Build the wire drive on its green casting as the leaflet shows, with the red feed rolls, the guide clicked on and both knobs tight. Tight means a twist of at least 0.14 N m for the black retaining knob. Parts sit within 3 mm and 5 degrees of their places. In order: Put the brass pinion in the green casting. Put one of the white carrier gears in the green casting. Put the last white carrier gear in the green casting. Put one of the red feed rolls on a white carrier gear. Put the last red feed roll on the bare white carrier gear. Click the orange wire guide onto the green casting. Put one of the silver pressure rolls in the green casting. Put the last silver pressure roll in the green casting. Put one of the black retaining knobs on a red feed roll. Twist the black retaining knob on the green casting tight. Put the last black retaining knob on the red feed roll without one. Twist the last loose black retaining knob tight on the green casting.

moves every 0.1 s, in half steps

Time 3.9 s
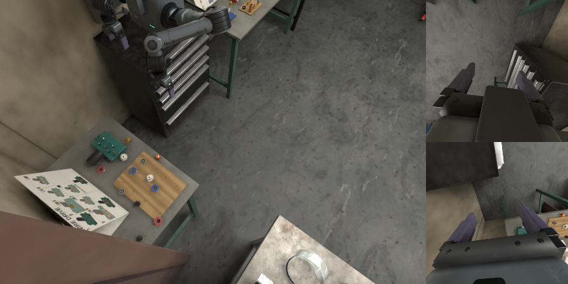C565 R381738500500600500579500439094e326668550 L440764442500600500421500561094e507680471

hold
R500494500 L500494500
R500482500e500482500 L500482500e500482500
R500466500e500464500 L500466500e500464500
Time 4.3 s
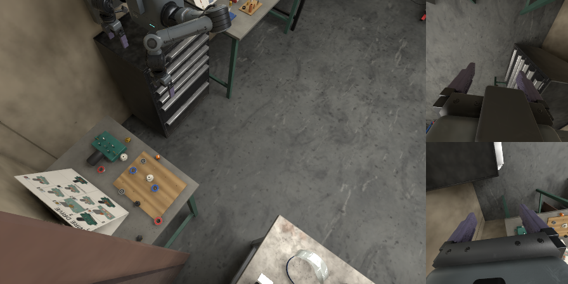C565 R381735500500600500579500439094e326667550 L440761442500600500421500561094e507678471

R500454500e501456502 L499454498e500456500
R500452500e503456503 L500450500e499456503
R500454500e503458501 L500454500e501458502
R500460500e500460500 L500460500e500460500
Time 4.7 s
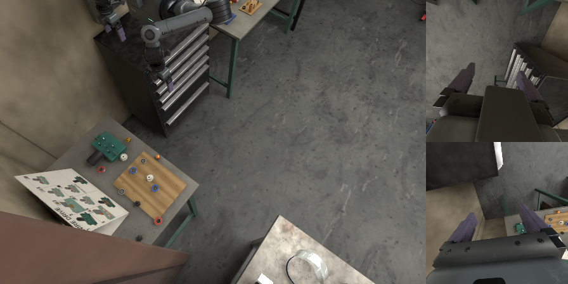C565 R381725500500600500579500439094e327657551 L440750442500600500420500561094e507669472

R500468500e497464497 L500468500e499462498
R500480500e496474495 L500480500e500472496
hold
hold
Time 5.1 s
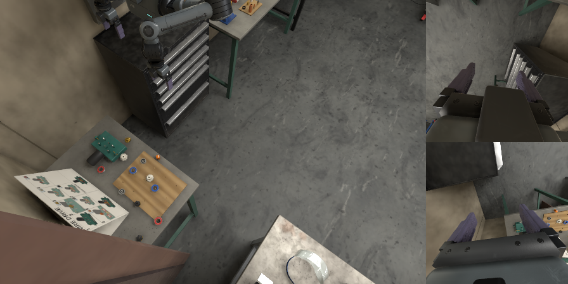C565 R381722500500600500579500439094e326651550 L440747442500600500421500561094e507663471

hold
hold
hold
B501501502
B504506507
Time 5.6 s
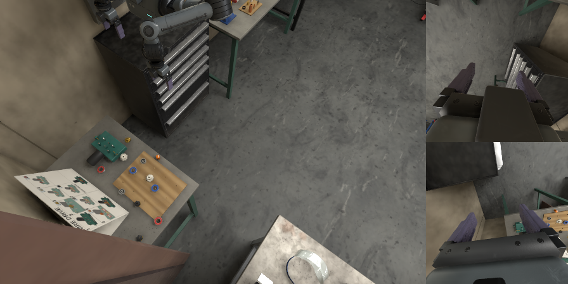C565 R381721500500600500579500439094e326652550 L440747442500600500420500561094e507663471

B508512516
B512518524
B510524532
B505531540
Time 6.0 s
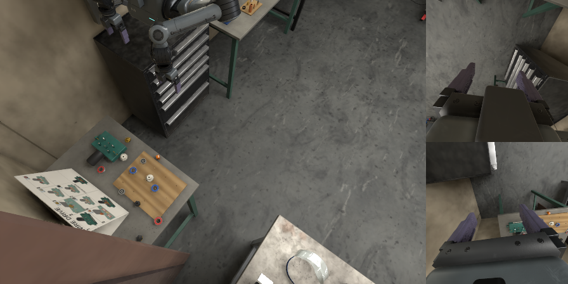C565 R389721489500600500584500445094e331652536 L452747436500600500416500555094e518663470

B503537547
B504543553
B507549559
B510553564
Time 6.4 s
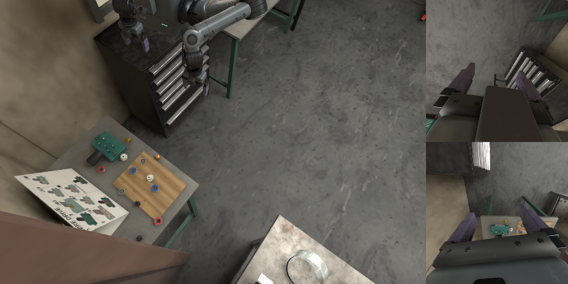C565 R416721474500600500591500459094e352652510 L487747431500600500409500541094e546663475

R502500499 B513557569
B517560572
B522563575
B527564577
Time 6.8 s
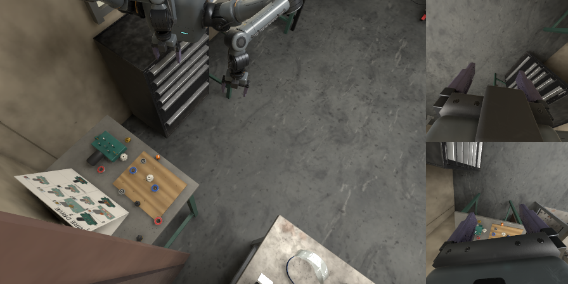C565 R456721455500600500598500480094e385652476 L534747429500600500402500520094e582663484

B531563578
B534561579
B535560579
B534560577
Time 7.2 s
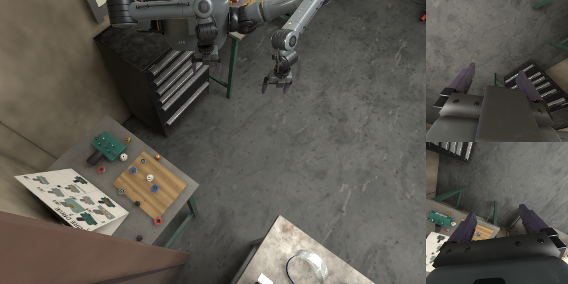C565 R500721437500600500600500505094e426651441 L583747431500600500400500495094e616663497

B533558574
B531555571
B530552567
B528548562
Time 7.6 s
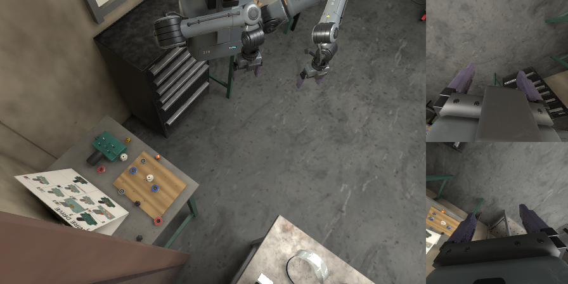C565 R543721431500600500596500526094e470651419 L625747444500600500404500474094e643663515

B526544557
B524539551
B521533544
B517528537
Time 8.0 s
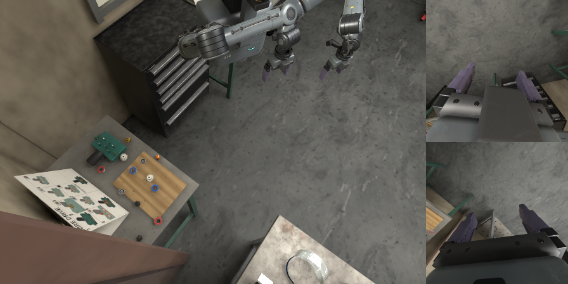C565 R575721433500600500591500541094e504651408 L653747458500600500409500459094e659663531

B514522530
B510516522
B506510513
hold
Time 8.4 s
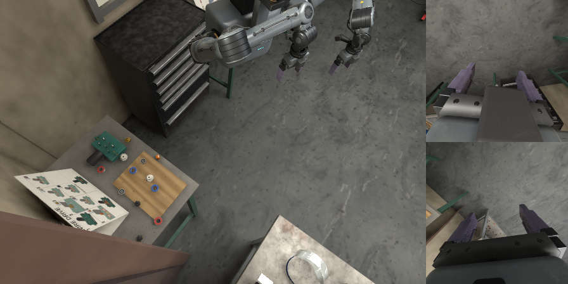C565 R588721435500600500588500548094e520651406 L665747466500600500412500452094e666663539

hold
hold
hold
hold
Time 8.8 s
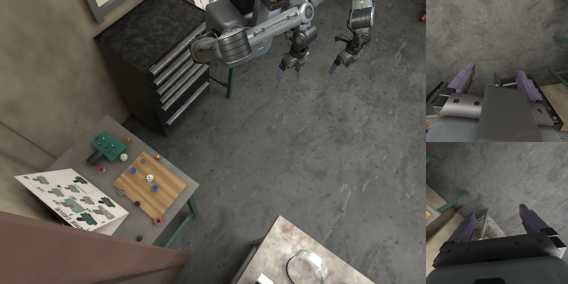C565 R588721435500600500588500548094e519652406 L665747466500600500412500452094e666663539

hold
hold
B502496499
B506484498
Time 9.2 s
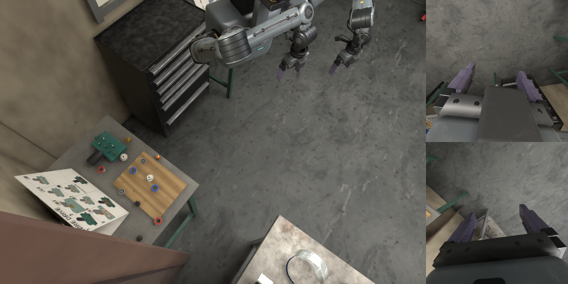C565 R587721434500600500588500548094e519652405 L664747465500600500412500452094e665663538

B512470497
B516462496
B516463495
B511474496
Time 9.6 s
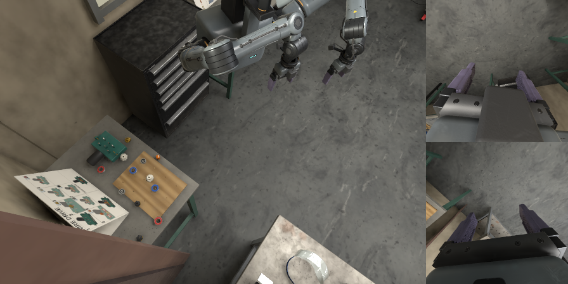C565 R575721420500600500589500546094e508651393 L652747449500600500411500454094e656663524

B504489499
hold
hold
hold
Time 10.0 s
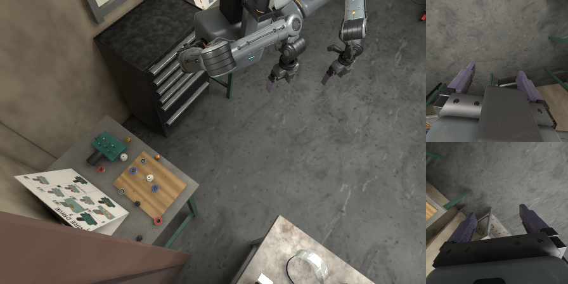C565 R575721420500600500589500546094e506652391 L652747449500600500411500453094e654663522

hold
hold
hold
B495498506
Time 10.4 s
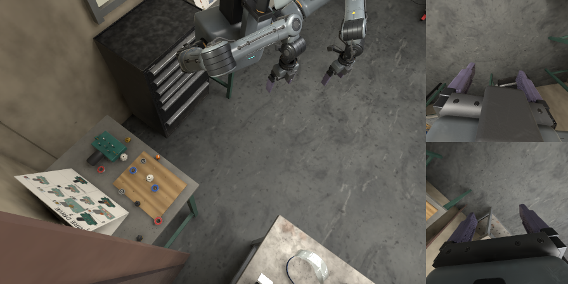C565 R575721420500600500589500546094e506652391 L652747449500600500411500454094e654663522

B484494521
B471488539
B463485549
B463485548
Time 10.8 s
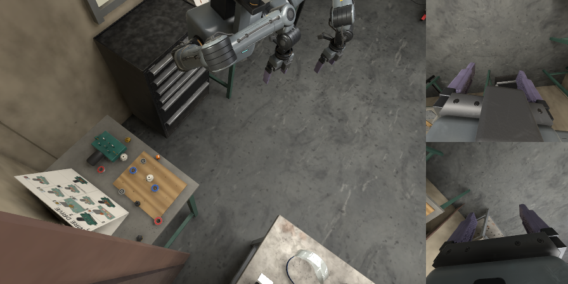C565 R571721435500600500582500557094e506652397 L644747474500600500418500443094e641663542

B472489537
B486494519
hold
hold
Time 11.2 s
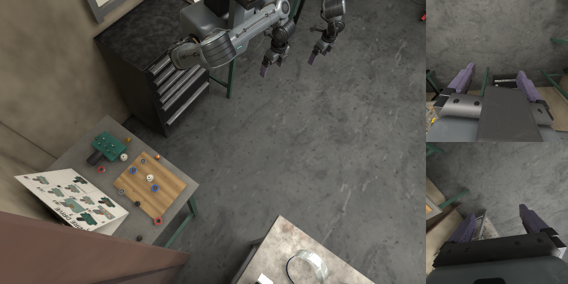C565 R569721441500600500579500561094e506651402 L640747483500600500421500439094e629663556

hold
hold
hold
hold
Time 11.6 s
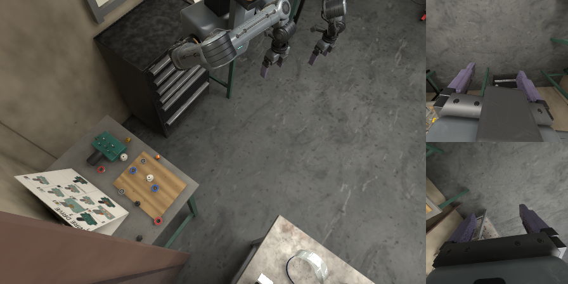C565 R569721441500600500579500561094e506652401 L640747483500600500421500439094e630663555

B503501500
B513504500
B528508501
B539511501
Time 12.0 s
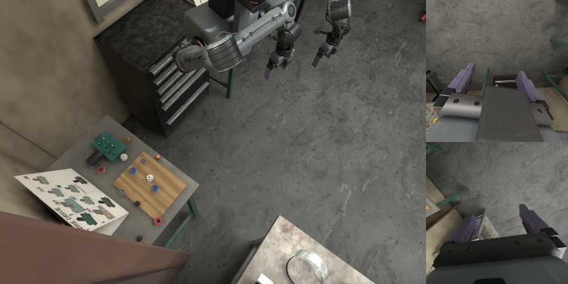C565 R576721436500600500579500561094e511652398 L647747478500600500421500439094e635663552

B540511501
B531509501
B516505500
hold
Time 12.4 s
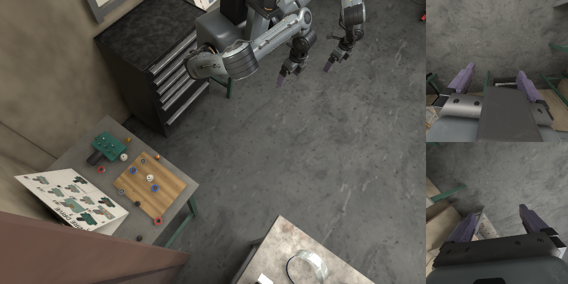C565 R586721429500600500579500561094e523652389 L657746471500600500421500439094e646663544

hold
hold
hold
hold
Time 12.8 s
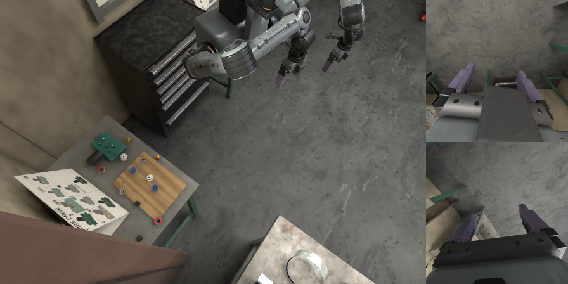C565 R585721429500600500579500561094e522652389 L656747472500600500421500439094e646663544

hold
B497499497
B488496484
B474491467
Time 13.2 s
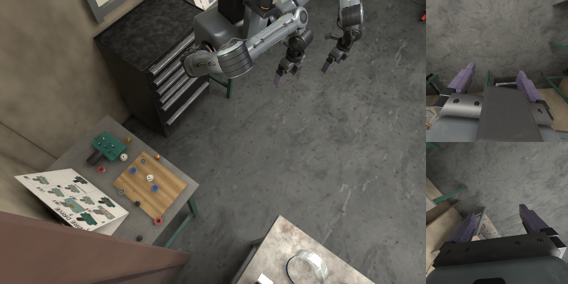C565 R581721429500600500581500558094e519652391 L653746469500600500419500442094e645663543

B463488454
B460488450
B467490457
B480493474
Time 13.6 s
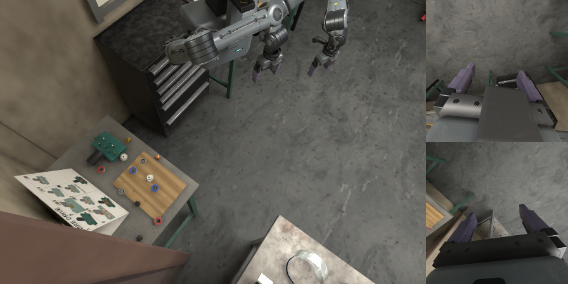C565 R559721433500600500588500547094e492652403 L636747462500600500412500453094e639663536

hold
hold
hold
hold
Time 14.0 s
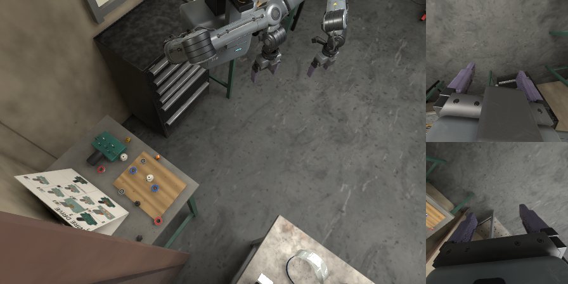C565 R559721432500600500589500546094e490652404 L636747462500600500411500453094e638663535

hold
hold
R500516500e497498499
R499536498500504500500e496498500
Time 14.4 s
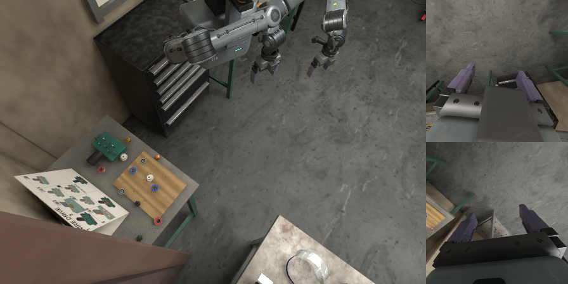C565 R558724432500600500589500546094e490651404 L636747462500600500411500453094e638663535

R499548498500508500500e494496502
R498556496500514500500e494496502
R499578492500526500500e504512490
R496600486500538500460e515540470
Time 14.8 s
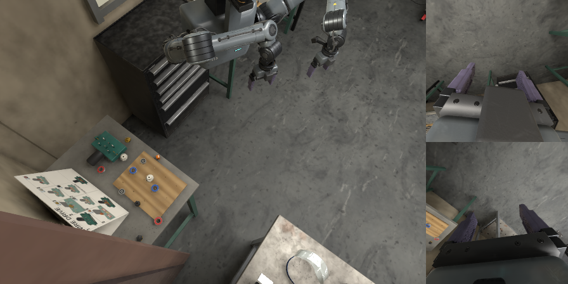C565 R558739431499600500595501531094e490652404 L636747462500600500411500454094e638663535

R494614481502546499460e520560455
R491618473499548498460
R488620466499550498500
R485618459500550500500
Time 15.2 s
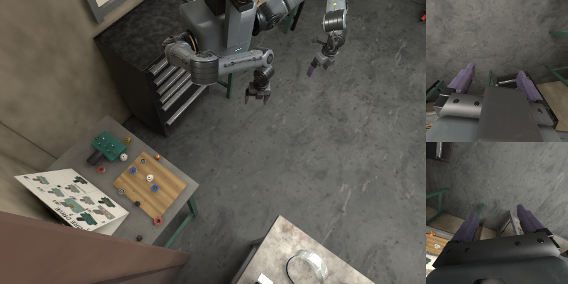C565 R556766424500600500600500494077e494666394 L636747462500600500411500454094e638663535

R477612447500550500460
R471604436499550498460
R461590423499550498472
R451574414500548500500
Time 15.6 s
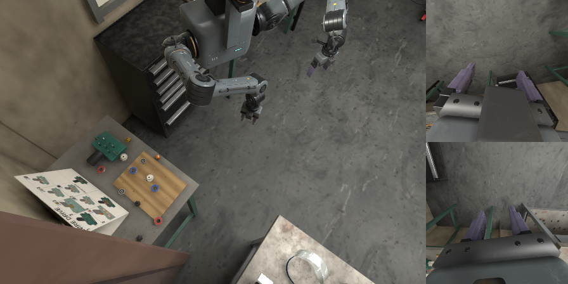C565 R549787409500600500590500457043e490682384 L636747462500600500411500454094e638663535

R438550405500548500500
R428528402497550499500
R418512404498550501500e404506480
R412504409500550500500e397502487
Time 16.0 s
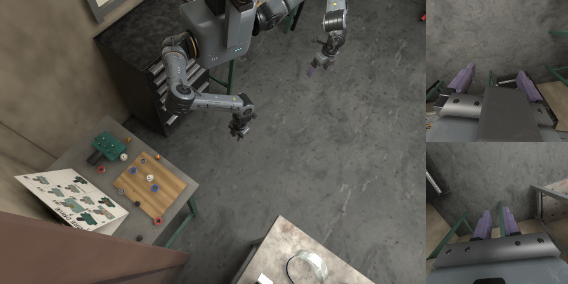C565 R532793388500600500568500426028e471688377 L636747462500600500411500454094e638663535

R405500414500550500500e393504493
R399502421500548500500e394506501
R396502429500548500500
R391502438498550501500
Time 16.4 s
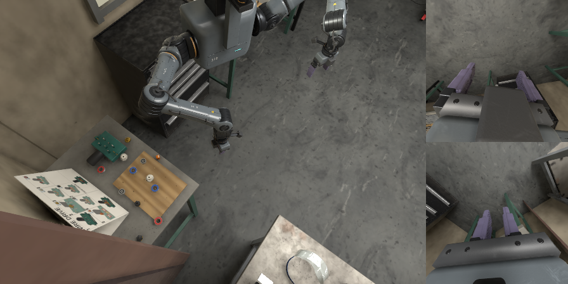C565 R509794371500600500535500406028e447690377 L636747462500600500411500454094e638663535

R383504445498550501500
R382504452500550500500
R380504462501550502500e396516537
R378504469500548500500e402516546
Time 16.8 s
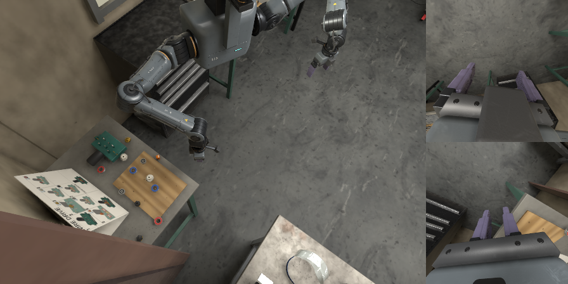C565 R486794362500600500502500400028e423694384 L636747462500600500411500454094e638663535

R376506479498548501500e400532555
R373508488499550503500e400550562
R373506497501550502500e408546569
R373508504500550500500
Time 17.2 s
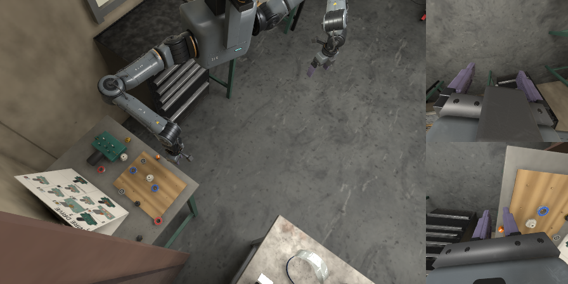C565 R455796359500600500460500408028e402702398 L636747462500600500411500454094e638663535

R375510514500548500500
R376510524500550500500
R379510532501550502500e440544595
R380512540501550502500e448526594
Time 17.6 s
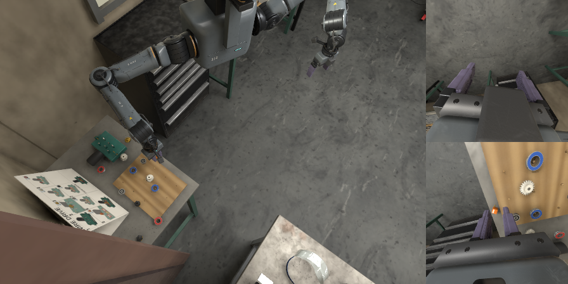C565 R428798365501600500429501430028e386713418 L636747462500600500411500454094e638663535

R384514549501550502500e455500595
R380512560501552502500e460480601
R385512566499550503500e469464600
R397516570498548501500e480452591 Le499496498
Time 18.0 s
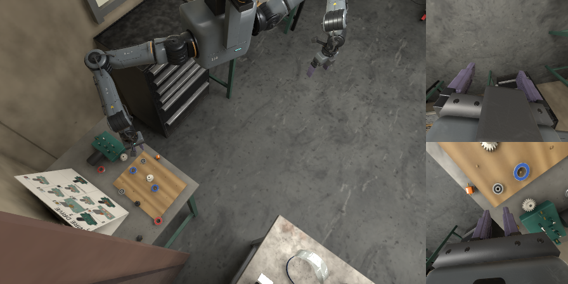C565 R403801378500600500408500462028e377710440 L636747462500600500411500454094e638663535

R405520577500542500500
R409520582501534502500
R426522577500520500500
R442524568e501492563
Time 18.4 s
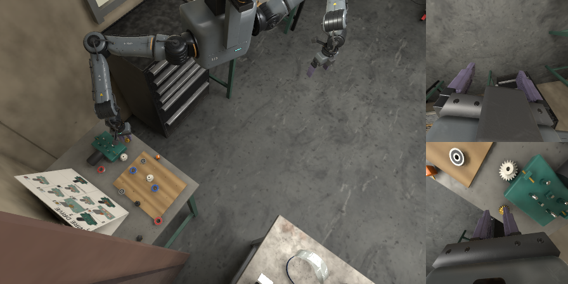C565 R384806395500600500402500482028e375703458 L636747462500600500411500454094e638663535

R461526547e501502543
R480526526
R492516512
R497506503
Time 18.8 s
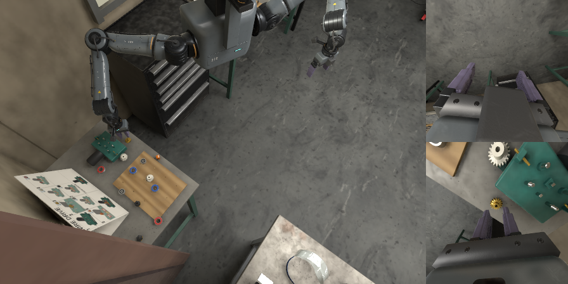C565 R380810401500600500402500482028e376703464 L636747462500600500411500453094e638663535

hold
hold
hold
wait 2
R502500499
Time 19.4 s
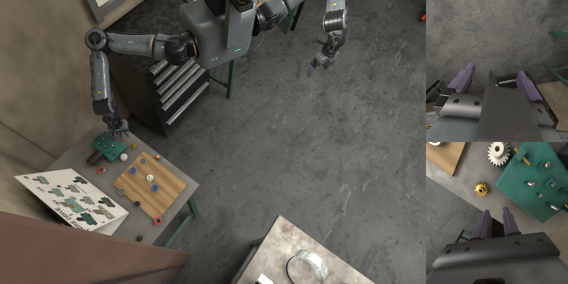C565 R380810401500600500402500482028e376704464 L636747462500600500411500454094e638663535

hold
hold
hold
R504478494500498500500
R512462486500494500500
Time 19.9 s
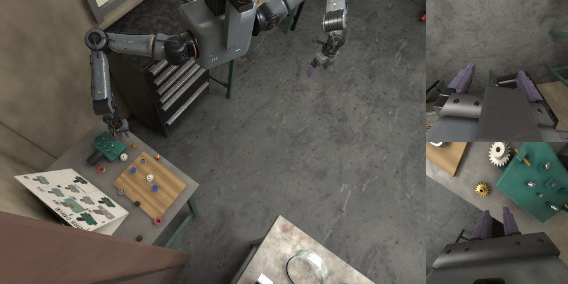C565 R381808400500600500402500481028e376703464 L636747462500600500411500454094e638663535

R529478466500488500500
R546504450500484500500
R540522457500486500500e499518451
R522528475500490500500
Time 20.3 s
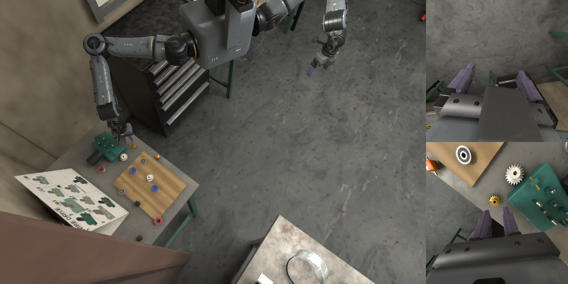C565 R388808392500600500404500471028e375704455 L636747462500600500411500453094e638663535

R509520492
R503508497
hold
R500500500
hold
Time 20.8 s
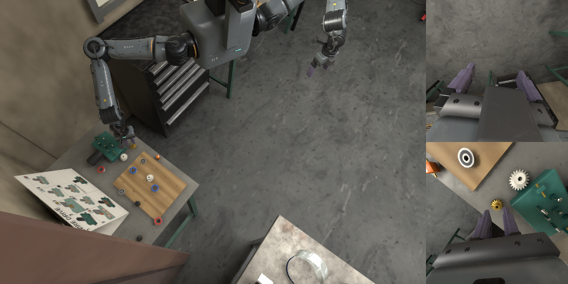C565 R390810390500600500405500469028e376705453 L636747462500600500411500454094e638663535

hold
R498520501
R498540501
R500544500
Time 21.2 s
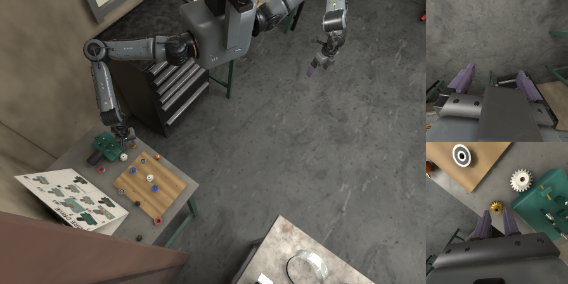C565 R389816390500600500405500469028e376706451 L636747462500600500411500454094e638663535

R500538500
R498528501
R498518501
R500508500
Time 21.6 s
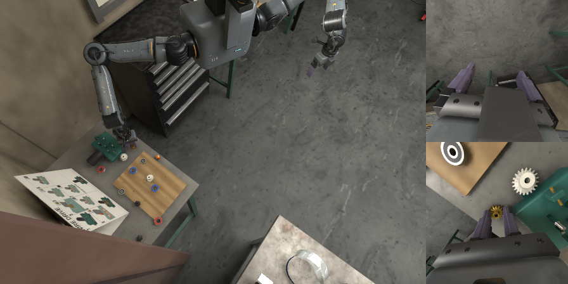C565 R389821391500600500405500469028e376707448 L636747462500600500411500454094e638663535

hold
R500500500
R500500500500500500472
hold
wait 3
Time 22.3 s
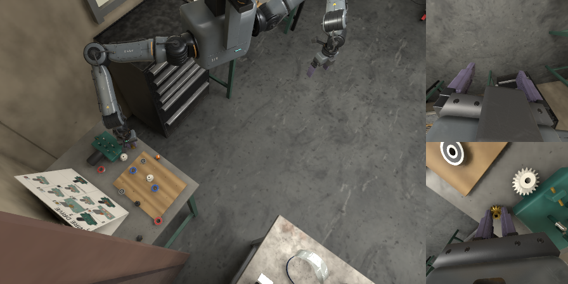C565 R389821390500600500405500469014e376707448 L636747462500600500411500454094e638663535

hold
hold
hold
R500494500
R500482500
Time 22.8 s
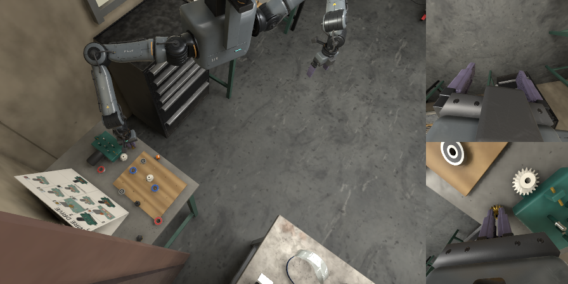C565 R389821390500600500405500469011e376707448 L636747462500600500411500454094e638663535

R500468500e497496519
R500454500e498498525
R500462500
R499482503
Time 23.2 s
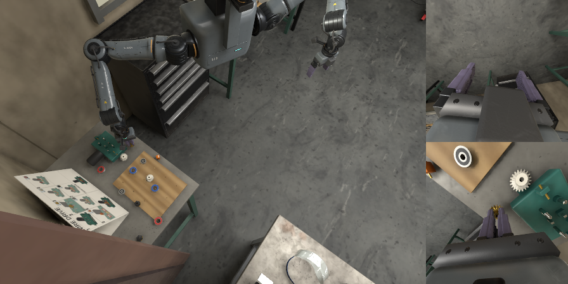C565 R389814390500600500405500469011e376706452 L636747462500600500411500454094e638663535

hold
hold
hold
R496482500500510500500
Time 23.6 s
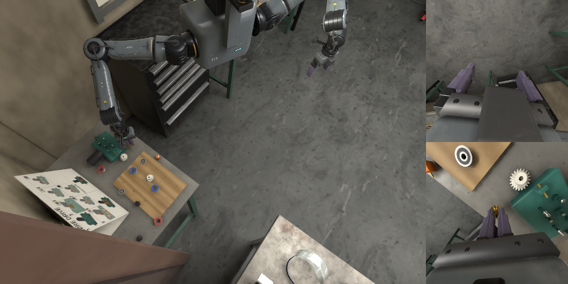C565 R389812391500600500405500470011e376705452 L636747462500600500411500454094e638663535

R488464498500524500500
R466454501500542500500
R442454503500560500500
R418464502500570500500e501482517
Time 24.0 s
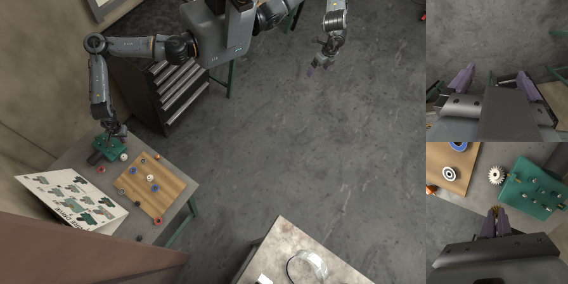C565 R380802391501600500400501507011e375704457 L636747462500600500411500454094e638663535

R405478501500574500500
R409494501500570500500
R423510502501562502500
R446522501501546502500
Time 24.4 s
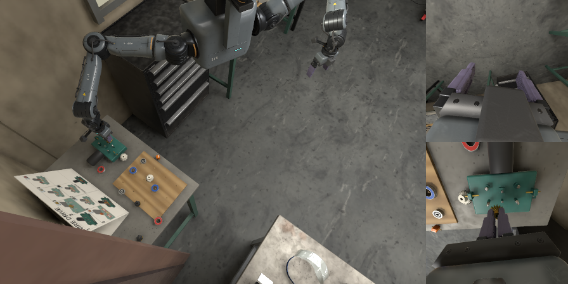C565 R361802391500600500416500554011e375703457 L636747462500600500411500454094e638663535

R469526498500528500500
R485522500500512500500
R496514500e499510498
R502508499e500510500
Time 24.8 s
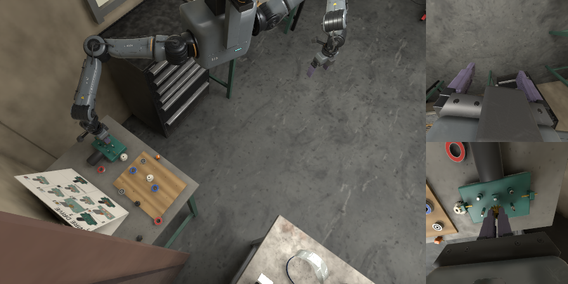C565 R359807391501600500421500561011e375705455 L636747462500600500411500454094e638663535

R500506500
hold
R500500500
hold
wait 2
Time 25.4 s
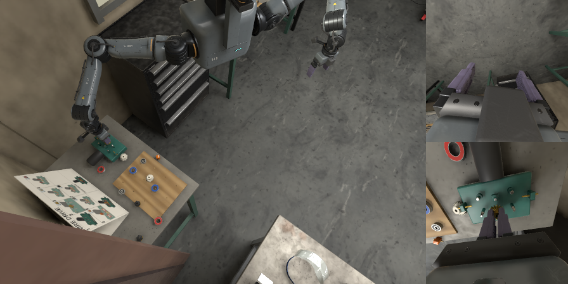C565 R359807391500600500421500561011e375705455 L636747462500600500411500454094e638663535

R498508501498502501500
R498516501
R501518502497502499500
R500518500
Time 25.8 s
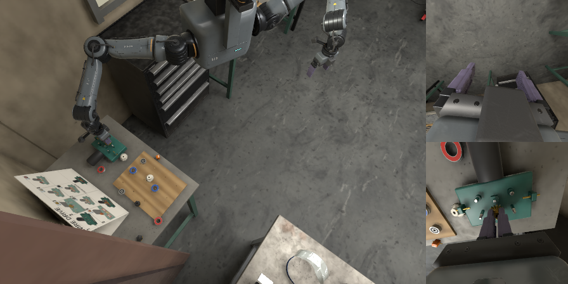C565 R358810391500600499422501562011e375706455 L636747462500600500411500454094e638663535

R500518500
R500514500
R500508500
R500506500
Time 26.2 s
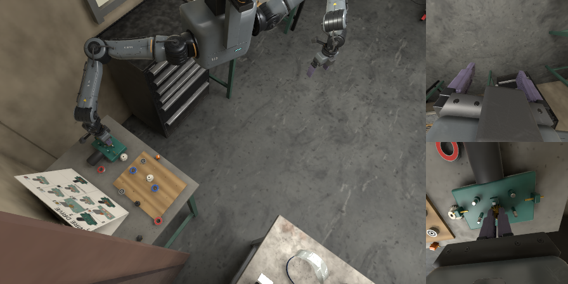C565 R358813391501600498422502562011e375707454 L636747462500600500411500454094e638663535

hold
R500502500
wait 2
R500502500500500500515
R500500500500500500509
hold
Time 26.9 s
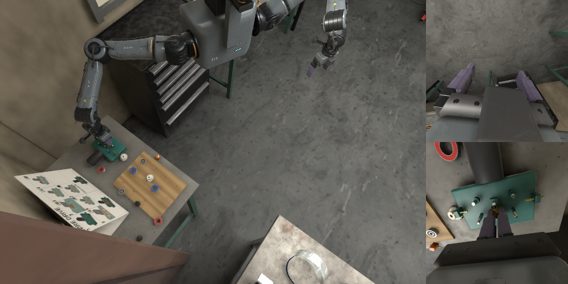C565 R358813391501600499422501562013e375707454 L636747462500600500411500454094e638663535

hold
hold
hold
hold
hold
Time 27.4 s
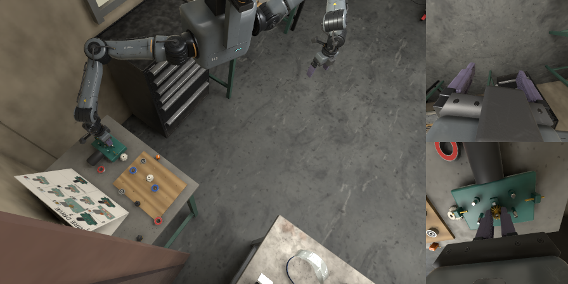C565 R358813391501600499422501562020e375707454 L636747462500600500411500454094e638663535

R500476500
R503450497500500500515
R521438482e500488506
R545440463e502484488
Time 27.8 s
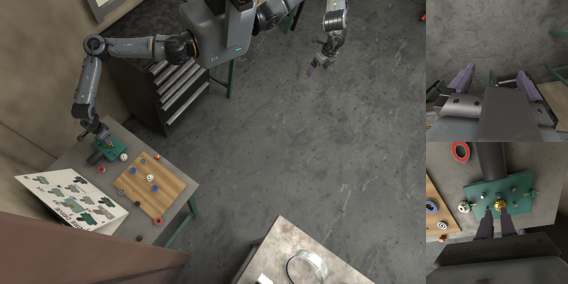C565 R361803389500600498422501563025e375705456 L636747462500600500411500454094e638662535

R573460441e504482459
R591484427503498501500e508484431
R598496419
R598502419
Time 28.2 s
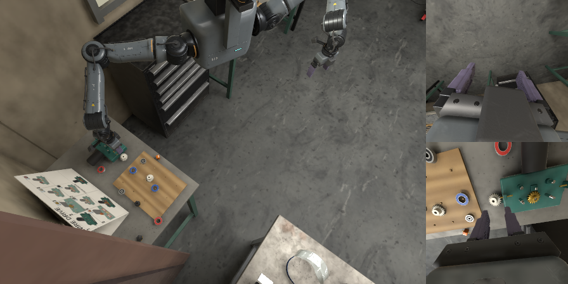C565 R381799373500600499421500562035e377702443 L636747462500600500411500454094e638663535

R597506422
R597508422
R598512419500498500500
R595516423
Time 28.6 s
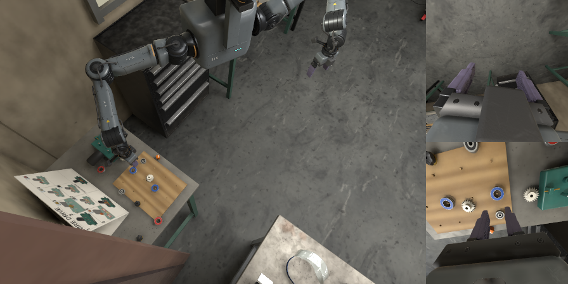C565 R403801355500600499421500561035e383707424 L636747462500600500411500454094e638663535

R587520428
R576524439
R555524455
R532524473
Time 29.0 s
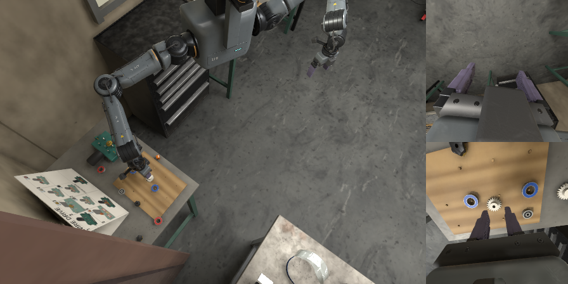C565 R417806343500600500421500561035e392713409 L636747462500600500411500454094e638663535

R512516488
R503506497
R502502499500498500500
hold
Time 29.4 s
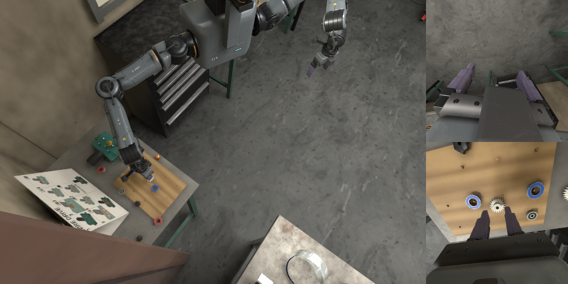C565 R418808342500600500421500561035e393714407 L636747462500600500411500454094e638663535

R500500500
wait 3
R499520503
R497540503
R499544503
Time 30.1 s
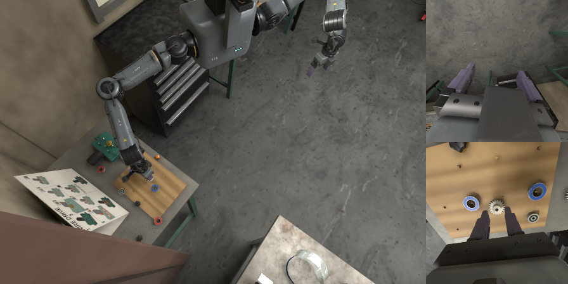C565 R418812343500600500420500560035e394715406 L636747462500600500411500454094e638663535

R501538502
R500528500
R500520500
hold
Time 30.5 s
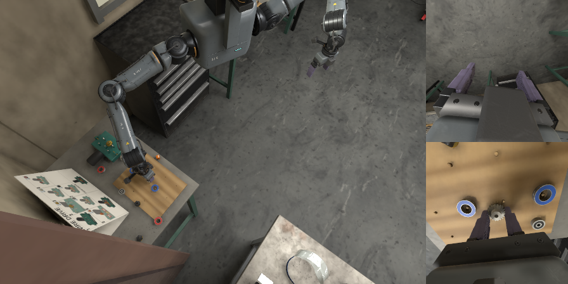C565 R418819343500600500420500560035e395717405 L636747462500600500411500454094e638663535

hold
R498500501500500500465
hold
hold
hold
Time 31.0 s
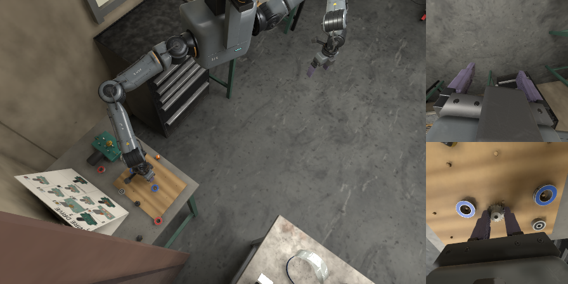C565 R418819343500600500420500560032e395717405 L636747462500600500411500454094e638663535

hold
hold
R500498500
R500488500
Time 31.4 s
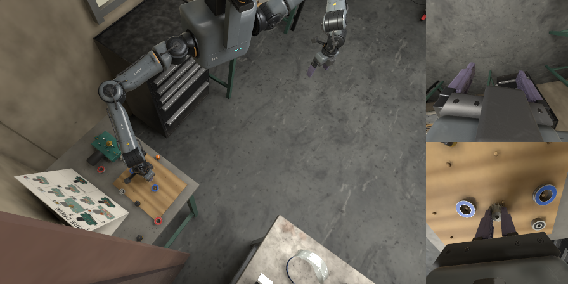C565 R418819343500600500420500560021e395717405 L636747462500600500411500454094e638663535

R500474500
R500460500
R502454499
R500470500
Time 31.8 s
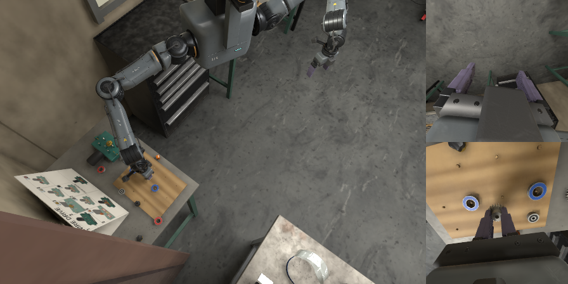C565 R418810343500600499420500561021e393715407 L636747462500600500411500454094e638663535

hold
hold
hold
R493482505500506500500
R482462514500512500500
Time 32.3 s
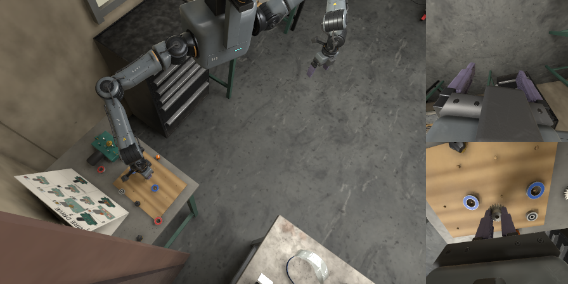C565 R418809344500600500421500562021e393714407 L636747462500600500411500454094e638663535

R459454532500520500500
R437454551502526499500
R419462565502530499500e455476578 Le499500498
R409472573500530500500
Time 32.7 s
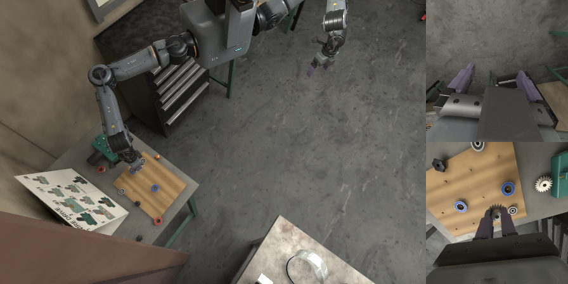C565 R405799354500600500434500575021e385709420 L636747462500600500411500454094e638663535

R407484578500528500500e464470589
R404490580502528499500e475452580
R402494576502530499500e482454575
R406500575500530500500e485470573
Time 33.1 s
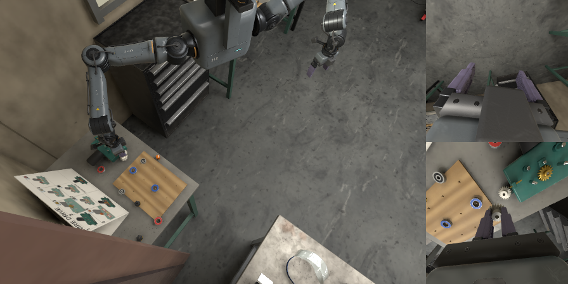C565 R383796371500600501453500588021e378700439 L636747462500600500411500453094e638663535

R416508568500528500500e489482566
R426514562500526500500e493490551
R444518543501518502500
R464522528501510502500
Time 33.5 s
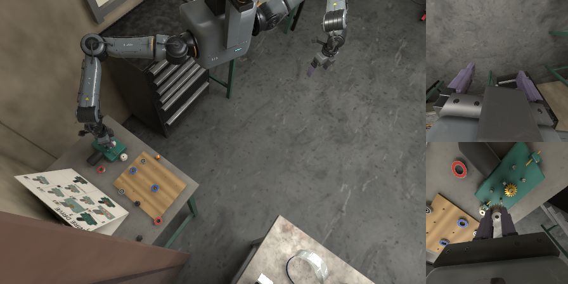C565 R367799384500600500470500595021e377698449 L636747462500600500411500454094e638663535

R484520513500504500500
R493514505
R497510499
hold
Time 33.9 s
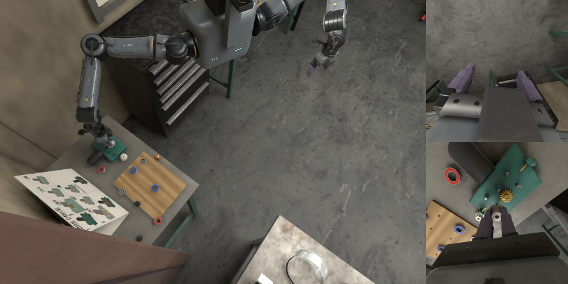C565 R365802386500600500472500596021e376698449 L636747462500600500411500454094e638663535

R502502499
hold
hold
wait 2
R500510500
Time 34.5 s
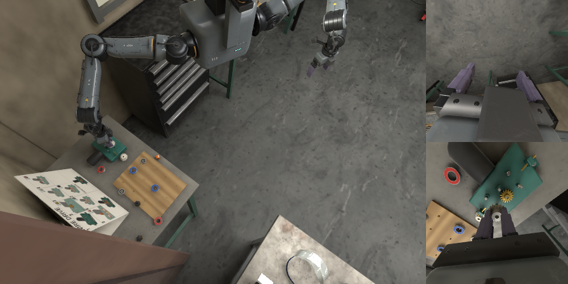C565 R365803386500600500472500596021e376698449 L636747462500600500411500454094e638663535

R500518500
R502522499498502501500
R502522499
R500522500
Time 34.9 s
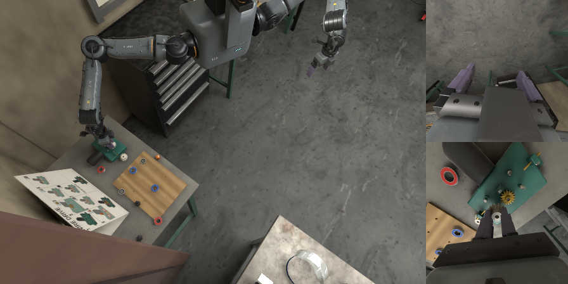C565 R365807386500600500473500596021e377699448 L636747462500600500411500454094e638663535

R500520500
R500518500
R500518500
R500514500
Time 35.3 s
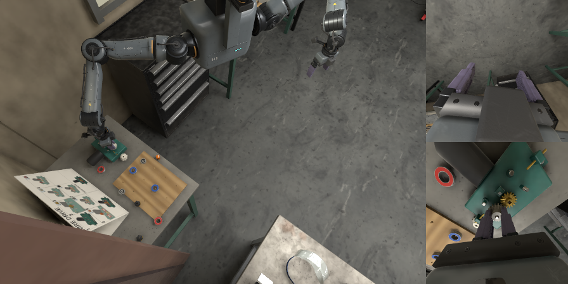C565 R365812386500600500473500596021e377700446 L636747462500600500411500454094e638663535

R500510500
R500508500
R500506500
R500504500
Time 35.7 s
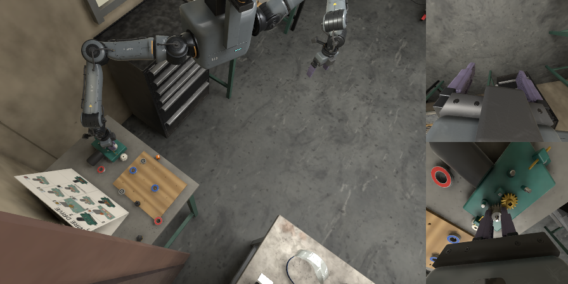C565 R365813386500600500473500596021e377701446 L636747462500600500411500454094e638663535

hold
hold
R500502500499500498514
R500500500499500498506
hold
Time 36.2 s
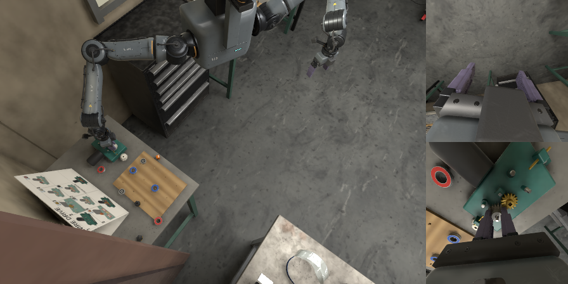C565 R365813386500600500473500596021e377701446 L636747462500600500411500454094e638663535

hold
hold
hold
hold
R500480500
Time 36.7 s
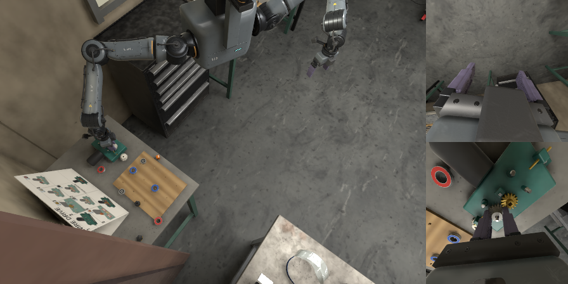C565 R365814386501600500473501596027e377701446 L636747462500600500411500454094e638663535

R502462499501506502508e498496516
R508460492503530503500
R516466482506554504500
R528478473507568506500
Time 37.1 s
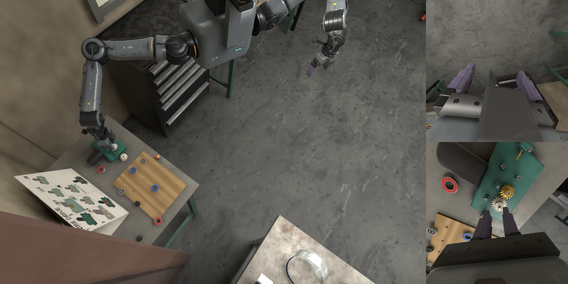C565 R368805383498600503501497600029e377701447 L636747462500600500411500454094e638663535

R534488466506574508500
R536496463505576511500
R538502462505576511500
R537510465505574511500
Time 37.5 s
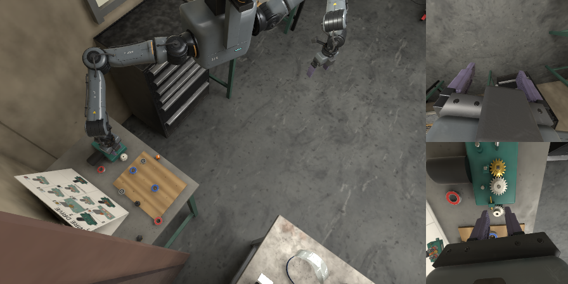C565 R376804375494599509556496583035e378704437 L636747462500600500411500454094e638663535

R533516471503568512500
R522518480501550508500
R511518491500530506500
R505512496500514504500
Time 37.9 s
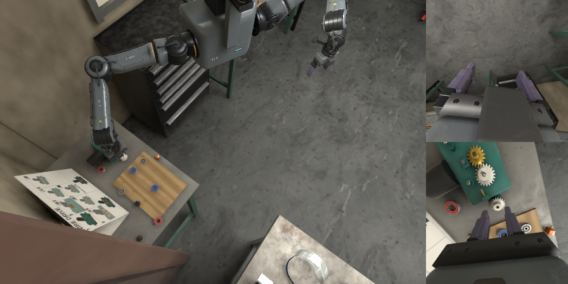C565 R380808371491599512580500561035e381707428 L636747462500600500411500454094e638663535

R502504499500506500500
hold
R498500501500500500500
hold
hold
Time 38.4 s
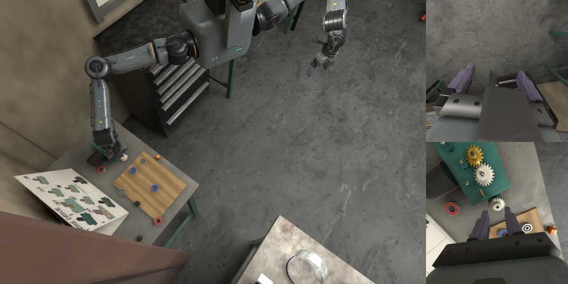C565 R380808371491599512581500559035e381707428 L636747462500600500411500454094e638663535

R499520503
R497540508502500499500
R497544508
R498538505
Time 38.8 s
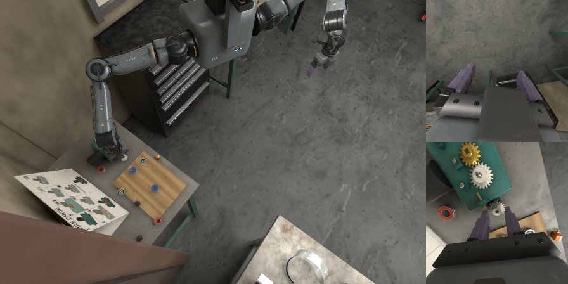C565 R380815372491599513580499559035e382708426 L636747462500600500411500454094e638663535

R497528503
R499518503
R499510503
hold
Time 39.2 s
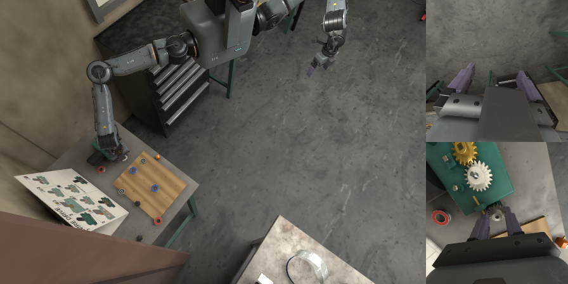C565 R379820373491599513581499559035e383709424 L636747462500600500411500454094e638663535

hold
R500498500500500500465
hold
hold
hold
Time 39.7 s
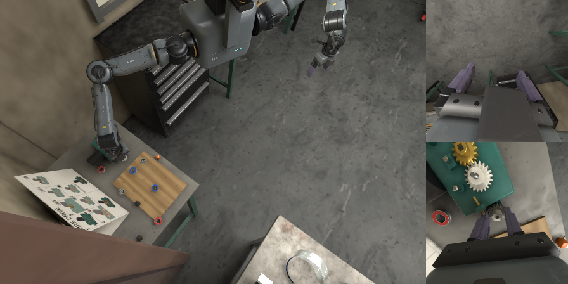C565 R379820373491599513581499559035e383709424 L636747462500600500411500454094e638663535

hold
hold
R501498497
R501488497
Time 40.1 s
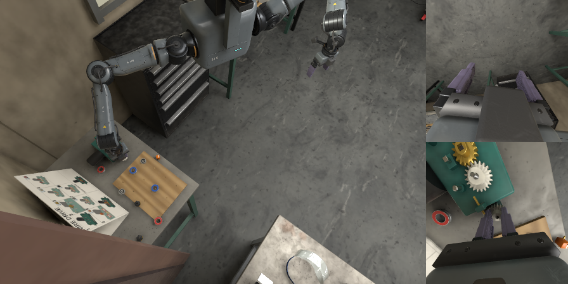C565 R379819373491599513581499559021e383709424 L636747462500600500411500454094e638663535

R503476497
R502462495
R502456495
R501470497
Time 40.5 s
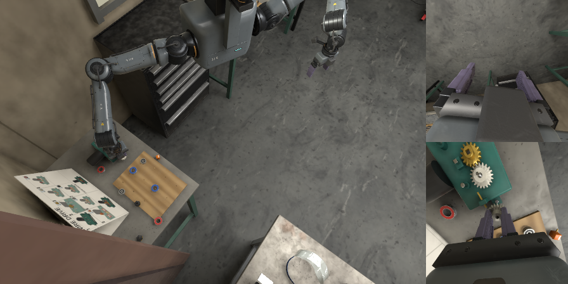C565 R380812372491599513581499559021e382707427 L636747462500600500411500454094e638663535

hold
R502500499
hold
R500498500500498500500
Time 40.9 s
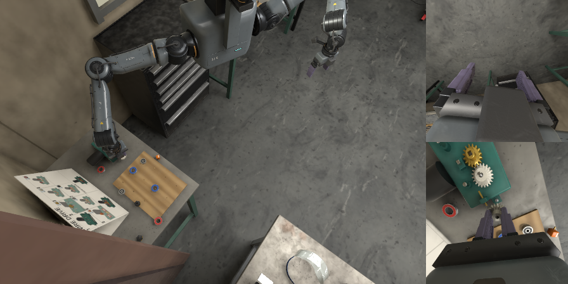C565 R380811372491599513581499559021e382707427 L636747462500600500411500454094e638663535

R498484501501486497500
R496468502501472493500
R484456509503450486500e494474522
R470454521504432483500e493456529
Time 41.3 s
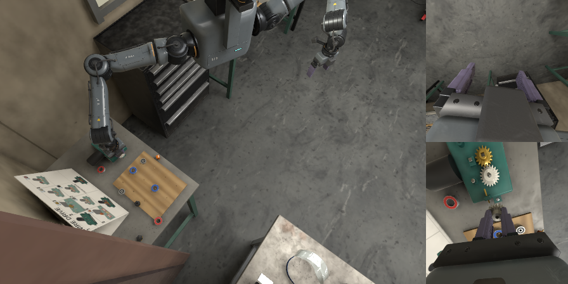C565 R380806372493599512570496571021e380704430 L636747462500600500411500454094e638663535

R458458533502426484500e493450535
R451466538501424482500
R447478544499422481500
R443486546497422482500
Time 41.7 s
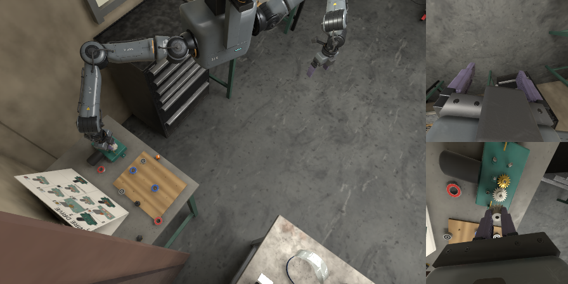C565 R368797381501599511511489599021e379695438 L636747462500600500411500454094e638663535

R442492548497422482500
R444498548495422483500
R448506546493424483500
R453512542492426486500
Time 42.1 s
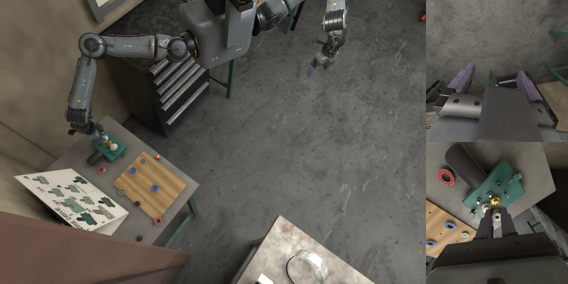C565 R356797391508599510453494588021e379689442 L636747462500600500411500454094e638663535

R466518532493444490500
R479522522495466493500
R491522510498484496500
R497516503
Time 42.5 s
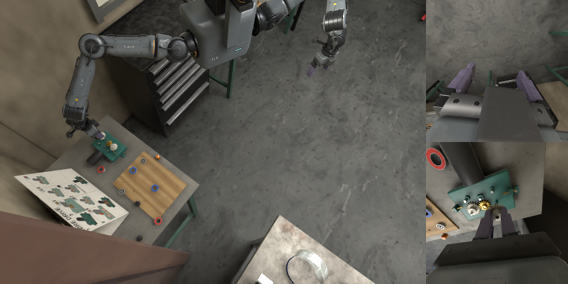C565 R351801397511599510429501571021e380688441 L636747462500600500411500454094e638663535

R500510500
hold
R500502500
hold
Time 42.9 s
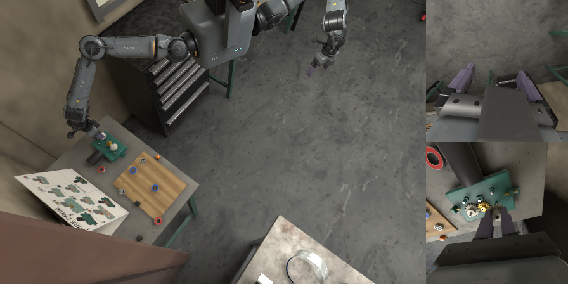C565 R351803397511599510429501571021e380689441 L636747462500600500411500454094e638663535

hold
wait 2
R499508498498492501500
R499514498498486501500e498510496
R500518500e497514499
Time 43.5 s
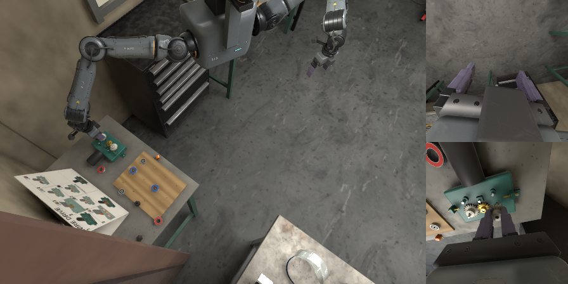C565 R351804396510599510426501567021e380690440 L636747462500600500411500454094e638663535

R500522500
R499522498
R500522500
R500520500
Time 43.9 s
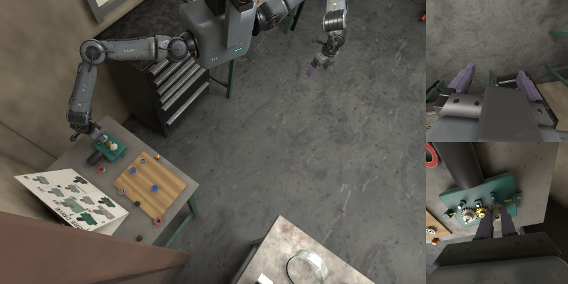C565 R351809396510599510425501566021e379693439 L636747462500600500411500454094e638663535

R500518500
R499514498
R499512498
R500510500
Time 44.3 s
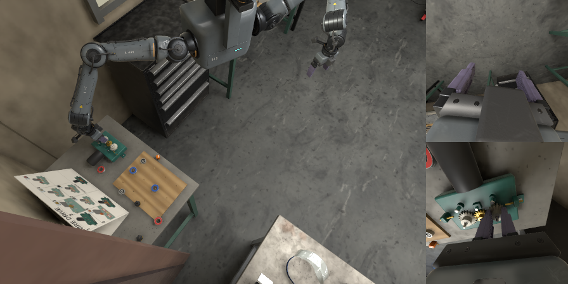C565 R351812396510599510425501566021e379695438 L636747462500600500411500454094e638663535

R500506500
hold
R500502500
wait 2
R500502500500498500515
R500502500500498500506
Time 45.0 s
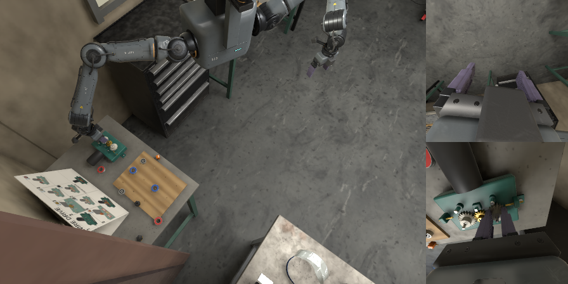C565 R351813396510599510425501566021e379695437 L636747462500600500411500454094e638663535

hold
hold
R500500500
hold
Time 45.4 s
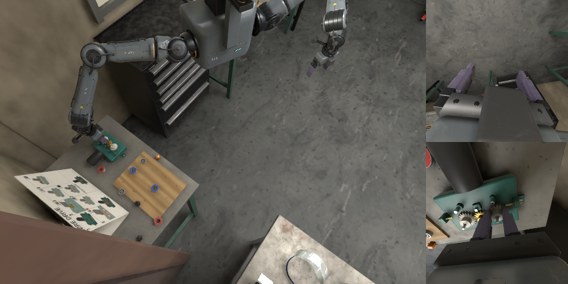C565 R351813396510599510425501566027e379695437 L636747462500600500411500454094e638663535

hold
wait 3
R498482496
R496462491498496501526
R495460472496474500500
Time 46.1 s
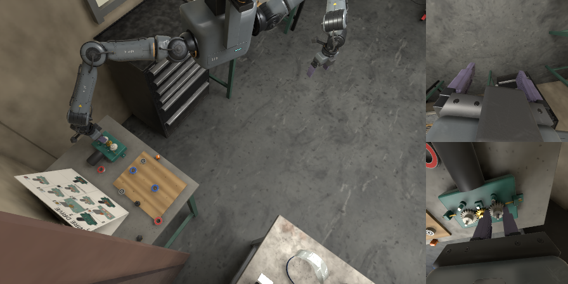C565 R350809395509599509424501565027e379693438 L636747462500600500411500454094e638663535

R497470447491448499500
R501482421489434500500
R503494403490428502500
R504506396491426504500
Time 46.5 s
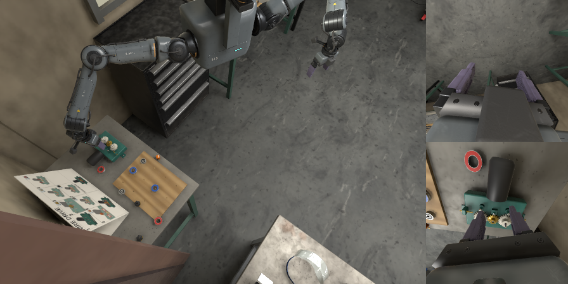C565 R350804379505600505403504523053e382694429 L636747462500600500411500454094e638663535

R504512396491426504500
R502520408491432504500
R502526423493440505500
R500528450495458504500
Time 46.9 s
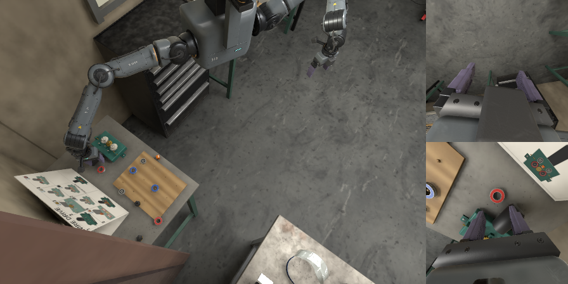C565 R350808361501600501403502477053e387708416 L636747462500600500411500454094e638663535

R502526473498476501500
R499514487
R500506496498496501500
hold
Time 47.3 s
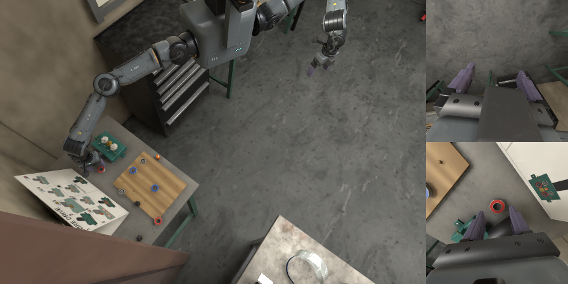C565 R351812355500600500408500461053e389715413 L636747462500600500411500454094e638663535

R498500501
hold
hold
R499520498
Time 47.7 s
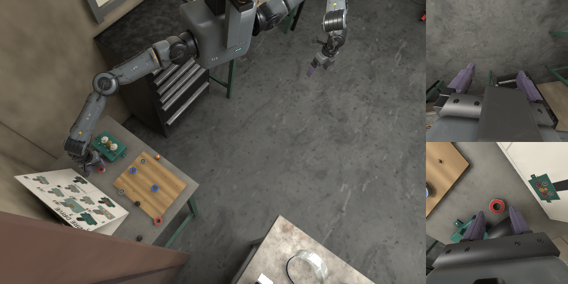C565 R351812355500600500408500461053e388714414 L636747462500600500411500454094e638663535

R498540496
R501546497
R500538500
R498528501
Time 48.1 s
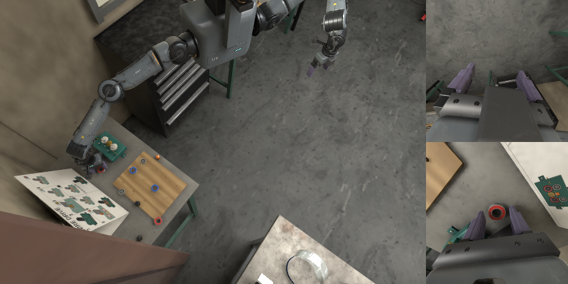C565 R351820355500600500408500461053e392723410 L636747462500600500411500454094e638663535

R499520498
hold
R500502500
hold
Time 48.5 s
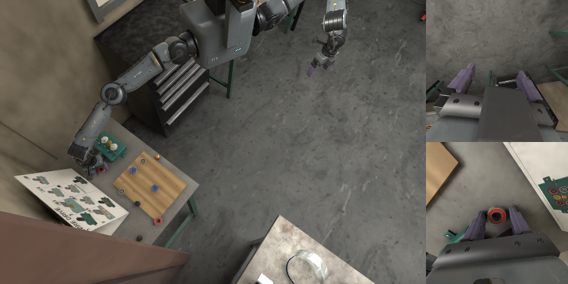C565 R351824355500600499408500461053e393725409 L636747462500600500411500454094e638663535

R500500500500500500460
R502500499500500500460
R500500500500500500460
R498500501500500500460
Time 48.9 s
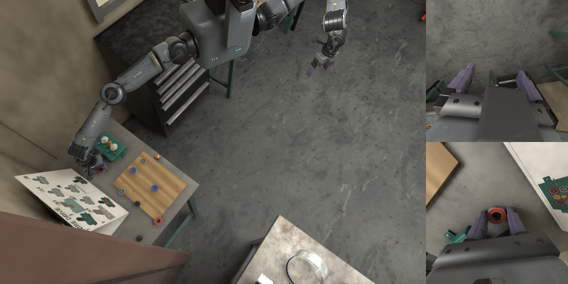C565 R351824355500600500408500461043e393725409 L636747462500600500411500454094e638663535

R500500500500500500462
hold
R500498500
R500488500
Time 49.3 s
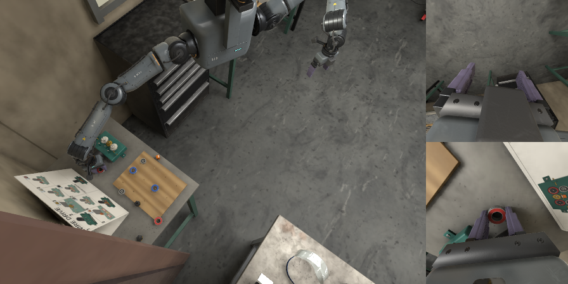C565 R351823355500600500408500461038e393725409 L636747462500600500411500454094e638663535

R500474500
R498460501
R500454500
R500468500
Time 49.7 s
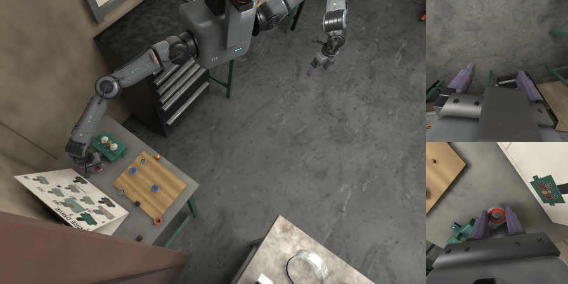C565 R350815355500600499408500461038e390718412 L636747462500600500411500454094e638663535

hold
hold
hold
R501482502503504501500
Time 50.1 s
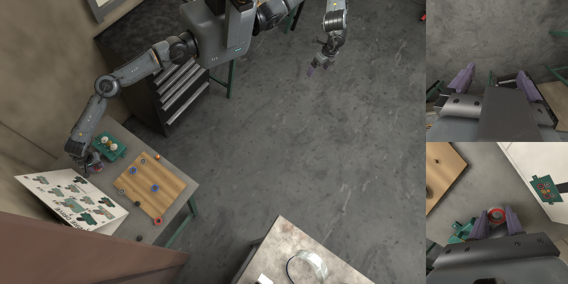C565 R351814355500600500408500462038e389717412 L636747462500600500411500454094e638663535

R503460507504508500500
R513442525507514501500
R525438548509520501500e473404548
R538448575512524502500e476404560
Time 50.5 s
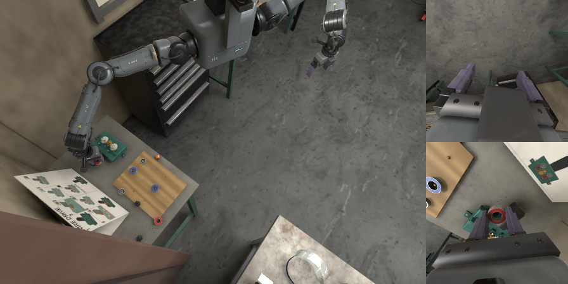C565 R354802362499600505404500473038e386703418 L636747462500600500411500454094e638663535

R548466593512528502500e481416567
R549488594512528502500e487436557
R542506584512524502500e491464545
R529518557509516501500
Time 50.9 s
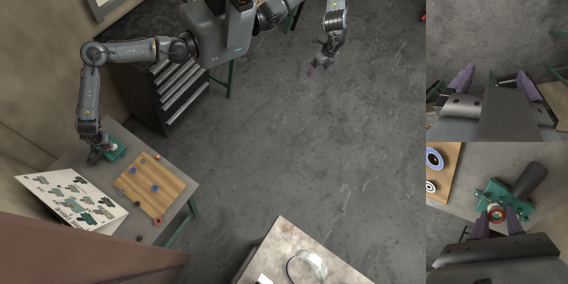C565 R363800380498599513400499491038e383689431 L636747462500600500411500454094e638663535

R517526536504510500500
R507522517502506499500
R502516504
R501510497500500500500
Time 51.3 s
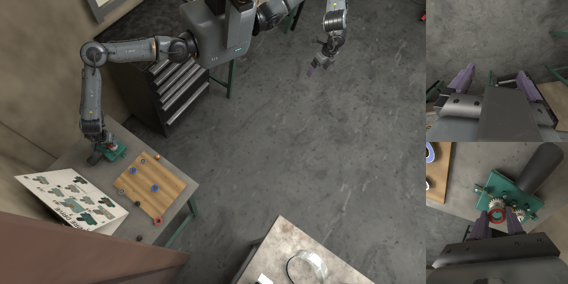C565 R365804385499599515400500496038e382690432 L636747462500600500411500454094e638663535

hold
R500502500
hold
hold
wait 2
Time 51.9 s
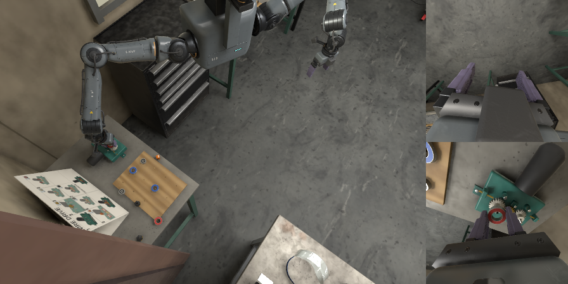C565 R366805385499599515400500496038e382690431 L636747462500600500411500454094e638663535

R498514501
R498526501
R500522500
R499512498
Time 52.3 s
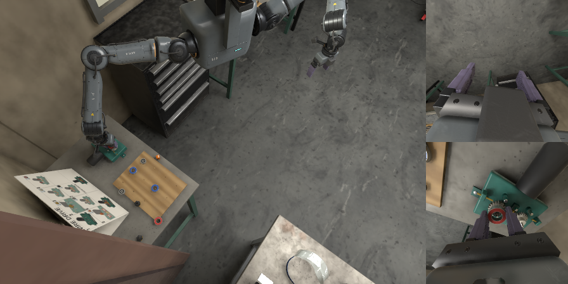C565 R365809385499599515400500495038e382692430 L636747462500600500411500454094e638663535

R498506501
hold
R502502504
R500502504
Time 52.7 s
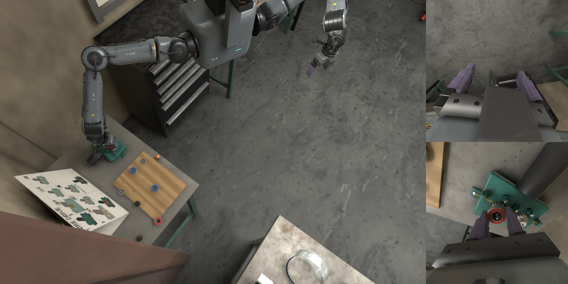C565 R365810385499599515400500496038e382693430 L636747462500600500411500454094e638663535

R499502507498500501500
R499502509496500500500
R500502506489500500500
R500502504483500501500
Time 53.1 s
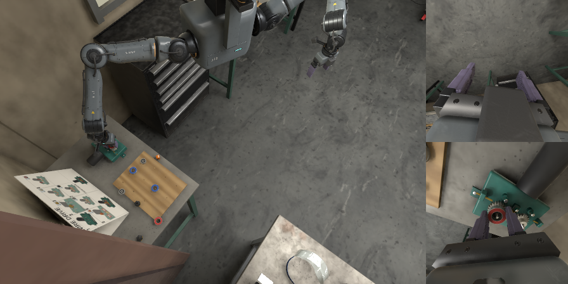C565 R365810386499599510400500496038e382690432 L636747462500600500411500453094e638663535

R499502503482500499500
R498502501487500499500
R500502500494500500500
R499502498
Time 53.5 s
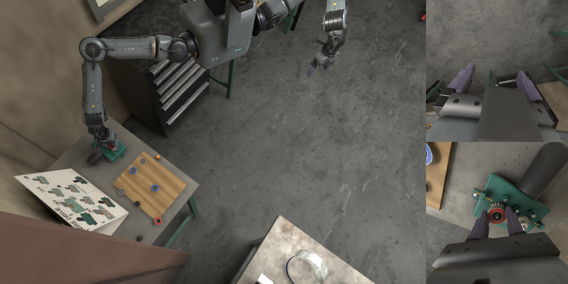C565 R365811386499600500400499496038e381688437 L636747462500600500411500454094e638663535

hold
hold
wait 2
R500506500
R500510500
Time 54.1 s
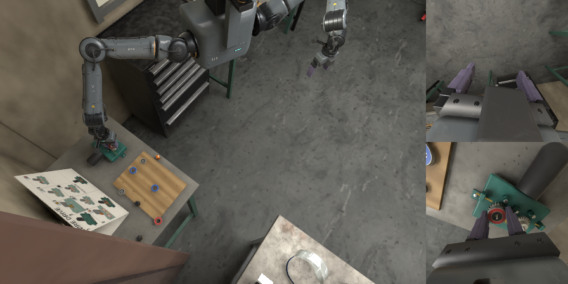C565 R365812385499600500400499496038e381688437 L636747462500600500411500454094e638663535

R500510500
R500508500
hold
hold
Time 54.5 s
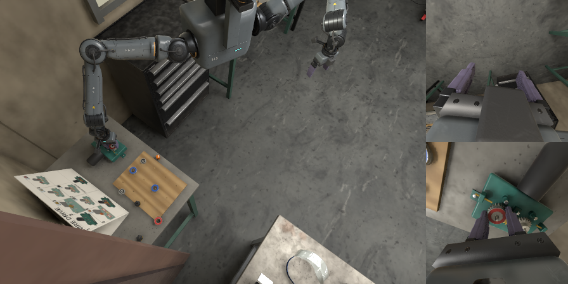C565 R365813386499600500400499496038e381689436 L636747462500600500411500454094e638663535

R500500500500500500515
R500500500500500500506
hold
hold
hold
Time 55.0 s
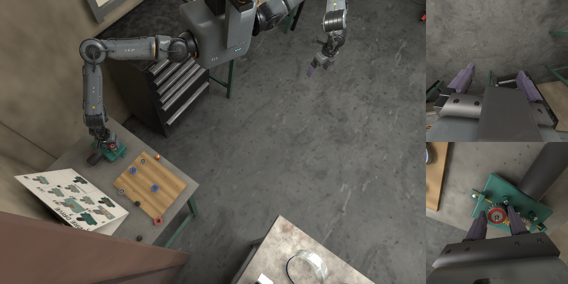C565 R365813386499600500400499496046e381689436 L636747462500600500411500454094e638663535

hold
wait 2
R500476500
R500452500
R498446501
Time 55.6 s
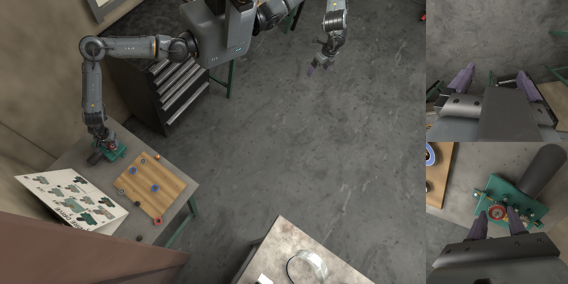C565 R365810385499600500400499496044e381686438 L636747462500600500411500454094e638663535

R500454500
R502474499
R500492500
hold
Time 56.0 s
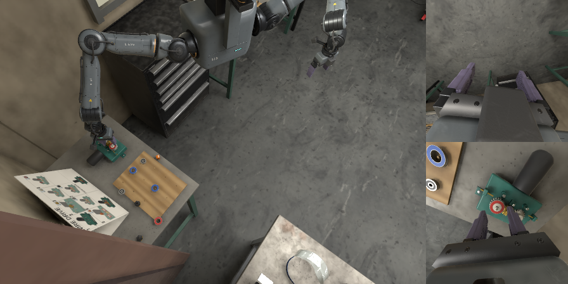C565 R365802385499600500400499496044e382682441 L636747462500600500411500454094e638663535

hold
hold
B501500501
B506502504
B515504509
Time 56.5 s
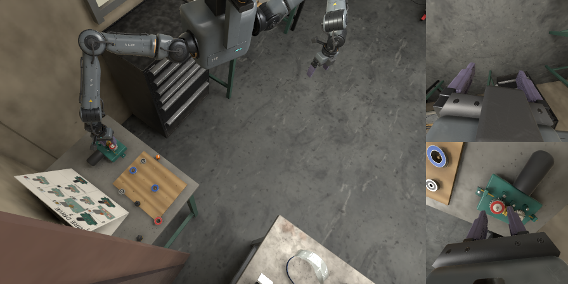C565 R366802385499600500400499495044e383682439 L636747462500600500412500453094e638663535

B526509516
B535514523
B543519528
B550521532
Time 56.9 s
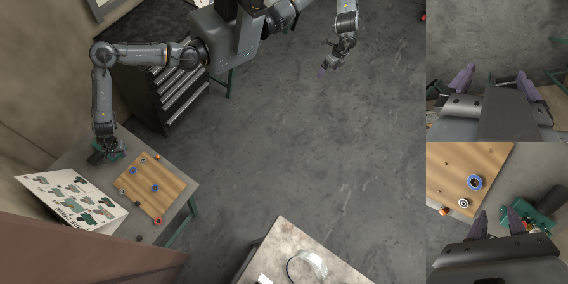C565 R386802365499600500401499489044e399682421 L650747460500600500415500447094e647663533

B555521535
B559521538
R500500500 B562520539
B562519539
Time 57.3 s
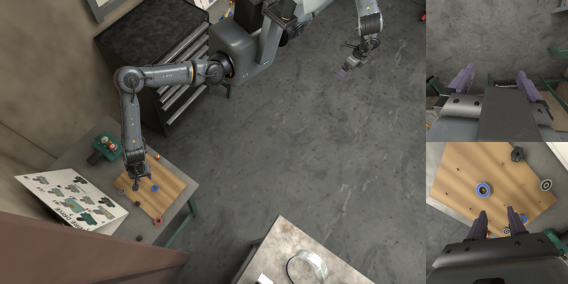C565 R417802338499600500402499479044e429682391 L671747459500600500421500439094e663663531

B560518537
B555516534
B549514531
B541512526
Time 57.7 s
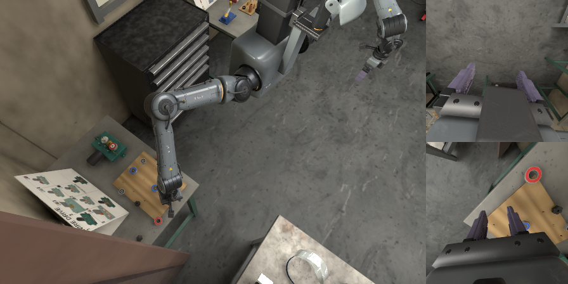C565 R459802307500600500406499467044e459682364 L696747458500600500429500430094e677663528

B533510520
B523507514
B512503508
hold
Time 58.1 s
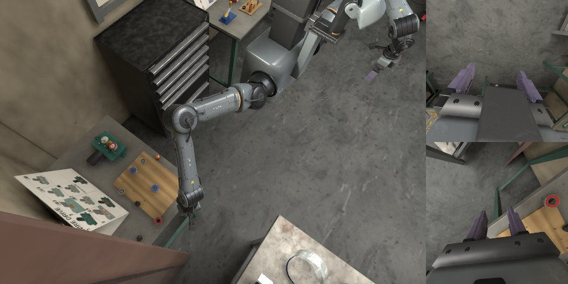C565 R477802296500600500407499463044e473682354 L706746458500600500432500427094e683663528

hold
hold
hold
hold
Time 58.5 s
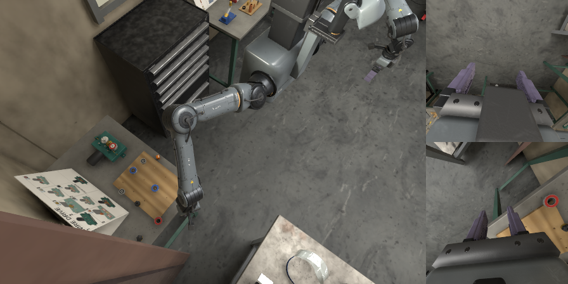C565 R476802297500600500407499463044e473682354 L706747458500600500432500427094e683663528

hold
hold
Re509490492
Re520476485
Re525474481
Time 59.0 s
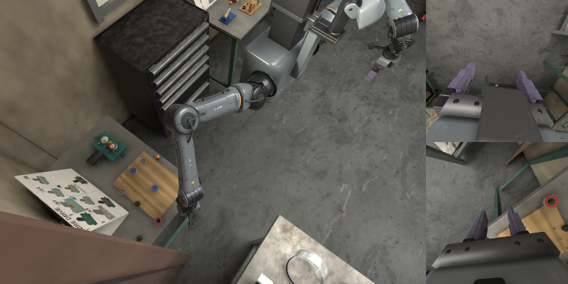C565 R476802297500600500407499463044e475680352 L706747458500600500432500427094e683663528

Re526474480
Re528476479
Re527478482
Re529480481
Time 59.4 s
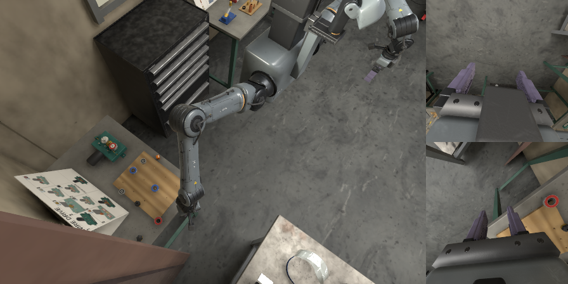C565 R476802296499600500407499463044e481675348 L706747458500600500432500427094e683663528

Re530480479
Re532482478
Re532484478
Re532488478
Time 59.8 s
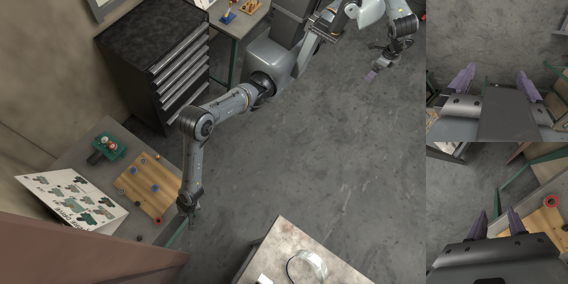C565 R476802296499600500407499463044e488671343 L706747458500600500432500427094e683663528

Re532490478
Re534490477
Re536492476
Re536496476
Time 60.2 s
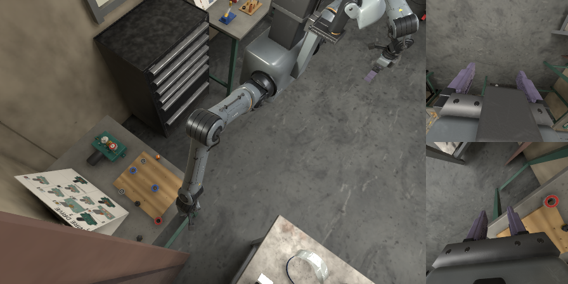C565 R476802296499600500407499463044e496669338 L706747458500600500432500427094e683663528

R494494507500500500509e529492486
R483482516e515484500
R458482513503500503500
R425498497513500510500
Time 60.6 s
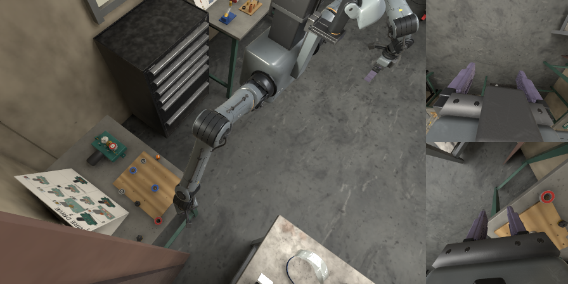C565 R473799299499600500407499463044e500667336 L706747458500600500432500427094e683663528

R404514478522500517500
R399522462528500521500
R409524458526498520500
R430522469520498516500
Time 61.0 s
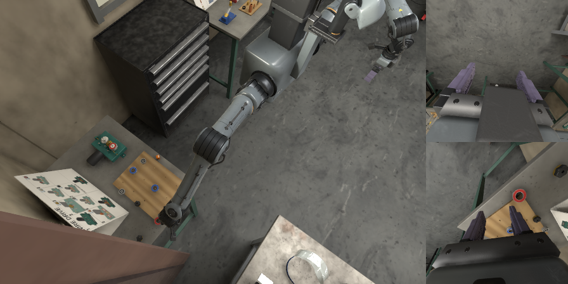C565 R451803292485597519408494461053e499684328 L706747458500600500432500427094e683663528

R449520476514500513500
R456520477514500512500
R460520482510500509500
R465524489508500508500
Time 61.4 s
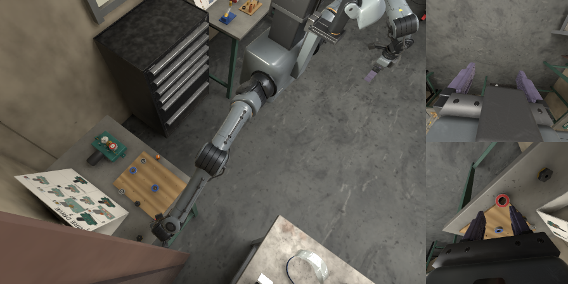C565 R440807287478593529409491461053e500701323 L706747458500600500432500427094e683663528

R474522494
R487514499
hold
hold
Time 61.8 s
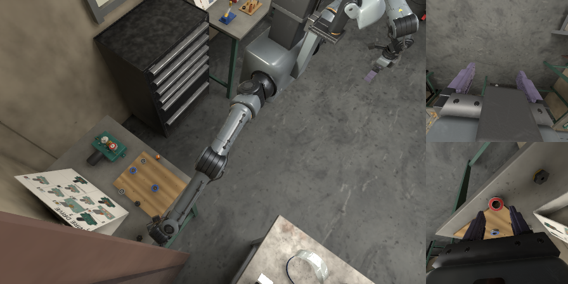C565 R437810286476592531409490460053e499707323 L706747458500600500432500427094e683663528

hold
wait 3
L500504500
Re498506501 L500512500e500514500
R499498498e498508501 L500522500e498524501
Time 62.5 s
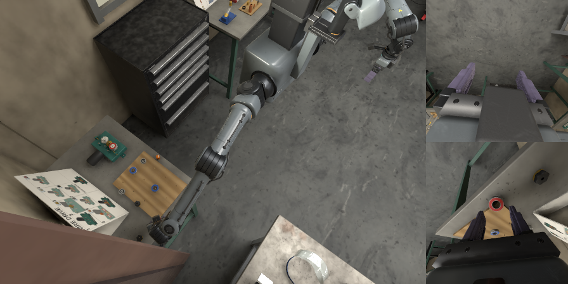C565 R437811286476592530409489460053e499708323 L706748458500600500432500427094e683664528

Re501508502 L500528500e498530501
R500498500501500502500e503506501 L500532500e500532500
Re504508500 L500534500e500534500
Re504506500 L500532500e500534500
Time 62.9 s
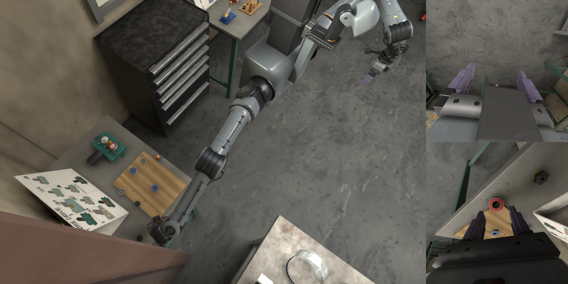C565 R437811286475592531409489460053e499709324 L706755458500600500432500427094e683671528

Re503508501 L500528500e500530500
R498500501e503508501 L500524500e500522500
L500516500e500514500
hold
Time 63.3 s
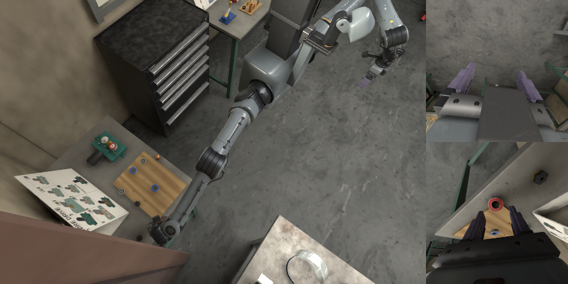C565 R436811286475592531409489460053e500710324 L706760458500600500432500427094e683676528

L500502500
hold
hold
hold
R500508500504486494500
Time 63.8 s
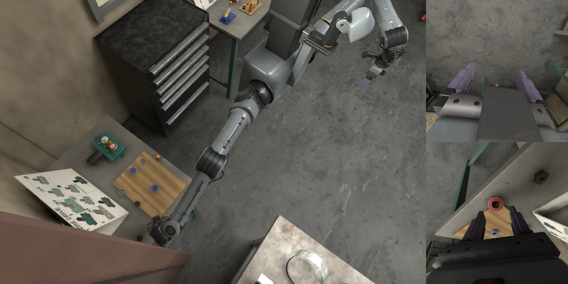C565 R437811286475592531409490459053e500710324 L706760458500600500432500427094e683676528

R498518501506472489500
R495530504506468489500
R492538508506468489500
R493536509503480492500
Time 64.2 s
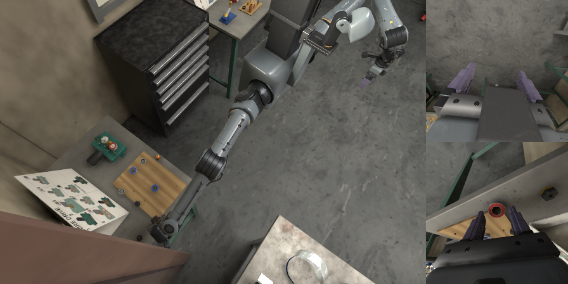C565 R436817287476592530420499440053e499714324 L706760458500600500432500427094e683676528

R492530508
R493522505500498500500
R495514504500498500460
R499506503498500501460
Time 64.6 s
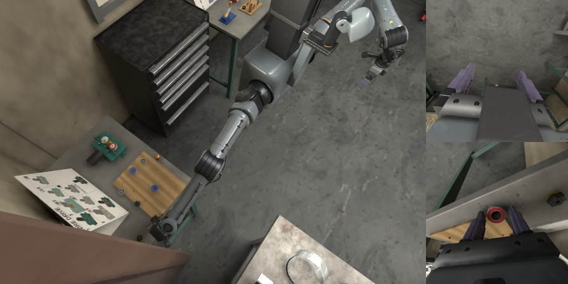C565 R434822289476593529422500438053e498717324 L706760458500600500432500427094e683676528

R500502500498502501460
R500500500500500500500
hold
R500500500500500500462
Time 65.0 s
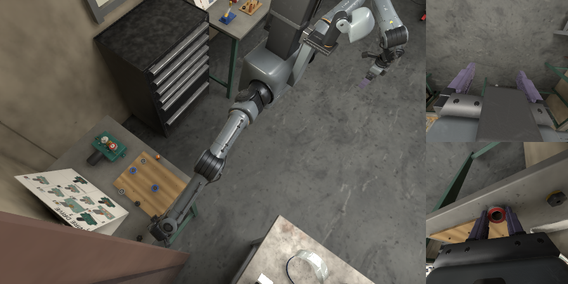C565 R434822289476593529422500438038e498717324 L706760458500600500432500427094e683676528

R500498500
R503488497
R507476491
R509464485
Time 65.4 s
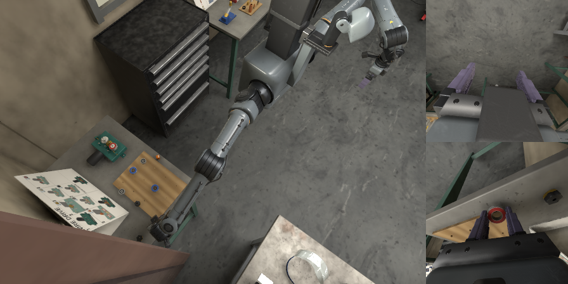C565 R435818287476593529422499438038e499715324 L706760458500600500432500427094e683676528

R512458486
R508472492
hold
hold
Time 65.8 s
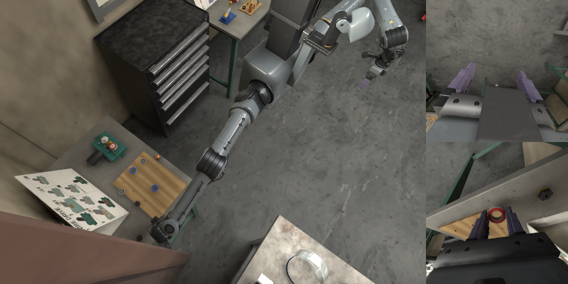C565 R436814286476593529422500438038e500711324 L706760458500600500432500427094e683676528

R500500500
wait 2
R498498501
hold
R497500499
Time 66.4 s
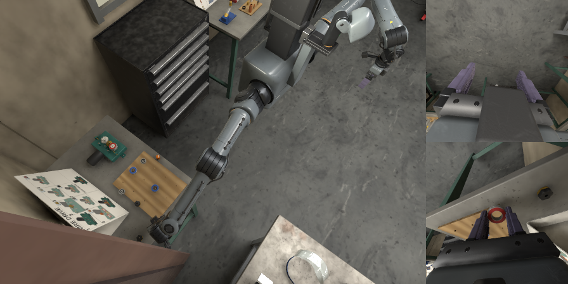C565 R436813286476593529422499438038e500711324 L706760458500600500432500427094e683676528

hold
R500500500
hold
R500494500 L500496500
R500482500e502482499 L500482500e500484500
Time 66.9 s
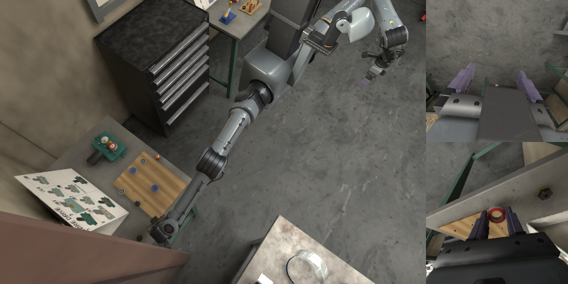C565 R436813286476593529422499438038e500711324 L706760458500600500432500427094e683676528

R500466500e500466500 L500466500e500466500
R502454499e500456500 L499454498e500456500
R500452500e500454500 L500452500e497456499
R498456501e502458499 L500458500e498458501
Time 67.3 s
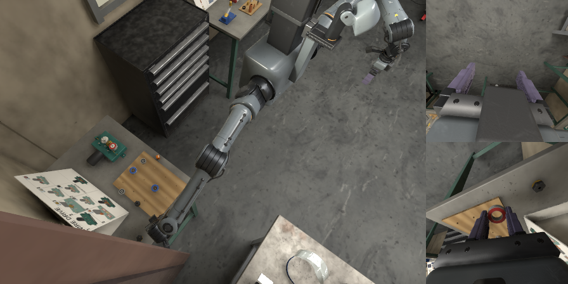C565 R436804286476593529422499438038e500702324 L706751458500600500432500427094e683668528

R500468500e499468498 L500470500e504464498
R500484500 L500486500e504480498
hold
hold
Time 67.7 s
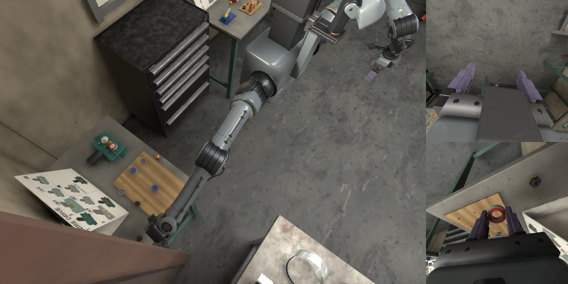C565 R436800286476593529422499438038e500698324 L706747458500600500432500427094e683663528

hold
hold
B499500500
B494498495
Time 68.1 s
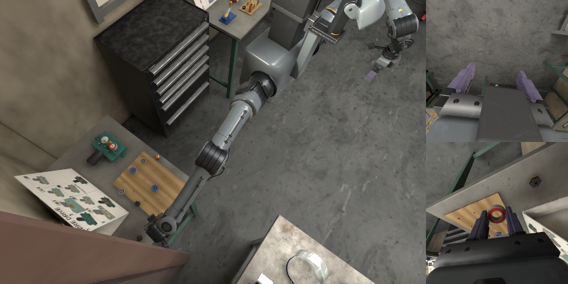C565 R436800286476593529422499438038e500698324 L706747458500600500432500427094e683663528

R500500500 B483495486
B471491476
B459488467
B450487460
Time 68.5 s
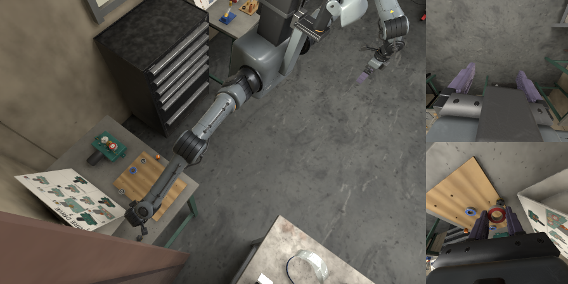C565 R410800305479593531417499445038e481698335 L693747454500600500426500433094e677663526

B444488455
B441488452
B440486451
B443485454
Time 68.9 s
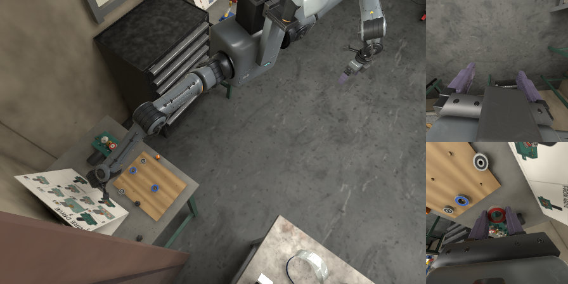C565 R368800345484593534409500458038e443698363 L669747451500600500417500444094e665663524

B449486458
B458488465
B469491473
B480494483
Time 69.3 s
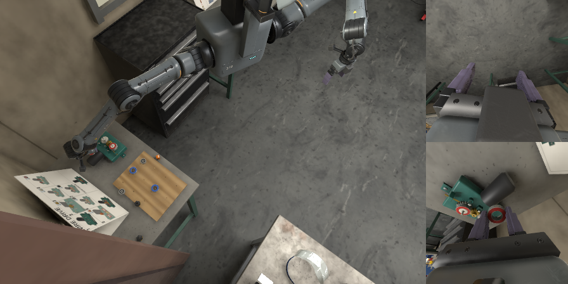C565 R344800373487593535406499466038e416698388 L654747451500600500412500452094e655663524

hold
hold
hold
hold
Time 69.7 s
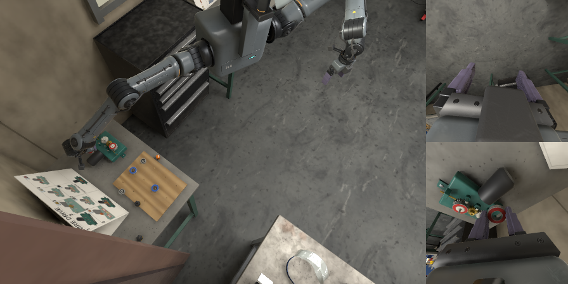C565 R342800376487593535406499467038e414698391 L653747450500600500412500453094e654663524

hold
hold
hold
hold
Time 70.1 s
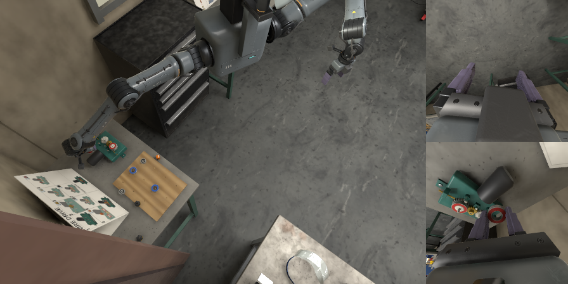C565 R342800376487593535406499467038e414698391 L653747450500600500412500453094e654663524

hold
R502490499494516502500
R505482502490534507500
R509482511486552508500
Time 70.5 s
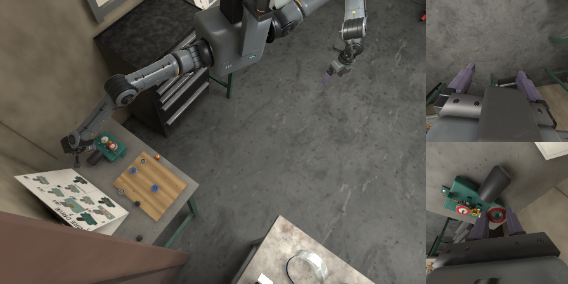C565 R342797376490594532401495484038e413695393 L652747451500600500412500453094e654663524

R511484521484564509500
R511488532483568507500e477462544
R511492537483572507500
R512496538485574506500
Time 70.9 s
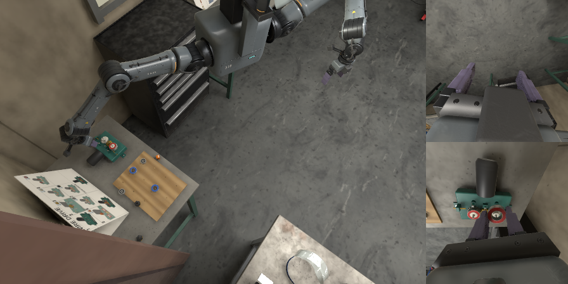C565 R345795383499597523408490538038e408687403 L652747451500600500412500453094e654663524

R513502540486574504500
R513506540489574500500
R512510538490574498500
R512516534492574497500
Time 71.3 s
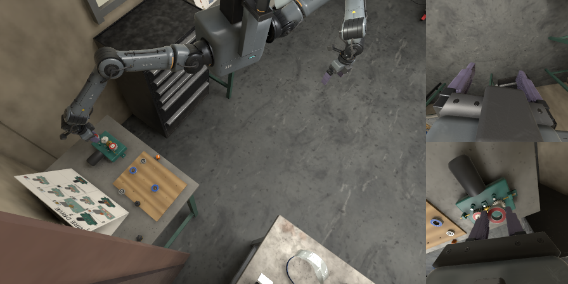C565 R347797392509599512444495582038e402684416 L652747450500600500412500453094e654663524

R512522529494572496500
R511526521496556495500
R508528514498536496500
R505522507499518498500
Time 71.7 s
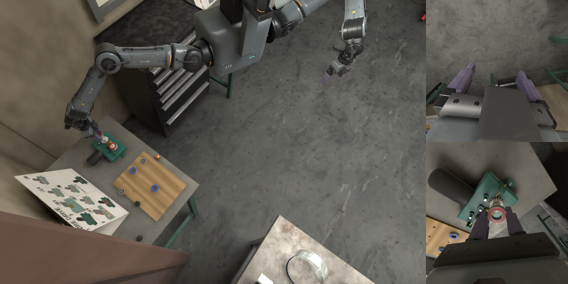C565 R350803397515599505477498597038e398687425 L653747451500600500412500453094e654663524

R503514501
R500508500
R499506498
hold
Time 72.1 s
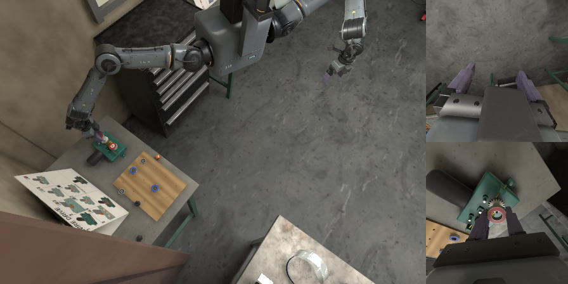C565 R350805397515599505478499598038e398688425 L653747451500600500412500453094e654663524

hold
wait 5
R502514499
R504528500502500499500
R504524500
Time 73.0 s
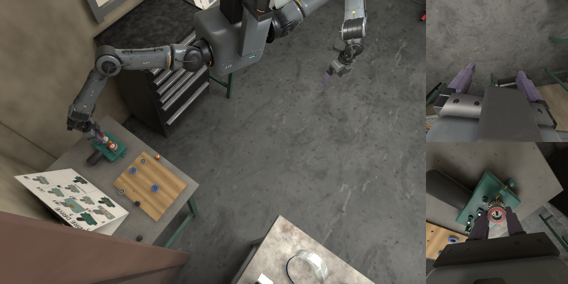C565 R350808397516599505478498598038e397691424 L652747451500600500412500453094e654663524

R500512500
R498506501
R500506500
R504504500
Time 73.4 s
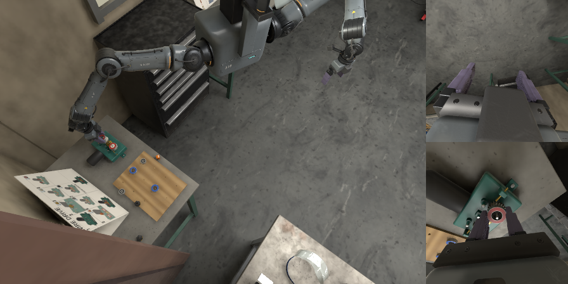C565 R350810397515599506478498598038e397692423 L652747451500600500412500453094e654663524

R507502501
R507500501498500501500
R507500501498500505500
R504500500498500512500
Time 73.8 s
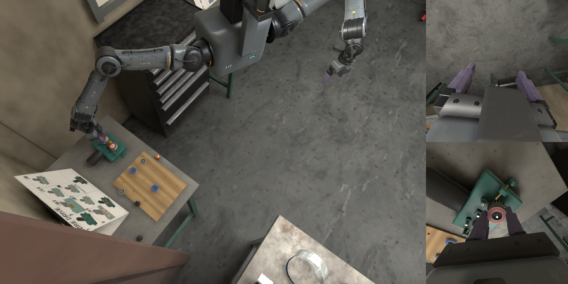C565 R351810397513599504478499598038e397690425 L652747451500600500412500453094e654663524

R503502501496500517500
R502502499496500517500
R500502500497500512500
R498502501
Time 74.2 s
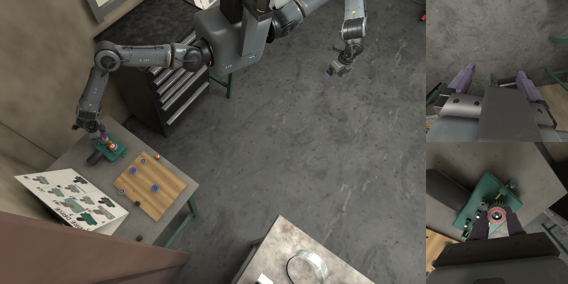C565 R351811397501600502478498598038e398686427 L652747451500600500412500453094e654663524

R497502499
hold
R498500501501500502500
hold
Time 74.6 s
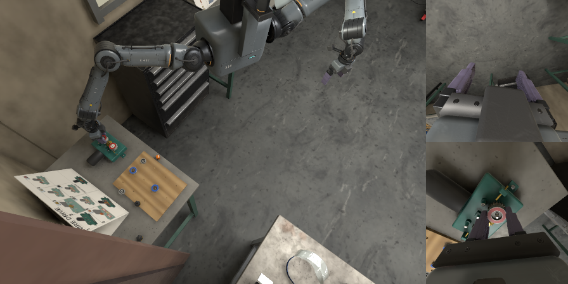C565 R351811397501600502478498598038e397687427 L653747451500600500412500453094e654663524

hold
R500506500
R500510500
R500510500
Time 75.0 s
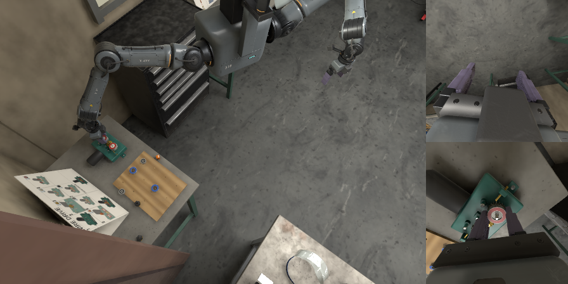C565 R351812397500600502478498598038e397688427 L652747451500600500412500453094e654663524

R500508500
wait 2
R500502500500500500514
R500502500500500500506
hold
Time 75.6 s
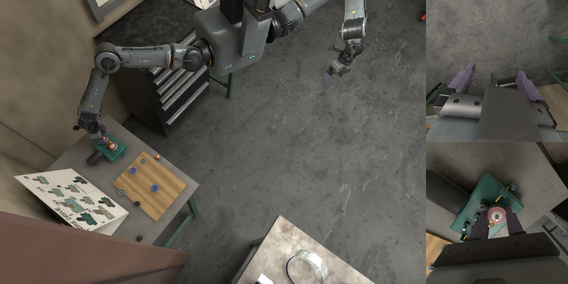C565 R351813397500600502478498598038e397688427 L652747451500600500412500453094e654663524

R500500500
hold
hold
R500500500
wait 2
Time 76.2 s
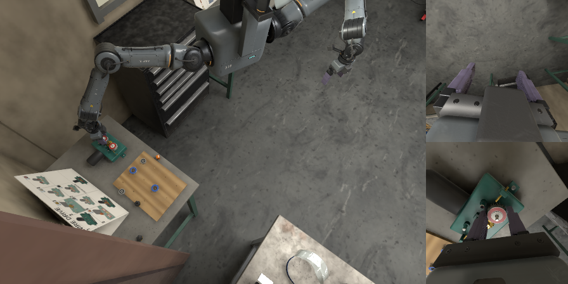C565 R351813397500600502478498598044e397688426 L653747451500600500412500453094e654663524

R501476497500502500500
R507454497500510500487
R536450487500532500500
R572458476500554500500
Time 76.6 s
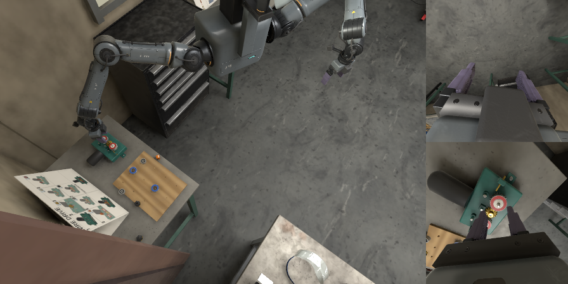C565 R357805395500600502495498600043e398682430 L652747451500600500412500453094e654663524

R600472469500564500500
R613484465500564500500
R619492463500562500500
R618498461500562500500
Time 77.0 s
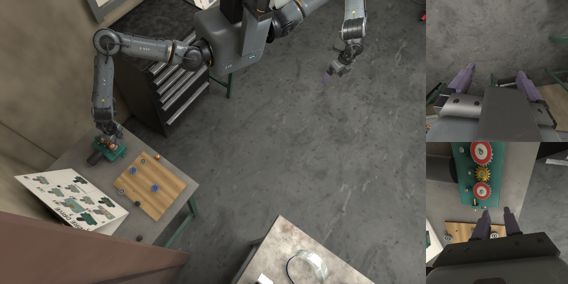C565 R382801387500600501543499591031e399677437 L652747451500600500412500453094e654663524

R618502461500560500500
R619506463500560500500
R617512463500562500500
R614518462498562501500
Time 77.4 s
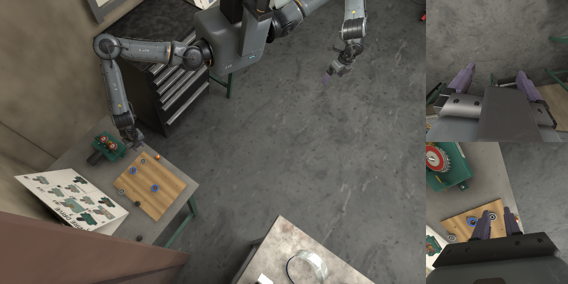C565 R407803379499600500579500562031e397683434 L652747451500600500412500453094e654663524

R607522466498560501500e492550460
R592524472499554498500
R565526479499538498500
R537526489500520500500
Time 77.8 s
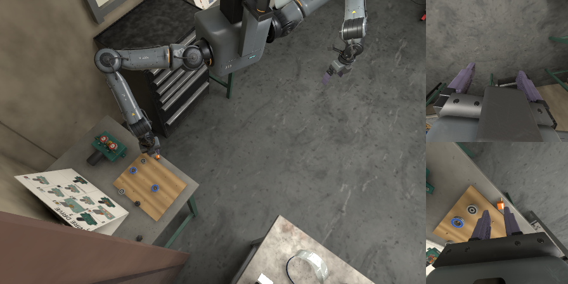C565 R425808373499600500595501532031e397692425 L653747450500600500412500453094e654663524

R516518496500508500500
hold
R500500500
R500500500
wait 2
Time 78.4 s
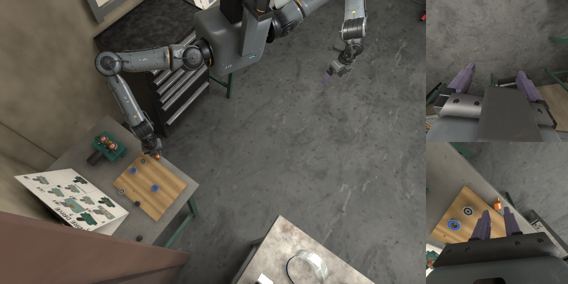C565 R426810373500600500595501530031e397694423 L653747451500600500412500453094e654663524

R501520502500498500500
R503538503500496500500
R503544503
R501538502
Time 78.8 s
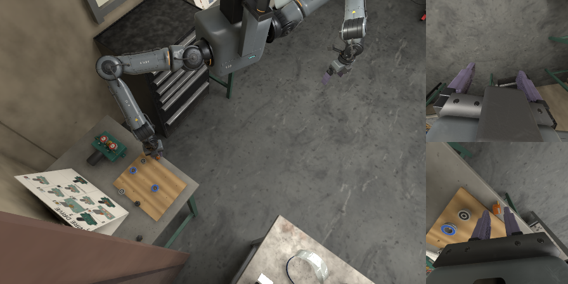C565 R427815373500600500595500532031e397697420 L653747451500600500412500453094e654663524

R500528500
R500518500
hold
R500502500
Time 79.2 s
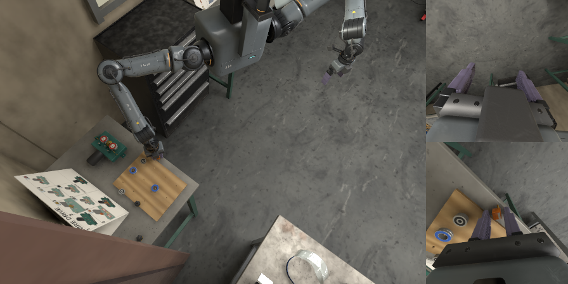C565 R427821373500600500595501532031e398699417 L653747451500600500412500453094e654663524

hold
R500500500500500500469
hold
hold
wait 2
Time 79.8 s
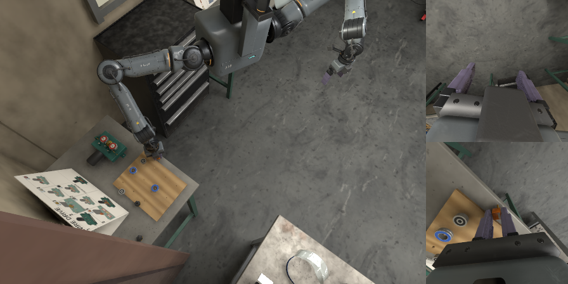C565 R427821373500600500595501532021e398699417 L652747451500600500412500453094e654663524

hold
hold
hold
R500494500
R500482500
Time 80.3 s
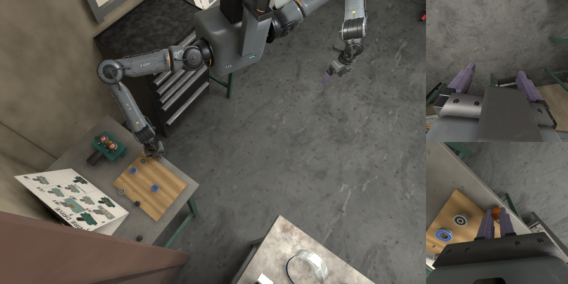C565 R427821373500600500595501532017e398699418 L653747451500600500412500453094e654663524

R500468500
R500456500
R500460500
hold
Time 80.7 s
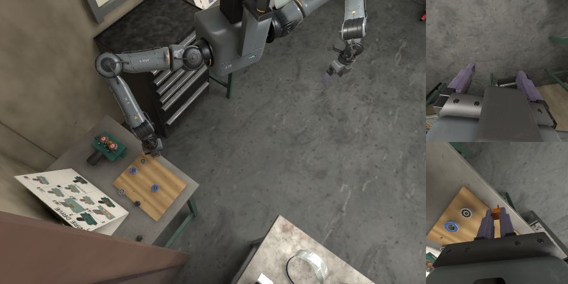C565 R427812373499600499595501532017e397695422 L652747451500600500412500453094e654663524

hold
R500500500
hold
R497490499500498500500
R492474501500494500500
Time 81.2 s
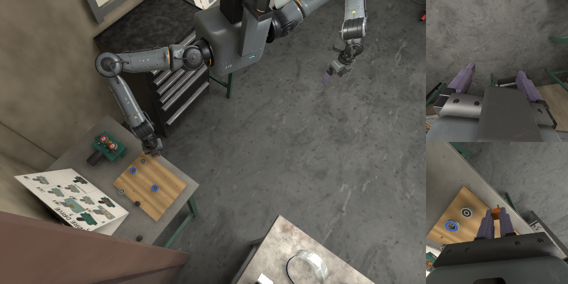C565 R426811373500600500595501532017e397694422 L653747451500600500412500453094e654663524

R474458505500488500500e495478535
R446450510500482500500e495468550
R420452516500478500500
R401460518500476500500
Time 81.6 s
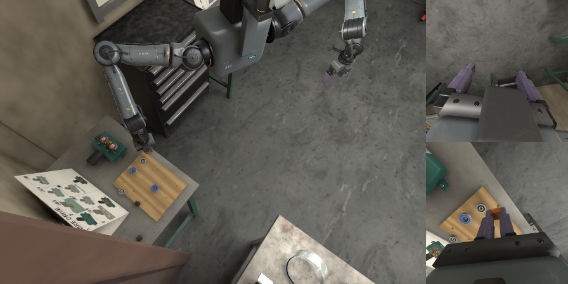C565 R415801375500600499590501544017e396687432 L653747451500600500412500453094e654663524

R389472521500476500500
R384480523500476500500
R383486521498476501500
R385494520498476501500
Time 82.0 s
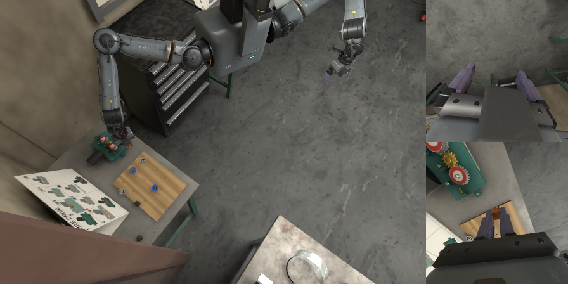C565 R394797379500600499581500558017e398680439 L652747451500600500412500453094e654663524

R385502520498476501500
R383508521498474501500
R391516520500476500500
R406522518501478502500
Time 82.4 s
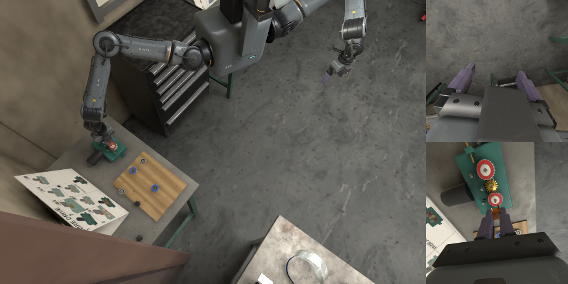C565 R365798385501600499568500574017e398681436 L652747451500600500412500453094e654663524

R429528513499482503500
R457534507499490503500
R480530504
R494522500
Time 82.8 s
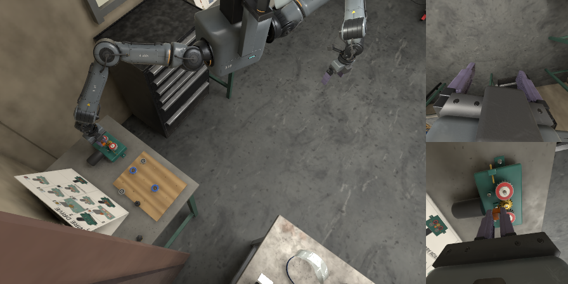C565 R354804387500600498561501579017e397686431 L653747451500600500412500453094e654663524

R499514498500500500500
R500508500
hold
hold
hold
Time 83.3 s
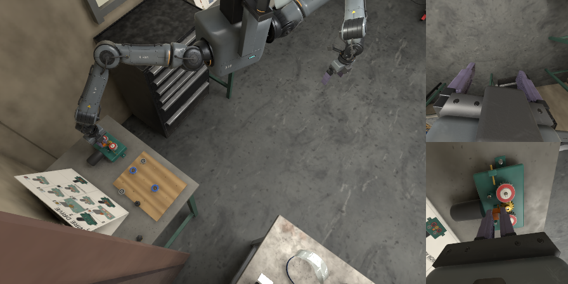C565 R354806386500600498561501580017e396688431 L652747451500600500412500453094e654663524

hold
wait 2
R502506499502498499500
R502512499504496498500
R502514499
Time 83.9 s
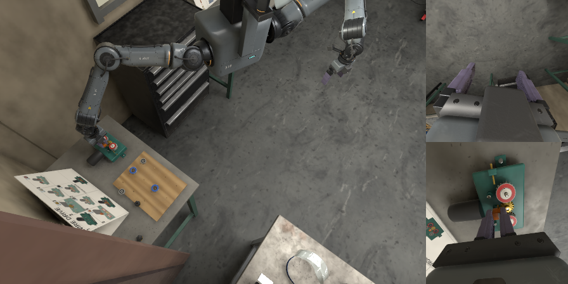C565 R354808386501600500559500580017e396689429 L652747451500600500412500453094e654663524

R500512500
R500510500
R500508500
hold
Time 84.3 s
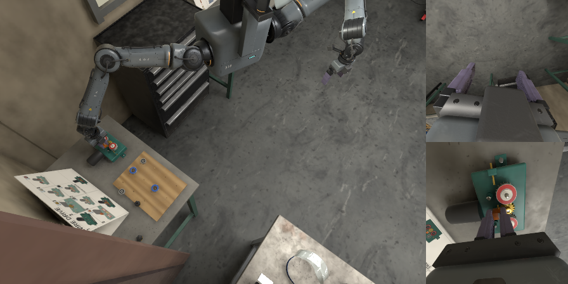C565 R354810386501600500559500581017e396690428 L653747451500600500412500453094e654663524

R500502500
hold
hold
R500504500
R500506500
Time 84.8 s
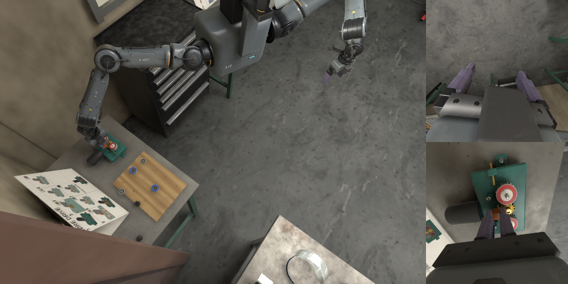C565 R354811386501600500559500581017e396691428 L652747451500600500412500453094e654663524

R500508500
R500510500
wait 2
R501506502
R500502500
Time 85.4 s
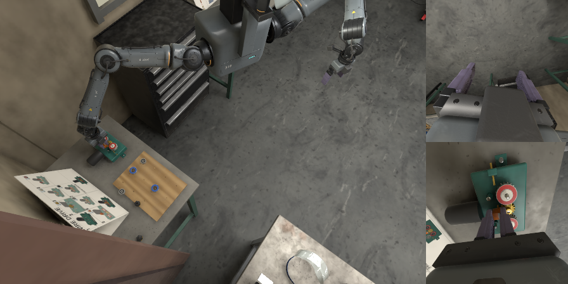C565 R354811386501600500559500581017e396691428 L652747450500600500412500453094e654663524

R500500500
hold
R500498500
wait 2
R500498500501500497514
R500498500501500497507
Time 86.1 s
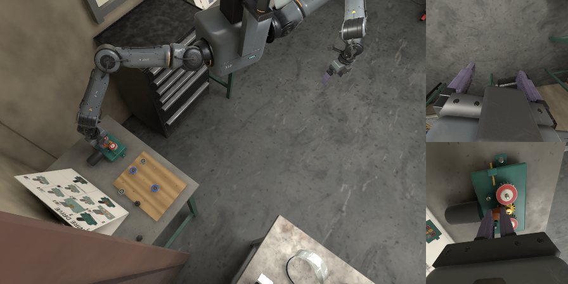C565 R354811386501600500559500581017e396691428 L653747451500600500412500453094e654663524

hold
R500498500500500500500
hold
hold
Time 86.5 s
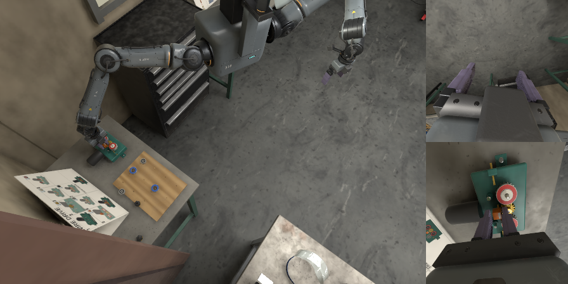C565 R354810386501600500559500580024e396690428 L652747451500600500412500453094e654663524

hold
hold
R500478500
R506458498500500500519
R530454489e503470523
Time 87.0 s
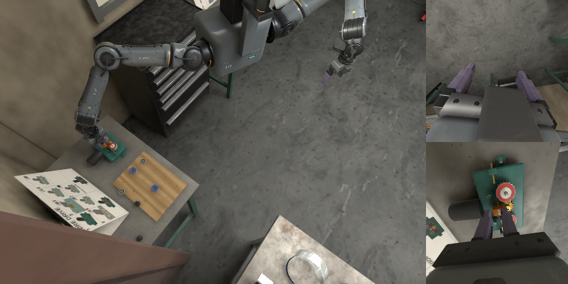C565 R355806386501600500559500580024e397687430 L652747451500600500412500453094e654663524

R563462475
R590476466
R603492461500502500500
R607502459
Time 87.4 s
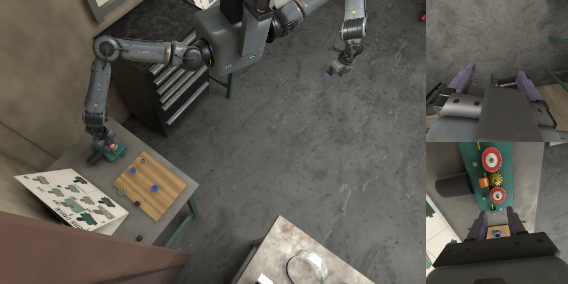C565 R373800379500600499560500580043e398682433 L652747451500600500412500453094e654663524

R607508459
R607514459
R605520460500502500500
R592526465
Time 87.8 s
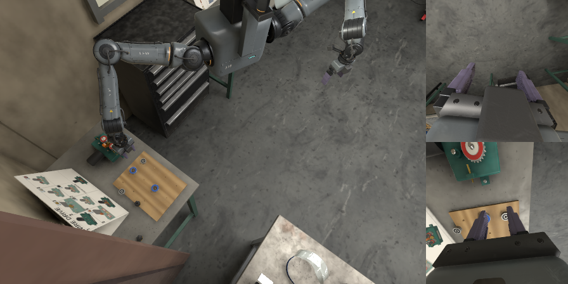C565 R396803370500600499561500580043e397685429 L652747451500600500412500453094e654663524

R576528470
R552528480
R529526488
R513518495
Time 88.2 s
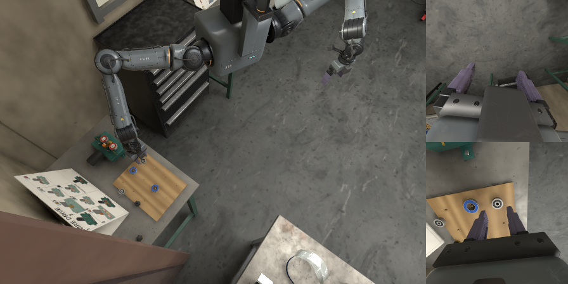C565 R408809366500600499561500579043e398691422 L653747451500600500412500453094e654663524

R504508498
R500502500501500502500
hold
hold
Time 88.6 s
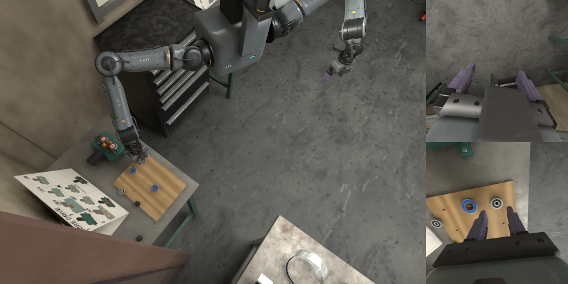C565 R409810365499600500561501579043e398692421 L653747451500600500412500453094e654663524

hold
R499520503
R499540503
R501544502
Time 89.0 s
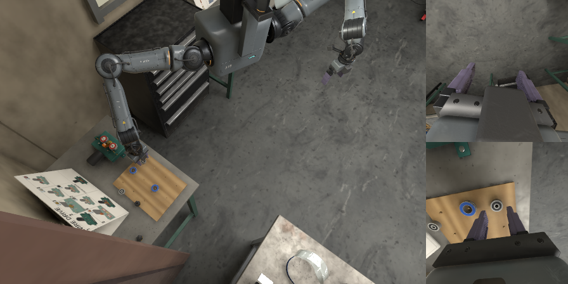C565 R409814366500600500561500579043e398694419 L652747451500600500412500453094e654663524

R501538502
R500528500
R500518500
hold
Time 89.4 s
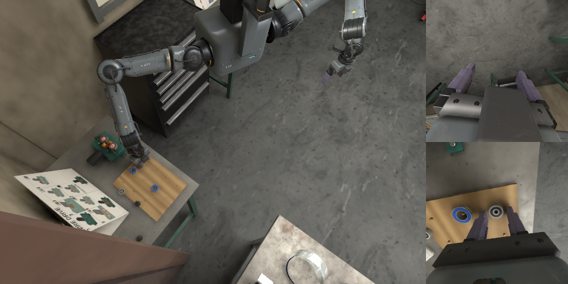C565 R409821366499600500561500579043e398697416 L653747451500600500412500453094e654663524

R500502500
R500500500499500498460
R500500500499500498460
R500500500500500500460
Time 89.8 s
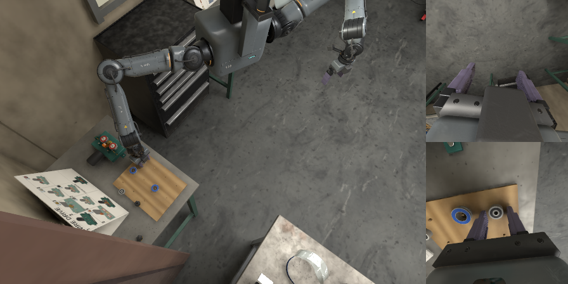C565 R409821366500600500561500579043e398697417 L652747451500600500412500453094e654663524

hold
hold
R500500500500500500468
R500498500
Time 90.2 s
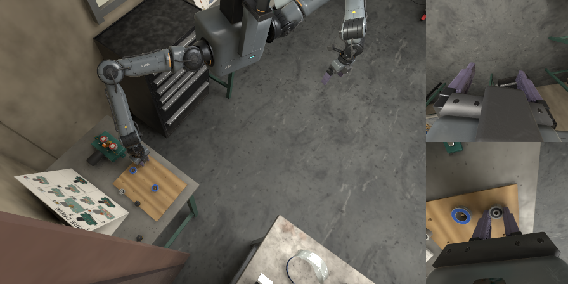C565 R409821366500600500561500579029e398697416 L652747451500600500412500453094e654663524

R500488500
R499474498
R499460498
R498454501e495484524
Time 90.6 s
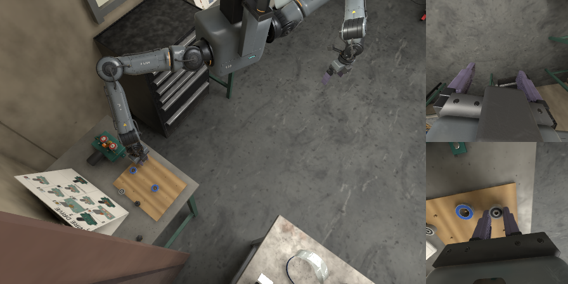C565 R409816366500600500561500579029e398694419 L653747451500600500412500453094e654663524

R500470500
hold
hold
hold
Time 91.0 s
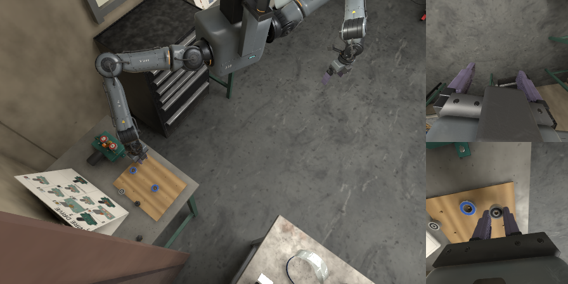C565 R409812366500600500561500579029e398693421 L652747451500600500412500453094e654663524

hold
hold
R492482501500514500500
R480464504500530500500
R453456511500550500500
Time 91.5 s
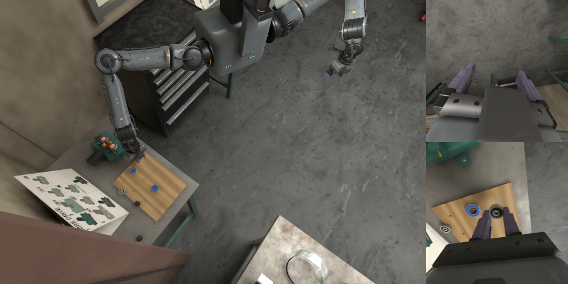C565 R406807367500600500573500569029e397691423 L653747451500600500412500453094e654663524

R426460516500568500500
R403468522500578500500
R391478524500580500500
R385488527500580500500
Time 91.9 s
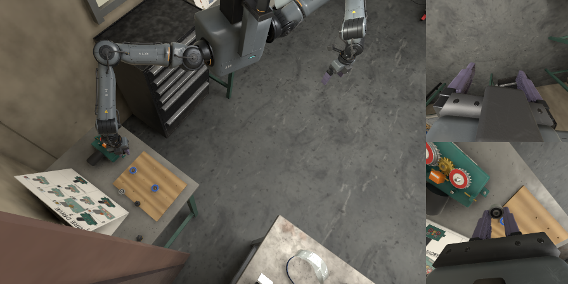C565 R384801371500600500599500516029e396687431 L652747451500600500412500453094e654663524

R385496527500580500500
R396506522500576500500
R413514520501568502500
R436520514499548503500
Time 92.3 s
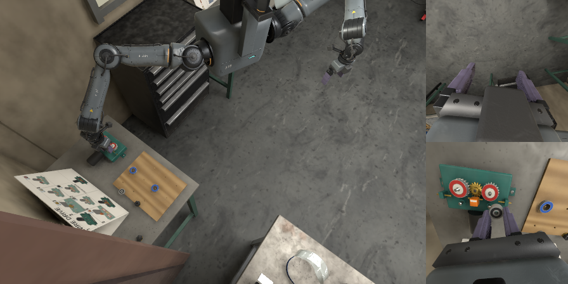C565 R364802376500600500594500466029e395691431 L652747451500600500412500453094e654663524

R460524508498528501500
R481520506500514500500
R496514500
R500510500
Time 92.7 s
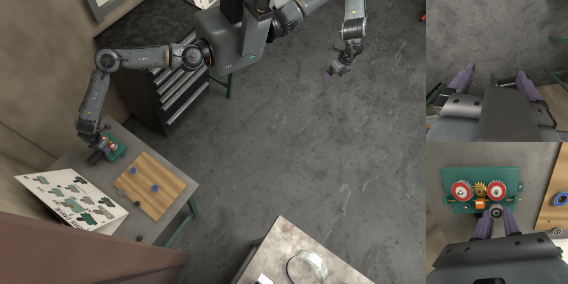C565 R359807377500600500589500454029e395695429 L653747451500600500412500453094e654663524

R500506500
R500502500
hold
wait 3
R502510499
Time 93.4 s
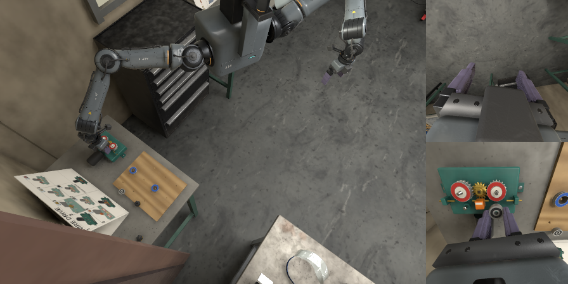C565 R359808377500600500589500454029e395695429 L653747451500600500412500453094e654663524

R504520498
R502522499498500501500
R500520500
R500514500
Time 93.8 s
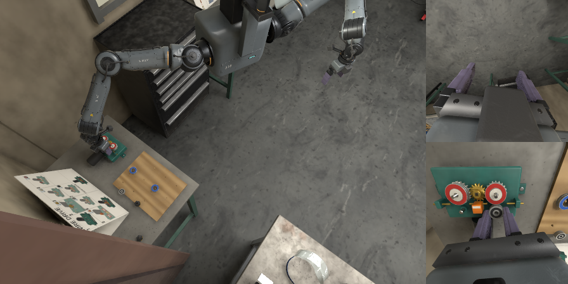C565 R359812377500600499589500454029e395697428 L653747451500600500412500453094e654663524

R500510500
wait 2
R502502499500500500515
R500502500500500500504
hold
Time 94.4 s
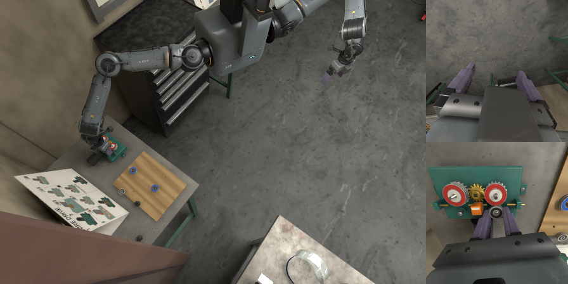C565 R359813377500600499589500454029e395698427 L652747451500600500412500453094e654663524

hold
R502500499
hold
R500500500
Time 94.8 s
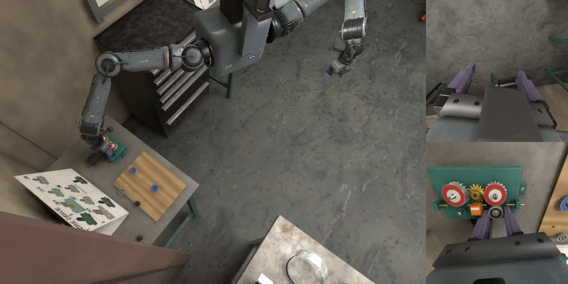C565 R359813377500600499589500454033e395698427 L652747451500600500412500453094e654663524

hold
R500500500
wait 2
R500478500e498494512
R502458495500498500510e499484518
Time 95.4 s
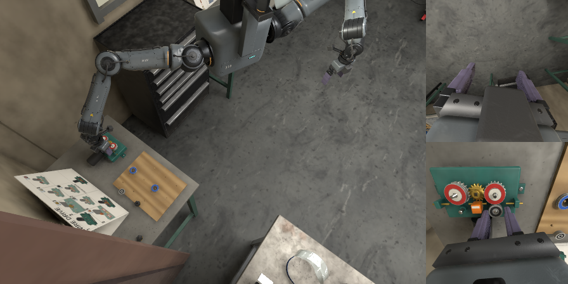C565 R359810377500600499589500454033e395697428 L653747451500600500412500453094e654663524

R512452471500492500500e502488499
R527460441502486499500
R541474413502482499500
R547490400500482500500
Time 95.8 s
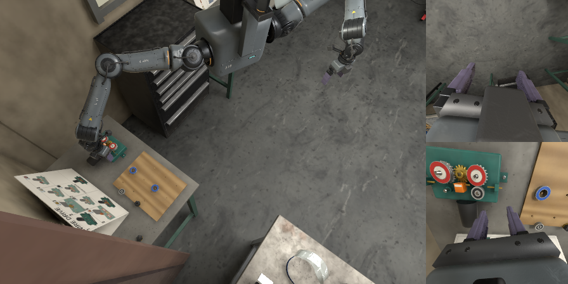C565 R366802362500600499593500464043e396697423 L652747450500600500412500453094e654663524

R550500396500482500500
R548504397500482500500
R547510395501482502500
R546514398501484502500
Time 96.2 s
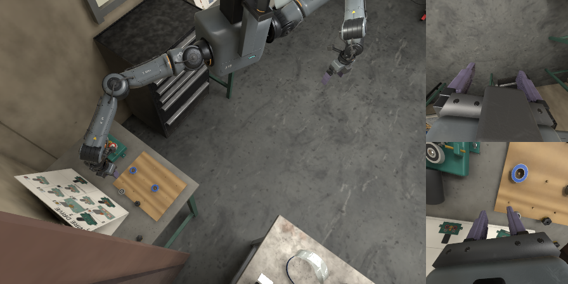C565 R376804339500600500597500477043e402708406 L652747451500600500412500453094e654663523

R542520409500484500500
R537524423502486499500
R526524448502490499500e575536421
R515522468500494500500e556514448
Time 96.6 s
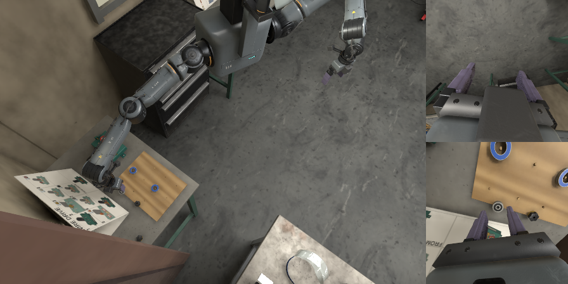C565 R384809325501600501599499486043e418721387 L653747450500600500412500453094e654663524

R499510483e535506470
R501504491e515502489
R499502498499500503500e499504503
Re497504503
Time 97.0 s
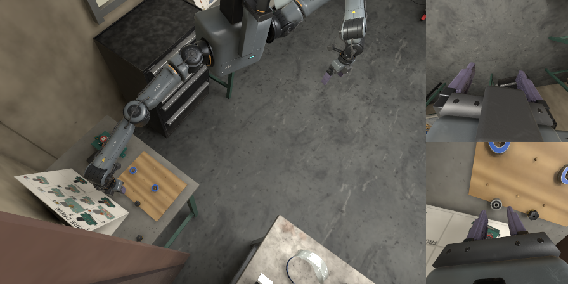C565 R384810323500600500599500487043e422722383 L653747451500600500412500453094e654663524

Re496500502
hold
hold
R498520501e512512493
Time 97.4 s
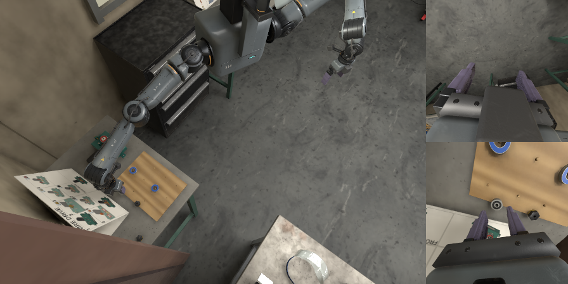C565 R384810323500600500599500487043e422722383 L652747451500600500412500453094e654663524

R498542501e528526484
R503546501
R502538499
R497526499
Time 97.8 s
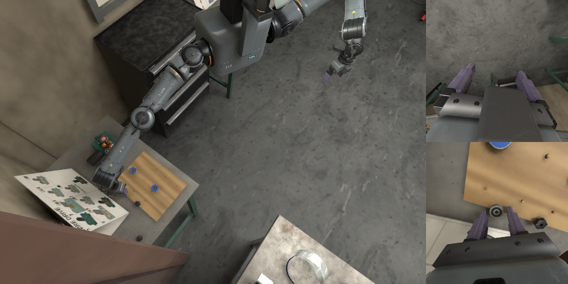C565 R384820324500600500599500487043e428728380 L653747451500600500412500453094e654663524

R497518499
R499510498
hold
hold
R500500500500500500460
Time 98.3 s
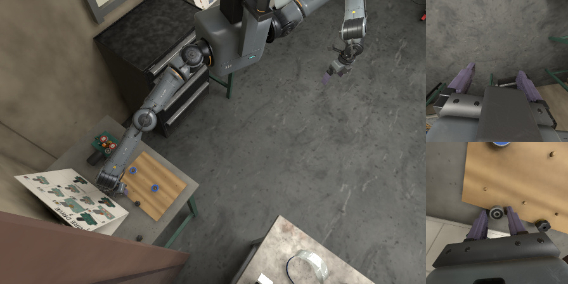C565 R384821323500600500599500487043e429730380 L652747451500600500412500453094e654663524

R500500500500500500460
R500500500500500500460
R500500500500500500462
hold
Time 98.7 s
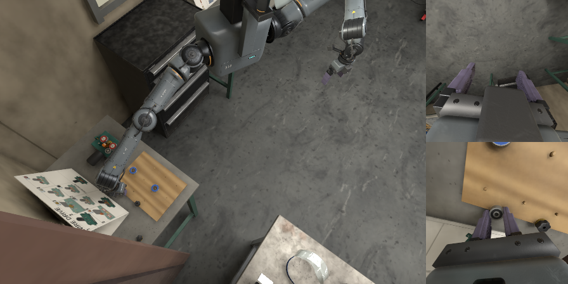C565 R384821323500600500599500487028e429730380 L652747451500600500412500453094e654663524

hold
R500498500
R500488500e487486505
R500474500e469472515
R497460499e463462520
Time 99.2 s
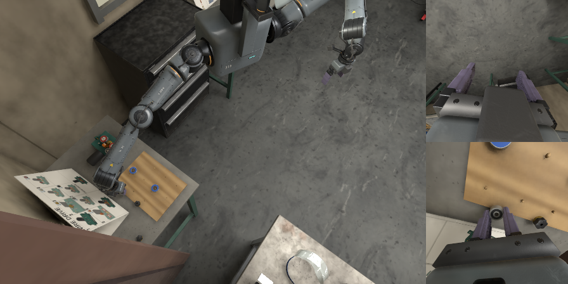C565 R384818323500600500599500487028e426727381 L653747451500600500412500453094e654663524

R498454501
R501468502
hold
hold
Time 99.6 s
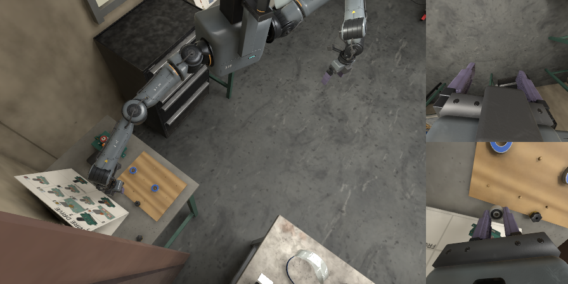C565 R384812324500600500599500487028e421721384 L653747451500600500412500453094e654663524

hold
hold
hold
R497484508500504500500
R489468520500508500500
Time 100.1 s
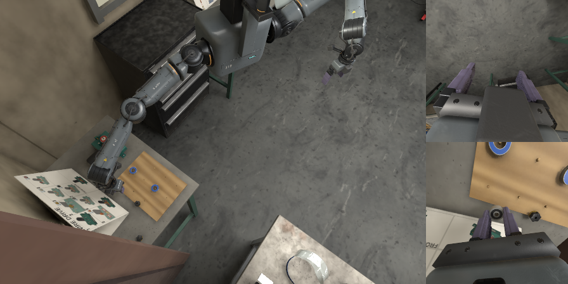C565 R384810325500600500599500485028e419720385 L653747450500600500412500453094e654663524

R470462543500512500500
R458464565500514500500
R450470586499516498500
R445478595499518498500
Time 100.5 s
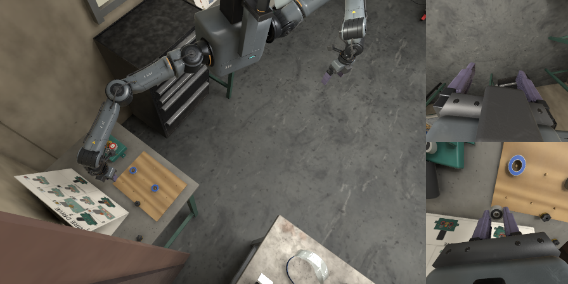C565 R374803340500600499597500474028e405712402 L652747451500600500412500453094e654663524

R442484598500518500500
R442490598500516500500e463472583
R442494598500516500500e472478577
R443498600501518497500e477482573
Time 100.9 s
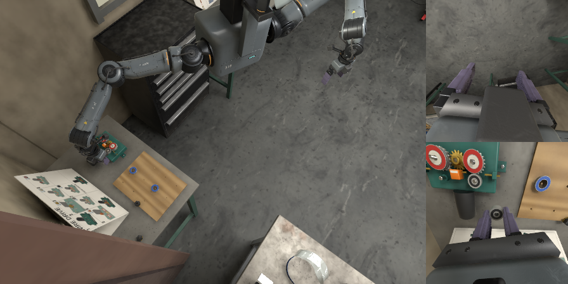C565 R361801362499600500592500462028e396705420 L653747451500600500412500453094e654663524

R441502601500518500500
R441506597500518500500
R448508587500516500500
R457512573500514500500
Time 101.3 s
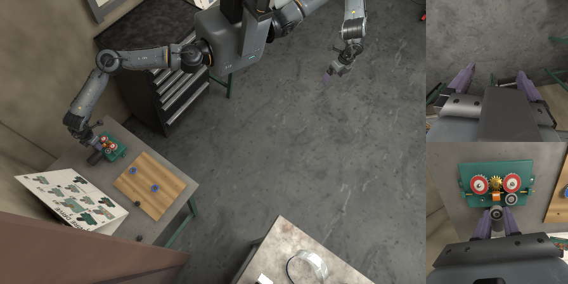C565 R349802382500600499587500450028e393702434 L652747451500600500412500453094e654663524

R468518553500510500500
R477520534500506500500
R489518515
R497514503
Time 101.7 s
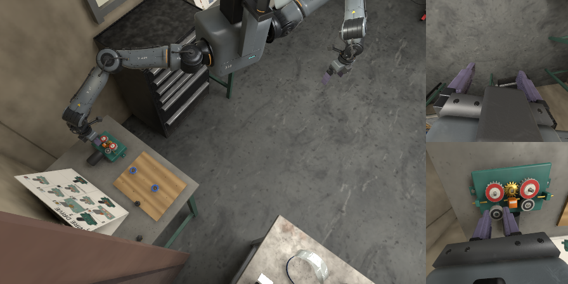C565 R345807389500600500584500446028e393703437 L652747451500600500412500453094e654663524

R500508500
R500504500
hold
R500502500
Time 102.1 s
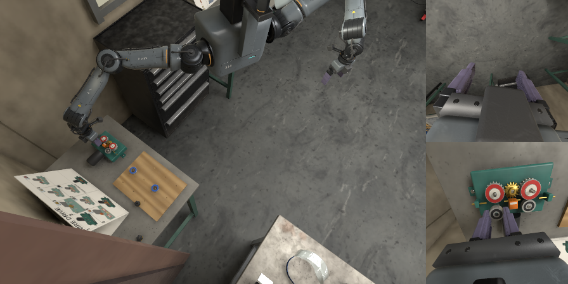C565 R345808389500600499584500447028e393704436 L652747451500600500412500453094e654663524

hold
hold
hold
R500510500501500502500
R500520500
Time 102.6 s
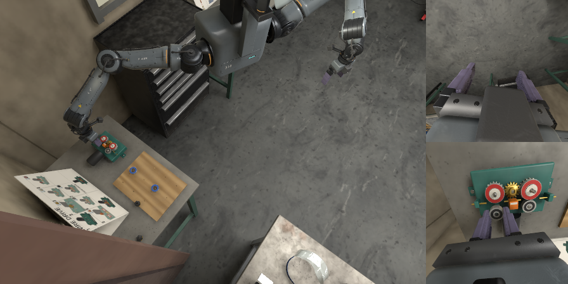C565 R345808389500600500584500446028e393704436 L652747451500600500412500453094e654663524

R502522499
R500518500
R500514500
R500510500
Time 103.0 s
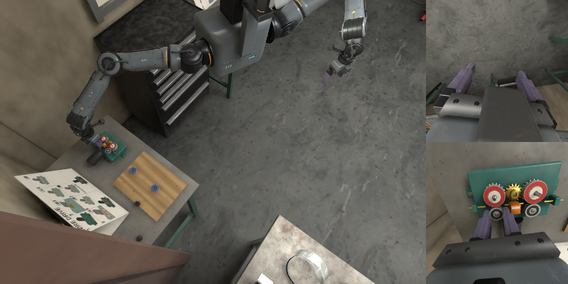C565 R345813389499600500585501447028e393706435 L652747451500600500412500453094e654663524

hold
hold
R500502500498500501515
R500500500498500501504
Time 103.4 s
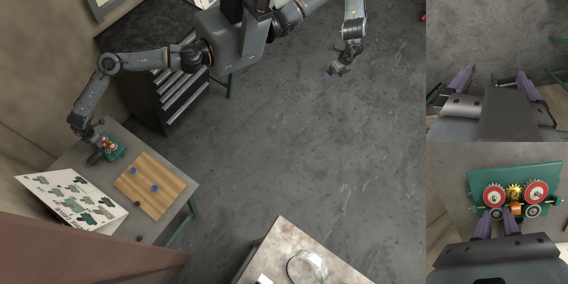C565 R345813389499600499585500447028e393707435 L652747450500600500412500453094e654663524

R500500500500500500500
hold
hold
hold
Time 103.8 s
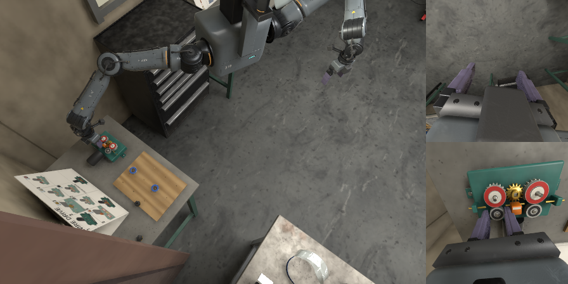C565 R345813389499600499584501447033e393707435 L652747451500600500412500453094e654663524

hold
hold
hold
hold
R500476500
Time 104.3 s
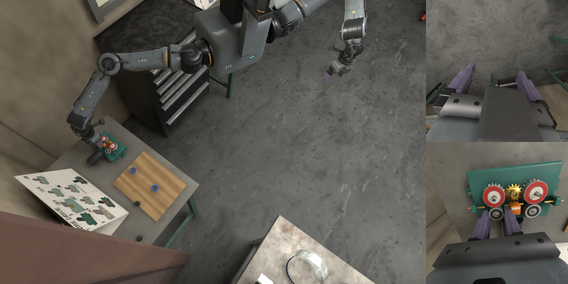C565 R345813389499600499585501447032e393707435 L653747451500600500412500453094e654663524

R503452497500498500508
R516440480500490500500
R532442458500480500500
R552460432502474499500
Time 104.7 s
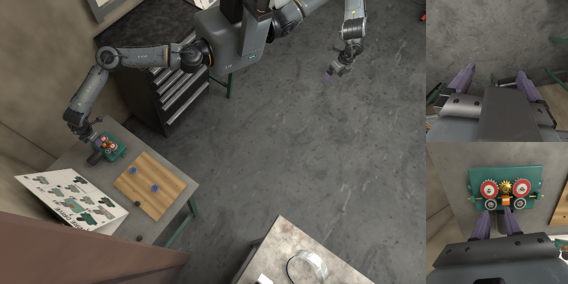C565 R348801384499600499588501453032e393700437 L652747451500600500412500453094e654663524

R567482413502470499500e505502461
R576494403500468500500
R575498401500470500500
R574502403502472499500
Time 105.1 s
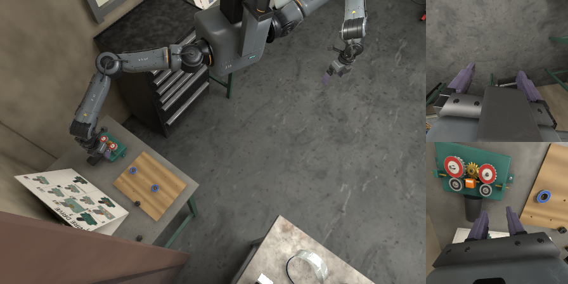C565 R364799364499600499597501475040e395702426 L653747451500600500412500453094e654663524

R574504403502472499500
R574506403500472500500
R574506403500472500500
R572508404500472500500
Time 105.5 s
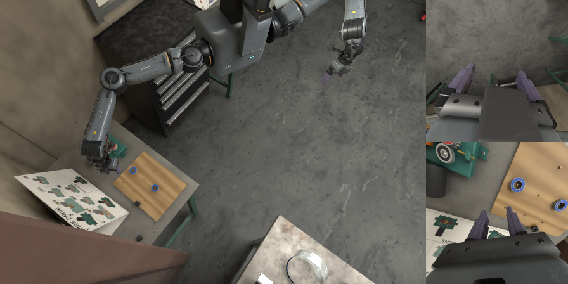C565 R380800343499600500600501496040e401707410 L652747451500600500412500453094e654663523

R573512402500472500500
R574514403500470500500
R573516406500470500500
R564520416500472500500
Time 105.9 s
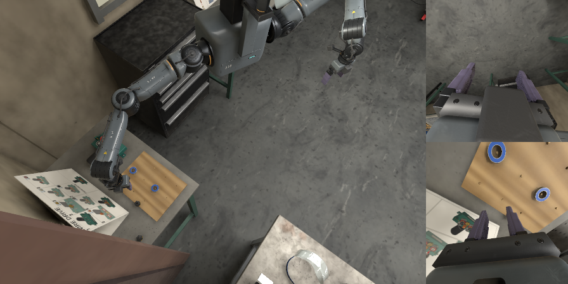C565 R397803322500600500598500519040e414717390 L652747451500600500412500453094e654663523

R557524428500476500500e590518416
R537524449500484500500e581508435
R520518465498492501500e563512454
R506514484e534510479
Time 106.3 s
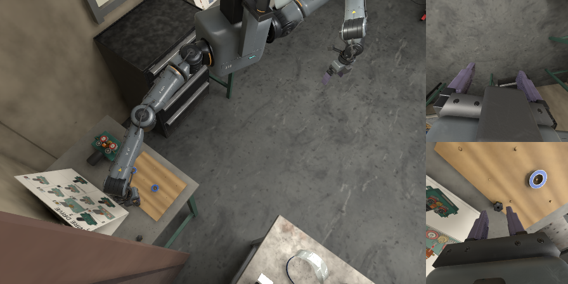C565 R406807310500600500595500531040e432720375 L653747450500600500412500453094e654663524

R502506495e510502493
Re500500500
hold
hold
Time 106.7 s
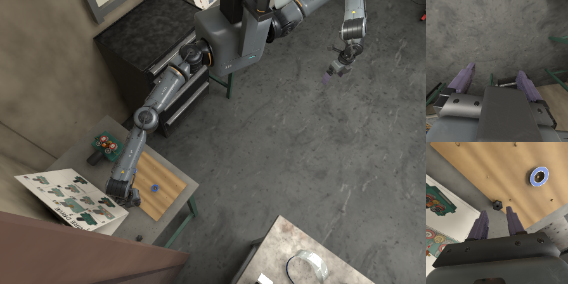C565 R406808309500600500595500531040e434721375 L652747451500600500412500453094e654663524

hold
R502522499e507508497
R504542500e516522491
R504546500e524528490
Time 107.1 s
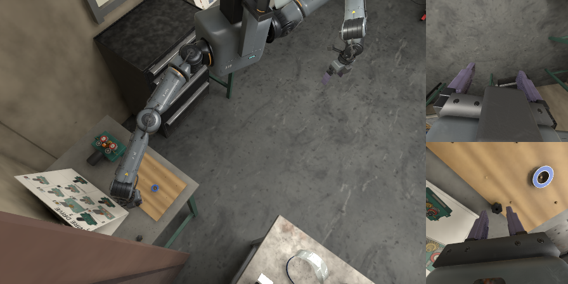C565 R407814309500600500595500531040e435723374 L653747451500600500412500453094e654663524

R500540500e527528491
R499528498e523522492
R499518498
R500510500
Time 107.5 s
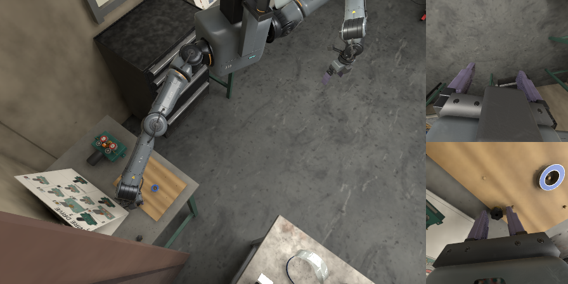C565 R407819309500600500595500531040e440728372 L653747451500600500412500453094e654663524

hold
hold
R499498498500500500460
hold
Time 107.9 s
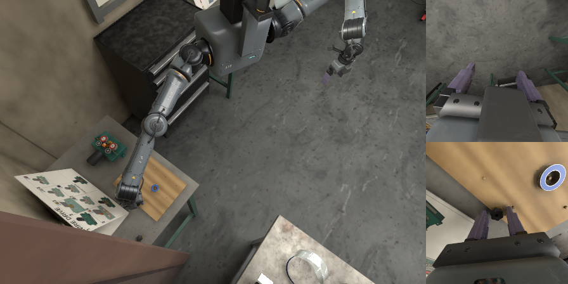C565 R407820309500600500595500531040e440728372 L652747451500600500412500453094e654663524

R500500500
hold
hold
hold
R500498500
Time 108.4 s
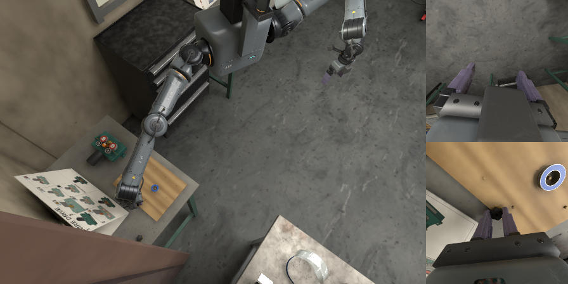C565 R407820309500600500595500531025e440728372 L652747451500600500412500453094e654663524

R500488500e484486504
R500476500e469472509
R500460500e464466513
R500454500e470466511
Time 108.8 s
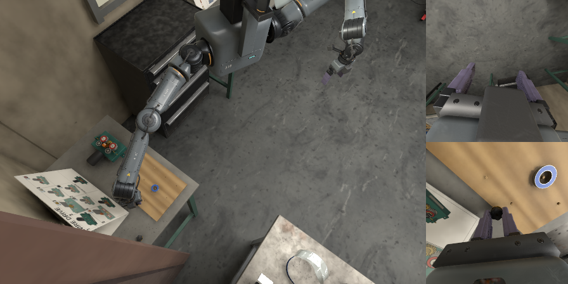C565 R407813309500600499595500531025e435723374 L652747451500600500412500453094e654663524

R500470500e484480504
Re496494502
hold
hold
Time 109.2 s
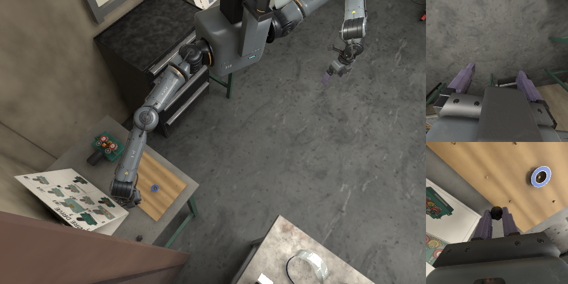C565 R407811309500600500595500531025e433720375 L653747451500600500412500453094e654663524

R496484506500482500500
R489470515500460500500
R477464534500440500500
R468468548500426500500
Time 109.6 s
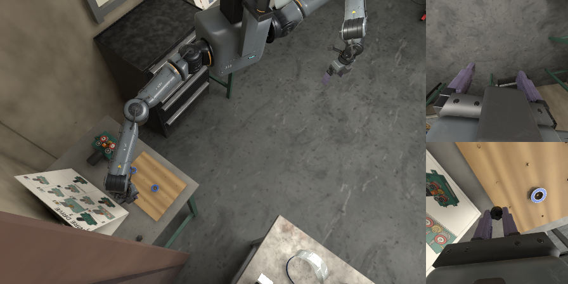C565 R403805314500600500578501562025e424716381 L653747450500600500412500453094e654663524

R463472561502418499500
R458478570502414499500
R454482571500414500500
R452484577500416500500
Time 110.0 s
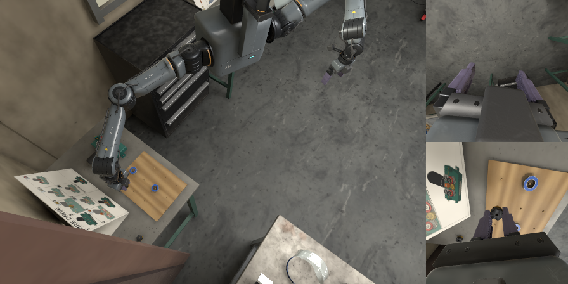C565 R394800329500600500525500597025e409712396 L652747451500600500412500453094e654663524

R451486579500416500500
R450490582502414499500
R448494583502414499500
R446494584500414500500e468476574 Le500500500
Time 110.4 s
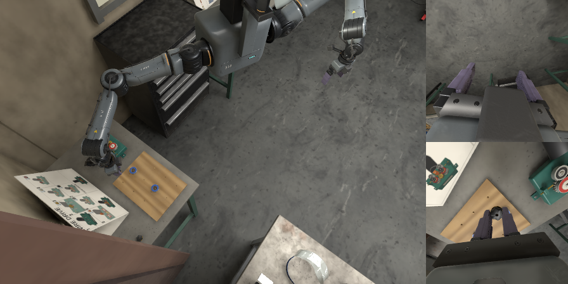C565 R384798345500600500468500595025e399711414 L653747451500600500412500453094e654663524

R446494584500414500500e476452571
R446494584500414500500e483446563
R447496581500414500500
R448500583500416500500
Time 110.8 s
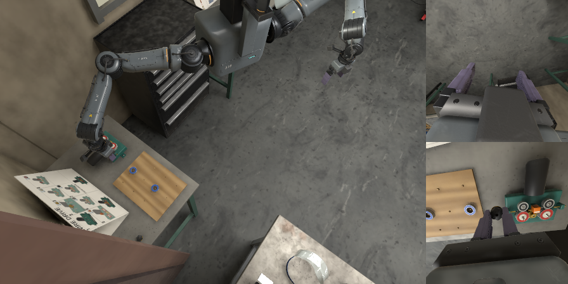C565 R372797364499600500417499556025e394701428 L652747451500600500412500453094e654663524

R448502583499416498500
R449504580500414500500
R450504578500414500500
R453506574500416500500e502472532
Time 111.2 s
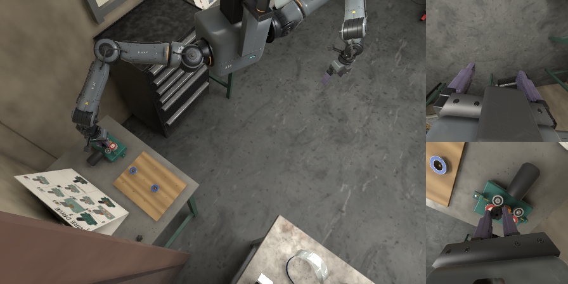C565 R359798383500600500401500486025e394692438 L653747451500600500412500453094e654663524

R457508568500418500500e504476524
R461512562500424500500e504480514
R468516548500446500500e501492508
R476518536500470500500
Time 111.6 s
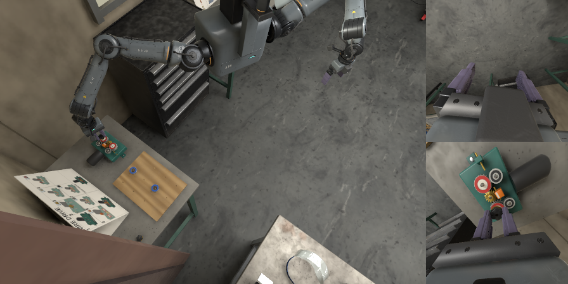C565 R352801396500600500419500442025e395689442 L652747451500600500412500453094e654663524

R488516518500488500500
R496512506
R500510500501500502500
R500506500
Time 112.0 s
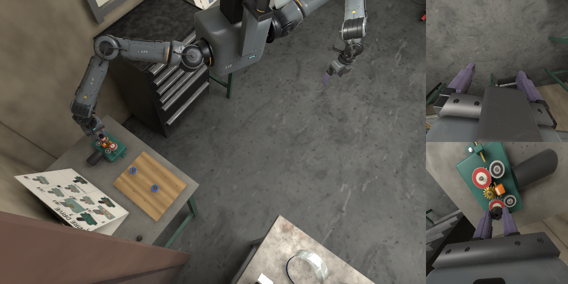C565 R351804397500600500421500439025e394690442 L653747451500600500412500453094e654663524

hold
hold
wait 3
R501512497
R501520497
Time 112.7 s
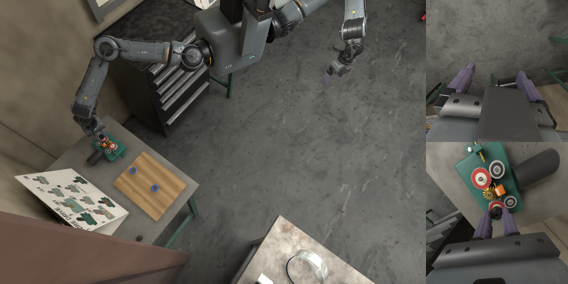C565 R351805397500600500421500439025e394690441 L652747451500600500412500453094e654663524

R502520499
R500514500
hold
hold
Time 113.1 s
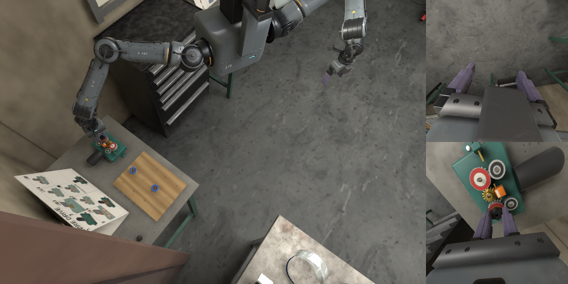C565 R351807397500600500420500439025e394692441 L652747450500600500412500453094e654663524

R502504499500542500500
R502504499500588500500e494528516
R502504499500604500500
R501504497500604500500
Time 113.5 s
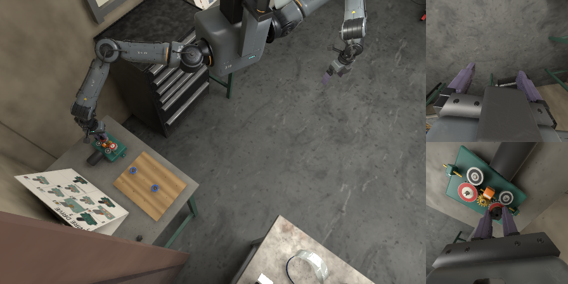C565 R351807397500600501401500487025e393696443 L652747451500600500412500453094e654663524

R501504497500604500500e494536518
R501504497498606501500
R501504497498606501500
R500504496498606501500e498536512
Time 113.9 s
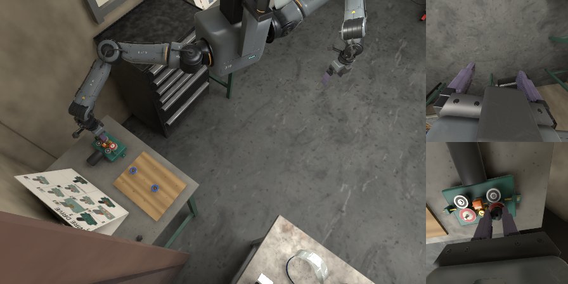C565 R351807397500600501421500561025e392702447 L652747451500600500412500453094e654663524

R500504496498606501500
R498502496498606501500
R498502496498604501500
R498502496498604501500
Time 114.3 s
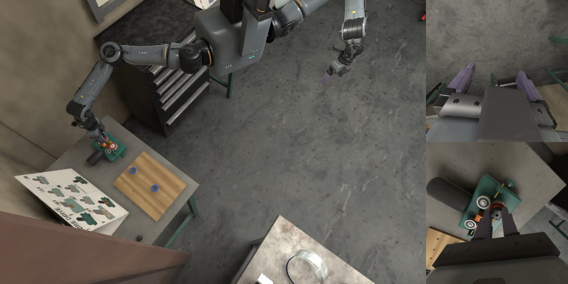C565 R351807397500600500498500600025e392709450 L652747451500600500412500453094e654663524

R498502496500606500500e499506498
R498502496500606500500
R497502497498606501500e499500503
R497502497498606501500e498496501
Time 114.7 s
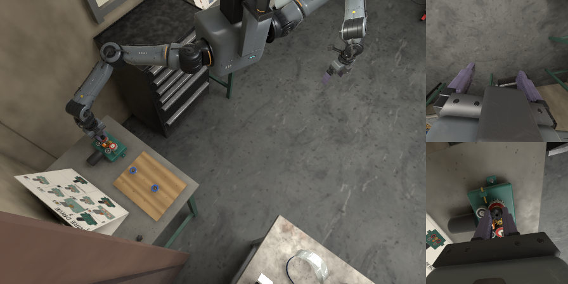C565 R351807397501600500571500571025e392710451 L653747451500600500412500453094e654663524

R497502497500604500500e501500497
R497502497500604500500e499504498
R497502499501606502500e500502500
R497502499501606502500e498506501
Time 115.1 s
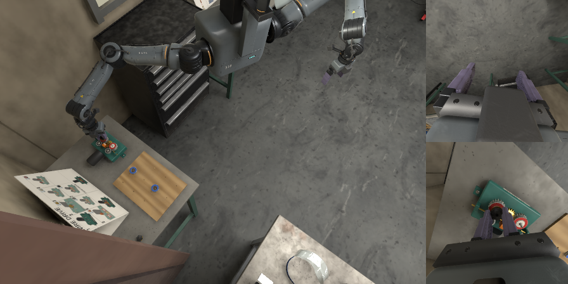C565 R351807397500600500600500500025e392710451 L652747451500600500412500453094e654663524

R497502499500606500500e499502498
R497502499498606501500e501496502
R498502501498606501500
R498502501500606500500e503502501
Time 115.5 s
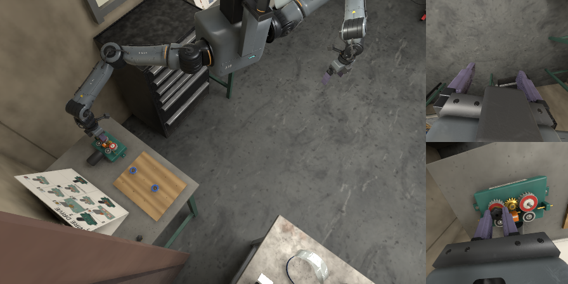C565 R351807397500600500569500428025e392711451 L652747450500600500412500453094e654663524

R498502501500606500500e498492496
R498502501500596500514
R498502501500560500509e500502500
R500502500500522500500
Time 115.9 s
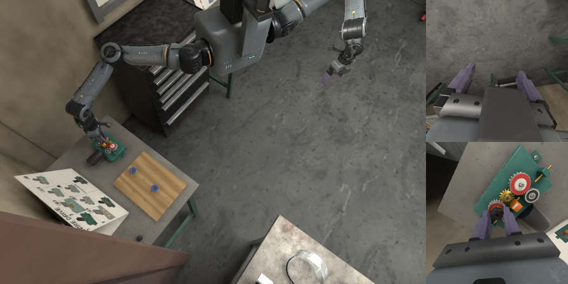C565 R351808397500600500521500402030e392710451 L653747451500600500412500453094e654663524

hold
hold
hold
R498500501500492500500
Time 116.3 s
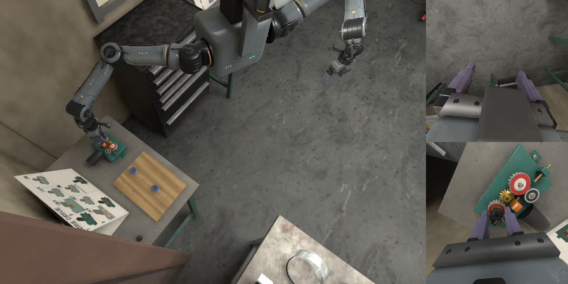C565 R351808397500600500520500402034e392710450 L653747451500600500412500453094e654663524

R498500501500456500500
R500500500501418502500
R502500499500400500500
R502500499500396500500
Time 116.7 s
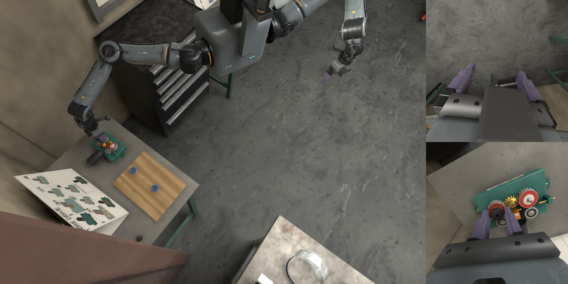C565 R351808397500600500573500432034e392705449 L653747451500600500412500453094e654663524

R500500500500396500500
R500500500500396500500e503472486
R500500500500396500500
R500500500500396500500
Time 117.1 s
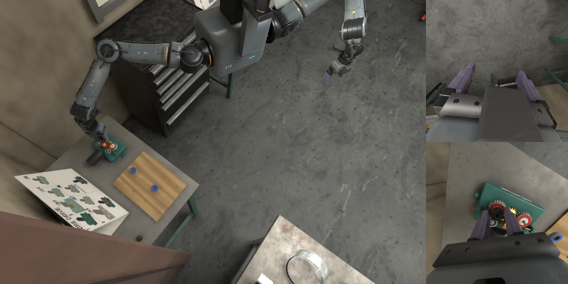C565 R351808397500600500600500505034e393699445 L653747451500600500412500453094e654663524

R502500499500396500500
R501500497500398500500
R499498498500398500500e505478481
R500498500500396500500
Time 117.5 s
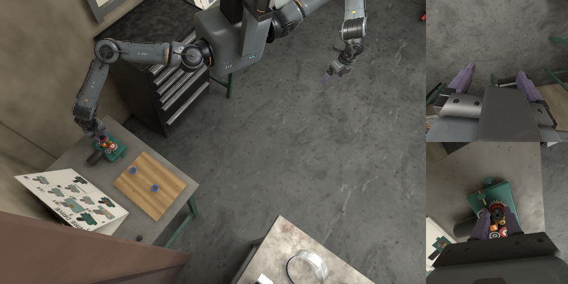C565 R351808396500600500567500574034e394693440 L653747450500600500412500453094e654663524

R500500500500396500500
R500502500500396500500
R500500500500396500500
R498500501500398500500
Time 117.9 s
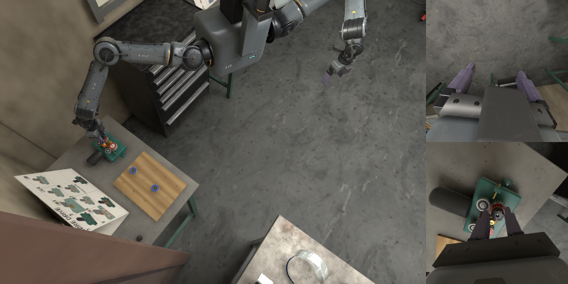C565 R351808397500600500493499600034e396687434 L652747451500600500412500453094e654663524

R500500500500398500500
R500500500498396501500
R500500500499396498500e508488479
R500500500500398500500
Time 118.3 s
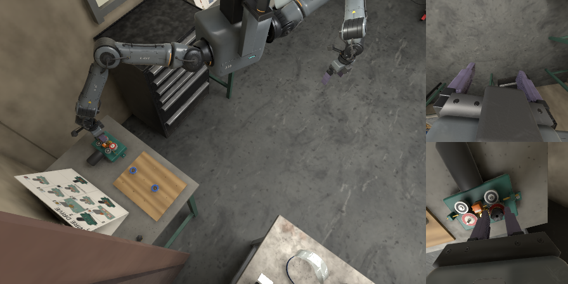C565 R351808397500600500431500572034e398684429 L653747451500600500412500453094e654663524

R500500500498398501500
R500500500500396500500
R500500500500396500500
R500500500500396500500
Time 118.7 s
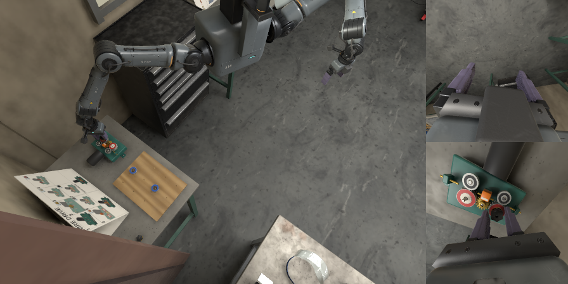C565 R351808397500600500400500491034e401682422 L652747450500600500412500453094e654663524

R500500500500398500500
R500500500500404500466
R500500500500438500500
R500500500500474500500
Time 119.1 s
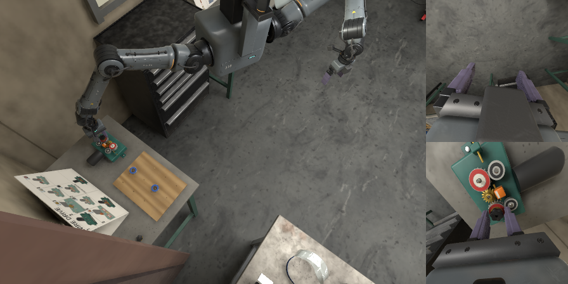C565 R351808397500600500421500439034e403681416 L652747451500600500412500453094e654663524

hold
hold
hold
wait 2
R499500498500544500500e493500520
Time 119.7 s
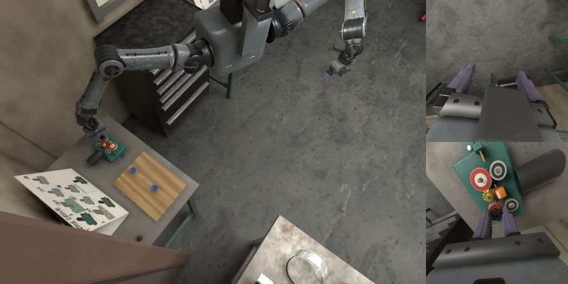C565 R351808397500600500422500438026e403681416 L653747451500600500412500453094e654663524

R499500498500588500500
R499500498498604501500
R499500498498606501500
R499500498500604500500
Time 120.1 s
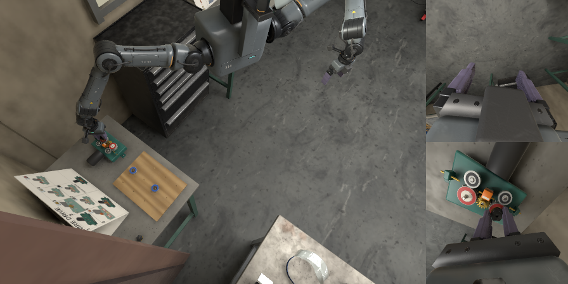C565 R351808397500600500400500496026e400682422 L653747451500600500412500453094e654663524

R499500498500604500500
R499500498498604501500
R499500498498604501500
R499500498500604500500e487516536
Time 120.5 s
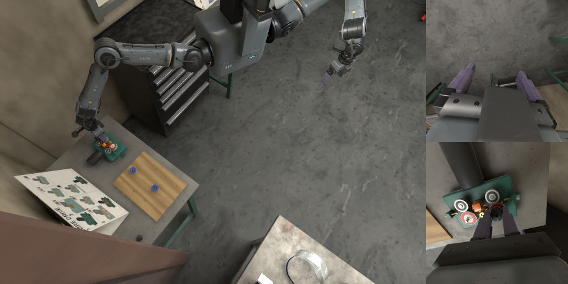C565 R351808397500600500434500575026e398684428 L653747451500600500412500453094e654663524

R499500498500604500500
R499500498500604500500
R499500498500604500500
R499500498500606500500
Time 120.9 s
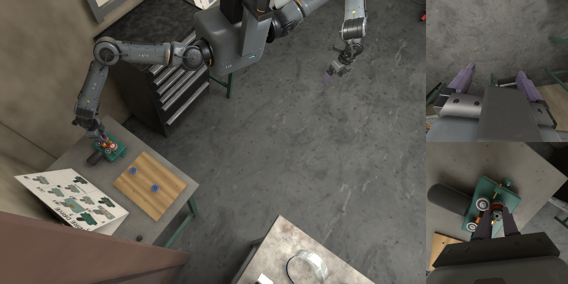C565 R351808397500600500508500600026e396688435 L653747451500600500412500453094e654663524

R499500498500604500500
R499500498500604500500
R499500498500606500500
R499500498500604500500
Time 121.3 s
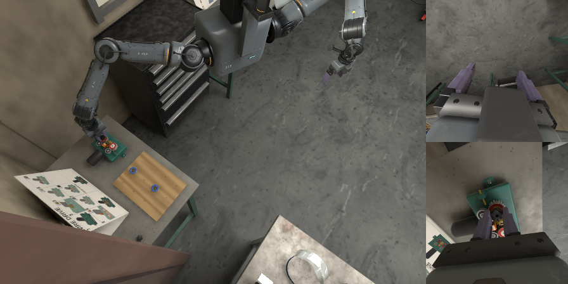C565 R351808397500600500577500564026e394693441 L653747451500600500412500453094e654663524

R499500498500604500500e493532525
R499500498500604500500
R499500498500604500500
R499500498500604500500
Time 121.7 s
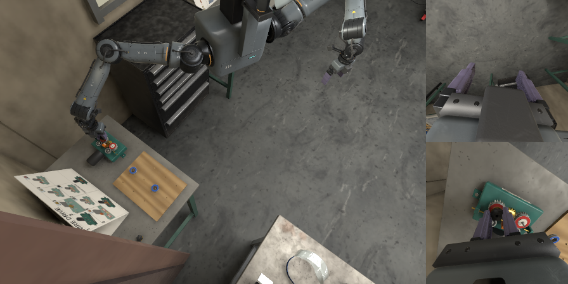C565 R351808397500600500599500489026e393699445 L653747451500600500412500453094e654663524

R499500498500604500500
R499500498500604500500
R499500498498604501500
R499500498500604500500
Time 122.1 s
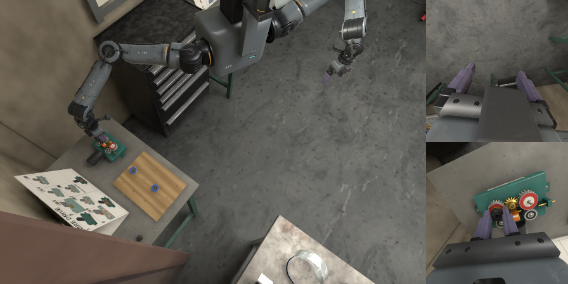C565 R351808397500600500562500422026e392706449 L653747451500600500412500453094e654663524

R499500498500598500515e498536512
R499500498498560501508
R499500498500520500500
hold
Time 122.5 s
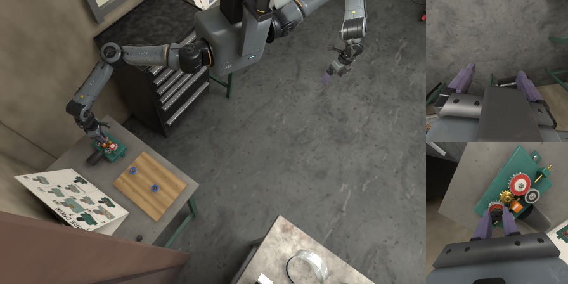C565 R351808397500600500520500402026e392710450 L653747451500600500412500453094e654663524

hold
hold
hold
hold
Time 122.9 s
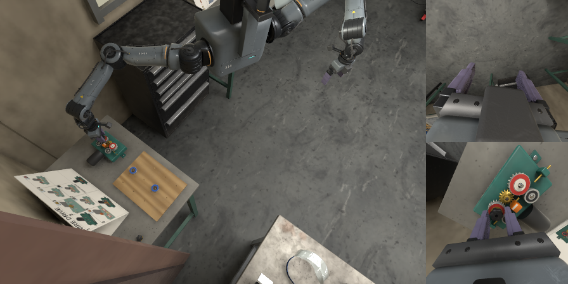C565 R351808397500600500520500402034e392710450 L653747451500600500412500453094e654663524

R500500500500494500500
R498500501500456500500
R500500500500416500500
R500498500498400501500
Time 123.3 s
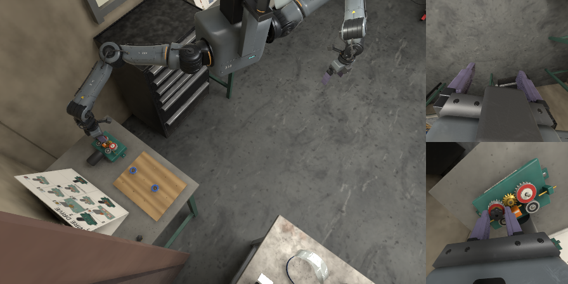C565 R351808397500600500550500414034e392707449 L652747451500600500412500453094e654663524

R500500500498396501500
R500500500500396500500
R500500500500396500500
R500500500500396500500
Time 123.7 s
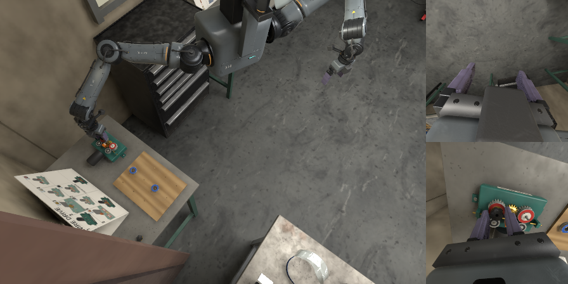C565 R351808397500600500599500485034e392700446 L652747450500600500412500453094e654663524

R500500500500398500500
R500500500500396500500e504476483
R499500498500396500500
R500500500500396500500
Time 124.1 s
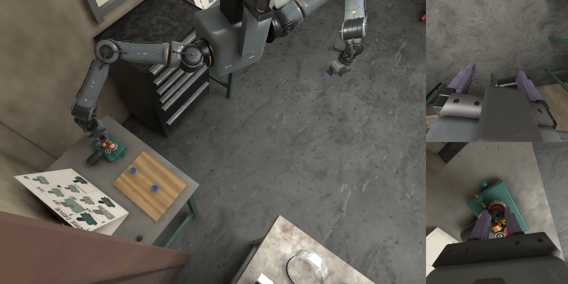C565 R351808397500600500580499560034e393694442 L653747451500600500412500453094e654663524

R500500500498398501500
R500498500498398501500
R500500500500396500500
R500500500500396500500
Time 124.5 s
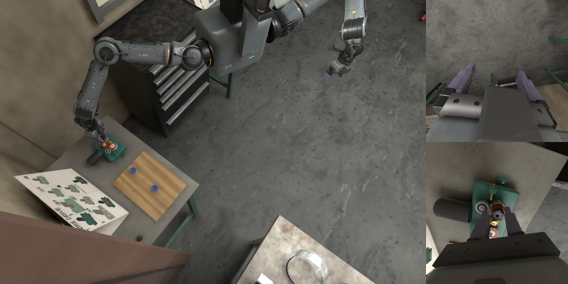C565 R351808397500600500523500597034e395689436 L652747451500600500412500453094e654663524

R500500500500398500500
R500500500500398500500e509484481
R500500500498396501500
R500500500498396501500
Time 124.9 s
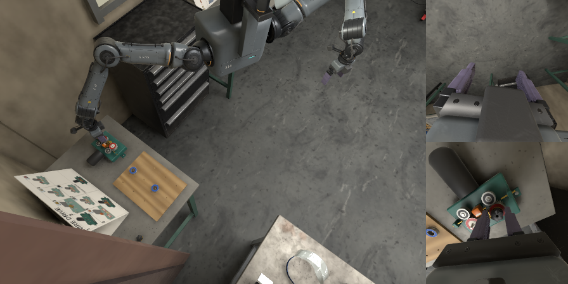C565 R351808397500600500439500579034e397685431 L652747451500600500412500453094e654663524

R500500500500396500500
R500500500500398500500
R500500500500396500500
R500500500500396500500
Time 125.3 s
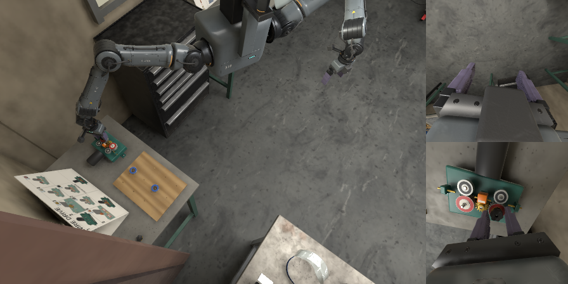C565 R351808397500600500401500511034e400682424 L652747451500600500412500453094e654663524

R500500500500396500500
R500500500500398500500e510496476
R500500500500404500466
R500500500500438500500
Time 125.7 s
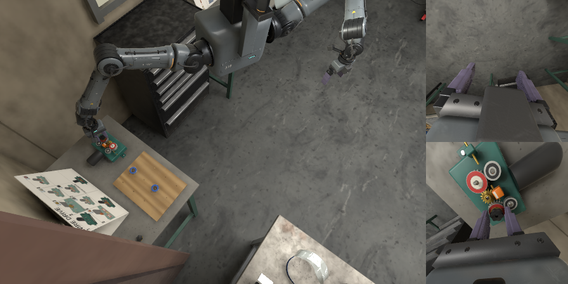C565 R351808397500600500415500447034e402681418 L653747451500600500412500453094e654663524

R500500500500474500500
hold
hold
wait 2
R499500498500544500500
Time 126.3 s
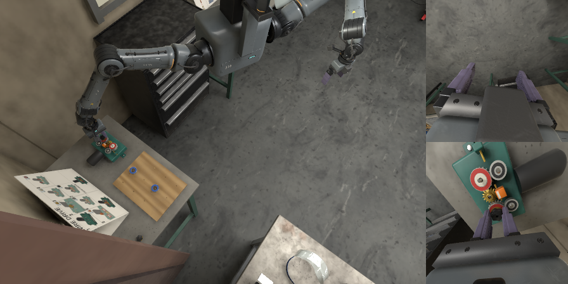C565 R351808397500600500422500437026e403681417 L653747451500600500412500453094e654663524

R499500498498588501500
R499500498498604501500
R499500498500606500500
R499500498498604501500e486508534
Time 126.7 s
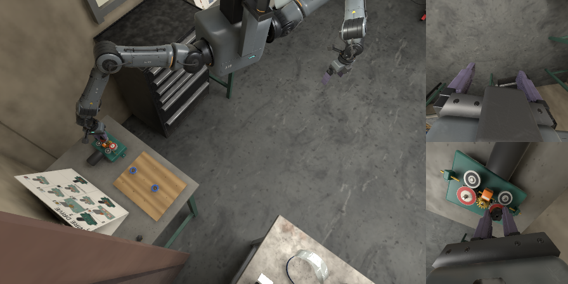C565 R351808397500600501400500505026e400682422 L653747451500600500412500453094e654663524

R499500498498604501500
R499500498500604500500
R499500498500604500500
R499500498498604501500
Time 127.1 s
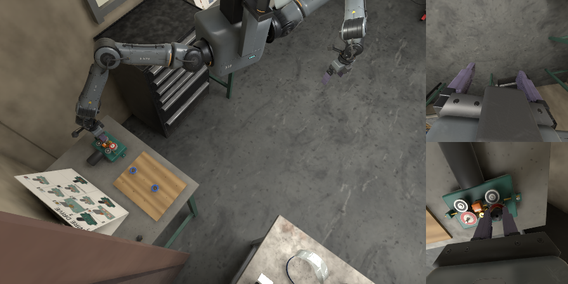C565 R351808397500600500427500568025e398684429 L653747451500600500412500453094e654663524

R499500498500606500500e487520536
R499500498500604500500
R499500498500604500500
R499500498500604500500
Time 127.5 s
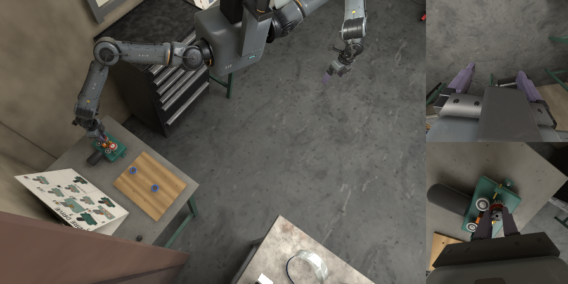C565 R351808397500600500508500600025e395688436 L653747451500600500412500453094e654663524

R499500498501604502500
R499500498501604502500
R499500498500604500500
R499500498500604500500
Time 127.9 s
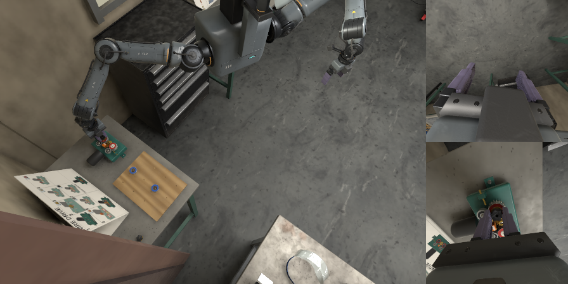C565 R351808397500600500570500571025e394693441 L653747451500600500412500453094e654663524

R499500498500606500500
R499500498498606501500
R499500498498604501500e495536528
R499500498500604500500
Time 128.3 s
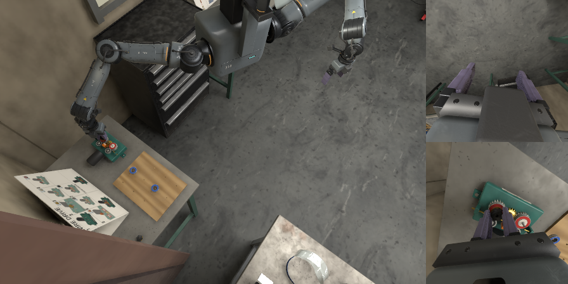C565 R351808397500600500599500489025e393700446 L653747451500600500412500453094e654663524

R499500498498604501500
R499500498498604501500
R499500498498604501500
R499500498500604500500
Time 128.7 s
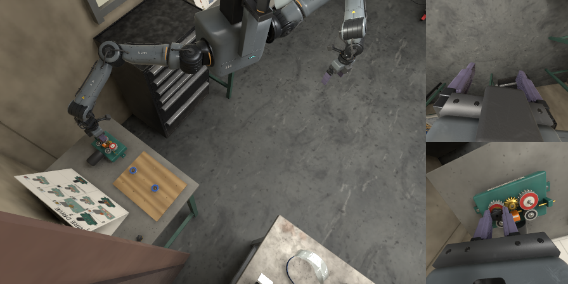C565 R351808397500600500562500421025e392706449 L653747451500600500412500453094e654663524

R499500498500596500514
R499500498498560501509
hold
R499500498500502500500
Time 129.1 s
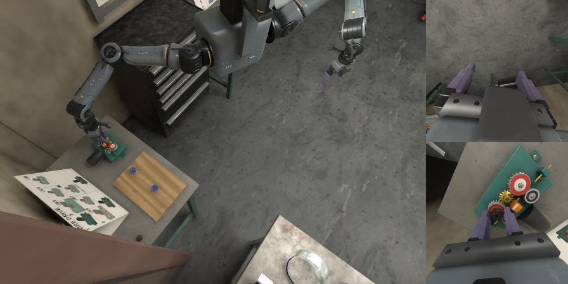C565 R351808397500600500519500402039e392710451 L653747451500600500412500453094e654663524

R500500500500492500500
R499500503500456500500
R499500503500416500500
R499500498500398500500
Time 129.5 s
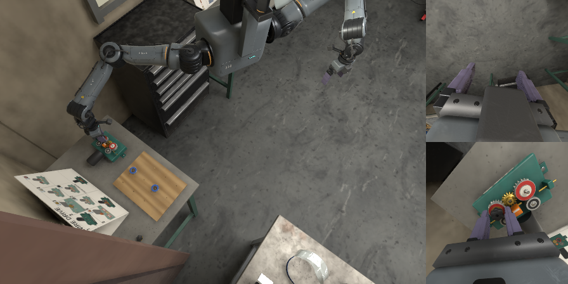C565 R351808397500600500550500414034e392707449 L653747451500600500412500453094e654663524

R499500498500396500500e501476487
R502500499500396500500
R500500500500396500500
R500500500500396500500
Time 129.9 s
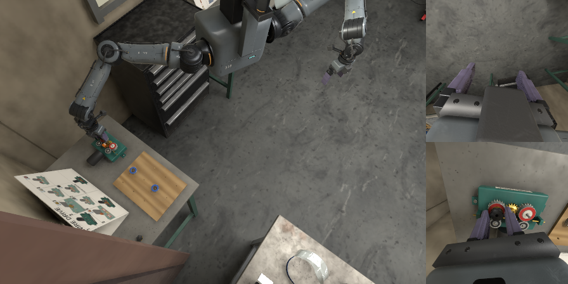C565 R351808397500600500597500476034e392701446 L653747451500600500412500453094e654663524

R500498500500398500500
R500500500500398500500
R500500500500396500500
R500500500500396500500
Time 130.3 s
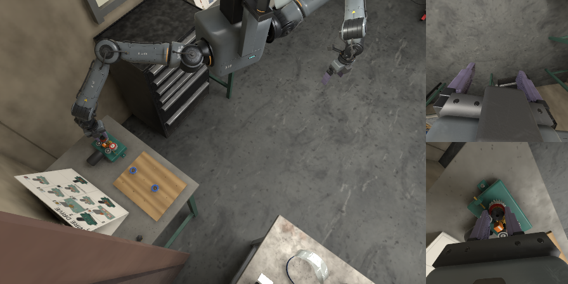C565 R351808397500600500585500552034e393694441 L652747451500600500412500453094e654663524

R500500500498398501500
R500500500498398501500e506478484
R500500500500396500500
R500498500500396500500
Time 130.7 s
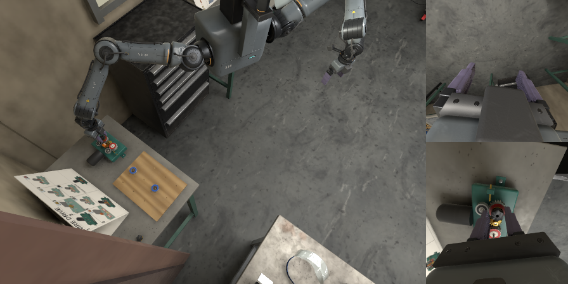C565 R351808397500600500523500597034e395689436 L652747451500600500412500453094e654663524

R500498500500396500500
R500500500500396500500
R500502500500396500500
R500500500500398500500e508488479
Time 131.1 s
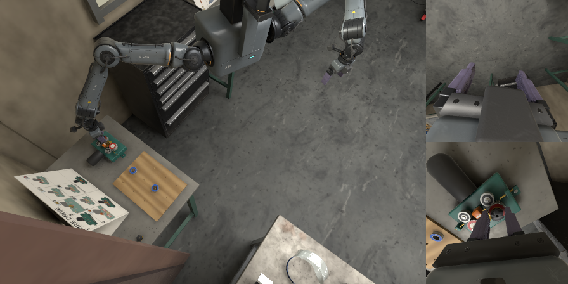C565 R351808397500600500446500584034e397685430 L652747451500600500412500453094e654663524

R500498500500398500500
R500500500500396500500
R500500500500396500500
R500500500499396498500
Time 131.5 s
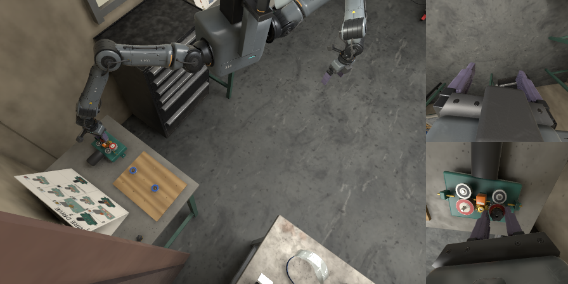C565 R351808396500600500402500521034e400682424 L653747451500600500412500453094e654663524

R500500500499398498500
R500500500498398501500
R500500500498404501465
R500500500500436500500
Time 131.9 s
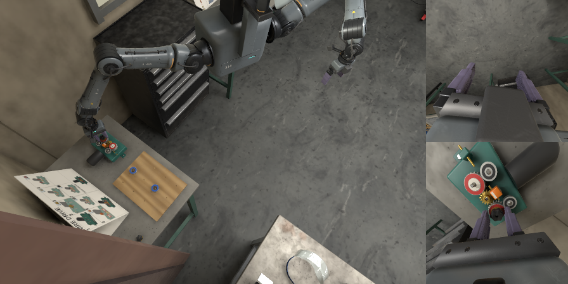C565 R351808397500600500411500455034e402681417 L652747451500600500412500453094e654663524

R500500500500474500500
R500500500500494500500
hold
hold
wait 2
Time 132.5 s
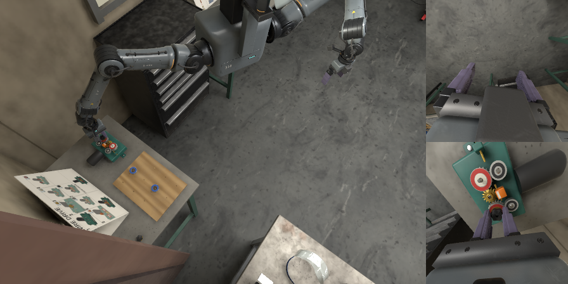C565 R351808397500600500422500437026e403681416 L653747451500600500412500453094e654663524

R499500498500544500500e493500518
R499500498500588500500
R499500498500604500500
R499500498500606500500
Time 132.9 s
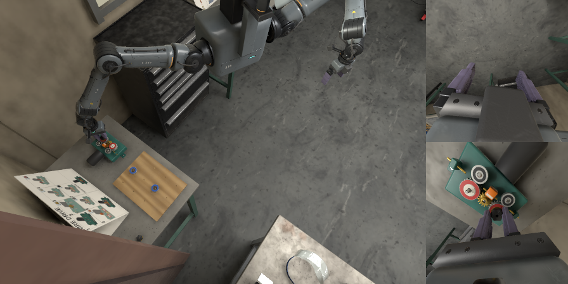C565 R351808397500600500401500485026e401682421 L653747451500600500412500453094e654663524

R499500498498604501500
R499500498498604501500
R499500498500606500500e486514534
R499500498500604500500
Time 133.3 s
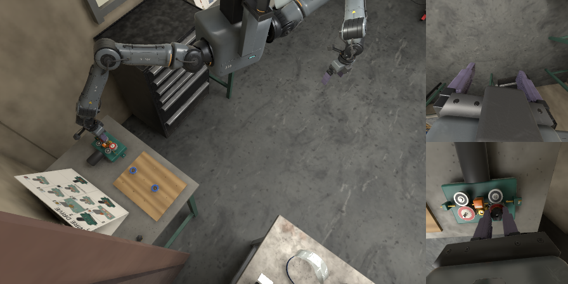C565 R351808397500600500421500561026e398684428 L653747451500600500412500453094e654663524

R499500498498604501500
R499500498500604500500
R499500498500604500500
R499500498500604500500
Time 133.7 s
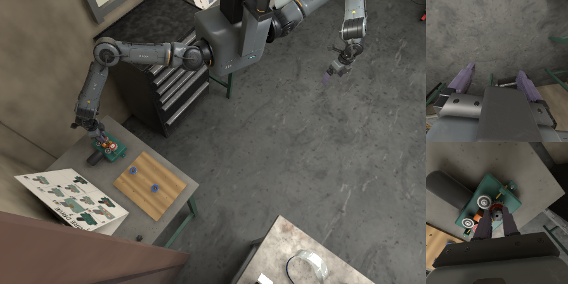C565 R351808397500600500488500599026e396687434 L653747451500600500412500453094e654663524

R499500498500604500500
R499500498500606500500
R499500498500604500500e491528530
R499500498500604500500
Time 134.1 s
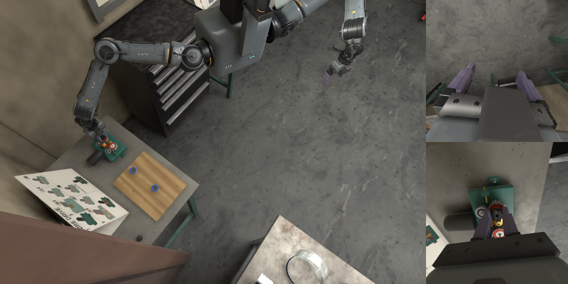C565 R351808397500600500563500578026e394692440 L653747451500600500412500453094e654663524

R499500498500604500500
R499500498500604500500
R499500498500604500500
R499500498500604500500
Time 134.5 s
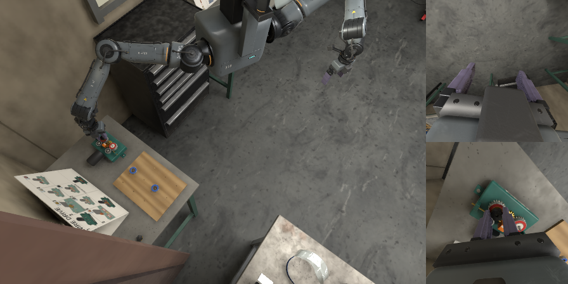C565 R351808397500600500600500510026e393698444 L653747451500600500412500453094e654663524

R499500498500604500500
R499500498498604501500
R499500498498604501500e499538518
R499500498500604500500
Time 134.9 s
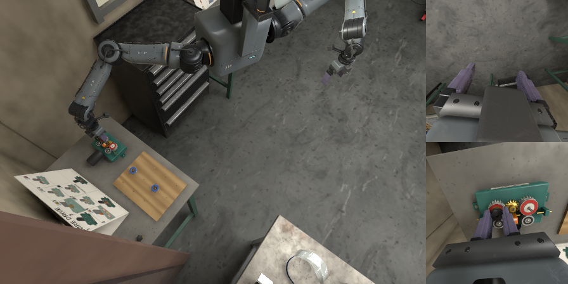C565 R351808397500600500576500435026e392705448 L653747451500600500412500453094e654663524

R499500498500606500500
R499500498500598500514
R499500498500560500508
hold
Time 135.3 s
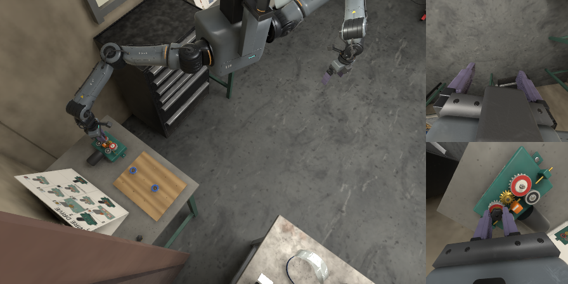C565 R351808397500600500523500403026e392711450 L653747451500600500412500453094e654663524

hold
R500500500500492500500
R499500503500456500500
R500500500500416500500
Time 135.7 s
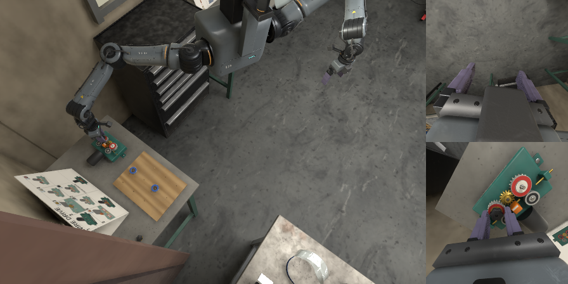C565 R351808397500600500533500406034e392709450 L653747451500600500412500453094e654663524

R499500498500400500500
R500500500500396500500
R500500500500396500500e502472488
R500500500500398500500
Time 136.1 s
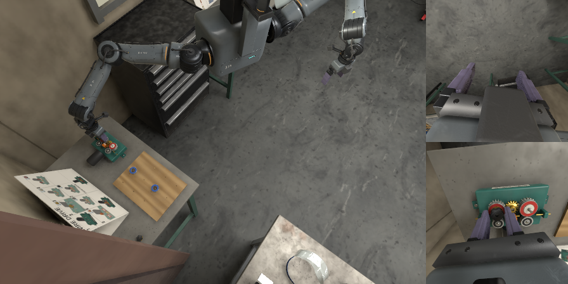C565 R351808397500600500590500457034e392703447 L652747451500600500412500453094e654663524

R500500500500396500500
R500500500500396500500
R500500500500396500500
R500500500500396500500
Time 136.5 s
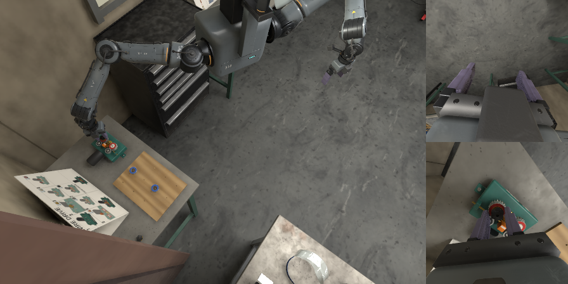C565 R351808397500600500594500534034e393696442 L653747451500600500412500453094e654663524

R500500500498396501500
R500500500498398501500e505478487
R500500500500398500500
R502500499500396500500
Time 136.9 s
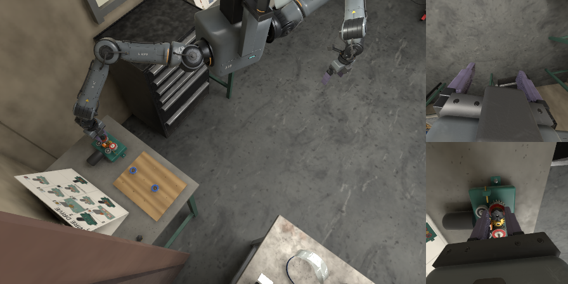C565 R351808397500600500542500591034e395691438 L652747451500600500412500453094e654663524

R500500500500396500500
R498498501500398500500
R500500500500398500500
R500500500500396500500
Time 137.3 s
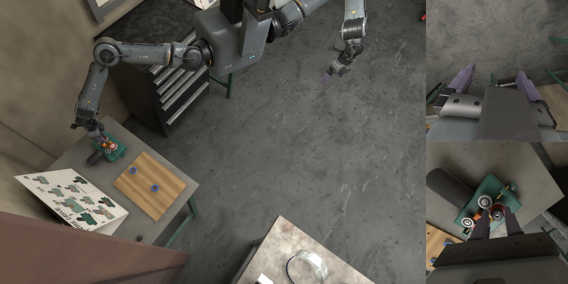C565 R351808397500600500474500597034e397686432 L652747451500600500412500453094e654663524

R500500500500396500500e508488479
R500500500500396500500
R500500500500398500500
R500500500500398500500
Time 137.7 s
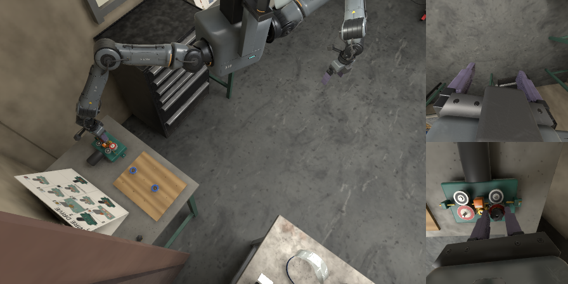C565 R351808397500600500413500549034e399683426 L652747451500600500412500453094e654663524

R500500500500396500500
R500500500499396498500
R500500500499398498500
R500500500498404501466
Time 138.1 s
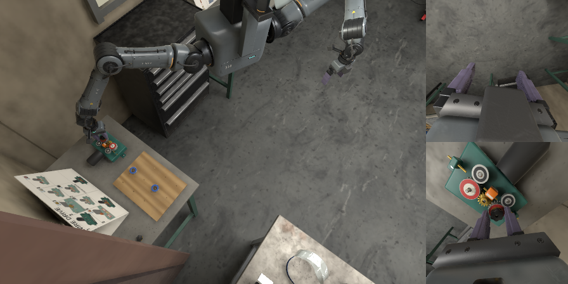C565 R351808397500600500404500472034e402682419 L653747451500600500412500453094e654663524

R500500500500436500500
R500500500500474500500
R500500500500494500500
hold
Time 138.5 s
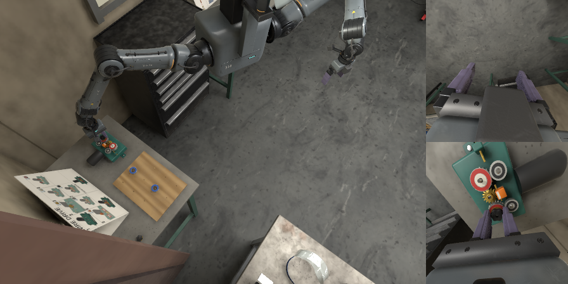C565 R351808397500600500422500437026e403682416 L653747451500600500412500453094e654663524

hold
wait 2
R497500499500544500500
R497500499500588500500e487502531
R497500499500604500500
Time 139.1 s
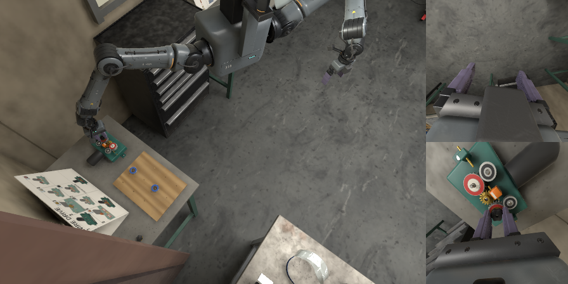C565 R351808397500600500410500457026e401682419 L653747451500600500412500453094e654663524

R498500501500606500500
R500500500500606500500
R500500500500604500500
R500500500500604500500
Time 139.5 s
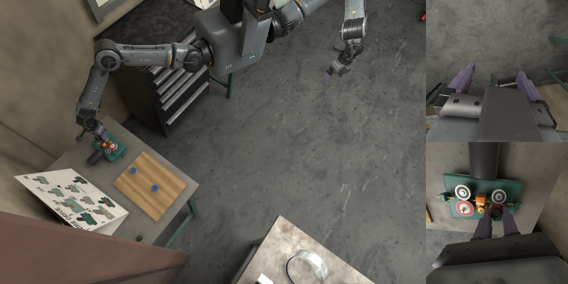C565 R351808397500600500410500544026e399683426 L652747451500600500412500453094e654663524

R500500500500604500500
R500500500500604500500e488516533
R500500500500604500500
R499500498500604500500
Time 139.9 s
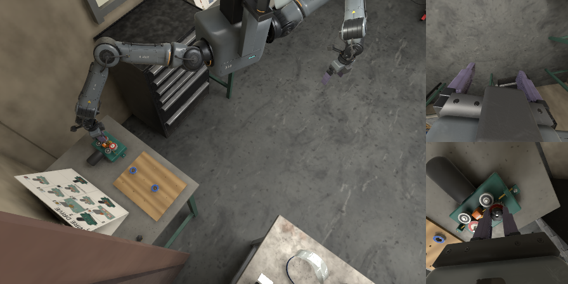C565 R351808397500600500468500595026e396686433 L652747451500600500412500453094e654663524

R499500498500606500500
R499500498500604500500
R499500498500604500500
R499500498500604500500
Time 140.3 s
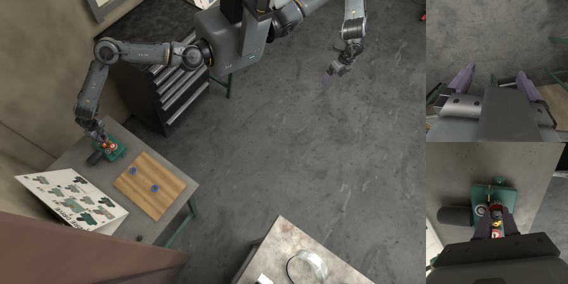C565 R351808397500600500546500589026e395691438 L653747451500600500412500453094e654663524

R499500498500604500500e492528527
R499500498500604500500
R499500498500604500500
R499500498500604500500
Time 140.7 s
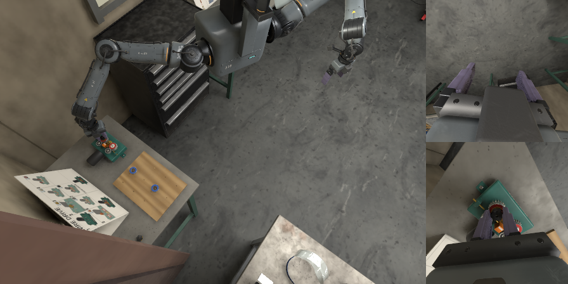C565 R351809397500600500592500538026e393697444 L653747451500600500412500453094e654663524

R499500498500604500500
R499500498500604500500
R499500498498604501500e497534519
R499500498498604501500
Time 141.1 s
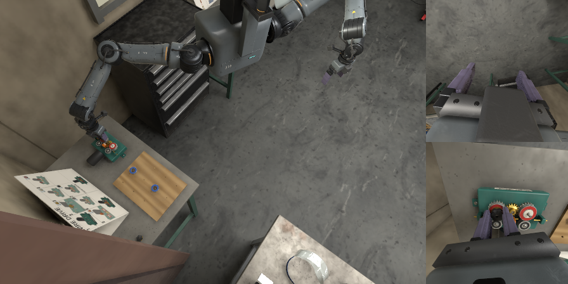C565 R351809397500600501592500461026e392703447 L653747451500600500412500453094e654663524

R499500498498604501500
R499500498499604498500
R500500500499598498500
R500500500500562500500
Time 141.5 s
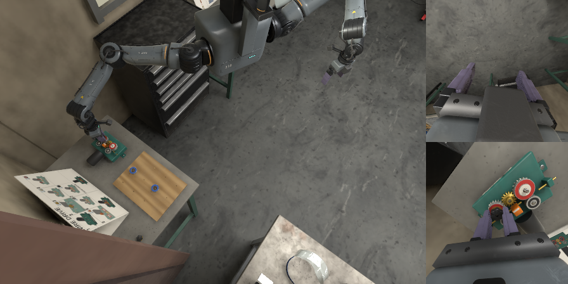C565 R351809397500600500530500404027e392710450 L652747451500600500412500453094e654662523

R499500498500524500500
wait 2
R500500500500502500515
R500500500500502500508
hold
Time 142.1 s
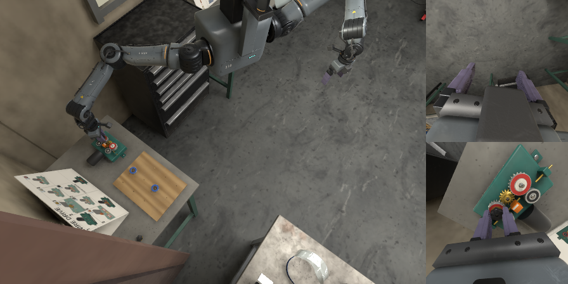C565 R351809397500600500520500402026e392710450 L652747451500600500412500453094e654662523

hold
hold
hold
hold
hold
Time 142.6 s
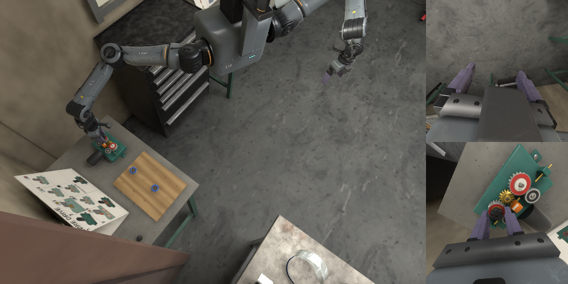C565 R351809397500600500519500402034e392710450 L652747451500600500412500453094e654662523

R503474501
R508452509e501466523
R524454536e506460554
R541470556e512454575
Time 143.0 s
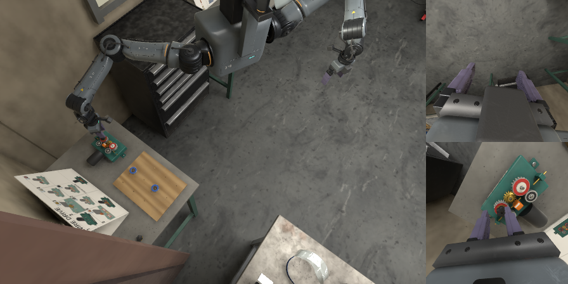C565 R354800402500600500519500402034e393705456 L652747450500600500412500453094e654663524

R542496554e512470558
R529514533e508490534
R514514513e503502518
R505506507
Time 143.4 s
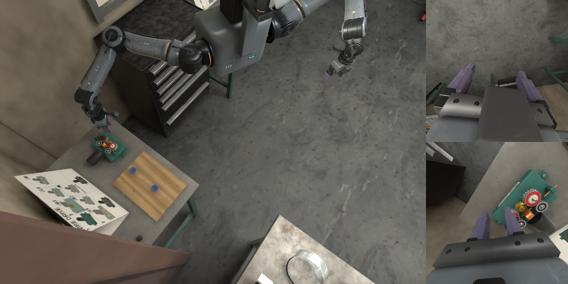C565 R360802408500600500519500402034e394701465 L653747450500600500412500453094e654663524

hold
hold
hold
B501500501
B505501511
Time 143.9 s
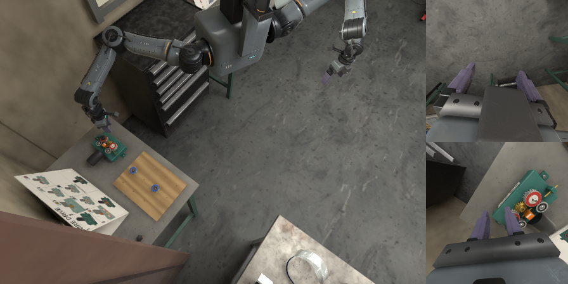C565 R360802408500600500520500402034e394701465 L653747451500600500412500453094e654663524

B512504529
R503502497 B518506544
B520506550
B518505545
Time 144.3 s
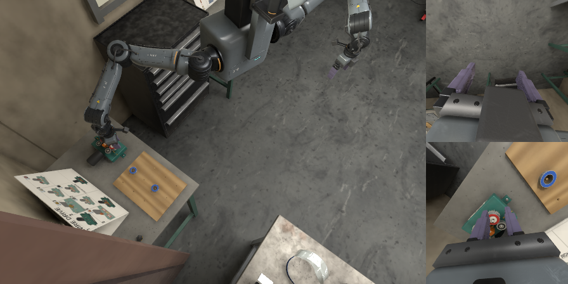C565 R376802384500600500531500405034e403701445 L661747460500600500418500443094e654663533

B512504530
hold
hold
hold
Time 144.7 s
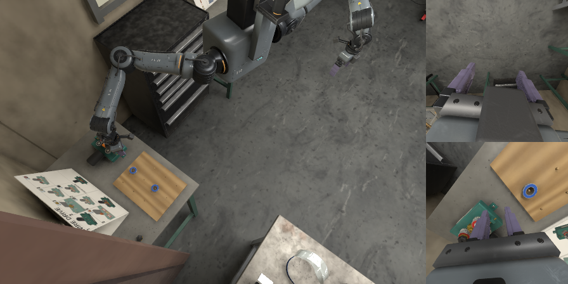C565 R383802375500600501536501407034e407701436 L664747466500600500421500439094e653663538

hold
hold
hold
hold
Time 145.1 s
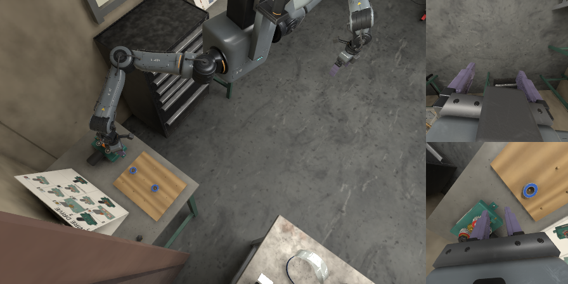C565 R383802375500600500536500407034e407701436 L664747465500600500421500439094e653663538

R504494490498480501500
R508486477497458503506
R513486460496440506500
R519490447494426507500
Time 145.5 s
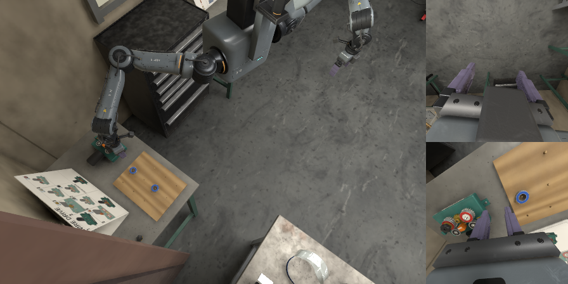C565 R385799368497600497566500425034e407698434 L664747465500600500421500439094e653663538

R524494433495420509500
R525496426496418510500
R529498420498418512500
R529500420498418512500
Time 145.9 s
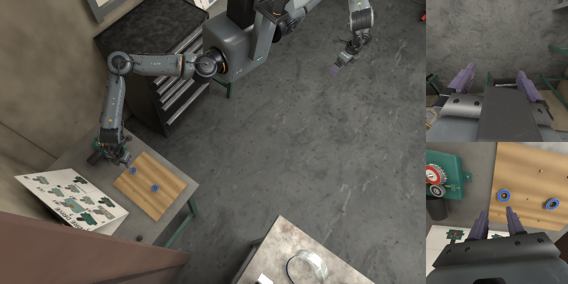C565 R390799354493600493596504471040e409694423 L664747465500600500421500439094e653663538

R530502418499418513500e509498444
R530502416500420515500
R531502413501418517500
R531504413501418517500
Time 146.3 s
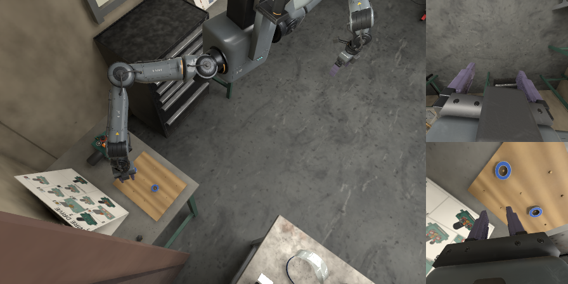C565 R397799335489599487593515532040e411694409 L664747465500600500421500439094e653663538

R530506411501420519500
R530508411504420520500
R531508413504418520500
R531508413505420522500
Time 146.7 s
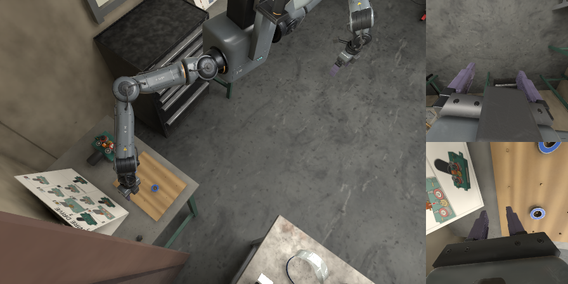C565 R404801313484597481547525585040e417697394 L664747465500600500421500439094e653663538

R529510414506420524500
R529512414506420526500
R525512416508422525500
R526514417509422527500
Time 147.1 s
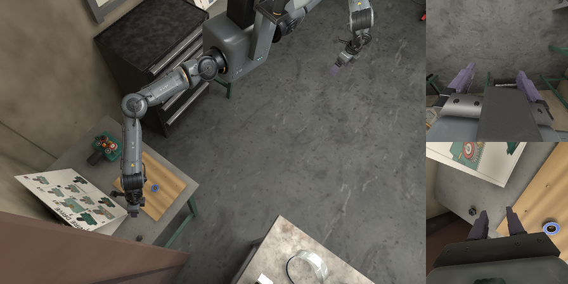C565 R410804294480595476486522597040e424706381 L664747465500600500421500439094e653663538

R525516420510422528500
R523516425510424528500
R518518429510426528500
R513522434509434527500
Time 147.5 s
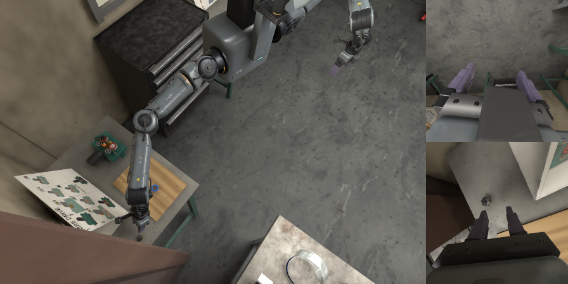C565 R415807280476593471438508578040e434718370 L664747465500600500421500439094e653663538

R509524449506456519500
R503522466502480510500
R499514481
hold
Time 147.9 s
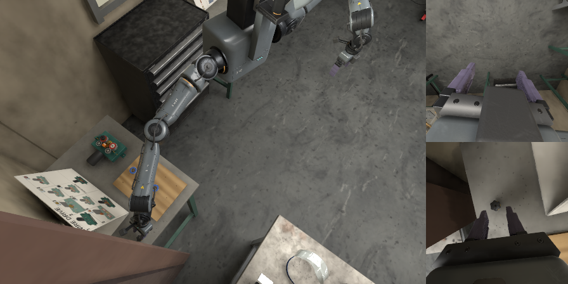C565 R416812272474592469423500563040e444725363 L664747465500600500421500439094e653663538

hold
hold
R500500500500498500500
hold
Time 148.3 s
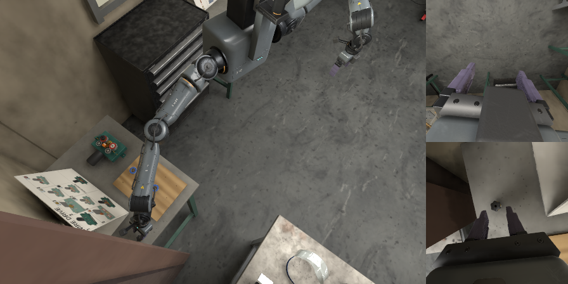C565 R416812272475592469422500563040e444725363 L664747465500600500421500439094e653663538

R500500500500500500500
hold
R499502498
R497518493
R495534487
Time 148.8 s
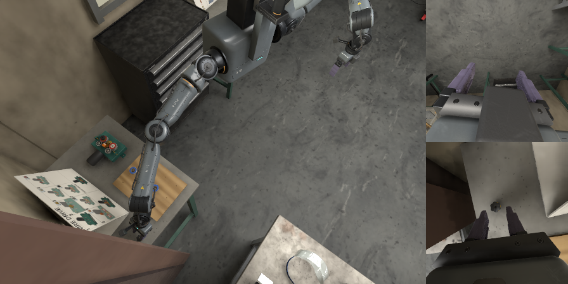C565 R415813272474591469422500563040e447727362 L664747465500600500421500439094e653663538

R497532488
R497520493
R495516493498500501500
R495516493
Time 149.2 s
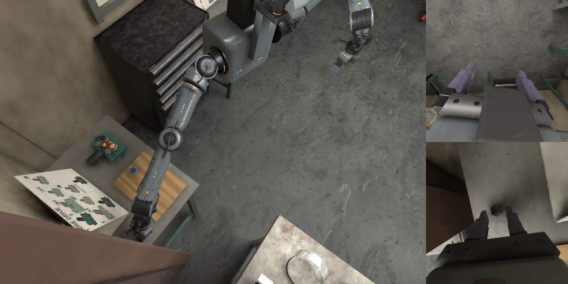C565 R415819269475591468422500563040e459732357 L664747465500600500421500439094e653663538

R495512493e518512497 Le497500499
R493510494e517508499
R497516497e514512503
Re507516501
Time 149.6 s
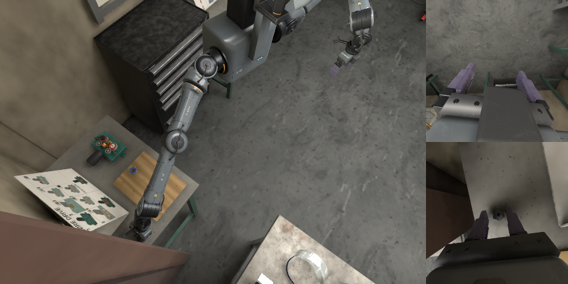C565 R414821267475591467422501563040e462734356 L664747465500600500421500439094e653663538

R496508506
hold
R497500499500500500460
hold
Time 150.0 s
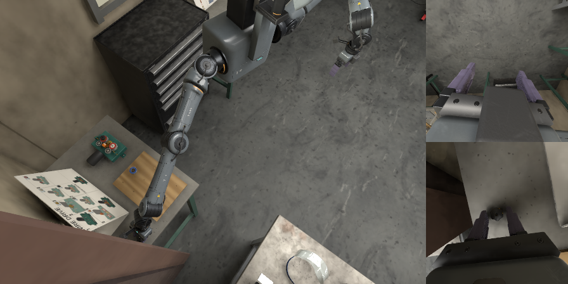C565 R414822268475591468422500563040e462735356 L664747465500600500421500439094e653663538

hold
hold
hold
hold
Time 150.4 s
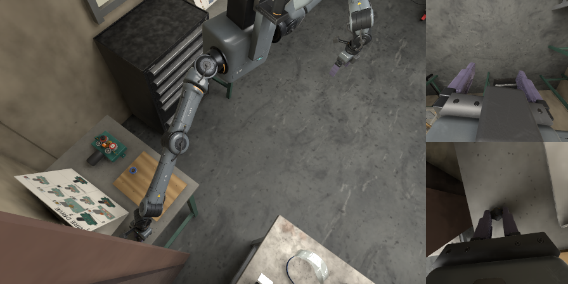C565 R414822268475591468422500563026e462735356 L664747465500600500421500439094e653663538

hold
hold
R501498502e489488500
R502488506e463462505
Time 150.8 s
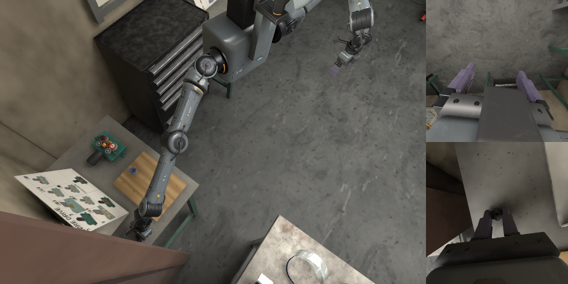C565 R414822268475591468422500563025e461734356 L664747465500600500421500439094e653663538

R506474508e441442510
R509460511e431436516
R513460514
R508476509
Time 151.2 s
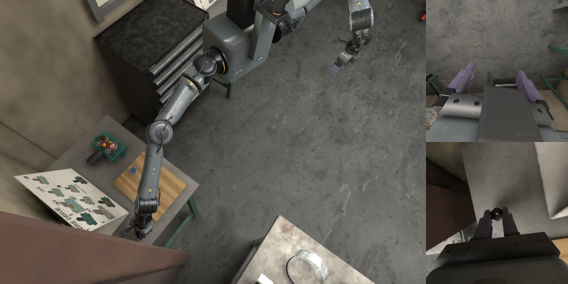C565 R416814271474591468422500563025e448722360 L664747465500600500421500439094e653663538

hold
hold
hold
hold
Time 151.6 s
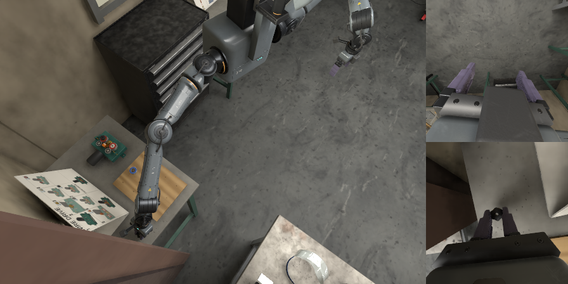C565 R416814271475591468422500563025e447721361 L664747465500600500421500439094e653663538

R499484513503494501500
R498470531504486500500
R487462556506476498500
R476462582507466497500
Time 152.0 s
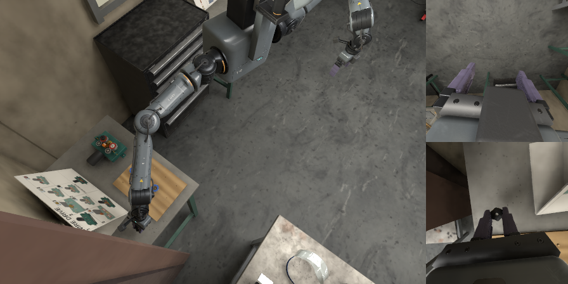C565 R414807280479592468414498552025e436715368 L664747465500600500421500439094e653663538

R464466600507462495500
R458472611507462495500
R453478615507462495500
R451482614506462498500e440478614
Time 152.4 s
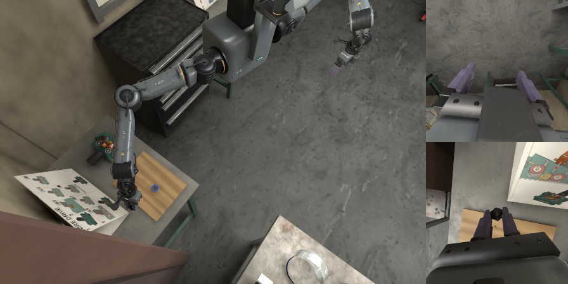C565 R405801304490594468403499525025e416709392 L664747465500600500421500439094e653663538

R447486616503464497500e455480610
R447488616503464497500e465476608
R444490615501464497500e477474599
R444492613501464497500e484474596
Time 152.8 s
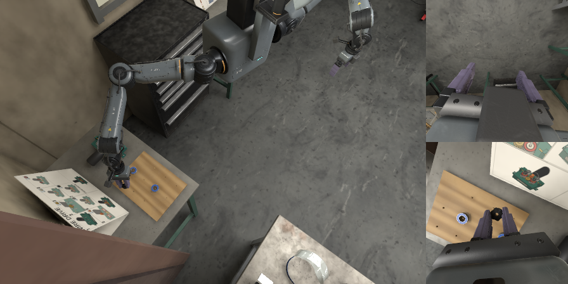C565 R393799329501595468400500498025e408704416 L664747465500600500421500439094e653663538

R444494615498464496500
R446496614498466496500
R444496615498466496500
R444498613497464497500e504478557
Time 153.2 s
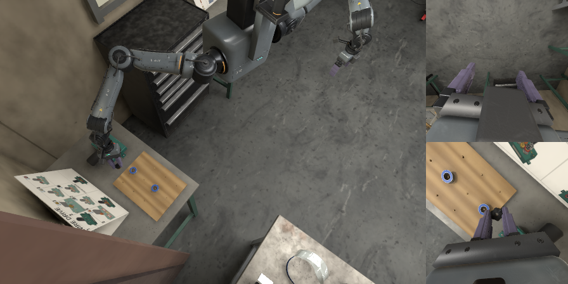C565 R381798355512594468404502471025e408697434 L664747465500600500421500439094e653663538

R442502614495462498500e505484548
R445504612495462498500e504490531
R451506599492464497500e503490518
R458510585492468497500e501498508
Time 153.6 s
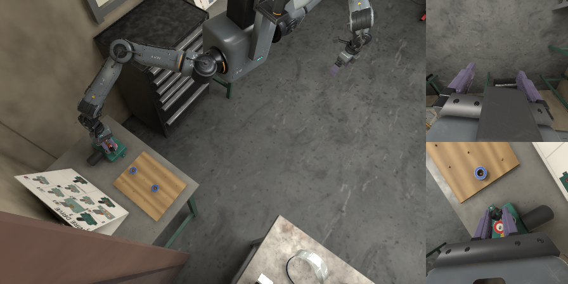C565 R369799378523592468416502445025e409694441 L664747465500600500421500439094e653663538

R469514565496478500500e500504504
R480518541498490501500e498512501
R491516519500496500500
R496514506
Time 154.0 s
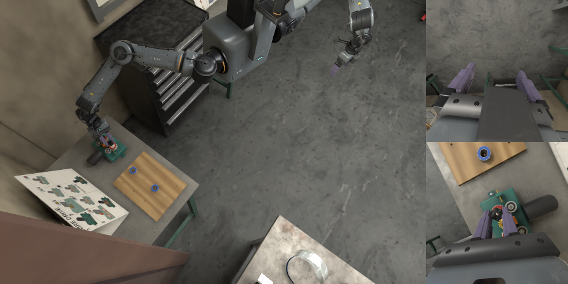C565 R366802386525591468421501439025e408696442 L664747465500600500421500439094e653663538

R498510501
R500506500
hold
hold
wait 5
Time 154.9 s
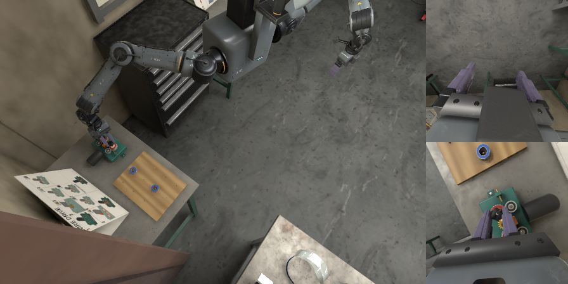C565 R365803386525591468421501439025e408697441 L664747465500600500421500439094e653663538

R499508498
R501516497
R501516497
R500514500
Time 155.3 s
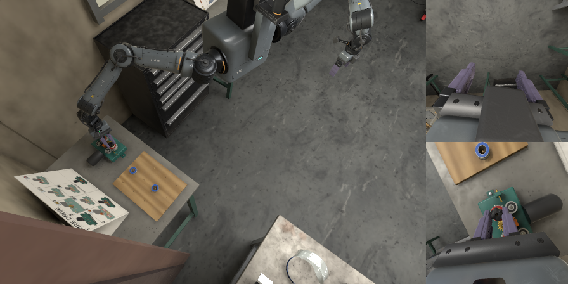C565 R365806386525591468421501439025e408699441 L664747465500600500421500439094e653663538

R500512500
R500508500
hold
hold
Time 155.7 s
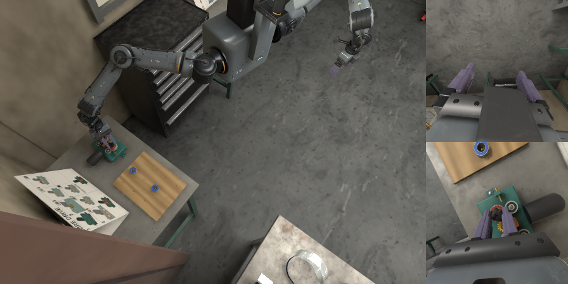C565 R365807386525591468421501439025e408700440 L664747465500600500421500439094e653663538

R500504500500538500500
R500504500500576500500
R499504498499586503500e516482569
R499502498500584500500e513444521
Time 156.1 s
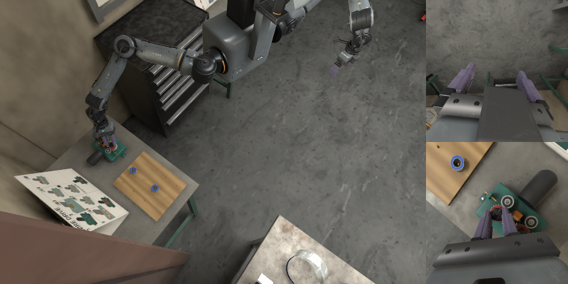C565 R365807386509592461402500478025e410699453 L664747466500600500421500439094e653663538

R499502498500586500500e509440496
R499502498500590500500e507456491
R499502498500592500500e504468483
R499502498500590500515e501464461
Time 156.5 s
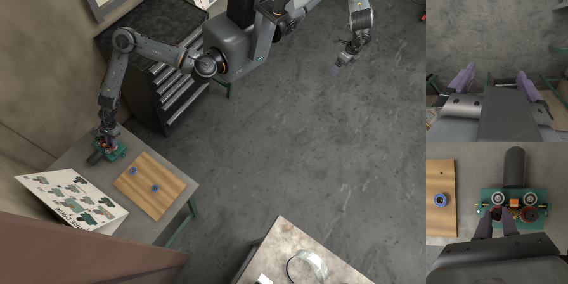C565 R365807386479592465414500551025e412689451 L664747465500600500421500439094e653663538

R499502498500562500509e499472457
R499502498500526500500
hold
hold
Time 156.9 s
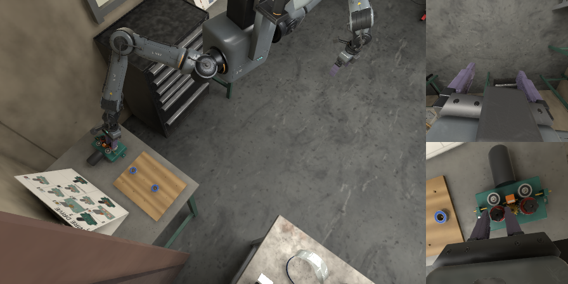C565 R365808386473591470426500568034e411685446 L664747465500600500421500439094e653663538

hold
hold
R502500499513476499500e502474447
R500500500532442499500
R498500496542420497500
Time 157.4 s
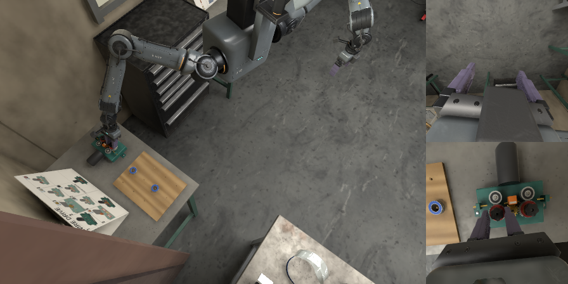C565 R365808386479595476414493550034e412681435 L664747465500600500421500439094e653663538

R500500500542416491500
R502500504538414486500
R500500500532416484466
R500500500521438487500
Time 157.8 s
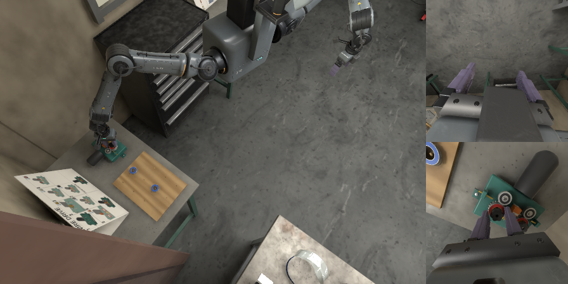C565 R365808386497600497401497485034e414680413 L664747465500600500421500439094e653663538

R500500500508470494500
R499500503502490499500
hold
hold
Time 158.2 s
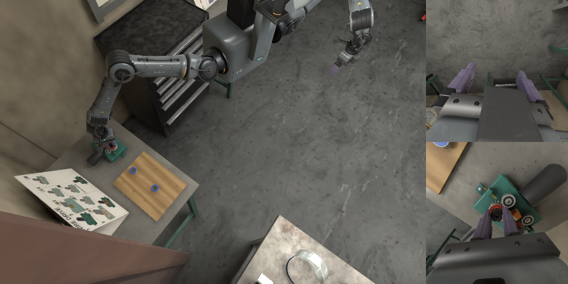C565 R365808385500600500404500471026e415681410 L664747465500600500421500439094e653663538

hold
hold
R497500503500546500500
R497500503500592500500
R499500503502608499500e485514541
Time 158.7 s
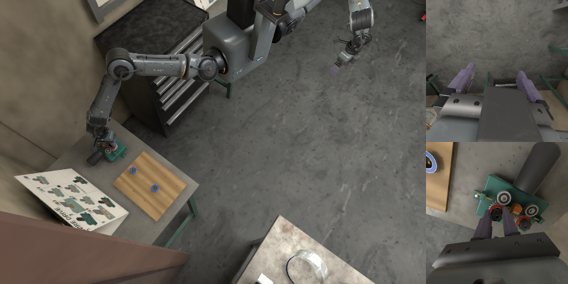C565 R365808385500600500401500515026e414682413 L664747465500600500421500439094e653663538

R499500503502608499500
R499500503500608500500
R501500502500608500500
R501500502500608500500
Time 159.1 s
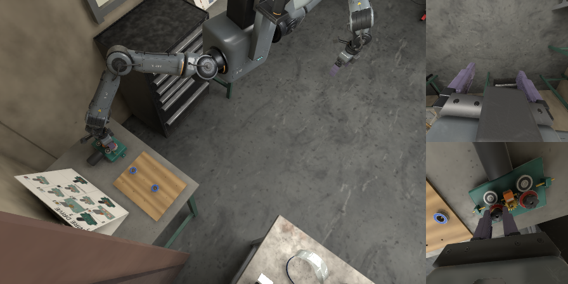C565 R365808385500600500444500583026e411686421 L664747465500600500421500439094e653663538

R501500502500606500500
R503500501500606500500e490530537
R502500499500606500500
R502500499500606500500
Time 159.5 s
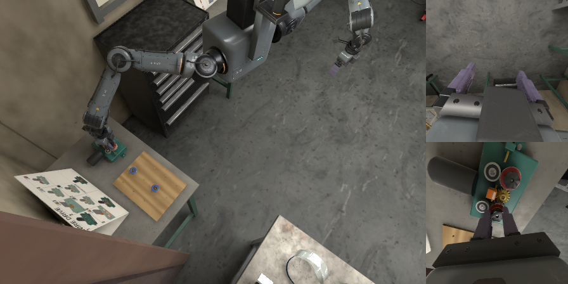C565 R365808386500600500522500598026e409692429 L664747465500600500421500439094e653663538

R502500499500608500500
R501500497499608498500
R501500497499606498500
R501500497500606500500
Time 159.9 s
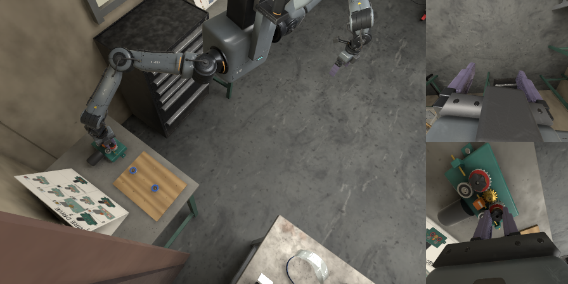C565 R365808386500600500586500550026e407699434 L664747465500600500421500439094e653663538

R500500496500606500500e497542519
R500500496500608500500
R500500496498606501500
R498500496498606501500e499518509
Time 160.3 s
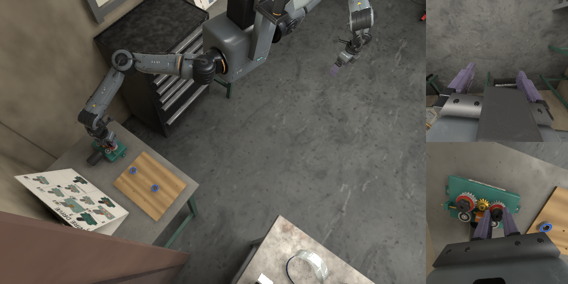C565 R365808386500600501596500471026e407707438 L664747465500600500421500439094e653663538

R498500494498608501500e501508502
R498500494498608501500e501504502
R496500495498606501500e502500499
R496500495499606503500e498496501
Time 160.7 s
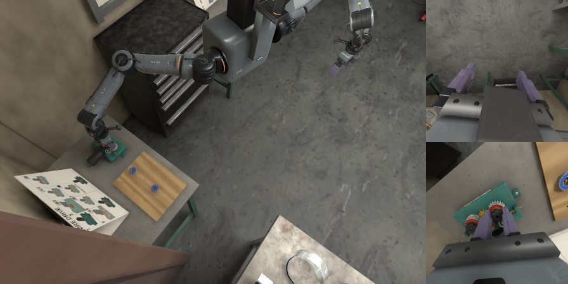C565 R366808386501600500553500415026e407708438 L664747465500600500421500439094e653663538

R497500497499600503514
R495500498500562500508
R495500498500522500500
hold
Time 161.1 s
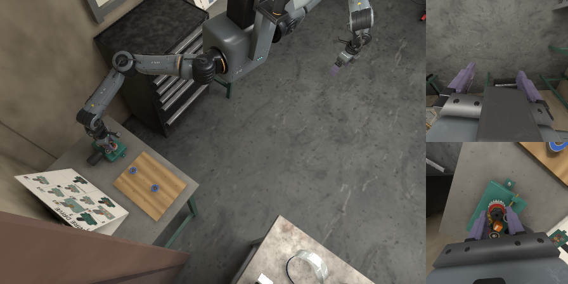C565 R365808386501600500508500400040e407710438 L664747465500600500421500439094e653663538

hold
hold
R500500500501492502500
R500500500500454500500
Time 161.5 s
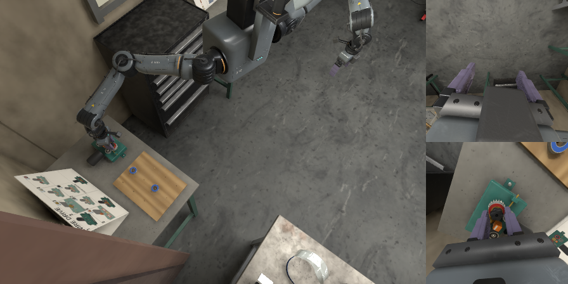C565 R365808386500600500510500401034e407710439 L664747465500600500421500439094e653663538

R500500500500414500500
R499500498498396501500
R500500500500394500500
R501498502500394500500
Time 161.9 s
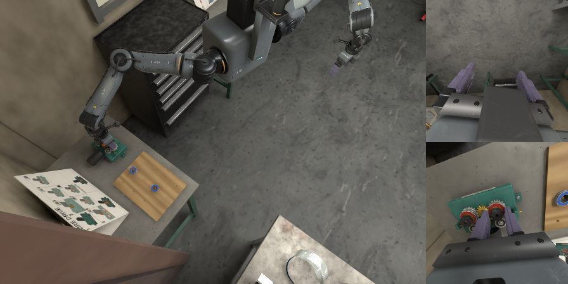C565 R365808386500600500580500440034e407703436 L664747465500600500421500439094e653663538

R500500500500394500500
R500500500500394500500
R500500500500394500500
R498500501500394500500
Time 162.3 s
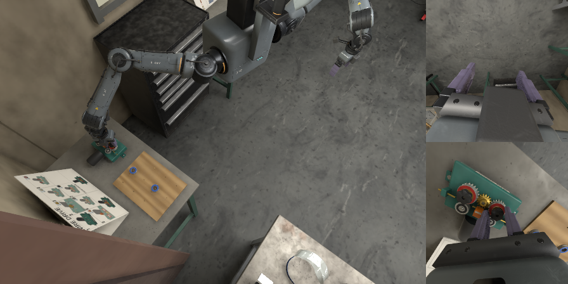C565 R365808386500600500599500517034e408695431 L664747465500600500421500439094e653663538

R500500500500392500500
R500500500500394500500
R500500500500394500500
R500498500500394500500
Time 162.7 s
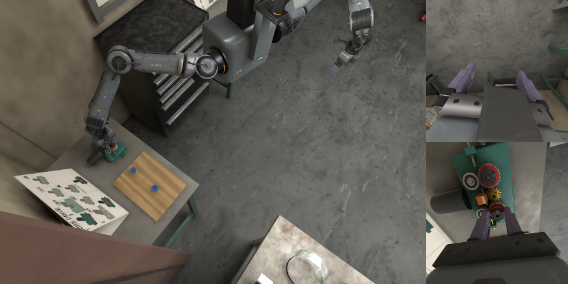C565 R365808386500600501555499584034e410688424 L664747465500600500421500439094e653663538

R500500500499394498500
R500500500499394498500
R500500500498394501500
R500500500498394501500
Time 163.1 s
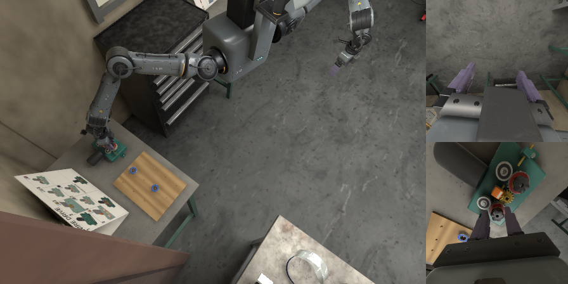C565 R365808386500600500477500597034e412683416 L664747465500600500421500439094e653663538

R500500500500394500500
R500500500500394500500
R500500500500394500500
R500500500500394500500
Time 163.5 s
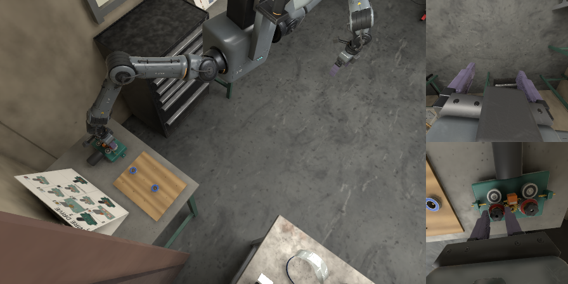C565 R365808386500600501419500558034e416681407 L664747465500600500421500439094e653663538

R500500500500394500500
R500500500499396498500
R500500500499402498466
R500500500500436500500
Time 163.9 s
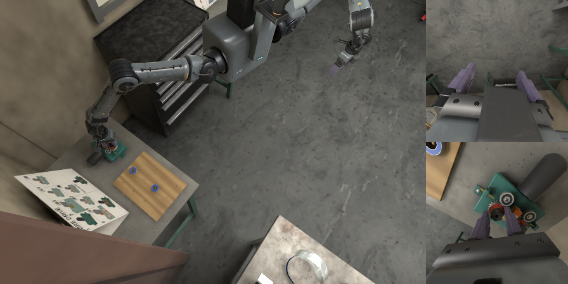C565 R365808386500600501403500477034e419681399 L664747465500600500421500439094e653663538

R500500500498474501500
R500500500
R498500501500498500500
hold
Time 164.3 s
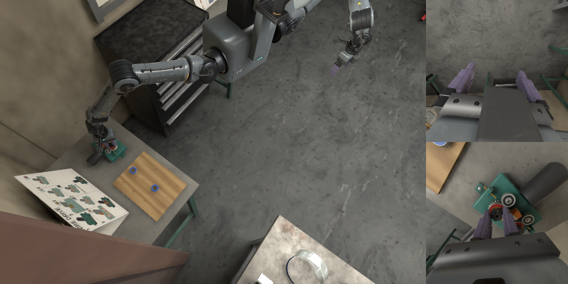C565 R365808386500600500404500471026e419681398 L664747465500600500421500439094e653663538

hold
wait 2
R499500498500546500500
R499500498500592500500e486494539
R499500498500608500500
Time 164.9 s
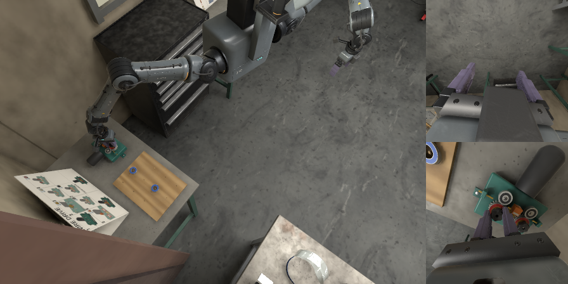C565 R365808386500600500400500504026e418681402 L664747465500600500421500439094e653663538

R499500498500608500500
R499500498500608500500
R499500498500610500500
R499500498500610500500
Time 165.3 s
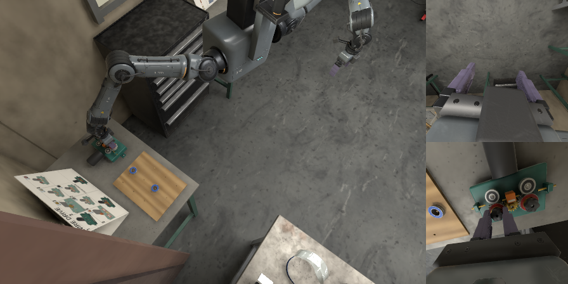C565 R365808386500600500435500576026e415681410 L664747465500600500421500439094e653663538

R499500498500608500500
R499500498500608500500
R499500498500608500500
R499500498500608500500
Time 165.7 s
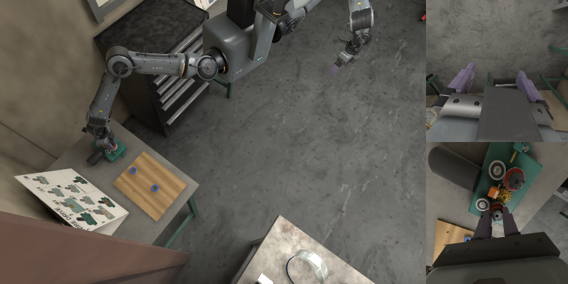C565 R365808386500600500511500599026e412684418 L664747465500600500421500439094e653663538

R499500498500610500500
R499500498500608500500e488528538
R499500498500608500500
R499500498500608500500
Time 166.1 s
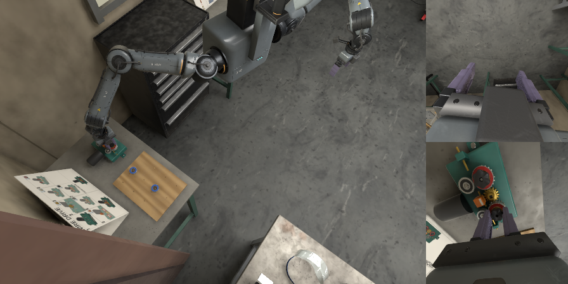C565 R365808386500600500580500560026e409690426 L664747465500600500421500439094e653663538

R499500498500608500500
R499500498500608500500
R499500498500608500500
R499500498500608500500
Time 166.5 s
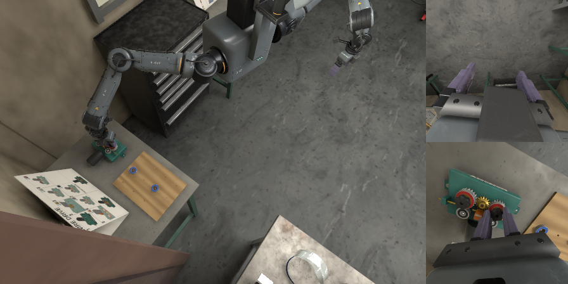C565 R365808386500600500598500481026e408697432 L664747465500600500421500439094e653663538

R499500498500606500500
R499500498500606500500
R499500498500608500500
R499500498498608501500
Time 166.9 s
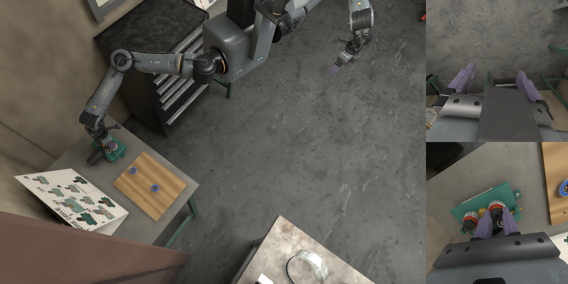C565 R365808386500600501553500415026e407704436 L664747465500600500421500439094e653663538

R499500498498600501515
R499500498500562500508
hold
hold
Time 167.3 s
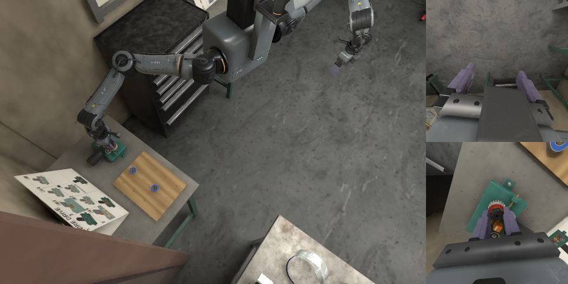C565 R365808386500600500508500400037e407709438 L664747465500600500421500439094e653663538

R500500500500492500500
R500500500500454500500
R500500500500414500500
R500500500500396500500
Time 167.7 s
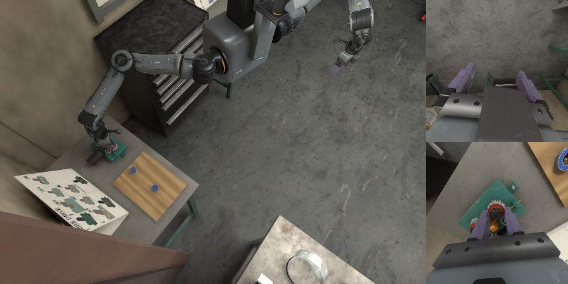C565 R365808385500600500541500409034e407706437 L664747465500600500421500439094e653663538

R500500500500394500500
R501500502500394500500
R500498500500394500500
R500500500500394500500
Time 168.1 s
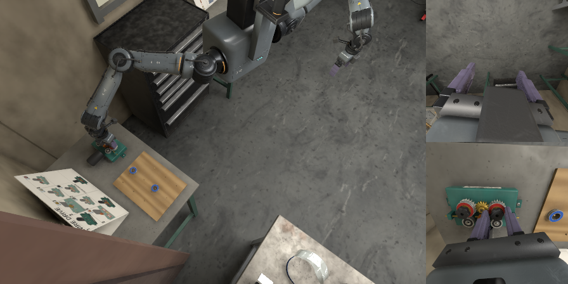C565 R365808386500600500590500457034e407698433 L664747465500600500421500439094e653663538

R500500500499394498500
R500500500500394500500
R500500500500394500500
R500500500500394500500
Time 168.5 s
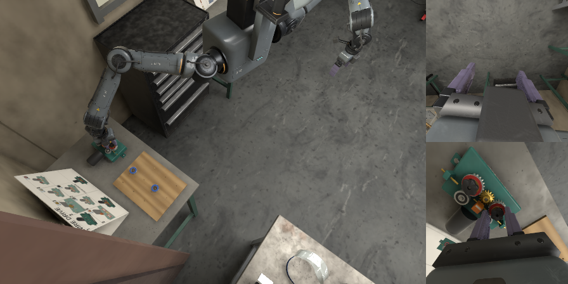C565 R365808386500600500593500537034e409691427 L664747465500600500421500439094e653663538

R500498500500394500500
R500500500500394500500
R500500500500394500500e509482475
R500500500500394500500
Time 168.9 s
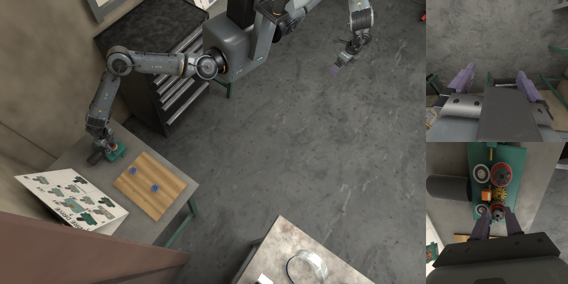C565 R365808386500600501527499596034e411685420 L664747465500600500421500439094e653663538

R500500500499394498500
R500500500499394498500
R500500500498394501500
R498500501498394501500
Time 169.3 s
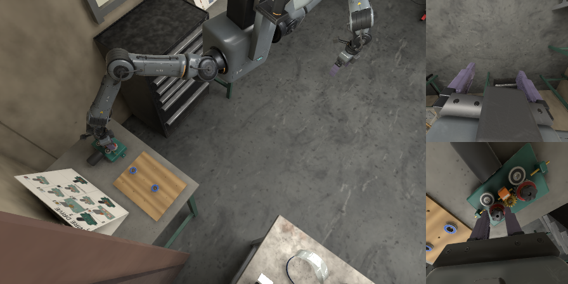C565 R365808386500600500449500586034e414682412 L664747465500600500421500439094e653663538

R500500500500394500500
R500500500500394500500
R500500500500394500500
R500500500500394500500
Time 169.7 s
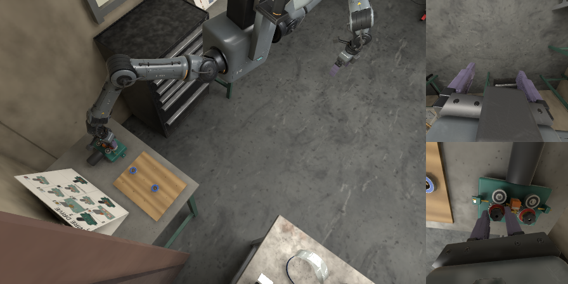C565 R365808386500600500402500522034e417681403 L664747465500600500421500439094e653663538

R500500500499400498466
R500500500499436498500
R500500500500474500500
R500500500
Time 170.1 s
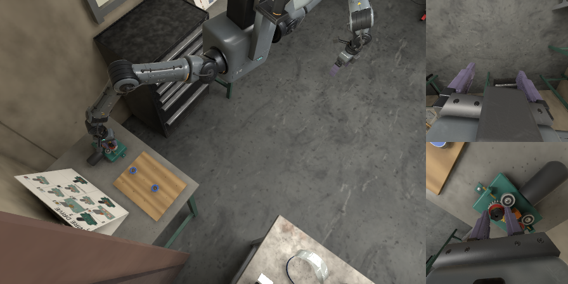C565 R365808386500600500404500473034e419682398 L664747465500600500421500439094e653663538

hold
hold
hold
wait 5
R498500501500546500500e490496524
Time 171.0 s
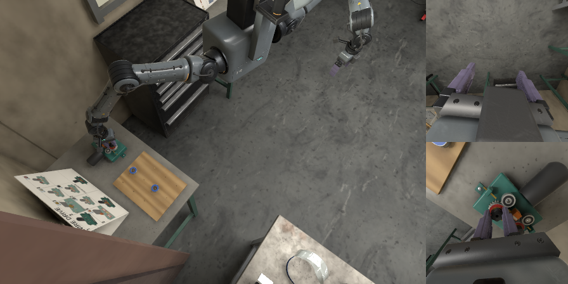C565 R365808386500600500404500471026e419682398 L664747465500600500421500439094e653663538

R496500502500590500500
R498500501501606502500
R498500501501608502500
R498500501500608500500
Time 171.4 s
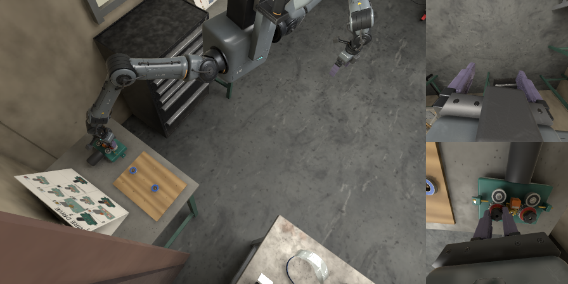C565 R365808386501600500410500545026e416681406 L664747465500600500421500439094e653663538

R498500501501606502500
R498500501501606502500
R498500501500606500500
R498500501500608500500
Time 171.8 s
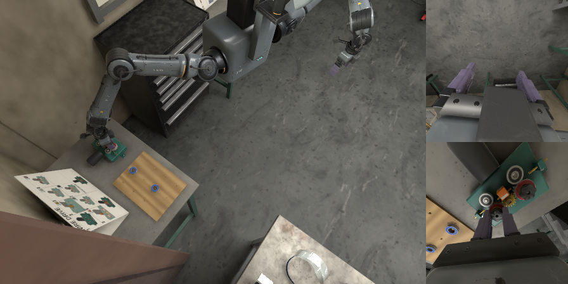C565 R365808386501600500471500596026e413683414 L664747465500600500421500439094e653663538

R498500501501608502500
R498500501501606502500e487522540
R498500501500606500500
R498500501500608500500
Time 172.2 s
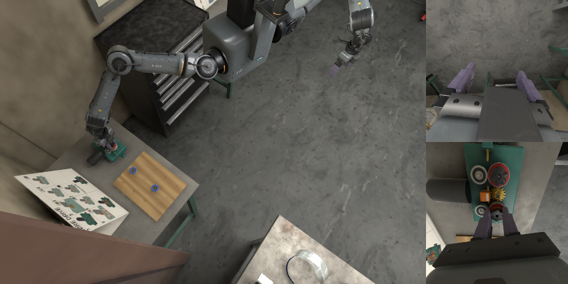C565 R365808386500600500541500591026e410687423 L664747465500600500421500439094e653663538

R497500499500608500500
R497500499500606500500
R497500499500606500500
R497500499500608500500
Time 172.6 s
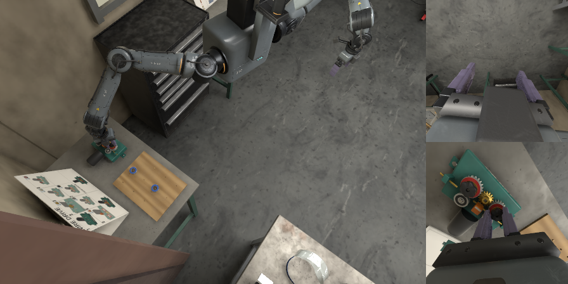C565 R365808386500600500595500532026e408693430 L664747465500600500421500439094e653663538

R497500499500608500500
R497500499500606500500
R497500499498606501500
R497500499498606501500
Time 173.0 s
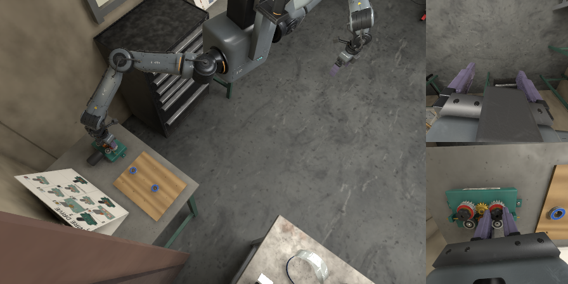C565 R365808386500600501588500453026e407701435 L664747465500600500421500439094e653663538

R497500499500608500500
R497500499500608500500
R497500499498598501514
R496500500500562500508
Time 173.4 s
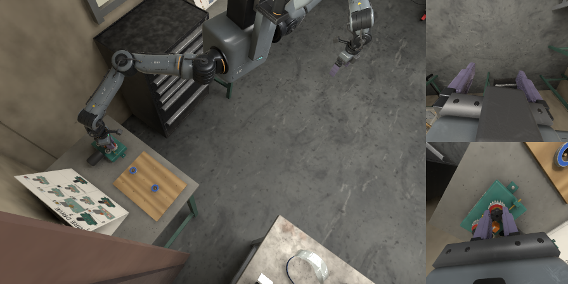C565 R365808386500600500518500402026e407709438 L664747465500600500421500439094e653663538

R496500500500522500500
hold
R502500499
hold
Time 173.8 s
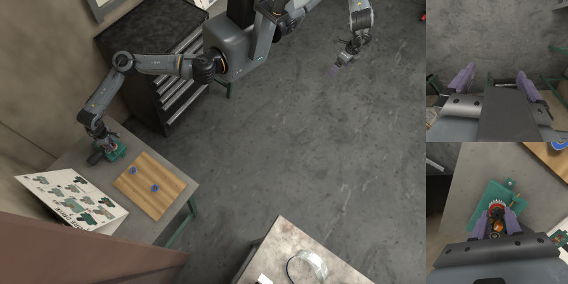C565 R365808386500600500508500400034e407710438 L664747465500600500421500439094e653663538

R499498498500492500500
R499500498500454500500
R500500500500414500500
R503500501500396500500
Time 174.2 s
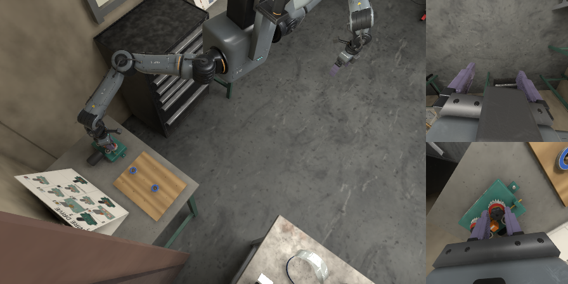C565 R365808386500600500541500409034e407706437 L664747465500600500421500439094e653663538

R500500500500394500500
R500500500500394500500
R500500500500394500500
R500500500500394500500
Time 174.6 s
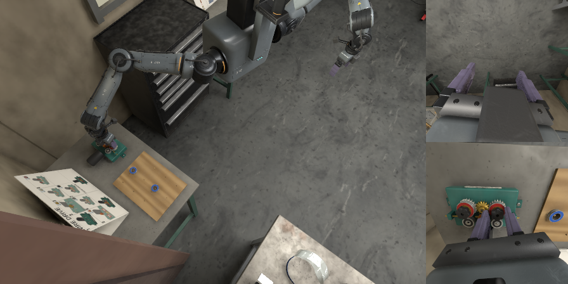C565 R365808386500600500591500458034e407698433 L664747465500600500421500439094e653663538

R500500500500394500500
R500500500500394500500
R500498500500394500500
R500500500499394498500
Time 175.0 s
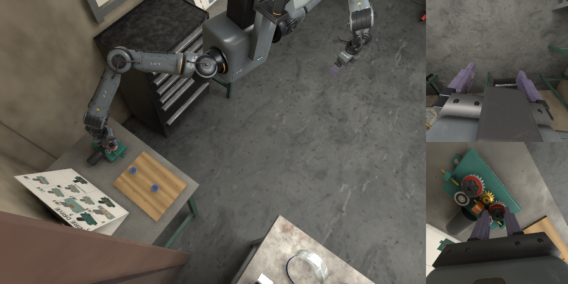C565 R365808386500600501589500546034e409691427 L664747465500600500421500439094e653663538

R500500500499394498500
R500500500500394500500
R500500500498394501500
R500500500498394501500
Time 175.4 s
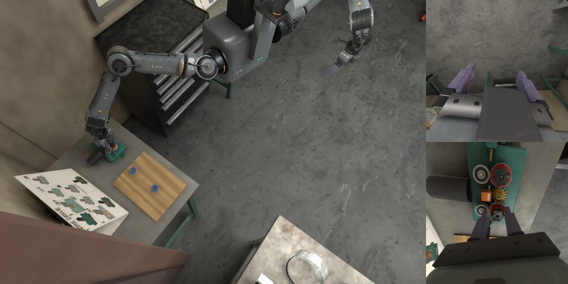C565 R365808386500600500527500596034e411685420 L664747465500600500421500439094e653663538

R500500500500394500500e510484472
R500500500500394500500
R500500500500394500500
R500500500500394500500
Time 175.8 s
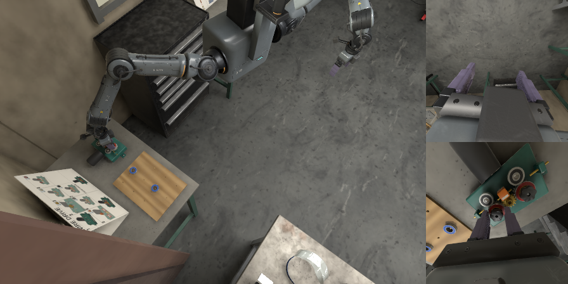C565 R365808386500600500449500586034e414682412 L664747465500600500421500439094e653662538

R500500500500394500500
R498498501500394500500
R500500500499394498500
R500500500499394498500
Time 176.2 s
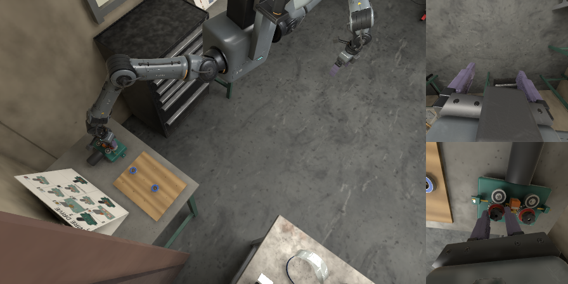C565 R365808386500600501405500531034e417681403 L664747465500600500421500439094e653662538

R500500500500402500466
R500500500498436501500
R500500500498474501500
R500500500500494500500
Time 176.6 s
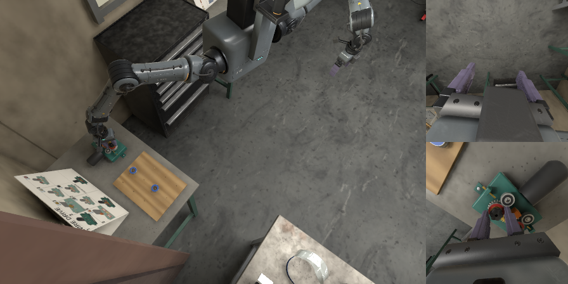C565 R365808386500600500404500472032e419682398 L664747465500600500421500439094e653662538

hold
R499500498500500500500
hold
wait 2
R499500498500546500500
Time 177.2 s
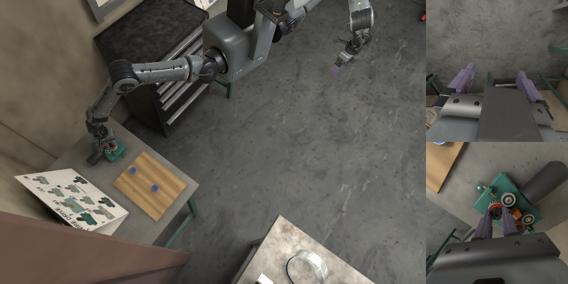C565 R365808386500600500404500471025e419681398 L664747465500600500421500439094e653662538

R498500496500592500500e486496539
R498500496500606500500
R497500497500608500500
R497500497500610500500
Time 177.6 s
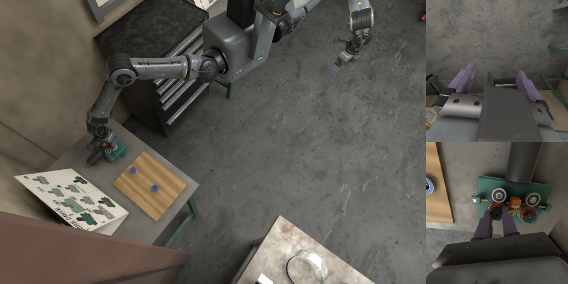C565 R365808386500600501410500543025e416681406 L664747466500600500421500439094e653663538

R497500497498610501500
R495500498498608501500
R495500498501608502500
R495500498501610502500
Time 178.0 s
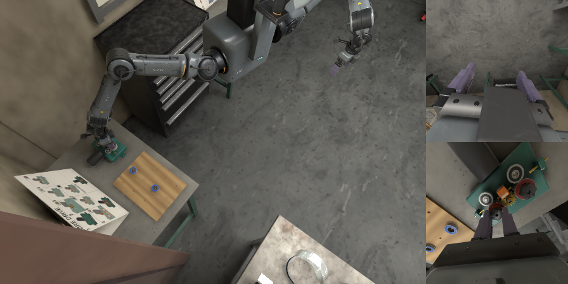C565 R366808386501600500461500592025e413683414 L664747465500600500421500439094e653663538

R495500498499610503500
R494500500501608502500
R494500500501608502500
R494500500501610502500e487532540
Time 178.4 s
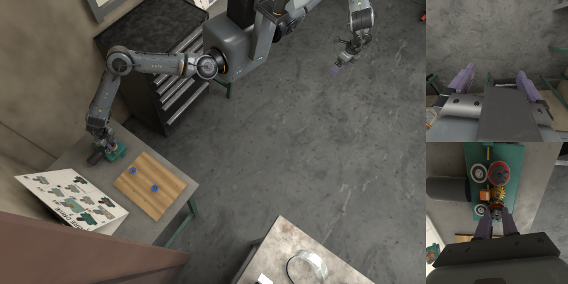C565 R366808386501600500540500592025e410687422 L664747465500600500421500439094e653663538

R494500502501610502500
R494500502501610502500
R494500502500610500500
R496500502500608500500
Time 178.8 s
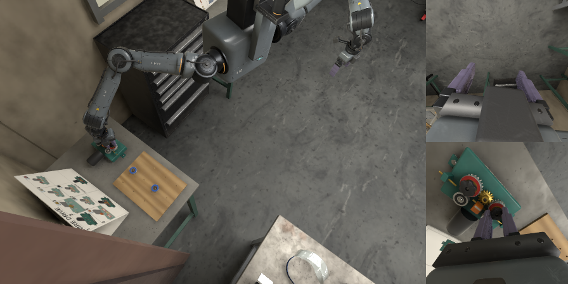C565 R365808385500600500597500523025e408694430 L664747465500600500421500439094e653663538

R497500503501608502500
R497500503500610500500
R497500503502608499500
R499500503502608499500
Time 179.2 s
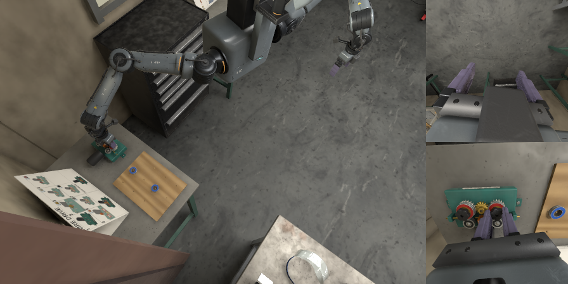C565 R365808385500600500583500444025e407702435 L664747465500600500421500439094e653663538

R499500503500608500500
R499500503500606500500
R501500502500598500515
R501500502500562500509
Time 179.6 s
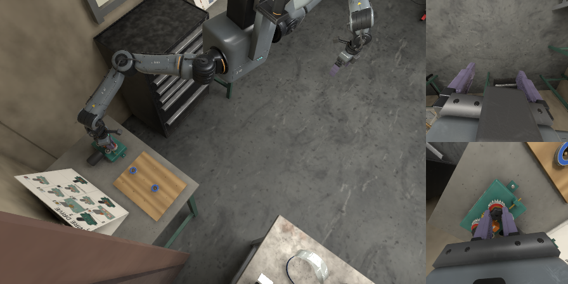C565 R365808386500600500517500402025e407709439 L664747465500600500421500439094e653663538

R500500500500522500500
hold
hold
R500500500
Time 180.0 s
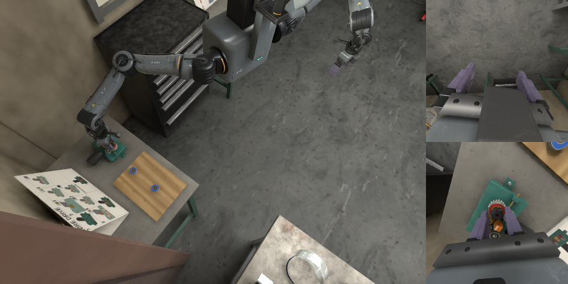C565 R365808386500600500507500400035e407710439 L664747465500600500421500439094e653663538

R500500500500492500500
R500500500500454500500
R501500497500414500500
R502500499500396500500
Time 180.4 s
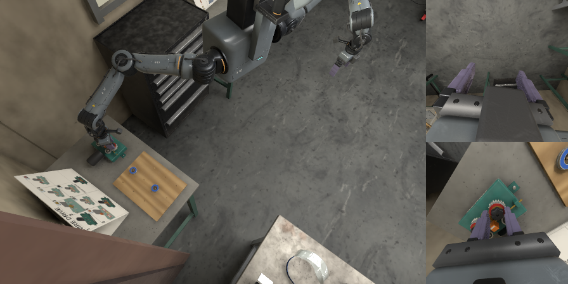C565 R365808386500600500540500409034e407707438 L664747465500600500421500439094e653663538

R500500500500394500500
R498500501500394500500
R500500500500392500500
R500500500500392500500
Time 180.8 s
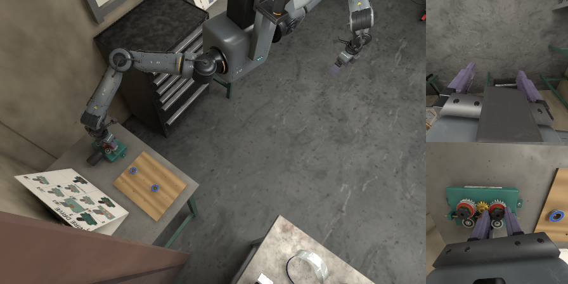C565 R365808386500600500594500467034e407699433 L664747465500600500421500439094e653663538

R500500500500394500500
R500500500500394500500
R500498500500394500500
R500498500500394500500
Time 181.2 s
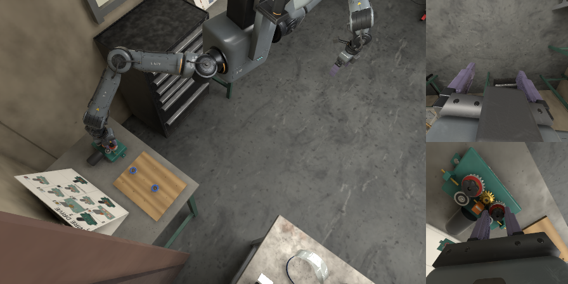C565 R365808386500600500589500546034e409692427 L664747465500600500421500439094e653663538

R500500500500394500500
R500500500500394500500
R500500500500394500500
R500500500500394500500
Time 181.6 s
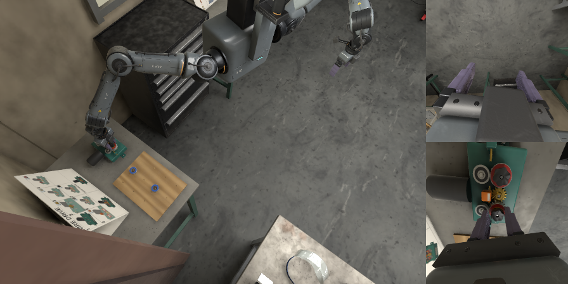C565 R365808386500600501527499596034e411686420 L664747465500600500421500439094e653663538

R500500500500394500500
R500500500499394498500
R500500500499394498500e510490472
R500500500498394501500
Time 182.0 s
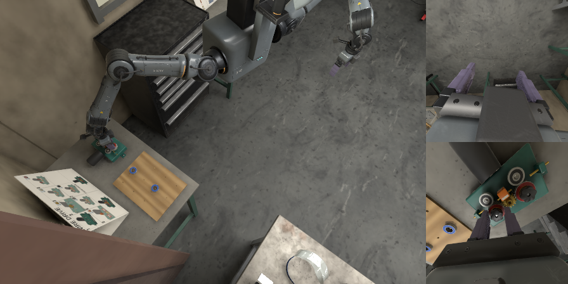C565 R365808386500600501449500586034e414682412 L664747465500600500421500439094e653662538

R500500500498394501500
R500500500500394500500
R500500500500394500500
R500500500500396500500
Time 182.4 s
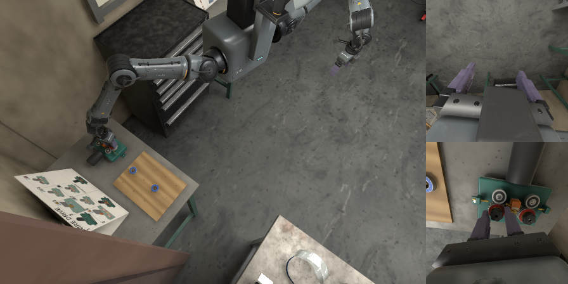C565 R365808386500600500402500521034e417681404 L664747465500600500421500439094e653662538

R500500500500402500466
R500500500499436498500
R500500500499474498500
R500500500500492500500
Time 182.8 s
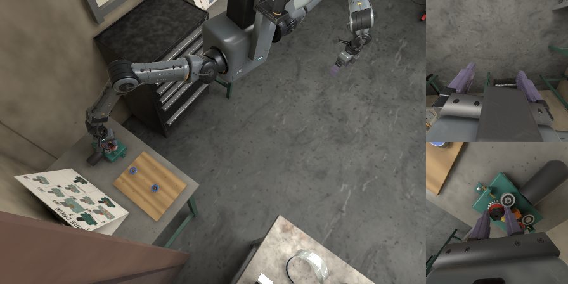C565 R365808386500600500404500473034e419682399 L664747465500600500421500439094e653662538

hold
hold
hold
hold
hold
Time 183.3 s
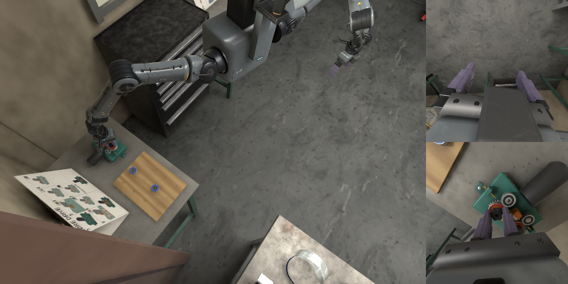C565 R365808386500600501404500471026e419682398 L664747465500600500421500439094e653663538

R497500499498546501500
R497500499498592501500
R497500499501608502500e484498544
R497500499501610502500
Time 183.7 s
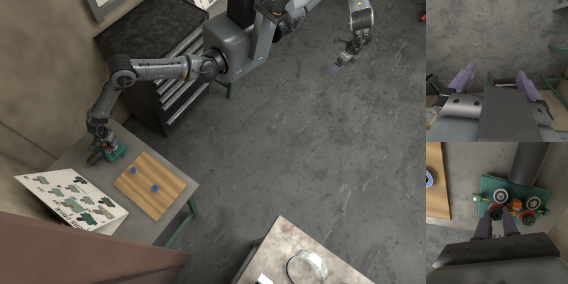C565 R365808386501600501406500534026e417681404 L664747465500600500421500439094e653663538

R497500497498608501500
R497500497499608503500
R495500498501610502500
R496500500498610501500
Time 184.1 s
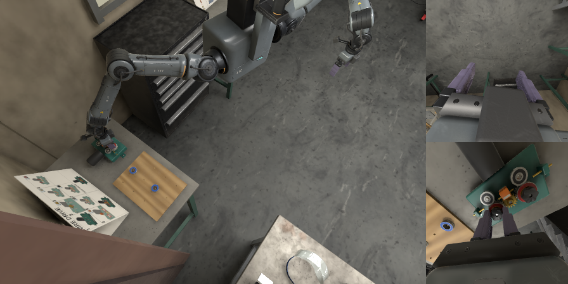C565 R366808386501600501452500588026e414682413 L664747465500600500421500439094e653663538

R496500500499608503500
R496500500501608502500
R496500500501610502500
R496500500501610502500
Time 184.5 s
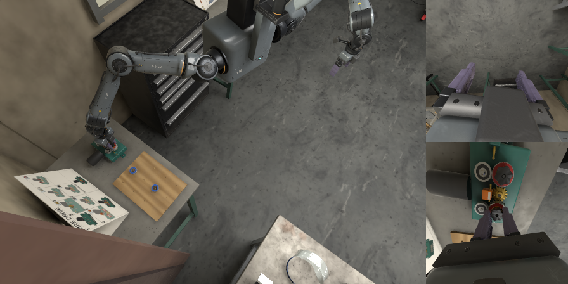C565 R366809386500600500541500591026e411686421 L664747465500600500421500439094e653663538

R496500500501608502500
R496500502500608500500
R496500502500610500500
R496500502500610500500
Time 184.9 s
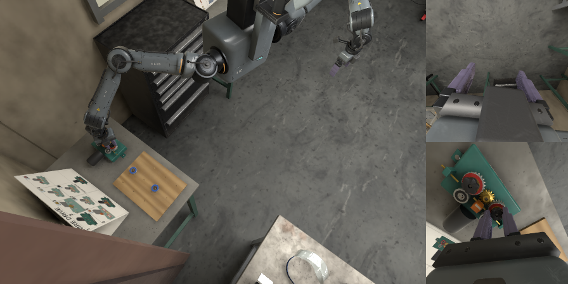C565 R365809385500600500595500532026e409692428 L664747465500600500421500439094e653663538

R496500502500608500500
R496500502502608499500
R496500502500608500500
R499500503500608500500
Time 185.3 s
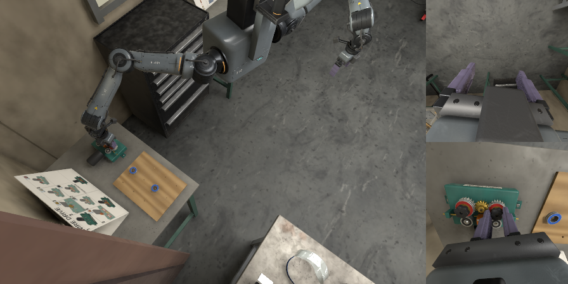C565 R365809386500600500588500453026e407699433 L664747465500600500421500439094e653663538

R499500503500608500500
R498500501500608500500
R498500501500608500500
R498500501500602500500
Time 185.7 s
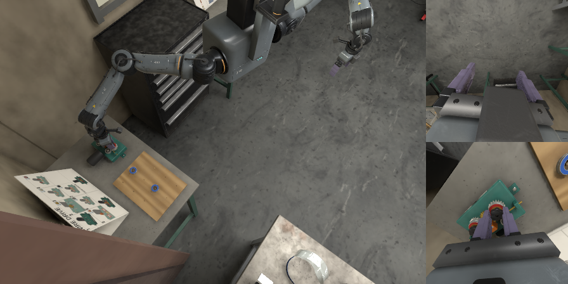C565 R365809386500600500528500404027e407707438 L664747465500600500421500439094e653663538

R498500501500566500500
R498500501500526500500
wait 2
R500500500500500500515
R500500500500500500508
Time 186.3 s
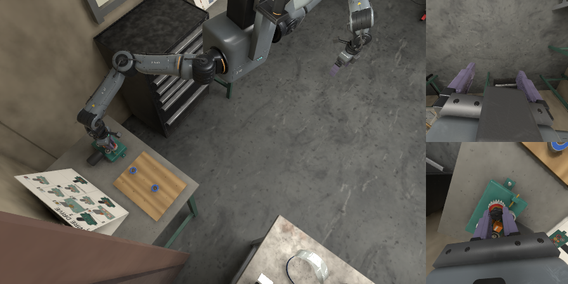C565 R365809386500600500508500400026e407710439 L664747465500600500421500439094e653663538

hold
hold
hold
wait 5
R502500499
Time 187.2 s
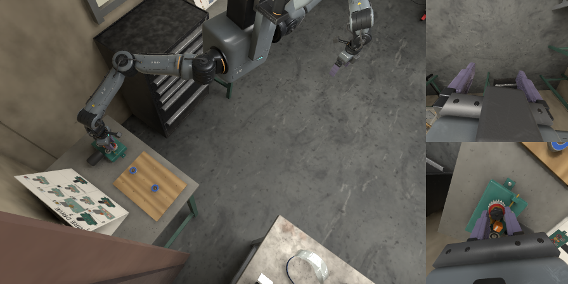C565 R365809386500600500508500400034e407710439 L664747465500600500421500439094e653663538

hold
hold
hold
R500500500500500500466
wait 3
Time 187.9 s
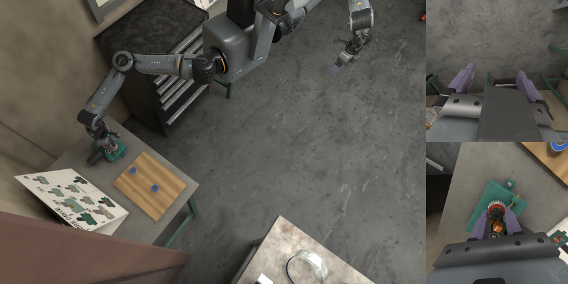C565 R365809386500600500508500400029e407710439 L664747465500600500421500439094e653663538

hold
hold
R500500500500508500500
R500500500500522500500
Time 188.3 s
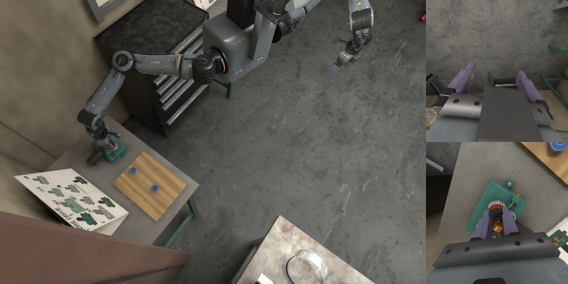C565 R365809386500600500506500400026e407710439 L664747465500600500421500439094e653663538

R500500500500530500500
R500500500500530500500
R500500500500522500500
hold
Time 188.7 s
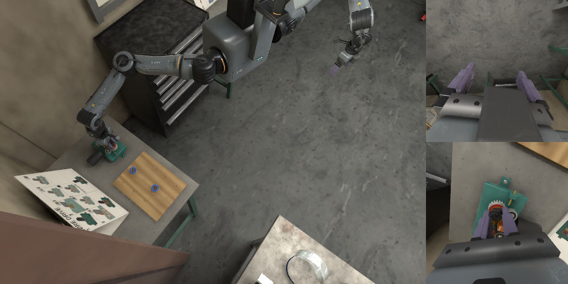C565 R365809386500600500488500401025e407712439 L664747465500600500421500439094e653663538

hold
R500500500500518500500
R500500500500532500500
R500500500500524500500
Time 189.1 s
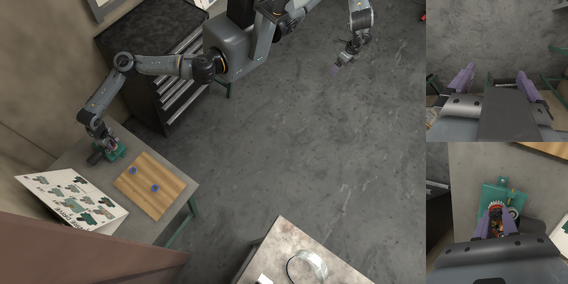C565 R365809386500600500475500403025e407713440 L664747465500600500421500439094e653663538

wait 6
R496500502
hold
hold
R498500501500504500515
R498500501500504500509
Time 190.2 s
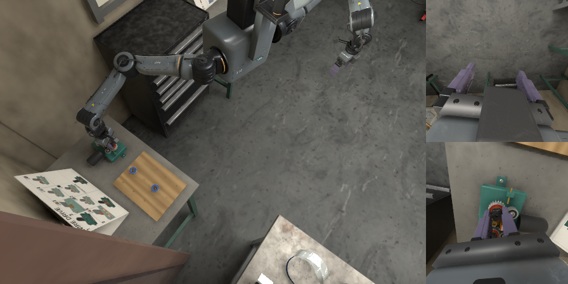C565 R365809386500600500472500404025e407713440 L664747465500600500421500439094e653663538

hold
hold
hold
hold
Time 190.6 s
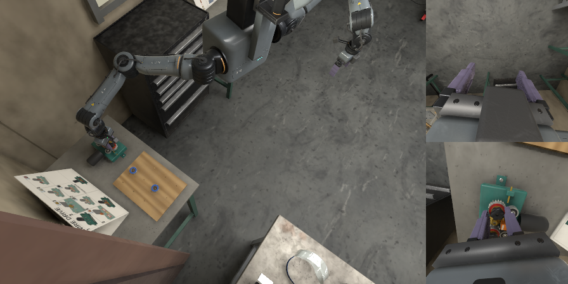C565 R365808386500600500471500404034e407713440 L664747465500600500421500439094e653663538

hold
R499500498
hold
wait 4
R502500499
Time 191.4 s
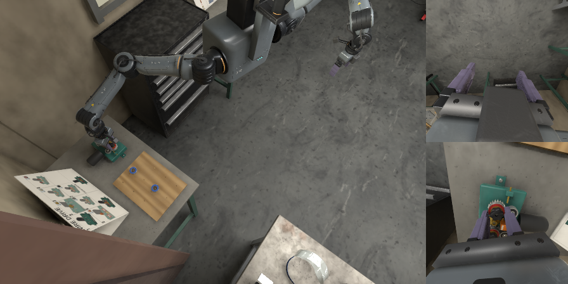C565 R365809386500600500470500405034e407713440 L664747465500600500421500439094e653663538

hold
hold
hold
R500480500
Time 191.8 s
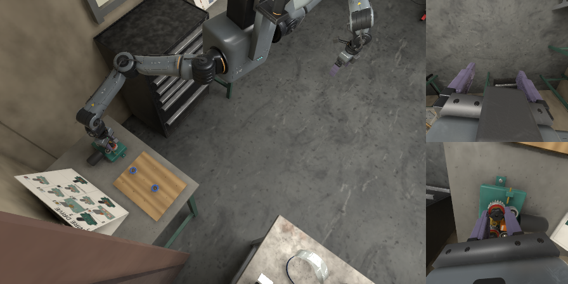C565 R365809386500600500470500405034e407713440 L664747465500600500421500439094e653663538

R500456500e500462504
R499436503e502442504
R500426500500500500536
R500438500
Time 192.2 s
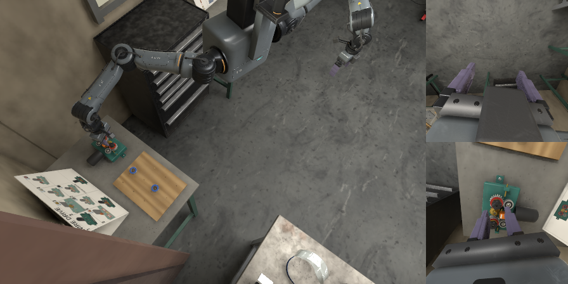C565 R365794386500600500470500405034e407703441 L664747465500600500421500439094e653662538

R500458500
R502478499
hold
hold
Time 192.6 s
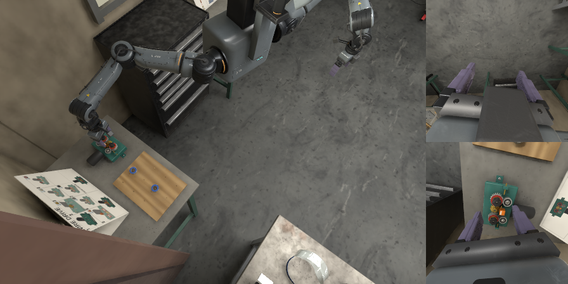C565 R365790386500600500470500405070e408700442 L664747465500600500421500439094e653662538

hold
hold
hold
hold
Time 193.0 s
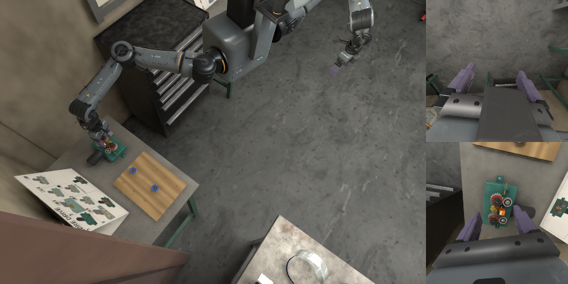C565 R365790386500600500470500405070e408700442 L664747465500600500421500439094e653662538

hold
hold
hold
hold
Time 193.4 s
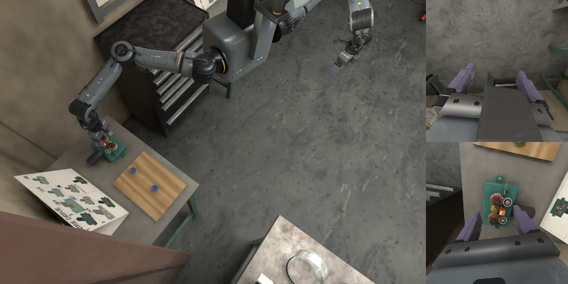C565 R365790386500600500470500405070e408700442 L664747465500600500421500439094e653662538

done
